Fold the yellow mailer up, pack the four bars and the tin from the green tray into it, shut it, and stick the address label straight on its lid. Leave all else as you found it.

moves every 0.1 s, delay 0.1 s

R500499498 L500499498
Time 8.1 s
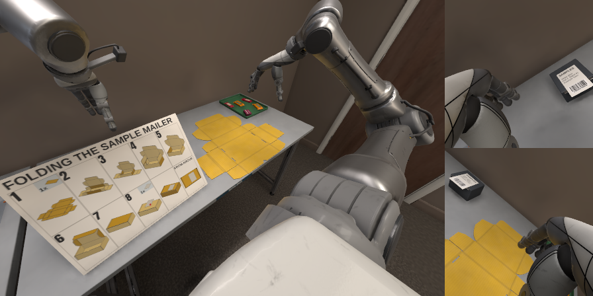C543 R539557382500600500430500571104t509490633i525612635m507613635r489613631e617559327 L418557340500600500570500429103t509510633i525388635m506387635r489387631e384517252 E456543

E510499
E535497
E570495
E600493
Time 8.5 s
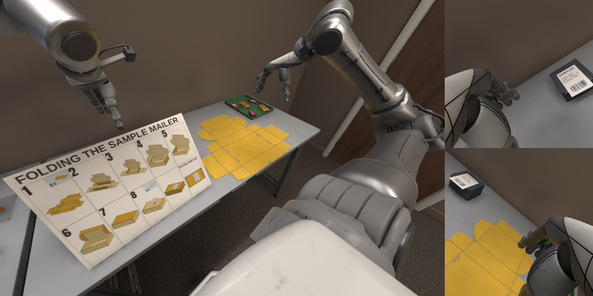C543 R550557379500600500435500576104t509490633i525612635m507613635r489613631e624559319 L426557345500600500565500424103t509510633i525388635m506387635r489387631e386517259 E460542

E615491
E609492
E583494
hold
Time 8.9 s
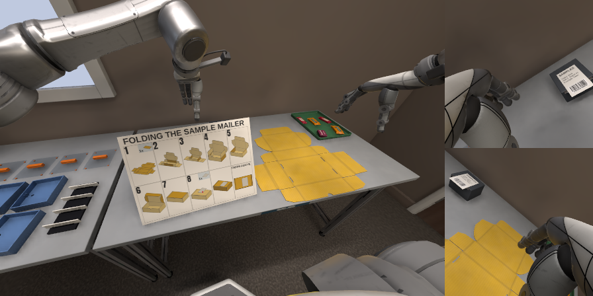C541 R611558343500600500474500596104t509490633i525612635m507613635r489613631e652560257 L484558366500600500526500403103t509510633i525388635m506387635r489387631e412518305 E485541

hold
hold
hold
hold
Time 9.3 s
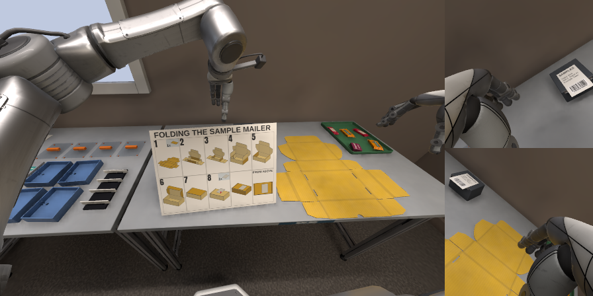C541 R624558329500600500485500599104t509490633i525612635m507613635r489613631e655560239 L501558366500600500515500401103t509510633i525388635m506387635r489387631e422518315 E492540

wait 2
R499496499 L499497499
R499490499e500491501 L499491499e502493501
R499482499e500482500 L499482499e502484501
R499477498e500477500 L499476498e502478501
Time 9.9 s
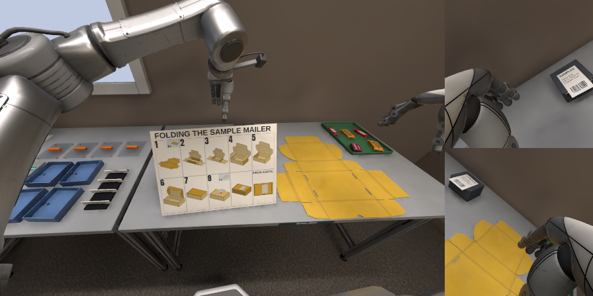C541 R624558329500600500485500599104t509490633i525612635m507613635r489613631e654561239 L501558366500600500515500401103t509510633i525388635m506387635r489387631e422519315 E492540

R499477498e500477500 L499477498e502479501
R499481498e500482500 L499482498e502483501
R499490499e500489500 L499491499
hold
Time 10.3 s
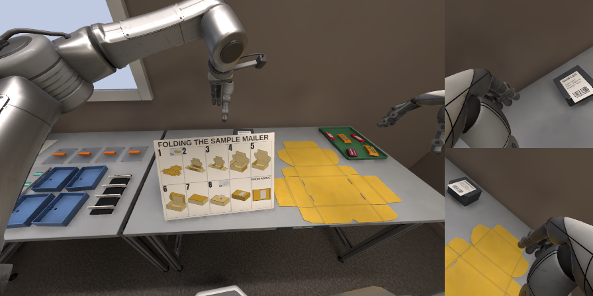C541 R624558329500600500485500599104t509490633i525612635m507613635r489613631e655560239 L501558366500600500515500401103t509510633i525388635m506387635r489387631e422519315 E492540

hold
hold
hold
hold
B499497500
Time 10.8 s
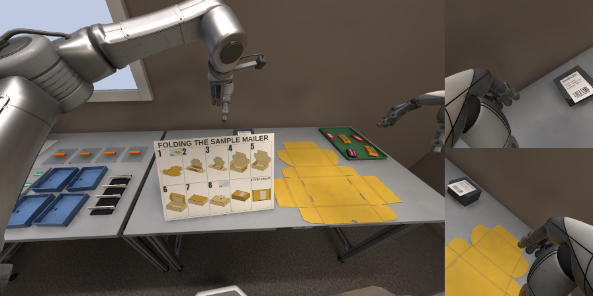C541 R624558329500600500485500599104t509490633i525612635m507613635r489613631e655560238 L501558366500600500515500401103t509510633i525388635m506387635r489387631e422518315 E492540

B496492499
B493486499
B491480498
B488473497
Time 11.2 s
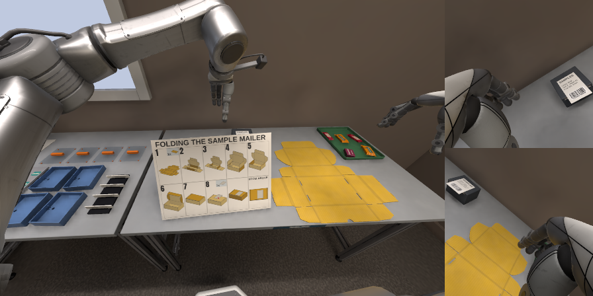C541 R624558329500600500485500599104t509490633i525612635m507613635r489613631e654560238 L502558366500600500515500401103t509510633i525388635m506387635r489387631e422518315 E492540

B485467497
B482462497
B480457496
R499498498 B478452495
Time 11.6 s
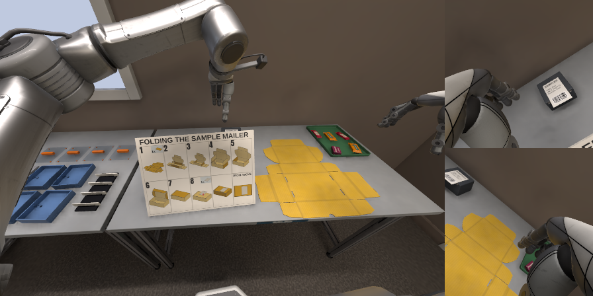C541 R624558329500600500485500599104t509490633i525612635m507613635r489613631e653560239 L502558366500600500515500401103t509510633i525388635m506387635r489387631e420518316 E492540

B476448495
B474444495
B472440495
B471437494
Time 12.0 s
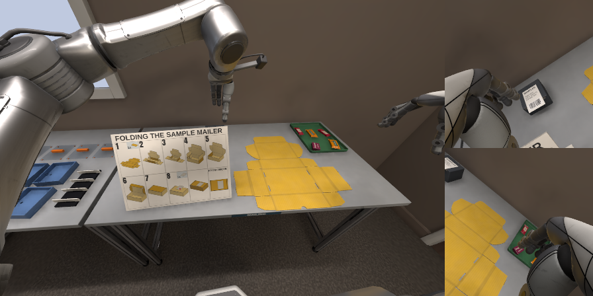C541 R624558329500600500485500599104t509490633i525612635m507613635r489613631e652560239 L501558366500600500515500401103t509510633i525388635m506387635r489387631e419518316 E492540

B470436494
B469434493
B469433494
B469432494
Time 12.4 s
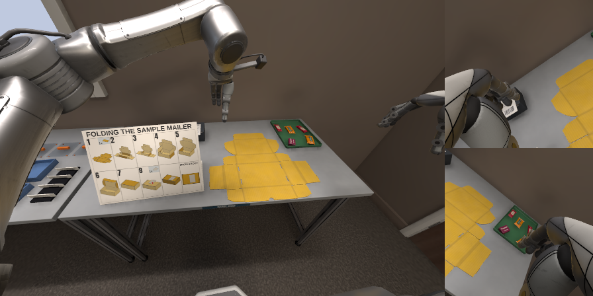C541 R624558329500600500485500599104t509490633i525612635m507613635r489613631e651560240 L501558366500600500515500401103t509510633i525388635m506387635r489387631e418518316 E492540

B469433494
B469433493
B470435493
B471437494
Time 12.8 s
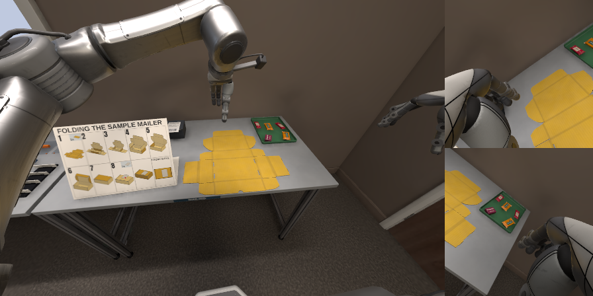C541 R624558329500600500485500599104t509490633i525612635m507613635r489613631e651560240 L501558366500600500515500401103t509510633i525388635m506387635r489387631e418518316 E492540

B472439494
B473442495
B475447495
B477451496
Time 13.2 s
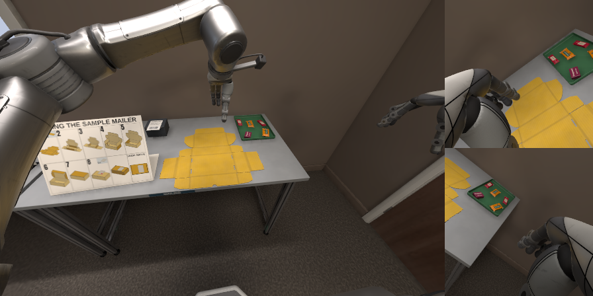C541 R624558329500600500485500599104t509490633i525612635m507613635r489613631e651560240 L501558367500600500515500401103t509510633i525388635m506387635r489387631e418519316 E492540

B479455496
B482460496
B485466496
B487472497
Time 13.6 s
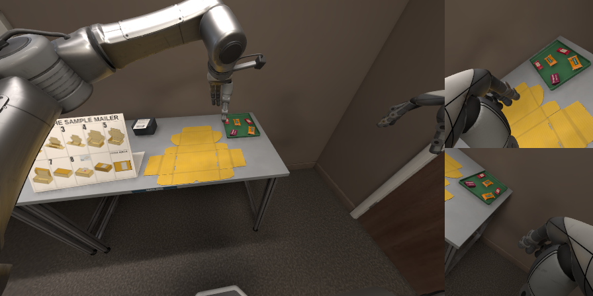C541 R623558329500600500485500599104t509490633i525612635m507613635r489613631e652560240 L501558367500600500515500401103t509510633i525388635m506387635r489387631e419519316 E492540

B489478498
B493484499
B496490499
hold
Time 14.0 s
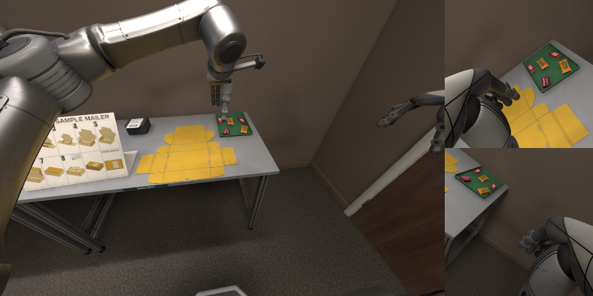C541 R623558329500600500485500599104t509490633i525612635m507613635r489613631e653560239 L501558367500600500515500401103t509510633i525388635m506387635r489387631e420519316 E492540

hold
hold
hold
hold
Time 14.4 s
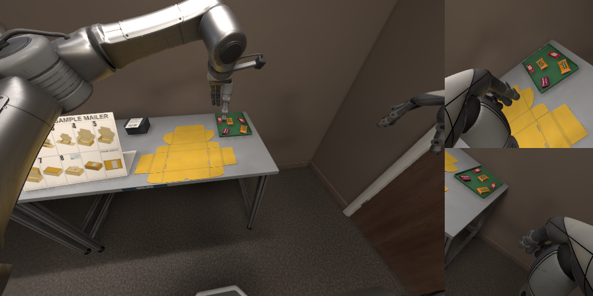C541 R624558329500600500485500599104t509490633i525612635m507613635r489613631e655560238 L501558367500600500515500401103t509510633i525388635m506387635r489387631e422519315 E492540

hold
hold
hold
hold
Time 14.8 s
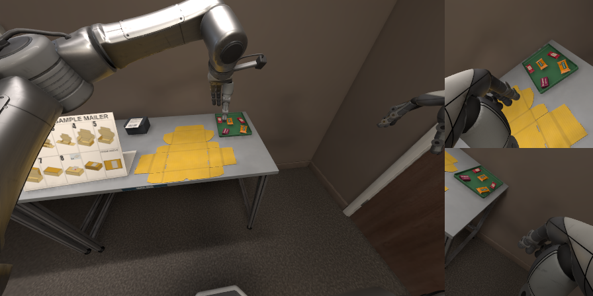C541 R624558329500600500485500599104t509490633i525612635m507613635r489613631e654560238 L501558366500600500515500401103t509510633i525388635m506387635r489387631e422518315 E492540

L500500498500500499500
L505502496498500496500
L511505493496500490500e498508502
L518508490493499482500e495513503
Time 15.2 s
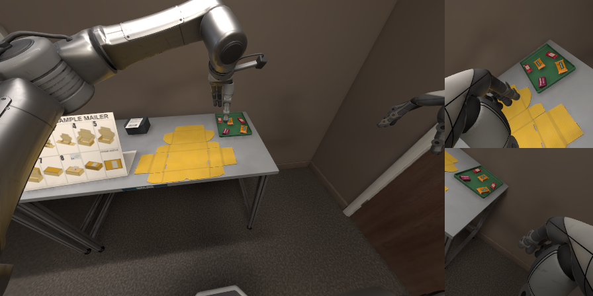C541 R624558329500600500485500599104t509490633i525612635m507613635r489613631e655560239 L503559366504600498514497401103t509510633i525388635m506387635r489387631e422519316 E492540

L525509486489497475500e492519504
L532507482485495468500e491525505
L537501479480492462500e488529504
L539491477475489455500e484535503
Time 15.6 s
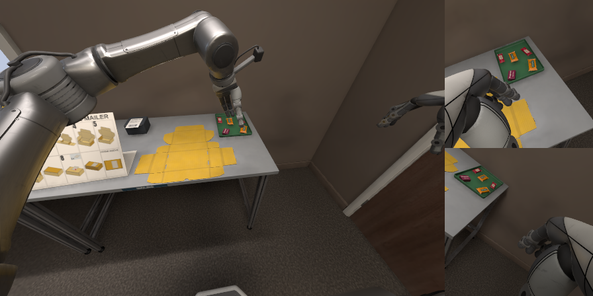C541 R624558329500600500485500599104t509490633i525612635m507613635r489613631e655560238 L516562359540590483515476404103t509510633i525388635m506387635r489387631e418526317 E492540

L536477479468485450500e482541502
L529463486461481446500e480545500
L516450498454478443500e478549497
L499440514447475441500e479554495
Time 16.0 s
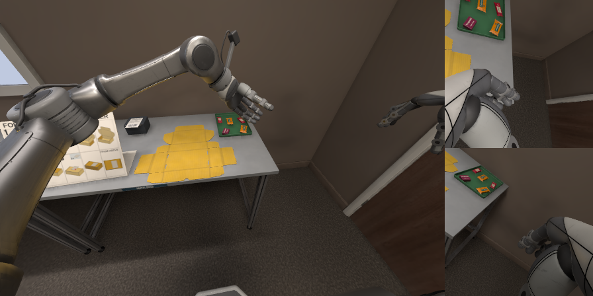C541 R624558329500600500485500599104t509490633i525612635m507613635r489613631e655560238 L533549352590531470500429430103t509510633i525388635m506387635r489387631e411540317 E492540

L477438533440473440500e478558491
L452444553434473438500e477557487
L427464571429473437500e478560483
L405490585426474436500e479561479
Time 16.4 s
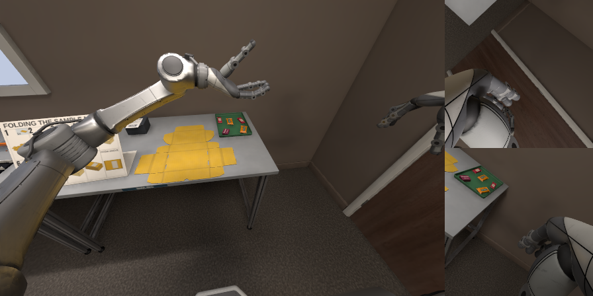C541 R624558329500600500485500599104t509490633i525612635m507613635r489613631e655560238 L521522370581444520444417493103t509510633i525388635m506387635r489387631e402560314 E492540

L390521588425475435500
L382554582426475435500
L384578566430475436500
L394589547436475440500
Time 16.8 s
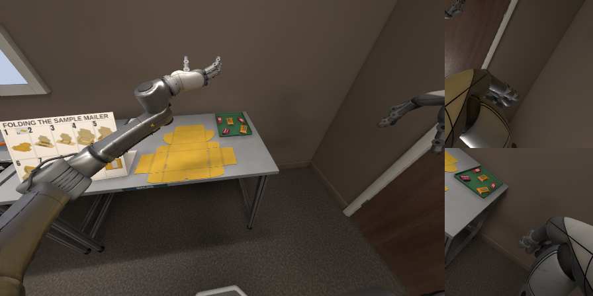C541 R624558329500600500485500599104t509490633i525612635m507613635r489613631e655560238 L474534407510468594401503512103t509510633i525388635m506387635r489387631e393581304 E492540

L411586527444475446500
L429575510451475454500
L444566497457476460500
L457558488462478466500
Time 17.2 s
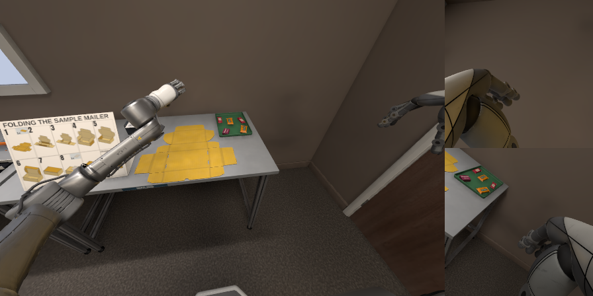C541 R624558329500600500485500599104t509490633i525612635m507613635r489613631e655560238 L440571417483546587431557456103t509510633i525388635m506387635r489387631e387592295 E492540

L465553482465479470500e494504492
L473546478469481475500e493500494
L479540476472483480500e494499495
L485533476476486484500e496500497
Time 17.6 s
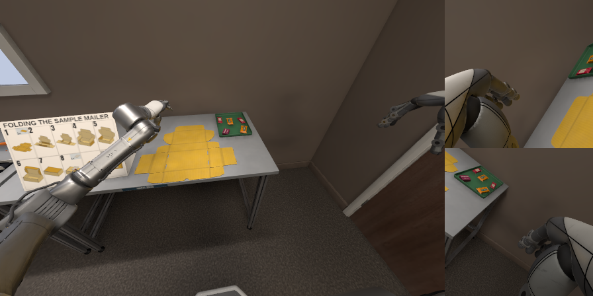C541 R624558329500600500485500599104t509490633i525612635m507613635r489613631e655560238 L427594409492585552471548417103t509510633i525388635m506387635r489387631e384595291 E492540

L489525479481488488500e497499498
L492518483486491491500e498499499
L495511487490494494500e499498500
L497505492494497497500
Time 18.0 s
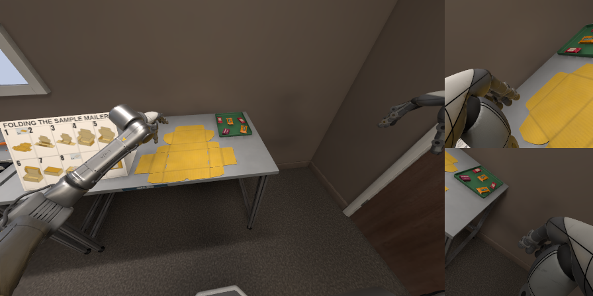C541 R624558329500600500485500599104t509490633i525612635m507613635r489613631e655560238 L423604400501596529492529405103t509510633i525388635m506387635r489387631e382595289 E492540

hold
L499499499
hold
hold
hold
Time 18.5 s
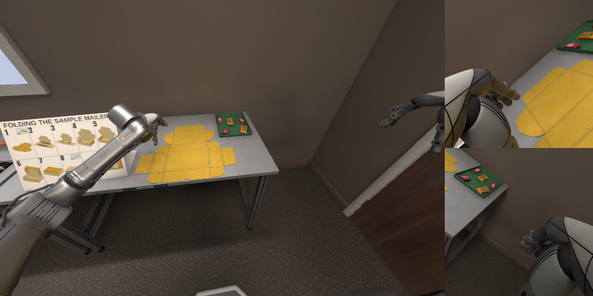C541 R624558329500600500485500599104t509490633i525612635m507613635r489613631e655560238 L423605399502597526494526404103t509510633i525388635m506387635r489387631e382595289 E492540

hold
L499499498
hold
L498499498
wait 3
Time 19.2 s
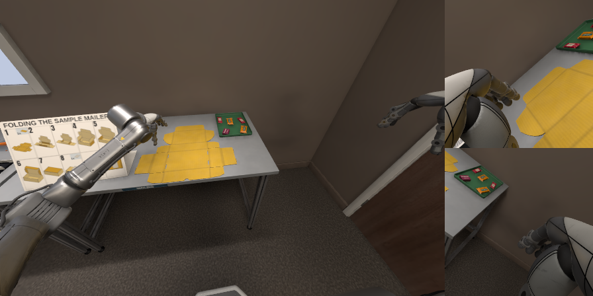C541 R624558329500600500485500599104t509490633i525612635m507613635r489613631e655560238 L423605399502597526494526404103t509510633i525388635m506387635r489387631e381595288 E492540

R500500499
R502502502501501502500
R504506507501502504500e499509506
R506511513502502505500e499517508
R508517519503503507500e497523512
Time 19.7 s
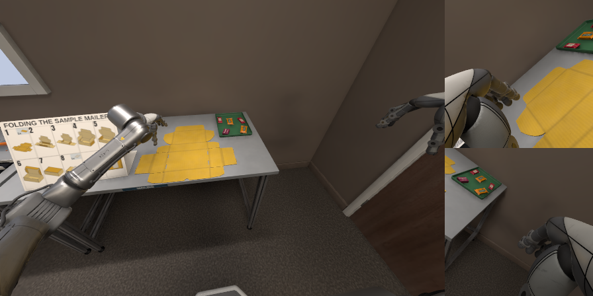C541 R626560331496600501487499599104t509490633i525612635m507613635r489613631e655562239 L423605399502597526494526404103t509510633i525388635m506387635r489387631e381595289 E492540

R508523525503503509500e496528514
R505528531504503510500e493534520
R501536537504503511500e490540526
R493540545503503511500e486542533
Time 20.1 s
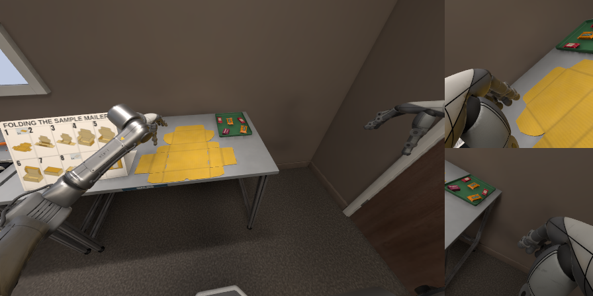C541 R628571343484599505491494599104t509490633i525612635m507613635r489613631e653573245 L423605399502597526494526404103t509510633i525388635m506387635r489387631e381595289 E492540

R483545553503501511500e481543540
R470547560503499510500e476543547
R456549564503498509500e470541553
R440546567503496507500e464536558
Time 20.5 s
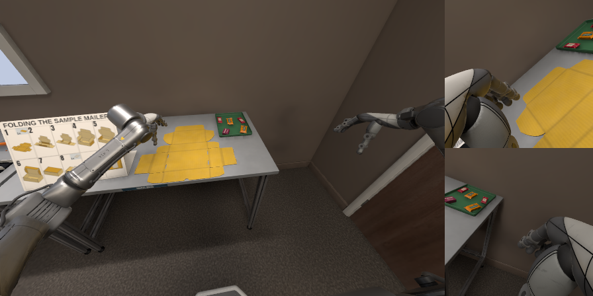C541 R619589365469595507493491599104t509490633i525612635m507613635r489613631e646589260 L423605399502597526494526404103t509510633i525388635m506387635r489387631e381595288 E492540

R424541568503493505500e458530562
R409534566504491502500e452523565
R398527561505489499500e448516565
R391518554507488496500e445507563
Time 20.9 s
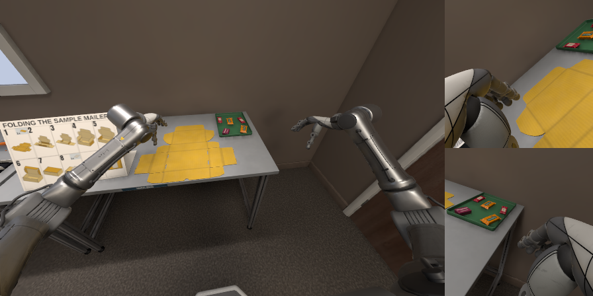C541 R587606393462592505483488598104t509490633i525612635m506613635r489613631e630601285 L423605399502597526494526404103t509510633i525388635m506387635r489387631e381595288 E492540

R388510545508487494500e444500559
R389502536509486493500e444493554
R394497527510486492500e445489548
R402492519511487491500e448485541
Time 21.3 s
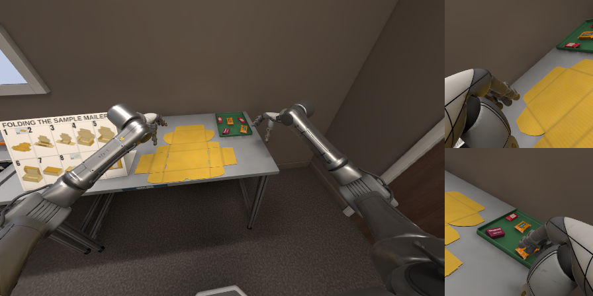C541 R544611410469595506463482591104t509490633i525612635m507613635r489613631e609600308 L423605398502597526494526404103t509510633i525388635m506387635r489387631e382595288 E492540

R413490513511489491500e453483534
R425489507511490492500e459483528
R439490503509491493500e466485521
R454491501508493494500e472488516
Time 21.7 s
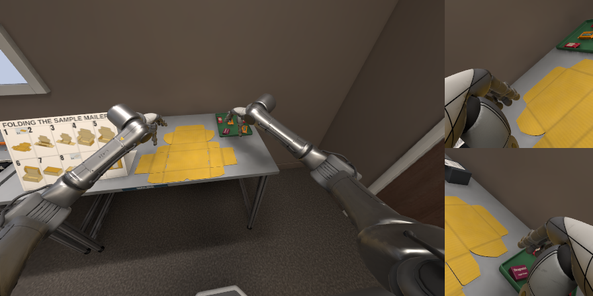C541 R511607416480597515446477581104t509490633i525612635m507613635r489613631e590593323 L423605398502597526494526404103t509510633i525388635m506387635r489387631e382595288 E492540

R469493500506495496500e481491510
R483496499
hold
R500498499
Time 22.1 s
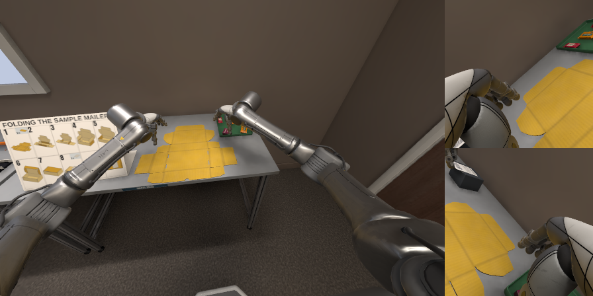C541 R500606417484597520440475576104t509490633i525612635m507613635r489613631e583589328 L423605398502597526494526404103t509510633i525388635m506387635r489387631e382595288 E492540

hold
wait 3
R501498498
hold
R501498498
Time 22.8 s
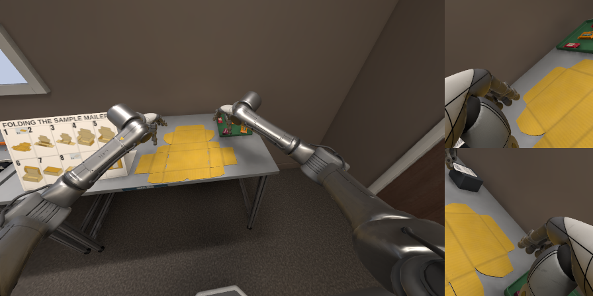C541 R500605417484597520440474576104t509490633i525612635m507613635r489613631e582589327 L423605398502597526494526404103t509510633i525388635m506387635r489387631e382595288 E492540

hold
hold
R499504503t500501500i500499500m500499500r500499500 L493502504500499500500t500499500i500501500m500501500r500501500
R498509507t501504501i500496501m500496500r500496500 L485506509500498500500t501496501i500504501m500504500r500504500
R498512510t501507500i500493500m500492500r500493500 L480508511500498500500t501493500i500507500m500508500r500507500
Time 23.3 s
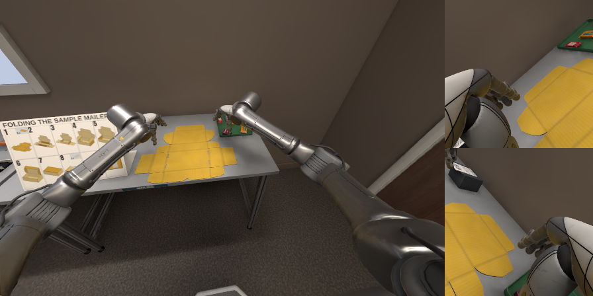C541 R499606418484597520440474576104t509491633i525611635m507612635r489612631e582590328 L421606400502597525494525403103t509509633i525389635m506388635r489388631e382595288 E492540

R498512510501500500500t501509500i500491500m500490500r500491500 L480508511501498500500t501491500i500509500m500510500r500510500
R498512509t502510500i500490500m500490500r500490500 L480507511t502490500i500510500m500510500r500510500
R499513507t502510500i500491500m500490500r500489500 L480508511501498500500t502490500i500510500m500510500r500511500
R498513506t502510500i500490500m500490500r500489500 L480507511t502490500i500510500m500510500r500510500
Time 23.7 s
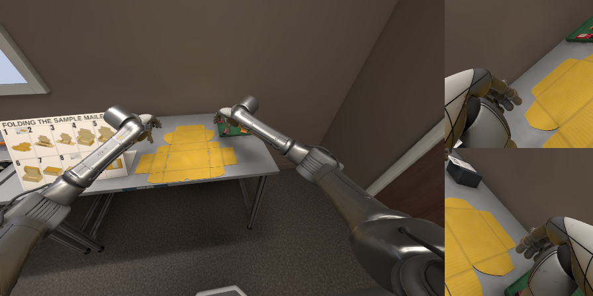C541 R499612422484597520440474576081t511502634i525599636m506600635r489601631e579590328 L413610405501597526496526403081t511498634i525401636m506400635r489400631e382595288 E492540

R498514506t502510500i500490500m500489500r500489500 L481508510500498501500t502490500i500510500m500511500r500511500
R499514505t502510500i500489500m500489500r500490500 L481509510500498501500t502489500i500510500m500511500r500510500
R500515503t502511500i500489500m500489500r500490500 L483511510t502489500i500511500m500511500r500511500
R500516501t502510501i500489500m500489500r500489500 L485514508501499500500t502490500i500511500m500511500r500511500
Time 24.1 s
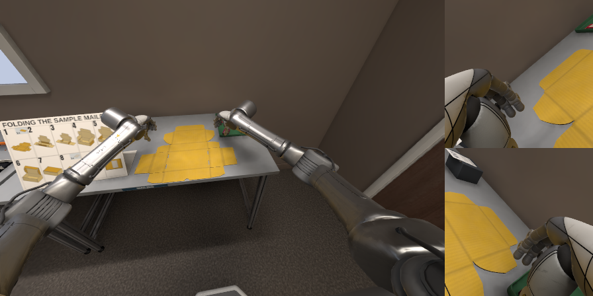C541 R498618425484597520440474576054t513515634i525586636m506586635r489587631e576592328 L405614409500597525499525403054t513484634i525414636m506414635r489413631e382594289 E492540

R500516500t501509501m500490500r500489500 L489518506501499500500t501491501i500510500m500510500r500511500
R501515499t501507500i500495500m500495500r500495500 L493522503t501493501i500505500m500505500r500505500
R501515499t501503500i500496500m500497500r500497500 L497523501t500498500i500503500m500503500r500503500
R502516499i500498500 L500524499m500501500
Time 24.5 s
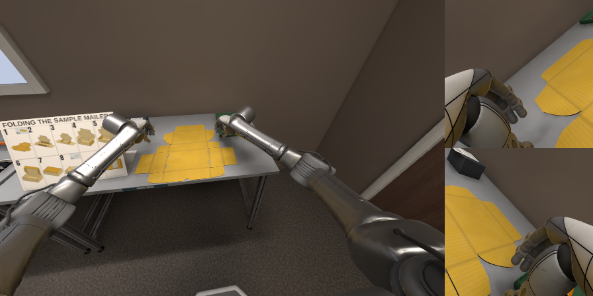C541 R498625425484597520440474576034t514526634i525576636m506575635r489576631e575595327 L400622412500597526500526403033t515474635i525425636m506425635r489425631e384595289 E492540

R501515499t501508498i500495499m500497499 L501522499t500496499i500504500m500503500
R500509499t500501500i500499500m500499500 L501514499t500499500i500501500m500501500
Lt500498500i500502500m500501500
Rt499497501 Lt500501500i500499500m500499500
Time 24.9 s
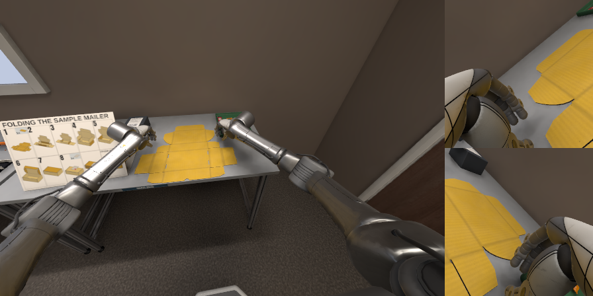C541 R498630425484597520440474576027t515529634i525573635m506573635r489575631e574598325 L400630412500597526500526403029t515472634i525427636m506427635r489426631e386599288 E492540

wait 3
L501499499
L502499499
hold
hold
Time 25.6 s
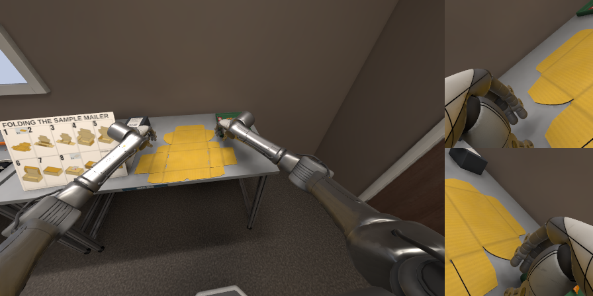C541 R498630425484597521440474576030t515527634i525573636m506574635r489575631e574598326 L401630412500597526500526403030t515473634i525427636m506426635r489426631e386600288 E492540

L501498499
hold
R501500498 L501500499
R501502498 L501502498
R501504498 L501504498
R501505498 L501504499
R501505498 L500505499
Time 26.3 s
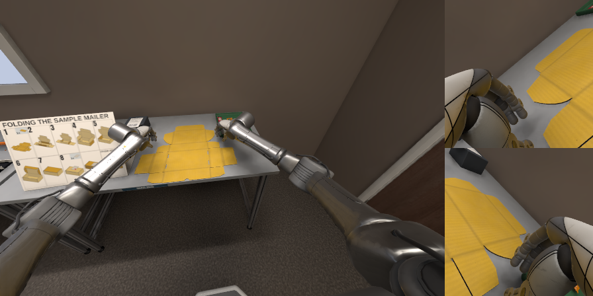C541 R498631425484597521440474576030t515527634i525573636m506574635r489575631e574598325 L401631412500597526500526403030t515473634i525427636m506426635r489426631e386600288 E492540

R501505499 L500505498
R500505499 L501505498
R500505498 L501504499
R501504498 L501504499
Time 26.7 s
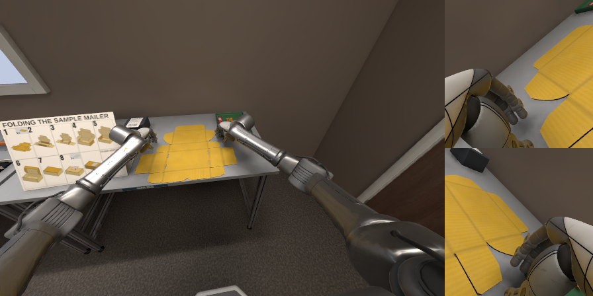C541 R498634425484597520440474576030t515527634i525573636m506574635r489575631e574599325 L401634412500597526500526403030t515473634i525427636m506426635r489426631e387601287 E492540

R501504498 L501504498
R501504498 L501504498
R500505498 L500504498
R501505498 L500505498
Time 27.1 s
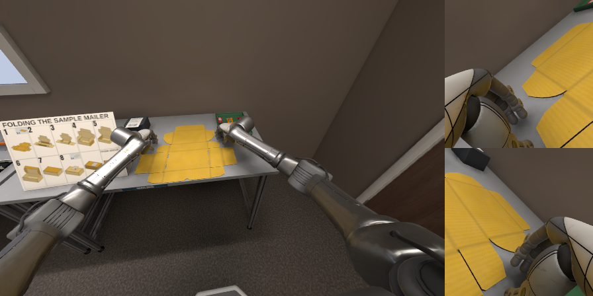C541 R498636424484597520440474576030t515527634i525573636m506574635r489575631e573600324 L401636412500597526500526403030t515473634i525427636m506426635r489426631e387602287 E492540

R501505498 L501505498
R501505498 L501505499
R500498499 L501498499
L501498500t500501501
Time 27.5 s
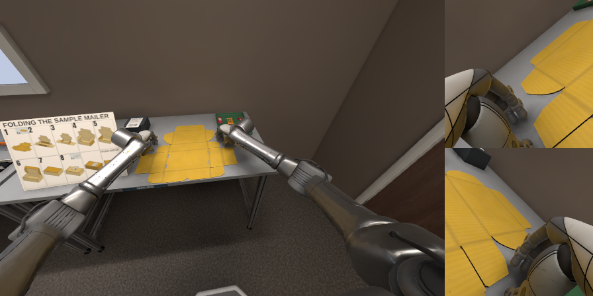C541 R498638425484596521440474576029t515528634i525573636m506574635r489575631e573601324 L401637412500597526500526403029t515472634i525427636m506426635r489426631e387603287 E492540

R500498500
hold
hold
hold
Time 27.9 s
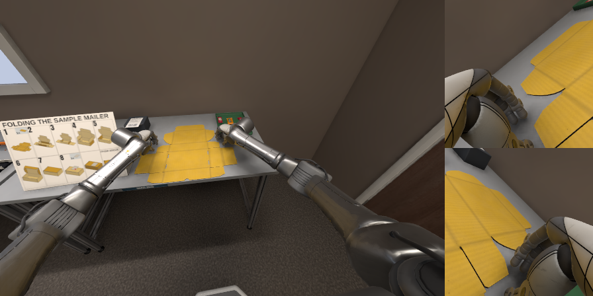C541 R498637424484597520440474576030t515528634i525573636m506574635r489575631e573601324 L401637412500597526500526403029t515472634i525427636m506426635r489426631e387603287 E492540

R504499496 L504500496
R506500493500501499500 L508500493
R508500491 L510501492t500501500
R507500490 L510501490
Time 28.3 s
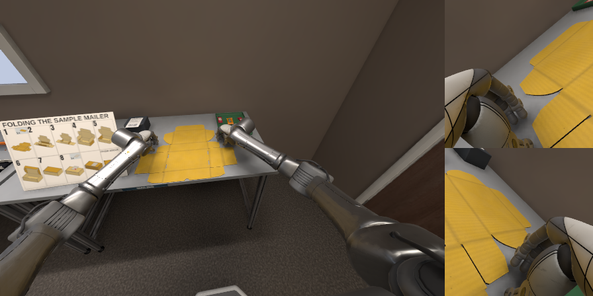C541 R499637423484597521441474576030t515528634i525573636m506574635r489575631e575602323 L402637411500597526500526403028t515471634i525427636m506426635r489426631e387604286 E492540

R505500483 L512501482500499500500
R502500476500499500500 L513501473t500503500
R502499474500498500500 L511500468500499500500
R505499476499497500500 L509500468t499505501
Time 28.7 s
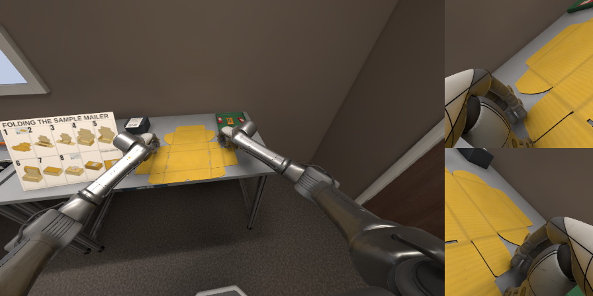C541 R501637417485597521440474576029t515529634i525573636m506574635r489575631e580605320 L407637404500597526501526404027t515470634i525427636m506426635r489426631e386608281 E492540

R506500478499497500500 L509501470
R508500479500497501500 L510501471t499504501
R509500479500497501500 L511501471
R510500480t500499500 L512501472t499505501
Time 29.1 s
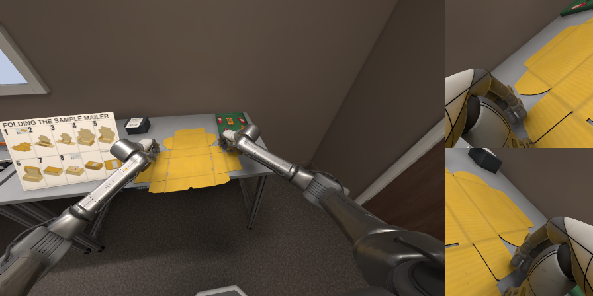C541 R503637408484597520438474574029t515528634i525573636m506574635r489575631e587608315 L410637392499596527501527404028t515471634i525427636m506426635r489426631e383613272 E492540

R512500481499498500500 L514501474
R513500482 L516501477499502500500t499506501
R516499484t500498500 L518502480499504500500e497503492
R518500486 L520502484500505500500e498502495
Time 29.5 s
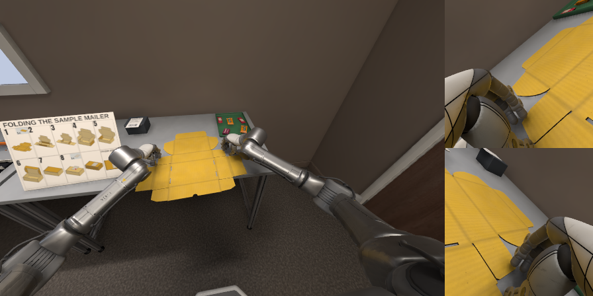C541 R508637401483597520436474572029t515529634i525573636m506574635r489575631e594610311 L416637382499596526500526404029t515471634i525427636m506426635r489426631e381617266 E492540

R521500490 L523502488500506500500
R522500493 L525502492500506499500
R523499497 L525502497499507499500
R523499499 L525502499499507500500t499505500
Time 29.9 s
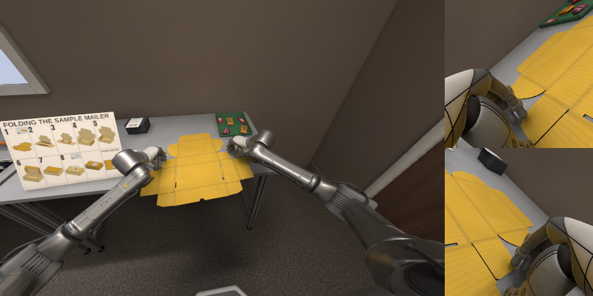C541 R516637396483597519436474572029t515528634i525573636m506574635r489575631e602610307 L424637378501596527493527404030t515472634i525427636m506426635r489426631e381617265 E492540

R521500501 L523502500500506500500
R518499501 L520502501500505499500
R510499501t500500501 L512502501500503499500
Lt500501501
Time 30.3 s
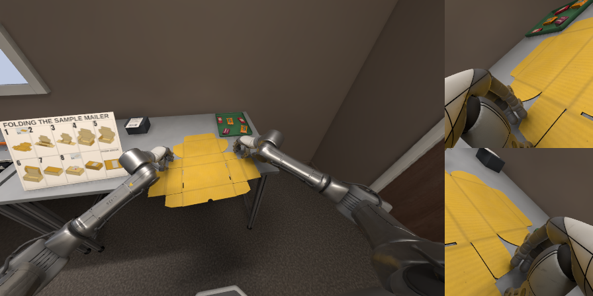C541 R524637397483597519436474572030t515528634i525573636m506574635r489575631e607608304 L433637378503597525485526405032t514475634i525427636m506426635r489426631e383617268 E492540

hold
R500500499 Lt500500501
R500500499t500500499
Lt500499500
R500498501501496500500 L505496498t500503500i500496500m500497500r500497500
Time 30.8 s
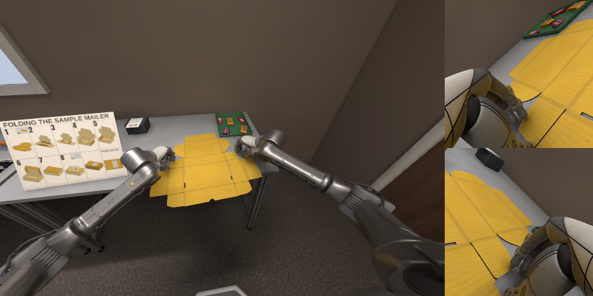C541 R525637397483597519436474572029t515528635i525573636m506574635r489575631e608607304 L434637378504597525484525405032t514475635i525427636m506426635r489426631e383617268 E492540

R500495503501489501500 L512485495499500500500t499507499i500493500m500493500r500493500
R501491505502483501500 L522480492498500500500t498510499i500492500m500492500r500492500
R502489505502481502500 L532486488496500499500t499506499
R501490503503482503500 L538495485494500499500t500501500
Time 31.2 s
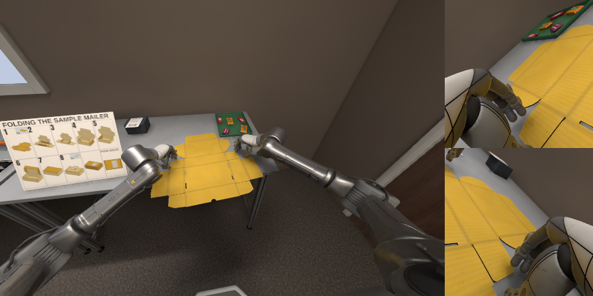C541 R525636398480596518427473563030t515528634i525573636m506574635r489575631e611602306 L438632376504597524484524404045t513481634i525420636m506420635r489419631e384616270 E492540

R501494501505482504500 L540498484494500500500t500498500
R501497499506481504500 L540499484494501500500
R501498498507481505500 L541500484494501499500
R500498498508481505500 L541500484494500499500e523502517
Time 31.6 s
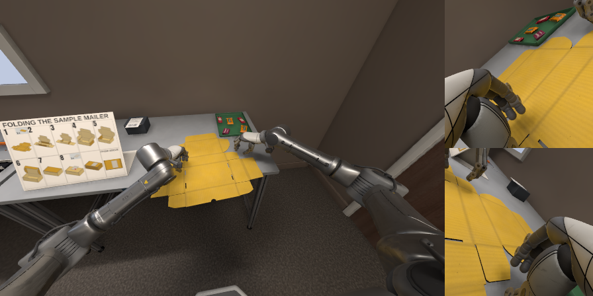C541 R525634399471594518415466540030t515528634i525573636m506574635r489575631e612594310 L454631370505599516484516403048t513482634i525418636m506417635r489417631e392619276 E492540

R500499497508481506500 L540499484494500500500e525501517
R500499497508482508500 L539499484494500500500e527502516
R500500496508483510500 L540500485494500499500e529502515
R500501495507485512500 L538501485494500499500
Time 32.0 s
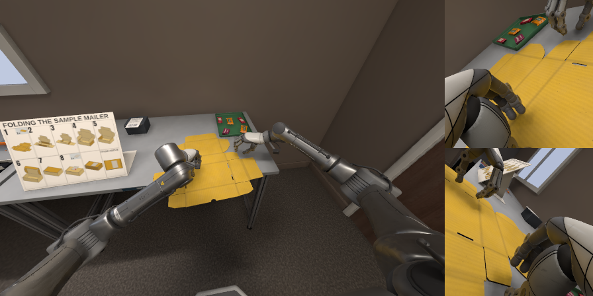C541 R525634398458589519411456512030t515528634i525573636m506574635r489575631e609597311 L471632363506600508484508402047t513481634i525418636m506417635r489417631e402620282 E492540

R500501495507486513500 L536503485494501500500
R501502496507487514500 L527508488495501500500
R501502496508487514500 L514514494
R500502497506489511500 L503516498
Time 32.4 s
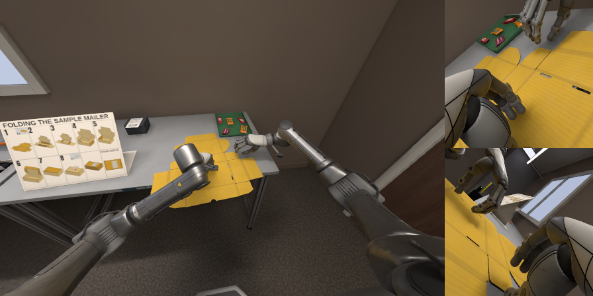C541 R524634397439577518421440490030t515528634i525573636m506574635r489575631e602603311 L485634358506600500484501401047t513481634i525418636m506417635r489417631e412622286 E492540

L499513499
R498499498500498501500 L499508498504500500500
R499499498 L499505496509500502500
L499505495513500503500
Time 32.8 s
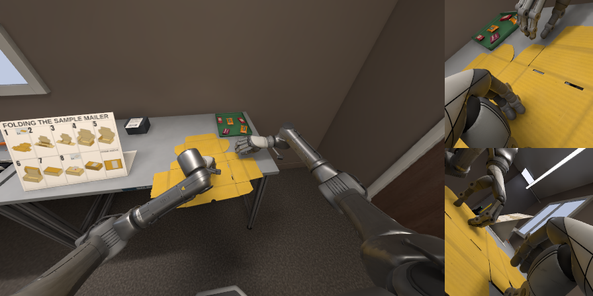C541 R524635396430570516429433479030t515528634i525573636m506574635r489575631e596605314 L486638358506600501483502401047t513482634i525418636m506418634r489417631e413624284 E492540

L499505495515500503500
R493499498 L499505496512500502500m500499501
R484499495500500501500 L499505497506500501500
R476500493 Lt500500501
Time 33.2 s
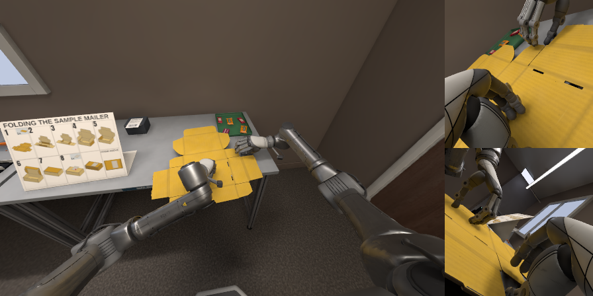C541 R523635396430570516429433479030t515528634i525573636m506574635r489575631e596605314 L486638357502598519483519403047t513481634i525418636m506418635r489417631e411627280 E492540

R473500493500500501500
R478499495 L498505501497500499500
L498506503491500498500
L498507504486500497500m500499502
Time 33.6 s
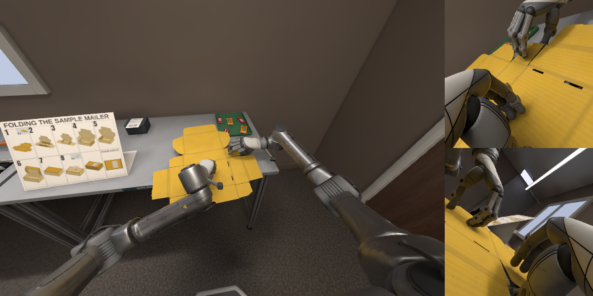C541 R514635394429569516430432479030t515527634i525573636m506574635r489575631e593608313 L486638357502598520483520404047t513481634i525418636m506417635r489417631e411627280 E492540

L498509504484500497500e503492513
L498510502487500497500i500499500e502494510
Re501497502 L498510500492499498500
R499499499t500501501 Lt500499500
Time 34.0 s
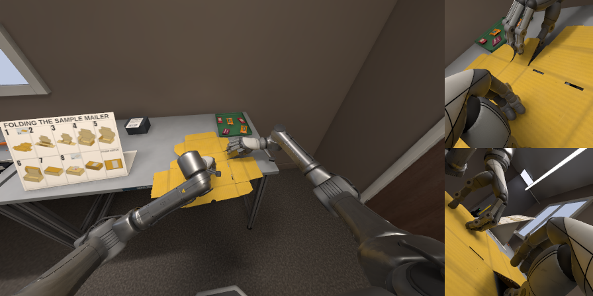C541 R513634394429569516430432479030t515527634i525573636m506574635r489575631e593608314 L486638358506600502483503401047t513482635i525418636m506418634r489417631e413624285 E492540

Lm501497503
Rt500502500 L498510498499500500500
Lt500499499
Lm500497503
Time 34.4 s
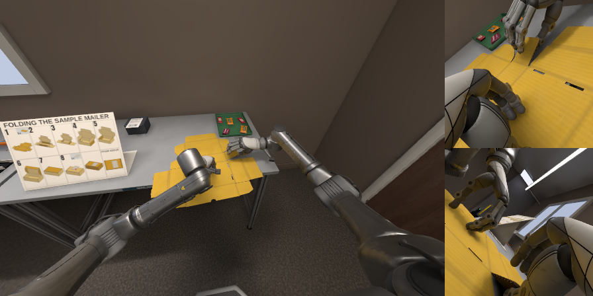C541 R513634394429569516430432479031t515527635i525573636m506574635r489575631e594607314 L486638358507600500484501401047t513481634i525417636m507418635r489417631e413623285 E492540

R498500501 Lm500496503
Rt500502500 L499510498
R498499500
hold
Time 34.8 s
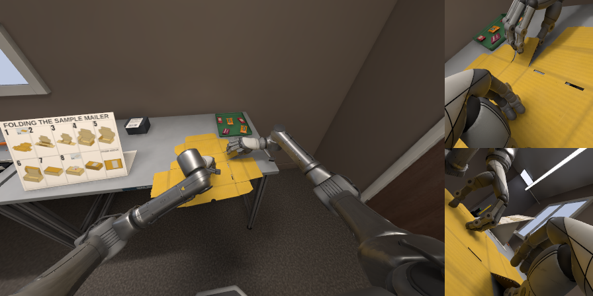C541 R513635394429569516430432479030t515527634i525573636m506574635r489575631e593607314 L486638358507600501484502401048t513482633i525417636m507418635r489417631e413623285 E492540

Rt500502499 Lt500498501m500495503
R499498500500500499500i500498500m500498500r500498500
R499492501500500493500i500494500m500495500r500495500 L499511498
R498486501501499486500t500501500m500495500r500495500 L499512498
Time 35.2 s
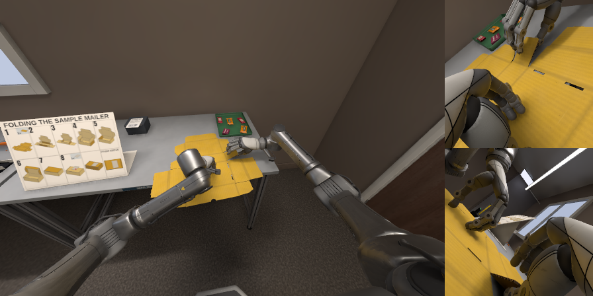C541 R513634394429569516430432479029t515528634i525573636m506573635r489574631e593607314 L486638358507600501484502401047t513481634i525417636m506418635r489417631e413623285 E492540

R495485500502499482500t500500501i500494500m500495500r500495500
R491488499502500481500t500500501i500494500m500495500r500495500 Lm500495503
R489491498502501480500t500501500i500494500m500495500r500495500 Lm500495503
R488493498503501481500i500494500m500495500r500495500
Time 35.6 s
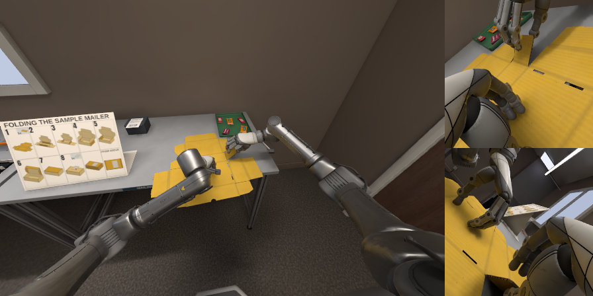C541 R512630395446583516416450477023t515526635i525565636m506566635r489567631e597599318 L486638358507600501484502401047t513481634i525417636m506418635r489417631e413623286 E492540

R488494498503501481500i500494500m500495500r500495500e499476513 Lm500494503
R487495497503501481500i500494500m500495500r500495500e495476514
R486496497503501481500m500495500r500495500e492477514
R486497496503501483500t501505499i500498499r500494500
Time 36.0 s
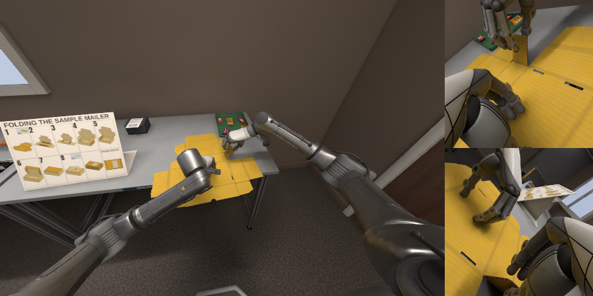C541 R508629394471593520406475477016t515527635i525558636m506560636r489561631e597590323 L486638358507600501484502401047t513481634i525417636m506418635r489417631e413623286 E492540

R491498498502501489500t501514497i499494497m500498498r500493500
R496499499t503526493i497489495m500496497 L499512499t500499500m501494503
Rt504535486i496484492m500493495
Rt503531486i496483491m500493496
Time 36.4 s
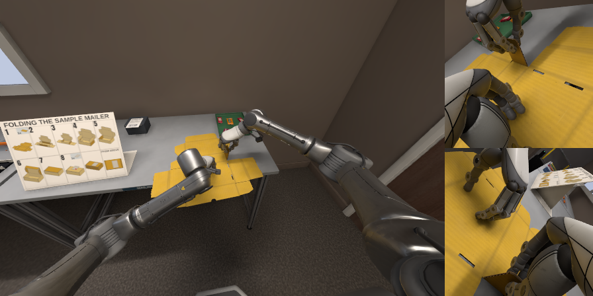C541 R505628393487596524403492478001t516537633i524552634m506556634r489553632e594585326 L487638358507600500484502401047t513481634i525417636m506418635r489417631e413623286 E492540

Rt503530486i495479490m499493497r500493496
Rt503530486r500492496
Rt503530486 Lm500493503
R500500500t503532485r500495497
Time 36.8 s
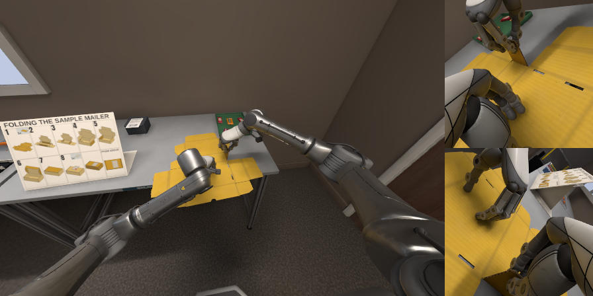C541 R505628393486596523403491478000t517538633i524551635m506553633r489552631e594585326 L486638359507600500484501401047t513481634i525417636m507418635r489417631e413623286 E492540

Rt503532485
Rt503532485
Rt503532485i495480489 Lt500499500
Rt503532485r501496498
Rt503532485
R500501500t503532485
Rt502532485i495479489 Lm500492503
Rt502532485
Rt502532485
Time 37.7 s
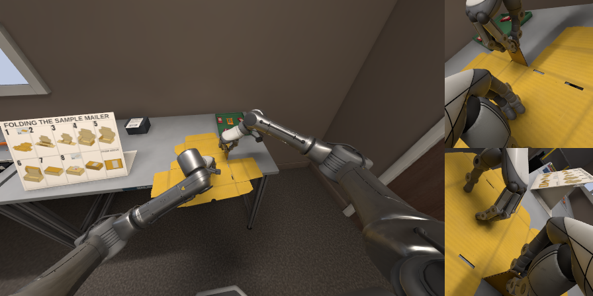C541 R505628393486596523403491478000t517538633i524551635m506552633r489552631e594585326 L486638359507600500484502401047t513481634i525417636m506418635r489417631e413623286 E492540

Rt502532485
Rm500510503r500509501
Rm500509501r501507500
R500501500m499512504r501507500
Rm499516506r500510501
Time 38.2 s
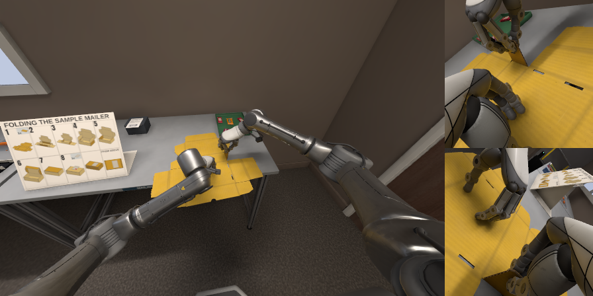C541 R505628393486596523403491478000t517539633i524552635m506559634r489558631e594585326 L486638359507600500484502401047t513481634i525417636m506417635r489417631e413623286 E492540

Rt506529486i494477488m499516505r500512502
Rm499514503r500512503
Rm500513501r500513502
Rm500513501
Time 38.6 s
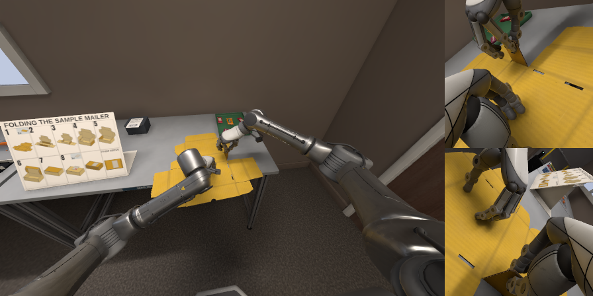C541 R505628393486596523403491478009t517539633i525552635m504578640r490571633e594585326 L486638359507600500484502401047t513481634i525417636m506417635r489417631e413623286 E492540

Rm500512500
Lt500500501
Lm501492504
hold
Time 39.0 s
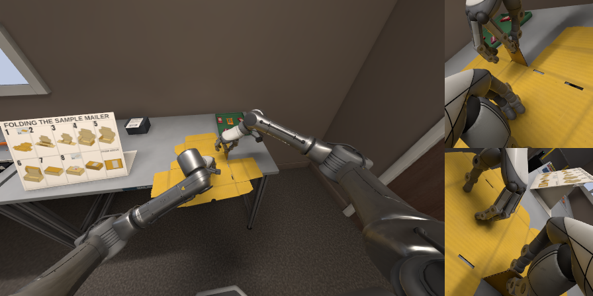C541 R505628393486596523403491478017t517539633i525552635m504593641r490580634e594585326 L486638359507600500484502401047t513481634i525417636m506417635r489417631e413623286 E492540

hold
R500499494501500496500 Lm500491503
R501498487502500493500 Lt500500499
R501499483502500492500
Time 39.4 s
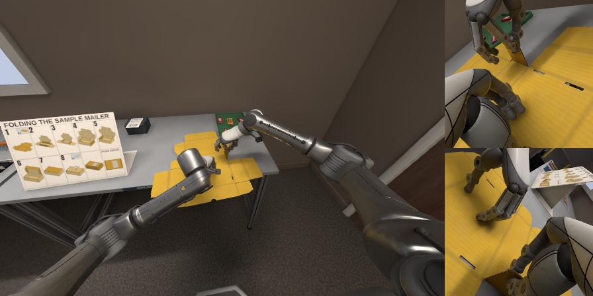C541 R505627392489596524403494478017t517539633i525552635m504593641r490580634e595585326 L486638359507600500484501401047t513481635i525417636m507418636r489417631e413623286 E492540

R502500482501500493500
R502502481501500493500 Lm500490503
R503505481501500492500
R503507482501501492500 Lm500488504
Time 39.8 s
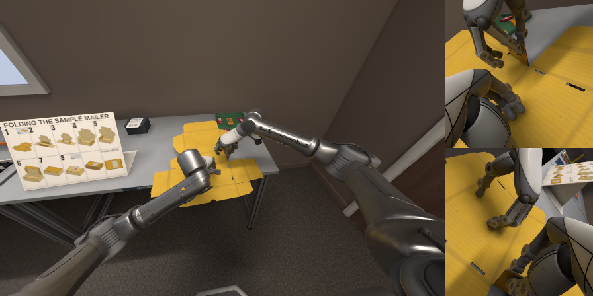C541 R506627386498596527402504479017t517540632i525552635m504594641r490580634e598583325 L487638358507600501483502401048t513483634i525417636m507419635r489417631e413623285 E492540

R502510482500501492500 Lt500498501
R502512484500500492500
R502514485500500492500 Lt500497501
R501516489500500494500 Lm499488503
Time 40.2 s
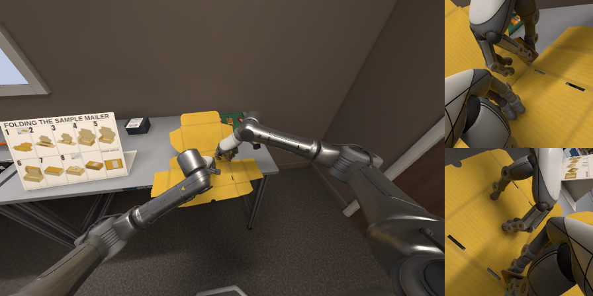C541 R508630380508595529403514481017t517540632i525553635m504594641r490580634e599583325 L486638358507600500483502401047t513482634i525417636m507418635r489417631e413623286 E492540

R500517491500500496500
R500517495500500497500 Lm499488503
R500518497 Lm499488503
R500518499 Lt500499500
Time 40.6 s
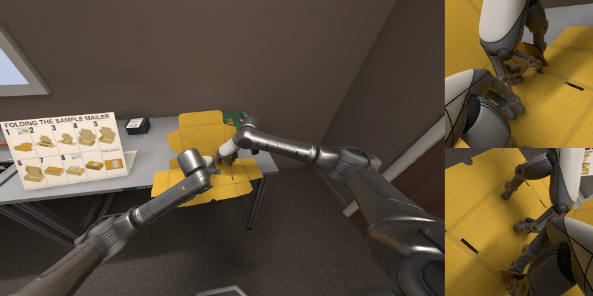C540 R508635378513594530404519482017t517539632i525552635m504594641r490580634e599585325 L486638359507600500483501401047t513480634i525417636m507417635r489417631e413623286 E492540

R500517500
R501515501499500498500i494479489m500513498
Rm501516499 L499511501
Rm503517499 L498506501
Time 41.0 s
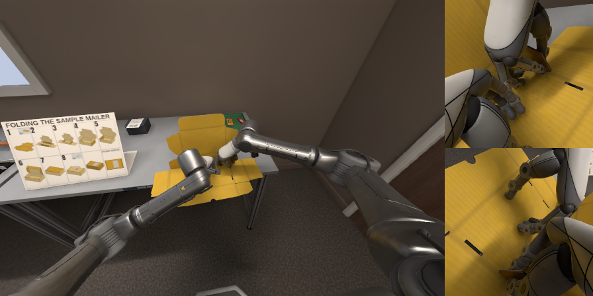C540 R508637377512594531403518482017t517539632i525553635m503593638r490580634e599587324 L486638359507600500483501401047t514480634i525417636m506417635r489417631e413624287 E492540

Rm504516499 L497500501
Rm505516499 L489491499t500501499
Rm506516499 L482485497m500492502
L485486496t500501500m501504499
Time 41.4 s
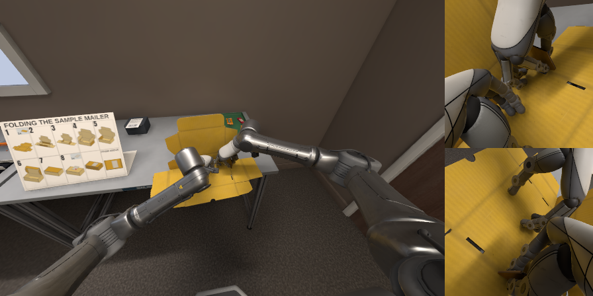C541 R508637377512594531403518483019t517540632i525552635m504598636r490580634e599587323 L484636358506600500484501401052t514480634i525417636m506407638r489417631e411623286 E492540

Lm501509498
L498499500m500509498
Lm500505498
hold
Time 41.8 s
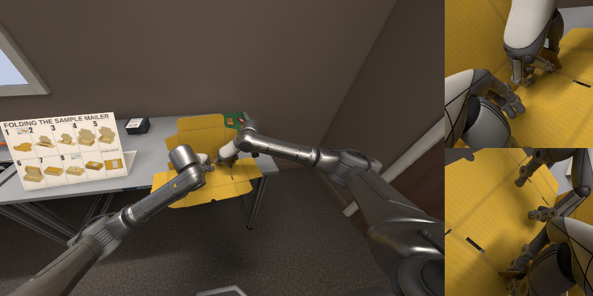C541 R508637377512594531403518483020t517540632i525552635m505599636r490580634e599587323 L481633357507600499484500401048t513481634i525417636m506416636r489417631e409622286 E492540

hold
L498501500
L497501501
hold
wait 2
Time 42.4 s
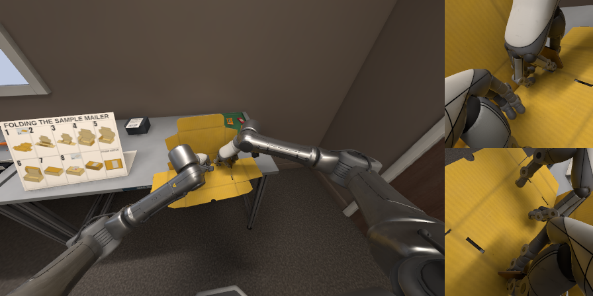C541 R508637377512594531403518483020t517540632i525552635m505599636r490580634e600587323 L481633357507600499484500401047t513481634i525417636m507417635r489417631e409622285 E492540

L477496491505506501500t500498500i500503500m500502500r500503500
L454492482510512502500t501495500i500505500m500505500r500505500
L439491478512515501500i500505500r500505500
L438491480511516500500t501496500i500505500m500505500r500505500
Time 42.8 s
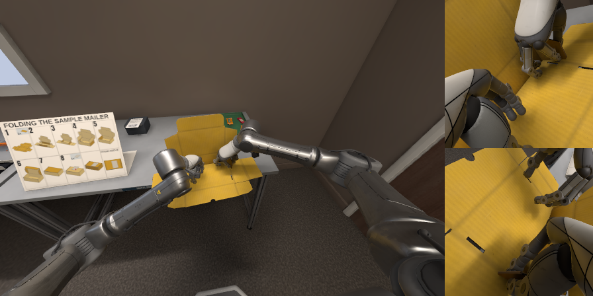C541 R508637377512594531403518483020t517540632i525552635m505599635r490580634e599587323 L469631353505600508473509404041t514478634i525421636m507420635r489421631e399622279 E492540

L438492485510519498500t501496500i500506500m500505500r500505500e431476446
L437494490510521496500t501496500i500506500m500505500r500505500e432464445
L438497501509524494500t501496500i500506500m500505500r500505500e437452453
L441500513508526493500t501496500i500506500m500505500r500505500e448442471
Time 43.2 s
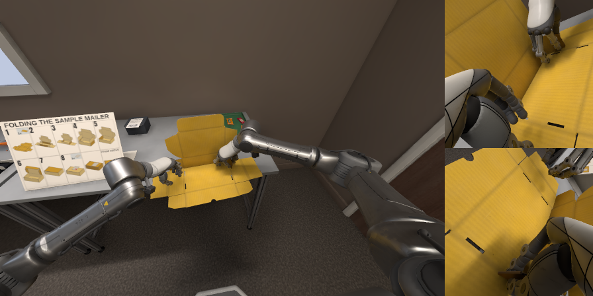C541 R508637377512594531403518483020t517540632i525552635m505599635r490580634e600587323 L445629348512597520449523417029t515473634i525428636m507426635r489427631e372613258 E492540

L448501529508525492500t501496500i500506500m500505500r500505500e466446496
L456503541508523491500t501496500i500506500m500505500r500505500e490471516
L469506550509519489500t501496500i500506500m500505500r500505500e512500532
L482509554509515488500t501496500i500506500m500505500r500505500
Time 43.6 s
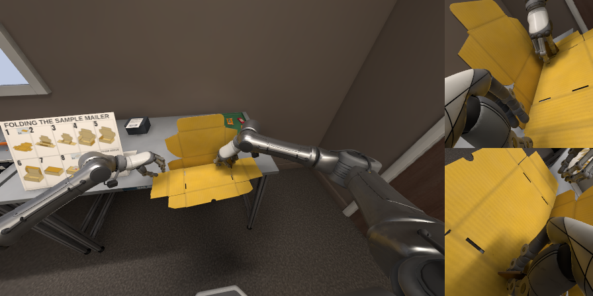C541 R509637377512594531403518483020t517540632i525552635m505599635r490580634e600587323 L427630361530593524427538443018t515468634i525436636m507433635r489433631e359595254 E492540

L502510546509509491500t501496500i500506500m500505500r500505500
L520508533508503496500t501496500i500506500m500505500r500505500
L531507521506499501500t501496500i500505499m500505500r500505500
L533505513506497503500t501496500m500505500r500505500
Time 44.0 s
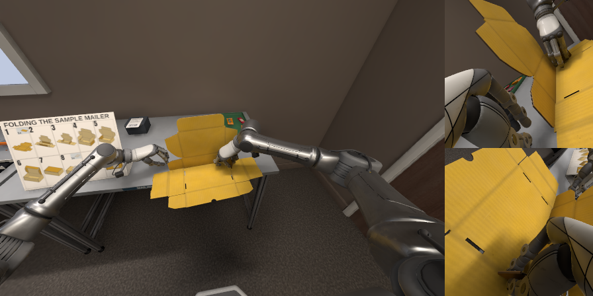C541 R509637377512594531403518483020t517540632i525552635m505599635r490580634e600587323 L429633378542586530427552456006t516463634i525443636m507439635r489440632e370602268 E492540

L523503495506495505500t501496500m500505500r500504500
L509500474506494506500t501496500
L505499461505493508500t501496500
L512499460504492508500t501496500m500501500
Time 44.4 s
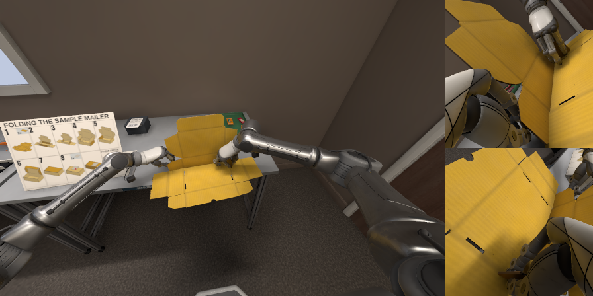C541 R508637377512594531403518483020t517540632i525552635m505599635r490580634e600587323 L436634374533586539426549454000t517458634i525445635m507445635r489444632e369604265 E492540

L524501467501489507500t500498500
L533501475498485505500t501488496i498507498m500504498
L534501486495482503500t503475489i497514494m499507496
L530501493493480500500t504468484i496518491m499509495
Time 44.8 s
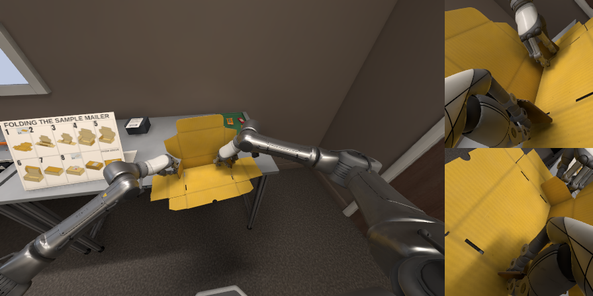C541 R508637377511595531403517483020t517540632i525552635m506600635r490580634e600587323 L446634362519589543431542442000t518455634i524445635m507446635r489445632e372614255 E492540

L525501498493480497500t502477490i497514494m499506497
R500511499499499496500 L520502501493480496500t502489495i498508497m500501500
L517501503494480496500t500498499i499504499m500498501
L516502504495479496500t500502499i498501499m501497501
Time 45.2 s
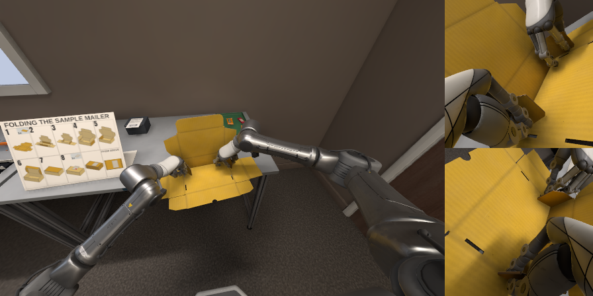C541 R508637377511595531403517482020t517540632i525552635m506600635r490580634e600587323 L454635362511592537452538421000t518453633i527445636m506449634r489445632e390630255 E492540

L516502506496479496500t500501500
L515502507498479496500
L514501509500479497500
L513501509501478498500i500502500m500499501e545510507
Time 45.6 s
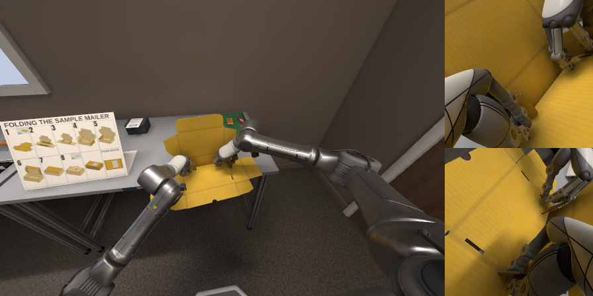C541 R508637377511594531403517482020t517540632i525552635m506600635r490580634e599587323 L460636364507593536479536409000t518455633i525444635m506448634r489445632e409639258 E492540

L512500510501478499500e530502513
L510499511502479500500e517496518
L506499508502485501500e508495515
L502500504501494501500
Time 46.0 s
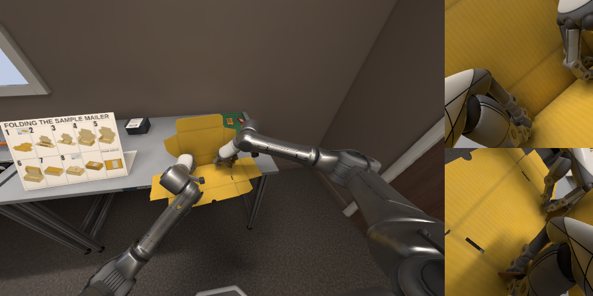C541 R508637377511594531403517482020t517540632i525552635m506601635r490580634e599587323 L464636368498592538507538408000t518455633i526444636m506448634r489445632e422641262 E492540

R500512498 L494499496499510501500t500499499i499502499
L487496489498524500500
L482494483497532500500e431480491
L481492480497534500500
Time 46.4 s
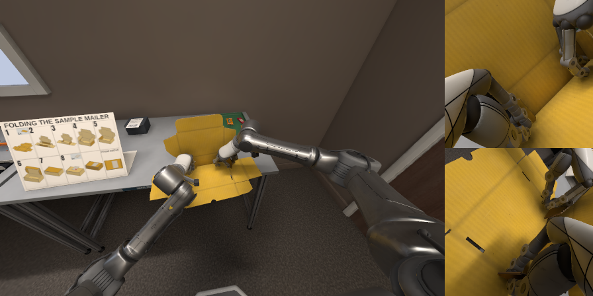C541 R508637377511594531403517482020t517540632i525552635m506601635r490580634e599587323 L461635366503593537490537408000t518456633i525445636m506448634r489445632e414639262 E492540

L484489470498528499500
L489486459500519499500
L506488453504507497500
L525492453509496496500
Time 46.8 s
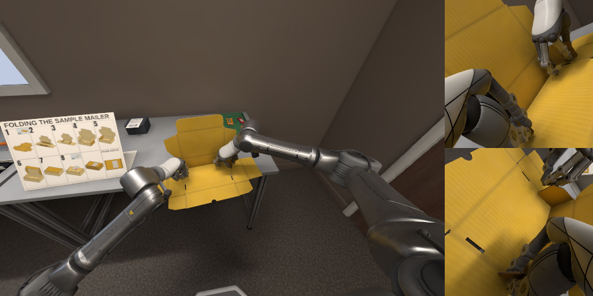C541 R508637377511594531403517483020t517540632i525552635m506600635r490580634e600587323 L457630352514593534460537416000t518456633i525445635m506448634r489445632e390630255 E492540

L539496454512489494500
L543498455515487494500
L543502457518488493500
L543507459522490493500t500498500i499502499e575522409
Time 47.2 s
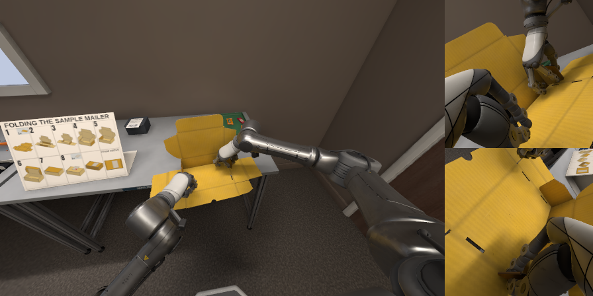C541 R508637377511595531403517483020t517540632i525552635m506601635r490580634e599587323 L472629335515584552475554420000t518456633i525445635m506447635r489445632e407645235 E492540

L539510464522492494500e564508413
L535510469520495496500e558497423
L531508474519496496500e575485424
L524510481515497497500e576479437
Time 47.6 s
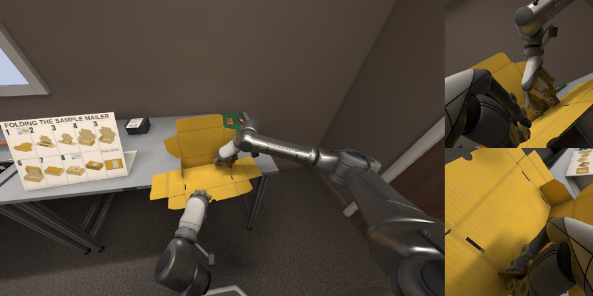C540 R508637378511594531403517482020t517540632i525552635m506600635r490580634e599587323 L487631323513564575488577437000t518455633i525445635m506447635r489445631e434649202 E492540

L521520489e538487468
L516525496503500499500
L511523499504500498500
L509520499505499498500
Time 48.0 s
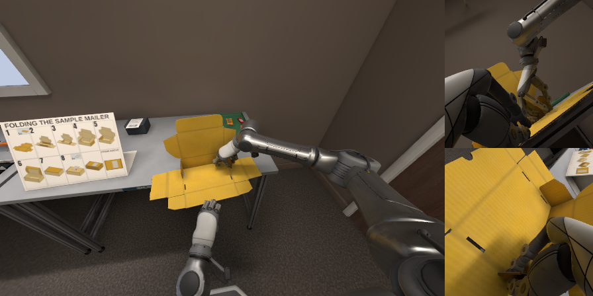C540 R508637378511595531403517482021t517540632i525552635m506601635r490580634e598587324 L494638319511555583491583445000t518455633i525444635m506447635r489445631e450645187 E492540

L511527502504498499500
L514538508503498499500
L511539518502498500500
L505530527
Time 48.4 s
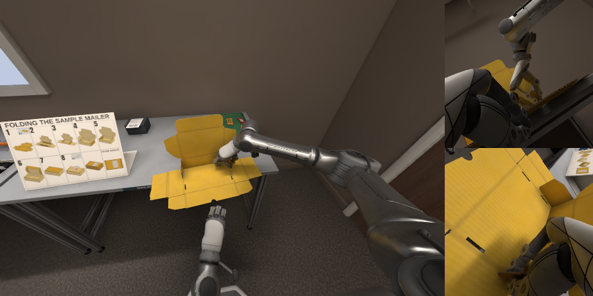C540 R508637378511594531403517482020t517540632i525552635m506601635r490580634e599587323 L499650321510550586494587450000t518455633i525444635m506447635r489445631e435649200 E492540

L501519531
L498513533
L497508525
L498504512
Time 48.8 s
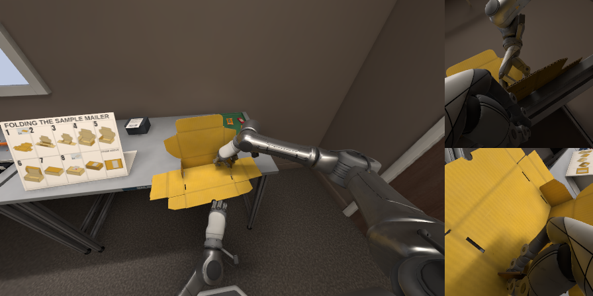C540 R508637377511595531403517482020t517540632i525552635m506601635r490580634e599587323 L500658334509550586494587451000t518455633i525444635m506447635r489445631e434651214 E492540

hold
L499499500
hold
hold
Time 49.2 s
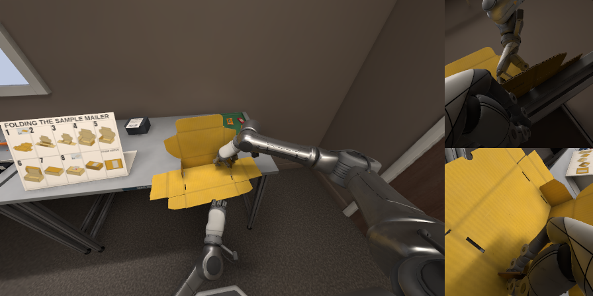C540 R508637377511594531403517482020t517540632i525552635m506601635r490580634e599587323 L500658335509550586494587450000t518455633i525444635m506447635r489445631e434651217 E492540

L499500500
L500497499498500500500
L503486495491501501500i500503499
L506475491484503502500e557495457
L505471492484504502500e570489458
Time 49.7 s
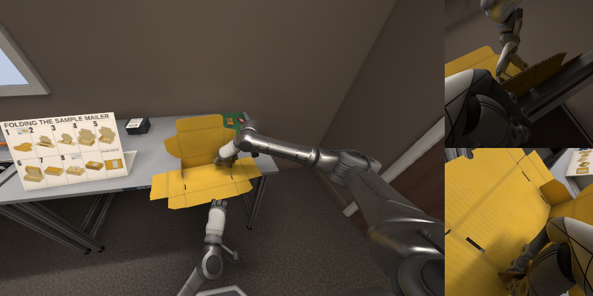C541 R508637377511595531403517482020t517540632i525552635m506600635r490580634e600587323 L501657334509554583493584446000t518455633i525445635m506447635r489445631e438651213 E492540

L501472497488504502500e551491479
L501476500489504502500e511499507
L503477502486506503500e472509538
L504474504482508505500e452511568
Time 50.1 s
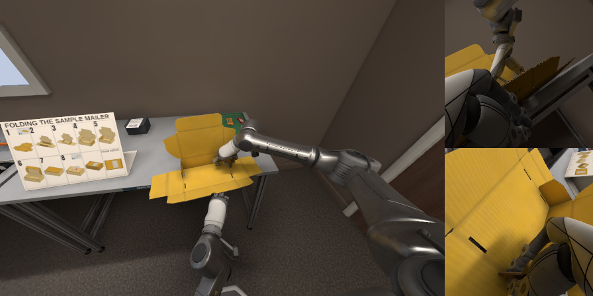C540 R507636378510595531403516482020t517540632i525552635m506600635r490580634e599587324 L501647333512569571489572432000t518455633i526445635m506447635r489447631e455649204 E492540

L503471509479510506500e451505591
L499470516478511508500e458494604
L495471522478512509500e462481608
L491474528480511509500e464470604
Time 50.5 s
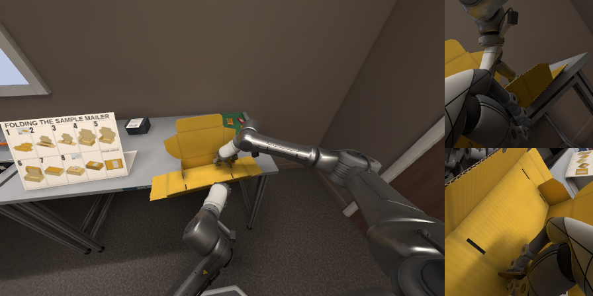C540 R508637378511595531403517482020t517540632i525552635m507600635r490580634e599587323 L503637335516586549476552418000t518455633i526445635m506447635r489447631e438651235 E492540

L487479531482509508500t500497500e463461593
L483484534485507507500e469461573
L480491534487506506500i499503499
L479501533489506505500
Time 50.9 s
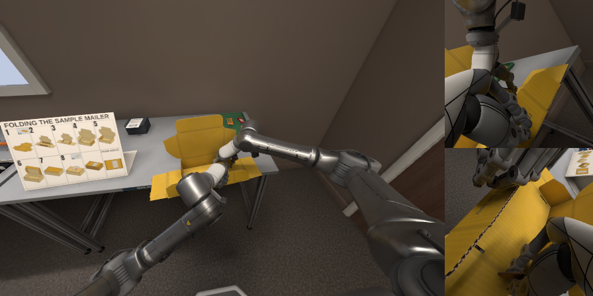C541 R508637377511595531403517482021t517540632i525552635m507602635r490580634e599587323 L499629345511596525459527413000t518455634i526445635m506447635r489448630e424638270 E492540

L482507527492505504500
L488505517t500498499i499503499
L492503508
hold
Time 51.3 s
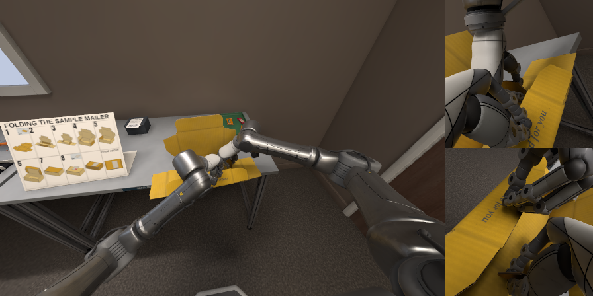C541 R508637377511595531403517482022t517540632i525552635m506603635r490580634e599587323 L494630354508599513451515414000t518455634i526444636m506447635r489451628e420631280 E492540

L497500498501498500500
L503496488503497499500
L505496478504500499500
L499502472502507501500
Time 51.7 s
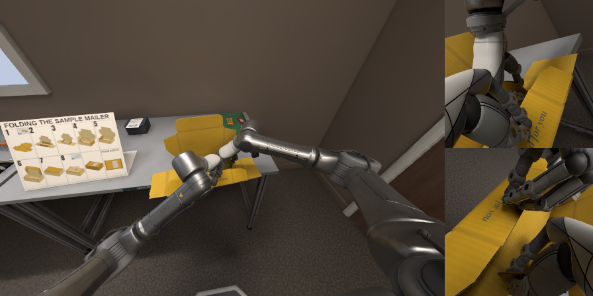C541 R508637377511595531403517482022t517540632i525552635m506603635r490580634e599587323 L495629352508598515452518414000t518455634i525444636m506447635r489448630e420632278 E492540

L489507468500512504500
L481508465501512506500
L476506464504510507500
L473506465506508507500
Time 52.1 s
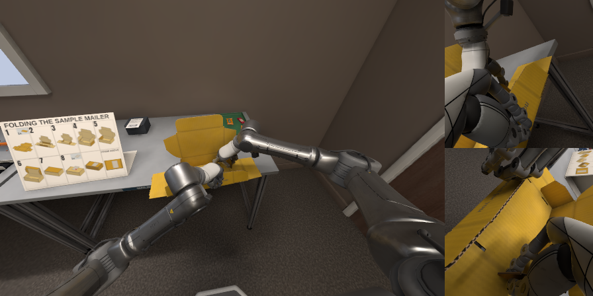C541 R508637377511595531403517482022t517540632i525552635m506603635r490580634e599587323 L493630339507598518440518422000t518455634i525444636m506447635r489445631e413634271 E492540

L468507469506508507500
L461509476506509506500
L454510482507510506500
L452511484507511505500e436474463
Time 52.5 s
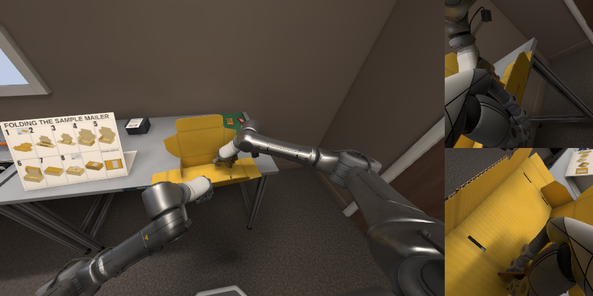C541 R508637377511595531403517482022t517540632i525552635m506603635r490580634e599587323 L481632326501596526429519432000t518455634i525444636m506447635r489445631e398634259 E492540

L459509486507510504500e421444482
L467508489506508503500e420419502
L471507492504506503500e438424503
L473506492503505502500e461448490
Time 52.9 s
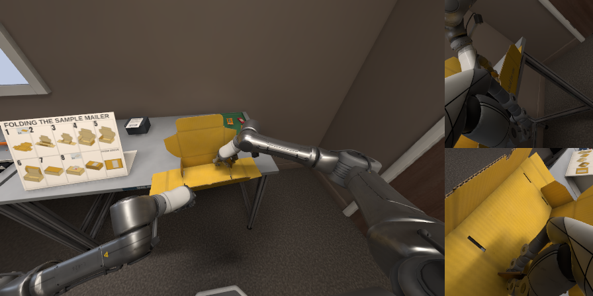C541 R508637377511595531403517482021t517540632i525552635m506603635r490580634e600587323 L465635321499593537419521445000t518455634i525445636m506447635r489445631e370614251 E492540

L481504494502504501500
L491502497
hold
hold
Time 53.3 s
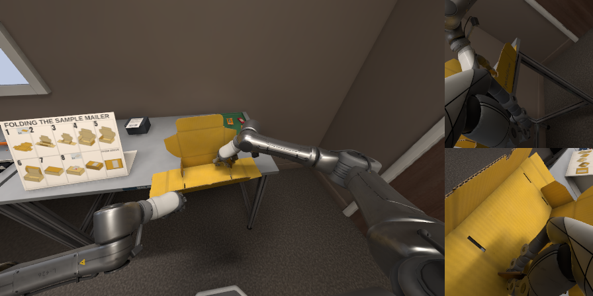C541 R508637377511594531403517483021t517540632i525552635m506603635r490580634e600587323 L458637319500592540416521450000t518455634i525445636m506447635r489445631e359600247 E492540

hold
hold
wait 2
L488500505500501500500t500499499i499502499m500499500r500499500
L477500511499502500500t498509501i501491502m500490502r500489502
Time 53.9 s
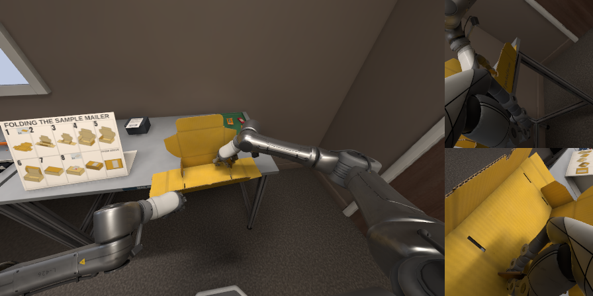C541 R508637377511595531403517482021t517540632i525552635m506603635r490580634e600587323 L458637319500592539416521450000t518455634i525445636m506447635r489445631e359600247 E492540

L472499518496503498500t496526501i502474502m501469503r500473502
L475497522492503496500t494535500i501468501m500468501r500471500
L480494527489503495500i499478499m500473498r500472498
L486492530488503495500i498485498r500481497
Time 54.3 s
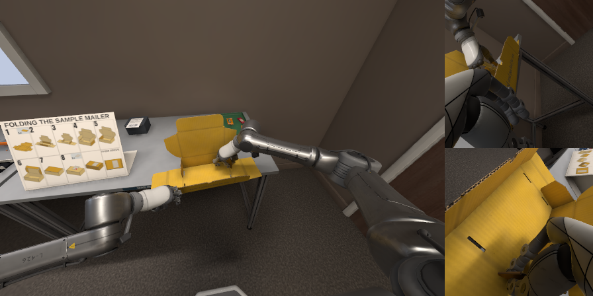C541 R508637377511594531403517483021t517540632i525552635m506602635r490580634e600587323 L448637325503594534415520452041t514478635i527421638m507420638r489421633e353587247 E492540

L493489532489502495500
L500489534489502496500r498488498
L507490534488503497500r498488499
L514492533487504497500r497486499
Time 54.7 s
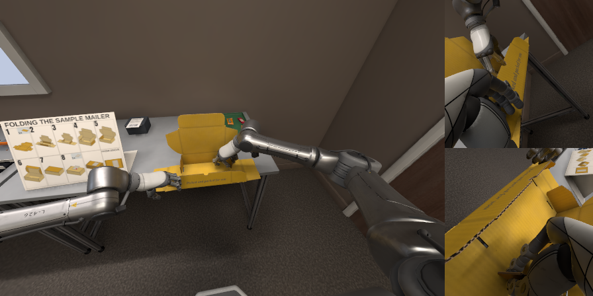C540 R508637378511594531403517483023t517540632i525552635m503604635r490580634e600587323 L445634336511598519414519452069t512492634i525407636m507407635r490412630e353570260 E492540

L521493530486506499500r497483500
L527494526487509500500r497480501
L532494518488512502500
L534496510490513503500
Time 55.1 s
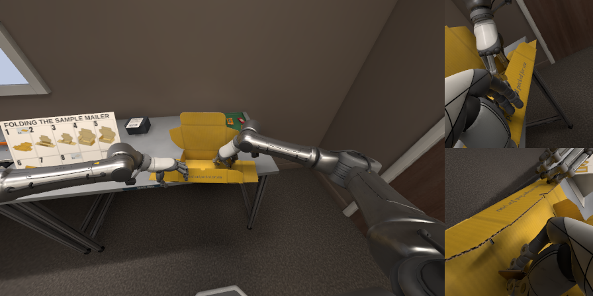C541 R508637378511594531403517483023t517539633i525552635m503605635r490580634e600587323 L451631347515599501411513456069t512492634i525406636m507407635r489401630e361561278 E492540

L535499503492514505500r498497500
L534502497494513506500r498499501
L532505490496510506500r499501501e526501526
L528507486498507505500r499502501e520500519
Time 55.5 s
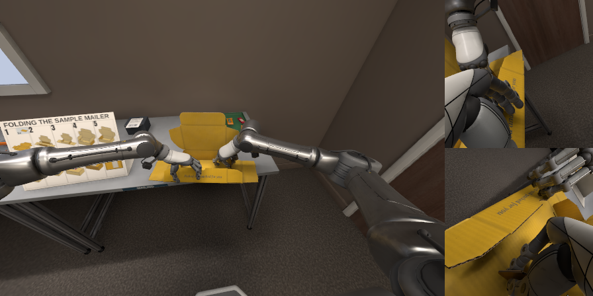C541 R508637377511594531403517483023t517539632i525552635m503605635r490580634e600587322 L464630348508599487404505472069t512492634i525406636m507407635r488398630e372561293 E492540

L517506489499504503500r499502501
L506500496501500501500r500502500
L494478505507491498500r500502500
L484459510514481496500
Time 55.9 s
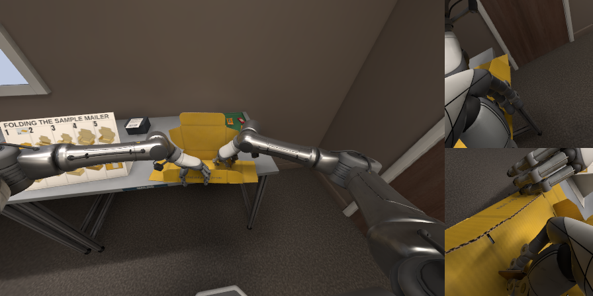C541 R508637377511594531403517483023t517539632i525552635m503606635r490580634e600587322 L471632344503599486402500478069t512492634i525406636m507407635r488403632e377561297 E492540

L472458507514473496500r499501500
L462472499511468496500r500501500
L454488493507465496500r501502500
L451499489505464497500
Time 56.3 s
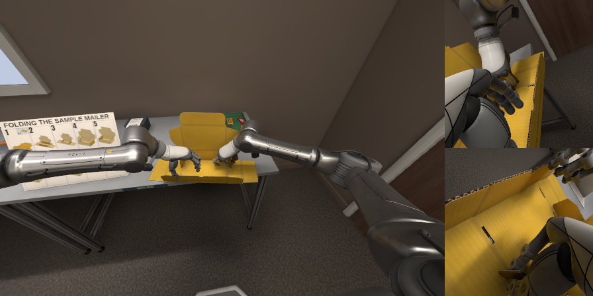C541 R508637377511594531403517483024t517539632i525552635m503606635r490580634e600587322 L461618348509600505415510448069t512492634i525406636m507407635r488404631e364556283 E492540

L456507487505464497500
L464511486507464497500
L473514485511465496500
L481516483514466496500
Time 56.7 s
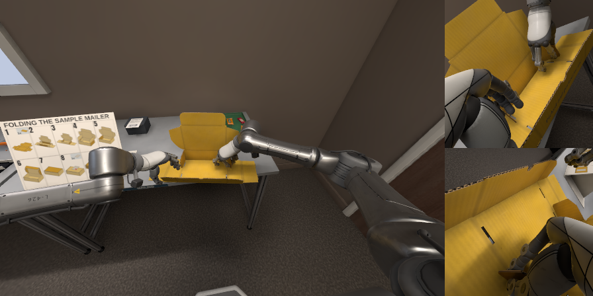C541 R508637377511594531403517483023t517539632i525552635m503605635r490580634e600587322 L444618344508598517452519415069t512492634i525406636m507407635r489406631e354569264 E492540

L487518481517468497500
L490519479521470498500
L493520476525473500500e528576465
L496521473529477502500e532569461
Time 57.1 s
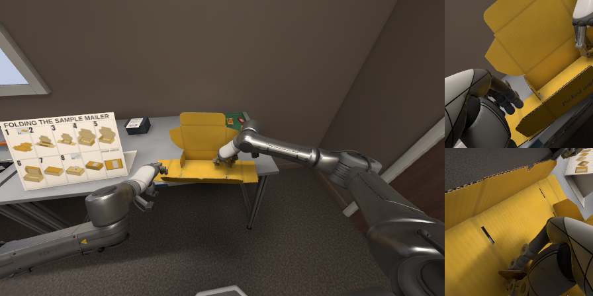C541 R508637377511594531403517483023t517539632i525552635m503605635r490580634e600587322 L437624337501591542494542409069t512492634i525406636m507407635r489406631e358596251 E492540

L499523472532481504500e532558459
L501527473533485505500e530547461
L505537478534491506500e527536471
L508548485533497506500e526528485
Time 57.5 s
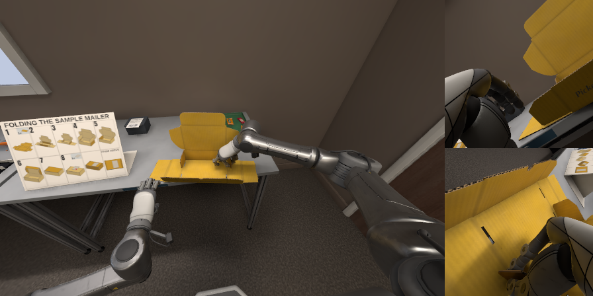C541 R508637378511594531403517483023t517539632i525552635m503605635r490580634e600587323 L435632328482565574514576437069t512492634i525406636m507407635r489406631e370619235 E492540

L509557493531503506500e526524501
L509560500528506506500e528522514
L507554509522507506500
L503543518517506504500
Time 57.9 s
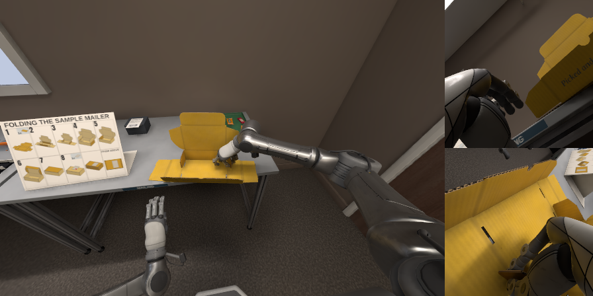C541 R508637378511594531403517483023t517539632i525552635m503605635r490580634e600587323 L439651325479525595506597476069t512492634i525406636m507407635r489406631e381630233 E492540

L498525526509503502500
L495509529502501501500
L495501520
hold
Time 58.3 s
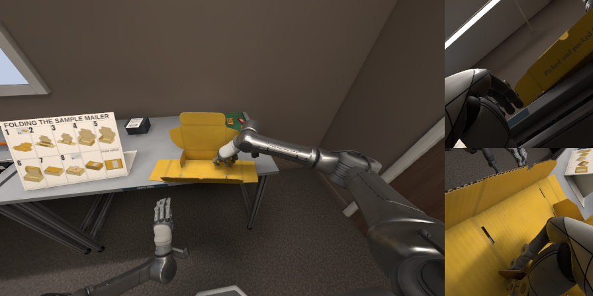C541 R508637378511594531403517483023t517539632i525552635m503606635r490580634e600587323 L439662335484507598501600493069t512492634i525406636m507407635r489406631e390634243 E492540

hold
hold
L500500500500500500500
L500498497t500498500i500501500m500502500r500501500
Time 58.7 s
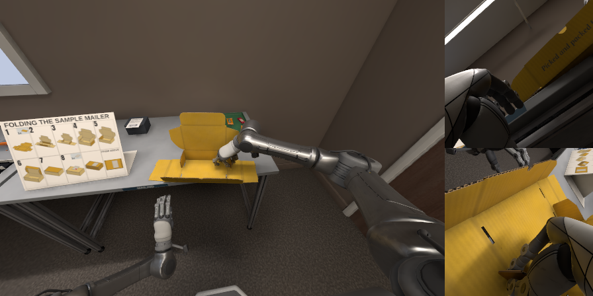C541 R508637378511594531403517483023t517539632i525552635m503606635r490580634e600587323 L438662337484509598501600491069t512492634i525406636m507407635r489406631e390634244 E492540

L502488485t501495500i500504500m500505500r500505500
L502476473498500500500t501491500i500508500m500508500r500508500
L492461479489499498500t502490500i500510500m500510500r500510500
L480451494480498496500t502489500i500511500m500511500r500511500e454466480
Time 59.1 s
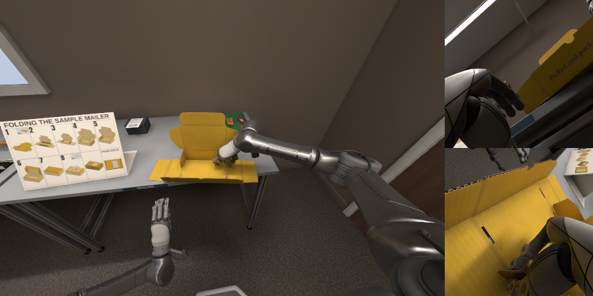C541 R508637378511594531403517483023t517539632i525552635m503606635r490580634e600587322 L438656330484512598501599489056t513485634i525412636m507413635r489412632e386632240 E492540

L471444507473498495500t502490500i500511500m500511500r500511500e451457486
L469445514470499495500t501492501i500506500m500505500r500505500e455453492
L473450520468502495500t500498500i500505500m500504500r500504500e459449503
L478457526468505496500t500498500e464443517
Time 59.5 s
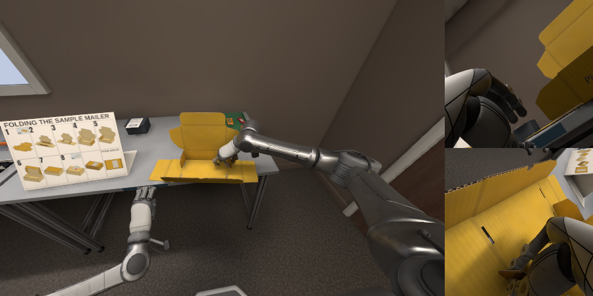C541 R508637378511594531403517483023t517539632i525552635m503605635r490580634e600587323 L427635333484550585509587451033t515474634i525424636m507424635r489423632e367616233 E492540

L485466531467509497500t500496499i500505499m500503499e468437529
L490473535467511497500t500499500i500501500m500501500e474432536
L493479542469512498500e483433543
L494483550473511498500t500501500e494440548
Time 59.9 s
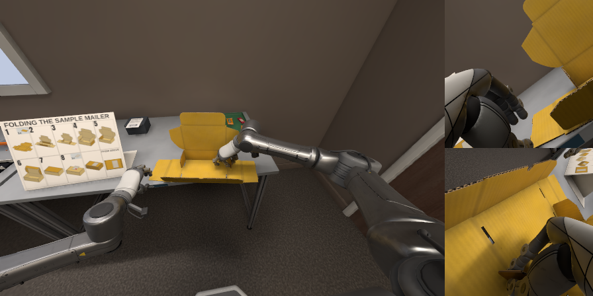C541 R508637378511594531403517483023t517539632i525552635m503605635r490580634e600587323 L422625345496584555504555417028t515472634i525428635m507427635r489425632e354592243 E492540

L496490557479508499500i500499500e505458551
L499495562485506500500e514473553
L502500562490504500500
L504501562494502500500
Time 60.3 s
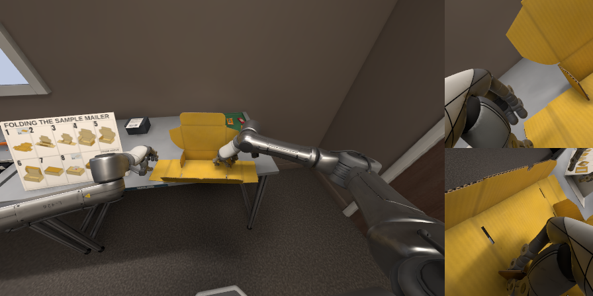C541 R508637377511594531403517483023t517539632i525552635m503605635r490580634e600587322 L421623367501595530494530405030t515473634i525426636m507427635r489425632e355574263 E492540

L505502560497501500500
L507505557
L507509552e530508538
L506513545e528510531
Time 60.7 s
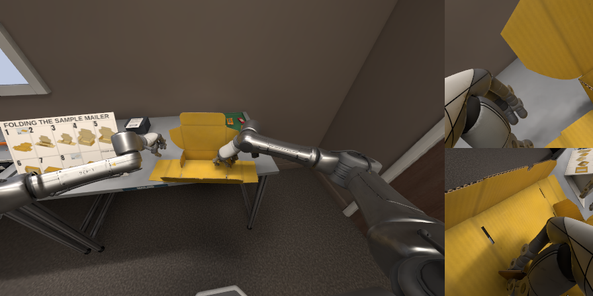C541 R508637377511594531403517483023t517539632i525552635m503605635r490580634e600587322 L423625390502597525492525404030t515473634i525426636m507427635r489425632e365573281 E492540

L503520529e521514519
L501525511
L499525499
L499522493501500500500
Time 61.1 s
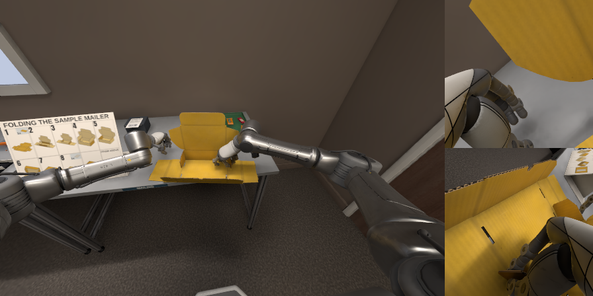C541 R508637377511594531403517483023t517539632i525552635m503606635r490580634e600587322 L424633399502597525492525404030t515473634i525426636m507427635r489425632e373577289 E492540

L500514490
L500506487501501500500
L500502485500501500500
L499502485500501500500
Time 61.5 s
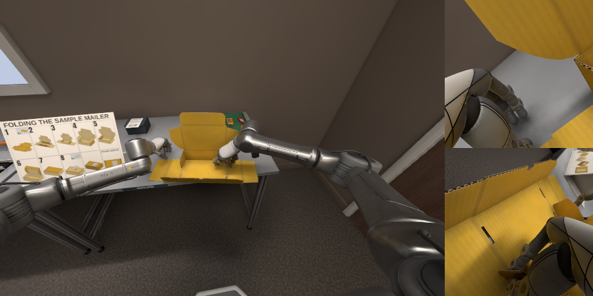C541 R508637377511594531403517483023t517539632i525552635m503606635r490580634e600587322 L424637395502596526491526404028t515471633i525426636m507427635r489425632e372582286 E492540

L500502485500501500500t500502501
L500502485500502500500t499504502
L500501485t499506502
L500502485499501500500t499508502
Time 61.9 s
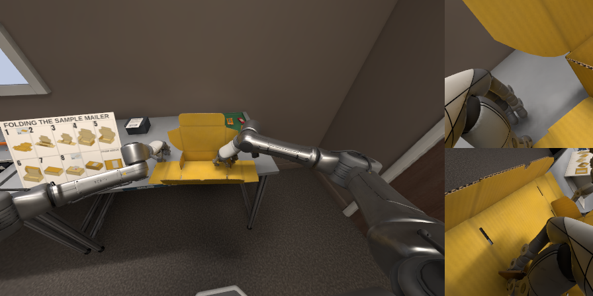C541 R508637377510594531403516482023t517539632i525552635m505606635r490580634e600587322 L424637390503596527489527404025t516467634i525426636m507427635r489425632e369583281 E492540

L500502485499501500500t498509501
L501502485t498510501e494497493
L501502485500501500500t498511501
L500502486499501500500
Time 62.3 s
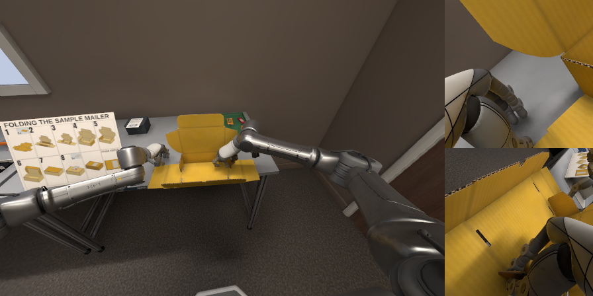C541 R508637377510595531403516482023t517540632i525552635m508606634r490580634e600587322 L424637384503596526488527404026t515469634i525426636m507427635r489425632e366582278 E492540

L500502491499501500500t498510501
L500501496t498511501
L501492499500501500500
L501481497500502500500t498511501
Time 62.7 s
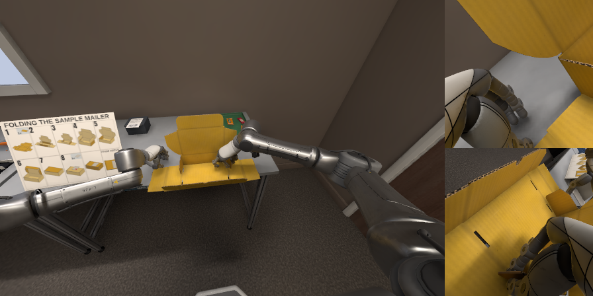C541 R508637377509595530403516481023t517540632i525553635m510606634r490580634e600587323 L424637381503597526487526404029t515471634i525426636m507427635r489425632e364581276 E492540

L503471487499504500500
L506468475498506500500t501496500
L508472464496506500500t501493500
L510479457495507501500t501493500e485471484
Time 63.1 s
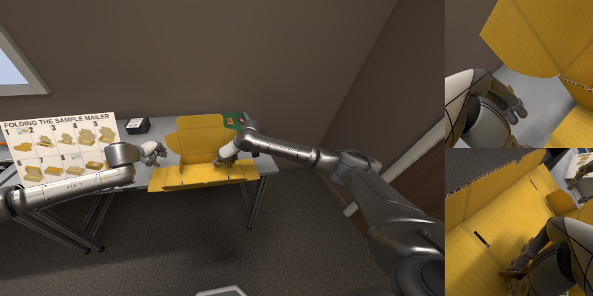C541 R508637377510595530403516481023t517540632i525553635m510606634r490580634e600587323 L426626374505597525481525405035t514478635i525426636m507427635r489425632e360574273 E492540

L511482454495507501500e487472484
L513483454495507501500e488475483
L518488458496507502500e493482490
L525494463497508503500e498494497
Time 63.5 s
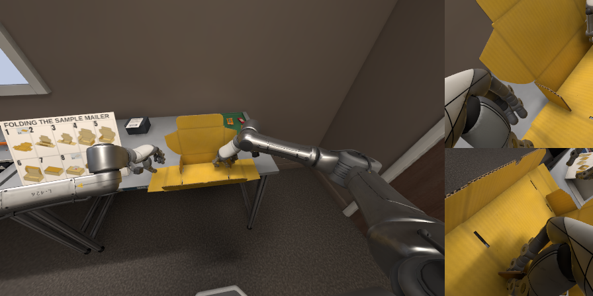C541 R508637377510595530403516481023t517540632i525553635m510606634r490580634e600587323 L431619355505598519471520406030t515473635i525426636m507427635r489425632e354563266 E492540

L530500467498508504500e503501506
L532503469499507504500
L533504471500507505500
L531504473499506504500
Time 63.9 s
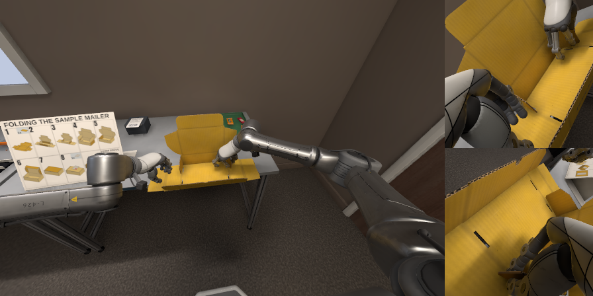C541 R508636377510595530403516481023t517540632i525553635m510606634r490580634e600587323 L442618342501598518461517409030t515473635i525426636m507427635r489425632e354563266 E492540

L520502482499504503500
hold
hold
hold
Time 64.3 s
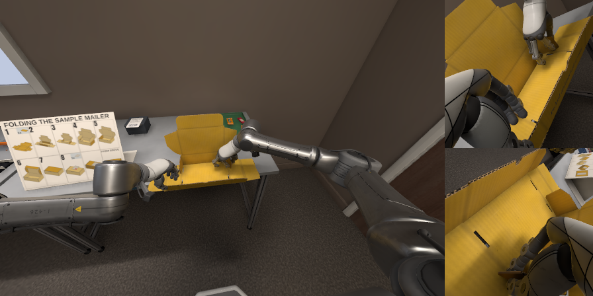C541 R508637377510595530403516481023t517540632i525553635m510606634r490580634e600587323 L449619336498598517456515411030t515473635i525426636m507427635r489425632e357566270 E492540

L497510501502501500500
L494519502503501500500
L493525504505501499500
L495524507506500499500
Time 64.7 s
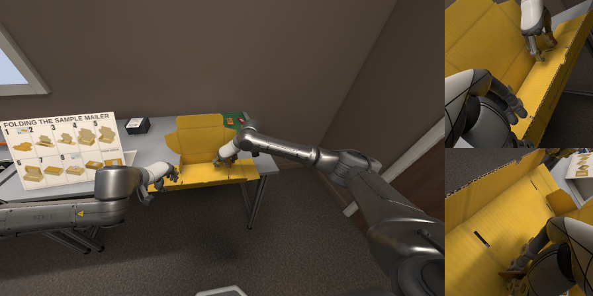C541 R508636377510595530403516481023t517540632i525553635m510606634r490580634e600587323 L447624337499598520455517412030t515473635i525426636m507427635r489425632e356569268 E492540

L497525508506500500500
L498523508506500500500
L499515505
L500506502
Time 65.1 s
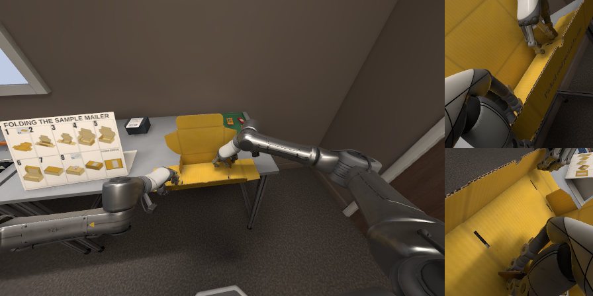C541 R508637377510595530403516481023t517540632i525553635m510606634r490580634e600587323 L446633340499596528455525414030t515473635i525426636m507427635r489425632e357579264 E492540

hold
hold
L500500500
hold
L499500500500504500500t501495500i500504500m500504500r500504500e498492500
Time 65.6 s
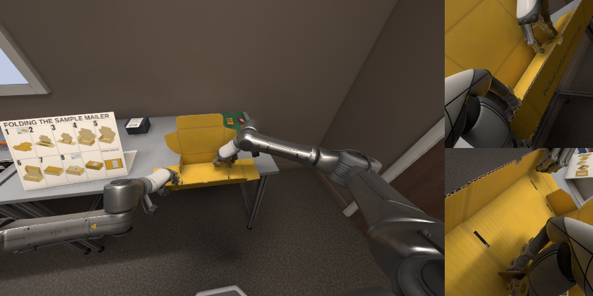C541 R508637377510595530403516481023t517540632i525553635m510606634r490580634e600587323 L446634340499596528455525414030t515473635i525426636m507427635r489425632e357581264 E492540

L499500501501512501500t501494500i500506500m500505500r500506500
L498500502500517502500t500498500i500501500m500501500
L498499502499519503500t501491498i499505499m500503499
L499498504498519503500t500498500i500502500m500502500
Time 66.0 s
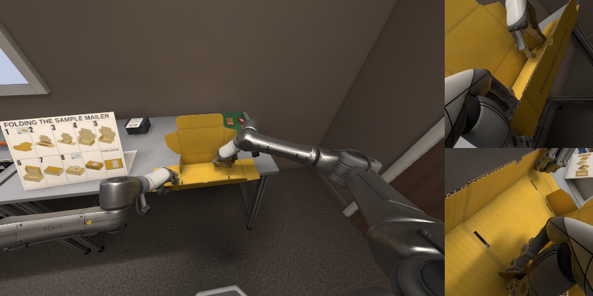C541 R508637377510595530403516481023t517540632i525553635m510606634r490580634e600587323 L445634341502596528441524423022t515468635i525430636m507430635r489431632e355576263 E492540

L500498506498519502500
L500498508497519502500t500502500
L501497508497519503500t500501500
L502497509497519503500t500501500
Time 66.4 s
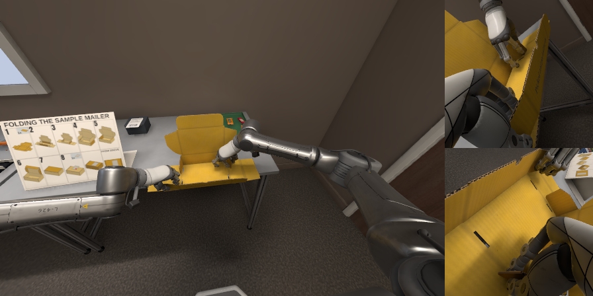C541 R508637377510595530403516481023t517540632i525553635m510606634r490580634e600587323 L446634343505597525422519441017t516466634i525432636m507432635r489431631e355564267 E492540

L503497509496518503500
L504497509496518502500
L505497509496519502500
L506498511496519502500
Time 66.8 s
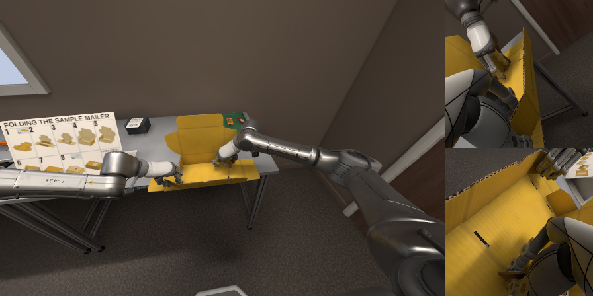C541 R508637377510595530403516481023t517540632i525553635m510606634r490580634e600587323 L447633346508598519408515463019t515468635i525432636m507432635r489431632e361545279 E492540

L507496514496518503500t500498499e567432552
L510494516496514503500e566449544
L515494515495509502500e555470534
L520495514495504501500t500498500e541487525
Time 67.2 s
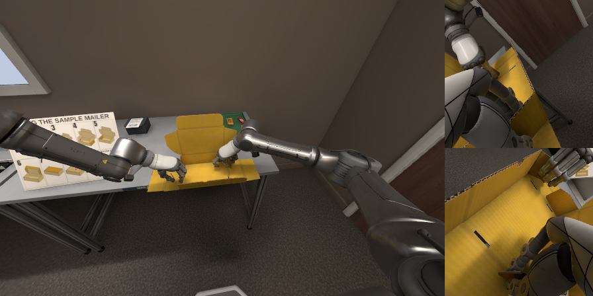C541 R508637377510595530403516481023t517540632i525553635m510606634r490580634e600587323 L450632350509599512402511484019t516467634i525432636m507432635r489431631e382521296 E492540

L523497509494501500500e530497519
L525498504493501499500e524501515
L525499500493501499500e520504513
L524500495493501499500e514506510
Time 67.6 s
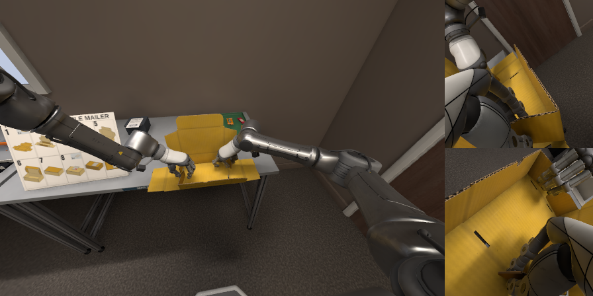C541 R508637377510595530403516481023t517540632i525553635m510606634r490580634e600587323 L460631353510599503402510485019t516467635i525432636m507432635r489431631e396517305 E492540

L523501491494502499500t500497499e509507508
L520503487496502499500e502510505
L517506483e498512503
L513506485499501499500e497510502
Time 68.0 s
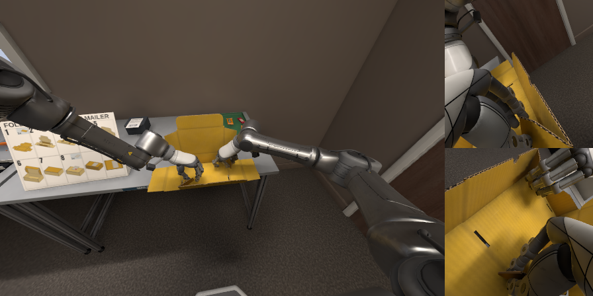C541 R508637377510595530403516481023t517540632i525553635m510606634r490580634e600587322 L468632349510599495401510487017t516466634i525432636m507432635r489431631e399520307 E492540

Le499507502
hold
hold
Lt500500501
hold
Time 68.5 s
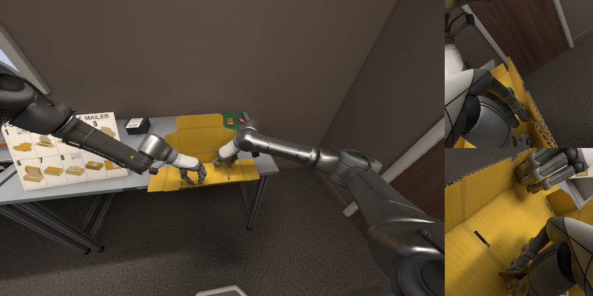C541 R508637377510595530403516481023t517540632i525553635m510606634r490580634e600587323 L471633346511599495401510488016t516465634i525433636m507432635r489431631e398522308 E492540

Lt500501500
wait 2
L496486503504497509500t499504500i500497500m500497500r500498500
L493473506508493517500t499508500i500494500m500494500r500495500
L490463507511489518500t498512500i500491500m500491500r500491500
L485465505512486513500t498512500i500490500m500490500r500490500
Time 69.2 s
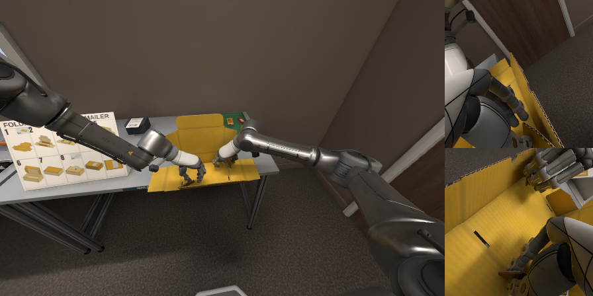C541 R508637377510595530403516481023t517540632i525553635m510606634r490580634e600587322 L469628348500600500401500484024t515469634i525430636m507429635r489429632e401514306 E492540

L476471504513482509500t498510500i500489500m500489500r500489500
L470480502513479506500t499509500i500489500m500489500r500489500
L465489500512477503500t499509500i500489500m500489500r500489500
L462496499511477501500t499509500i500490500m500491500r500490500
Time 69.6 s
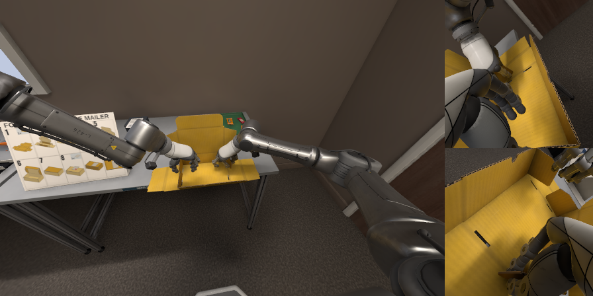C541 R508637377509595530403516481023t517540632i525553635m510606634r490580634e600587323 L460616350484597515409491459051t513483634i525416636m507416635r489415632e390507296 E492540

L460500498510476500500i500494500m500494500
L463500498510477500500e468525479
L476500498507485500500
hold
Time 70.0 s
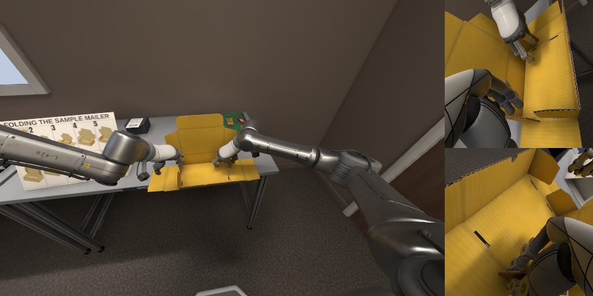C541 R508637377510595530403516481023t517540632i525553635m510606634r490580634e600587323 L444615350477595523428499431069t512492634i525407636m507407635r489406632e373518285 E492540

hold
L501501501
hold
hold
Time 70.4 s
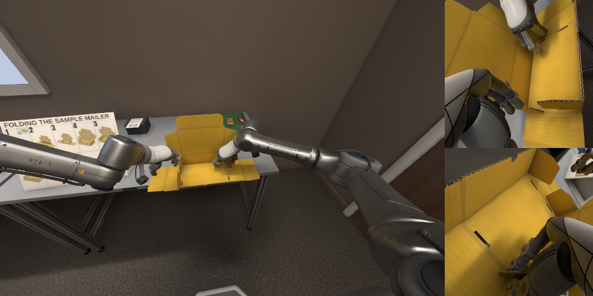C541 R508637377510595530403516481023t517540632i525553635m510606634r490580634e600587323 L441615350475594524432501427069t512492634i525407636m507406635r489406632e371520284 E492540

L501500500e494513499
Le486527495
Le483536493
Le485538493
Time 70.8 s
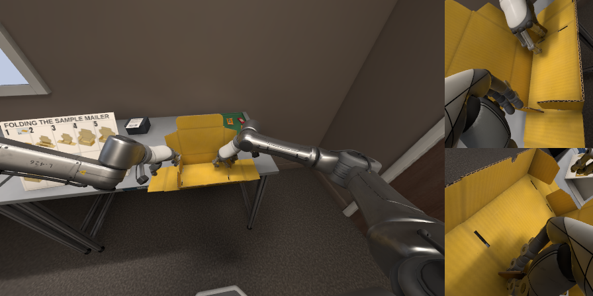C541 R508637377510595530403516481023t517540632i525553635m510606634r490580634e600587323 L442615350475594524431500427069t512492634i525407636m507406635r489406632e368525283 E492540

Le486540493
Le488542493
Le490542493
Le492544493
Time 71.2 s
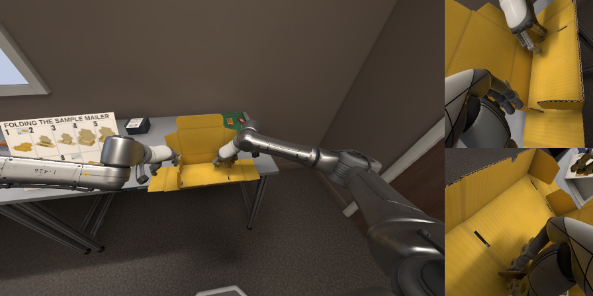C541 R508637377510595530403516481023t517540632i525553635m510606634r490580634e600587323 L442615350475594524431500427069t512492634i525407636m507406635r489405632e362540280 E492540

Le495544494
Le498549494
Le501548495
L501501500500500501500e504551495
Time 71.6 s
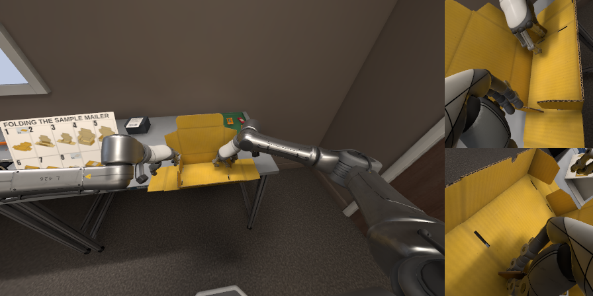C541 R508636377510595530403516481023t517540632i525553635m510606634r490580634e600587323 L442614350476594524431500427069t512492634i525407636m507406635r489405632e360558277 E492540

L501501500e508555495
Le512556495
Le517558495
Le517547497
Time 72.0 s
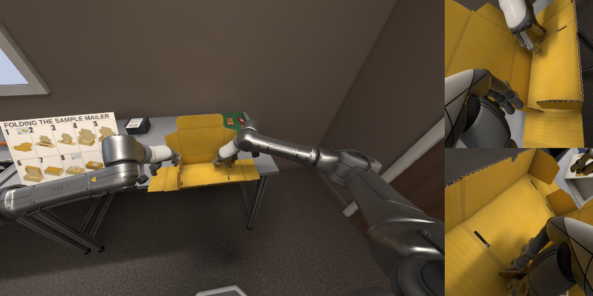C541 R508637377510595530403516481023t517540632i525553635m510606634r490580634e600587323 L442615350475594523431500427069t512492634i525407636m507406635r489405632e362579274 E492540

hold
hold
hold
L492504499502491491500
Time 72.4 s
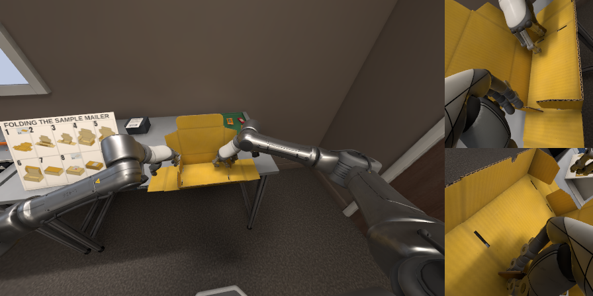C541 R508637377510595530403516481023t517540632i525553635m510606634r490580634e600587323 L441615350475594524431500427069t512492634i525407636m507406635r489405632e366591273 E492540

L483508497504481481500
L478512494506476477500e497540452
L480514493508475479500
L485517491511475481500
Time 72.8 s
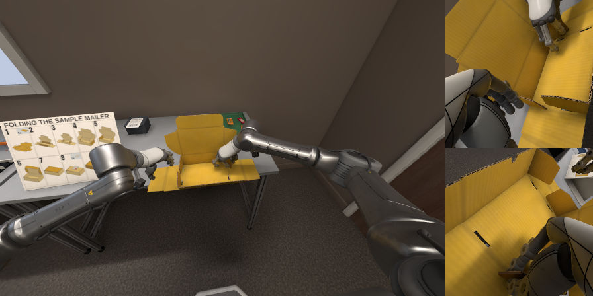C541 R508637377510595530403516481023t517540632i525553635m510606634r490580634e600587323 L437617349490596524449516415069t512492634i525406636m507406635r489405632e365600262 E492540

L489519487514474484500
L492520482519476488500
L494520479524478492500
L496519475528481496500
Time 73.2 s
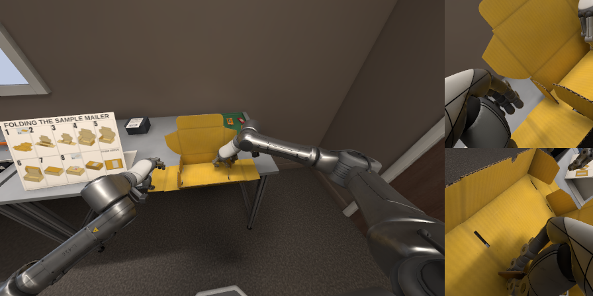C541 R508637377510595530403516481023t517540632i525553635m510606634r490580634e600587323 L432624345501591541487541410069t512492634i525406636m507406635r489405632e374622240 E492540

L498518474529485500500
L500517479525490502500
L502516486519494502500e565521448
L502513491515495502500
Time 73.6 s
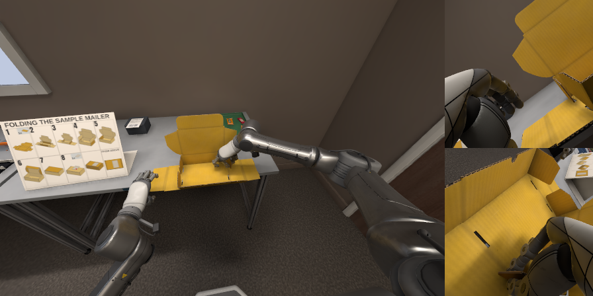C540 R508637377510595530403516481023t517540632i525553635m510606634r490580634e600587323 L430630337492570571506571430069t512492634i525406636m507406635r489405632e402642209 E492540

L500509492516496501500e579513467
L501513492513497501500e575508474
L504521494509499501500e514499485
L504523498508501501500e456491498
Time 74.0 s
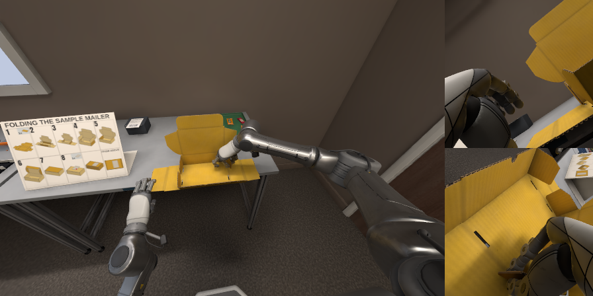C540 R508637377510595530403516481023t517540632i525553635m510606634r490580634e599587323 L429633333485554583509584447069t512492634i525406636m507406635r489405632e429647195 E492540

L502519499510503501500
L502517498510503500500
L503517498509502500500
L504518499509502501500
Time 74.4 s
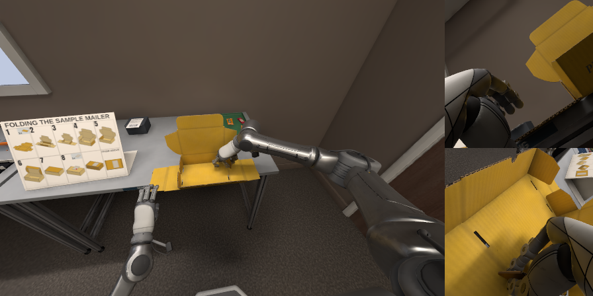C540 R508637377510595530403516481023t517540632i525553635m510606634r490580634e600587323 L431641332485543589507591458069t512492634i525406636m507406635r489405632e411643196 E492540

L505530500513504502500
L507544502519506503500
L506546509520507503500
L505537518516506502500e499506554
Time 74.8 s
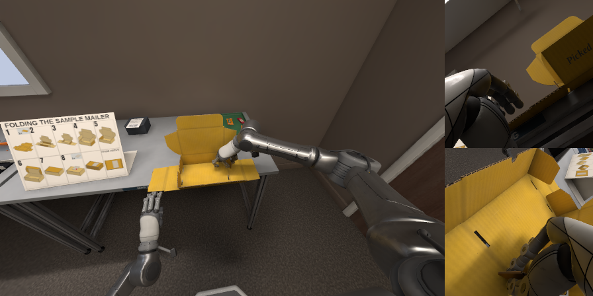C540 R508637377510595530403516481023t517540632i525553635m510606634r490580634e600587323 L433652332489524597503597477069t512492634i525406636m507406635r489405632e400641206 E492540

L501521527508503501500e502504547
L498508530502501501500
L498501522
L499500509
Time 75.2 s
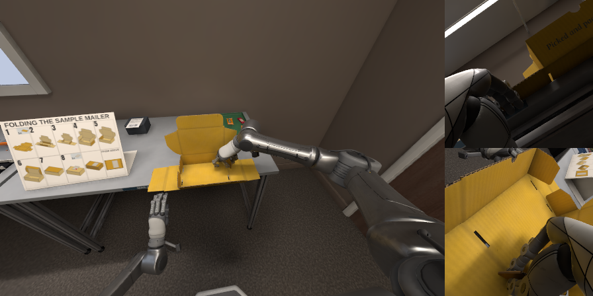C541 R508637377510595530403516481023t517540632i525553635m510606634r490580634e600587323 L434662341494508600500600492069t512492634i525406636m507406635r489405632e400642224 E492540

hold
hold
L497486500
L494472500498500500500
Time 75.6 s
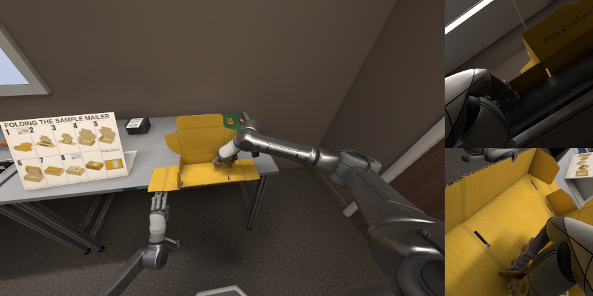C541 R508637377510595530403516481023t517540632i525553635m510606634r490580634e600587323 L433662344494508599500600492069t512492634i525406636m507406635r489405632e400642226 E492540

L494463499493501499500
L497463498488501499500
L501465496484501499500e493495471
L505469495483500499500e508502468
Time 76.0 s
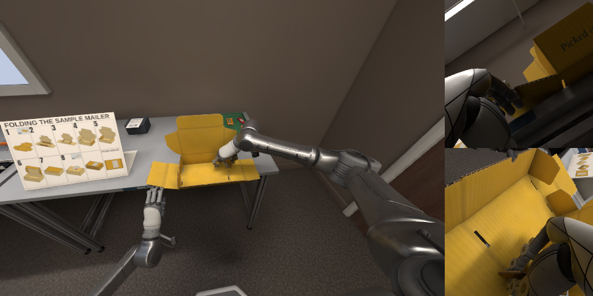C541 R508637377510595530403516481023t517540632i525553635m510606634r490580634e600587323 L431649343494518598501598482068t512492634i525407636m507407635r489405632e393639219 E492540

L510473494483498496500e529512469
L513477494484497493500e552520471
L515481493486496490500i500498499e576525473
L515482493488496489500i500497499e584522481
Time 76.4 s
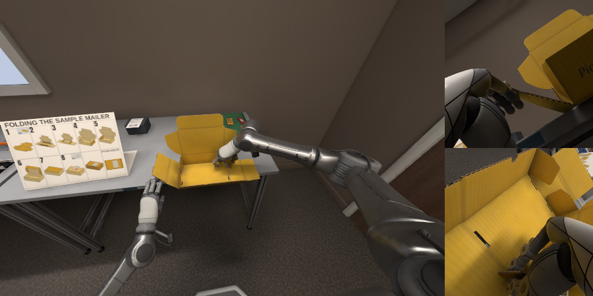C540 R508637377510595530403516481023t517540632i525553635m510606634r490580634e600587323 L435639341495542590506591458068t512492634i525408636m507406635r489405632e404643206 E492540

L515482495489495487500e560513495
L517483497489495487500
L521486498490494486500e509504517
L523487499492493485500e509506522
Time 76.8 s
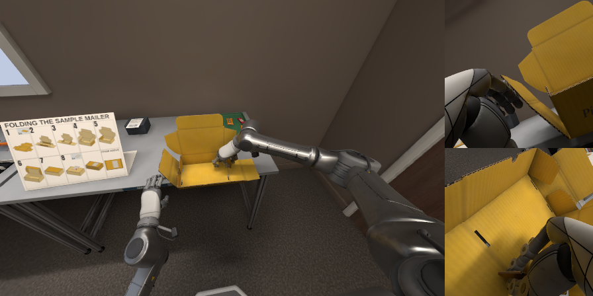C540 R507637377510595530403516481023t517540632i525553635m510607634r490580634e599587323 L440633339499557582524580445069t512492634i524406635m507406635r489405632e426649203 E492540

L525486502494494486500e509505525
L525485504496496490500e505504528
L518486508498497495500i501499501e496502531
L509489512e487500532
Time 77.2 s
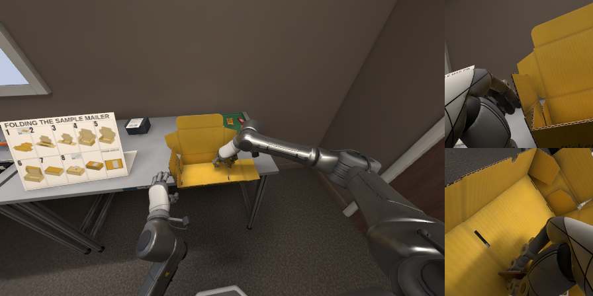C541 R508637377510595530403516481023t517540632i525553635m510606634r490580634e599587323 L450627339505563577542569441070t512492634i524406635m507406635r489405632e429650212 E492540

L504490515499500500500i501500501e488499530
L504491515i501501500e489498529
L506491515t500497500i501500500m500501500r500502500e488497530
L507492514t500491500i500502500m500502500r500505500e492497527
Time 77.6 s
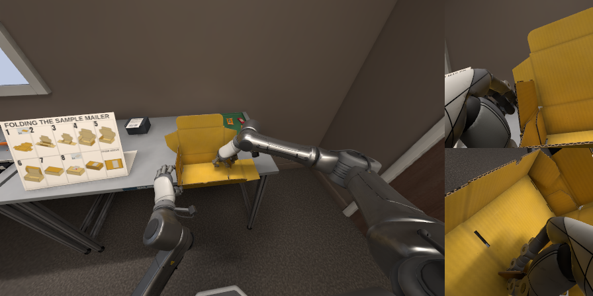C541 R508637377510595530403516481023t517540632i525553635m509606634r490580634e600587323 L454622344505564577544567441071t511493634i525405636m507406635r489405632e424650224 E492540

L506495510t500491500e498498517
Lt500492500i500503500m500502500
Lt500494500i500503500m500503500r500503500
Lt500494500
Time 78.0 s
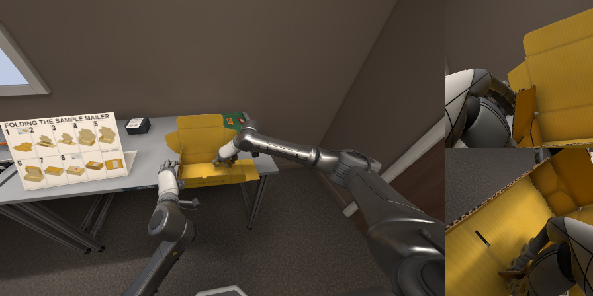C541 R508637377510595530403516481023t517540632i525553635m509606634r490580634e600587323 L456620348505564576544567441064t512489634i524407636m507408635r489410632e422649231 E492540

L501500501500501500500t499497500i501501500
L505501502499506504500t499499500r500501500
L510503505497511508500t499499500i501500500
L513504506496515510500t499500500m500499500
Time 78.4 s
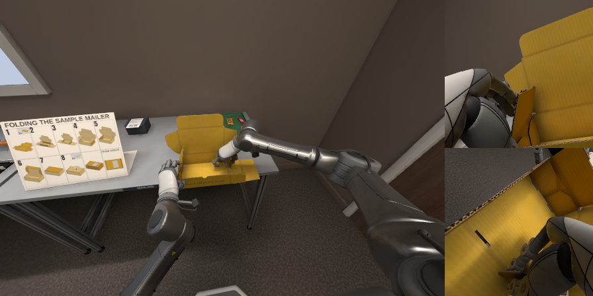C540 R508637377510595530403516481023t517540632i525553635m509606634r490580634e600587323 L457621348506565575539568438062t512488634i524408636m507411635r489412632e421649232 E492540

L513505507495516511500t499500500i501499500
L511507506494515511500t499499500
L509509505492514512500t499499500
L507510504492513512500t499499500
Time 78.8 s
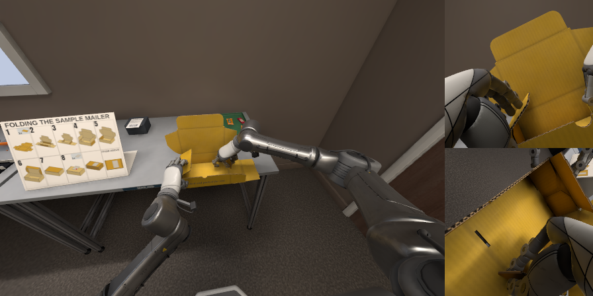C540 R508637377510595530403516481023t517540632i525553635m509606634r490580634e600587323 L462623350510572568515567427065t512490634i524406636m507410635r489413632e410645239 E492540

L506511504491513512500e469481525
L504511505489511511500e473480529
L504510506486509509500e479479533
L503508507484507506500
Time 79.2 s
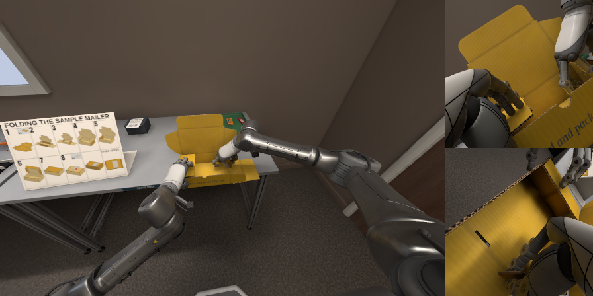C540 R508637377510595530403516481023t517540632i525553635m509606634r490580634e600587323 L464627351508582556492557418066t512490634i525407636m506409635r489413632e398638249 E492540

L503507507482506504500t500498500
L501507504482506504500
L499506501483508504500r499500500
L495504496487512504500
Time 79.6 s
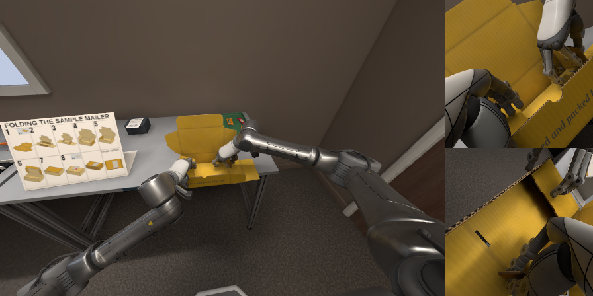C541 R508637377510595530403516481023t517540632i525553635m509607634r490580634e599587323 L465630352506593535482536408066t512490634i525407636m507410635r489411631e394630262 E492540

L492503491492516504500r499500500
L490502489495518504500t500502500m500497500r500497500
L489501491496518504500t500503500i500499500r500498500
L491501495497515504500
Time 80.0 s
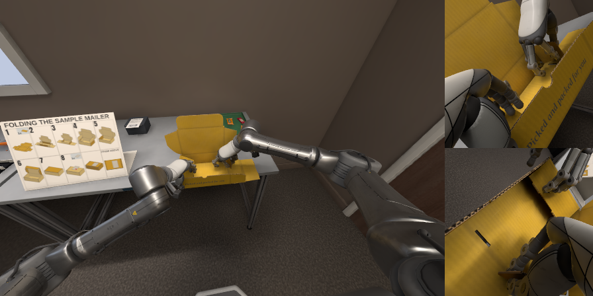C541 R508637377510595530403516481023t517540632i525553635m509607634r490580634e600587323 L462630348506597524459524412066t512490634i525407636m507408635r489404631e384621265 E492540

L494501498498508502500m500499500
Lr500503500
L499501500r500504500
R500500500500500500500 L500500500500500500500
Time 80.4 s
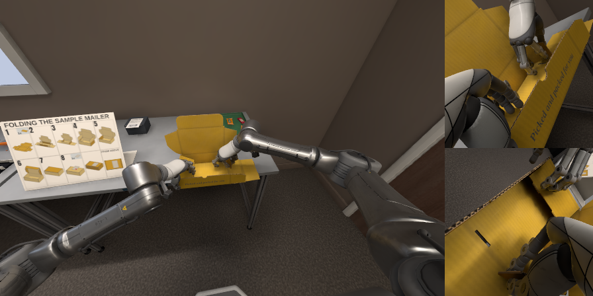C541 R508637377510595530403516481023t517540632i525553635m509607634r490580634e600587323 L460630348506597522450522416070t512492634i525406636m507406635r489403631e378615265 E492540

Lr500505500
Lr500505500
Rm492502502
Rm492499503 Lr500504500
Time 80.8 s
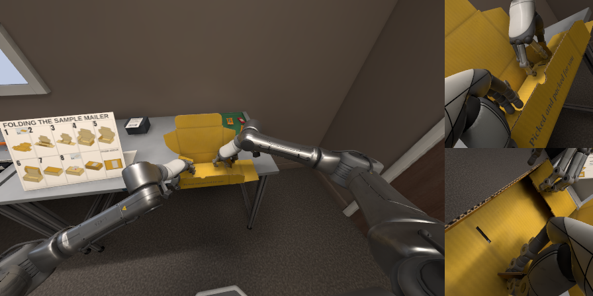C541 R508636377508595530403514481025t517541632i526553635m509610636r490580634e601587322 L460630347505597522449522417069t512492634i525406636m507406635r489405631e378615264 E492540

Rm492498503
Rm492500502
Rm494502501
R501505499500500496500m499504499 L498500499499503501500r500504501
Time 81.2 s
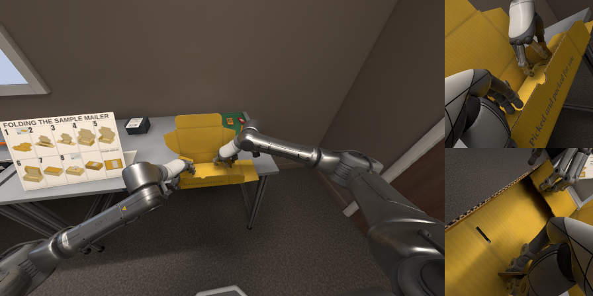C541 R508636377508595530403514481025t517541632i526553635m498610639r490580634e601587322 L460630347505597522449522417069t512492634i525406636m507406635r489405631e378615264 E492540

R502511498500500493500 L494500498498508502500
R502513497500500492500 L492501499497513505500r500504501
R502513497m508499499 L491502501498516506500r500505500
Rm508498500 L491501506499517507500
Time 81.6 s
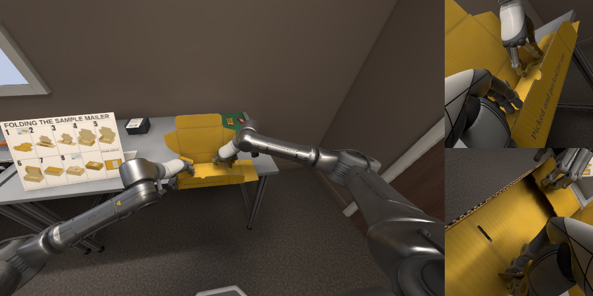C541 R508637377512594532404518481026t517540632i526553635m496612636r490580634e600587323 L458630347503598520438518424069t512492634i525406636m507406635r489405632e374610266 E492540

L491501509500517508500
R503512497498500495500m508496503 L491501512501517509500r499503500
Rm508494504 L491501514501516510500r499502500
L491501515501516510500r499501500
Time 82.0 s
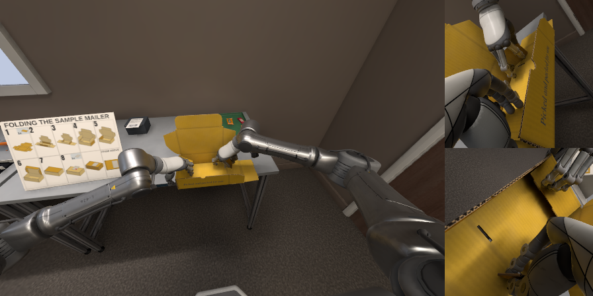C541 R508637377512594531403518482026t517541632i526553635m497613635r490580634e599587323 L455631351497598521420510441070t512492634i525406636m507406635r489409632e369599271 E492540

L491500516502516510500r499500500
L492500517504516510500r499499500
L494499520505515510500m499502500r500498500
L495500521505515510500i500501500r500497500
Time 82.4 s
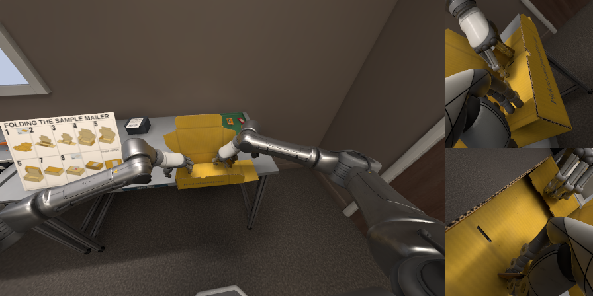C541 R508637377511594531403517482026t517541632i526553635m497612636r490580634e600587323 L451631357489596527408500461070t512492634i525405636m507405635r488408631e368589277 E492540

L497501522505514509500r501498500
L499505520506512508500i499503500
L502509518506509507500
L502508513504506506500
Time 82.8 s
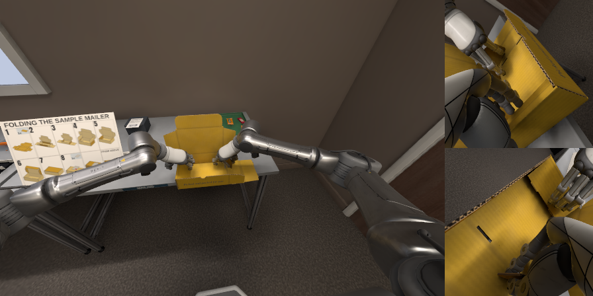C541 R508637377511594532403517482026t517541632i526553635m497612636r490580634e600587322 L450631366483592537403491479070t512492634i525405635m506407635r489406631e371584284 E492540

L501505506i500503500
hold
hold
Li501500500m500501500r500501500
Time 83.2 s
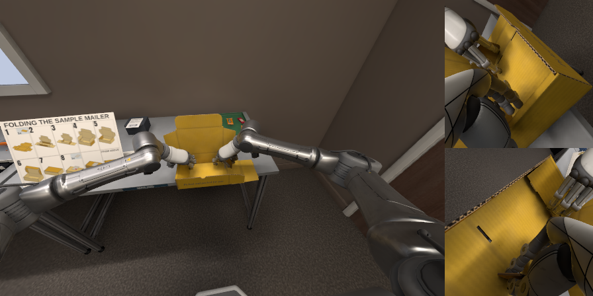C541 R508637377511594532403517482026t517541632i526553635m497612636r490580634e600587322 L451633369481590539402487482069t512492634i525406635m506407635r489406631e373584286 E492540

Lt503484500i501500500m501511500r500513500
Lt504477501i500500501m502507503r499509502
L500500500t504476500i500508500m500515497r499508502
Lt504477498i501512501m500515496r499508501
Lt504478496i504512500m499514496r500510500
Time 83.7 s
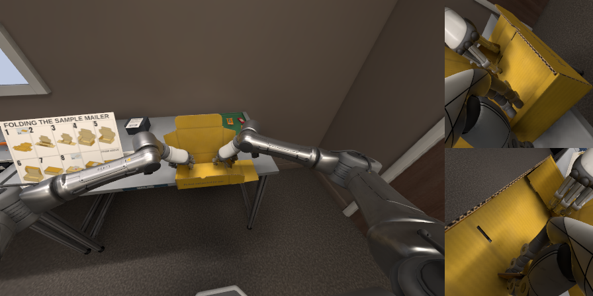C541 R508637377511594531403517482026t517541632i526553635m497612636r490580634e600587322 L451633369481590539402487482044t515471635i525408636m507414637r488416633e373584286 E492540

Lt505475494i501516498r500511500
Lt506471491i499516497r501511499
Lt506471490i498515497m500505499r501511499
Lt506471490i498515496m500506498r501512498
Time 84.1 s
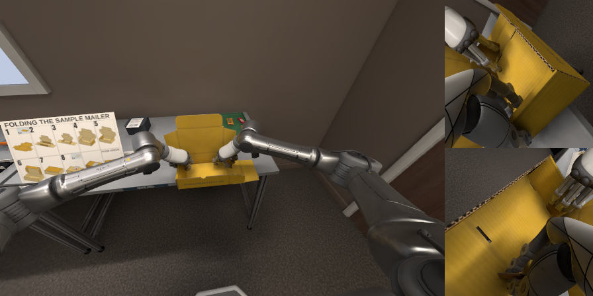C541 R508637377511594532403517482025t517540632i526553635m497611637r490580634e601587322 L450633369481590539403487482020t517460635i528423635m506426634r488429633e373584286 E492540

R503513498 Lm500508497r500512497
Lm500509496
hold
hold
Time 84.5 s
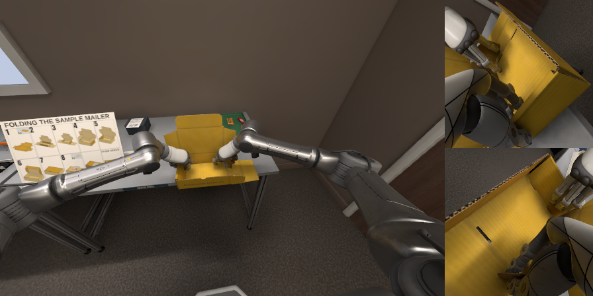C541 R508637377511594532403517482025t517540632i526553635m497611637r490580634e600587323 L450633369481590539403487482017t516462636i527427634m506429632r488433634e373584286 E492540

hold
hold
hold
hold
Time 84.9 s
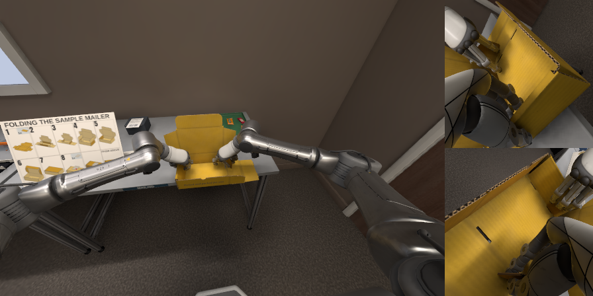C541 R508637377511594532403517482025t517540632i526553635m497611637r490580634e600587323 L450633369480590539403487482015t516461636i527429634m506431632r488434633e373584286 E492540

hold
Lt502491497i499506499m500503499r500506498
Lt500497499i500502499m500501499r500502500
Lt500500499i500499500m500499500r500499500
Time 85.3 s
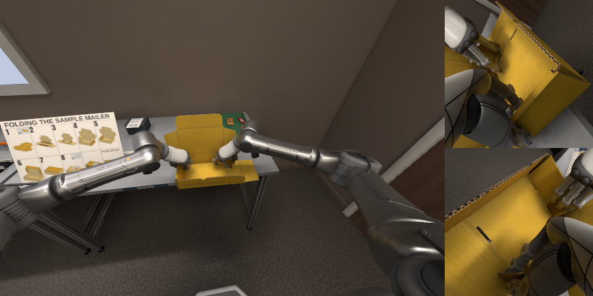C541 R508637377511594532403517482025t517540632i526553635m497611637r490580634e600587323 L450633369480590539403487482015t516462636i527429634m506431631r488434633e373584286 E492540

Lt500499500i500498500
Li500498501m500497501r500498500
Lt500498499i500498500r500498500
Lt500500499i501496500m500496500r500496500
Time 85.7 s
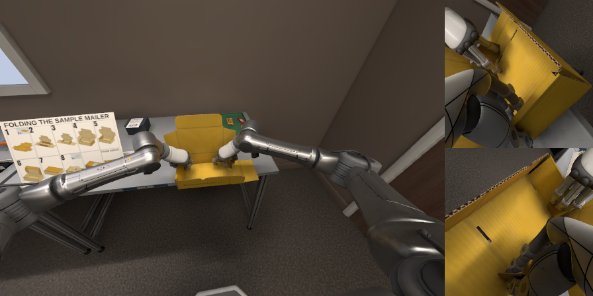C541 R508637377511594532403517482025t517540632i526553635m497612637r490580634e600587323 L450633369481590539402487482021t516466637i527427634m506430631r488433633e373584286 E492540

Lt500504498i500491501m500491502r500492499
Lt499508497i499487501m500488503r500491498
Lt498511497i499487501m500490503
Lt499507499i497491500
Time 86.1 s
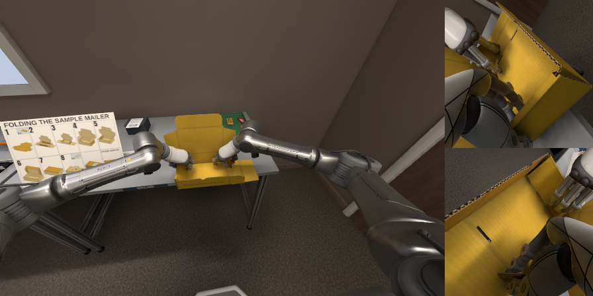C541 R508637377511594531403517482025t517540632i526553635m497612637r490580634e600587323 L450633369481590539402487482034t515470635i527417635m507421634r488425632e373584286 E492540

Lt500502501i497495500m500499501
Lt500499501i498500500
Li500505500
Lt500499500i501507500m500501500
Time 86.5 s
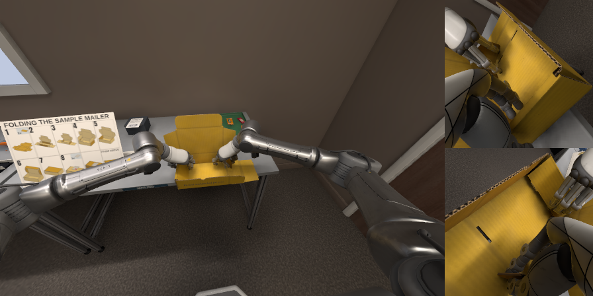C541 R508637377511594531403517482025t517540632i526553635m497612637r490580634e600587323 L451633369481590539402487482048t514476634i524409635m507415635r488422631e373584286 E492540

Li501506500
Li500505500
Li500505500m500501500
Li500505500m500502500
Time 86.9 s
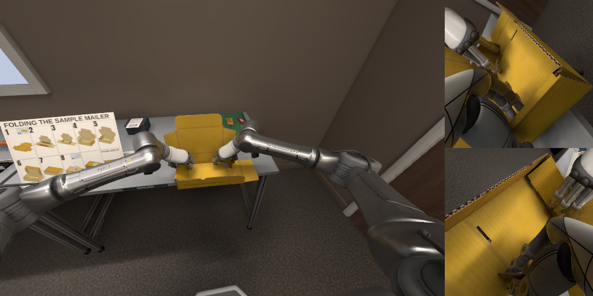C541 R508637377510594531403517482025t517540632i526553635m497612637r490580634e600587322 L450633369481590539402487482044t514475634i525414635m506416635r488422631e373584286 E492540

Li500505500m500502500
Lm500503500
Lm500503500
Lm500503500
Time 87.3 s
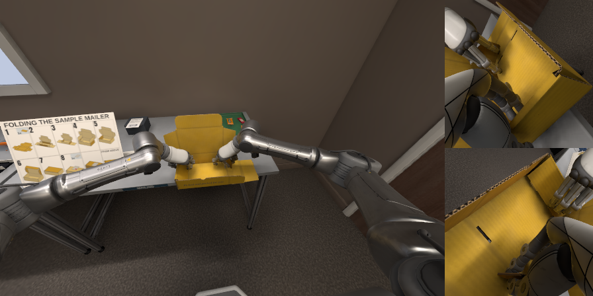C541 R508637377511594531403517482025t517540632i526553635m497612637r490580634e600587322 L451633369481590539402487482042t514475634i525416636m506419635r488422631e373584286 E492540

Lm500503500
hold
hold
hold
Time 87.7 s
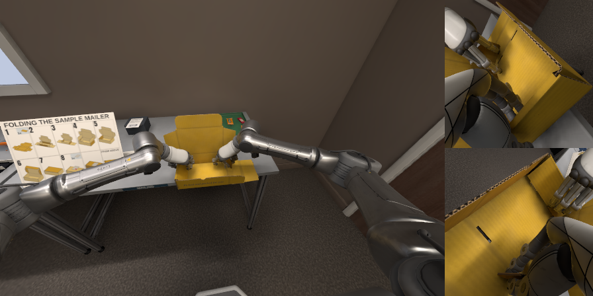C541 R508637377511594531403517482025t517540632i526553635m497612637r490580634e600587322 L451633369481590539402487482040t514475634i525417636m506421636r488422631e373584286 E492540

Lm500502499
Li500501499
L499501500500499501500
L499502500499499502500m500502500
L499503499499499503500
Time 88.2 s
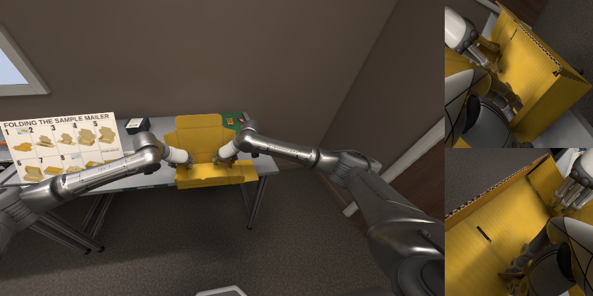C541 R508637377511594531403517482025t517540632i526553635m497612637r490580634e600587322 L450633369480590539403486481039t514475634i525418635m506422635r488422631e373584286 E492540

L499503499499498504500i500499501
L499503499499498504500
L499503500499498504500
L499503500499499503500i500502500
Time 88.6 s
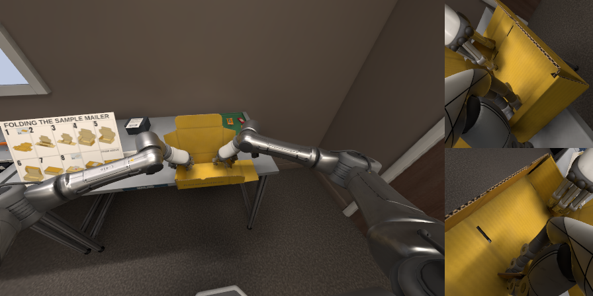C541 R508637377511594531403517482026t517540632i526553635m497612637r490580634e600587323 L450634368475589537404482480039t514475634i525417636m506423635r488422631e374584287 E492540

L499503500499499503500
Li500503500
Li500503500
hold
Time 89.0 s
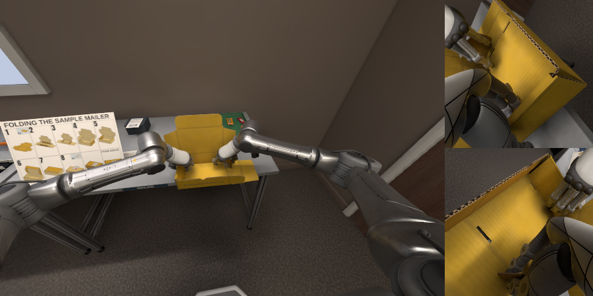C541 R508637377511594531403517482026t517540632i526553635m497612637r490580634e600587322 L449635368472589536405478479038t514475634i525420636m506423635r488422631e375584289 E492540

Li500502500
Lt501492500i500499500m500499500r501509500
Lt503480499i500501500m500501500r500507502
Lt503480498i501507501m501508501r500507501
Lt503482497r500508500
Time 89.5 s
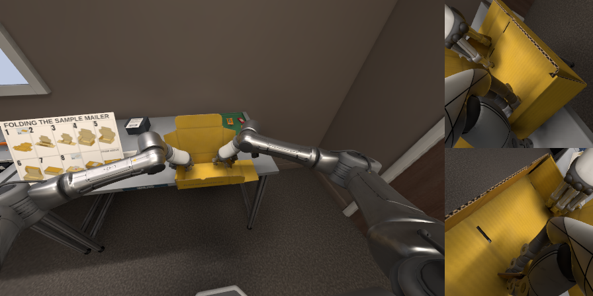C541 R508637377511594531403517482026t517540632i526553635m497612637r490580634e600587323 L449635368472589536405478479029t516467634i525420636m506423635r489428632e375584289 E492540

Lt504479495r500509500
Lt505473491r500509499
Lt506471489r500510498
Lt506471489r500511497
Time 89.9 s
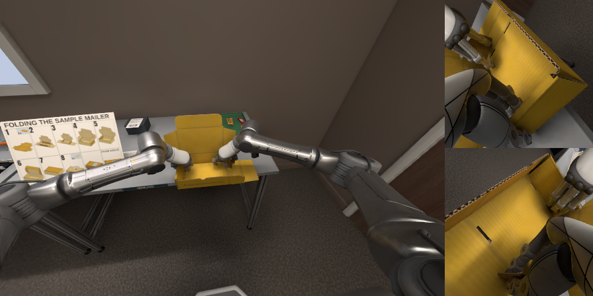C541 R508637377511594532403517482026t517540632i526553635m497612637r490580634e600587323 L449635368472589537405478479021t517461635i526423637m507425638r488430634e375584289 E492540

Lt506471489
Lt506471489
hold
hold
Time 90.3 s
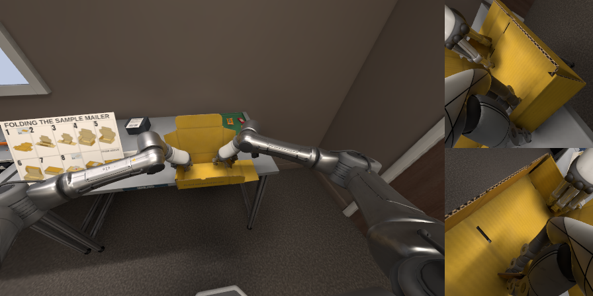C541 R508637377511594532403517482025t517540632i526553635m497611637r490580634e600587323 L449635368472589537405478479018t517459635i526423637m507425638r488430634e375584289 E492540

hold
hold
hold
hold
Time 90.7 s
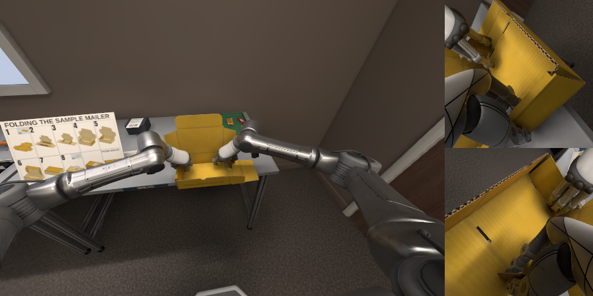C541 R508637377511594532403517482025t517540632i526553635m497611637r490580634e600587323 L449635368472589537405478479017t517458635i526424637m507426638r488431634e375584289 E492540

hold
hold
hold
Lt503488494
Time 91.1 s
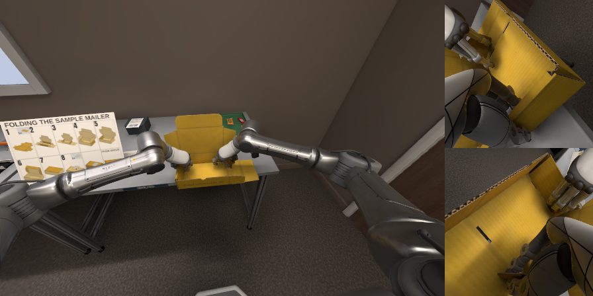C541 R508637377511594532403517482025t517540632i526553635m497611637r490580634e600587323 L449635368472589537405478479016t517458635i526424637m507426638r488431634e375584289 E492540

Lt503487494
Lt503485493i499501499m499503498r500498500
Lt505477490i500510499m499514495r500489501
Lt505475489i499516496m498515494
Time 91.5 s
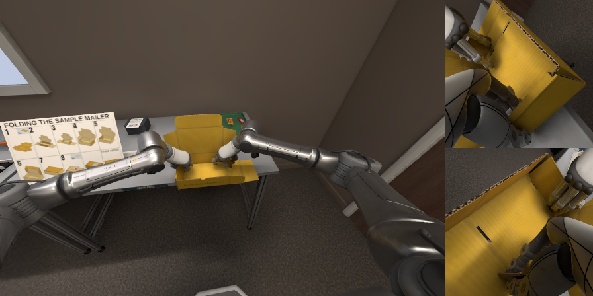C541 R508637377511594531403517482026t517540632i526553635m497612637r490580634e600587323 L449635368472589537405478479017t517460634i526426637m507428637r488432634e375584289 E492540

Lm498515494r500490500
Li498512496m498515493r500499500
Lm500514493r500503500
Lr500505500
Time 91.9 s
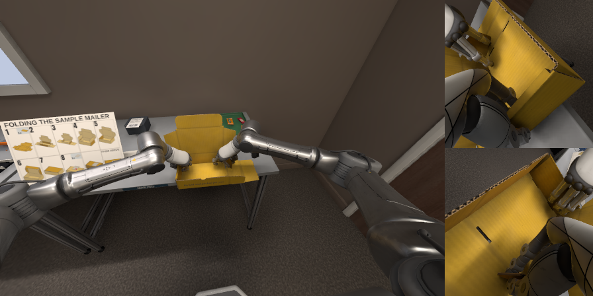C541 R508637377511594531403517482025t517540632i526553635m497611637r490580634e600587323 L449635368471589536405478479005t517457633i526435635m505435634r488420635e375584289 E492540

Lm501513493
hold
hold
L502501498507501499500
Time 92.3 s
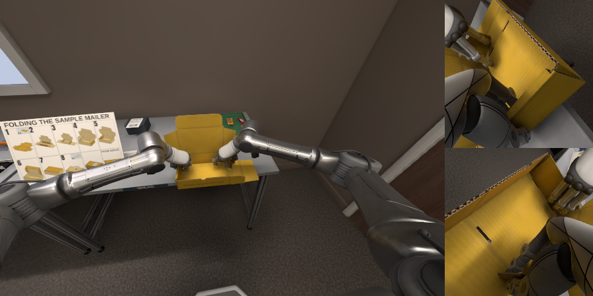C541 R508637377511594531403517482025t517540632i526553635m497611637r490580634e600587322 L449635368471589536405478479005t517457633i526435635m506436634r488425635e375584289 E492540

L502502497514502497500
L501502496518504496500
L501503497518504496500
L502504497518504496500
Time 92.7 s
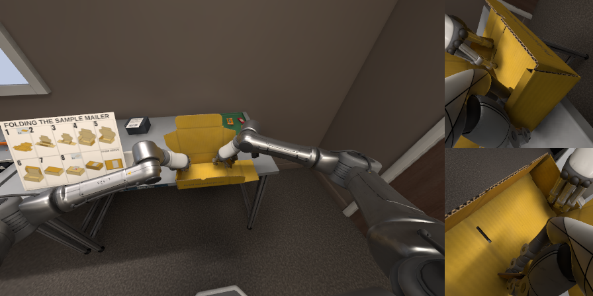C541 R508637377511594531403517482025t517540632i526553635m497611637r490580634e600587323 L449635368476581553403485479004t517457633i526435635m506436634r488425635e372589282 E492540

L502504497519504497500
L502505497519504498500
L502506498519503499500
L502507498519503499500
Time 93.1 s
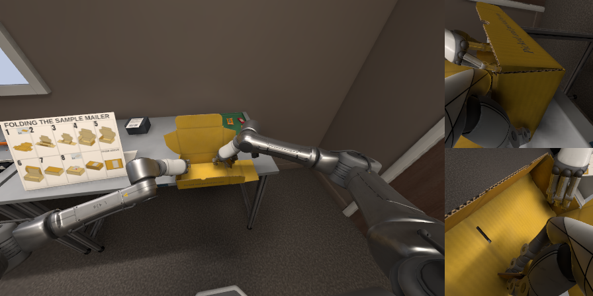C541 R508637377511594532403517482025t517540632i526553635m497611637r490580634e600587323 L449636368482567572402493481004t517457633i525436634m506436634r488425635e370600271 E492540

L502507498518503500500
L502507498513502500500
hold
hold
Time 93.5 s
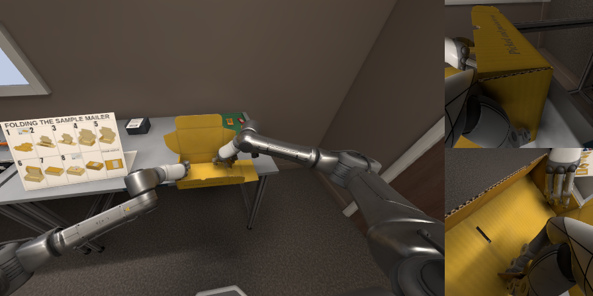C540 R508637377510594532403517482026t517541632i526553635m497612637r490580634e600587323 L448636368483555582402497481004t517458633i525437634m506437633r488425635e371609263 E492540

hold
hold
hold
hold
R503511498 L501505499504502500500
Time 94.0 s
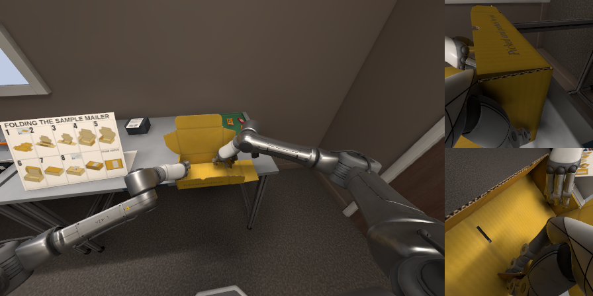C541 R508637377510594532403517482026t517541632i526553635m497612637r490580634e600587323 L448636368482556581402496481004t517458633i525437634m506437633r488425635e371608264 E492540

R503509498 L501503499500502500500
R503507498 L501501500497501499500
R503506498 L501500500496500499500
L501500499497500499500
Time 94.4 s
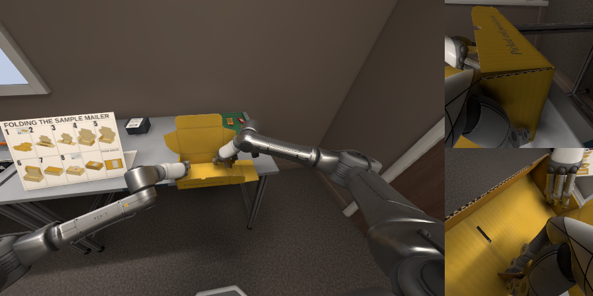C541 R508637377511594531403517482026t517541632i526553635m497612637r490580634e600587323 L449636368483561578402495482004t517457633i525436634m506437633r488425635e370605266 E492540

hold
hold
B500499500
B501490500
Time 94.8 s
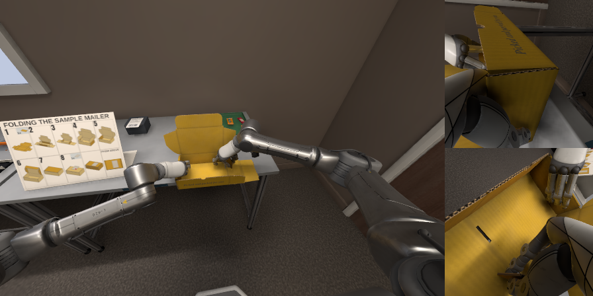C541 R508636377511594531403518482026t517541632i526553635m497612637r490580634e600586322 L449636367483563576402495482004t517457633i525436634m506437633r488425635e370603267 E492540

B501475499
R505507499 B502460499
B502451499
B503449499
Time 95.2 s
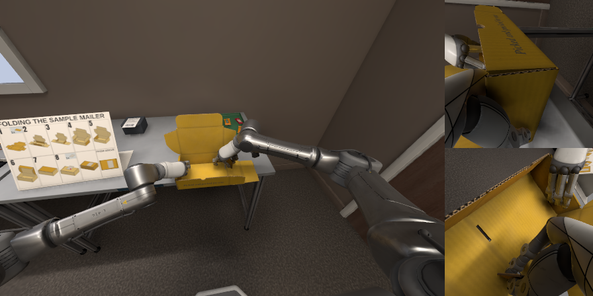C541 R509636377512594531403518482026t517541632i526553635m498613637r490580634e602586323 L450636367483563576402496482004t517457633i525436634m506437633r488425635e372603267 E492540

B502456499
B502471500
hold
hold
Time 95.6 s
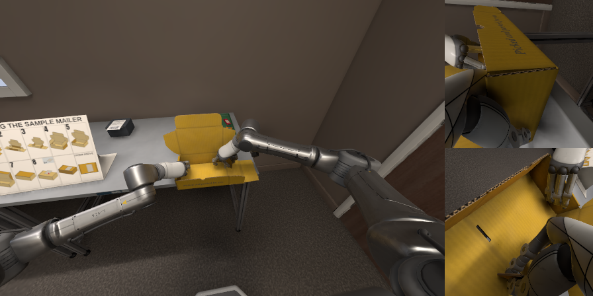C541 R507636376511595531403517482026t517541632i526553635m498613637r490580634e598586323 L447636367482563576402495482004t517457633i525436634m506437633r488425635e367603266 E492540

hold
hold
Lt504480491i499506498
hold
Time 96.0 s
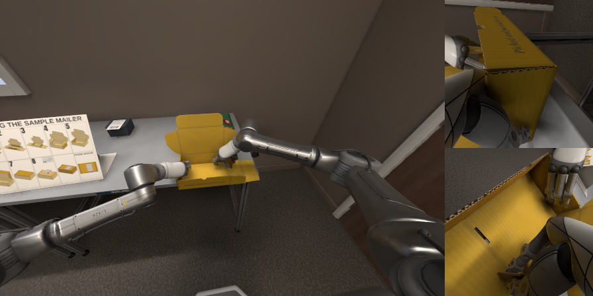C541 R508636377512594531403518482025t517540632i526553635m498611637r490580634e600586323 L449636367483563576402496482004t518456633i526435635m506436633r488425635e370603267 E492540

hold
R500503500500500500500 L500499500500500500500t503486495i499504499m500509496
R500506500 Lt501497499i500501500m500502499
R500507500m506502499 L500498500t500501500i500499500m500499500
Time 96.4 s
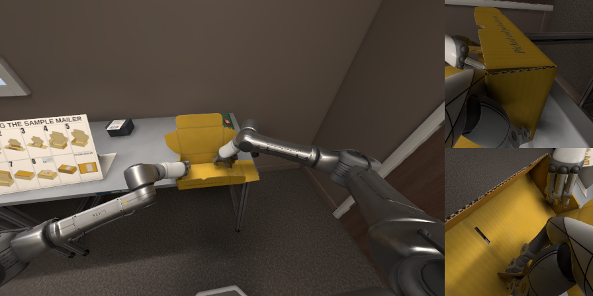C541 R508636377511595531403517483025t517540632i526553635m499610638r490580634e600587322 L449636367483563576402495482004t518456633i525435635m506436633r488425635e370603267 E492540

Rm508504498 Lr500499500
Rm508506498 L500497500t500500499i500499500r500498500
Rm509506499 Lt500501500i500499500m500499500
Rm509505501 L500498500t500503500i500496500m500496500r500496500
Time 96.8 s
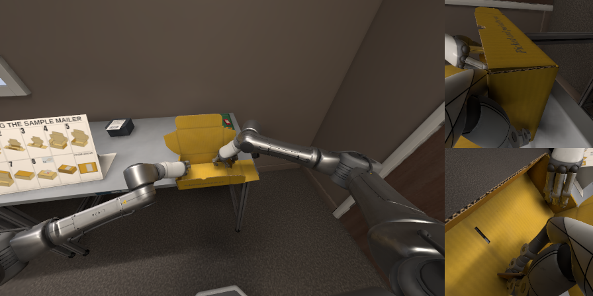C541 R508637377510594531403516483026t517541632i526553635m503612636r490580634e601587322 L449635367483563576402495482008t517458633i526434635m506434633r488424635e369603267 E492540

Rm508501502 L500496498499500500500t498512500i500492500m500491501r500496498
L502483489491499499500t498514500m500491501r501499498
L503470479483499499500t498510501r501502498
L504462474478499499500i499499500m501499501r500503499
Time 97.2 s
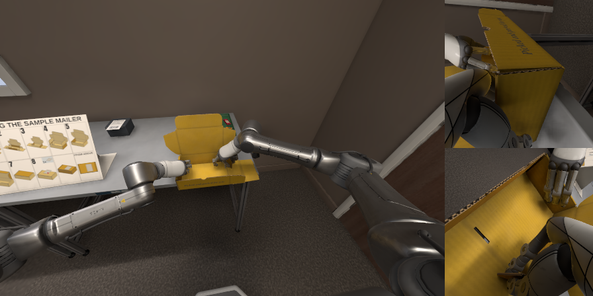C541 R508636377509595531402515483026t517541632i526553635m505612637r490580634e601587322 L449632365483566573402495482026t516469633i526426635m506426634r488420633e368599268 E492540

L505462473477497498500r500503499
L505460479476491495500
L505459488477484491500
L505460498479477488500
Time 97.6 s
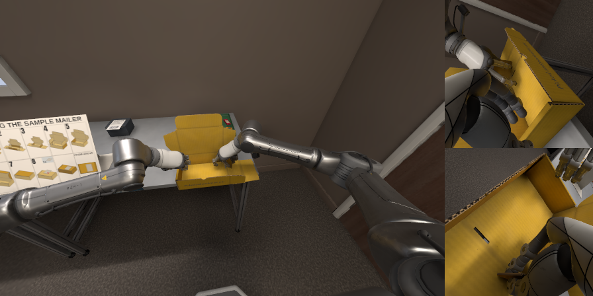C541 R508636377509595531402515484026t517541632i526553635m505612637r490580634e601587322 L451618355483585549403493478031t515473634i525425635m507425635r489424632e364580277 E492540

L504464505482473487500
L503466508484471487500
L503467509485471487500
L505466509487471486500
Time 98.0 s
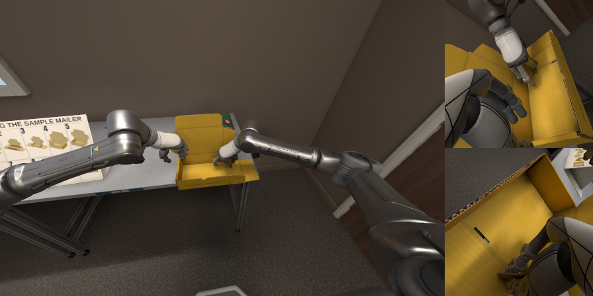C541 R508636377509595531402515484026t517541632i526553635m505612637r490580634e601587322 L453603354487597520416500446031t515473634i525425635m507425635r489424632e366572283 E492540

L507465510488471485500
L513462510491470484500
L517459511494470484500
L520458511496470484500
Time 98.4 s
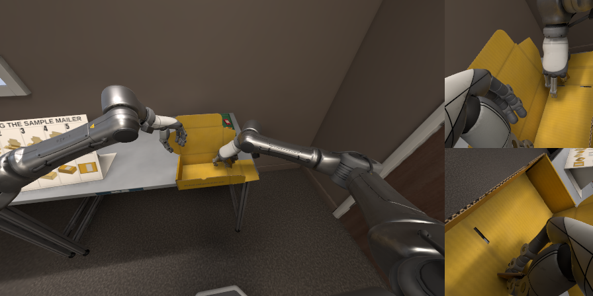C541 R508636377509595531402515484026t517541632i526553635m505612637r490580634e601587321 L457589358505600500445503416031t515473634i525425635m507425635r489424632e370568289 E492540

L520458512497470484500
L520461518497472485500
L518467527496475487500
L515477537496480491500
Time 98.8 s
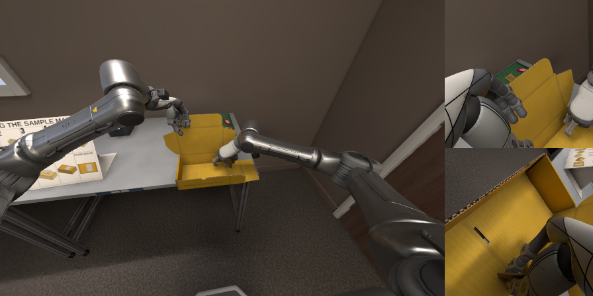C541 R508636377509595531402515484026t517541632i526553635m505612637r490580634e601587322 L465572363527596501485506401031t515473634i525425635m507425635r489424632e378564297 E492540

L511487544497486494500
L508496544498490497500
L506504539499492498500t500501500
L504514524500494499500
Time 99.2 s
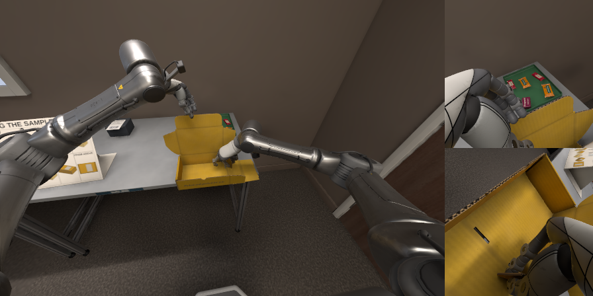C541 R508636377509595531402515484026t517541632i526553635m505613637r490580634e601587321 L471565380536593503508500400031t515473634i525425635m507425635r489424632e390560307 E492540

L501524509
L499529500
L498527498e496516495
L499518498
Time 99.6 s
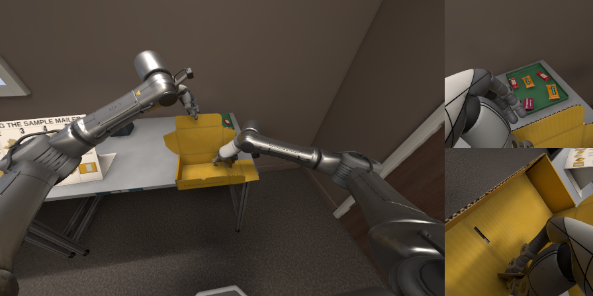C541 R508636377509595531402514483026t517541632i526553635m505613637r490580634e601587321 L472573386537593504513499401032t515474634i525425635m507425635r489424632e393565308 E492540

hold
hold
hold
hold
hold
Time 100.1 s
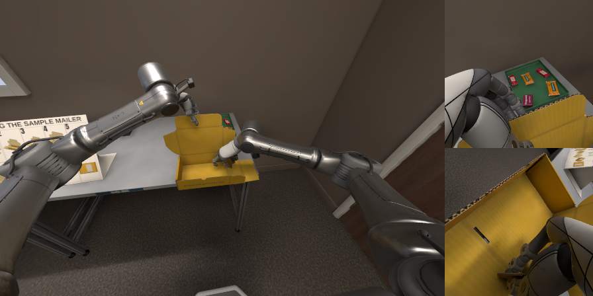C541 R508637377509595531402514484026t517541632i526553635m505613637r490580634e601587321 L472578386537593505513500401032t515474634i525425635m507425635r489424632e392567307 E492540

L499499499
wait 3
Lt501497500i500502500m500503500r500504500
Lt501495500i500503500m500505500r500506500
Lr500506500
Lt501496500i500503500m500505500r500506500
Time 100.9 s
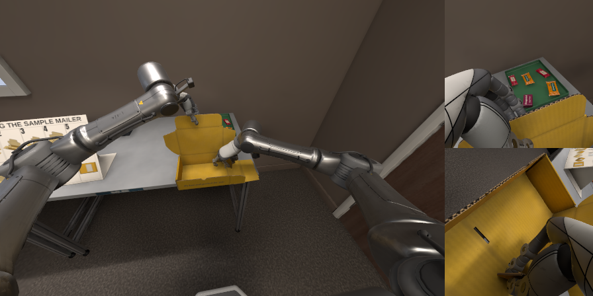C541 R508637377509595531402514484026t517541632i526553635m505613637r490580634e601587321 L472578386537593505513500401026t515470634i525428635m507429635r489429632e392567307 E492540

Lt501496500i500503500m500505500r500506500
Li500503500m500505500r500506500
Lt501496500i500503500m500505500r500506500
Lt501496500i500503500m500505500r500506500
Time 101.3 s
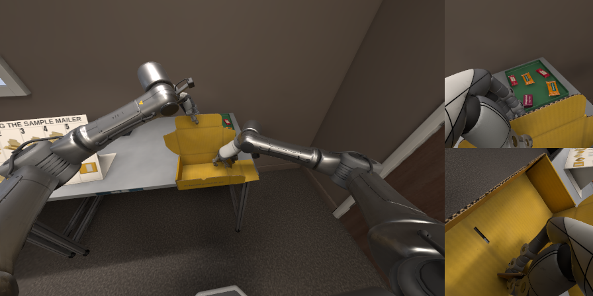C541 R508637377509595531402514484026t517541632i526553635m505613637r490580634e601587321 L472578386537593505513500401017t516466634i525431635m507435635r489436632e392567307 E492540

Li500503500m500505500r500506499
Lt501496500i500503500m500505500r500506499
Lt501496500i500503500m500505500
Li500504500m500505500
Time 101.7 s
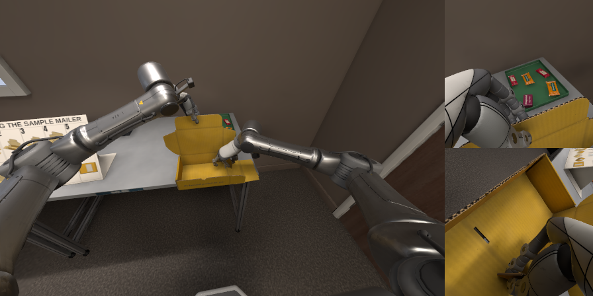C541 R508637377509595531402514484026t517541632i526553635m505613637r490580634e601587321 L472578386537593505513500401007t517461634i525435635m507441635r489443631e392567307 E492540

Lr499500500
Lt500501500i500504500m500501499r500499500
Li500504500
hold
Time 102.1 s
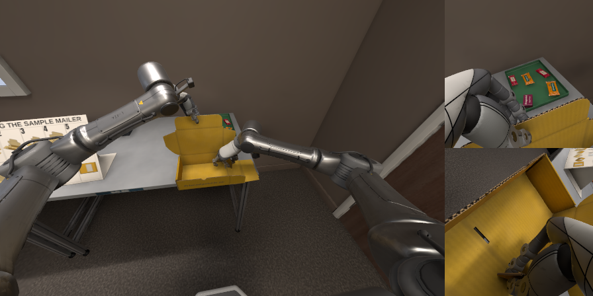C541 R508637377509595531402514484026t517541632i526553635m505613637r490580634e601587321 L472578386537593505513500401003t517461634i525439635m507443635r488443631e392567307 E492540

Li500504500
Li500504500
Lt501491498i499503499m499502499r500501500
Lt502483494i498506497m499504498r500502499
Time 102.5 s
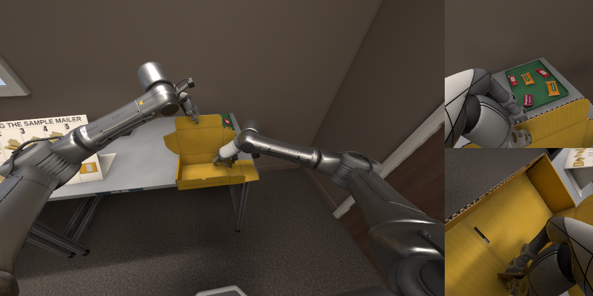C541 R508637377509595531402514484026t517541632i526553635m505613637r490580634e601587321 L472578386537593505513500401001t517461634i525444635m507443635r489443631e392567307 E492540

Lt502477491i498509495m499506497r500503499
Lt502480492i498510495m500507497r500503499
L499500494505500500500t501480492i498511495m500508496
L500502483514499501500t501481492r500503499
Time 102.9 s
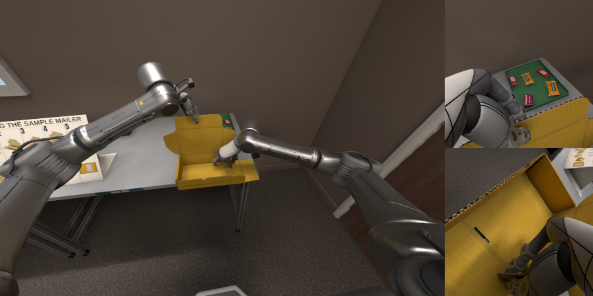C541 R508637377509595531402514483026t517541632i526553635m505613637r490580634e601587321 L472578386536593505513500401000t517458634i524443634m507444635r489444631e392567307 E492540

L501504475520499502500t501480492
L501506471522499503500t501481493m499507497r500503499
L500509475522499503500t501481493
L500511479523499503500t501481492
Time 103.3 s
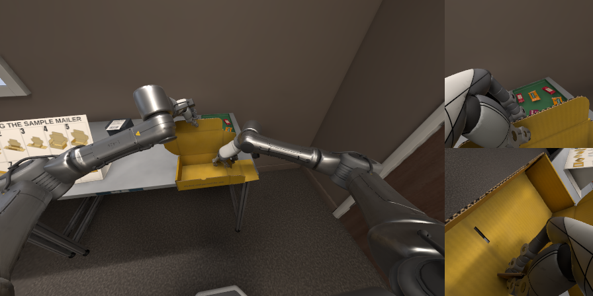C541 R508637377508595531402514483026t517541632i526553635m506614637r490580634e601588321 L473578377533589531513528405000t517457633i524443635m507444635r489444631e386576302 E492540

L500514485522499503500t500482492m499508496
L499517489522500503500t500482493r500504498e496536480
L499519493522500503500t502481492i499511495m500507497r500503499e497536479
L498522498522500503500t502482493e500538477
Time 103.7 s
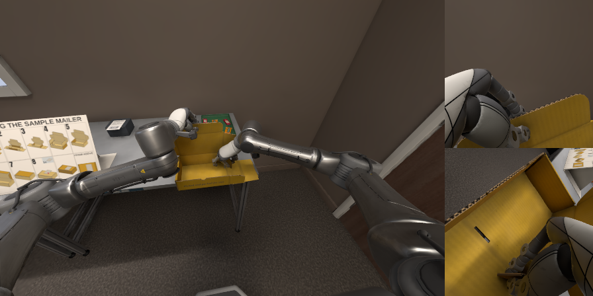C541 R507637377508595531402514483026t517541632i526553635m506614637r490580634e600588322 L473580372529575559512558420000t518455633i524441635m506443635r488443631e384589295 E492540

L497524508521499503500t501483493e503537478
L496526520519499503500t501486494
L495529529515500503500t500488495
L494531533509500502500t500490496i496518494
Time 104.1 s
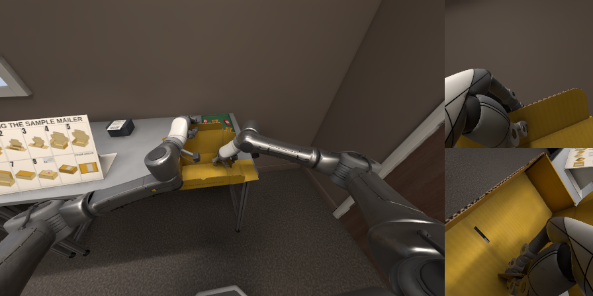C540 R508637378509594532402515484026t517541632i526553635m506614637r490580634e600588323 L473583377526555579509580441000t519448630i526435636m508437638r488438633e385601288 E492540

L494530532504500501500t500489495e509514496
L494526530t501484493e509508501
L494524528t502481492i498512495r501510496e509505503
L494525527497500498500t502482493i498514495e509504504
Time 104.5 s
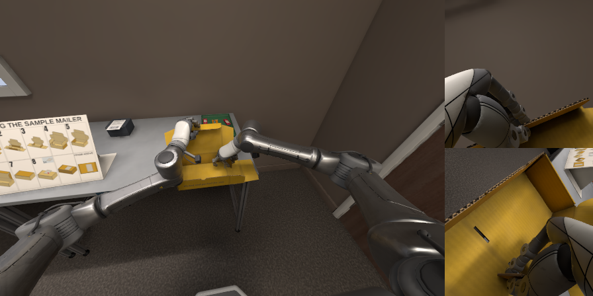C541 R508636377509595531402515483026t517541632i526553635m506614637r490580634e600587322 L471592389525549583507585448001t518455633i525440636m508436638r488435634e388606286 E492540

L495522521496500498500t502482492i498514494
L497515510t501482492r500510496
Lt501482492
L499506498497500499500t501482493
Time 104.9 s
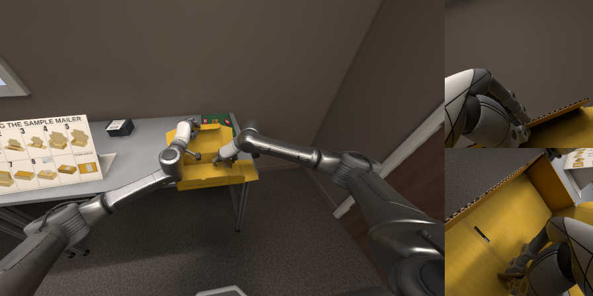C541 R508637377508595531402514483026t517541632i526553635m506614637r490580634e600588321 L470597396525550583507584447001t518455633i526440636m508436638r488435634e391607287 E492540

Lt501482493
Lt501482493r501509496
Lt502482492
R500507498 L500501490498500499500t501491496i498507497m499507497r500505498
R500509498 L502492475499499499500t500501500i500501500m500501500r499500500
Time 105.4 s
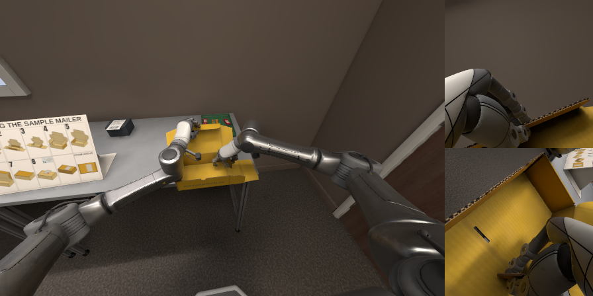C541 R508637377508595531402514483026t517541632i526553635m506614637r490580634e601588321 L470597396525551582507584446001t518455633i526440636m508436638r489435633e391607287 E492540

R500510499 L503483463497499499500i500499500m500500499e489496494
Rm497497501 L504479460493499498500m500501500r500501500e487489499
Rm495495502 L504476462490500498500t500500499i500500499m500501499r500501499e489483505
Rm494494502 L504475464487500498500t500501500m500500499e492480509
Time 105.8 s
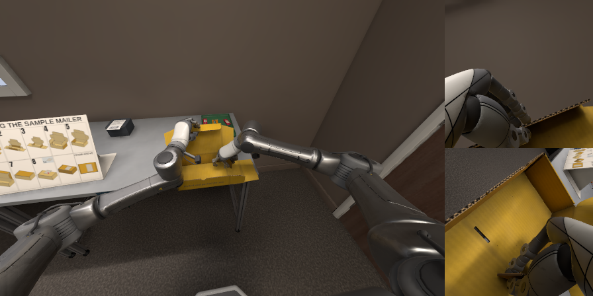C541 R507637377508595531402514483026t517541632i526553635m505614636r490580634e601588322 L471590383525553581509582444005t517457634i526437636m508433638r488432634e387606286 E492540

Rm495494503 L503474463485500499500t499505500i500496500m500496499r500496499e492476511
L502476460484502500500t499507501i499495500m499496499r500497499e491474510
Rm500496503 L491488463482507503500m499499499r501499499e476468498
L472508470478514507500t499504501i499499500m499502499r501502499e450458475
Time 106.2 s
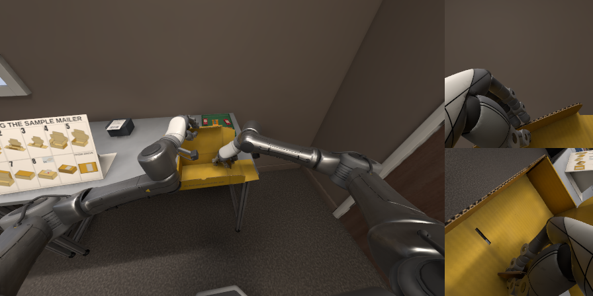C541 R507637377507595531403514481025t517541632i526553635m500611637r490580634e601588322 L473580368527566570510570429012t517461633i526434636m508431637r488430633e383597289 E492540

L457523477476520509500m499502499r500502499e437444457
L452531479475523510500r500502499
L451533485478526510500m500501499
L451534495485529508500
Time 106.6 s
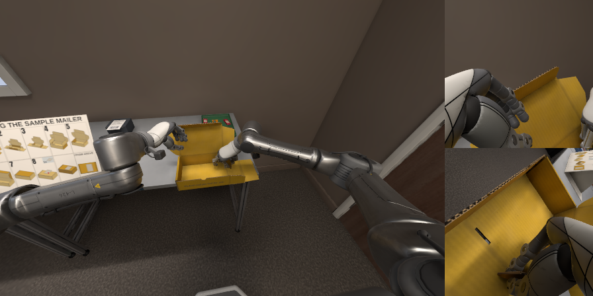C541 R507637377507595531403514481024t517541632i526553635m500610638r490580634e601588322 L460589356531587538483544412016t516465634i525433636m507432636r489432631e362577275 E492540

L454528504493528505500
Re493500504 L463521508499523502500e491450487
L471516510501519501500
L473515511502517501500
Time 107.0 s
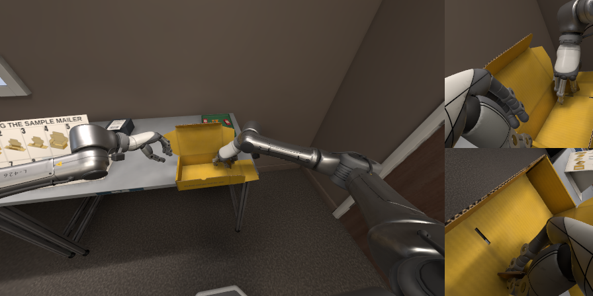C541 R507637377507595531403514482024t517541632i526553635m500610638r490580634e601588322 L442602354532594514447530420016t516465635i525433636m507433635r489433631e353554263 E492540

L473516514502517501500e504493508
L472518517502518501500e504527512
L473519519501521500500
L476516529501517496500
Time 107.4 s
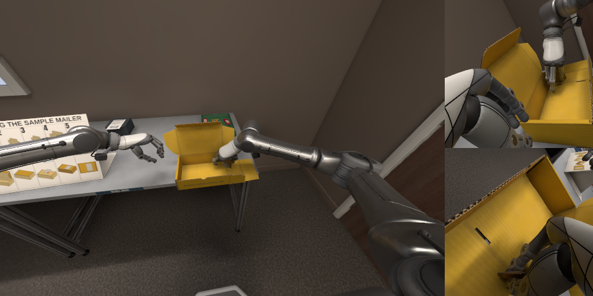C541 R507636377507595531403513482024t517541632i526553635m500610638r490580634e601587322 L431608359534594509429531437016t516465635i525433636m507433635r489433631e353550266 E492540

L483512542500510491500
L491509551499505489500
L498508551499503489500e539529548
L512506540500502493500e536517541
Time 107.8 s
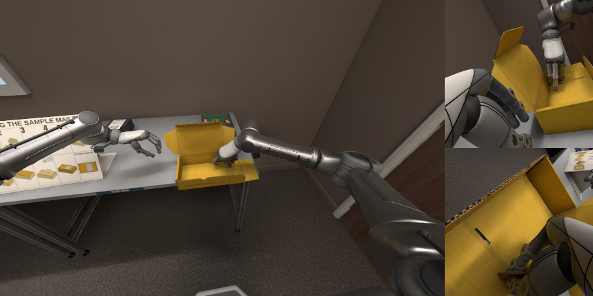C541 R507636377507595531403514482024t517541632i526553635m500610638r490580634e601587322 L424613374545589503423540450016t516465635i525433636m507433635r489433631e362567279 E492540

L527503526500500497500e526508527
L527500513e515503516
L514500504
hold
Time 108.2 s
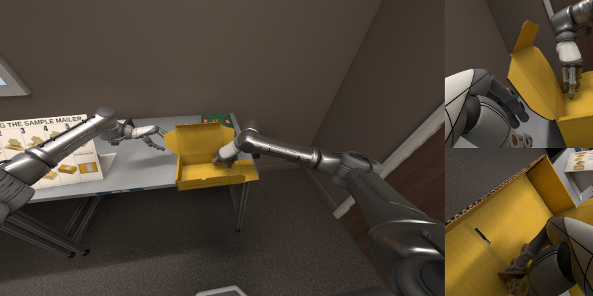C541 R507637376507595531403513482024t517541632i526553635m500610638r490580634e601588321 L431615386551586502425545451016t516465635i525433636m507433635r489433631e373572290 E492540

hold
hold
hold
hold
L502500501
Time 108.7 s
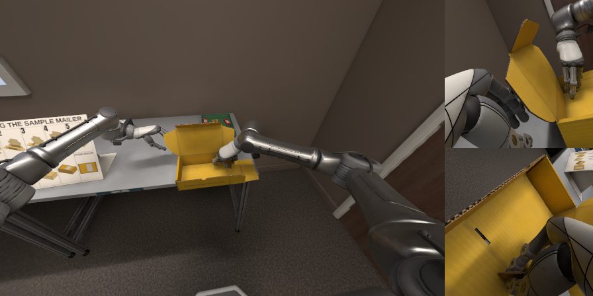C541 R507637377507595531403514482024t517541632i526553635m500610638r490580634e601588322 L432615386551586502425545451016t516465635i525433636m507433635r489433631e373572291 E492540

hold
hold
hold
hold
Le504511501
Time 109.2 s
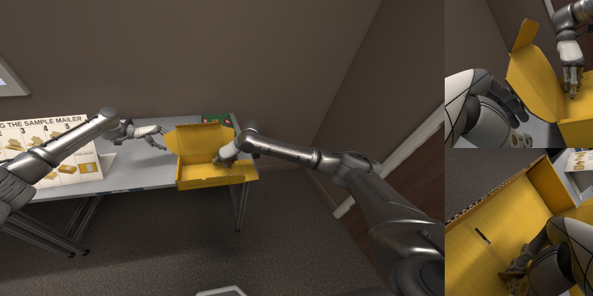C541 R507637377507595531403514482024t517541632i526553635m500610638r490580634e601588322 L432615386551586502425545451016t516465635i525433636m507433635r489433631e373572291 E492540

Le506520499
Le508525499
L501500497500501500500e507523497
L501498487500503499500e502520494
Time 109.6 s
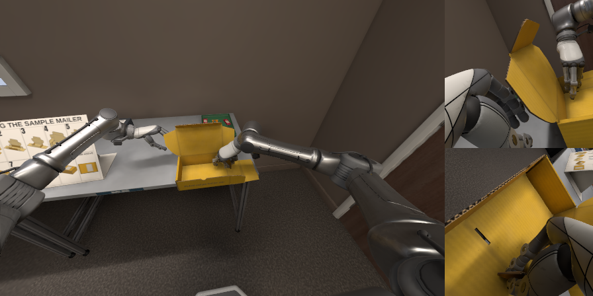C541 R507637377507595531403514482024t517541632i526553635m500610638r490580634e601588322 L432615386551586502425545451016t516465635i525433636m507433635r489433631e374579290 E492540

L501495478500505498500
L500495472499505499500
L502496472499502501500
L505498474502494503500i500501499
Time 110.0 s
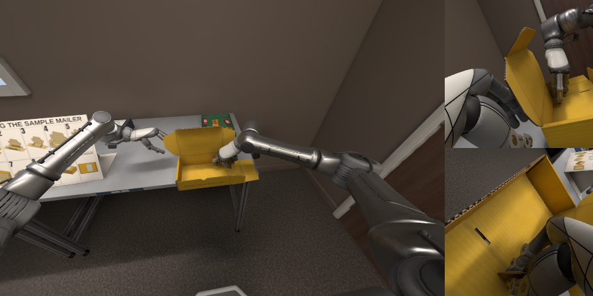C541 R507637376507595531403513481024t517541632i526553635m500610638r490580634e601588321 L433614377552586499423546455016t516465635i525432636m507433635r489433631e372584285 E492540

L509501475504488505500
L514502475506484505500
L517502478507483505500i501501500
L522500483508484502500
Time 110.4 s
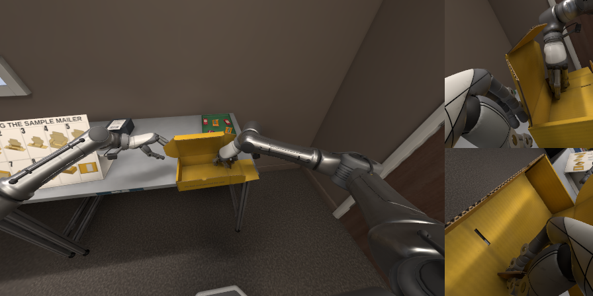C541 R507637377507595531403513481024t517541632i526553635m500610638r490580634e601588321 L436614368544589513429543444015t516465635i524434635m507433635r489433631e362582272 E492540

L526498488509485500500e494507484
L530494498509485500500e510538493
L531491507508484500500e526560502
L529490515506482501500i501496501e538564510
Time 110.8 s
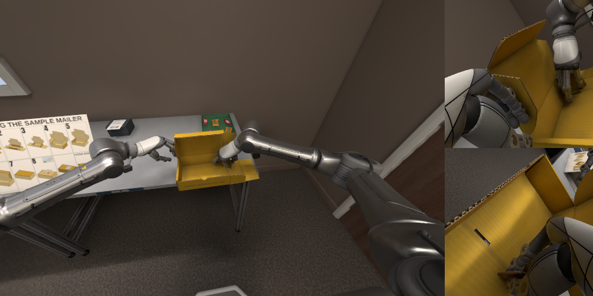C541 R507637377507595532403513481024t517541632i526553635m500610638r490580634e601588322 L445612366537587532441548435014t516465635i525436635m507433635r489433631e359585264 E492540

L526491517504481502500m500499500e544557516
L522495516502480503500e545548518
L518499513502480502500m500496501
L515501512502479501500i499501500m500495502
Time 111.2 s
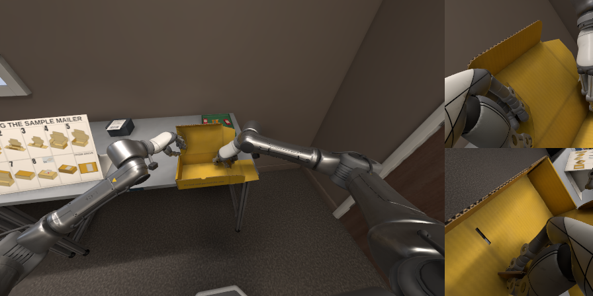C541 R507637377508595532403514482024t517541632i526553635m499609638r490580634e601588322 L453609373525587543459550424014t516465635i525433635m506437634r489433631e374608269 E492540

L514502513501479501500m500494502
L513504514501480501500
L512505516502480501500m501495502
L511506517502480501500
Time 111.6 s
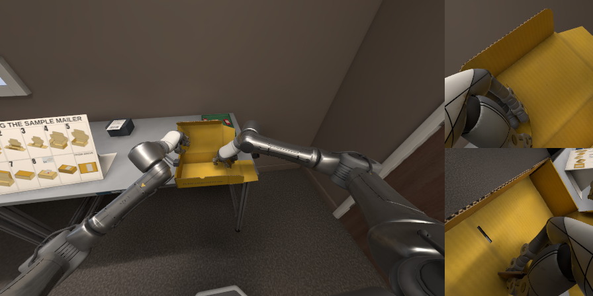C541 R507637377508595532403514482024t517541632i526553635m498610638r490580634e601588322 L457610378511586550482552416015t516465635i525434635m506434635r489433631e392620274 E492540

L510506516501481501500
L508505511501487501500
hold
hold
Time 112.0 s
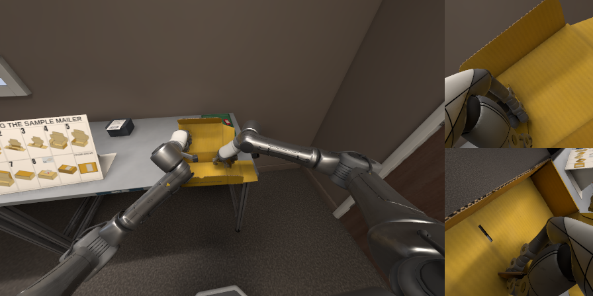C541 R507637377508595532403514483025t517541632i526553635m497611638r490580634e600588322 L459612383500585553501553415016t516465635i524434635m507432636r489433631e407626279 E492540

Lm500498500
hold
hold
Rt499493502i499500500m509499497r499489497 L503500483489509502500t500503500i501496500m500496501r500498500e483487506
Rm509495497r499487497 L507500465479519504500t499506500i501492500m500491500r500494500
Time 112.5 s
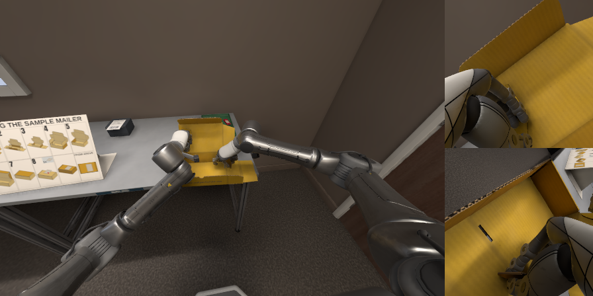C541 R507637377509594532403515483025t517541632i526553635m497611638r490580634e600588322 L460612383499584553501554416016t516465635i524434635m507433635r489433631e408627279 E492540

Rm509491498 L509499456475526506500t499509500i500490500m500487500r500491500
Rt500497500m507488500 L509499458477529506500t498510499i500490500m500485499r500490500
Rm506486501 L508501471484532508500t499508499i500493500m500487499r500492500
Rt500499500m505485502 L506503485493534509500t499505500i500496500m500494500
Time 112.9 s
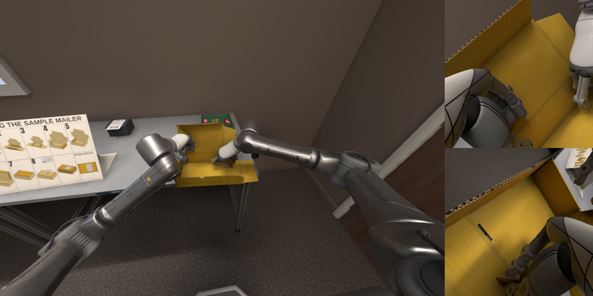C541 R507637377509594531403515483031t516533634i525553635m501608634r489567631e601588322 L463613367505596526470527408036t514474634i525423635m507419635r489423631e396617282 E492540

Rt500498500m504486502 L504505495499535509500m500503500r500497500
Rm503487501 L503506499501535508500m500506500
R503506499m502487501 L503506501502535508500m500505500
Rt500499500m502488501 L503507501503534507500
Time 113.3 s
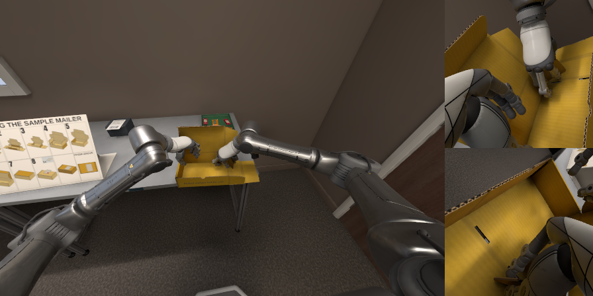C541 R507638377509595531403516482028t515530634i525553635m505596634r489567631e600588322 L465615363502598520428516432045t514479634i525420635m507417635r489419631e386606284 E492540

Rm501489501 L503508501503532507500
Rm501489501 L503510501503530506500
Rm501489501 L503516502502526505500
Rm500489500 L502524501502520504500
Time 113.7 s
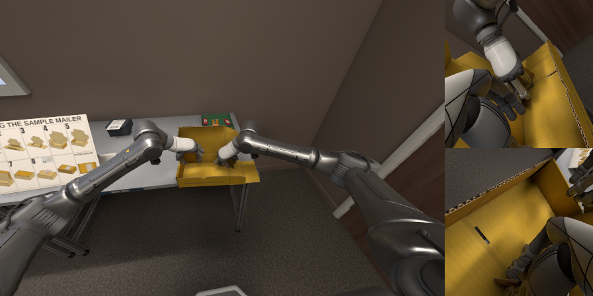C541 R508638376511594531403517482021t515529634i524552635m506581635r489567631e600587322 L466618363502597523405509471044t514479634i525419635m507419635r489418631e382597287 E492540

Rm500489500 L502531500501511502500
R503503499t501508498i500498499m500501499r500497500 L501536499
R502495499500501500500t502518495i498492497m500501499r500494500 L500534500
R501483498499502502500t502519495i498492497r500493500 L500529499
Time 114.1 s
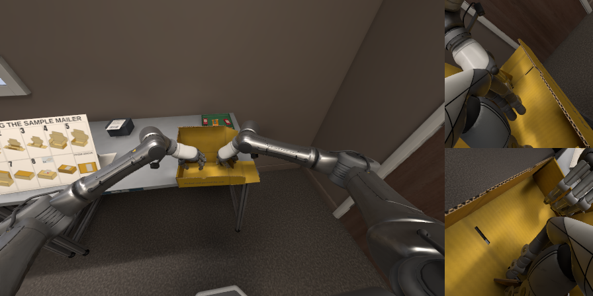C541 R508638376512594531403518482014t515530634i524550634m507570635r489566631e600587322 L467630363503597524401505490044t514479634i525419635m507419635r489418631e384599287 E492540

R497468495499505508500t500508499i499496499m500501500 L500521498
R496462492498508513500t499501500i500497499r500498499 L500515498
R505463493498512520500t499499500i500497499r500499499 L499514498
R519475497498514525500t499500500i500498499
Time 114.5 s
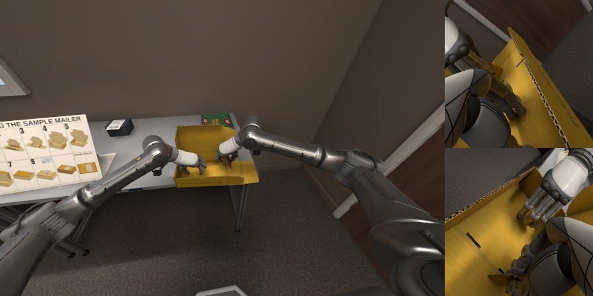C541 R507628374504596528401508489010t516536634i524551635m507573634r489560631e603585321 L466638364503597525401506490043t514478634i525420635m507419635r489418631e384603285 E492540

R533490501499516529500t500502500i500502501m500499501r500506501
R537503506501516529500t500499501i501518502m500493501r500507501
R531514511501513525500i501517503
R519522517501509519500i501515502
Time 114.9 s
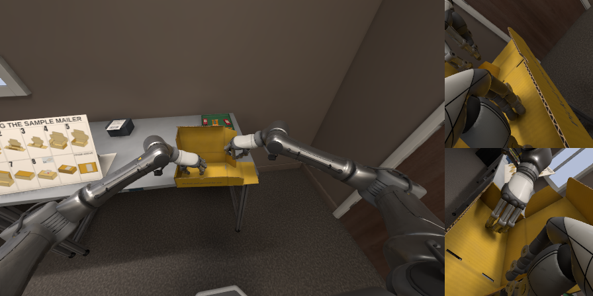C541 R516622375474592530405470510010t516536634i525553635m507571636r489565631e619593305 L466638364502597526401505490043t514479634i525420635m507419635r489418631e384603286 E492540

R509527521500507513500i500506500 Lt500501500
R504527520500505509500
R500526514499503505500i501508501
Ri501509503
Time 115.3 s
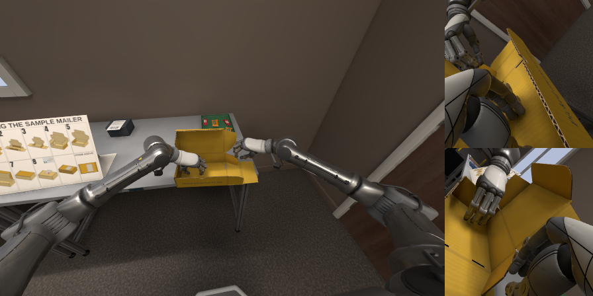C540 R521627383457584534416449518013t516534634i524560633m507567636r489567632e621601299 L466638365502597526401505490044t514480634i524420635m507419635r489418631e384603287 E492540

Ri502510504 Lt500495500i501502500m500501500
Ri502510505 Lt501490499i500504500m500502500
R495520501i502511505 Lt501489499m500502500
R495512501i502513506 Lt501489499m500502500
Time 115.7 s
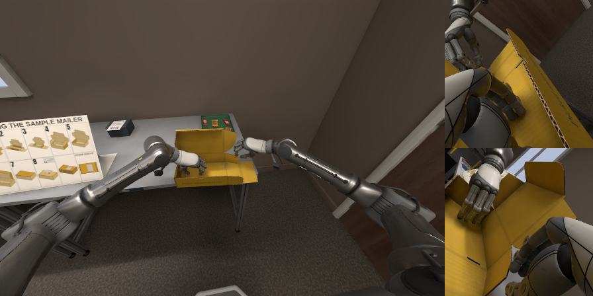C540 R521627385454582534418446519013t516534634i524561632m507566636r489567632e621601299 L466638365502597526401505489043t514480634i524421635m507420635r489418631e384603288 E492540

R495503501i503514506 Lt501491499
R499499501i503515505 Lt500493500i501502500
R504496501i503516504 Lt500494500m500499500
R512497500501501498500i502513502 Lt500496500i501501500
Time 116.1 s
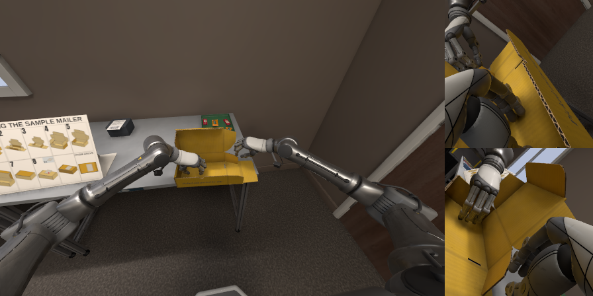C540 R522626384456583533417448520015t516534634i525565636m507566636r489567632e621600298 L466638365502597525401505489042t514479634i524420635m506422635r489418631e384603287 E492540

R517498500501502499500i500501500 Lm500498500
R512500499i498492498 Lt500498500
R504500499i498491498 Lt500499500i501501500
Ri499493498
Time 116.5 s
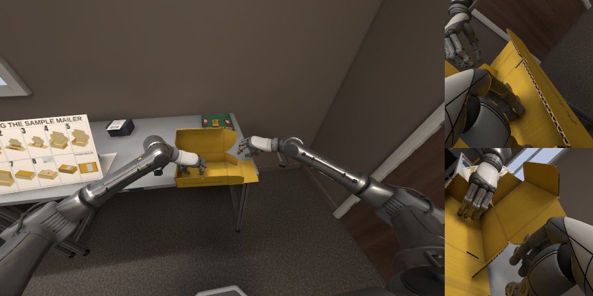C541 R528625384457583535417449521020t516534634i526574637m507566636r489567632e625598295 L466638364502597525401505489042t514479634i524419635m507420635r489418631e384603286 E492540

Lt500498500i501501500
R499502501t500502500i500496500m500498500r500497500 Lt500495500i501502500m500501500
R495510507500499500500t501505500i500494500m500495500r500494500 Lt500494500i500503500
R489518512499498499500i500494500m500494500 Lt500494500
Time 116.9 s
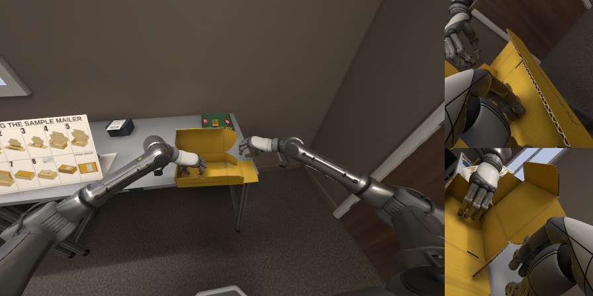C541 R528625384457584535417449521015t516535634i525566636m507566636r489566632e625598295 L466638364502597525401505489043t514479634i524420635m507420635r489418631e384603286 E492540

R480520513497497498500t501505500i500493500m500494500r500494500 Lt500494500
R475515507496498497500t501504500i500494500m500494500r500494500 Lt500495500i501502500
R478508491499502496500t501504500i500494499m500494499r500495500 Lt500497500
R483502474501507494500t501504500 Li501501500m500499500
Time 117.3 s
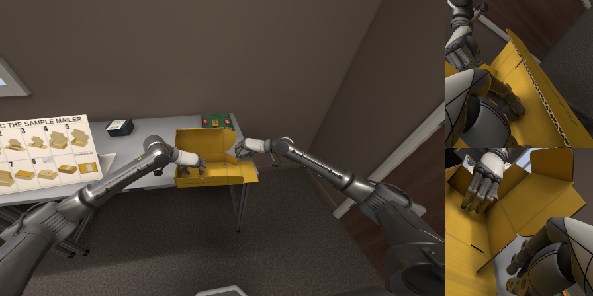C541 R521633388458586530415451520001t517541634i525558636m507558636r489559632e618601301 L466638364502597525401505489042t514479634i524420635m506421635r489418631e384603286 E492540

R481499468500512494500i500499500m500499500e493531480 Lt500498500
R475499473498516495500t501509497i498494498m500498499
R473501482495518497500t502521491i497487495m499494497 Lt500498500
R474501489493518499500t503525488i497485493m499492496 Lt500497500
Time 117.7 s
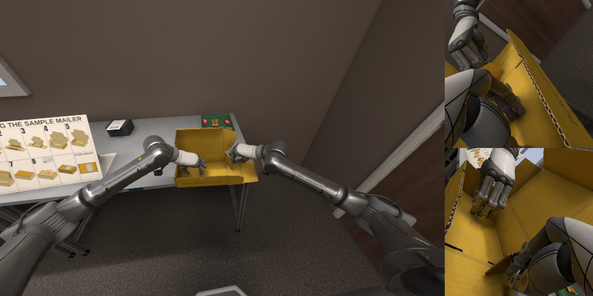C541 R513633378470589534415458533000t517544634i525555636m507555635r489556632e614612296 L466638364502597525401505489043t514479634i524420635m507420635r489418631e384603286 E492540

R476502493491518501500t501515494i498490496m500496498 Lt500496500i501502500m500501500
R477502497491518503500t501504498i497497498m501500500 Lt500495500
R478503500492518503500t500498500i496500500m500502501 Lt500495500
R479503503494519503500m500502501 Lt500495500
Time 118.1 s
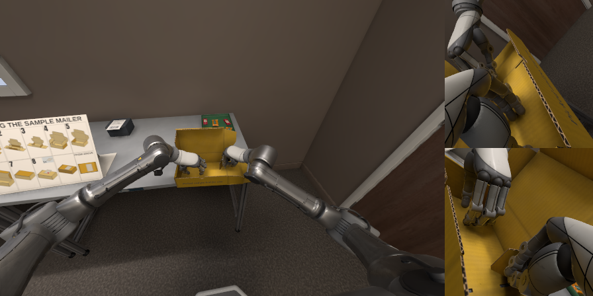C541 R504634374477592530427463558000t518547633i527555635m506552634r489556632e598626293 L466638364502597525401505489042t514479634i524420635m507421635r489418631e384603286 E492540

R480503505497519503500 Lt500496500
R482503507499519503500i500498499 Lt500497500
R484502508501520502500 Lt500498500i501502500m500499500
R486501508503519501500 Li501501500
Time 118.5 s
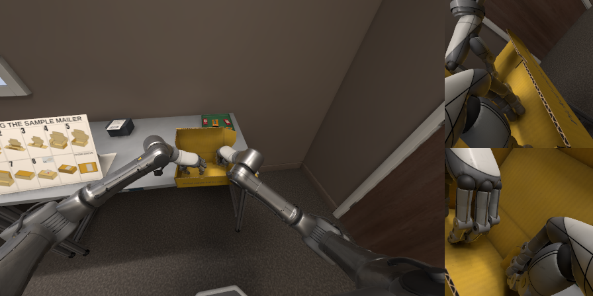C541 R497634376480593531447463576000t518545633i525555636m506553634r489555631e580635290 L466638364502597525401505489042t514479634i524419635m506421635r489418631e385603286 E492540

R490501505503512500500r500501500
R496498500501505500500 Lt500497500i501502500
R501482488498502499500 Lt500496500m500501500
R502464477496501498500 Lt500495500i500503500
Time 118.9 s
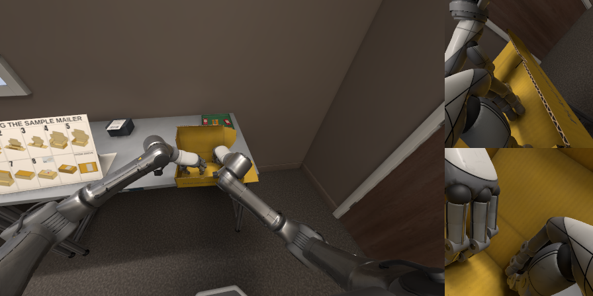C541 R493634378484592536462460584000t518545633i526555635m506553634r489555631e569639287 L467638364502597525401505489042t514478634i524419635m507420635r489418631e385603286 E492540

R504453474491494495500 Lt500495500
R510453478486484492500 Lt500495500
R525465487488474492500 Lt500496500
R541478494492468495500 L501511499499500500500t500498500i501503500
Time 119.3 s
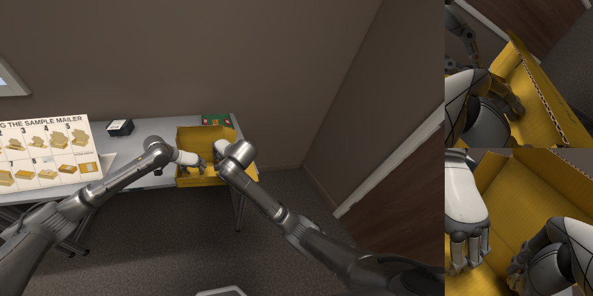C541 R495618369487596525453472584000t518545633i526555635m506553634r489556631e568633297 L467638364502597525401505489042t514478634i524419635m506421635r489418631e385603287 E492540

R551489501495466499500 Li501502500m500499500
R555494507496466503500 Lt500499500
R554498515495466508500e550476500 L499511499
R551499522494468512500e534475506 Lt500497500i501501500
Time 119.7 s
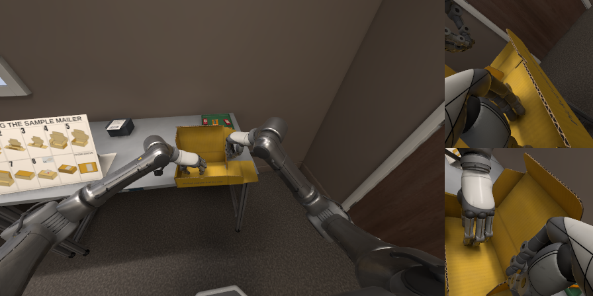C541 R513612368483598511420479556000t518545633i526555635m506553634r489556631e590623302 L466638364502597525401505489043t514479634i524420635m507420635r489418631e385603286 E492540

R540498535493474515500e513475517 Lt500495500i501502500m500501500
R527499546493482516500 Lt500494500i501503500
R513500553493489516500 Lt500494500
R503501552494494514500 Lt500494500
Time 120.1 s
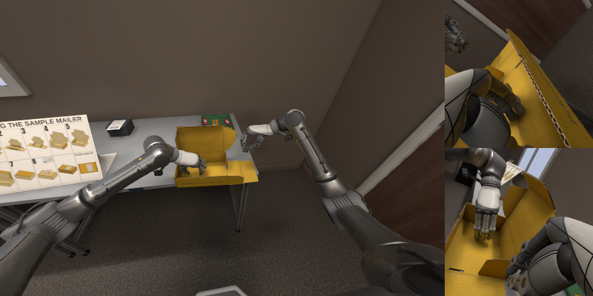C541 R528612380464593493410467527000t518545633i526555635m506553634r489556631e597613307 L466638364502597525401505489042t514479634i524420635m506421635r489418631e384603286 E492540

R487501541496497510500 Lt500496500i500502500
R474501527498499506500 Lt500497500m500499500
R464501513500500503500 Li501501500
R463500503t500502500 Lt500498500
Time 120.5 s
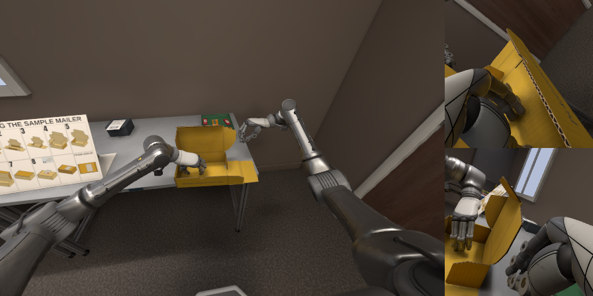C541 R524613396450585483414454524000t518545633i526555635m506553634r489556631e586604319 L466638364501597525401504489042t514479634i524420635m506421635r489418631e384603286 E492540

R477499489i499498499
R494498478 Lt500498500
R505498472501502499500 Lt500497500i500502500
R505499471501504498500 Lt500496500i500503500m500501500
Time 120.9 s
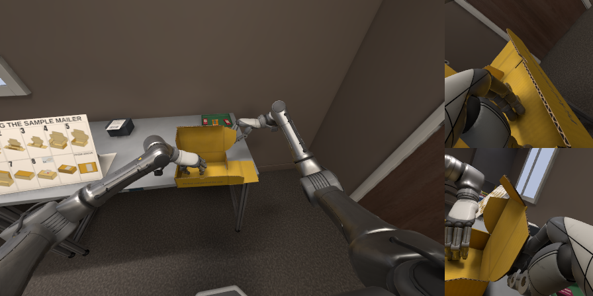C541 R515612393450585485415454524000t518545634i526556635m506554635r489556631e583607318 L467638364502597525401504489043t514479634i524419635m507420635r489418631e385603286 E492540

R501501472503508497500 Lt500495500
R496503473505512496500 Lt500494500
R491503474507515496500 Lt500495500
R487503476508517498500 Lt500496500
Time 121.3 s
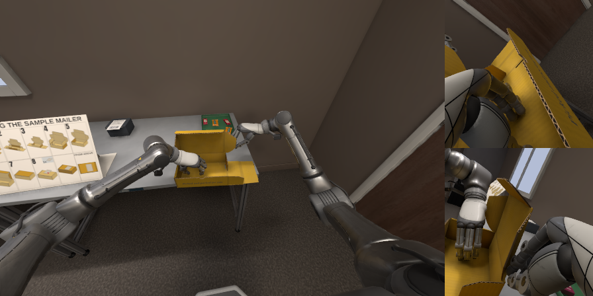C541 R515612383452588494416456531000t518545634i525556635m506554635r489556631e590617308 L466638364502597526401505489042t514479634i524419635m506421635r489418631e384603286 E492540

R482501481509517500500 Lt500497500i500502500m500499500
R477498487509517501500e479528475 Lt500498500
R473496496509517501500e468524483 Li500501500e504508497
R471495503508518500500t500501499 Lt500498500
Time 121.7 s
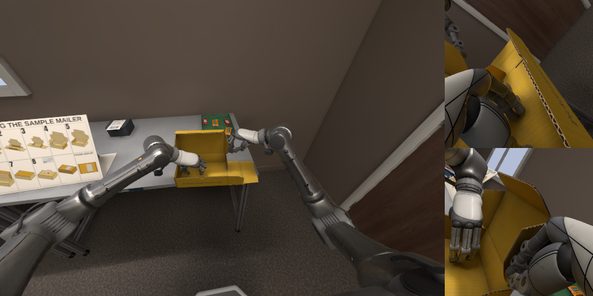C541 R509613376455588516424453545000t518545634i525555635m506554635r489556631e588628296 L466638364502597525401504489043t514479634i524420635m507420635r489418631e384603286 E492540

R473495508505519499500
R474496509503519498500 Lt500496500i501502500
R478498508502519497500e460508498 Lt500494500i501503500m500501500
R482500508502520498500e472504500
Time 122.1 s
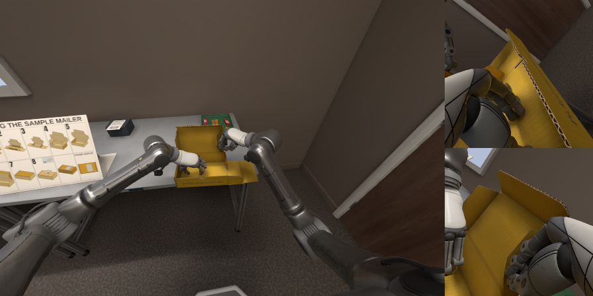C541 R500610379462586533438449560000t518544633i525555635m506552634r489556631e572635292 L466638364501597525401504489043t514479634i524420635m507420635r489418631e385603286 E492540

R485501508501520499500e483500503
R486502510501520499500t500502500e488497507 Lt500496500i501503500
R487503511502520499500e489495509 Lt500497500i501502500
R487505513502520500500e490493511 Lm500499500
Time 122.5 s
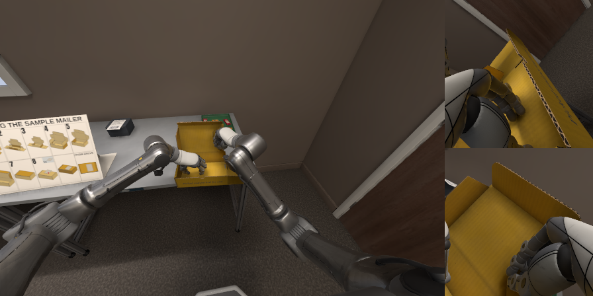C541 R495610382474586544456449574000t518544633i525555635m506552634r489556631e564636293 L466638364501597525401504489042t514479634i524419635m506421635r489418631e385603286 E492540

R488505514502520500500e490491514 Lt500498500i501501500
R489505513501519500500e490489516 Lt500499500
R493503509501512500500e493492512
Rt500503499i499497499 Lt500498500
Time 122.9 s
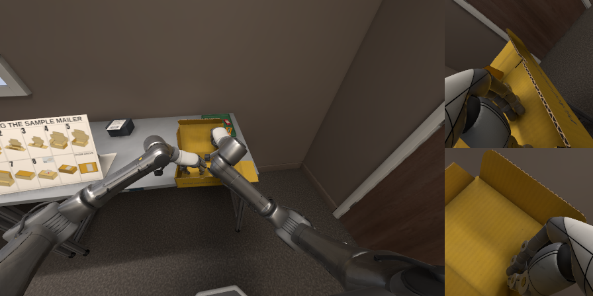C541 R491612387487585551478447582000t518544634i525555635m506552634r489556631e560633298 L466638364501597525401504489042t514478634i524419635m507420635r489418631e385604286 E492540

R500502502500501499500 Lt500496500i501503500
Lt500495500m500501500
Lt500495500
Lt500495500
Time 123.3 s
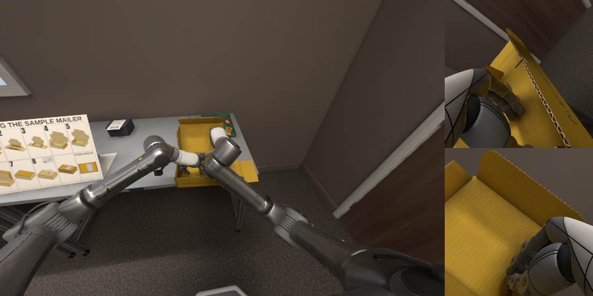C541 R490612388489585552482447583000t518545634i525555635m506552634r489556631e559632299 L466638364502597525401504489042t514478634i524419635m507420635r489418631e385604286 E492540

Lt500496500
Lt500497500
R501501499498499499500 Lt500498500i501502500m500499500
R504502482490493496500
R507502462482485493500 Lt500499500
R509502451478480491500e518492510 Lt500498500
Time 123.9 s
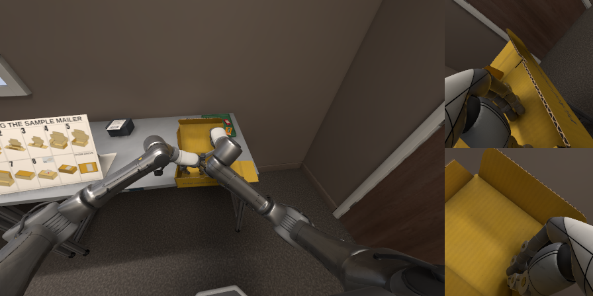C541 R491612385489587548478451584000t518545634i525555635m506553634r489556631e560632299 L466638364502597525401505489042t514478634i524419635m507420635r489418631e385603286 E492540

R511501450478478490500t500502499e519489512 Lt500497500i500503500
R517501457482474490500 Lt500495500m500501500
R523499465486470491500 Lt500494500i500504500
R527500470489468492500 Lt500494500
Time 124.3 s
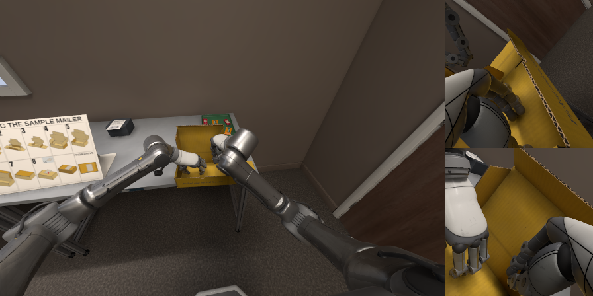C541 R495613365490598520448478582000t518545633i525555635m506554635r489556631e569629302 L466638364502597525401505489042t514478634i524419635m507420635r489418631e385604286 E492540

R528500472491468493500 Lt500495500i501504500
R528506468494472495500 Lt500496500i501503500
R528513463496476497500 Lt500497500i501502500m500499500
R524523460500482500500e531515464 Lt500498500
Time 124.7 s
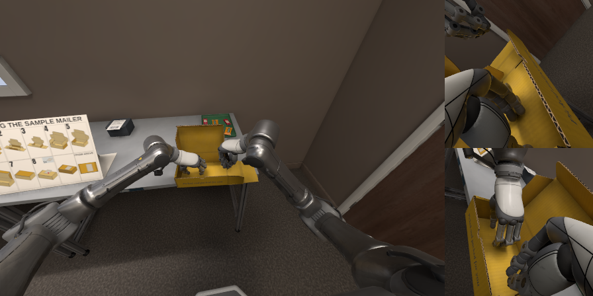C541 R506614351495600506417492555000t518545633i525555635m506554635r489556631e584625302 L466638364502597525401505489042t514478634i524419635m506421635r489418631e385603286 E492540

R520529462505487502500e527522452 Li501501500
R513533472512490502500 Lt500499500
R508533484518489501500 Lt500498500
R504533491521489500500 Lt500497500i501502500
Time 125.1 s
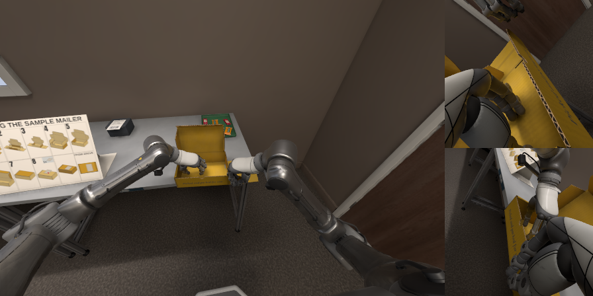C541 R514624337492599513407488536000t518545633i525555635m506554635r489556631e596632284 L466638364502597525401504489043t514479634i524420635m507420635r489418631e385603286 E492540

R505530495520490500500 Lt500496500m500501500
R511518506513493501500 Lt500495500i501503500
R517506519503497501500i500498499 Lt500495500
R517498529494498501500e513484522
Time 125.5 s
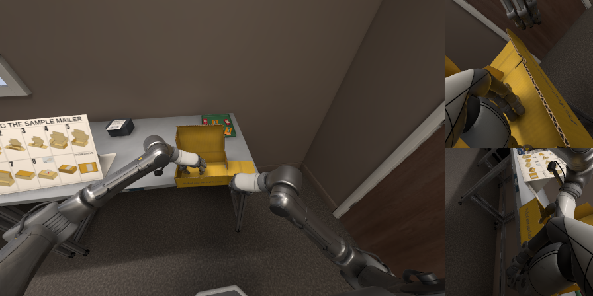C540 R517635337488592536404480519000t518545633i525555635m506554635r489556631e604636267 L466638365502597526401505489042t514479634i524419635m506421635r489418631e385604287 E492540

R512495533488498501500e507480536 Lt500497500i501502500
R504494535486497501500i499498500e500479543 Lm500499500
R496494535485497501500e492480546 Lt500498500i501501500
R487495533484497501500
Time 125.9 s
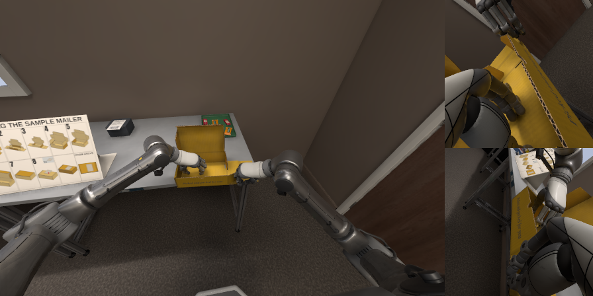C541 R522635349486596524403481518000t518545633i526556635m506554635r489555631e607629279 L466638365502597525401504489042t514479634i524420635m506421635r489418631e385604286 E492540

R481496530484497500500
R476498525485495498500 Lt500496500i501502500
R472499521487492496500 Lt500495500m500501500
R468500515489488495500 Lt500494500i501503500
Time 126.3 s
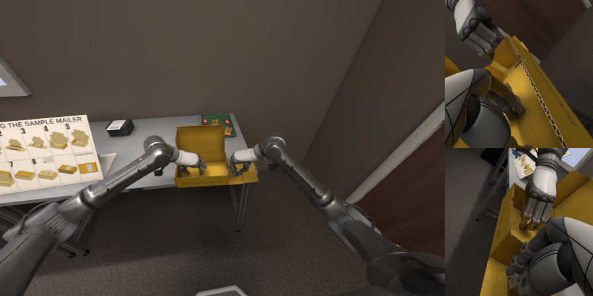C541 R515634360485599501402485516000t518545633i525555636m506553634r489555631e599621298 L466638364501597525401504489043t514479634i524420635m507420635r489418631e385604286 E492540

R466501508492486494500
R466502499495487493500t500503500i499497499 Lt500495500
R467502491497488493500t500503500 Lt500496500i501502500
R471501482498491495500t500502499i500498499 Lt500497500m500499500
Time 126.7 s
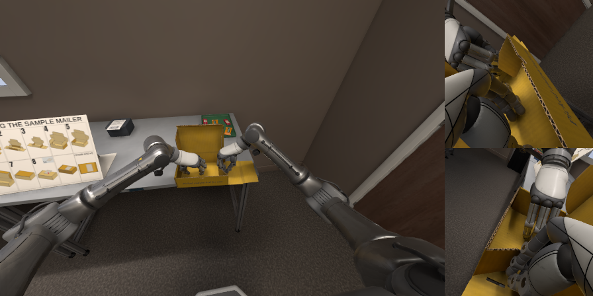C541 R502634363495599486400495499000t518544634i525555636m506554635r489555631e586613313 L466638364501597525401504489042t514479634i524419635m506421635r489418631e385604286 E492540

R478500479499493496500 Lt500498500i501501500
R487500484
hold
Lt500498500
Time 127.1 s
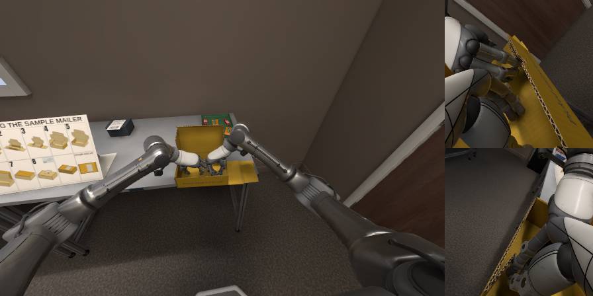C541 R493635356502599485401501489000t518544633i525555635m506554635r489555631e579612316 L466638364501597525401504489042t514478634i524419635m507420635r489418631e385604286 E492540

R500500500500500500500 Lt500497500i500503500
Lt500496500m500501500
Lt500495500
R501496500501501501500 Lt500495500
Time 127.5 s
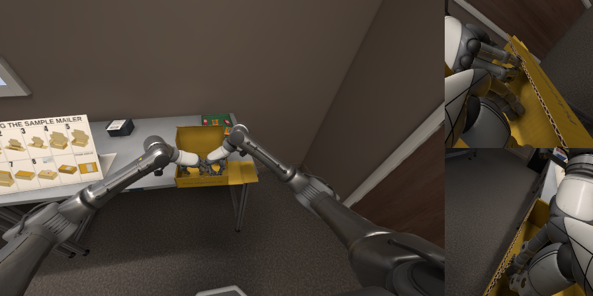C541 R493635356502599485401501489000t518544633i525555635m506554635r489555631e579612316 L466638364501597525401504489042t514479634i524419635m507420635r489418631e385604286 E492540

R504476501506508504500t499497501i500504501m500506501r500505501e508504495
R509456503511517507500t498488501i500513501m500516501r500512500 Lt500496500
R519454504512526507500t497482501i501519500m500519501r500516500 Lt500497500i501502500
R529466504510531506500t497484500i500514499m500514500 Lt500498500m500499500
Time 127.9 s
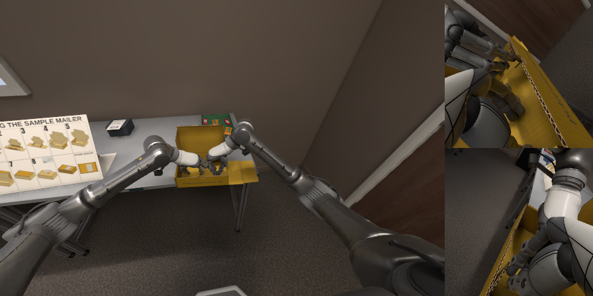C541 R494625356496600492400496500003t517540634i525559636m506561635r489561632e582613314 L466638364502597525401504489042t514478634i524419635m506421635r489418631e385603286 E492540

R538483504506533505500i499510499m500509500r500511500
R543495504504534504500e523521467 Lt500499500
R543502503503535503500t500499500e517524464 Lt500498500
R539505501503536503500r500501500e510525464 Lt500496500i501502500m500501500
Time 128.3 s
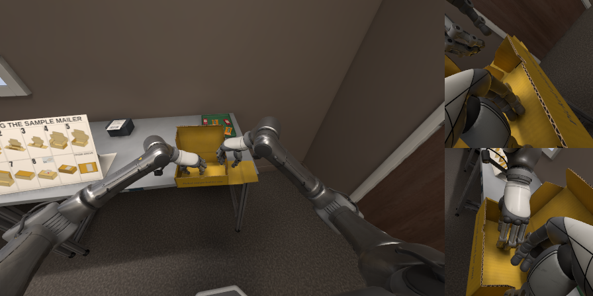C541 R508616359489599506411487543035t514525634i525576635m506576636r489576631e594619304 L466638364502597525401504489043t514479634i524419635m507420635r489418631e385603286 E492540

R533508498505535503500e502527463 Lt500494500i501503500
R527511495507535504500 Lt500494500
R521513493510534504500 Lt500494500
R517514490511534504500 Lt500495500
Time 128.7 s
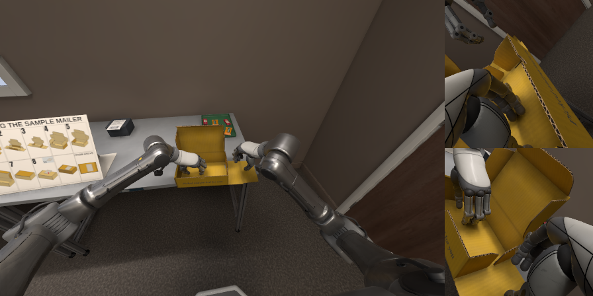C541 R522619359488598518443478579036t514525634i525576635m506577636r489577631e595630288 L466638364501597525401504489042t514479634i524419635m506421635r489418631e385604286 E492540

R515515487514532504500 Lt500497500i501502500
R513517484518530503500 Lm500499500
R511518480523527502500 Lt500498500
R508519477527524500500e479521420 Lt500499500i501501500
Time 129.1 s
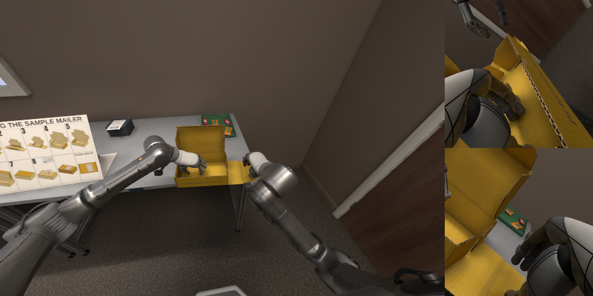C541 R529624355495591541484459590036t514525634i525576635m506577636r489577631e586644267 L466638364501597525401504489042t514478634i524419635m506421635r489418631e385604286 E492540

R505521476530520499500e487512419
R502525476532515498500e496503427 Lt500498500i501502500
R498535479533508498500e515494448 Lt500496500i500503500m500501500
R493545484534500497500e535489482 Lt500495500
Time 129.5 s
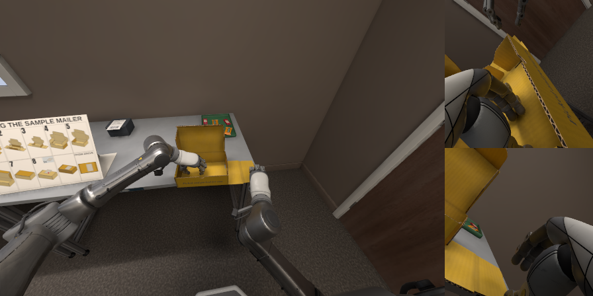C540 R533630347512568573509427567036t514525634i525576635m506577636r489577631e580649235 L466638365502597525401504489043t514479634i524419635m507420635r489418631e385604287 E492540

R490555492534491497500 Lt500494500
R491558499532484497500 Lt500495500
R492551509526481498500 Lt500496500i501503500
R494539518519482498500 Lt500497500i501502500m500499500
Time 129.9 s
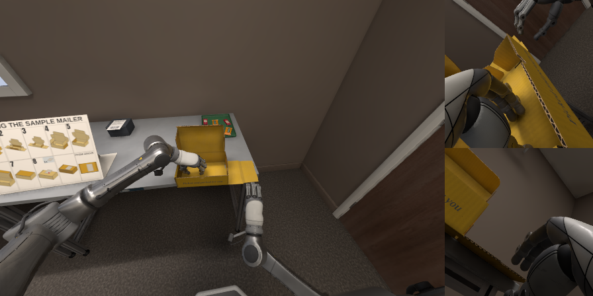C540 R530648344507527596503404526036t514525634i525576635m506577636r489577631e594645238 L466638365501597525401504489042t514478634i524419635m506421635r489418631e385604287 E492540

R496522527510486499500 Lt500498500
R498509529503489499500
R499502520 Li501501500
R500501508
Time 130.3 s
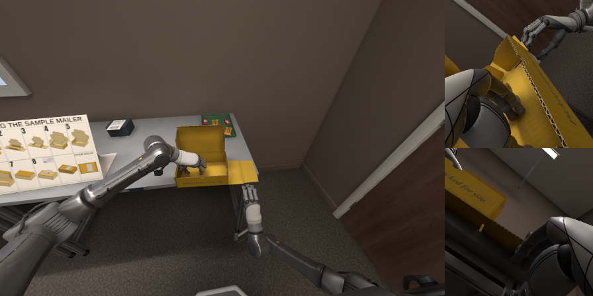C541 R527658353487508599499400508036t514525634i525576635m506577636r489577631e597642256 L466638365501597525401504489043t514479634i524419635m507420635r489418631e385603286 E492540

Lt500497500i501502500
Lt500496500m500501500
R500497500500499500500 Lt500495500
R503485500 Lt500495500
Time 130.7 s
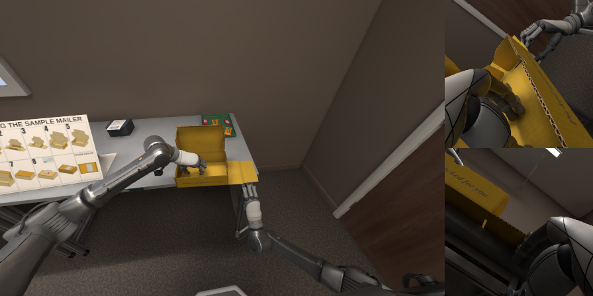C541 R527658355485509599498400509036t514525634i525576635m506577636r489577631e597642258 L466638365501597525401504489042t514479634i524419635m507420635r489418631e385604286 E492540

R507471501499499500500 Lt500496500
R507463504494499499500
R505461507487499498500 Lt500497500m500499500
R502462508481498497500m500501500 Lt500498500i501502500
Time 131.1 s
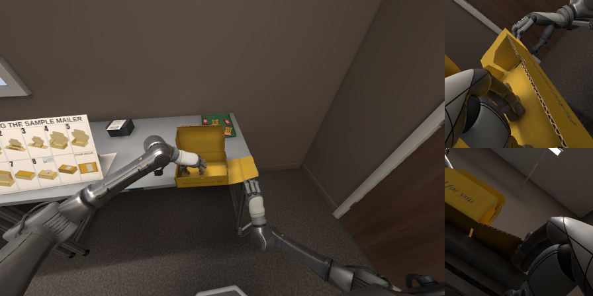C541 R529649356484512598497401512035t514525634i525576635m506576635r489577631e604639257 L466638365501597525401504489042t514479634i524419635m506421635r489418631e385604286 E492540

R499464507478497496500e510498481 Li501501500
R492464505478494495500
R485463503480492495500i500502501e492506493 Lt500496500i501502500
R481461502482490495500e498498516 Lt500494500i500503500m500501500
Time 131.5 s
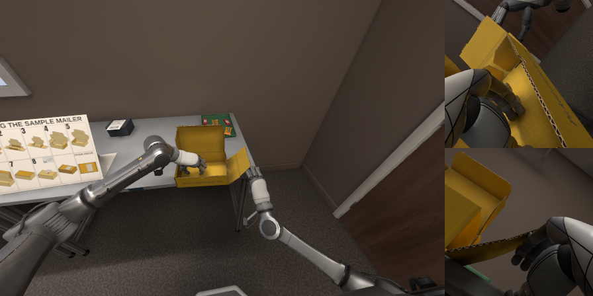C541 R528635359481541589491409540035t514525634i525576635m506577635r489577631e608637250 L466638365501597525401504489043t514479634i524420635m507420635r489418631e385603287 E492540

R478464502482489495500e512484543
R473470502482487493500i501501500e521469565
R471476502482486491500 Lt500495500
R472481502482484490500 Lt500496500i501502500
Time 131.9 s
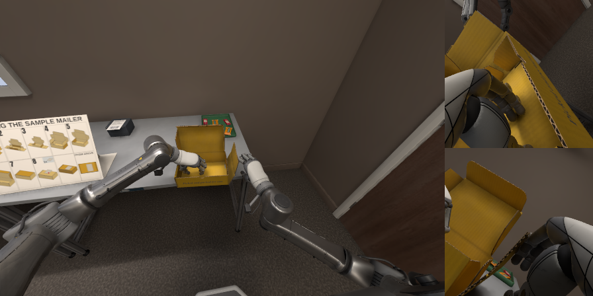C540 R519622359472564572477423559036t514525634i525577636m506577635r489577631e612632265 L466638365501597525401504489042t514478634i524419635m506421635r489418631e385603287 E492540

R476485502483482490500 Lt500497500m500499500
R481490503485481490500 Lt500498500i501501500
R484493503486480490500i501502500
R485497503486480490500 Lt500498500
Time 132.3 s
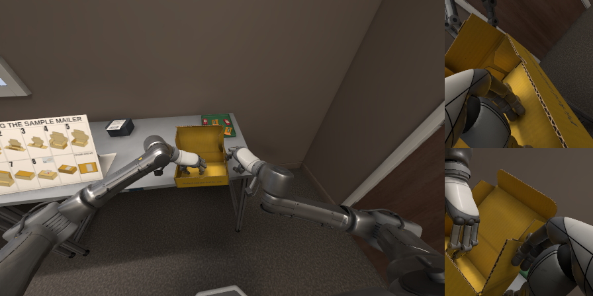C541 R510617359468582548452443566035t514525634i524574635m506577635r489577631e619611291 L466638364501597525401504489043t514479634i524420635m507420635r489418631e385603286 E492540

R487499505487480489500i502505501 Lt500496500i501501500
R489502506488481487500 Lt500495499m500501500
R491503507489481487500i502506501 Lt500494499i500502500
R492505507490481486500 Lt500493499i500503500
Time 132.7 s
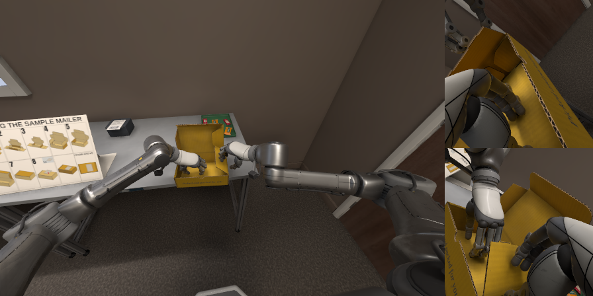C541 R505617360473593524426464557035t514525634i525575635m506577635r489577631e621586308 L466638364501597525401504489043t514479634i524420635m507420635r489418631e385603286 E492540

R494505508490481485500 Lt500492500i500504500m500501500
R495506508491481485500 Lt500492500
R496506508493481485500 Lt500492500
R497507507494481484500 Lt500494499i500504500
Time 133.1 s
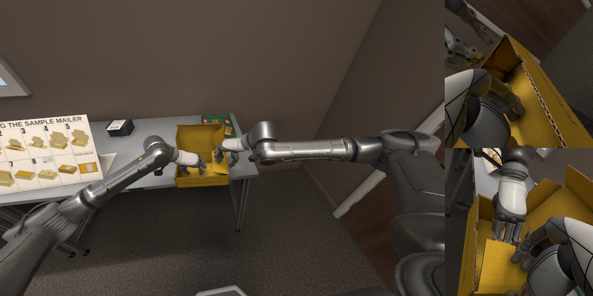C541 R503619362488599507408487538037t514525634i526578635m506577635r489577631e614562320 L466638364502597525401504489042t514479634i524419635m506421635r489418631e385603286 E492540

R497508506496480485500i499500500 Lt500496500i500503500m500499500
R498509504500481487500i499499500e471484517 Lt500497500i501502500e502506497
R498510503505483489500i499498500
R499512503511487493500i499497500 Lt500498500i501501500m500499500
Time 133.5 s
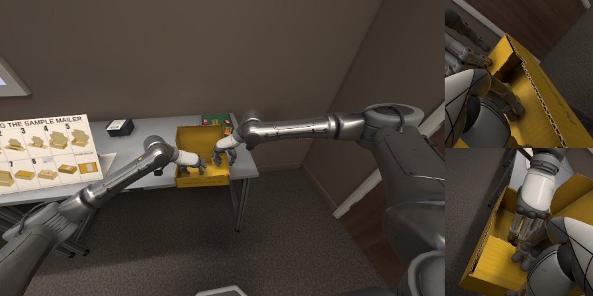C541 R503622364507600502401507511037t514525634i526580636m506576635r489577631e603551328 L466638364502597525401504489042t514478634i524419635m506421635r489418631e385604286 E492540

R498513503515491496500
R499516506518494497500i499498500 Lt500499500
R499518509518496496500 Lt500497500i500502500
R501518511515498495500i500498500 Lt500495500i500503500m500501500
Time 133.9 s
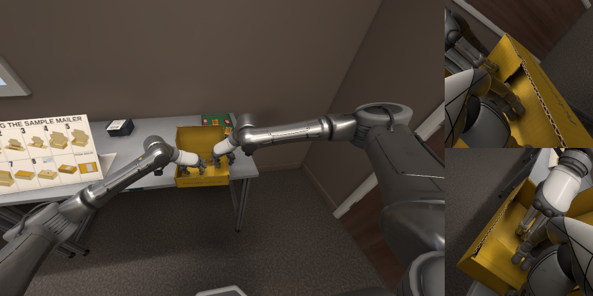C541 R502627367513597522401514499037t514525634i525578636m506577635r489577631e600553330 L466638364502597525401504489043t514479634i524419635m507420635r489418631e385604286 E492540

R503515513511501495500 Lt500494500i500504500
R504514513509502496500i500497499 Lt500493500
R505513513507502496500 Lt500494500
R504509508505501497500 Lt500496500i500503500
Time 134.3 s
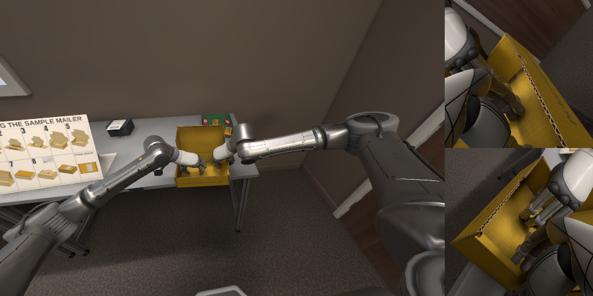C541 R503633372519591538402521501036t514525634i525577636m506577635r489577631e599559330 L466638364502597525401504489042t514478634i524419635m506421635r489418631e385604286 E492540

Ri500498500 Lt500497500i501502500
Lt500498500m500499500
Lt500499500
Rt501507500i500499500m500493500r500501500 Li501501500
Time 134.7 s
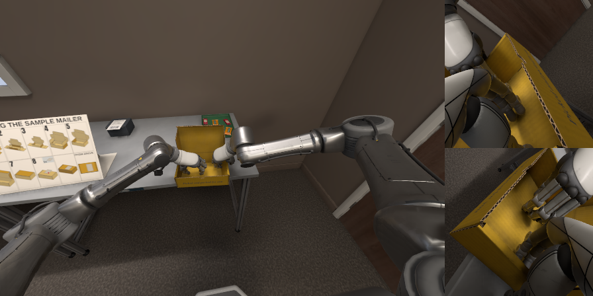C541 R504634374522588542403523502037t514525634i525578635m506577635r489577631e598561330 L466638364502597525401504489042t514478634i524419635m506420635r489418631e385604286 E492540

Rt503520499m500488497
Rt503520499i501493501m499485495
Rt503518497 Lt500498500i500502500
Rt505524493 Lt500497500i500503500
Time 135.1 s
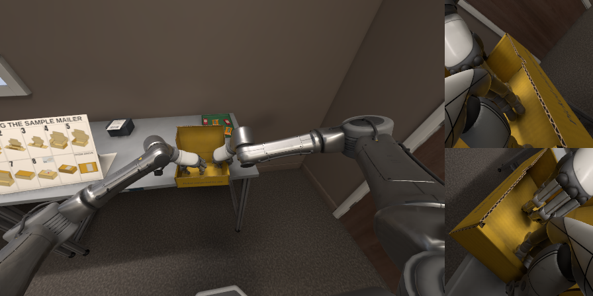C541 R504634374521588542403523502023t516537635i526577636m506575636r489578632e598561330 L466638364502597525401505489042t514478634i524419635m507420635r489418631e386604286 E492540

Rt506529490i500493499m500488495
Lt500496500m500501500
Rt506529490 Lt500496500
Rt506528489m500489496 Lt500496500
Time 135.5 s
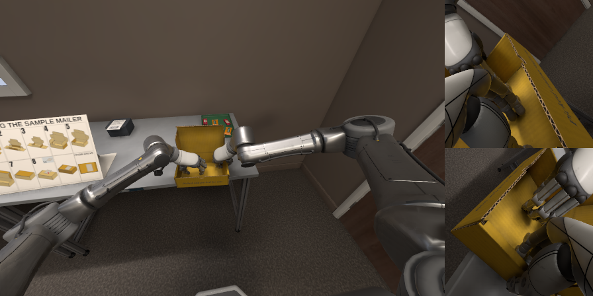C541 R504634375521588542403522502017t517542635i527576637m506574635r489578632e599561330 L466638364502597525401504489042t514479634i524420635m507420635r489418631e385604286 E492540

Rt506528489 Lt500496500
Lt500497500i501501500m500499500
hold
Lt500498500i501500500
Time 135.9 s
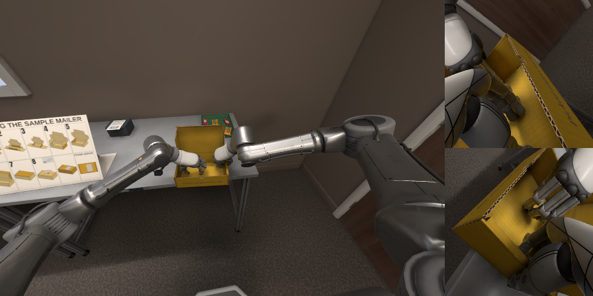C541 R505634375522588542403523503012t518545634i527575637m506573635r489578632e598561330 L466638364501597525401504489043t514479634i524420635m506420635r489418631e385604286 E492540

hold
Lt500496500i501501500
Rt502507496i498494499m500492501 Lt500494500i501502500m500501500
Ri500493500m500490498 Lt500493499i500503500
Rt501506495 Lt500493499
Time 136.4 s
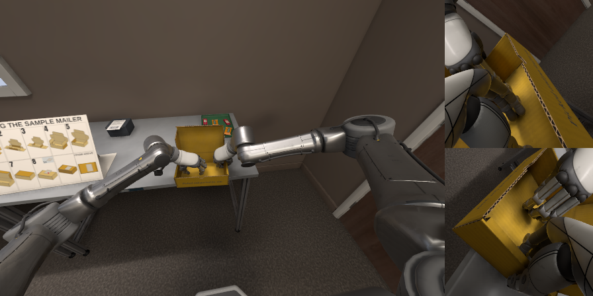C541 R505634375522588542403523503012t517543634i526573636m506570636r489578632e598560330 L466638364501597525401504489042t514479634i524420635m507420635r489418631e385604286 E492540

Rt503513493i500495500 Lt500495500i500503500
Rt504519492m500493499 Lt500496500
R499501500t504520492i499497500 Li501503500
Lt500497500i501502500
Lt500497500m500499500
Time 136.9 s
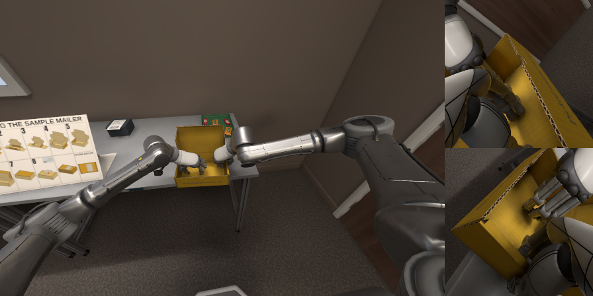C541 R504635375522588542403523503011t517541633i527570637m506568636r489578632e598561330 L466638364502597525401504489042t514479634i524420635m506421635r489418631e385604286 E492540

hold
Lt500498500
hold
Lt500497500
Lt500495500i500502500m500501500
Rt500501500i498489497m500497499r500498500 Lt500494500i500503500
R499502500501501500500t501515494i496481493m500493497r500494500 Lt500494500
R499502500502501500500t503529486i495475490m500490495r500491500 Lt500495500
R500501500503500500500t504535482i496475490m500490496r500490500 Lt500496500i501503500
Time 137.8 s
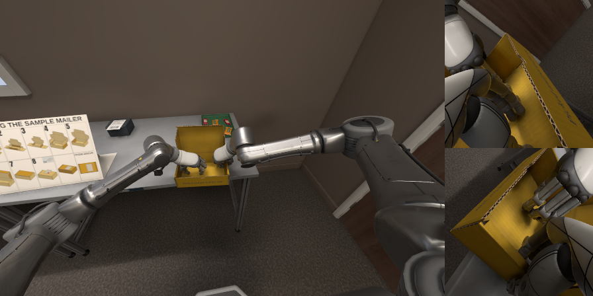C541 R505635375522588543403523503007t517541633i525563635m506564634r489574632e599561330 L466638364502597525401504489042t514478634i524419635m506421635r489418631e385604286 E492540

R499500499504500500500t504533483i498481493r500490500 Lt500497500i501502500m500499500
R499500499504500499500t504532483r500490500 Lt500498500
R499500499504500499500t503532483m499493497 Li501501500
R499501499504500499500t503532483r500494498 Lt500499500
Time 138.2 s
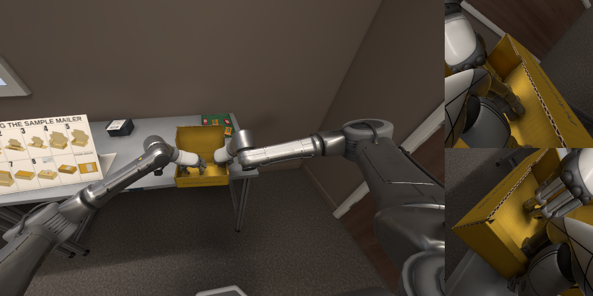C541 R504635375522585547403523504005t517542633i525563636m507563634r489563632e599563329 L466638364501597525401504489042t514479634i524420635m507420635r489418631e385604286 E492540

R499501500504501500500t503532483r500492497 Lt500498500
Rt503533483 Lt500497500
Rt503533483i497482492r500493497 Lt500495500i500502500m500501500
Rt503533483 Lt500495500i500503500
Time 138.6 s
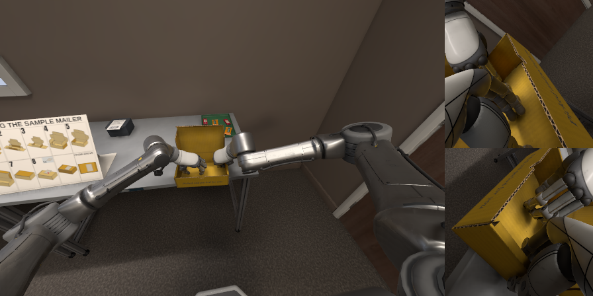C541 R504635375522584550403522506005t517542633i525562636m506563634r488562632e600565329 L466638364501597525401504489042t514479634i524420635m507420635r489418631e385604286 E492540

Rt503533483i497483493 Lt500495500
R500500500501500500500t503530485i497484494m500494497
R500501499507498503500t502526488i498487495m500495498r500494498 Lt500496500i501502500
R501503498513495507500t501524489i498488495m500496498 Lt500497500m500499500
R502504497517494509500t501522490i498490496m500497498r500495498 Lt500498500i501501500
R502505498518494509500t501521491i498491497m500498499
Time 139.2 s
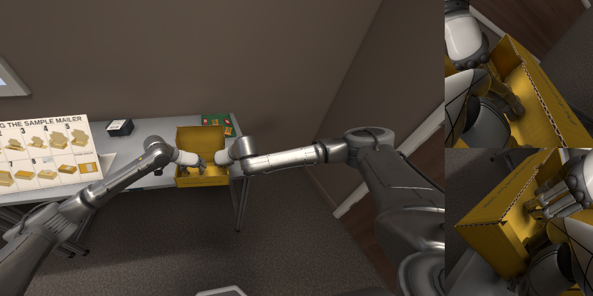C541 R504635375517580557402517504005t517541633i525562635m507563634r488562632e603569326 L466638364501597525401504489042t514479634i524420635m506421635r489418631e385604286 E492540

R501506498519494507500t501520492i499492497 Lt500498500
R500507498519495505500t500519492 Lt500497500i501502500
R500508498520496504500t500519492i499493498 Lt500496500m500501500
R500509499519497504500t500518492 Lt500495500
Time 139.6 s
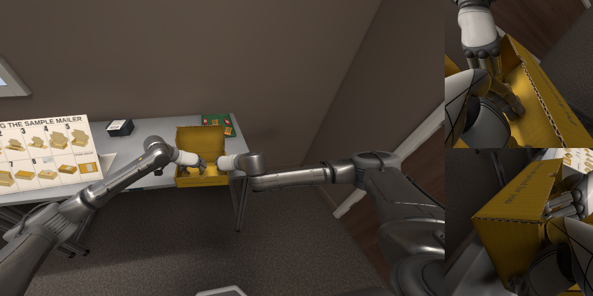C541 R504635375504565576400507499005t517541633i526562635m507563634r488562632e610584317 L466638364501597525401504489043t514479634i524420635m507420635r489418631e385604286 E492540

R500508499513498503500t500519492i499494498 Lt500495500
Rt502518493i497488495 Lt500495500
Rt502518493 Lt500496500i500502500
Rt502518494 Lt500497500m500499500
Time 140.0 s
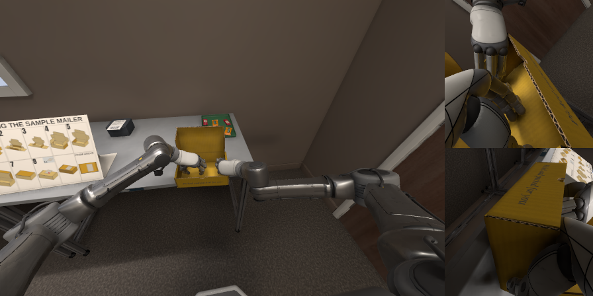C540 R504635375500553585400503498005t517540633i525561635m507562634r488561632e612593312 L466638365501597526401504489042t514478634i525420635m506421635r489418631e385604287 E492540

Rt502518493i498489496 Lt500498500i500501500
Rt502518493
Rt502519493 L500500501500500500500t500499500
Rt502519493
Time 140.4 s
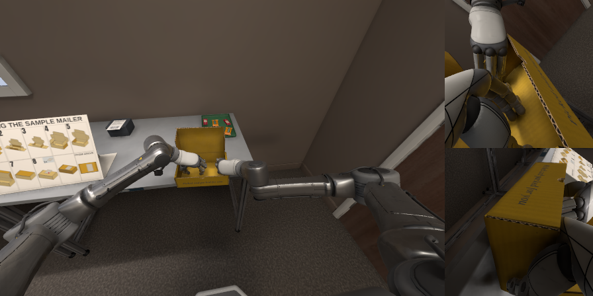C540 R504635375500555584400504498005t517540633i524560635m507562633r488561632e612592313 L466638365501597526401504489042t514479634i524420635m507420635r489418631e385604287 E492540

Rt502519493 L500501501
R501507501t502518494
Rt502518494
Rt502519493 L500500500
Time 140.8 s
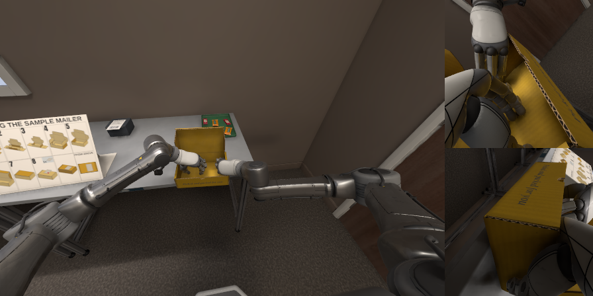C541 R504635374499554584400503497005t517540633i524560635m507562633r488561632e612593312 L466638365501597526401504490041t514478634i525420635m507420635r489418631e385603286 E492540

Rt502519493
Rt502519493
Rt502519493
Rt502519493 L500500500
Rt502519493
Rt502519493
Rt502519493
R501507501504500500500t502519493
R501506502500500499500t502518493 Li500499500m500499500
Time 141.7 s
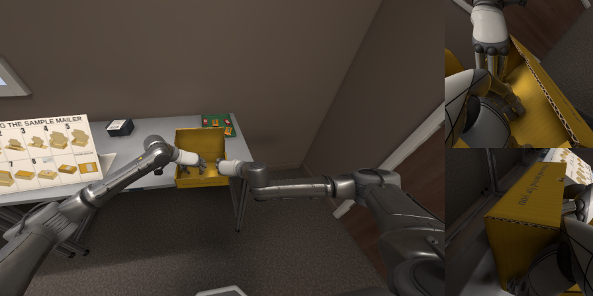C541 R504635374499553585400503497005t517540633i524560635m507562633r488561632e612593311 L466637364501597526401504489041t514478634i525421635m507420635r489418631e385603286 E492540

R501504502496501499500t502518493 Lt500502500i500498500m500498500r500499500
R501502502493501499500t502518493 Lt499504500i500497500m500497500r500498500
R501499501491501499500t502518494 L500499499i500497500
R502499500493501499500t502518494 L500492498499500499500
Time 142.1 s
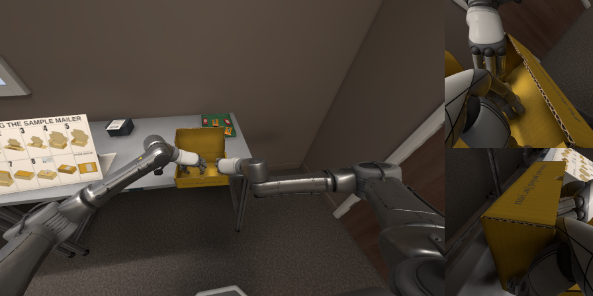C541 R504635374501561580400505497005t517540633i524561635m507562633r488561631e612589314 L466638364501597525401504489046t514480634i525418635m507417635r489417631e385603286 E492540

Rt501518493 L500483497
R501501499t501518493 L501468497
Rt501518493 L501455497
Rt501517493r501497499 L495448495500499500500
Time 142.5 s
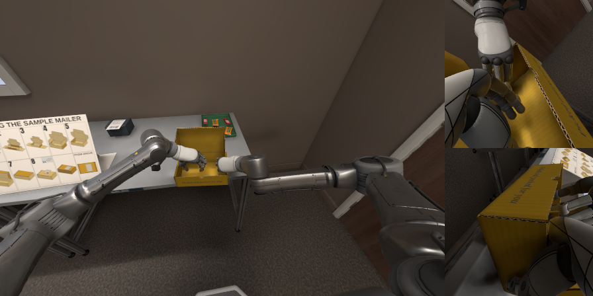C541 R505635374502564577400505498005t517541633i524561635m507562633r488561631e612585315 L467629363502597525401505489048t513481634i525417635m507417635r489417631e384600287 E492540

Rt501517493 L486451491500497499500
Rt501517493i498488495 L470466485500494498500
Rt501517493 L456483479499490497500
Rt501517494 L449494477497483496500
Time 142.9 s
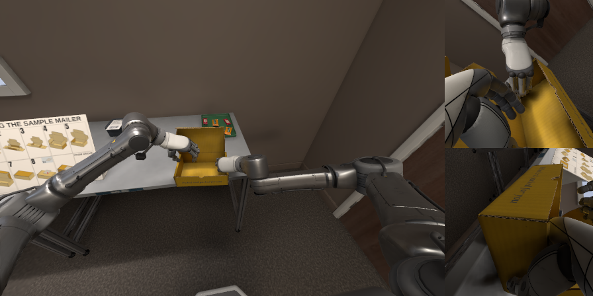C541 R505635374501564577400505497005t517541633i524561635m507562633r489561631e612585315 L458612359502597525402507483048t513481634i525417635m507417635r489416631e377592286 E492540

Rt501517493 L449495480495477494500
Rt501517493i499488495 L453494485493474492500
Rt501517493 L457493489491472492500
Rt501517493 L460493491490471492500
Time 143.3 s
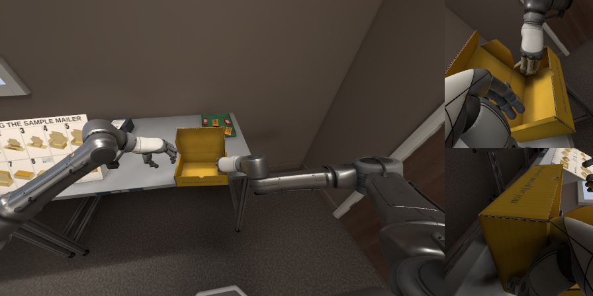C541 R505635374501564577400505498005t517541633i524561635m507562633r489561631e612585315 L439609351504598519413513452048t513482634i525417635m507417635r489416631e364591268 E492540

Rt501517493r500498499 L461493491490471492500e487500472
Rt501517494 L473495493494480494500
Rt501517494 L489497497497491498500
Rt501517494
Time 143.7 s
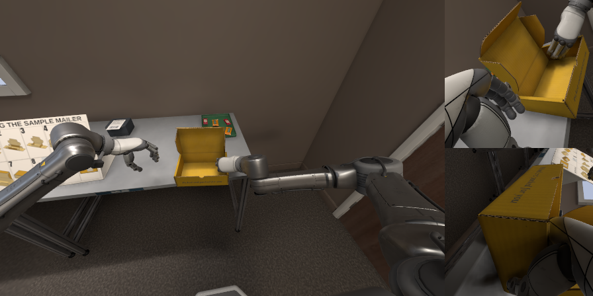C541 R505635374502564577400505498005t517540633i525561635m507562633r489561631e612585315 L426607348510599511435514425048t513482634i525417635m507417635r489416631e358591257 E492540

Rt502518494
Rt502517493 L501500499
Rt502517493
Rt502517493 L500500498
Rt502517494 L500500498
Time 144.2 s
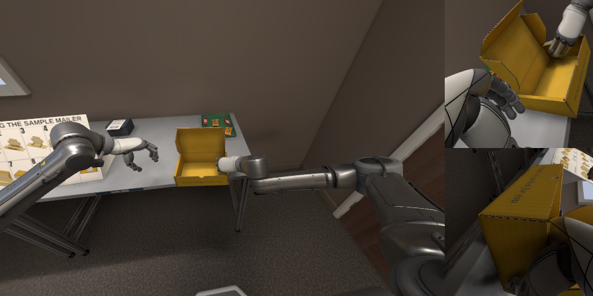C541 R505635374502564577400505498005t517541633i525561635m507562633r489561631e612585315 L426607348509599510435513425048t513482634i525417635m507417635r489416631e358590257 E492540

Rt502517494 L500499498
Rt502517494
Rt502517493
Rt502517493
Rt502517494r500498500 B502500501
Rt502517494 B509499507
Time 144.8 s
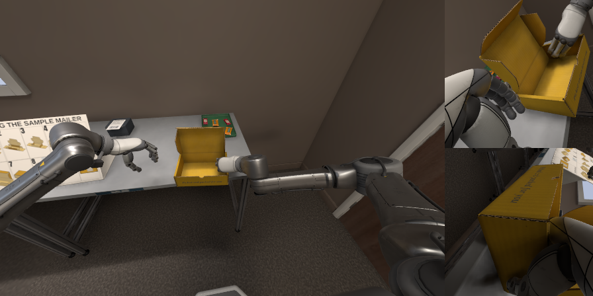C541 R505635374502564577400505498005t517541633i525561635m507562633r489561631e612585315 L426607348509599510435513425048t513482634i525417635m507417635r489416631e358590257 E492540

Rt502517494 B519497517
Rt502517494 B531496527
Rt502517494i498487495r500497499 B541495534
Rt502517493 B548495539
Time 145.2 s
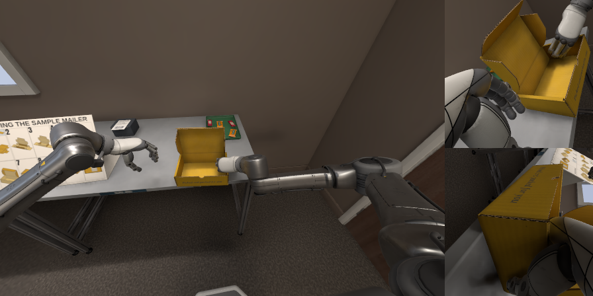C540 R505636375502564577400505498005t517540633i525561635m507562633r489561632e611586317 L425607349509599510435513425048t513482634i525417635m507417635r489416631e358591258 E492540

Rt502518493i498488495 B552495543
Rt502518493 B553495544
Rt502518493 B551494543
Rt502518493 B545495538
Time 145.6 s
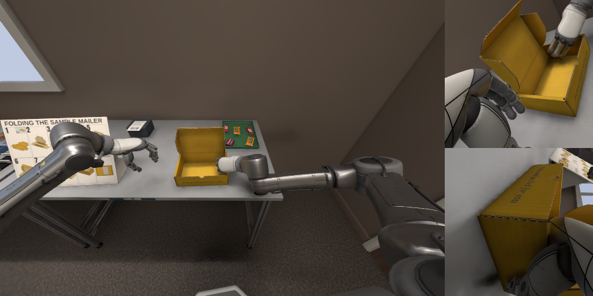C541 R505636374502564577400505498005t517540633i525561635m507562633r489561631e612585315 L425607348509599510435513425048t513482634i525417635m507417635r489416631e358590257 E492540

Rt502518493 B537496531
Rt502518493 B526497522
Rt502518494 B514498512
R501500498 B508498505
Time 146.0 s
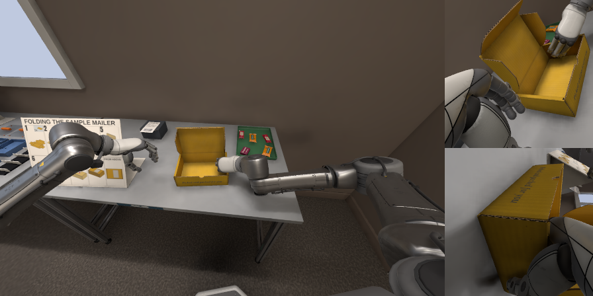C541 R505635373502564577400505498005t517540633i525561635m507562633r489561631e612585314 L426607347509599510435513425048t513482634i525417635m507417635r489416631e358590255 E492540

B513494503
B525488506
B537483508
B545480510
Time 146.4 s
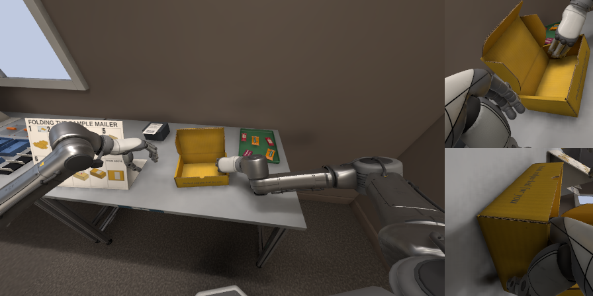C540 R505635375502564577400506498005t517541633i525561635m507562634r489561632e612586318 L426606349509599511435514425048t513482634i525417635m507417635r489416631e358591259 E492540

B548478510
B546478510
B541481509
B532486508
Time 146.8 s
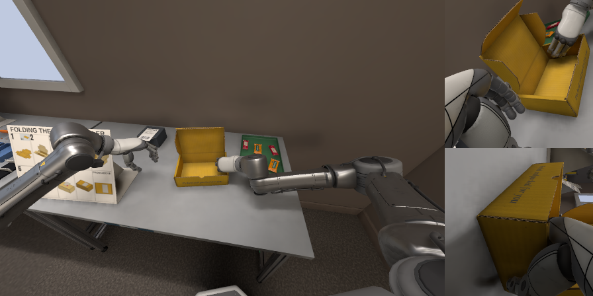C541 R505635374501564577400505498005t517541633i525561635m507562633r489561632e612585315 L426607348509599510435513425048t513482634i525417635m507417635r489416631e358590256 E492540

B519492504
hold
hold
hold
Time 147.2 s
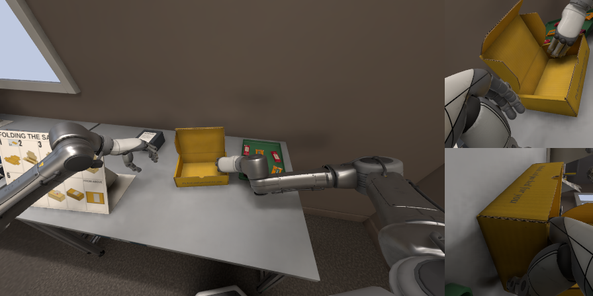C541 R505635373501564577400505498005t517541633i525561635m507562633r489561632e612585314 L426607347509599510435513425048t513482634i525417635m507417635r489416631e358590255 E492540

hold
hold
hold
hold
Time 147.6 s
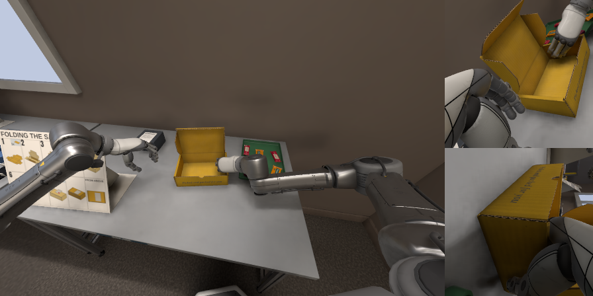C541 R505635374502564577400505498005t517541633i525561635m507562634r489561632e612585315 L426607348509599510435513425048t513482634i525417635m507417635r489416631e358590257 E492540

hold
R500498499t502510497i499493498r500498499
Rt500501500i500499500m500499500r500499500
R501498499t500499500i500501500m500501500r500501500
R501497499
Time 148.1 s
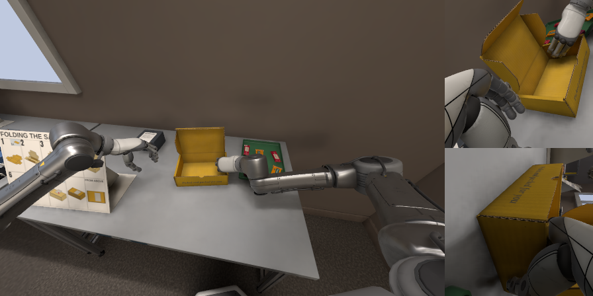C541 R505635374502564577400505498006t517540634i525562636m507562634r489561632e612585315 L426607348509599510435513425048t513482634i525417635m507417635r489416631e358590256 E492540

Ri500501500m500502500r500501500
R500497499t500499500r500502500
Rt499496499i500504499m500505500r500504500
R501495497499500500500t498490500i500510499m500509501r500509499
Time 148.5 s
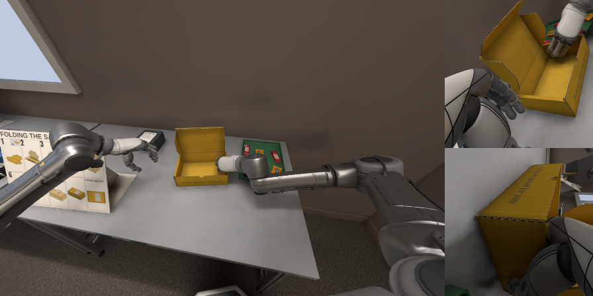C541 R505635374502564577400505498009t517538634i525564636m507564634r489563632e612585316 L426607348509599510435513425048t513482634i525417635m507417635r489416631e358590256 E492540

R501483489492501499500t498487500i500512500m500512501r500509499
R502470479484502498500t498487500i500512500m500513501r500510500
R502463473480503498500t498489500i500511500m500512500r500512500
R504463471478504498500t498490500i500511500m500512500r500513500
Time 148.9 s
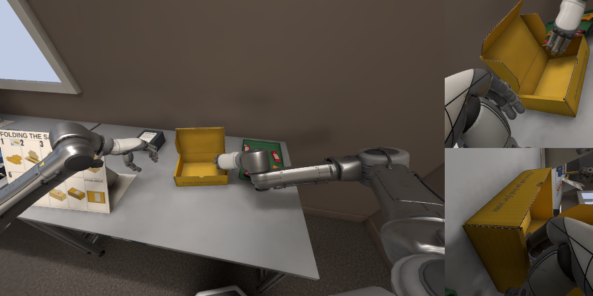C541 R505629370503572570400506498035t514525634i525576635m507577635r489574631e612576318 L426607348509599510435513425048t513482634i525417635m507417635r489416631e358590256 E492540

R513466475477509502500t498489500i500511500m500511500r500513500
R525472480476515506500t498490500i500509500m500510500r500511500
R536481487478521510500m500505500
R542488494480524513500m500501500
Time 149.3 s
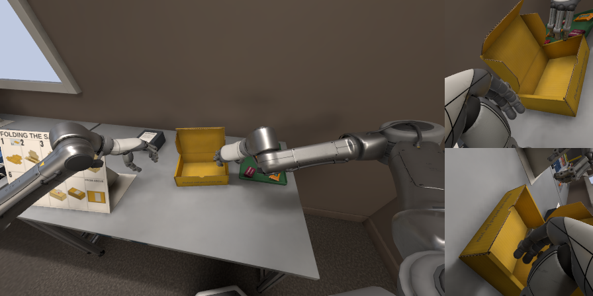C541 R510617359507589544400504508063t512512634i525590635m507592635r489590631e617557318 L426607348509599510435513425048t513482634i525417635m507417635r489416631e358590256 E492540

R547493504481523513500e533482468 Le501500502
R549496516482519510500e526477472
R545499532486508505500e510473487
R539502546489498501500e496478503
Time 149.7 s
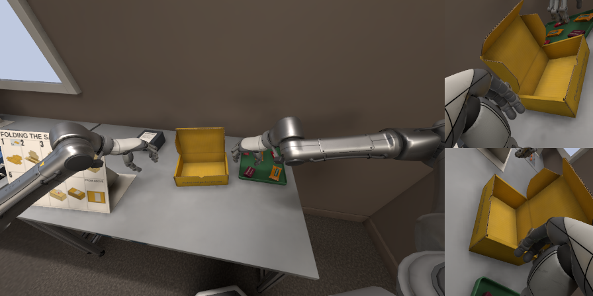C541 R528613359501599517408494538067t512509634i525592635m507593635r489593631e630549306 L425607348509599510435513425048t513482634i525417635m507417635r489416631e358590257 E492540

R536501554492492500500
R534502553492491499500
R534501552492490499500
R531501548492490499500
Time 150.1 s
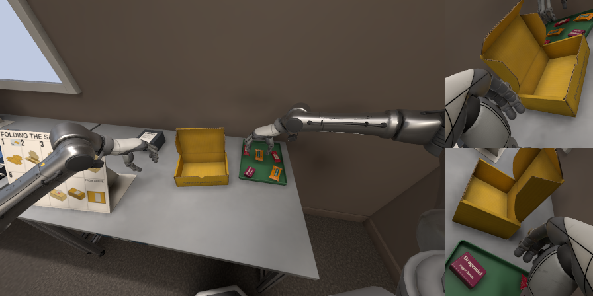C541 R544615380500600504405498532067t512509634i525592635m507593635r489593631e627544309 L426607348509599510435513425048t513482634i525417635m507417635r489416631e358590256 E492540

R520500530495494500500
hold
R501499499
R500499497
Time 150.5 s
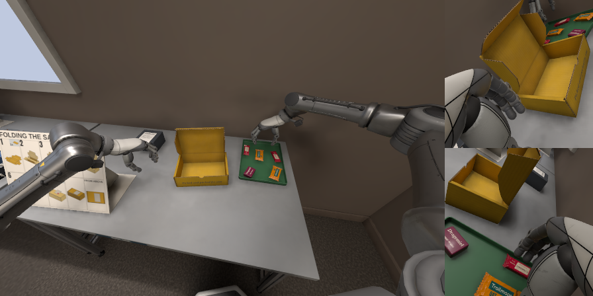C541 R552616392499600496403500524067t512509634i525592635m507593635r489593631e619548316 L426607348509599510435513425048t513482634i525417635m507417635r489416631e358590256 E492540

R500502499t500503500i500497500m500498500r500498500
R499515501500499499500t501506500i500494500m500495500r500495500
R498528503500498499500r500495500
R498535504501498499500t501505500i500495500m500495500r500495500
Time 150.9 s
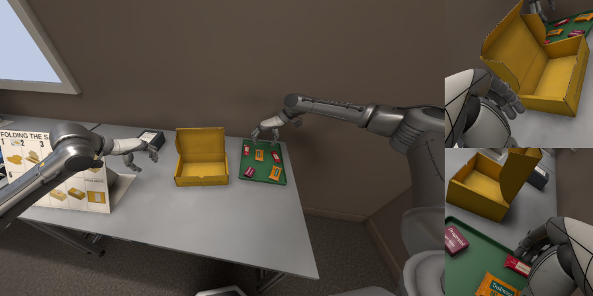C541 R552618393500600496403501524062t512512634i525589635m507591635r489591631e619549317 L426607348509599510435513425048t513482634i525417635m507417635r489416631e358590256 E492540

R498533505501498500500t500501500i500499500m500500501r500496500
R499528503t500506500i500497500m500499500e489514508
R499522501t500500501i500499500m500499500r500499500e491511506
R500515500t500503500i500498500
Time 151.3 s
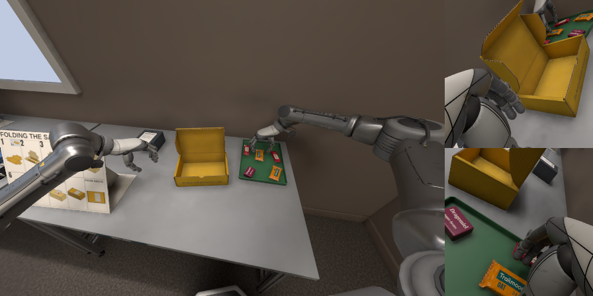C541 R551632395500600496402501521054t513516634i525585635m507588635r489585631e615557319 L426607348509599510435513425048t513482634i525417635m507417635r489416631e358590256 E492540

R501512498t500499500i500501500m500498500
R504509498m500498500
R506508497i500501500
R505504498
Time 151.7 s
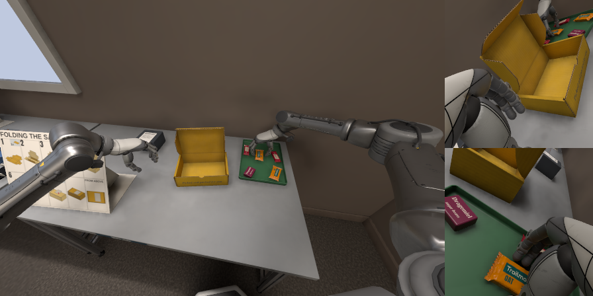C541 R552637395500600497402501521051t513517634i525585635m507585635r489585631e614560320 L426607348509599510435513425048t513482634i525417635m507417635r489416631e358590256 E492540

hold
R501501499500500499500
R501501499
hold
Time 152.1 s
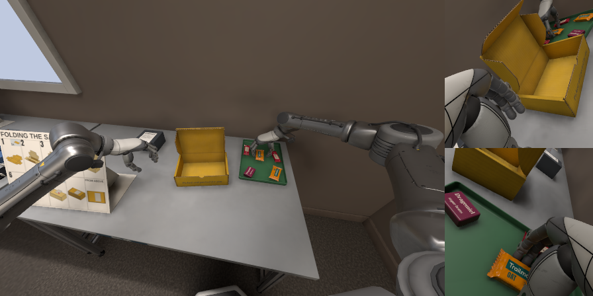C541 R553638395500600497402501521052t513517634i525585635m507585635r489585631e615560320 L426607348509599510435513425048t513482634i525417635m507417635r489416631e358590256 E492540

Rt500502500i500499501m499499501r500498500
Rt501505500i500495500m500496500r500495500
Ri500495500
Rt501504500i500494500m500495500r500495500
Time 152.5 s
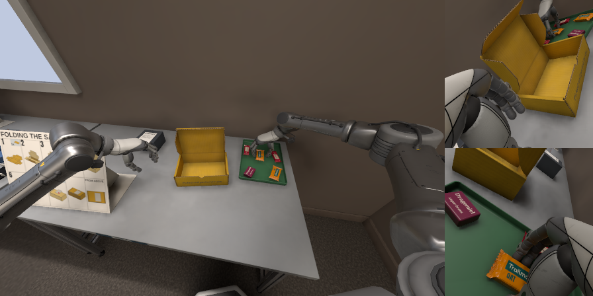C541 R553638395501600497402501521047t514520634i525582635m507584635r489582631e615560320 L426607348509599510435513425048t513482634i525417635m507417635r489416631e358590256 E492540

Rt501504500i500495500m500496501r500495500
Ri500495500m500496501r500495500
Rt501504500i500494500m500496500r500495500
Rt500499500i499500500m500495500r500499500
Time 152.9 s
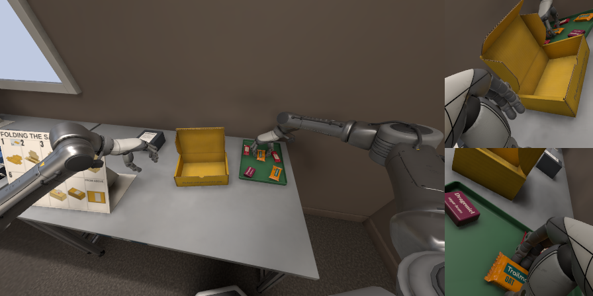C541 R553638395501600497402501521039t514523634i525577636m507580635r489577631e615560320 L426607348509599510435513425048t513482634i525417635m507417635r489416631e358590256 E492540

Ri500501500m500495500
Rm500495501r500501500
Rt500503500i500498500m500500501r500499500
Rt501509499i500495499m499500500
Rt501514497i499493498m500499499r500498499
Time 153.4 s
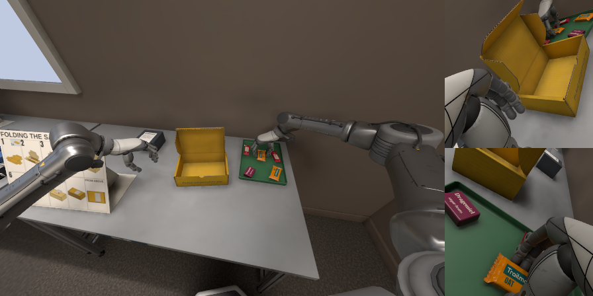C541 R553638395501600497402501521038t514522634i525576636m507576635r489576632e615560320 L426607348509599510435513425048t513482634i525417635m507417635r489416631e358590256 E492540

Rt501516497i499492498m500497499r500497499
R501499499t501515497m500496499
R500488499t501514497i499491498m500495499r500498500
R500474498t501514497
R499455497500501500500t501515497
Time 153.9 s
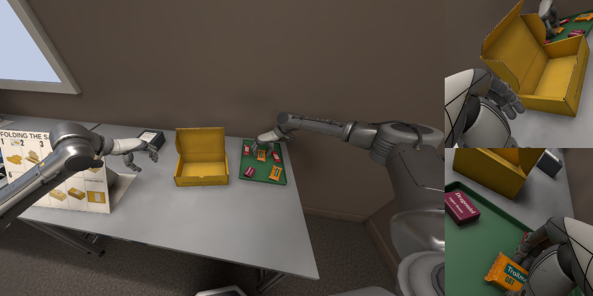C541 R553637395501600497402502521036t514524634i525576635m507576635r489575631e615560319 L426607348509599510435513425048t513482634i525417635m507417635r489416631e358590256 E492540

R496447492500504499500t501515497e507470496
R486454478499514498500t501515497r500497499
R475471461498525496500t501515497
R470487451498530496500t501515497
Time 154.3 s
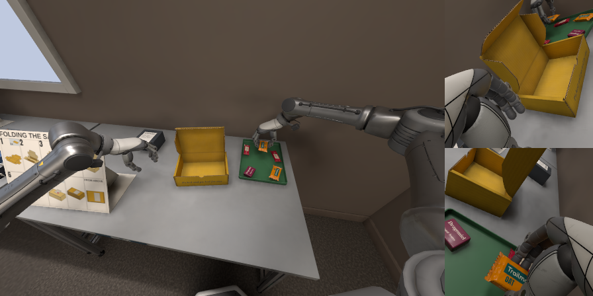C541 R551618391502600497404503529035t514524634i525575635m507576635r489575631e620547316 L426606348509599510435513425048t513482634i525417635m507417635r489416631e358590256 E492540

R468496449498530497500t501515497r500498500e511489488
R467500448498531497500t500515497e508510494
R466501447498534497500t500515497e499520503
R461500450499535497500t500515497
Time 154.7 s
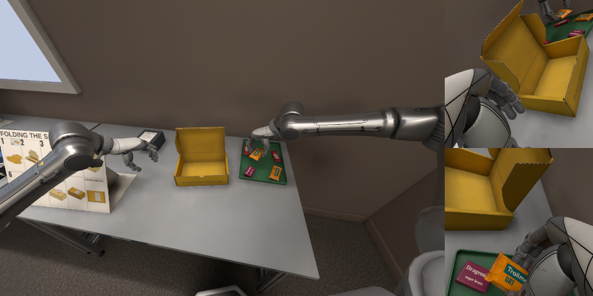C541 R538616371507599492425510565035t514524634i525575635m507576635r489575631e626542310 L426607348509599510435513425048t513482634i525417635m507417635r489416631e358590257 E492540

R455500454500534497500t500515497r500497499
R447499466501530498500t500515497
R440500481502525499500t500515497
R435500492502521500500t500515497r500498500e427519544
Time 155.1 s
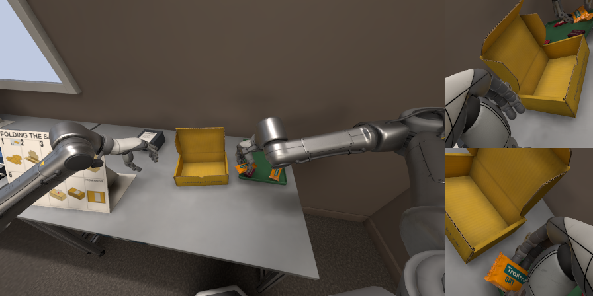C541 R521616353505599489463512592035t514524634i525575635m507575635r489575631e616550320 L425607348509599510435513425048t513482634i525417635m507417635r489416631e358590257 E492540

R435500496503519500500t500515497e423513538
R438500500504515501500t500515497i500492499e425511529
R442500505504510501500t500515497r500497499e434511520
R447500510503505502500t500515497e443508513
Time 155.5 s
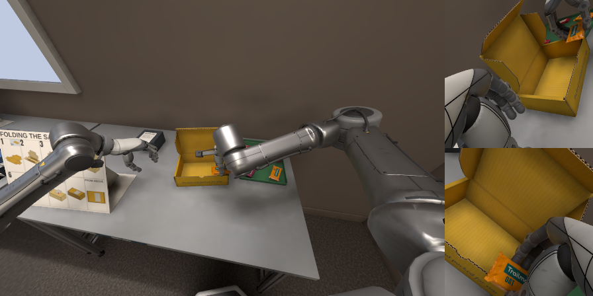C541 R495616351502600492489508599035t514524634i525575635m507575635r489575632e587557334 L426607348509599510435513425048t513482634i525417635m507417635r489416631e358590256 E492540

R451501514504502502500t500515497i499492498e449505509
R453502517504501502500t500515497
R453501518504500502500t500515497
R466499513503500502500t500515497r500498500
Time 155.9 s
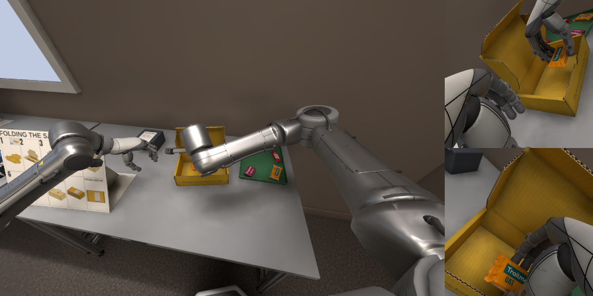C541 R474616356499600496494504600035t514524634i525575635m507575635r489575631e565558339 L426606348509599510435513425048t513482634i525417635m507417635r489416631e358590257 E492540

Rt500515497
R499499501t500515497
R503499500501500501500t500515497r500497499
Rt500515497
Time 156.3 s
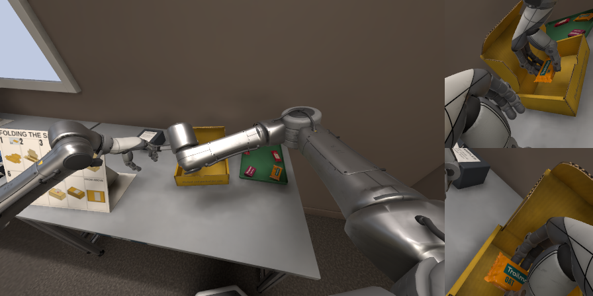C541 R465616360498600499494501600035t514524634i525575635m507575635r489575632e557559339 L426606348509599510435513425048t513482634i525417635m507417635r489416631e358590257 E492540

R501500500t500515497
R501507505t500515497
R502516512t500515497
R502526513t500515497
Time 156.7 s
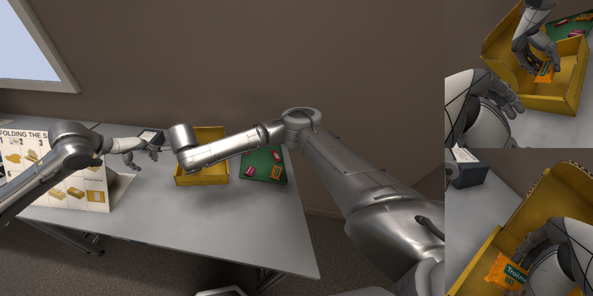C541 R465617361498600499494500600035t514524634i525575635m507575635r489575631e557560339 L426606348509599510435513425048t513482634i525417635m507417635r489416631e358590257 E492540

R502532507t499515497
R502533502t499515497e498520497
R502532499t499515497e497519497
R501525499t499515497e497516497
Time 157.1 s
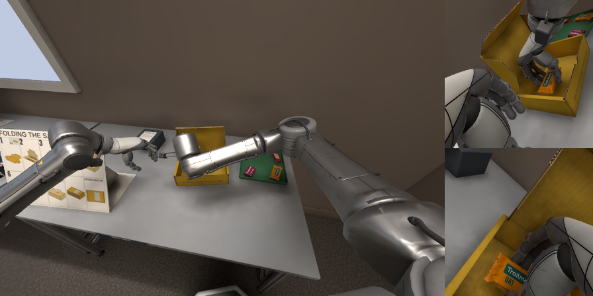C541 R465629364498600499494501600035t514524634i525575635m507575635r489575631e557567338 L426606348509599510435513425048t513482634i525417635m507417635r489416631e358590256 E492540

R501519499t499515497e499514497
R502509500t499515497e500508498
R502504499t499515497e500504499
Rt499515497e498501500
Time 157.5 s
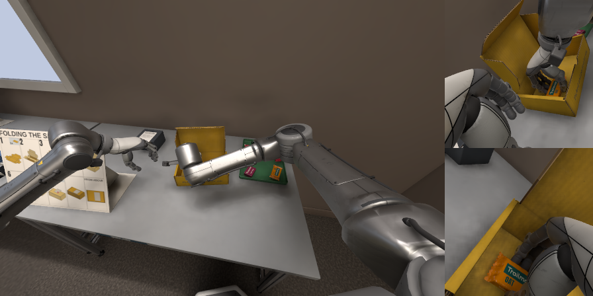C541 R465637364498600499494500600035t514524634i525575635m507575635r489575631e557572337 L426606348509599510435513425048t513482634i525417635m507417635r489416631e358590257 E492540

R501501499500501500500t499515497
Rt499515497
R501499500500500500500t499515497
Rt499515497
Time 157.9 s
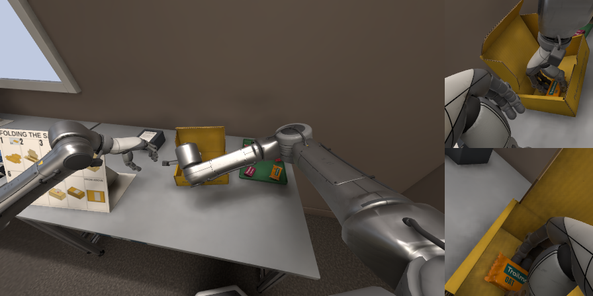C541 R465637365497600499495500600035t514524634i525575635m507575635r489575631e557572337 L426606348509599510435513425048t513482634i525417635m507417635r489416631e358590257 E492540

Rt499515497
Rt499515497
Rt499515497
Rt499508498i500496499m500498499r500499500
Rt500500499i500499500m500499500r500499500
Rt500499500i500501500m500501500r500501500
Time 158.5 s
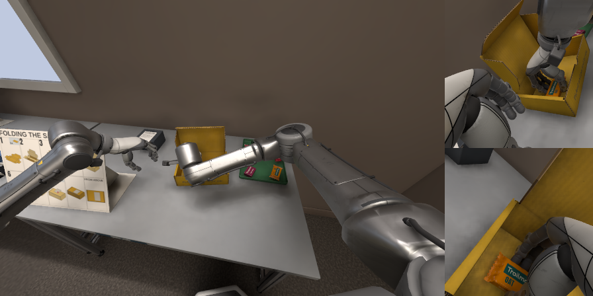C541 R465637365498600499495501600036t514523634i525575635m507575635r489575631e557572337 L426606348509599510435513425048t513482634i525417635m507417635r489416631e358590257 E492540

hold
Rt500500501i500502500m500502500r500502500
Rm500502500r500502500
Rt499496500i500505500m500505500r500505500
Rt499492499i500509500m500508500r500509500
Rt498488499i500511500m500510500r500512500
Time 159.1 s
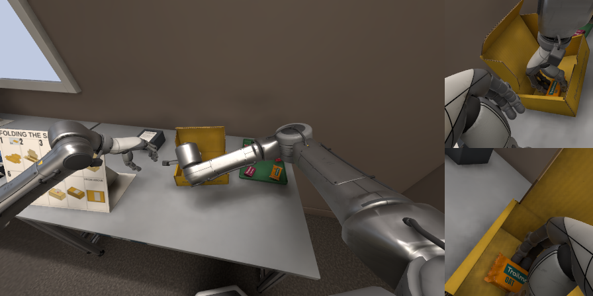C541 R465637365498600499495501600042t514521635i525578635m507579635r489578631e557572337 L426606348509599510435513425048t513482634i525417635m507417635r489416631e358590257 E492540

Rt498490499i500511500m500511500r500512500
Rt499495500
hold
Rm499503501
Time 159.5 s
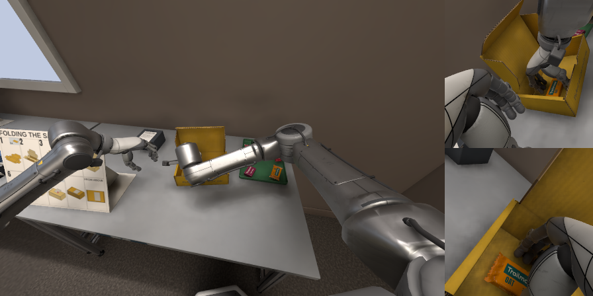C541 R465637365498600499495500600066t512509634i525592636m507591635r489592632e557572337 L426606348509599510435513425048t513482634i525417635m507417635r489416631e358590257 E492540

hold
R501497499
R501494498m500502500
R501482498m500501500
R501464497m500499500
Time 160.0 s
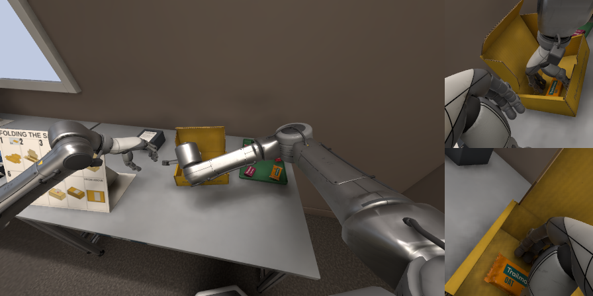C541 R465636364498600499495500600068t512509634i525593636m506594636r489593631e557571337 L426606348509599510435513425048t513482634i525417635m507417635r489416631e358590257 E492540

R507452494499500500500e506471505
R517451488498500499500e515469504
R532462481496500499500e529476501
R547480475494500498500e540484498
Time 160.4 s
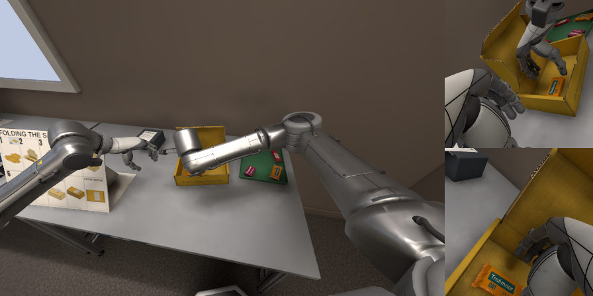C541 R468620362498600498495501600068t512509634i525593636m506593636r489593631e561562339 L426606348509599510435513425048t513482634i525417635m507417635r489416631e358589257 E492540

R559494473493499497500
R564498476492497497500
R568498484492493497500
R571500492493488497500e573487474
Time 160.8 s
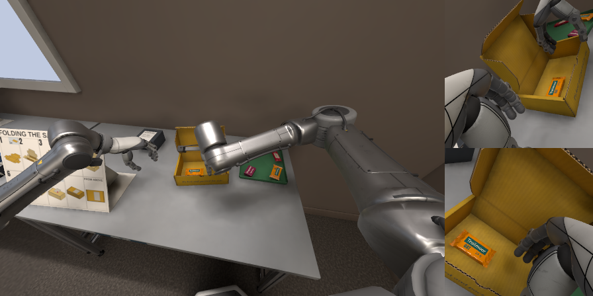C541 R489614352500600491493509599068t512509634i525593636m506593636r489593631e581557336 L426605348509599510435513425048t513482634i525417635m507417635r489416631e358589257 E492540

R573499500494484498500
R574499503495482499500
R572500507497479501500
R569499511500474503500
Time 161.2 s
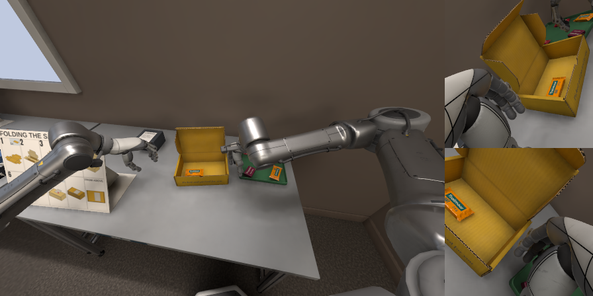C541 R518615351506598484474517595068t512509634i525593635m506593636r489593631e611552323 L426606348509599510435513425048t513482634i525417635m507417635r489416631e358590256 E492540

R567499515503469505500
R566500517505466506500
R563499518505467507500
R558498517505470507500
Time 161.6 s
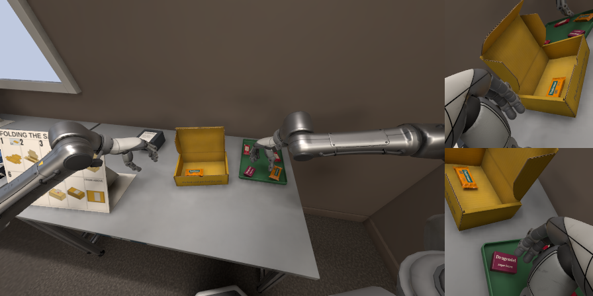C541 R545615357506599489436513576068t512509634i525593635m506593636r489593631e634544300 L425606348509599510435513425048t513482634i525417635m507417635r489416631e358590257 E492540

R550498516505474507500
R531499510504483504500e503492492
hold
R501499500500499500500
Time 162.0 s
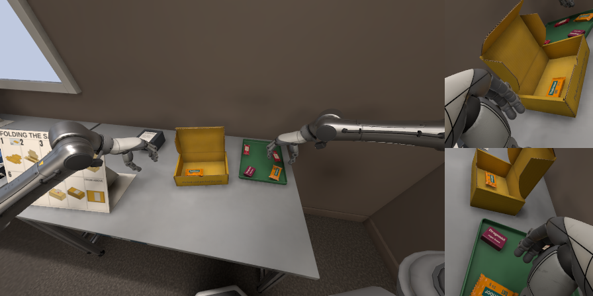C541 R564615364500600497413501549068t512509634i525593635m506593636r489593631e640537290 L425606348509599510435513425048t513482634i525417635m507417635r489416631e357590257 E492540

hold
hold
hold
hold
R499499498
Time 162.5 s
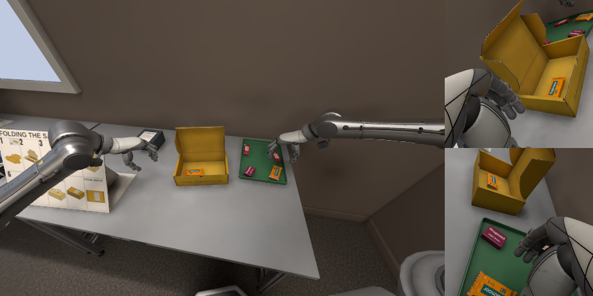C541 R565615364500600497412501548068t512509634i525593635m506593636r489593631e640537290 L425606348509599510435513425048t513482634i525417635m507417635r489416631e357590257 E492540

R499498497
hold
hold
hold
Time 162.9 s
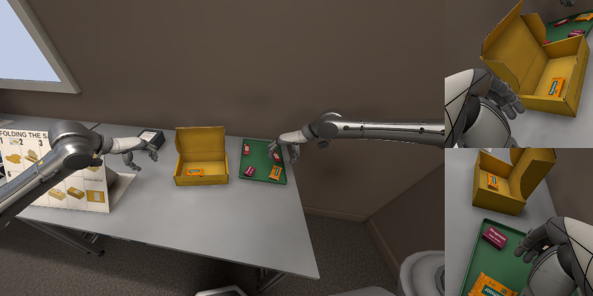C541 R564614363500600497412501548068t512509634i525593635m506593636r489593631e640537289 L425606348509599510435513425048t513482634i525417635m507417635r489416631e358590257 E492540

R500515499t500502500i500498500m500498500r500498500
R500531499t501505500i500495500m500495500r500495500
R501541499m500495500
R501538500t501505500i500495500m500495500r500495500
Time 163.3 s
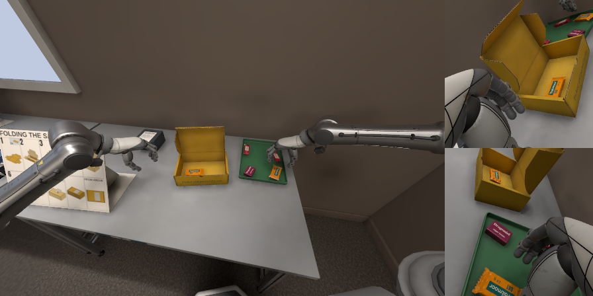C541 R564623364500600497412501548061t512512634i525589636m506590636r489590631e640539291 L425606348509599510435513425048t513482634i525417635m507417635r489416631e358590257 E492540

R500529499t501504500i500496500m500496500r500496500
R498519500t500503500i500498500m500499499
R496512501t500508499i499495499m500497499
R493508503t500501500i500499500m500499500
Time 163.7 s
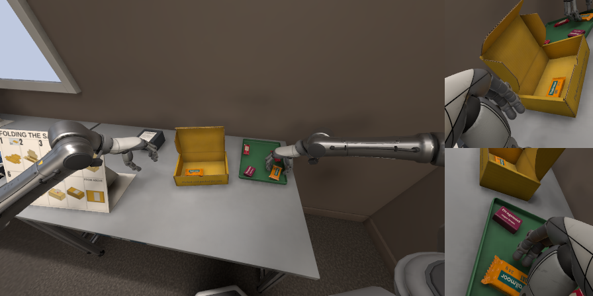C541 R564634364500600497412501548053t513516634i525585635m506586635r489586631e639546294 L425606348509599510435513425048t513482634i525417635m507417635r489416631e357590257 E492540

R491507504
R491507504e493505511
R494504502i500501500
hold
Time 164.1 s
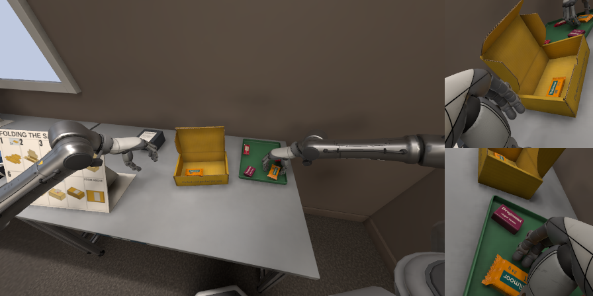C541 R561637366500600497412501548050t513517634i525584635m506582635r489585631e637549297 L425606348509599510435513425048t513482634i525417635m507417635r489416631e358590257 E492540

Rm501503501
hold
Rt500502500i500498500m501500501r500498500
Rt501505500i500495500m500496501r500495500
Rr500495500
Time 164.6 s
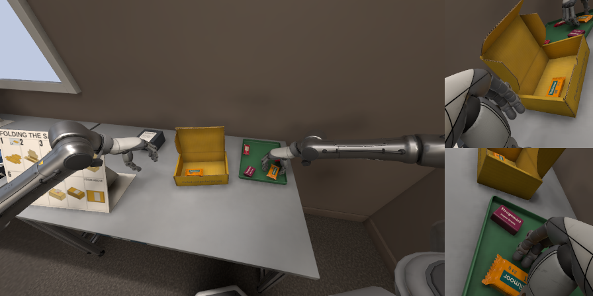C541 R561637366500600497412501548048t513518634i525583635m507582635r489584632e637549297 L425606348509599510435513425048t513482634i525417635m507417635r489416631e358590257 E492540

Rt501504500i500495500m500495500r500495500
Rt501504500i500495500m500495500r500495500
Ri500495500m500495500r500495500
Rt500499500i500499500m500496500r500495500
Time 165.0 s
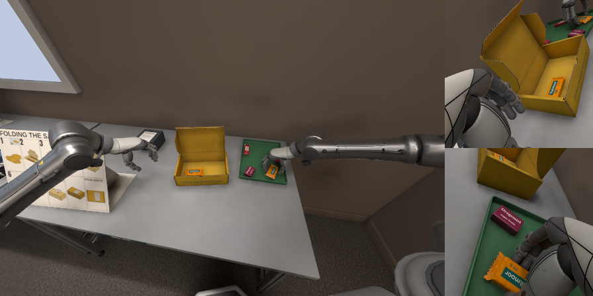C541 R560637366499600497412501548038t514523634i525577636m507577635r489577632e637549297 L426606348509599510435513425048t513482634i525417635m507417635r489416631e358590257 E492540

Rt500502500i500499500m499500500r500495500
Rt501509499i499496499m500499500
Rt501515497i499493498
R500499499t501516497i499492498m500498499r500497499
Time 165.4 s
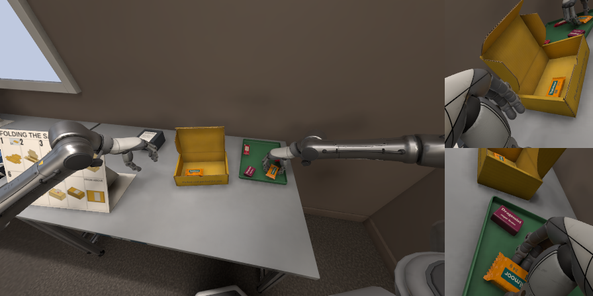C541 R561637366500600497412501548037t514523634i525576635m506576635r489574632e637549298 L425606348509599510435513425048t513482634i525417635m507417635r489416631e358590257 E492540

R500489498t501515497i500492498m500496499
R500476498t501515497
R499459498t501515497
R495450497500503499500t501515497
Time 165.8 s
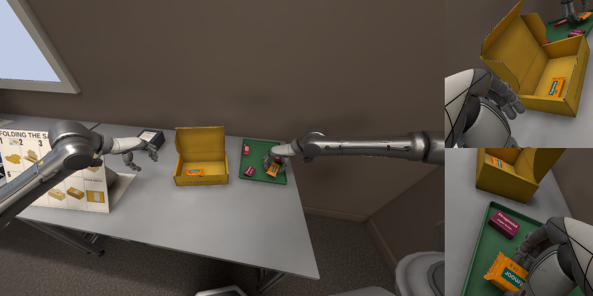C541 R560631365500600497412501548036t514524634i525576635m506575635r489574632e637546296 L425606348509599510435513425048t513482634i525417635m507417635r489416631e357590256 E492540

R480455491498512498500t501515497i499492499
R464468484497522496500t501515497
R451484479496528495500t501515497
R446493478497532495500t501515497
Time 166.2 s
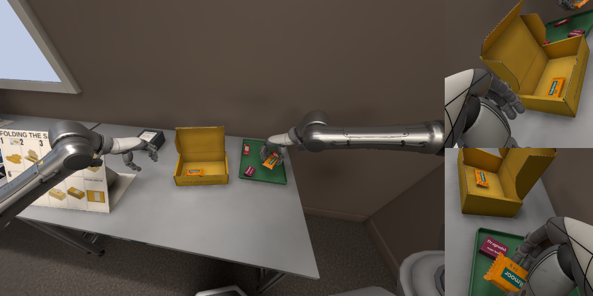C541 R551615361503600494424506565036t514524634i525575636m506575635r489574632e637540295 L425606348509599510435513425048t513482634i525417635m507417635r489416631e357590257 E492540

R444499478498533496500t501515497e468523543
R443500479499532497500t501515497e455521550
R441500483499528497500t501515497e445522554 Le501502501
R438499487500523498500t501515497e435521554
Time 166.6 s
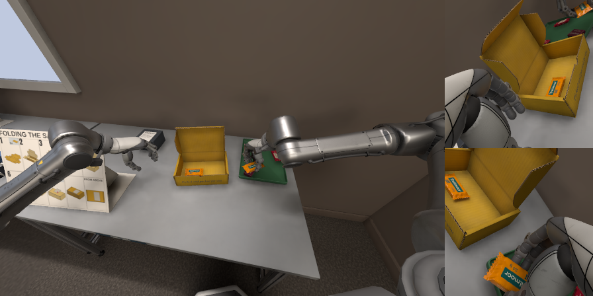C541 R529614353505599489461512591036t514524634i525575636m506575635r489574632e626548310 L425606348509599510435513425048t513482634i525417635m507417635r489416631e358590257 E492540

R437500491502519499500t501515497e430519548
R438501494503516500500t501515497e430515540
R440501499504513501500t501515497
R445500506504511502500t501515497
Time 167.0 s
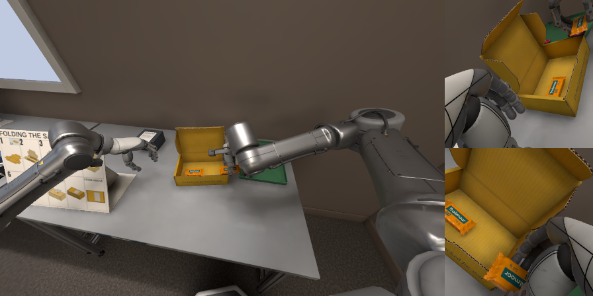C541 R503615350502600491486510599036t514524634i525575636m506575635r489574632e599555329 L426606348509599510435513425048t513482634i525417635m507417635r489416631e358590257 E492540

R459501521506507503500t501515497
R475502531507503504500t501515497
R490502524505501503500t501515497
R498500510t500515497
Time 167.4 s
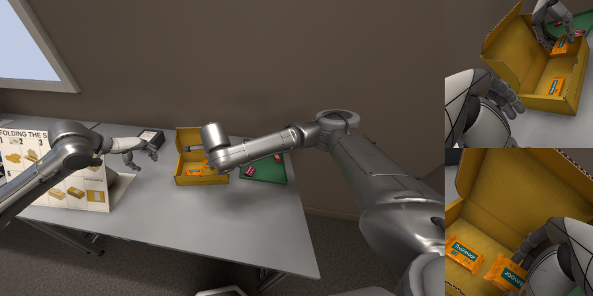C541 R488615359498600498495502600036t514524634i525575636m506575635r489574632e581560336 L426606348509599510435513425048t513482634i525417635m507417635r489416631e358590257 E492540

Rt500515497
Rt500515497
R502500499501500500500t500515497
Rt500515497
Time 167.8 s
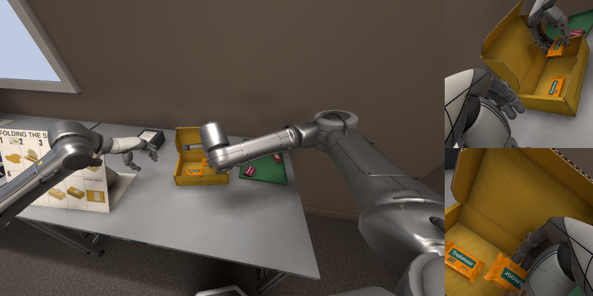C541 R487615361497600499495501600036t514523634i525575636m506575635r489574632e580560336 L426606348509599510435513425048t513482634i525417635m507417635r489416631e358590257 E492540

R501505504t500515497e500500500
R501514511500499500500t500515497
R500523514t500515497
R501531509t500515497
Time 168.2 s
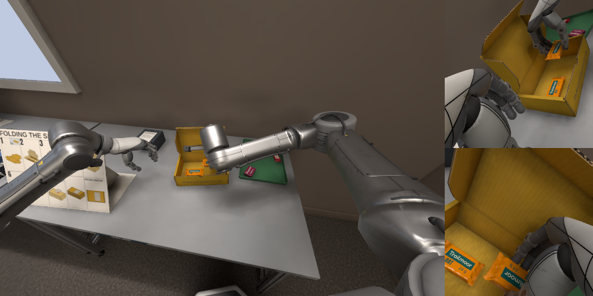C541 R487620364498600499494501600036t514523634i525575636m506575635r489574632e580561336 L426606348509599510435513425048t513482634i525417635m507417635r489416631e358590257 E492540

R502533503t500515497
R502533500t500515497e499520497
R501528499t500515497
R501520499t500515497
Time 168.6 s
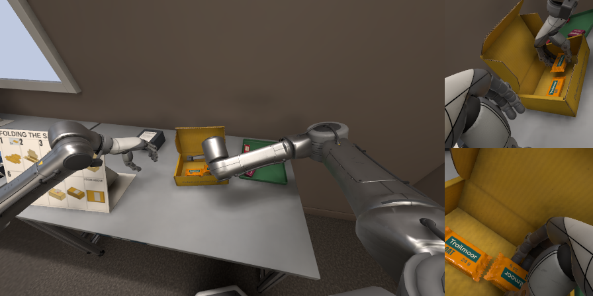C541 R487633365498600499494501600036t514523634i525575636m506575635r489574632e579569335 L426606348509599510435513425048t513482634i525417635m507417635r489416631e358590256 E492540

R501512499t500515497
Rt500515497
Rt500515497
Rt500515497
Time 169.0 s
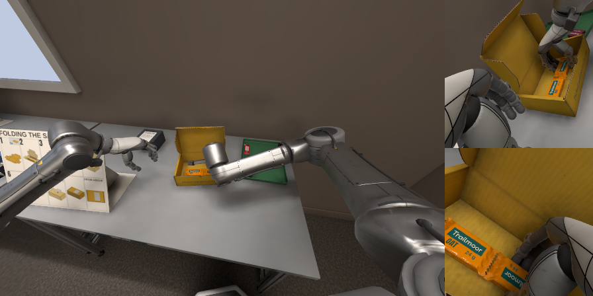C541 R487637365498600499494500600037t514522634i525576636m506575635r489574632e579573334 L426606348509599510435513425048t513482634i525417635m507417635r489416631e358590257 E492540

Rt500515497
Rt500515497
Rt500511498i499494499m500498500r500498499
Rt500504500i500498500m500499500r500499500
Rt500499500i500501500m500501500r500501500
hold
Ri500501500m500501500r500501500
Rt500499500i500501500m500501500r500501500
Rt500497500i500503500m500504500r500503500
Rt499494500i500509500m500509500r500508500
Rt499492499i500514499m500511500r500512500
Rt499491500i500517499m500514500r500513500
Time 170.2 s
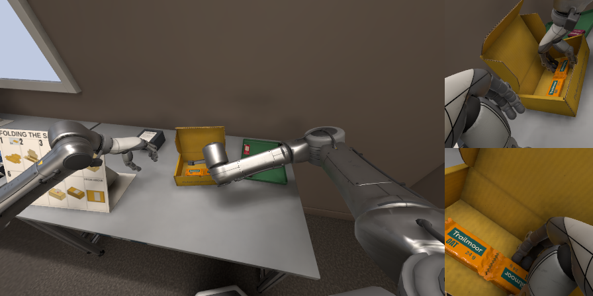C541 R487637365498600499494500600049t513517634i525583636m506582635r489581632e579573334 L426606348509599510435513425048t513482634i525417635m507417635r489416631e358590257 E492540

Rt499493500i500510500m500513500r500510499
Ri500502500m500511500
Rm500507500r500502500
hold
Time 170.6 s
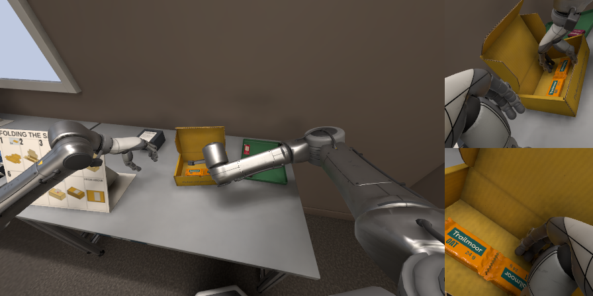C541 R487637365498600500494500600070t512509634i525594635m507597635r489593631e579573334 L426606348509599510435513425048t513482634i525417635m507417635r489416631e358590257 E492540

R501499499i500499500m500501500
R501495499m500499501
R501488499m500498501
R501473498m500495500
R501459496e503475504
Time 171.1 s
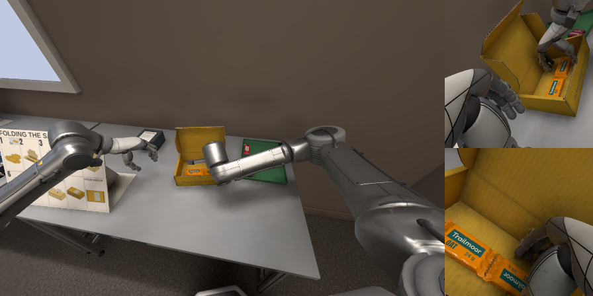C541 R487635365498600499494500600070t512509634i525593635m507598636r489593632e579572334 L426606348509599510435513425048t513482634i525417635m507417635r489416631e358590257 E492540

R503452489499500500500m500497500e504469504
R507455480497499499500e504469503
R518470467495498497500
R532486460493495496500
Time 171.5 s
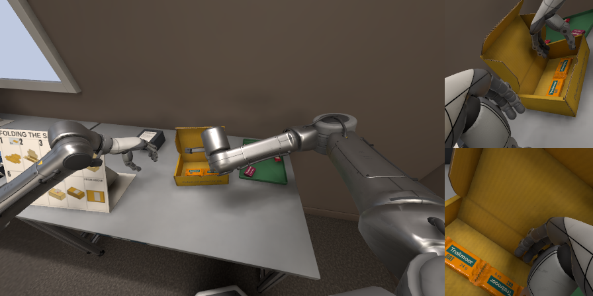C541 R488618361498600498494502600068t512509634i525593635m506593635r489593632e581561336 L426606348509599510435513425048t513482634i525417635m507417635r489416631e358590257 E492540

R551495471493490496500
R564499489494486497500e567486472
R569499501496482499500e575482462
R566499506497479500500
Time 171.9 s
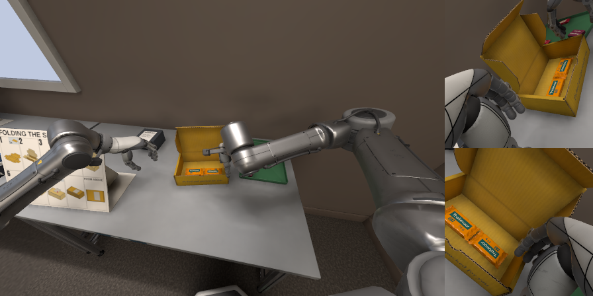C541 R506615350503600491482510598068t512509634i525593635m506593635r489593632e600556329 L426606348509599510435513425048t513482634i525417635m507417635r489416631e358590257 E492540

R551500510498474502500
R534499515500469503500
R521500518502466504500
R515500519503465505500
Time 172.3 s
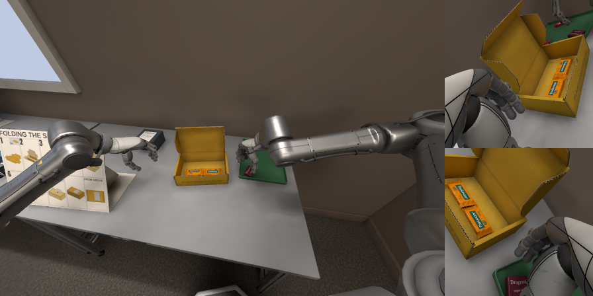C541 R527614355505599490448511585068t512509634i525593635m506593635r489593632e623549313 L425605348509599510435513425048t513482634i525417635m507417635r489416631e358590257 E492540

R512500519503465506500
R511500518503468506500e500485498
R507499512502480504500e498489501
R502498505501492502500
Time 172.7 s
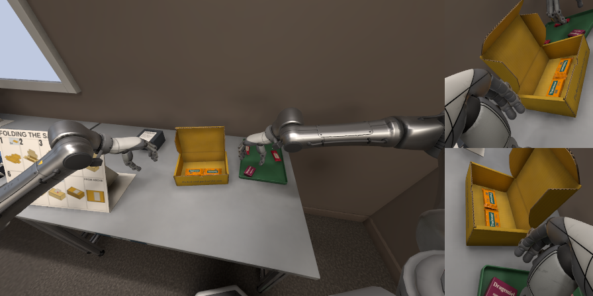C541 R532615363501600496414503551068t512509634i525593635m506593635r489593632e627543308 L425606348509599510435513425048t513482634i525417635m507417635r489416631e358590257 E492540

R500499499
hold
hold
hold
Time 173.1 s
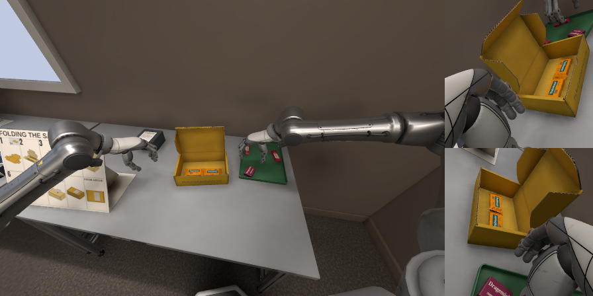C541 R532615364500600497411501545068t512509634i525593635m506593635r489593632e627542308 L426606348509599510435513425048t513482634i525417635m507417635r489416631e358590257 E492540

R501516499500502500500t500503500i500496500m500496500r500497500
R501532499500504500500t501504500i500494500m500495500r500495500
R501541498500504500500t501504500i500494500m500495500
R502539498501504500500t501504500i500495500m500495500r500495500
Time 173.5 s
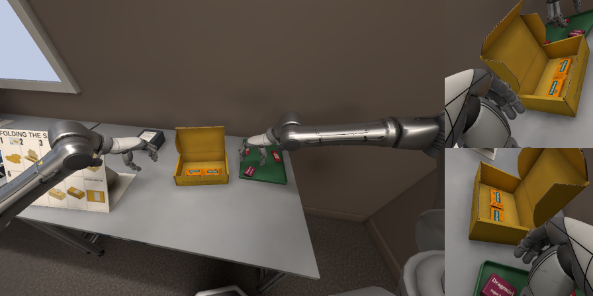C541 R533621364500600496412502547062t512511634i525589635m506590635r489590632e627546309 L426606348509599510435513425048t513482634i525417635m507417635r489416631e358590257 E492540

R502530497t501504500
R503519497t500501500i500499500m500499500
R505511496t500506500i500496500m500498500
R508509494t500502500i500500501m500499500
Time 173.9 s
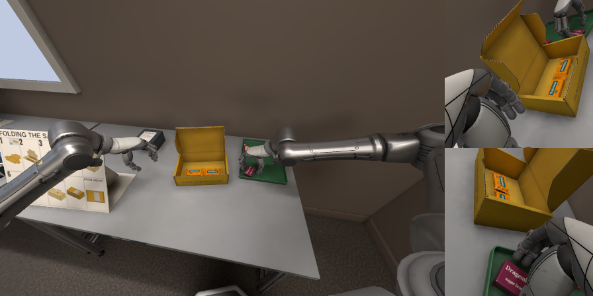C541 R533633363500600497413501550054t513515634i525585635m506585636r489586632e627554309 L426606348509599510435513425048t513482634i525417635m507417635r489416631e358590257 E492540

R510507493t500505500i500498500m500498500
R510506494t500499500i500501500m500501500
R506504496i500501500
hold
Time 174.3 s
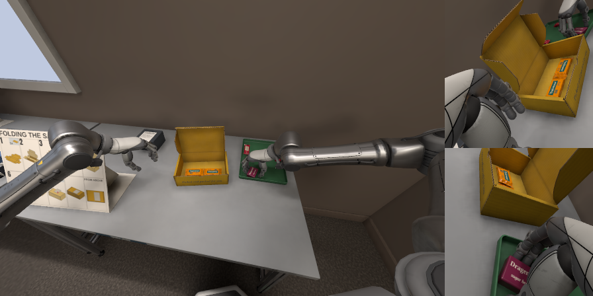C541 R537637362500600497413501550049t513519634i525583635m506584635r489586632e629556307 L425606348509599510435513425048t513482634i525417635m507417635r489416631e358590257 E492540

Rm500499500
hold
Rt500502500i500498500m500498500r500498500
Rt501505500i500494500m500495500r500495500
Rr500495500
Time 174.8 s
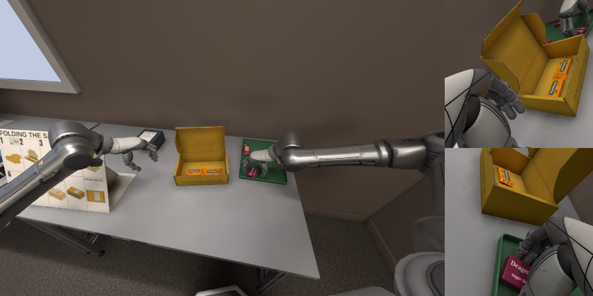C541 R537637361499600498413501550051t513518634i525584636m507586635r489585632e630556306 L426606348509599510435513425048t513482634i525417635m507417635r489416631e358590257 E492540

Rt501504500i500494500m500496500r500494500
Rt501504500i500494499m500496500r500494500
Ri500494499m500496500r500494500
R501501498t501504500i500494500m500496500r500494500
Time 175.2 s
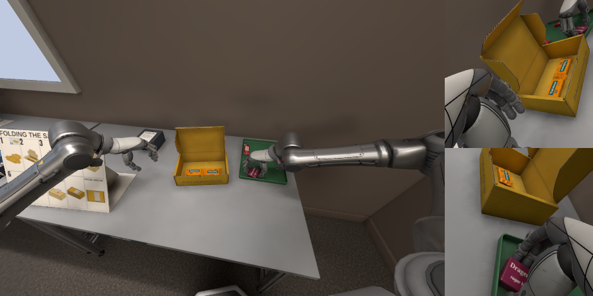C541 R537637361499600498413501550040t514523634i525579636m506580635r489578632e630556306 L426606348509599510435513425048t513482634i525417635m507417635r489416631e358590257 E492540

Rt500499500i500501500m500496500r500499500
Rm500496501
Rt500503499i499498499m500501500r500498499
Rt501510498i499494499m500499500
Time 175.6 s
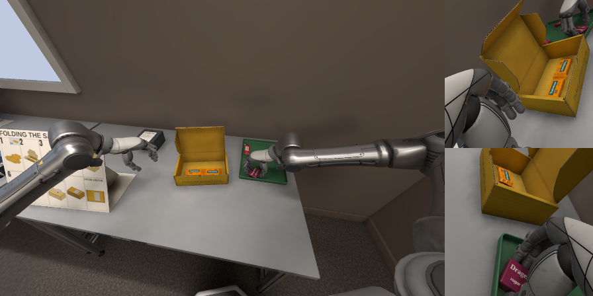C541 R537637361500600498413501550039t514522634i525578635m506576635r489576632e630556306 L426606348509599510435513425048t513482634i525417635m507417635r489416631e358590257 E492540

Rt501515497i499491499m500498499
R500499499t501516497m500497499r500498499
R500489498t501515497r500497499
R500476498t501514497i499491498
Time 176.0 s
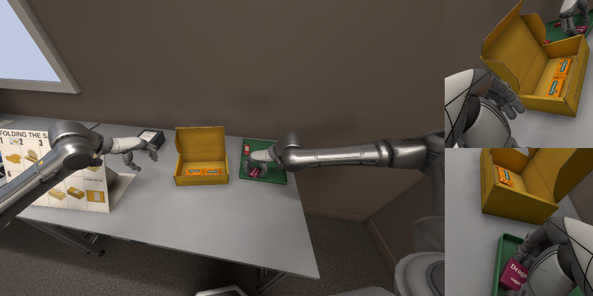C541 R537637361500600497413501550036t514525634i525577635m506577635r489576631e630556306 L426606348509599510435513425048t513482634i525417635m507417635r489416631e358590257 E492540

R499457498500502500500t501514497r500498500e501472498
R497448497499505499500t501514497
R491455492498515497500t501514497
R484471487496526496500t501514497r500497499
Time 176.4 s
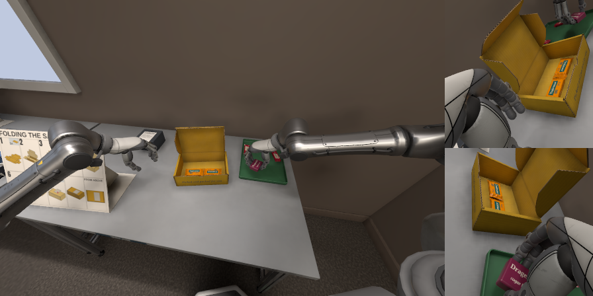C541 R537620361500600497416502554036t514525634i524576635m506576635r489576632e631546305 L425606348509599510435513425048t513482634i525417635m507417635r489416631e358590257 E492540

R480485485496532495500t501514497
R478493485497534495500t501514497
R472498485498534495500t501514497
R463500485499533496500t500514497r500498500e454514541
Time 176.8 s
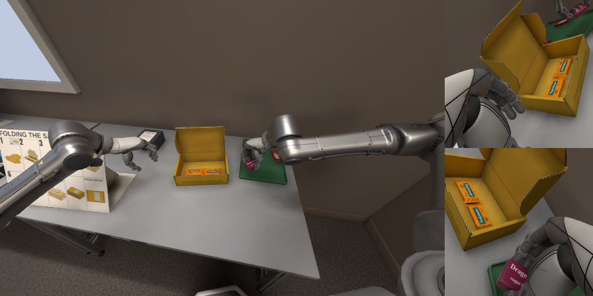C541 R529614354504599490449510585036t514524634i524576635m506576635r489575631e627548310 L425606348509599510435513425048t513482634i525417635m507417635r489416631e358590257 E492540

R450500488500527497500t500514497
R440500492502520499500t500514497
R436500495503515500500t500514497r500497499
R436500497503513500500t500514497i500491498
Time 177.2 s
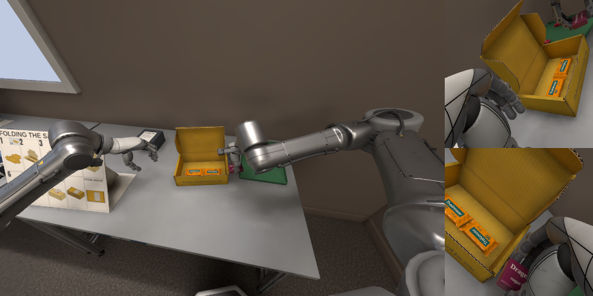C541 R509615351502599490482511598036t514524634i524576635m506576635r489575632e606554326 L426606348509599510435513425048t513482634i525417635m507417635r489416631e358590257 E492540

R440500501503509501500t500514497e432510524
R445500506504506501500t500514497e439505517
R450500512505503502500t500514497r500498500e448504511
R453501515504501502500t500514497
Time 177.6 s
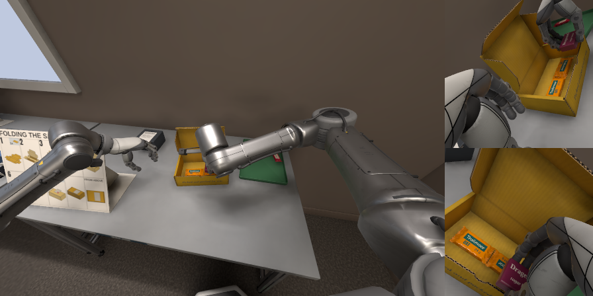C541 R485615352501600494494506600036t514524634i525576635m507576635r489575631e578558337 L426606348509599510435513425048t513482634i525417635m507417635r489416631e358590257 E492540

R454501517504500503500t500514497
R458501516504499503500t500514497r500497499
R473500510t500514497
R490500503502500501500t500514497
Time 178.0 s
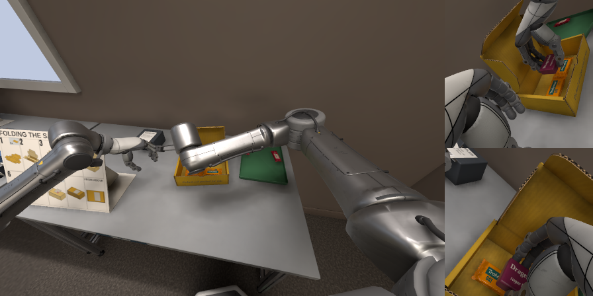C541 R466616359498600498494502600036t514524634i525576635m507576635r489575632e560560339 L426606348509599510435513425048t513482634i525417635m507417635r489416631e358590257 E492540

Rt500514497
Rt500514497
Rt500514497
Rt500514497
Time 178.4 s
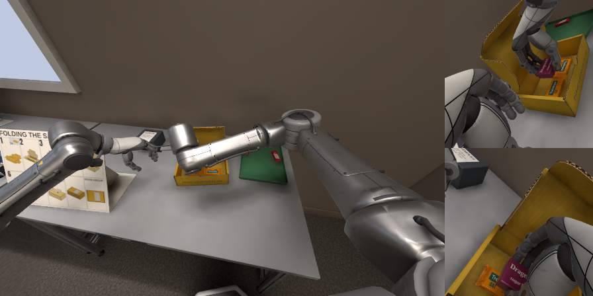C541 R465616359498600499495501600036t514524634i525576635m507576635r489575631e557561339 L426606348509599510435513425048t513482634i525417635m507417635r489416631e358590257 E492540

R502499500t500514497
Rt500514497
Rt500514497
R502499499t500514497
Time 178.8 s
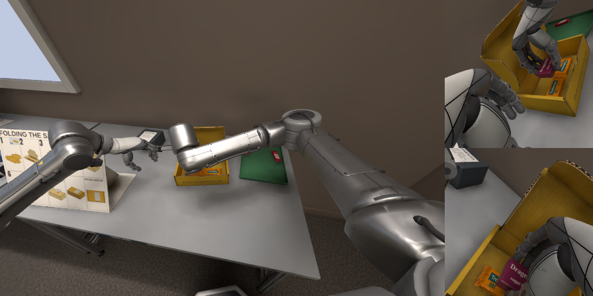C541 R465616360498600499495500600036t514524634i525576635m507576635r489575631e558561339 L426606348509599510435513425048t513482634i525417635m507417635r489416631e358590257 E492540

Rt500514497
Rt500514497
R501506504t500514497
R500518512t500514497e498508499
R500529513t500514497r500498500e498515498
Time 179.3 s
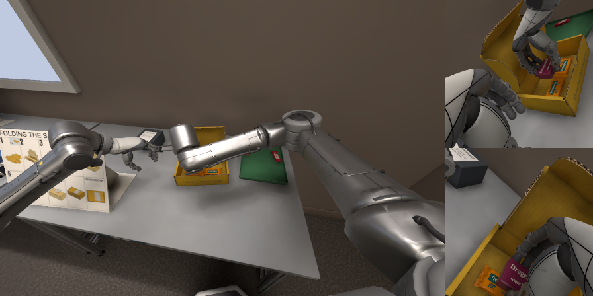C541 R465618361498600499495501600036t514524634i525576635m507576635r489575631e558561339 L426606348509599510435513425048t513482634i525417635m507417635r489416631e358590257 E492540

R501535508t500514497e498520497
R501534502t500514497e497520497
R501526499t500514497r500497499e498517497
R501515498t500514497m500497500
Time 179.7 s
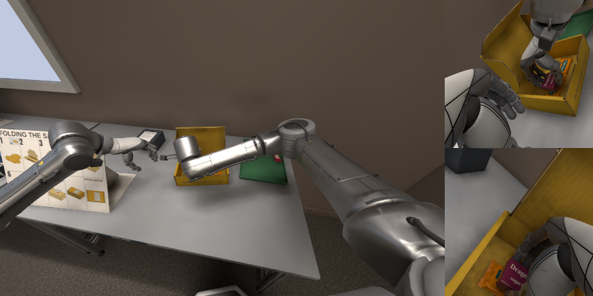C541 R465631364498600499495501600036t514524634i525576635m507576635r489576632e557568337 L426606348509599510435513425048t513482634i525417635m507417635r489416631e358590256 E492540

Rt500514497
Rt500514497
Rt500514497
R501500500t500514497
Rt500507499i499496499m500499500r500499500
Rt500501500i500501500m500501500r500501500
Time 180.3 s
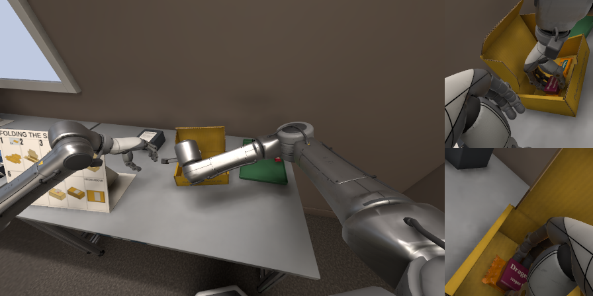C541 R465634364498600499495500600037t514523634i525577635m507577635r489576632e557571337 L426606348509599510435513425048t513482634i525417635m507417635r489416631e358590257 E492540

Rt500499500
Rm500501500r500501500
Ri500501500m500501500r500501500
Rt500499500m500502500r500502500
Rt499496500i500506500m500505500r500505500
Rt499492500i500508500m500508500r500510500
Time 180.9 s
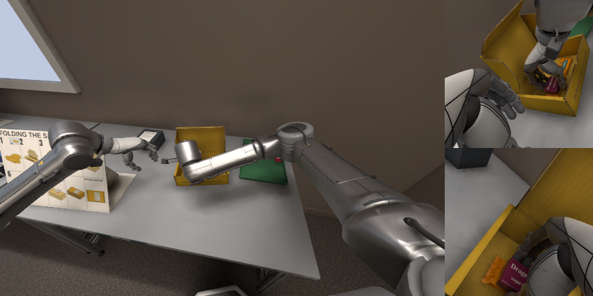C541 R465634364498600499495501600041t514522634i525578635m507579635r489578631e557571337 L426606348509599510435513425048t513482634i525417635m507417635r489416631e358590257 E492540

Ri500508500m500507500r500509500
hold
Rm500502500
hold
R501497499
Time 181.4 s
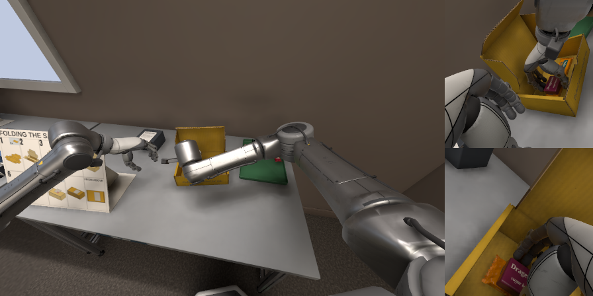C541 R465634364498600499495501600056t513514634i525587635m507587635r489588631e557571337 L426606348509599510435513425048t513482634i525417635m507417635r489416631e358590257 E492540

R501493499
R501481498
R501466497
R509458493e508474504
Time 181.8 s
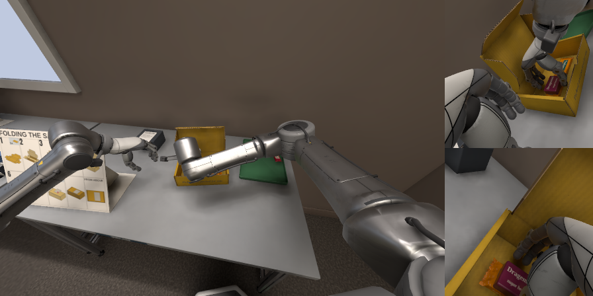C541 R465629364497600500495500600057t513514634i525587635m507587635r489588631e557569337 L426606348509599510435513425048t513482634i525417635m507417635r489416631e358590256 E492540

R521460486498500499500
R536470479497500498500
R549485474496500498500
R557495474495498497500e552493493
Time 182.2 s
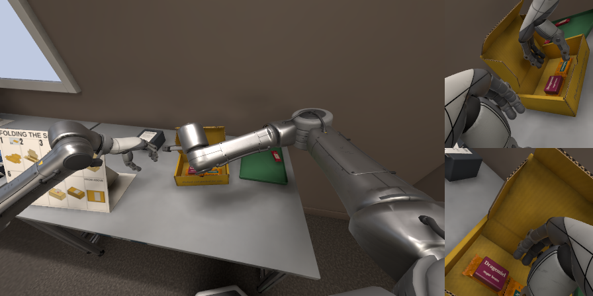C541 R475615358499600498495502600057t513514634i525587635m507587635r489588631e565560338 L426606348509599510435513425048t513482634i525417635m507417635r489416631e358590257 E492540

R562499477495495497500e559493488
R565500485495491497500e565489482
R567500493495486498500
R569500500495482498500
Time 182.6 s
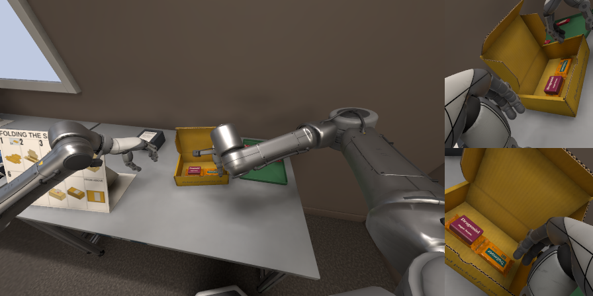C541 R500615350502600492486508599057t513514634i525587635m507587635r489588631e589557334 L426606348509599510435514425048t513482634i525417635m507417635r489416631e358590257 E492540

R570499505496480499500
R566499512497477500500
R561499522498473501500e554476454
R555500532499469502500e538475462
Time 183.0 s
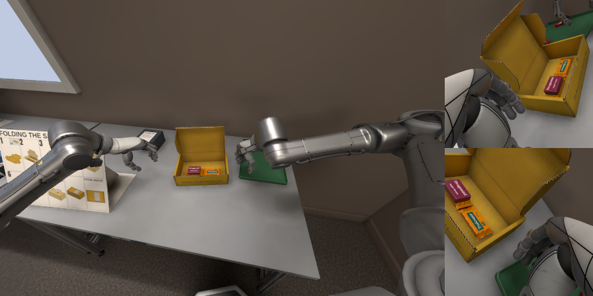C541 R526615354506599489457513589057t513514634i525587635m507587635r489588631e618551317 L425606348509599510435513425048t513482634i525417635m507417635r489416631e358590257 E492540

R551499539500467504500
R549499541501468504500
R547498541501469504500
R546498540501469504500
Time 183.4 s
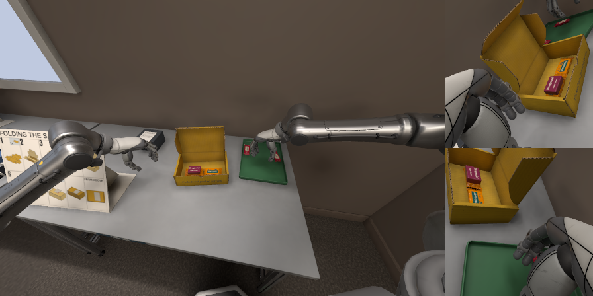C541 R547615369507599492421510561057t513514634i525587635m507587635r489588631e630542305 L425606348509599510435513425048t513482634i525417635m507417635r489416631e358590257 E492540

R545497540501468504500
R546498540501467504500
R547498541501466504500
R540499534501471503500
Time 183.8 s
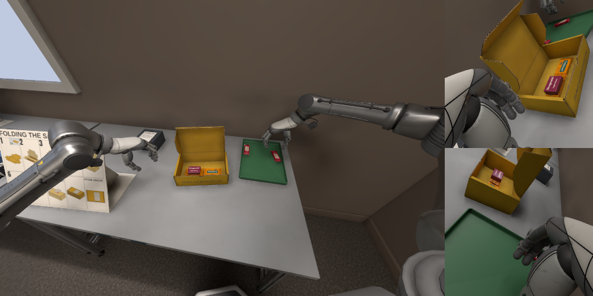C541 R566614387503600496402504520057t513514634i525587635m507587635r489588631e627544308 L425606348509599510435513425048t513482634i525417635m507417635r489416631e358590257 E492540

R522500518501483501500
R506500504500494499500
R500499498
hold
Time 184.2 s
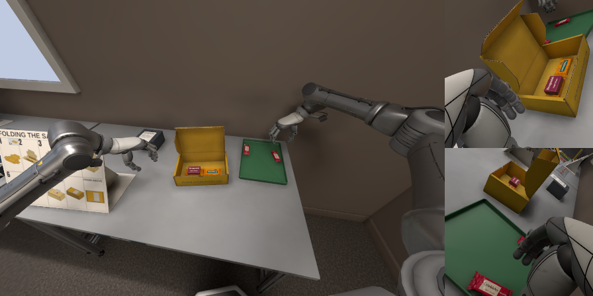C541 R574614394501600497400501499057t513514634i525587635m507587635r489588631e620550315 L426606348509599510435513425048t513482634i525417635m507417635r489416631e358590256 E492540

hold
hold
hold
R499499498
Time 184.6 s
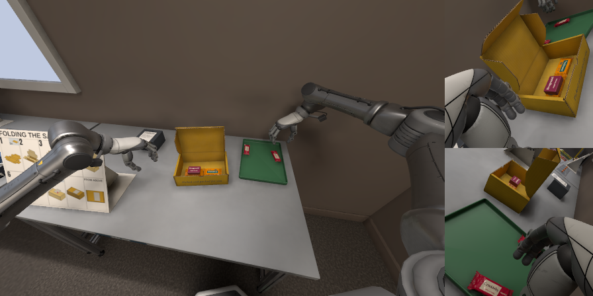C541 R574614394502600497400502499057t513514634i525587635m507587635r489588631e620550316 L425606348509599510435513425048t513482634i525417635m507417635r489416631e358590256 E492540

hold
hold
hold
R499515499500497500500t501503500i500497500m500497500r500497500
R498530500500494500500t501506500i500495500m500495500r500495500
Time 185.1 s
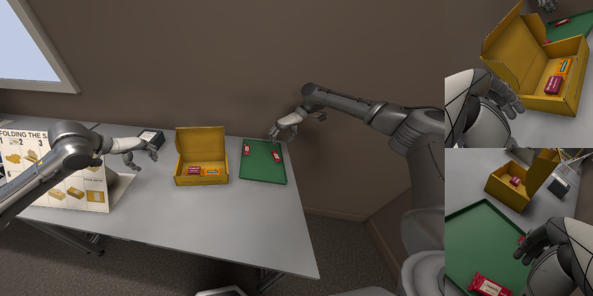C541 R574614394502600497400502499057t513514634i525587635m507587635r489588631e620550316 L426606348509599510435513425048t513482634i525417635m507417635r489416631e358590256 E492540

R497539500500493500500i500495500m500495500r500495500e485521511
R497535501500494500500t501504500i500495500m500495500r500495500e484519511
R498526499t500501500i500499500m500499500e488514508
R498517498t500505500i499497500m500499500
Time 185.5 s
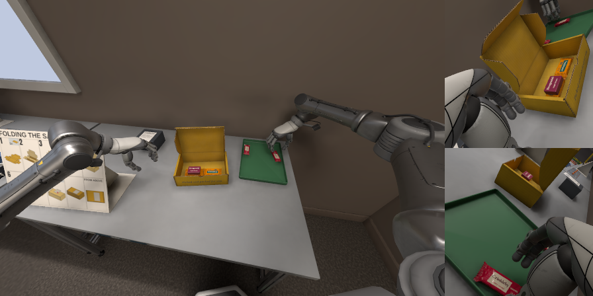C541 R573628394502600496400502491045t514520634i525582635m507581635r489582632e615557319 L425606348509599510435513425048t513482634i525417635m507417635r489416631e358590256 E492540

R495511498501500500500t500500501i500499500m500499500
R491508498t500501500i500499500m500499500
R487503498m500499500
R485501498
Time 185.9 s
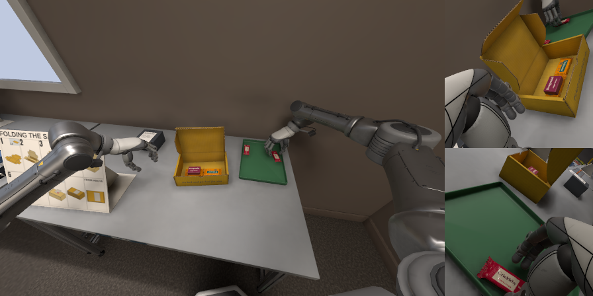C541 R571635394502600497401502490042t514521635i525580635m507580635r489580632e614561320 L425606348509599510435513425048t513482634i525417635m507417635r489416631e358590256 E492540

R484499497
R485497497
R489485498
R495472499
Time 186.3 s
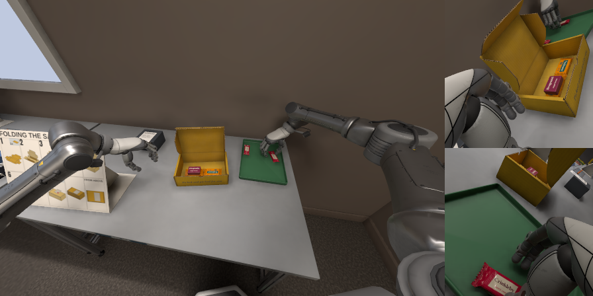C541 R565635393502600497401502490042t514522634i525580635m507580635r489580632e613561321 L426606348509599510435513425048t513482634i525417635m507417635r489416631e358590256 E492540

R500462498e503481499
R502463498e502480500
R502475499
hold
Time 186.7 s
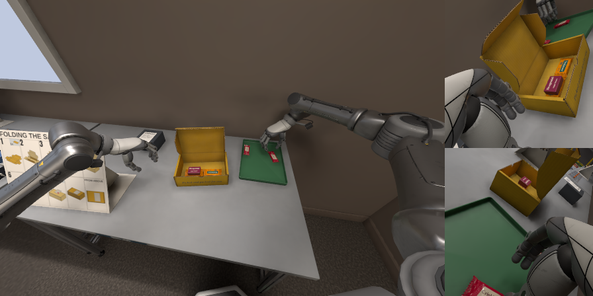C541 R564622393502600498401502490042t514522634i525580635m507580635r489580632e615554320 L425606348509599510435513425048t513482634i525417635m507417635r489416631e358590256 E492540

R500498499
hold
hold
hold
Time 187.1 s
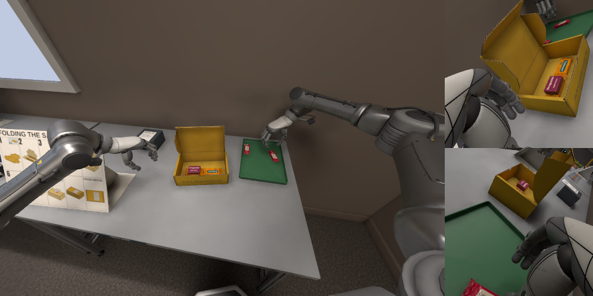C541 R564619393502600497401502490042t514522634i525580635m507580635r489580632e615552320 L426605348509599510435513425048t513482634i525417635m507417635r489416631e358590256 E492540

R500499499
R504507498
R511522495500499500500
R516531493
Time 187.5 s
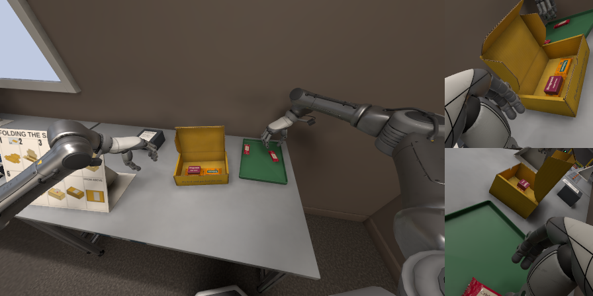C541 R565621393502600497401502490042t514522634i525580635m507580635r489580632e615552320 L426605348509599510435513425048t513482634i525417635m507417635r489416631e358590257 E492540

R514531493
R508524495
R501518497
R495512498
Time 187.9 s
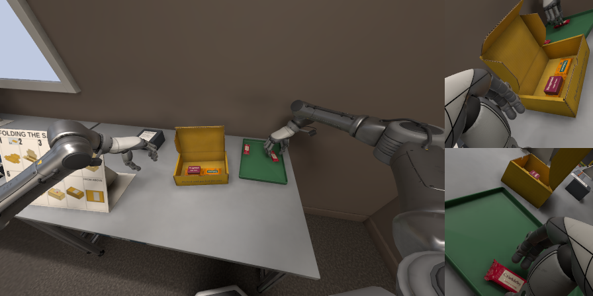C541 R570633391502600497401501489042t514522634i525580635m507579635r489580632e616559318 L425605348509599510435513425048t513482634i525417635m507417635r489416631e357590257 E492540

R490509498
R491506498
hold
hold
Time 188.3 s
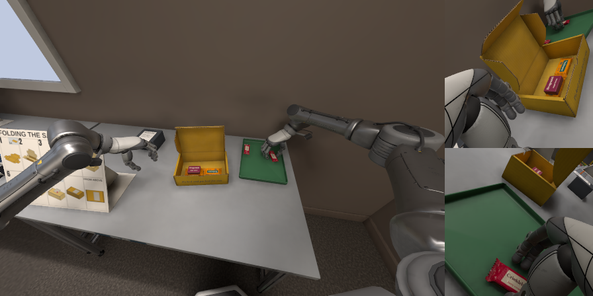C541 R567637391502600497401502489041t514522634i525580635m507578635r489580632e615561319 L426605348509599510435513425048t513482634i525417635m507417635r489416631e358590257 E492540

hold
Rt501503500i500497500m500497501r500496500
Rt501505500i500495500m500496500r500495500
Ri500495500m500496500r500494500
R500500499t501504500i500495500m500495500r500494500
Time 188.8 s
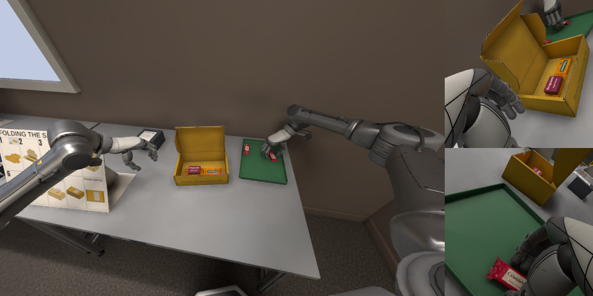C541 R567637391502600497401501489034t514525634i525576635m507576635r489576632e615561319 L426605348509599510435513425048t513482634i525417635m507417635r489416631e358590257 E492540

Rt501504500i500495500r500494500
Ri500495500m500496500r500494500
Rt501504500i500495500m500496500r500494500
Rt500499500i500501500m500496500r500499500
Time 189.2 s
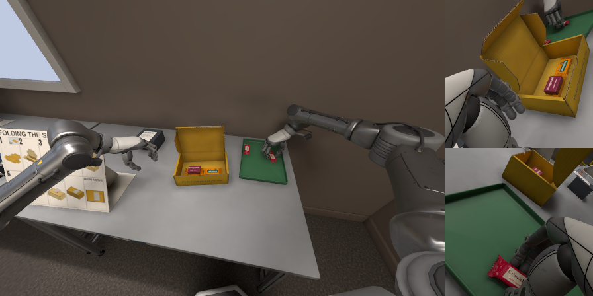C541 R567637391502600497401501489027t515528634i525571636m507571635r489569632e615561319 L426605348509599510435513425048t513482634i525417635m507417635r489416631e358590257 E492540

Ri500501500m500495501
Rt501506499i500496499m500501500r500498499
Rt501513497i499492498m500500499
Rt502518496i499490498m500498499
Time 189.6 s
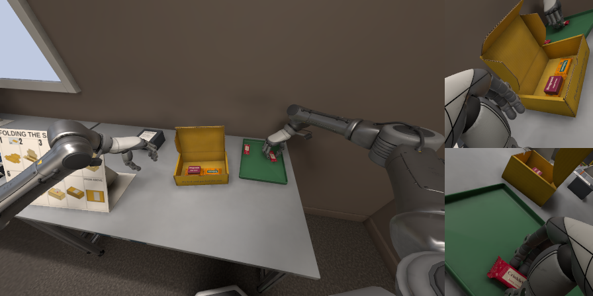C541 R567636391502600497401502489026t515527634i525570635m507569635r489568631e615561319 L426605348509599510435513425048t513482634i525417635m507417635r489416631e358590257 E492540

R500494499t502517496i499492498m500497499r500498499e496495504
R500483499t501516496
R499467498t501515496i499491497r500497499
R498452497500501500500t501515496r500498499
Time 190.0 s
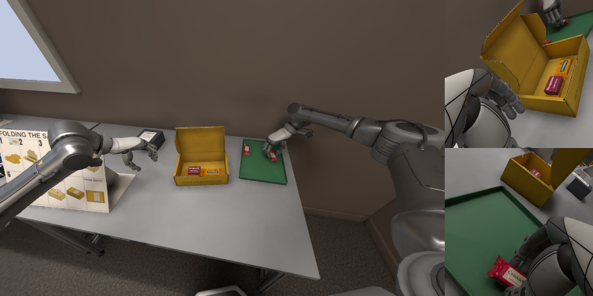C541 R567633391502600497401502489025t515529634i525570636m507570635r489568631e616560319 L426606348509599510435513425048t513482634i525417635m507417635r489416631e358590256 E492540

R491449490500508499500t501515496
R479460479500519498500t501515496e520469484
R469477469499527497500t501515497
R464490464499532497500t501515497
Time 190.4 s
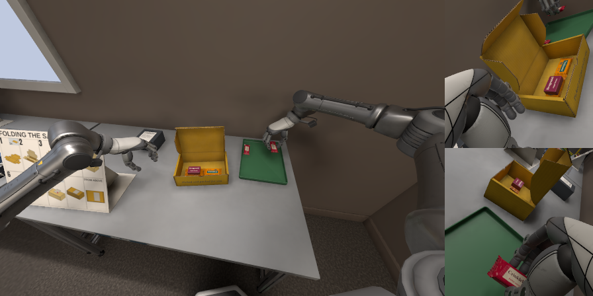C541 R561616386504600497400504506024t515529634i525570635m507569635r489568631e622549314 L426606348509599510435513425048t513482634i525417635m507417635r489416631e358590256 E492540

R462498463499534497500t501515497
R462501462500534497500t501515496
R462500462500534498500t501515496
R461500461500533498500t501515496
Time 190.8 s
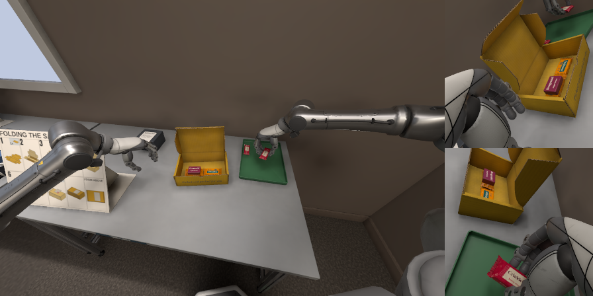C541 R547615371508599493415510551024t515529635i525570635m507569635r489568631e628540307 L426606348509599510435513425048t513482634i525417635m507417635r489416631e358590257 E492540

R460500462500533498500t501515496
R459501463500534498500t501515496
R455500469501533498500t501515496
R448500476501530499500t501515496e454519542
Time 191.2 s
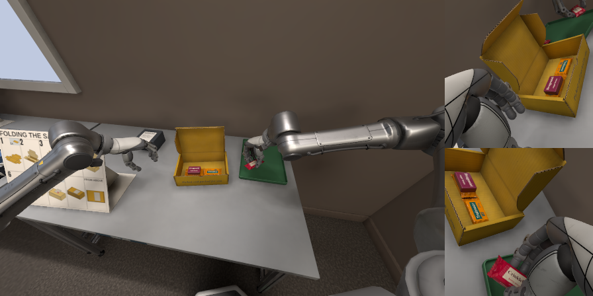C541 R530615356507599489448513584024t515529634i525570635m507569635r489568631e626544310 L425606348509599510435513425048t513482634i525417635m507417635r489416631e358590257 E492540

R441500484502525500500t501515496e439518546
R437500490502521500500t501515496m500496498r500499500e430516545 Le500499501
R437500496503518500500t501515496e426514540
R440499502504517501500t501515496r500498500e428512531
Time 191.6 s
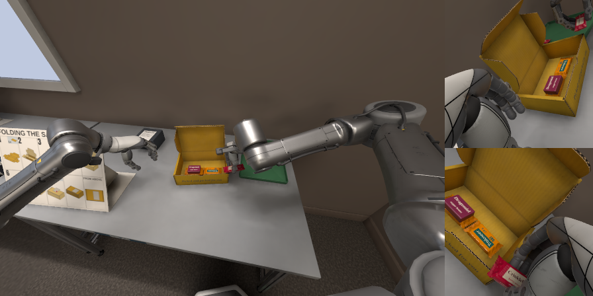C541 R507614350503599490480511597024t515529634i525570635m507569635r489568631e604550327 L426605348509599510435513425048t513482634i525417635m507417635r489416631e358590257 E492540

R451502513505513502500t501515496e443513520
R466501528507507503500t501515496e463508511
R482503529507502503500t501515496r500497499
R494501518t501515496
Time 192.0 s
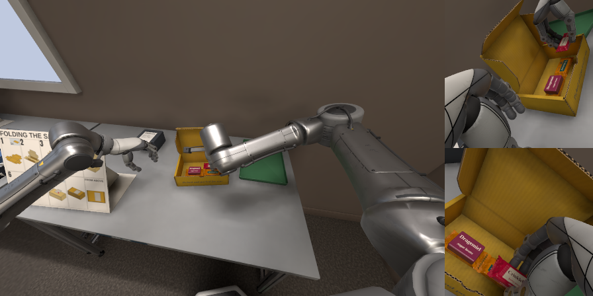C541 R488615358499600497495503600024t515529634i525570635m507569635r489568632e581554336 L426606348509599510435513425048t513482634i525417635m507417635r489416631e358589257 E492540

Rt501515496
Rt501515496
Rt501515496i499492498
Rt501515496
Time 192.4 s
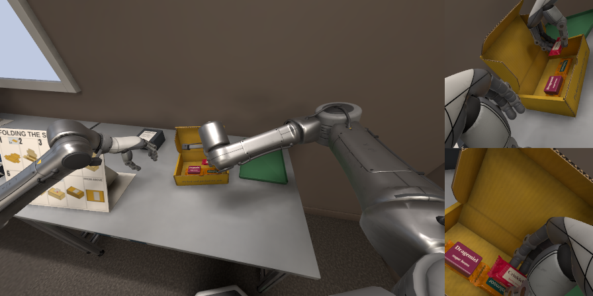C541 R487615361498600499494501600024t515529634i525569635m507569635r489568631e579555337 L426605348509599510435513425048t513482634i525417635m507417635r489416631e358589257 E492540

R502500500t501515496
R503500500t501515496
Rt501515496
R502499499t501515496
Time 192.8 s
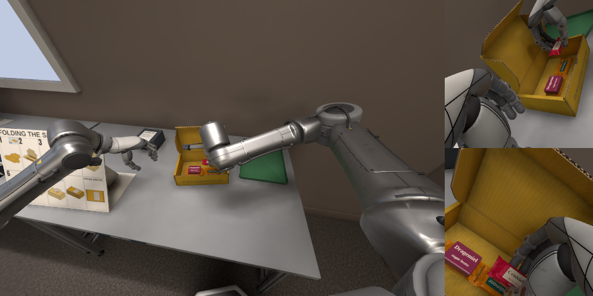C541 R488615361498600499494501600024t515529634i525570635m507569635r489568631e580555336 L426605348509599510435513425048t513482634i525417635m507417635r489416631e358589257 E492540

Rt501515496
Rt501515496
R501501501t501515496
R501511508t501515496
R501523515t501515496e499513499
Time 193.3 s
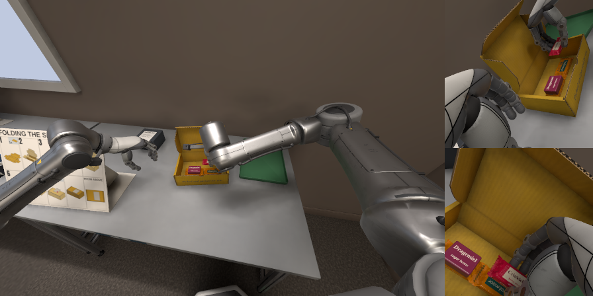C541 R488616361498600499494500600024t515529634i525570635m507569635r489568631e580555336 L426605348509599510435513425048t513482634i525417635m507417635r489416631e358589257 E492540

R501534512t501515496e499520498
R501537505t501515496e497522498
R502532500t501515496
R501520499t501515496m499497499
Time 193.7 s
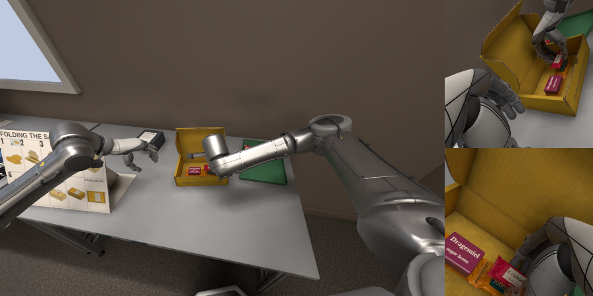C541 R488631366498600499494501600024t515529634i525570635m507569635r489568631e579563336 L426607348509599510435513425048t513482634i525417635m507417635r489416631e358590256 E492540

R501510499t501515496
Rt501515496
Rt501515496
Rt501515496
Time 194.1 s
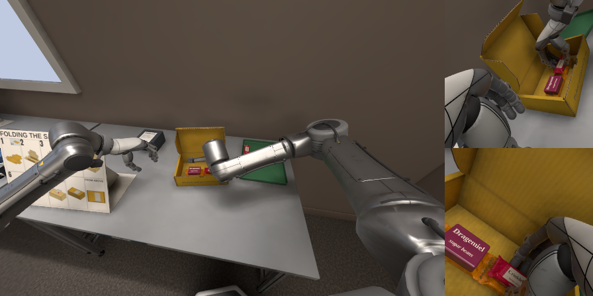C541 R488634366498600499494500600025t515529634i525570635m506569635r489568631e579567336 L426607348509599510435513425048t513482634i525417635m507417635r489416631e358590256 E492540

Rt500511497i499493498r500498500
Rt500504500i500498500m500499500r500499500
Rt500499500i500501500m500501500r500501500
hold
Ri500501500m500501500r500501500
Rt500499500i500501500m500501500r500501500
Rt500497500i500503500m500503500r500503500
Rt499494500i500507500m500507500r500509500
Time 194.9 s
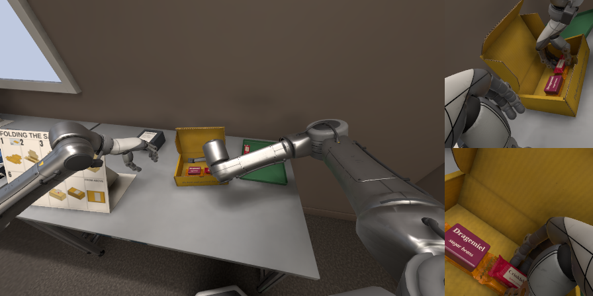C541 R488635366498600499494501600029t515526634i525572636m506571635r489570632e579567335 L426607348509599510435513425048t513482634i525417635m507417635r489416631e358590256 E492540

Rt499492500i500510500m500510500r500511500
Rt499491500i500511500m500511501r500512500
Rt499493500i500509500m500509501r500510500
Rm500506500
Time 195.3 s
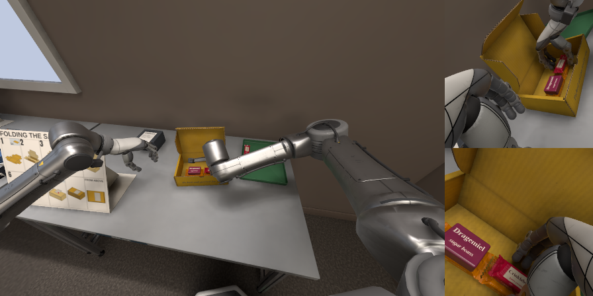C541 R488635366498600499494501600050t513517634i525584636m506583636r489583632e579567335 L426606348509599510435513425048t513482634i525417635m507417635r489416631e358590256 E492540

hold
hold
R501498499
R501495499
R501489499
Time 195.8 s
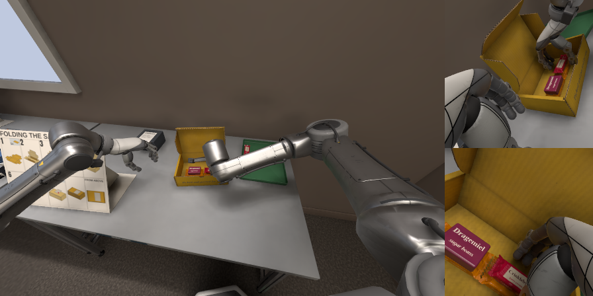C541 R488635366498600499494501600056t513515634i525587636m506587635r489587632e579567335 L426607348509599510435513425048t513482634i525417635m507417635r489416631e358590256 E492540

R501474498
R501461494e503477502
R504458482498500499500e504472502
R511463471496499498500e509473500
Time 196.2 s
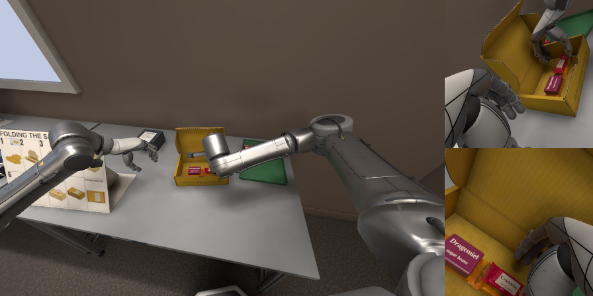C541 R488626365498600499494500600057t513515634i525587636m506587635r489587632e580562336 L426607348509599510435513425048t513482634i525417635m507417635r489416631e358590256 E492540

R525478464494496497500e522482495
R541490467493492497500e540485488
R556498479494486497500
R565500494495482498500
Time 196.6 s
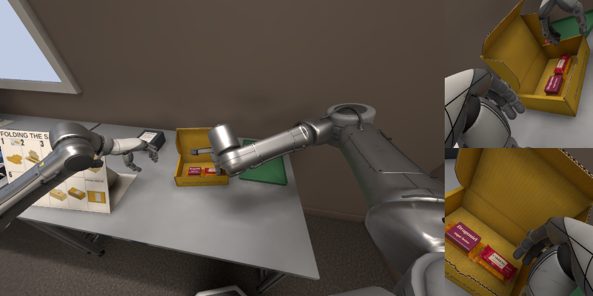C541 R497616352501600493489507599057t513514634i525587636m506587635r489587632e590554334 L426607348509599510435514425048t513482634i525417635m507417635r489416631e358590256 E492540

R566499508496478499500
R562500517497476500500e561480457
R545499534498472501500e541481468
R528499549500469503500e517484484
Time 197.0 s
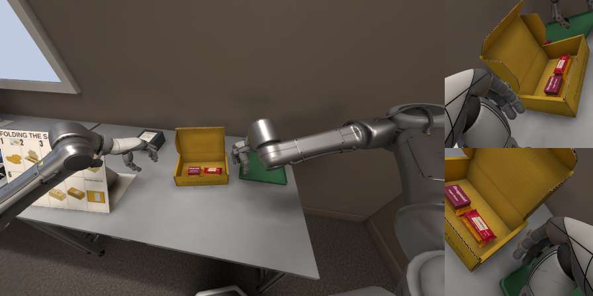C541 R522616354506599489461512591057t513514634i525587636m506587635r489587632e616547319 L425607348509599510435513425048t513482634i525417635m507417635r489416631e357590256 E492540

R516500559501467504500e498488500
R513499563502467504500e487491510
R512497563502468505500e478498518
R511497561502469505500e471510523
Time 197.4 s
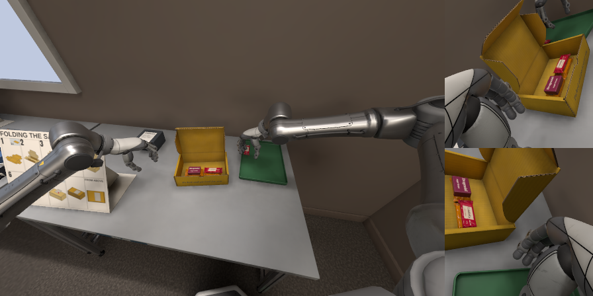C541 R531616376506599491424510564057t513514634i525587636m506587635r489587632e619542316 L426607348509599510435513425048t513482634i525417635m507417635r489416631e358590256 E492540

R510497558503470504500
R508498555503470504500
R505499538502478503500
R502500516
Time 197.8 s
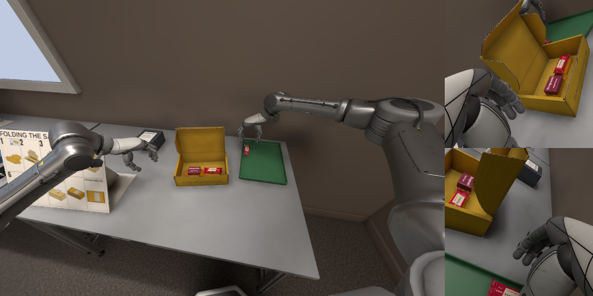C541 R534615401502600496404503527057t513514634i525587636m506587635r489587632e605548326 L426606348509599510435513425048t513482634i525417635m507417635r489416631e358590256 E492540

R502498502501498500500
R502497498
hold
hold
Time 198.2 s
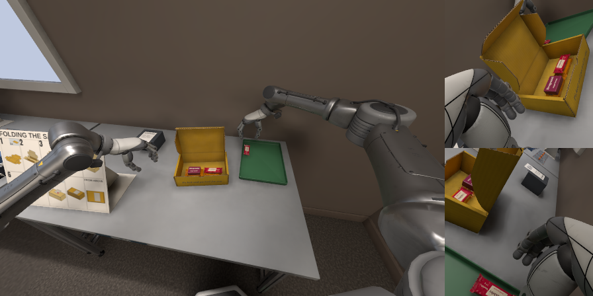C541 R535615405501600497402501518057t513514634i525587636m506587635r489587632e600551329 L426606348509599510435513425048t513482634i525417635m507417635r489416631e358590256 E492540

hold
hold
R500498498
hold
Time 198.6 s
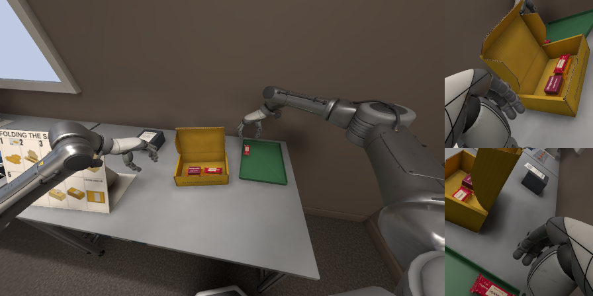C541 R535615405501600497402502518057t513514634i525587636m506587635r489587632e600551329 L426606348509599510435513425048t513482634i525417635m507417635r489416631e358590256 E492540

hold
R500500499
hold
R500504499t501504500i500497500m500498500r500497500
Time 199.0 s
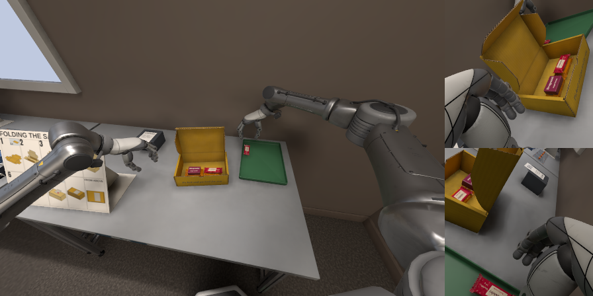C541 R535615405501600497402502518057t513514634i525587636m506587635r489587632e600551329 L426606348509599510435513425048t513482634i525417635m507417635r489416631e358590256 E492540

R501518499t501507500i500495500m500495500r500495500
R502531499i500495500r500495500
R502536498t501504500i500494500m500495500r500495500e492520504
R502531498i499498500m500499500e493516502
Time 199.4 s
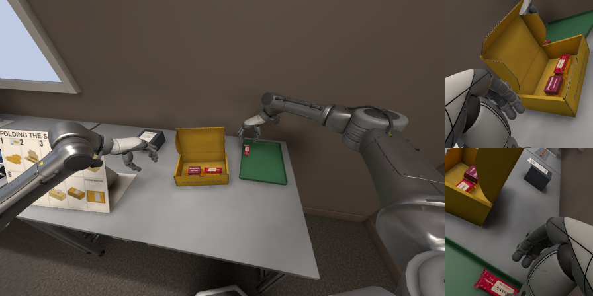C541 R535624405501600496402502518046t514521634i525582636m506583635r489582632e600555329 L426606348509599510435513425048t513482634i525417635m507417635r489416631e358590256 E492540

R503523498t500499500i500498500r500499500e494512502
R504514498t500501500i500499500m501500500r500499500
R507510497t500506499i500496499m500498500
R510507497t500501500i500499500m500498500
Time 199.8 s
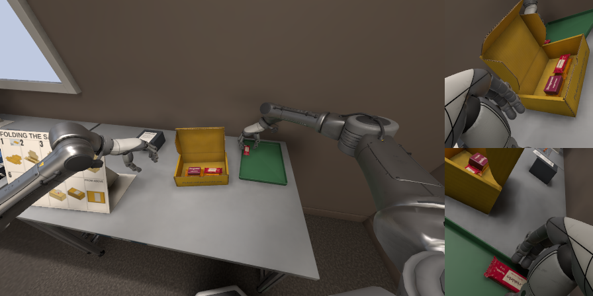C541 R536633405501600497402502518043t514522634i525579636m507582635r489580632e599560329 L426607348509599510435513425048t513482634i525417635m507417635r489416631e358590256 E492540

R512505497i500501500m500498500
R513503497
R515502496
R515498496
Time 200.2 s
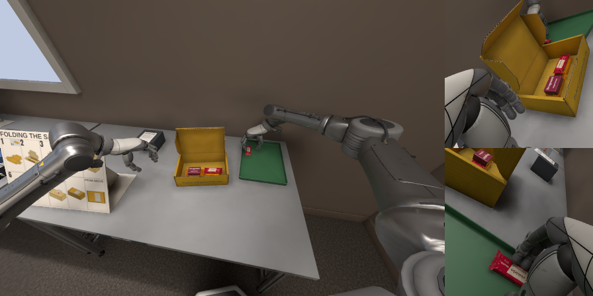C541 R541635405501600497402501518041t514522634i525579636m506580635r489579632e601562328 L426607348509599510435513425048t513482634i525417635m507417635r489416631e358590256 E492540

R511486496
R505472498
R500461499
R497463498e500481501
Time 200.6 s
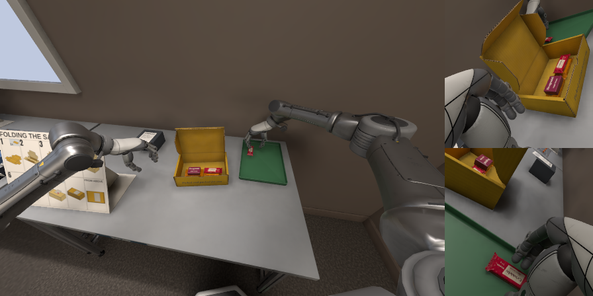C541 R545628404501600497402501518041t514522634i525579635m506579635r489579632e605559326 L426607348509599510435513425048t513482634i525417635m507417635r489416631e358590256 E492540

R498477498
R499492499
hold
hold
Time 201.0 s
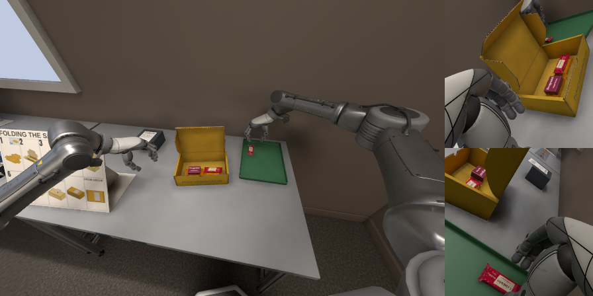C541 R544619404501600497402502518041t514522634i525579635m506579635r489579632e606552326 L426606348509599510435513425048t513482634i525417635m507417635r489416631e358589256 E492540

R496515499500501500500
R492530500500502500500
R491535501500502500500
R494528502
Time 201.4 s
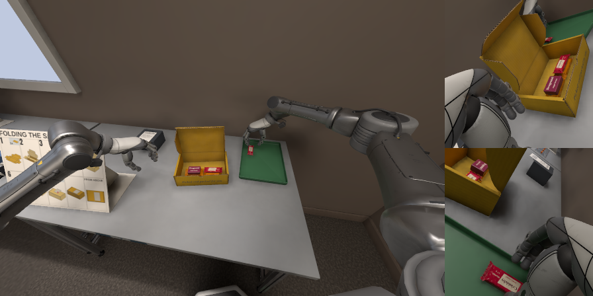C541 R542627404501600496402502520041t514522634i525579635m507579635r489579632e604556327 L426606348509599510435513425048t513482634i525417635m507417635r489416631e358589256 E492540

R499520499501501500500
R504513498e496507502
R508509497
R509508496
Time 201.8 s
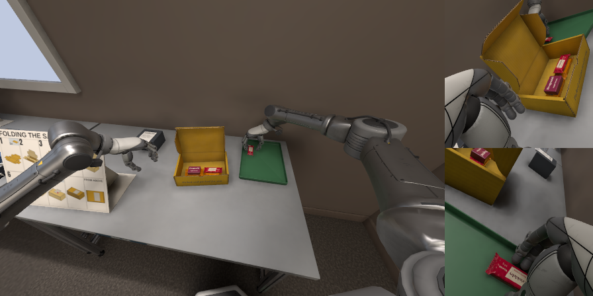C541 R542636404501600497402502521041t514522634i525579635m507579635r489579632e602561327 L426606348509599510435513425048t513482634i525417635m507417635r489416631e358590256 E492540

R507505497
hold
hold
R501500499
Rt500502500i500498500m500499500r500498500
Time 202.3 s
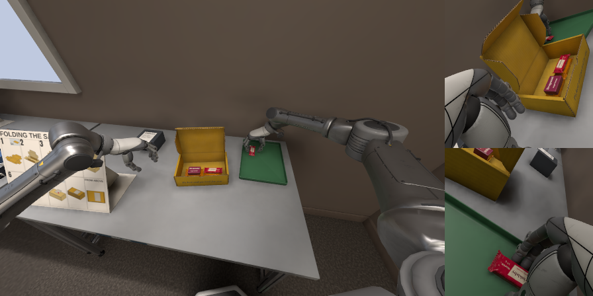C541 R544638404501600497402501521041t514522634i525579635m507579635r489579632e604562327 L426606348509599510435513425048t513482634i525417635m507417635r489416631e358590256 E492540

Rt501506500i500495500m500495500r500494500
Ri500495500
Rt501505500i500495500m500496500r500494500
Rt501504500i500495500m500496501r500494500
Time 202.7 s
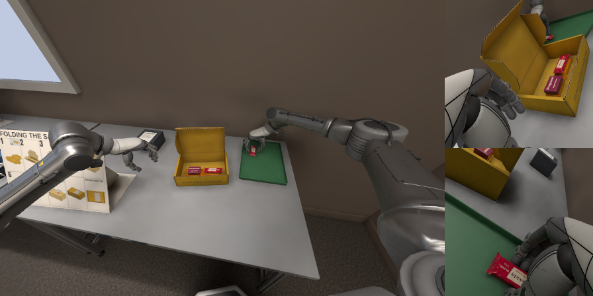C541 R544638404501600497402501521031t515528634i525575636m507575635r489574632e604562326 L426606348509599510435513425048t513482634i525417635m507417635r489416631e358590256 E492540

Rt501504500i500495500m500496501r500494500
Rt500500499i500497500m500495500r500494500
Ri500500499m500495500r500500499
Rt500501500m500495500
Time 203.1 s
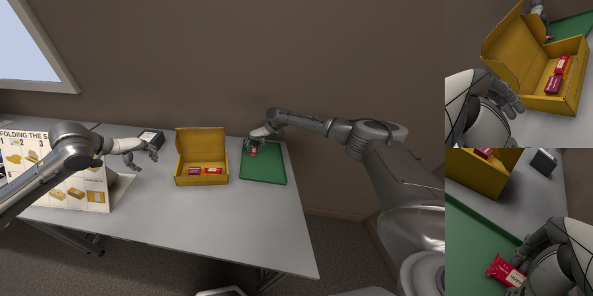C541 R544638404501600497402501521027t515527634i525571636m507570635r489568632e604562327 L426606348509599510435513425048t513482634i525417635m507417635r489416631e358590256 E492540

Rt500502500i500498500m500501500r500498499
Rt501508498i499495499m500499499r500499500
Rt501513497i499492499m500498499
R501498499t501515496i499492498m500496499r500498500
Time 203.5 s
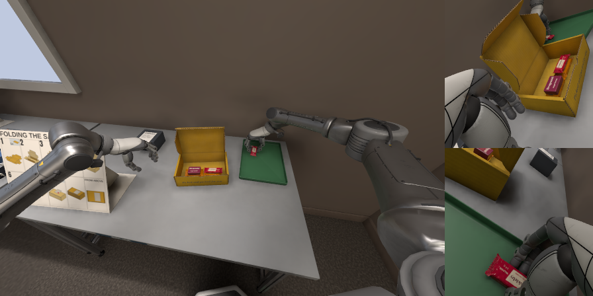C541 R544638404501600497402501521026t515528634i525570635m507570635r489568631e604562326 L426606348509599510435513425048t513482634i525417635m507417635r489416631e358590256 E492540

R500489499t501514497
R500476499t501514497i499492498m500495499r500497499
R499459498t501514497r500497499
R498450494500502499500t501514497e508471497
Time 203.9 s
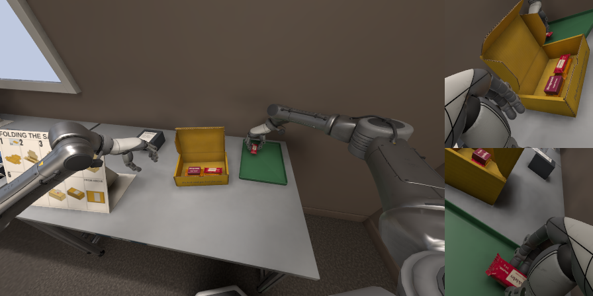C541 R544632404501600497402501521025t515529634i525570635m507569635r489568631e604560326 L426606348509599510435513425048t513482634i525417635m507417635r489416631e358590256 E492540

R493454479499511498500t501515496
R487466461498520497500t501515496
R484483448498526497500t501515496
R482494443499529497500t501514496
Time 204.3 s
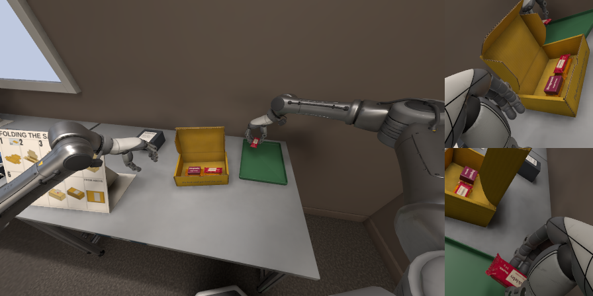C541 R541615394504600496408505539024t515529634i525570636m507569636r489568631e613546321 L426606348509599510435513425048t513482634i525417635m507417635r489416631e358590256 E492540

R480500440498530497500t501514496
R478500439498531497500t501514497
R477500440498532497500t501514497
R475500440498532497500t501514497
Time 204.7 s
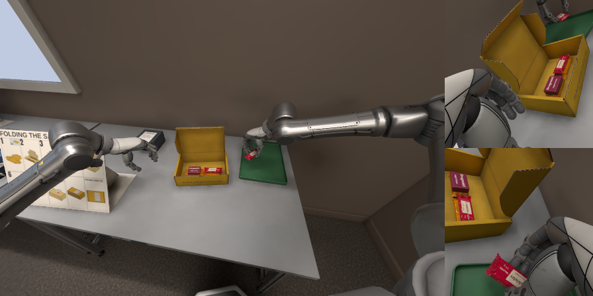C541 R533615370507599492433511573025t515529634i525570636m507569636r489568631e622539313 L426606348509599510435513425048t513482634i525417635m507417635r489416631e358590256 E492540

R466500451499531498500t501514496
R454500466501528499500t501514496
R444501481502523499500t501514496e440516543
R439501491502520500500t500514497e431512542
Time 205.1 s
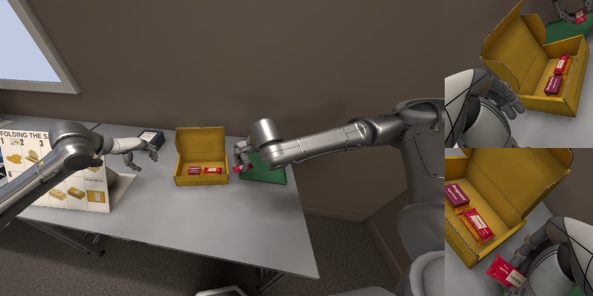C541 R517615352504599490469511594024t515529634i525570636m507569636r489568631e614545320 L425606348509599510435513425048t513482634i525417635m507417635r489416631e358590257 E492540

R439500499503517501500t500514497e430510536
R443500504504515501500t500514497
R455500516505511502500t500514497
R470501529507506504500t500514497
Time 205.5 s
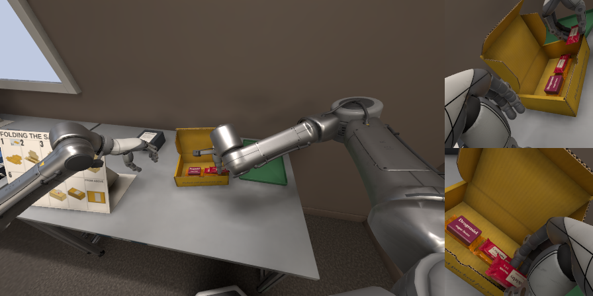C541 R494616352501600493491507599025t515529634i525569635m507569636r489568631e588550334 L426607348509599510435513425048t513482634i525417635m507417635r489416631e358590256 E492540

R486501528506502503500t500515496
R497501514t500515496
Rt500514496
R501499499501500501500t500514497
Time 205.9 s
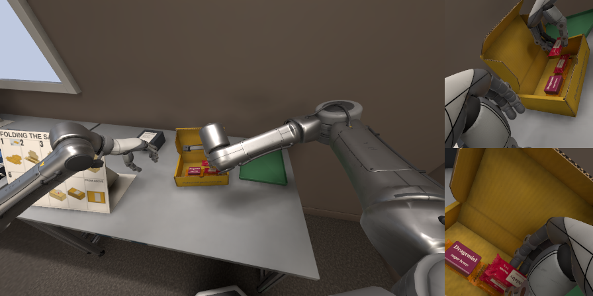C541 R488617361498600499495501600024t515529634i525570636m507569636r489568631e579553336 L426607348509599510435513425048t513482634i525417635m507417635r489416631e358590256 E492540

Rt500514497
Rt500514497
Rt500514496
Rt500514496
R502499499t500514496
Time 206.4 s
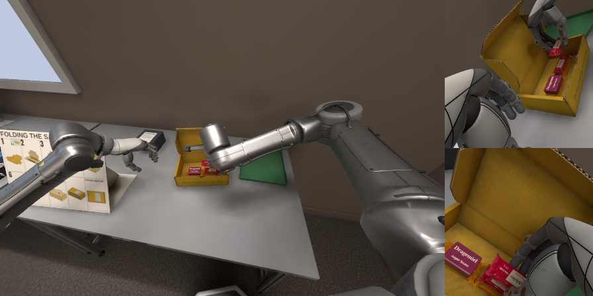C541 R487617361497600499495500600025t515529634i525569635m507569636r489568631e580554336 L426607348509599510435513425048t513482634i525417635m507417635r489416631e358590256 E492540

R502498499t500514497m499496498
Rt500514497
R502499499t500514497
Rt500514496
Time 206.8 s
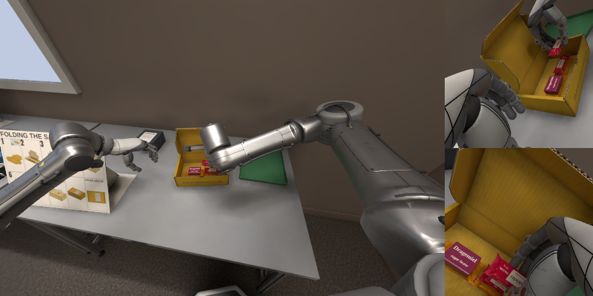C541 R488617361497600499495500600025t515528634i525569635m506569635r489568631e580554336 L426607348509599510435513425048t513482634i525417635m507417635r489416631e358590256 E492540

Rt500514496
R501502502t500514497
R501512509t500514497
R501522513t500514497e498512500
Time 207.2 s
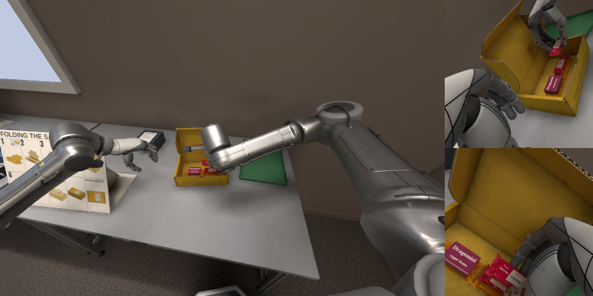C541 R488618362497600499495500600025t515528634i525569635m506569635r489568631e580554337 L426607348509599510435513425048t513482634i525417635m507417635r489416631e358590256 E492540

R501529510t500514497e496516500
R501529504t500514497
R501523500t499514497
R502515499t499514496
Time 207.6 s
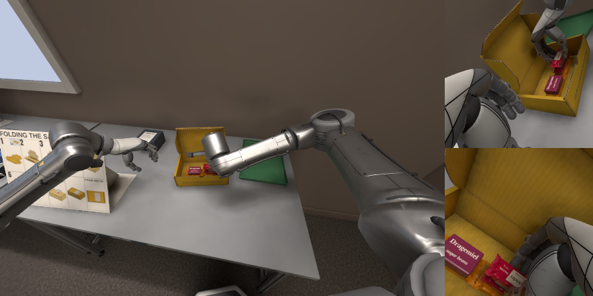C541 R488629365498600499495501600025t515528634i525569635m506569635r489568631e579560336 L426607348509599510435513425048t513482634i525417635m507417635r489416631e358590256 E492540

Rt499514496
R501501499t499514496
Rt499514497
Rt499514497
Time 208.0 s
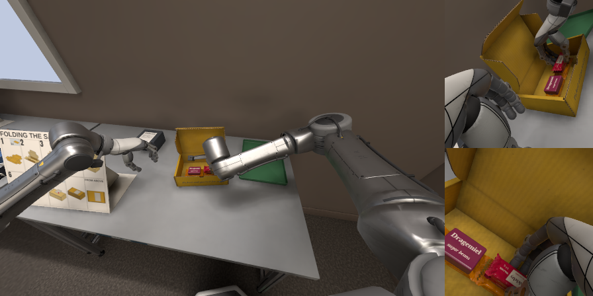C541 R488632365498600499495500600025t515528634i525569635m506569635r489567631e579563336 L426607348509599510435513425048t513482634i525417635m507417635r489416631e358590256 E492540

Rt499509498i500495499m500498499r500499500
Rt500502500i500499500m500499500
Rt500499500i500501500m500501500r500501500
hold
Ri500501500m500501500r500502500
Rt500499500i500501500m500501500
Rt499497500i500504500m500504500r500504500
Rt499493499i500508500m500508500r500510500
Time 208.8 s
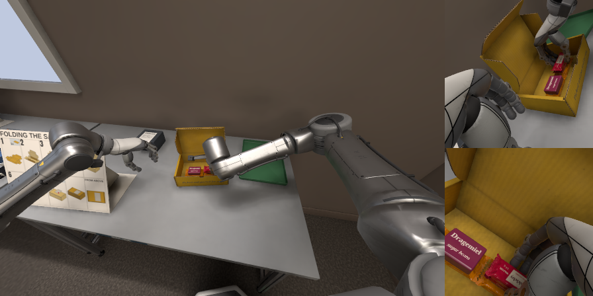C541 R488632365497600499495500600028t515526634i525571636m506571635r489569631e579563336 L426607348509599510435513425048t513482634i525417635m507417635r489416631e358590256 E492540

Rt499492500i500510500m500511500r500512500
Rt499491500i500511500m500512500r500512500
Ri500508500m500509500r500509500
hold
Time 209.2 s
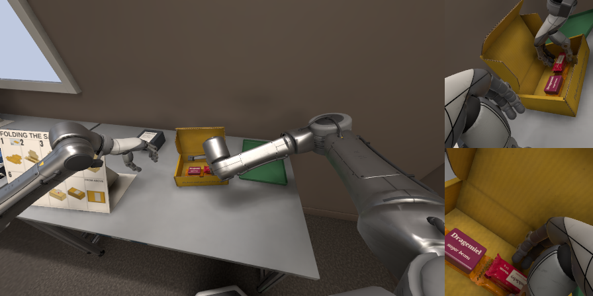C541 R488632365497600499495500600048t513518634i525582636m506582635r489582631e579563336 L426607348509599510435513425048t513482634i525417635m507417635r489416631e358590256 E492540

hold
hold
R501498499
R501495499
R501487499
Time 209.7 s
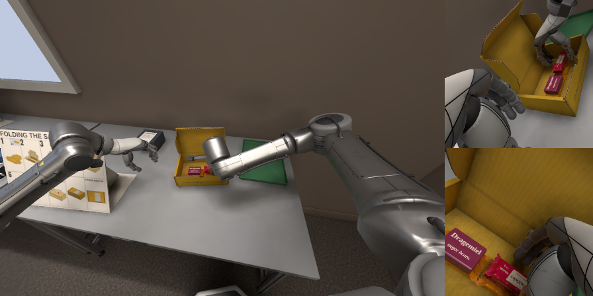C541 R488631365497600499495500600056t513515634i525587636m506587635r489587631e579563336 L426607348509599510435513425048t513482634i525417635m507417635r489416631e358590256 E492540

R501472497
R502462490499500499500e503475501
R507465475497500498500e506473500
R516475463495498497500e513477497
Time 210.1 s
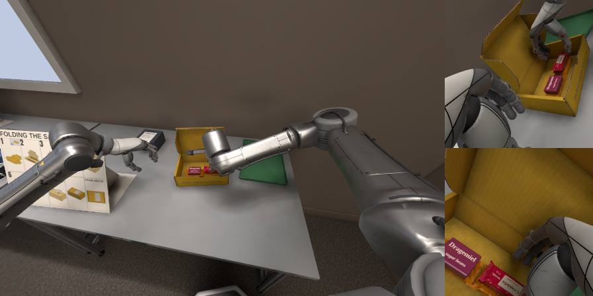C541 R488622364498600499495501600056t513515634i525587636m506587635r489587631e580557336 L426607348509599510435513425048t513482634i525417635m507417635r489416631e358590256 E492540

R534488464494493497500e533485490
R550494475494488497500
R562500488494484497500
R565499500495481498500
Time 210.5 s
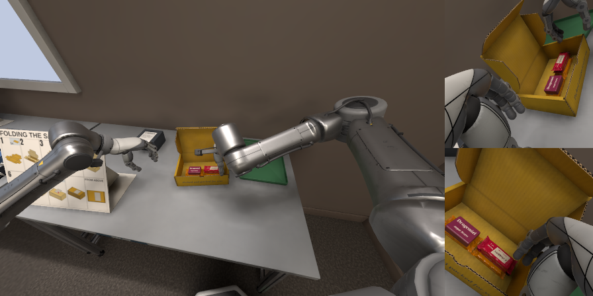C541 R500615351502600493486507599056t513514634i525587636m506587635r489587631e593549333 L426606348509599510435514425048t513482634i525417635m507417635r489416631e358590257 E492540

R563499512496478499500e567483458
R556499523497475501500e554481459
R541499539499472502500e532483472
R528500552501470503500
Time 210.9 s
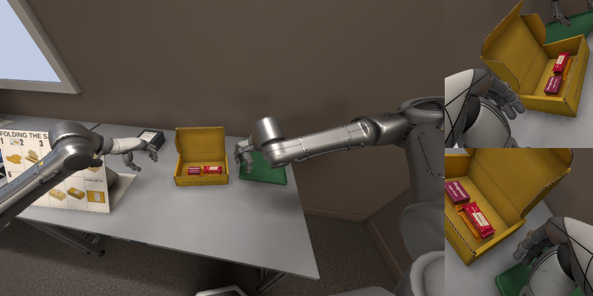C541 R524615355506599489457513589056t513514634i525587636m506587635r489587631e618543317 L425606348509599510435513425048t513482634i525417635m507417635r489416631e358590256 E492540

R520500559501469504500
R518499560502469505500
R516497559503470505500
R516497557503471504500
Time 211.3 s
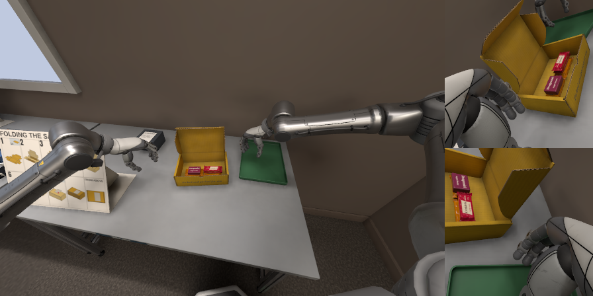C541 R534615378506599492423510563056t513514634i525587636m506587635r489587631e619538315 L426606348509599510435513425048t513482634i525417635m507417635r489416631e358590256 E492540

R515497556502471504500
R514499551502472504500
R508499532502482503500
R504499511501493501500
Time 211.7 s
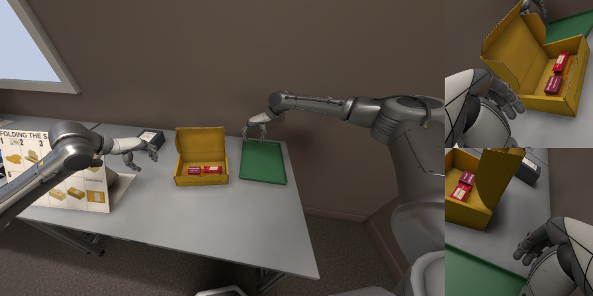C541 R540615401502600496404503527056t513514634i525587636m506587635r489587631e607547325 L426606348509599510435513425048t513482634i525417635m507417635r489416631e358590256 E492540

R502498499501499499500
hold
R497501498501500501500t501503500i500498500m501498500r500498500 L503496499499499500500r500499500
R478511496501502510500t501506500i500495500m501495500r500495500 L514481500494492497500
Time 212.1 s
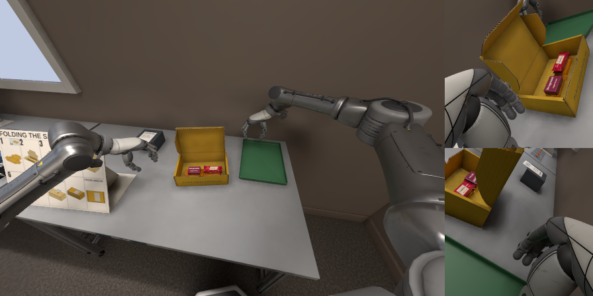C541 R541615404501600497402502521056t513514634i525587636m506587635r489587631e604549327 L426606348509599510435513425048t513482634i525417635m507417635r489416631e358590256 E492540

R458520491501504520500i500495500m500495500r500495500e500529500 L526463500489484494500
R449525488500504523500i500498500m500499500e496535501 L534452500486480493500
R448523487499502521500t501512498i499493499m500497499e489538503 L536450500485479493500
R449520488498498515500t500502500i500498500m500499500e478536508 L535451499485479492500
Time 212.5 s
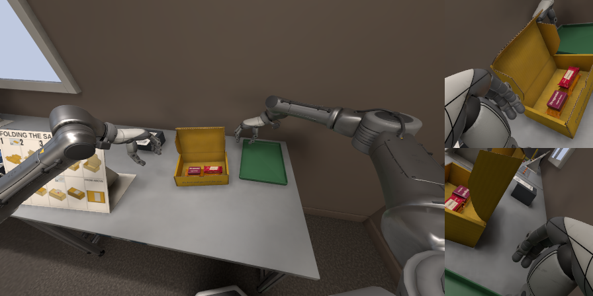C541 R526621402480598497405481524046t514520634i525582636m507583635r489582631e605557326 L434594347515599499451507413049t513482634i525417635m507417635r489416631e361585267 E492540

R450517488496494510500t500498500i500501500e468532511 L536453500485479492500
R452514489495492506500e461526513 L540461503487480492500
R454512490495491504500e458520512 L546468507490482492500
R458509491496492502500e458513512 L551477510492484491500
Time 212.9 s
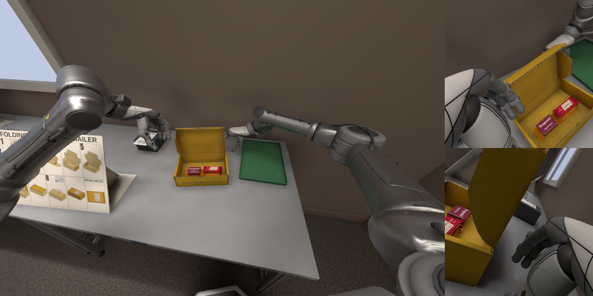C541 R505629397465593490407468520043t514522634i525581636m507582635r489582631e594570330 L450576348528595485479491403049t513482634i525417635m507417635r489416631e370574286 E492540

R462505492496494500500t500499500e459507512 L554482512494485491500
R465502493496495498500e460502510 L552487516495487492500
R469501494497496497500 L547491521495488493500
R480500496498497498500 L534500531496492494500
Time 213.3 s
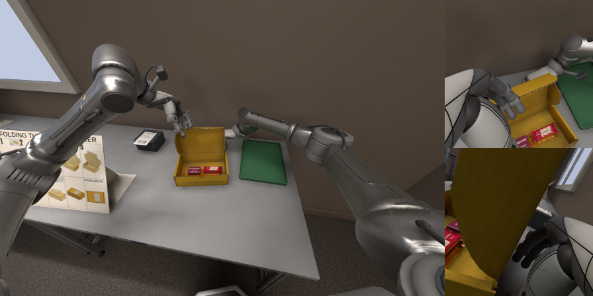C541 R489632393466592481406468513045t514520634i525582636m507582635r489582631e579573334 L472568353542589483498482402049t513482634i525417635m507417635r489416631e385570301 E492540

L519509540497496495500
L508515546498499496500
L503517547499500497500
L502518547499501498500
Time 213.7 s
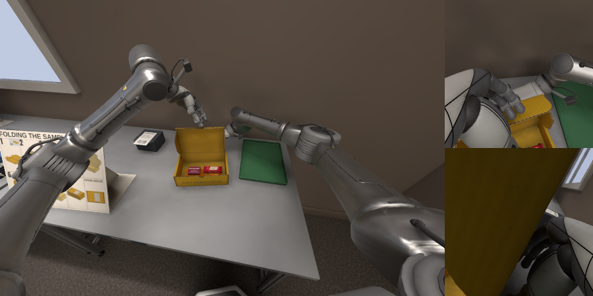C541 R484632393468592478405470511045t514520634i525582636m507582635r489582631e573573335 L482570368549585481504476403049t513482634i525417635m507417635r489416631e397570309 E492540

L501517543499501498500
L500511528
R500499498
L498500500
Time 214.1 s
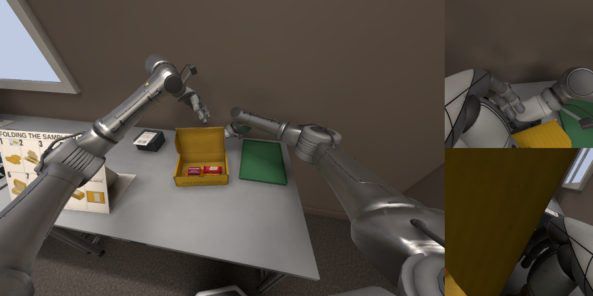C541 R484633392468592478405470511045t514520634i525582636m507582635r489582631e573572335 L483577385551583477501472404049t513482634i525417635m507417635r489416631e404570312 E492540

hold
hold
hold
L499499500
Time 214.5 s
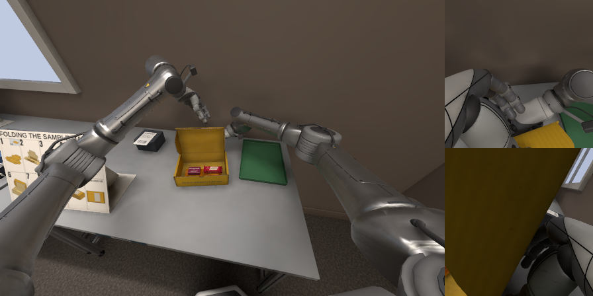C541 R484632393468592478405470511045t514520634i525582636m507582635r489582631e573573335 L483577385551583478502474403049t513482634i525417635m507417635r489416631e404570312 E492540

R499499498 L499499500
hold
hold
hold
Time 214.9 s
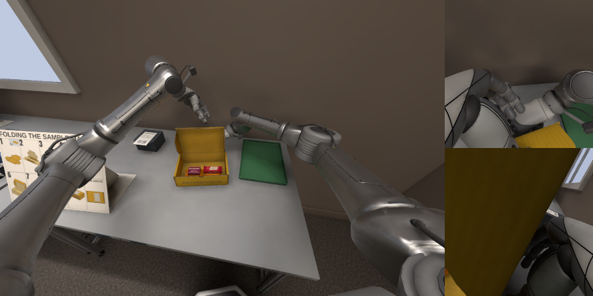C541 R484633392468592478405470511045t514520634i525582636m507582635r489582631e573573335 L483577386551583479502474403049t513482634i525417635m507417635r489416631e404570312 E492540

L500508491501500500500
L501516482503499500500
R500499495 L500517474505499500500
R500498491 L500510470507499500500
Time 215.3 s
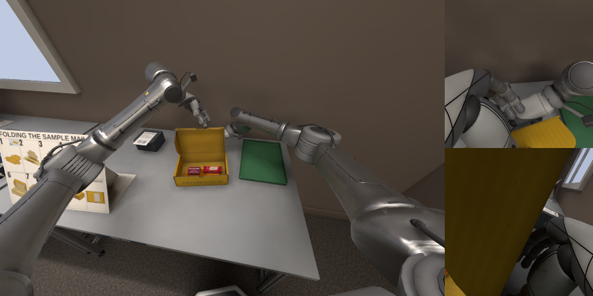C541 R484633392468592478405470511045t514520634i525582636m507582635r489582631e573573335 L483581381551584481503477403049t513482634i525417635m507417635r489416631e402574310 E492540

R501498488 L501508467509500501500
R501498489 L502509467510500501500
R500499489 L502513470514501501500
R500499490 L502515472517502501500t500501500
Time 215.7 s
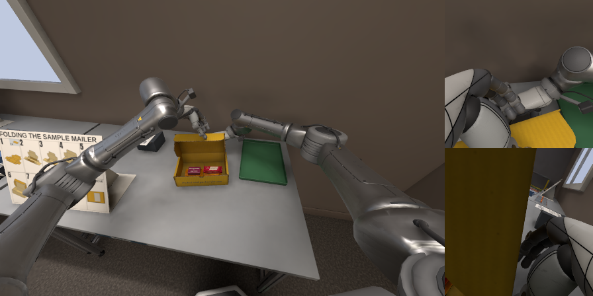C541 R484633389468592478405470511045t514520634i525582636m507582635r489582631e577572334 L483585370550586494504491401048t513481634i525417635m507417635r489416631e395583304 E492540

R501499493 L502517473519502501500
R500499496 L502518475519502501500t500501501
Ri500499500 L503521479519503501500t500501501
L503524483519504502500t500501501
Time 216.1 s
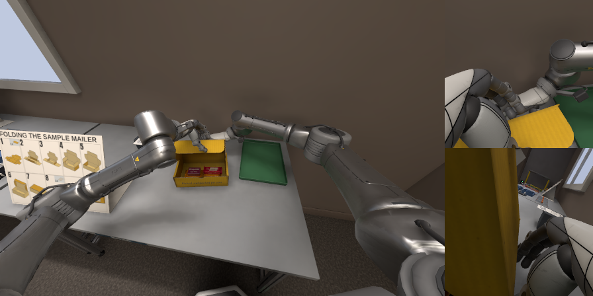C541 R484633387468592478405470511045t514520634i525582636m507582635r489582631e580572334 L484592361549586516501518402049t513482634i525417635m507416635r489415631e390596294 E492540

L503527490518505502500
Ri501500500 L503531496515506502500t500501500m500500501
L502533500511505502500e497524474
L501534500508504502500
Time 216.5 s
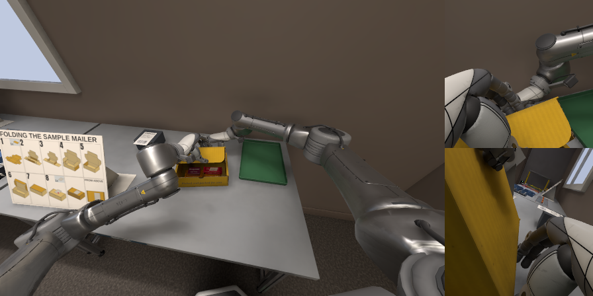C541 R484633387468592478405470511045t514520634i525581636m507582635r489582631e579573334 L485602358548582532494540408050t513483635i525417635m507416636r489415631e389610283 E492540

L500533497506502501500
L501532494m500500499
L500524493496499500500t500499499
L500516494487498502500t501497499
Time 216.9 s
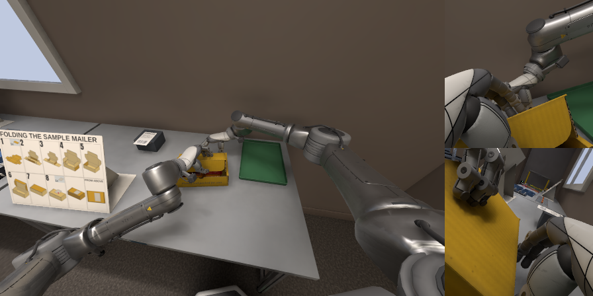C541 R484633387468592478405470511045t514520634i525581636m507582635r489582631e579573334 L485614356548580536491546411054t513486635i525417635m507415635r489415631e389618273 E492540

L499510496483497506500t501493499i500501500r499500500
L499507497484497511500t501489499i500503500m500504499r499501500
L499505499486497515500t501490499r499501500
L500503500486498516500t501491500m499504500r500501500e510469538
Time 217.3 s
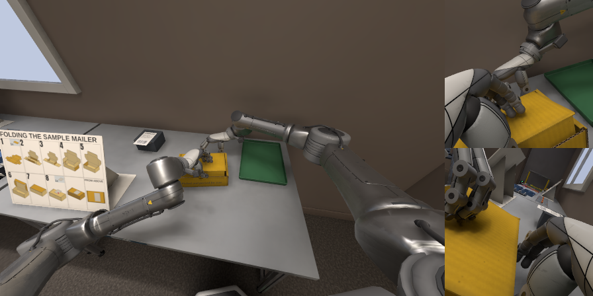C541 R484633387468592478405470511045t514520634i525581636m507582635r489582631e579573334 L485618354538590521491526404051t513484634i525419635m507414635r489411631e389614279 E492540

L501503500487499517500t501490499i500502500m499504500
R500499499i500499499 L502503501488500517500t501489499i500503500m499505500r500501500
R500499503 L502506501491500513500t501488499i500503500m499506500r500501500
R500499506 L501506500494500508500t500494500i500501500
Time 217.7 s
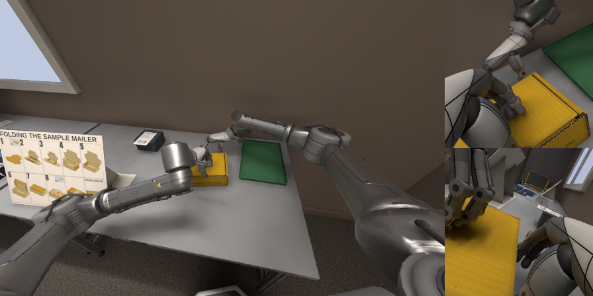C541 R484633387468592478405470511045t514520634i525581635m507582635r489582631e579573334 L484620353517598506489508401043t514479634i525422635m507417635r489413631e394603292 E492540

R499499508 L500505499t499498500i500498500m500501500
R499498508i500501501 Li500501500m500503500
Lt499504500i500497500m500499500
R500499501 Lt499505500i500497500
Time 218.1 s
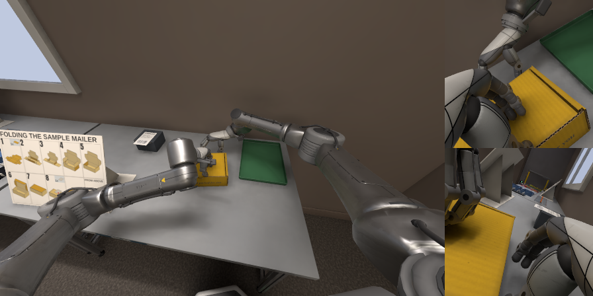C541 R484632391468592478405470511045t514520634i525581635m507582635r489582631e576573335 L484621353512599503489504401037t515474633i525422635m507419635r489413631e396600296 E492540

Lt499506500i500496500
Lt499506501
hold
R500495499e495494501 L500499499m500498501e499496499
R500488499e495487501 L500492499t499507501i500499500e499489499
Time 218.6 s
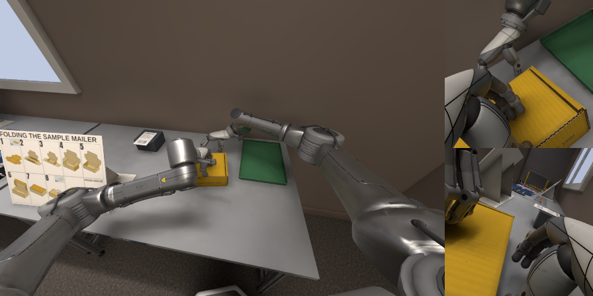C541 R484633391468592478405470511045t514520634i525582636m507582635r489582631e575573335 L484621353512599502489504401040t515474633i525418635m507419634r489413631e396600296 E492540

R500479499e496480501 L500482499e499482499
R500473498e497478501 L500473499t499503500r500503500e500477501
R500471498e497477501 L500470499e500476502
R500475498e496480501 L500474499e501478501
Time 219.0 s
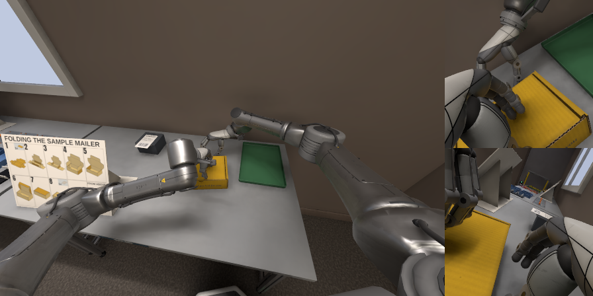C541 R484632391468592478405470511045t514520634i525582636m507582635r489582631e576572335 L484621353512599502488504401048t513481634i525417635m507417635r489414631e396600296 E492540

R499479498e495481500 L500479499e501479500
R499479498e495481500 L500480499e500479500
R500479498e495482500 L500479499e500479500
R500477499e495481500 L500477499e501479500
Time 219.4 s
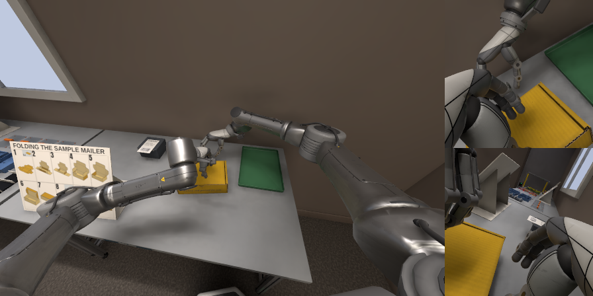C541 R484631390468592478405470511045t514520634i525582636m507582635r489582631e576571335 L484621353512599502488504401048t513482634i525417635m507417635r489416631e396600296 E492540

R500478499e495480500 L500478498e501479500
R500481498e494482500 L500482498e500481499
R500489498e494489500 L500490499e500486498
hold
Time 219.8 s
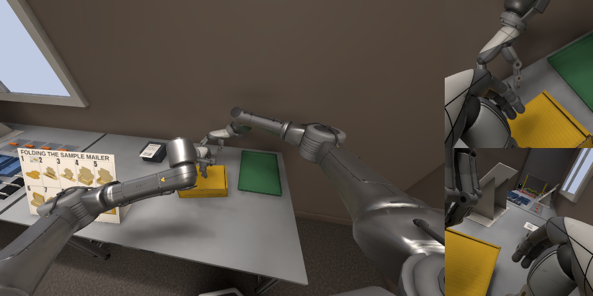C541 R484631391468592478405470511045t514520634i525582636m507582635r489582631e576571335 L484621353512599502488504401048t513482634i525417635m507417635r489416631e396600296 E492540

hold
hold
hold
R497499498501501501500i500499500 L497496499m500501500
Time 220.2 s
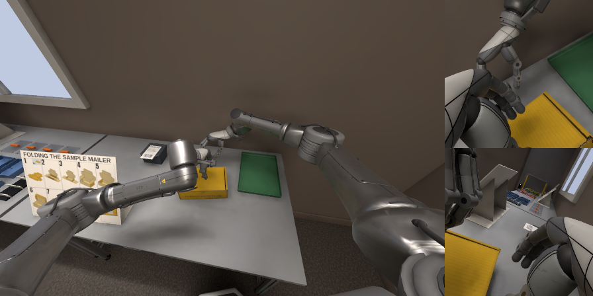C541 R484633390468592478405470511045t514520634i525582636m507582635r489582631e575572334 L484622353512599502488504401048t513482634i525417635m507417635r489416631e396601295 E492540

R479502496505503507500t501503500i500496500m500496500r500496500 L481485500500500501500t501497500i500503500m500504500r500504500
R460505495510506514500t501507500i500494500m500493500r500492500 L464472502500500502500t501493501i500506501m500507500r500507500
R448503494513509519500t502510500i500494500m500495500r500495500e493531492 L453465503500500503500t502490501i500509501m500510500r500510500
R447500494513511521500t501504500i500494500m500495500r500495500 L451465503500500503500t502489500i500511500m500511500r500510500
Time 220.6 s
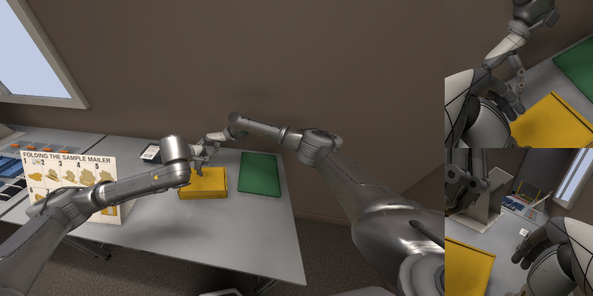C541 R475634390459590485409461512039t514523634i525578636m507578635r489578631e575577333 L477617354511599502488504401042t514479634i525420635m507421635r489420631e390597294 E492540

R452495495513514521500t500503500i500495500m500495500r500496500 L452465503500500503500t502489500i500511500m500511500r500511500
R459492497513516521500t500502500m500499500 L453465504500500503500t501496500m500505500r500505500
R468487500512518521500t501512497i499493498m500497499 L454464504500500503500t500497500i500505500m500504500r500505500
R475485502511520520500t500501500i499500500m500499500 L454464504500500503500t500500499i500502499m500501499
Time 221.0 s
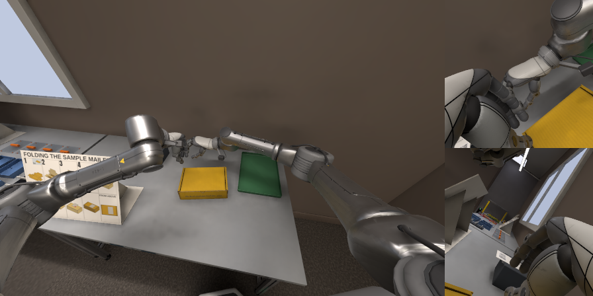C541 R455632390435576509426435518027t515529634i525571636m507572635r489572631e573591329 L458603356507600503488504401017t516467634i525433636m507433636r489432631e377585289 E492540

R485484504509522518500t500503499i500498499m500498499 L454465503500500503500t501494498i500505498m500503499
R492484505508524517500t499495502i500503501m500500501 L453465503500499503500t500499500i500501500m500501500e476469482
R501485506507525516500e492535478 L453465504500499503500m500499500e478469482
R510487507505526514500e491536476 L457467504501500503500t500492498i499504499m500502499
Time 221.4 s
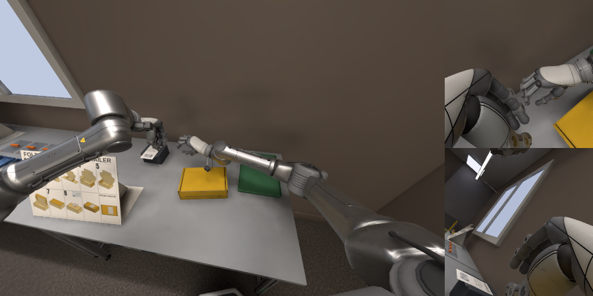C541 R447626393426555538452417527021t516533633i525569635m507571635r489572631e571604323 L438589357503600503488503401011t516463633i525437635m507436635r489435631e366573281 E492540

R519490508503527513500t500499500e493534476 L473478502t502483494i499510496m500505498
R525493508502527512500e492533475 L490490500500500501500t500502500i500499500m500499500
R531497506500528511500e492531474 Lt499502501i500498501m500499501
R537501506498528509500e491529474 Lt498508503i501494502m500497501
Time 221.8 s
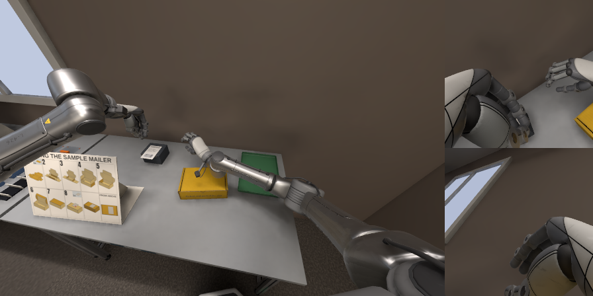C541 R454621398436540566479409535025t515530634i524571636m507571636r489572631e570616314 L426580359501600504488504401000t518455631i524441633m507438634r489435631e361565276 E492540

R542505503497529508500e492527473 Lt499504502m500499501
R546509501496529507500e492525473
R548512497494528506500
R550516495493527505500
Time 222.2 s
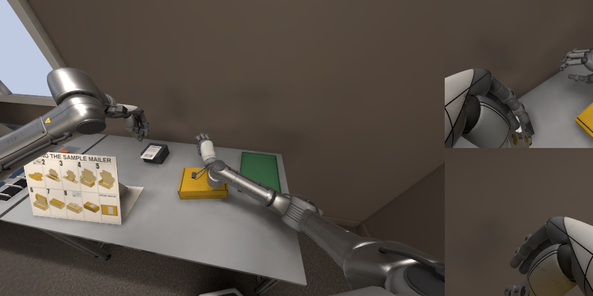C541 R471623401461538584505410543025t515530634i524571636m507571636r489572631e568627304 L426580359501600503488503401012t516463634i525436635m507435635r489435631e361565276 E492540

R550519492492526505500
R546519490492524504500
R531512492495516502500
hold
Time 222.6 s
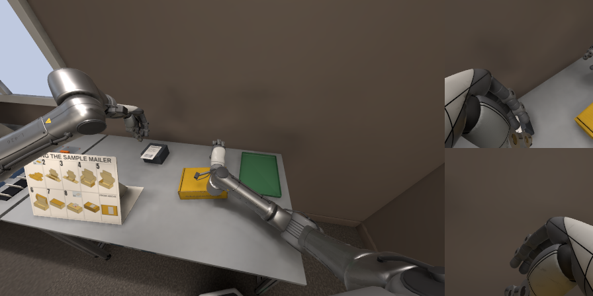C541 R491631398489546588526416547025t515530634i524571636m507571636r489572631e566635293 L426580359501600503488503401012t516464634i525436635m507435635r489435631e361565277 E492540

R503500499
hold
hold
hold
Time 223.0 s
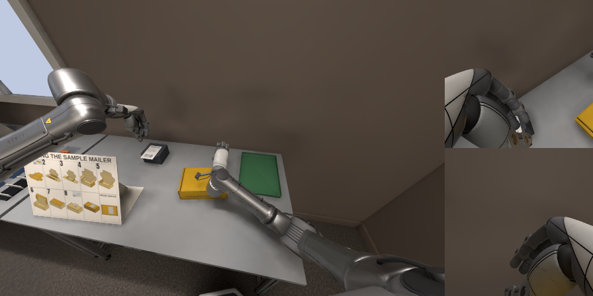C541 R495633397494547588530417547025t515530634i524571636m507571636r489572631e566636291 L426581359501600503488503401012t516464634i525436635m507435635r489435631e361565277 E492540

R502499499 L502498498
L503498498
hold
R502498499
hold
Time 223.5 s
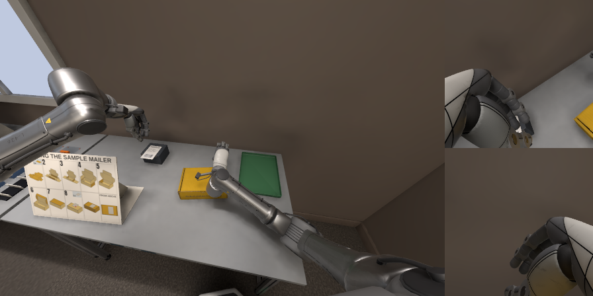C541 R495633398494547588529417547025t515530634i524571636m507571636r489572631e566636291 L426580359501600503488503401012t516464634i525436635m507435635r489435631e361565277 E492540

hold
B500501503
B501502514
B503505530
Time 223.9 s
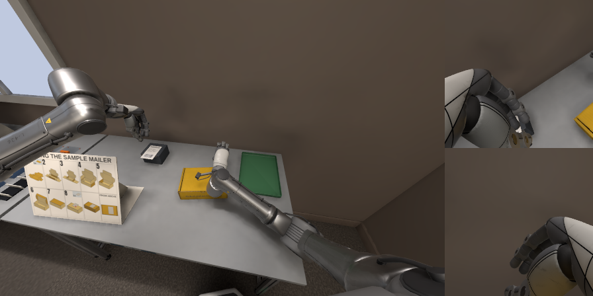C541 R495632397494547588530417547025t515530634i524571636m507571636r489572631e566636291 L426580359501600503488503401012t516464634i525436635m507435635r489435631e361565277 E492540

R499499499 B505508547
B506510560
B507511568
B507512572
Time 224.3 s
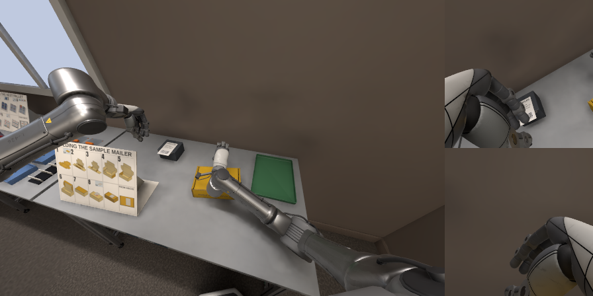C541 R495633398494547588530417547025t515530634i524571636m507571636r489572631e565636291 L426580359500600503488503401012t516464634i525436635m507435635r489435631e361565277 E492540

B507512570
B506511564
B505509553
B503506539
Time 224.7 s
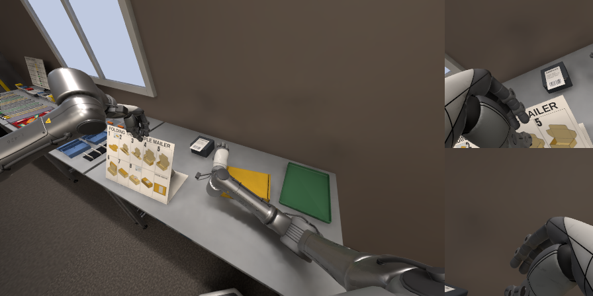C541 R495632397494547588529417547025t515530634i524571636m507571636r489572631e566636291 L426580359501600503488503401012t516464634i525436635m507435635r489435631e362565277 E492540

B502503521
hold
hold
hold
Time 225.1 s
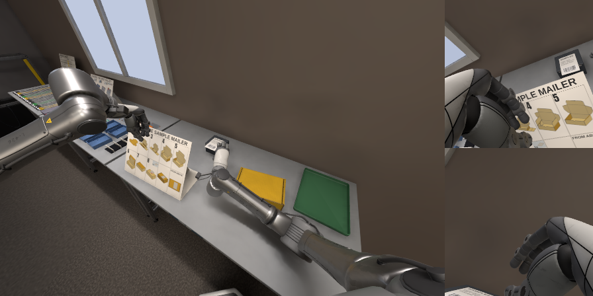C541 R496632398494547588530417547025t515530634i524571636m507571636r489572631e567636292 L427580359501600503488503401012t516464634i525436635m507435635r489435631e362565277 E492540

hold
R498500500
R492509507
R485519515 L502499499
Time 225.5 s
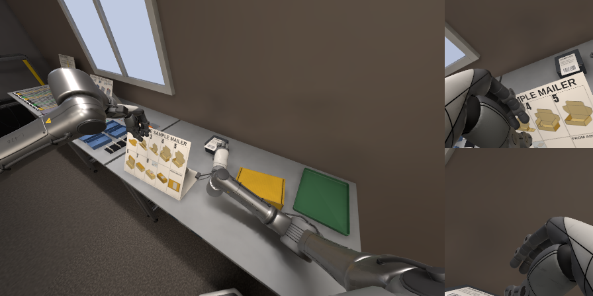C541 R495633398494547588529417547025t515530634i524571636m507571636r489572631e566636292 L426580359501600503488503401012t516464634i525436635m507435635r489435631e361565277 E492540

R480524520
R479525520
R479524519499500500500
R481523517
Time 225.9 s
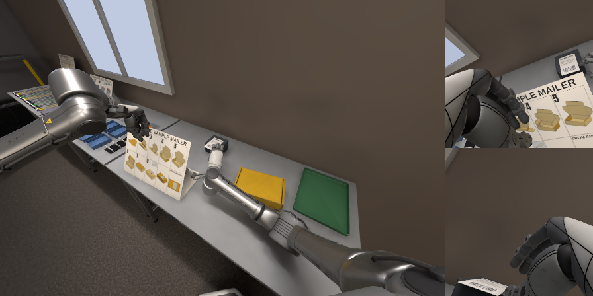C541 R487642405494547588529417547025t515530634i524571636m507571636r489572631e555634295 L426580359501600503488503401012t516464634i525436635m507435635r489435631e361565277 E492540

R488514510
hold
R501499499
hold
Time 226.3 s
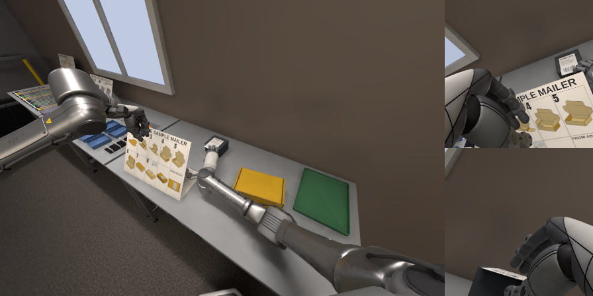C541 R482649410494548588529417547025t515530634i524571636m507571636r489572631e547631298 L426580359501600503488503401012t516464634i525436635m507435635r489435631e362565277 E492540

R501499501
R500499507
R500499514
R500499518
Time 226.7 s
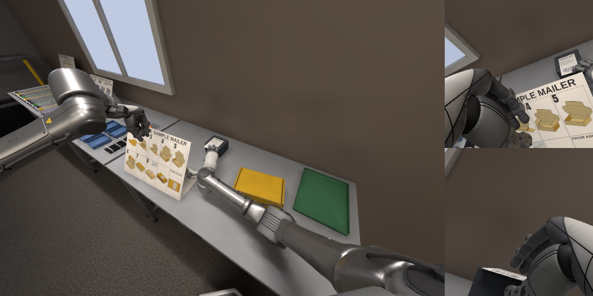C541 R482648411494548588529417548025t515530634i524571636m507571636r489572631e546630299 L426580359501600503488503401012t516464634i525436635m507435635r489435631e361565277 E492540

R500499518
R500498517
R501498516
R501498509
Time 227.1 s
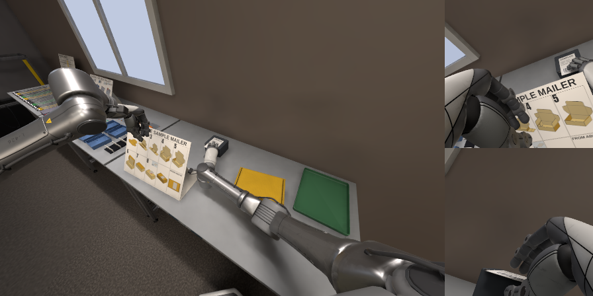C541 R481649419494548588529417547025t515530634i524571636m507571636r489572631e541625303 L426580359501600503488503401012t516464634i525436635m507435635r489435631e362565277 E492540

hold
R501499499
hold
hold
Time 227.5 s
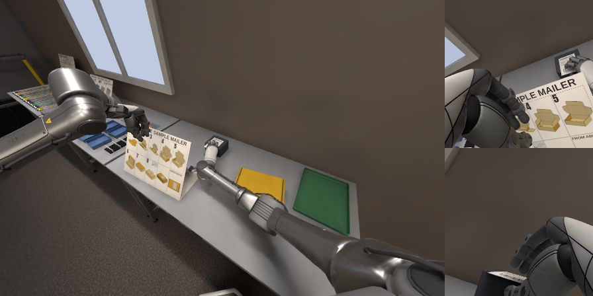C541 R481649422494548587529417548025t515530634i524571636m507571636r489572631e540623305 L426580358501600503488503401012t516464634i525436635m507435635r489435631e362565277 E492540

hold
hold
hold
R500498499
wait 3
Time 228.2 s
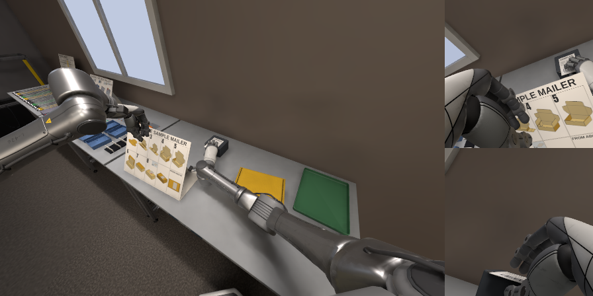C541 R481649422494548587529417548025t515530634i524571636m507571636r489572631e539623305 L426580358501600503488503401012t516464634i525436635m507435635r489435631e362565277 E492540

Rt501504500i500496500m500495500r500496500
Rt501505500i500494500m500494500r500495500
Rt501505500m500494499r500495500
Rt501504500i500494500m500494499r500495500
Rt501504500i500494500m500494500r500495500
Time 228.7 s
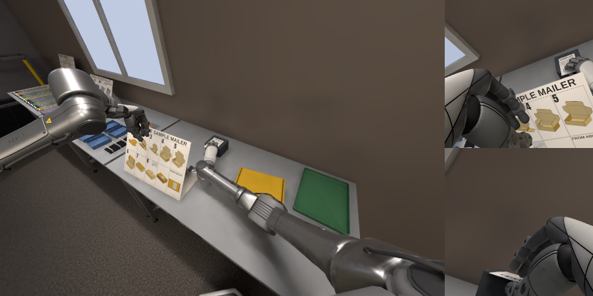C541 R481649422494548587529417548014t516535634i524565636m507565635r489567631e539623305 L426580358501600503488503401012t516464634i525436635m507435635r489435631e362565277 E492540

Rt501504500i500494500r500495500
Rt501504500i500494500m500495500r500497500
Rt501504500i500494500m500499500r500500499
Rt501505500m500500499r500500499
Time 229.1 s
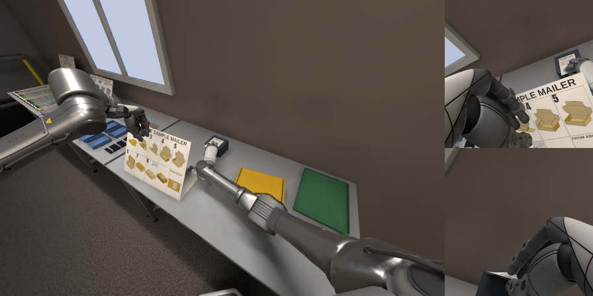C541 R481648422494548588529417548005t516538635i525558636m507560636r489563632e539623305 L426580359501600503488503401012t516464634i525436635m507435635r489435631e362565277 E492540

Rt501506500
Rt500504499i500496499m500496499
R502499500t501507497i499494497m500494498r500498499
Rt501511496i498491497m499493498
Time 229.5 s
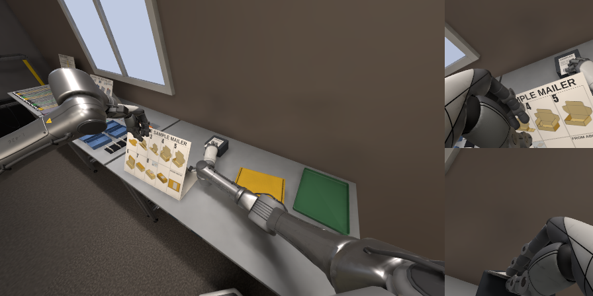C541 R481648422494548588529417548001t517540635i525555636m507561636r489564631e539623305 L426580359501600503488503401012t516464634i525436635m507435635r489435631e362565277 E492540

Rt501511496i498493497
Rt501510496
Rt501511496
Rt501512496i499496498m500495498
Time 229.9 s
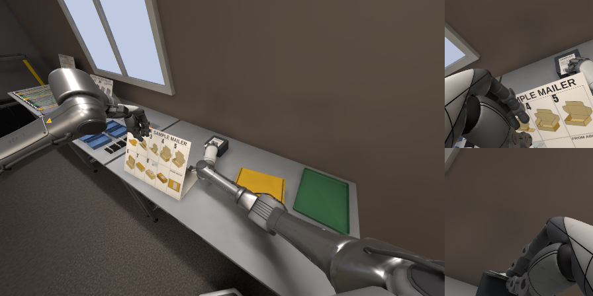C541 R481648422494548588529417547000t517540634i524552635m506559636r489562631e539623305 L426580359501600503488503401012t516464634i525436635m507435635r489435631e362565277 E492540

Rt501512496
Rt501512496
R501497498t500512496
R501490496t500512497e505499503
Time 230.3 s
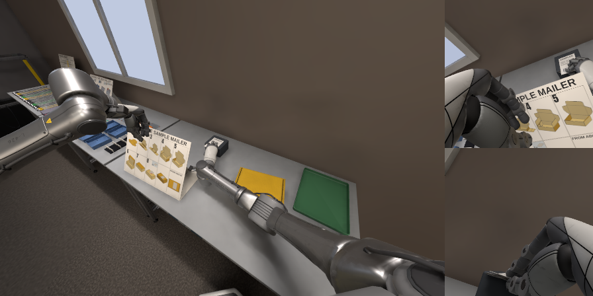C541 R481648422494548588529417547000t517540634i524552635m506559636r489562631e539623305 L426580359501600503488503401012t516464634i525436635m507435635r489435631e362565277 E492540

R501483494t500511496
R501478491t500511496m500498499
R504475490t500509497i500498499
R509474490t500510497
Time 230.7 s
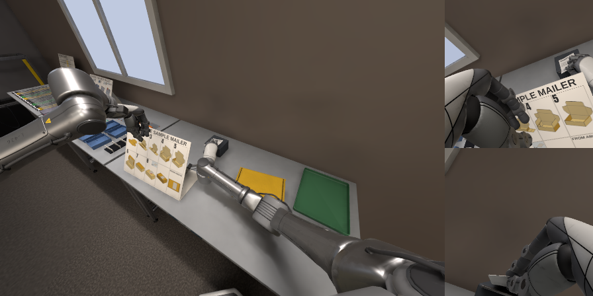C541 R481641419494548587529417548000t517541634i524552635m506557635r489562630e543624305 L426580358501600503488503401012t516464634i525436635m507435635r489435631e362565277 E492540

R514473489t499509497
R519473487t499508497i500499499m500499499r500501500
R525474484t499510497
R532477481t500511496i499498499m500498499e536507493
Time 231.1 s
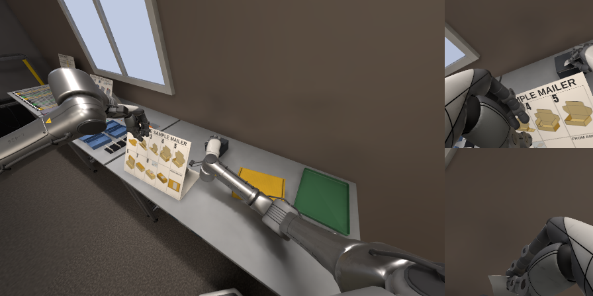C541 R486631415494549587529417548000t517541634i525552635m506558635r489563630e551627303 L426580359501600503488503401012t516464634i525436635m507435635r489435631e362565277 E492540

R536479479t499511496
R537480478t499511496
R530485482t499511496
R516492491t499511496
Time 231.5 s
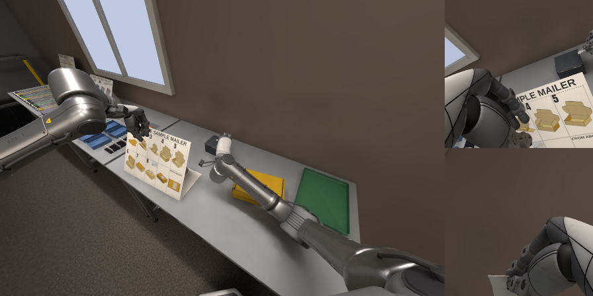C541 R500623407494548587529417548000t517541634i524552635m507557635r489563631e567631299 L426580359501600503488503401012t516464634i525436635m507435635r489435631e361565277 E492540

R505497498t499511496
Rt499508498i500499500m500499500r500501500
Rt499508498
Rt498508498
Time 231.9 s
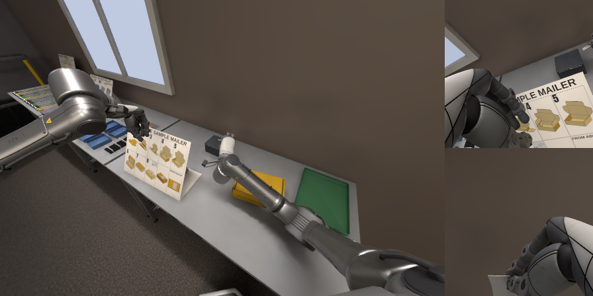C541 R502622406494548587529417548000t517541634i524553635m507558635r489564631e571631297 L426580359501600503488503401012t516464634i525436635m507435635r489435631e361565277 E492540

Rt498507498m500498499
Rt498506498 B497501492
Rt498506498 B493502476
Rt498506498 B489503459
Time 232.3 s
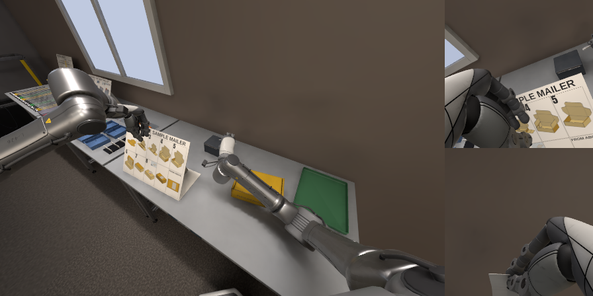C541 R502622405494548587529417548000t517542634i525554636m507558635r489564631e570631298 L426580358501600503488503401012t516464634i525436635m507435635r489435631e361565276 E492540

Rt498506497 B485505445
Rt498506497 B482506435
Rt498506498 B480507428
Rt498506498 B480507428
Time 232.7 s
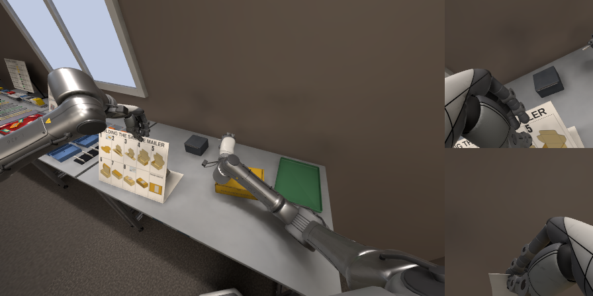C541 R502622405494548587529417548000t517542633i525554636m507557635r489564631e569631300 L426580358501600503488503401012t516464634i525436635m507435635r489435631e360565274 E492540

Rt498507498 B481506432
Rt498507498m500499500 B484505442
Rt498506498 B488504455
Rt497506498 B492502471
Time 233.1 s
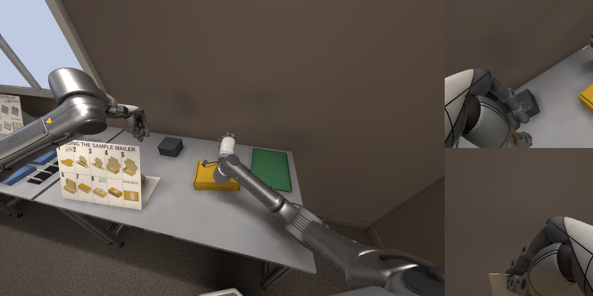C541 R502621406494548587529417548000t517542634i525554636m507558635r489564631e569631300 L426580359501600503488503401012t516464634i525436635m507435635r489435631e360565276 E492540

Rt497506498
Rt497506498
Rt497506498
Rt497506498
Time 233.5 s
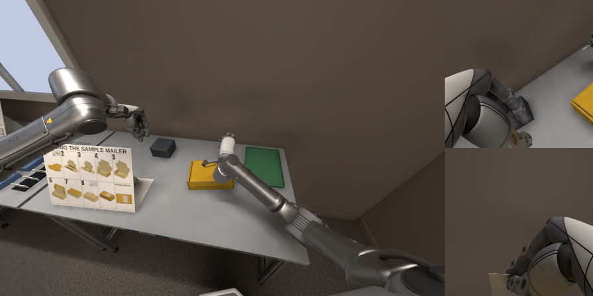C541 R502622406494548587529417548000t517542634i525554636m507558636r489564631e571631298 L426580359501600503488503401012t516464634i525436635m507435635r489435631e361565277 E492540

Rt497506498
Rt497506498
Rt497506498
Rt497506498
Rt497506498
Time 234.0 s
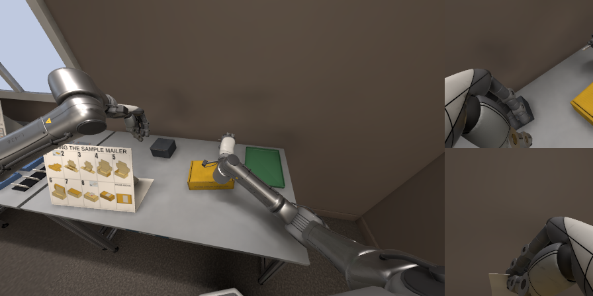C541 R502622406494548587529417548000t517542634i525554636m507558636r489564631e571631297 L426580359501600503488503401012t516464634i525436635m507435635r489435631e361565277 E492540

Rt497506498
Rt497506498 L502499499
R498501490501496502500t497506498 L510508509499503500500
R493503477501491504500t497506498 L522520524498508501500
R490505469501487506500t497506498m499498499 L531529534497511501500
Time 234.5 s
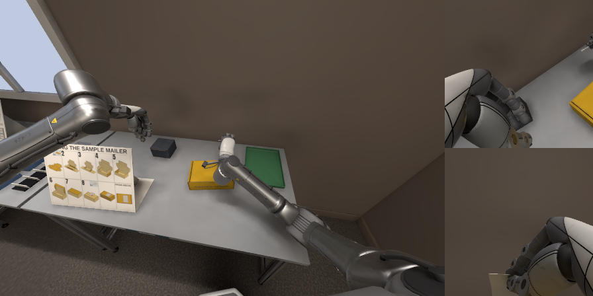C541 R501622403490548587529417548000t517542634i525554636m507558636r489564631e572632297 L428583361501600502485502401012t516464634i525436635m507435635r489435631e363566278 E492540

R489506468501486507500t497508497i499496498 L534532537497512501500
R489506467502485507500t497509497i499495498 L533532536498512501500
R488505467502485506500t497510497 L532531536498512501500
R488505467502485506500t497511497i499497499 L533531536498512501500
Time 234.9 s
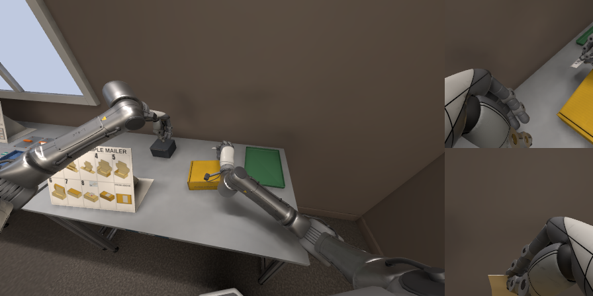C541 R495624390469544584527419552000t517541634i524552635m506558635r489564631e579635289 L441596376499600497469497405012t516464634i525436635m507435635r489435631e374572291 E492540

R488506467502486507500t497511497 L533532536498512501500
R488506468502486507500t497510496 L533532536499511501500
R488506468501486506500t497509496 L532532536499511500500
R491504477501489504500t496509496 L532531536498512500500
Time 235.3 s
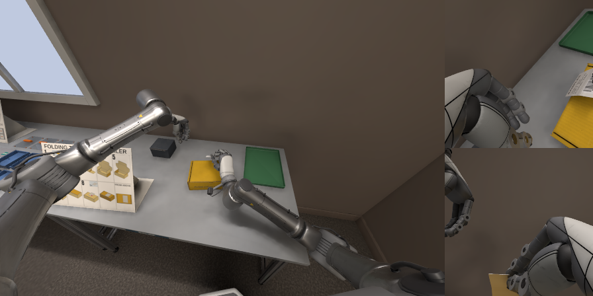C541 R489627377450539577523420555000t517542634i524553635m506558635r489564631e586637282 L454609391497600493454492412012t516464634i525436635m507435635r489435631e389576303 E492540

R496501489t496509497 L531531536498512501500
R499500497t496509497m500497499 L523522526500508501500
Rt497506498i500497499m500498499 L511510511
Rt497507498
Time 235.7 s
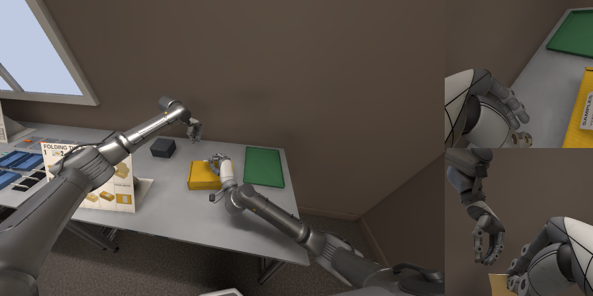C541 R487627372443537574521420556000t517542634i524553635m506557635r489564631e588638278 L464620403495599489442488420012t516464634i525436635m507435635r489435631e407576312 E492540

Rt497507498
Rt497507498 L499499498
Rt497507498 L500500500500500500500
Rt497507498
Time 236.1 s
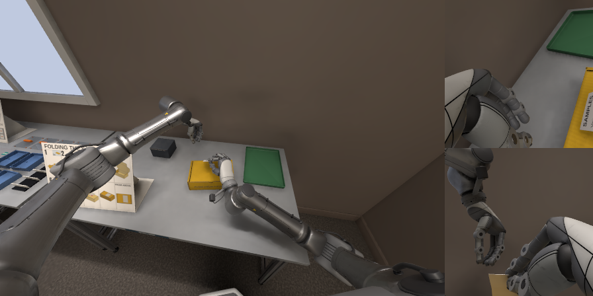C541 R487627372443537574521420556000t517542634i525553635m506557635r489564631e589638279 L464620404495599491442490419012t516464634i525436635m507435635r489435631e408577313 E492540

R500500501t497507498 L500499499
Rt497507498
R500499499t497507498
Rt497507498
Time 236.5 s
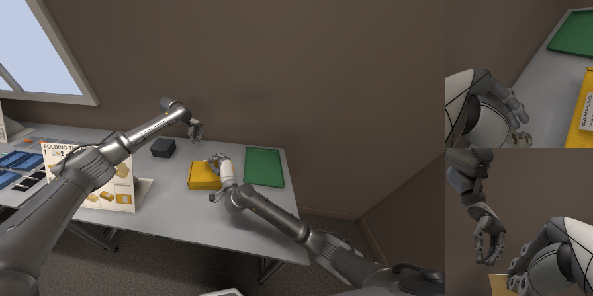C541 R487628373443537574521420556000t517542634i525553635m506558635r489564631e588638279 L464620404495599491442489419012t516464634i525436635m507435635r489435631e408577312 E492540

Rt497507498
Rt497506498
R499500500t497506498
R499501500t497506498
R499502500t497507498
R499504500t497507498
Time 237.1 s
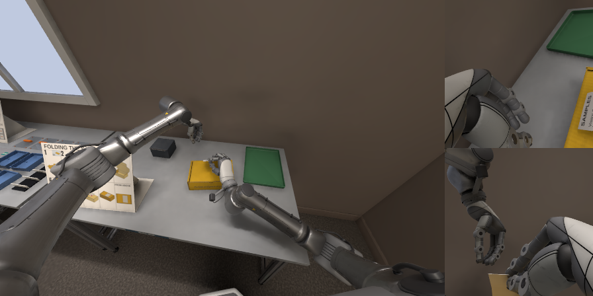C541 R487628373443537574521420556000t517542634i525553635m506558635r489564631e588638279 L464620404495599491442489419012t516464634i525436635m507435635r489435631e408577312 E492540

R499509499499500500500t497507498
R500515497498500500500t497506497m500499499
R500517493496500500500t497506497
R500516491493500499500t497506498
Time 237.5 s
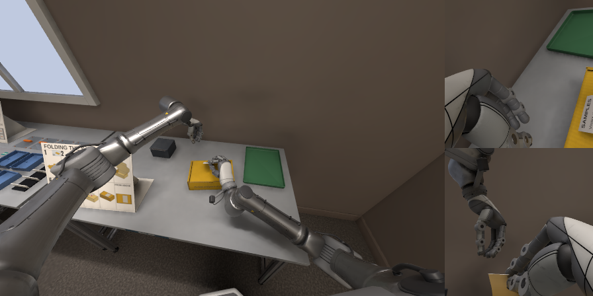C541 R487633372443538573521421558000t517542634i525553635m506558635r489564631e588639277 L464620404495599491442489419012t516464634i525436635m507435635r489435631e408577312 E492540

R501515490492500499500t497507498
R501515491491500500500t497508498
R500516491491500500500t497507498
R500514492492500499500t497506498
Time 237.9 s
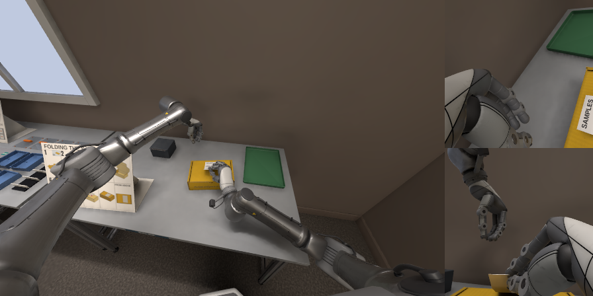C541 R487640369444547568521428567000t517542634i525553635m506558635r489564631e589639276 L464620404495599491442489419012t516464634i525436635m507435635r489435631e408577312 E492540

R500508495t497506498
R500502497t497506498
Rt497506498
Rt497506498
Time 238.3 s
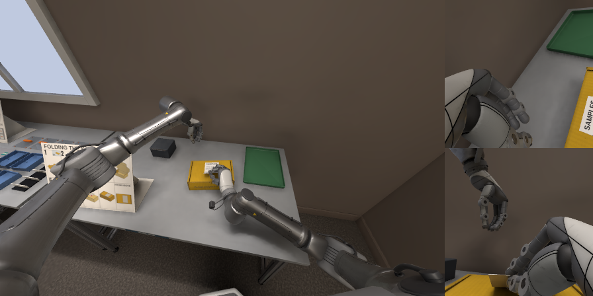C541 R487643367444551566520432570000t517542634i525553635m506558635r489564631e590638276 L464620404495599491442489419012t516464634i525436635m507435635r489435631e408577312 E492540

Rt497506498
Rt497506498
Rt497506498
R500498498t497506498
Rt497506498
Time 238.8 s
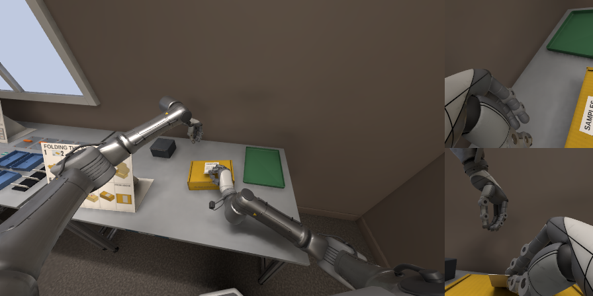C541 R487643367444551566520432570000t517542634i525553635m506558635r489564631e590638276 L464620404495599491442489419012t516464634i525436635m507435635r489435631e408577312 E492540

Rt497506498
Rt497506498
Rt497506498
Rt497506498 L500499498
Rt497506498 L508506491500496501500
Rt497506498 L520516482500490502500
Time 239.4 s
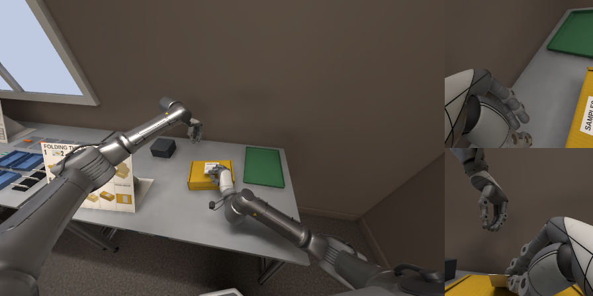C541 R487643367444551566520432570000t517542634i525553635m506558635r489564631e590638276 L464620404495599491442490419012t516464634i525436635m507435635r489435631e408577312 E492540

Rt497506498 L528524474500486502500
R500499499t497506498 L530525473500485503500
Rt497506498 L530526472500485503500
Rt497506498 L530525473500485503500
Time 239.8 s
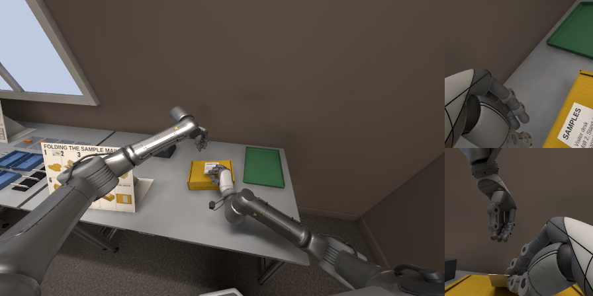C541 R487643367444551566520432570000t517542634i525553635m506558635r489564631e590638276 L474628395494599489457488411012t516464634i525436635m507435635r489435631e409585310 E492540

Rt497506498 L528525475500486503500
Rt497506498 L525525478500488502500
Rt497506498 L517523484500491501500e515514498
Rt497506498 L509521490
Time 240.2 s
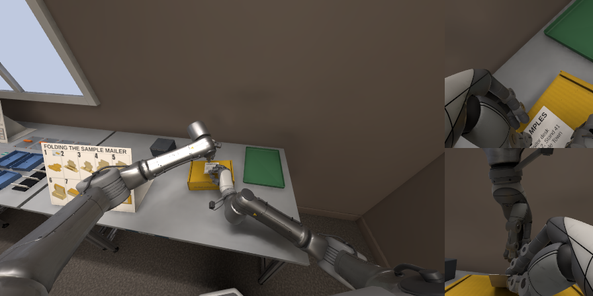C541 R487643367444551566520432570000t517542634i525553635m506558635r489564631e590638276 L485639386493599488476487404012t516464634i525436635m507435635r489435631e416594308 E492540

Rt497506498 L502517496500499501500
Rt497506498 L500517498
Rt497506498 L499511499500500500500
Rt497507497i499496498
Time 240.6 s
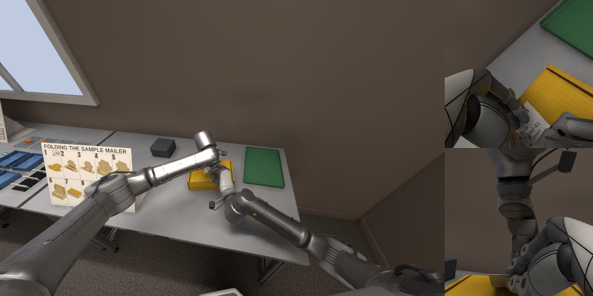C541 R487643367444551566520432570000t517542634i525553635m506558635r489564631e590638277 L488646384492599488480487403011t516464634i525437635m507435635r489435631e419598307 E492540

Rt497508497i499495498m500498500
Rt497510496 Li500497501
Rt497512496
Rt497512496m500498499 Lt500499500i500496502
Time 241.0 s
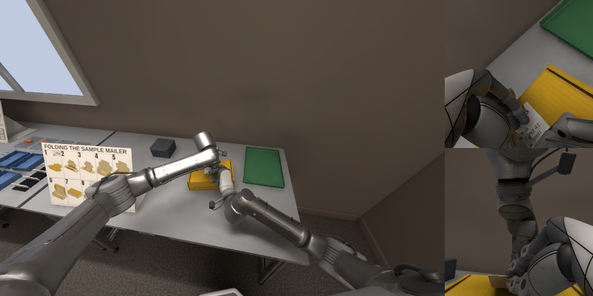C541 R487643367444551566520432570000t517541634i525552635m506558636r489564631e590638277 L488647384493599488480487403011t516464635i525438634m507435635r489435631e419598307 E492540

Rt497511497 Li500495502
Rt499505499i499498500m500499500
Rt500499500i500501500m500501500 L498506498t500499499i501494502
Rr500501500
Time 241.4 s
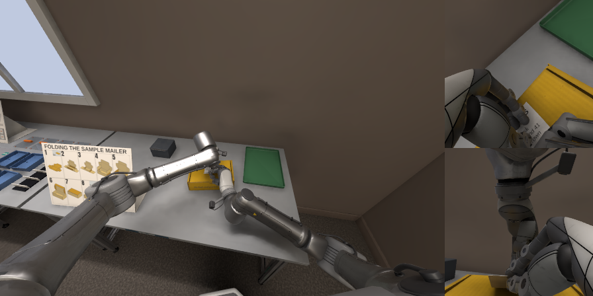C541 R487643367444551566520432570000t517541634i525552635m506558636r489564631e590638277 L488647384493599488480487403011t516464635i524438635m507435635r489435631e418598307 E492540

Rt500498500m500501500 Li501493502
Ri500501501m500501500r500502500
Rt500498500i500502501m500503500r500503500 Li501492502
Rt499494500i500506501m500506500r500506500 Li501491503
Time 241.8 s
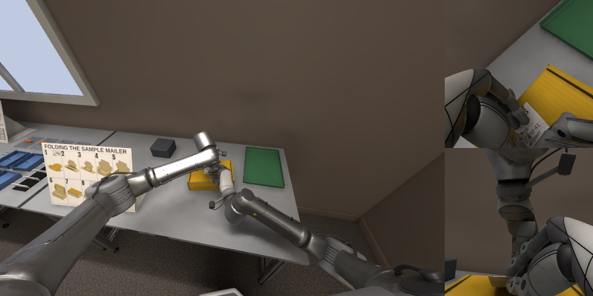C541 R487643367444551566520432570000t517540634i525553635m506559636r489565631e590638277 L488647384493599488480487403010t516463634i524438635m507435635r489435631e418598307 E492540

Rt498489499i500511500m500509500r500509501 Lt500500501i502491503
Rt498487499i499511499r500508501 Li502490503
Rt498490500i500510500r500504500
Rt499493500r500501500 Li502489503
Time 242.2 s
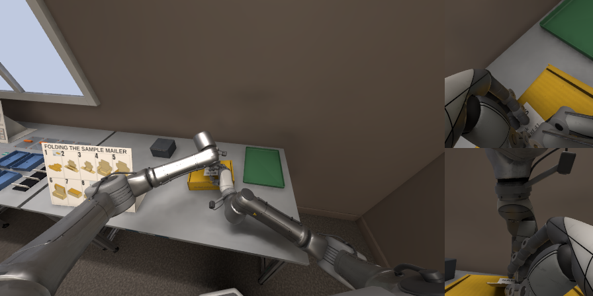C541 R487643368444551566520432570019t515530634i525563635m506567635r489574631e590638277 L488647384493599488480487403010t516463634i525438635m507435635r489435631e418598307 E492540

Rr500498500
Lt500501500i502488503
Rt500498501r500497500 Li502487503
Rt500499501r500497500
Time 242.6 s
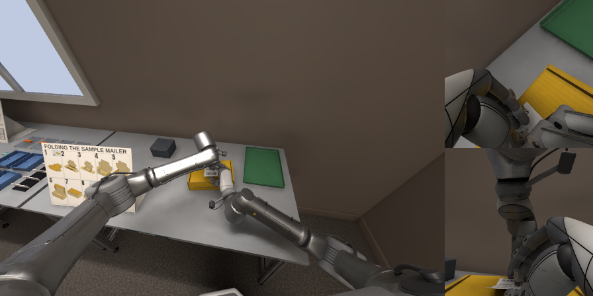C541 R487643368444551566520432570027t515526633i525569636m506568636r489574631e590638277 L488647384493599488480487403010t516463634i525438635m507435635r489435631e418598307 E492540

Rt500500501r500497500 Li502486503
Rt500502500r500497500 Lt500501500
Rt501505500
Rt501505500 Li502486503
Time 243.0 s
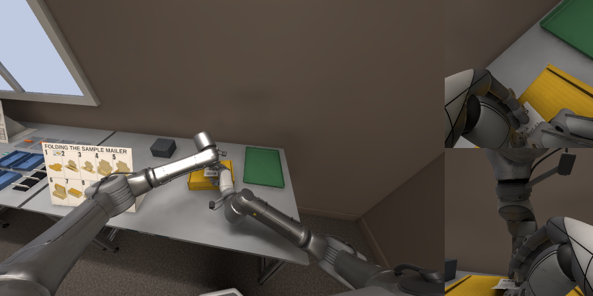C541 R487643368444551566520432570027t514525634i525569636m506568636r489570631e590638277 L488647384493599489480487403011t516464634i525437635m507435635r489435631e418598308 E492540

R500501501t501505500
hold
Li502485504
Rt500501500
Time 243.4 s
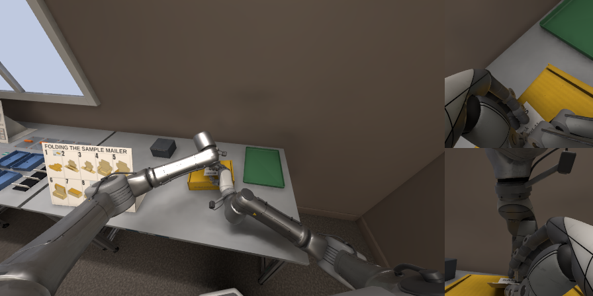C541 R487643368444551566520432570021t515531634i525569636m506568636r489569631e590638277 L488647384493599488480487403011t516464634i525437635m507435635r489435631e418598308 E492540

hold
hold
Li502484503
R500500499
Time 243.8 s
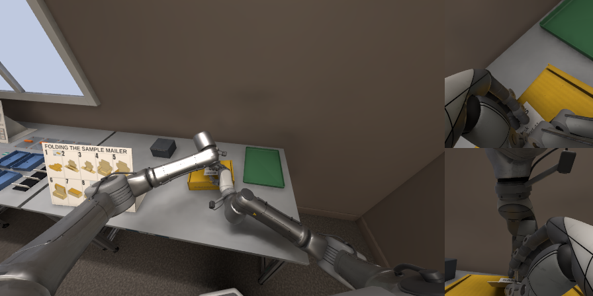C541 R487643368444551566520432570020t516532634i525569636m506568636r489569631e590638278 L488647385493599489480487403011t516464634i525437635m507435635r489435631e418598308 E492540

R500499494
R500499488 Li502483504
R500498482499500500500
R503496479498500500500
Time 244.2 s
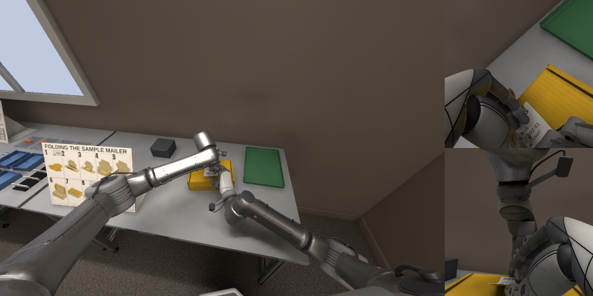C541 R487643365444551565520432570020t516532634i525569636m506568636r489569631e590639276 L488647384493599489480487403012t516464634i524437635m507435635r489435631e418598308 E492540

R512494478498502500500e512502484 Li502483503
R524492483497504500500e518499483
R538489494498505500500e526494486 Li502483503
R548487505500506500500e531488491
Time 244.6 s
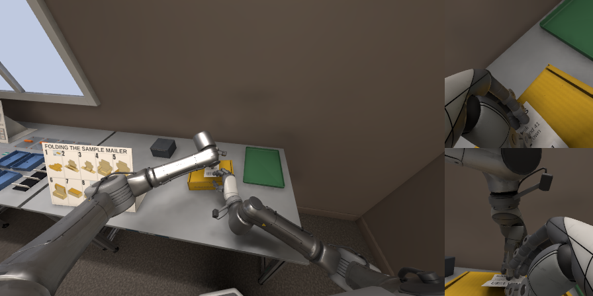C541 R494640357446553566523434572020t516532634i525569636m506568636r489569631e595639270 L488647385493599489480487403012t516464634i524436636m507435635r489435631e418598308 E492540

R553488510500508500500 Li503483503
R552488511500508501500
R552488511500508500500 Li503482502
R552487511500508500500
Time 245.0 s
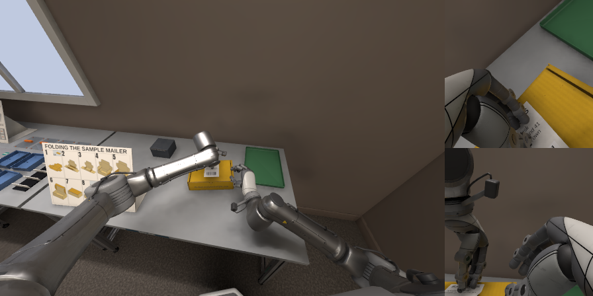C541 R515636361453553570530435570020t516532634i525569636m506568636r489569631e608633266 L487646385493599489480487403012t516464634i525436636m507435635r489435631e418598308 E492540

R552487511500508500500
R546489509501507500500e523485490
R527493505e511492493
Li503482504
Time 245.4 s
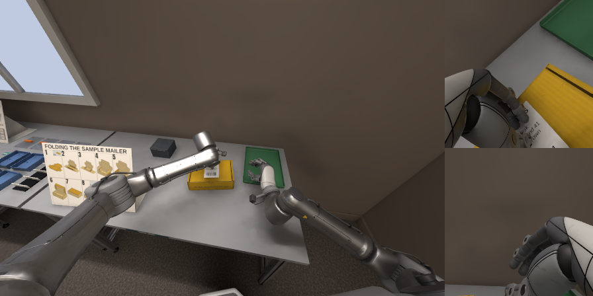C541 R536631365460553575537435566020t516532634i525569636m506568636r489569631e620625263 L487647385493599488480487403012t516464634i525435634m507435635r489435631e418598308 E492540

R499499501500501500500
hold
R499500500
L499506499499500499500i502483504
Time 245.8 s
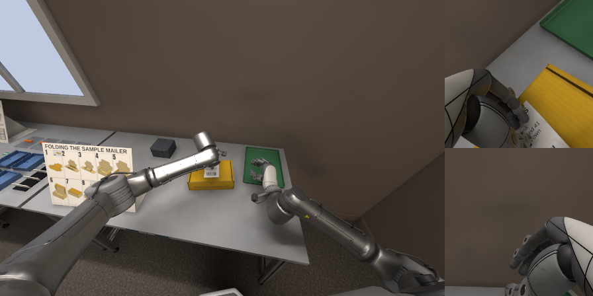C541 R536631366461553575538435566020t516532634i525569636m506568636r489569631e621625262 L487647385493599488480487403012t516464634i525435635m507435635r489435631e418598308 E492540

L498506500498499494500
L496505501497498489500
L495505501496498486500i503482504
L495505501496498486500
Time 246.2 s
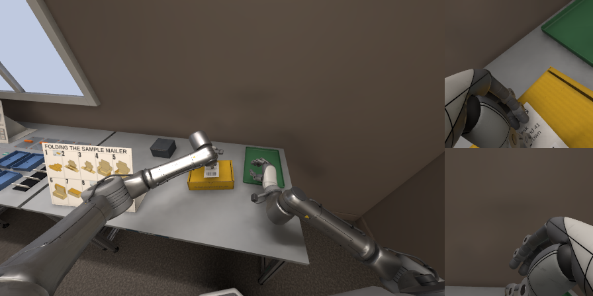C541 R536631365461553575538435566020t516532634i525569636m506568636r489569631e621625262 L487647385503599486480487403012t516464634i525435636m507436635r489435631e416600306 E492540

L495505501496498486500i503484503
L496505501496498488500
L497506500498499492500i502488502
L498503498i501492501m500498501r499499501
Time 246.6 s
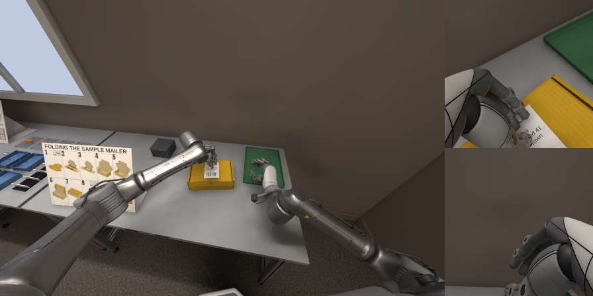C541 R536631365461553575538435566020t516532634i525569636m506568636r489569631e621625262 L487646385522596483480487403016t516464634i526427638m507436635r489436630e412603303 E492540

L499494493i500495501
L499488487i500499500r499498501
L500491476499500500500i499508498
L500500470i498512497
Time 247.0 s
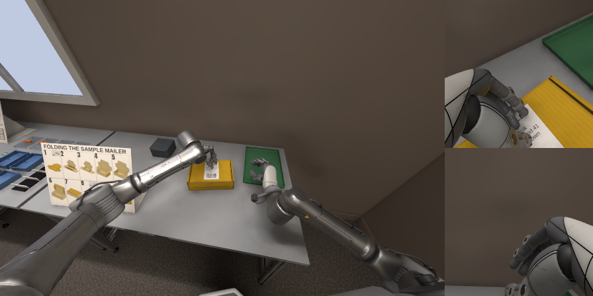C541 R536631365461553575538435566020t516532634i525569636m506568636r489569631e621625261 L486643381523596482480487403019t516464634i527423638m507435636r488435631e410603301 E492540

L500511478i498510498m500501500r501500500e493508491
L499514492i499505499
L499511499
L500507498499500502500m500499500r500499501
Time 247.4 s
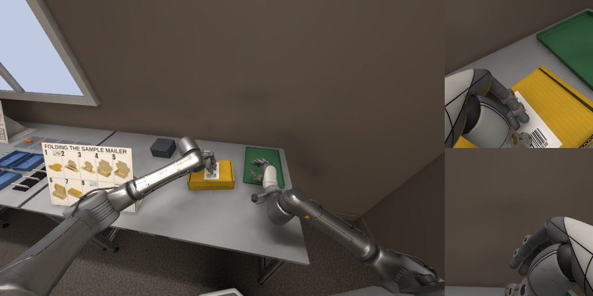C541 R536631365461553575538435566020t516532634i525569636m506568636r489569631e621625262 L487647376523596483480487403012t516464634i525435636m507437635r489437630e406606298 E492540

L501506497500501507500
L502506497501502511500m500497501r499497502
L502506497502502513500m500497502r499496502
L502505497502502514500
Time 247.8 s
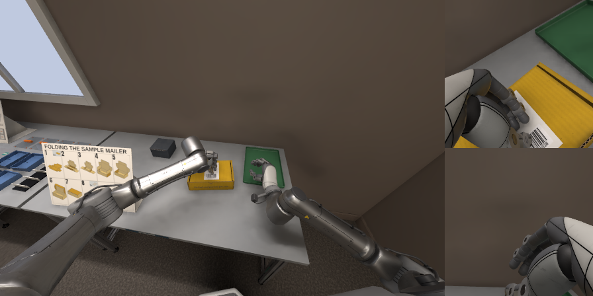C541 R536631365461553575538435566020t516532634i525569636m506568636r489569631e621625262 L487647375512598484480487403011t516464634i525435636m507437634r488437631e409605300 E492540

L502506497502502515500m500496502r500497501
L501507497502502513500r501500500
L499507497501501508500i500499500r501501499
L498504496m500498501
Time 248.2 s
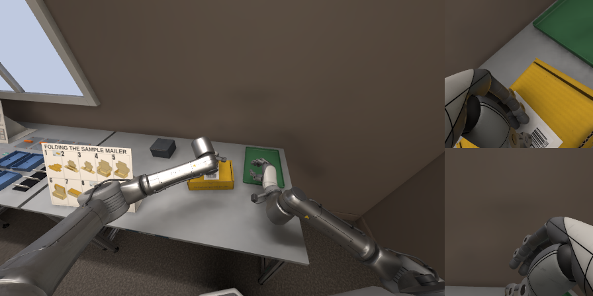C541 R536631365461553575538435566020t516532634i525569636m506568636r489569631e620625262 L488647375494599489480488403012t516464634i525437635m507434636r489433632e413602304 E492540

L497495493
L498489487m500500501
L500491477m500501500
L501500471m500502499
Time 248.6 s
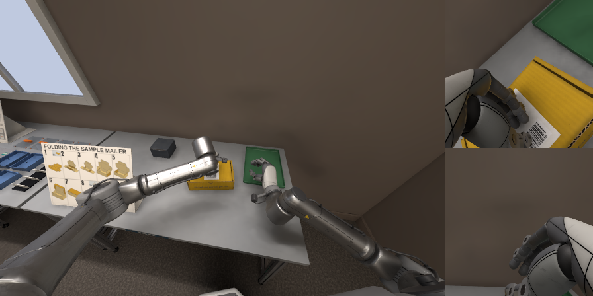C541 R536631365461553575538435566020t516532634i525569636m506568636r489569631e621625261 L488645372492599488480487403013t516464634i525435635m507433637r489434631e413601303 E492540

L500511479
L499515492m500501499
hold
L499506499498500499500
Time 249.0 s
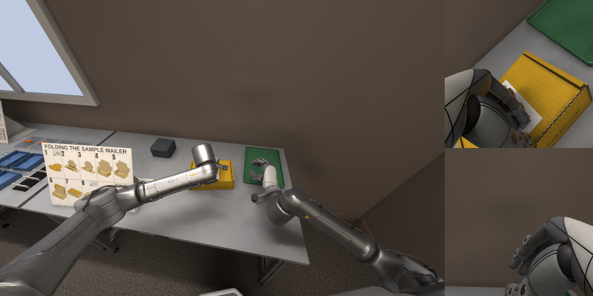C541 R536631365461553575538435566020t516532634i525569636m506568636r489569631e621625262 L488648366493599489480488403011t516464634i524437634m506435635r489434631e411605301 E492540

L497505498497499494500e493502496
L495505498497499489500i501496502
L495504498497498486500m500499501
L495504498496498485500i501495502
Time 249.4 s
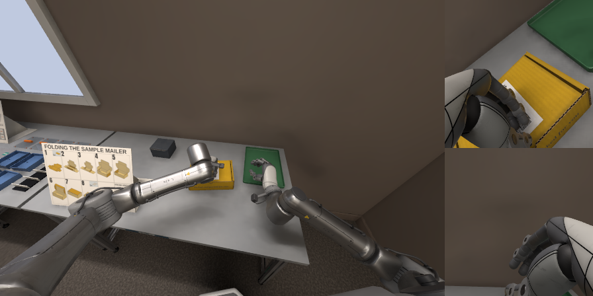C541 R536631365461553575538435566020t516532634i525569636m506568636r489569631e621625262 L488648366503599486480487403010t516464634i524438634m506437634r489434631e408606299 E492540

L495504499496498485500i501495502m500498502
L496504499496498487500
L497504498m500496503r499499502
Li500501500
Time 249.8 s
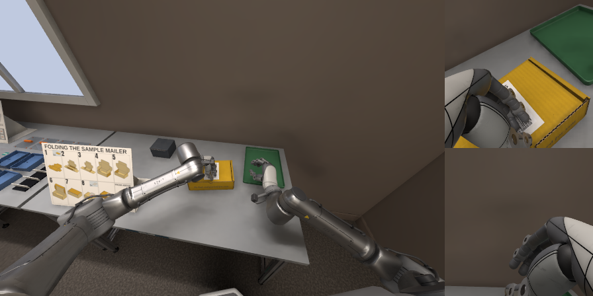C541 R536631365461553575538435566020t516532634i525569636m506568636r489569631e621625262 L487647366522596483480487403012t516464634i525433637m506438634r489436630e404609294 E492540

Li500502499m500495503
Lm501495502r500498502
Lm501494502r500497502
hold
L499501497t500502500i500498500m500492502r499494503
L499488497t499505500i500495500m500487502r499490503
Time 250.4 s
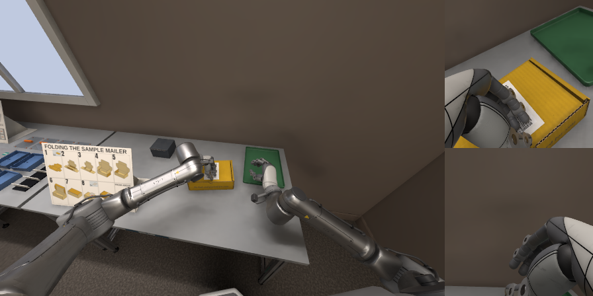C541 R536631365461553575538435566020t516532634i525569636m506568636r489569631e621625262 L487647366522596483480487403012t516464634i525435636m507437635r489436630e403610294 E492540

L497473498499500499500t499508500i500492500m500484501r499486502
L492461500501501500500t498510500i500490500r500488499
L483460500502503501500t499509500i500491500m500496499
L470467501504506503500m500501499r501498499
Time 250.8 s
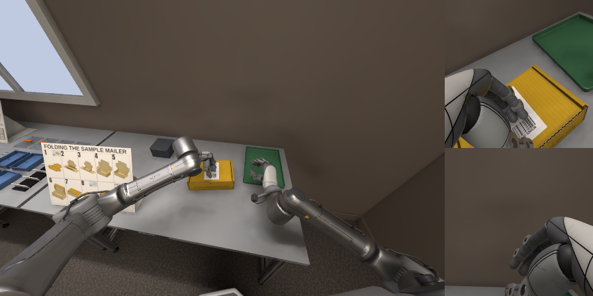C541 R536631365461553575538435566020t516532634i525569636m506568636r489569631e621625261 L486638366522596483480487403032t515472634i525427636m507420636r488422633e401606295 E492540

L460473502506508505500
L455477502507508506500e466477492
L454478502507508506500e465476489
L454478502507508506500
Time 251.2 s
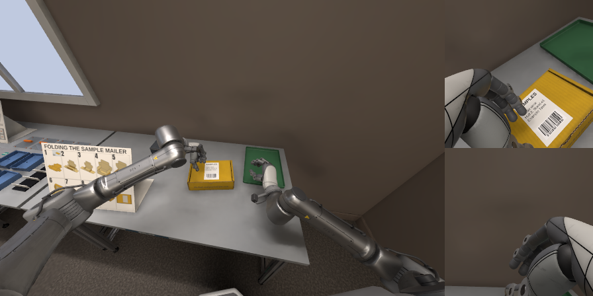C541 R536631365461553575538435566020t516532634i525569636m506568636r489569631e621625261 L471626367514598489471493404040t514477634i525421636m507421636r489420632e390597294 E492540

L454478502507509506500
L454479502507509506500
L459481502506507505500
L476488501504504503500
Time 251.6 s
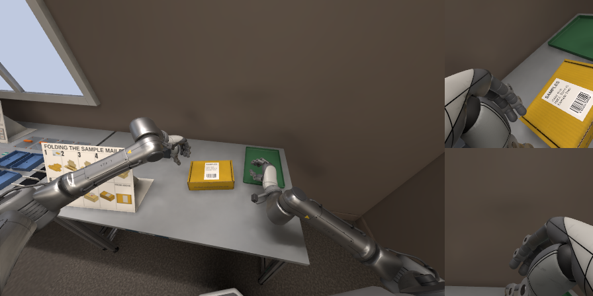C541 R536631365461553575538435566020t516532634i525569636m506568636r489569631e621625261 L452618368505600498460500408040t514477634i525421636m507421636r489420632e376588287 E492540

L492496499
hold
hold
L500499499
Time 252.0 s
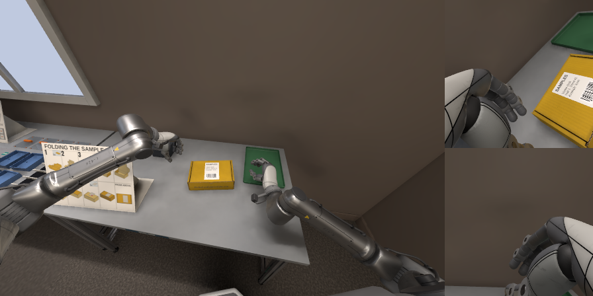C541 R536631365461553575538435566020t516532634i525569636m506568636r489569631e621625261 L446615369502600501457502410040t514477634i525421636m507421636r489420632e373586285 E492540

hold
L498499499
hold
hold
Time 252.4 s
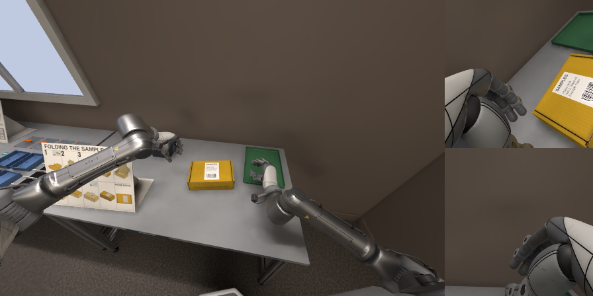C541 R536631365461553575538435566020t516532634i525569636m506568636r489569631e621625261 L446615369502600501457502410040t514477634i525421636m507421636r489420632e373586285 E492540

hold
hold
hold
hold
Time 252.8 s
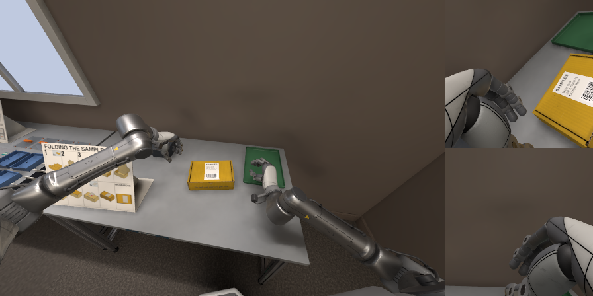C541 R536631365461553575538435566020t516532634i525569636m506568636r489569631e621625261 L446615369502600501457502410040t514477634i525421636m507421636r489420632e373585284 E492540

hold
hold
hold
hold
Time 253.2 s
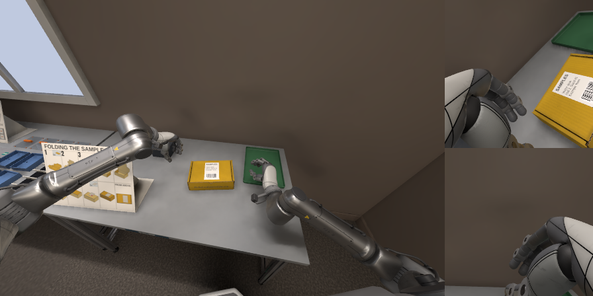C541 R536631365461553575538435566020t516532634i525569636m506568636r489569631e621625261 L446615369502600501457502410040t514477634i525421636m507421636r489420632e373585284 E492540

done
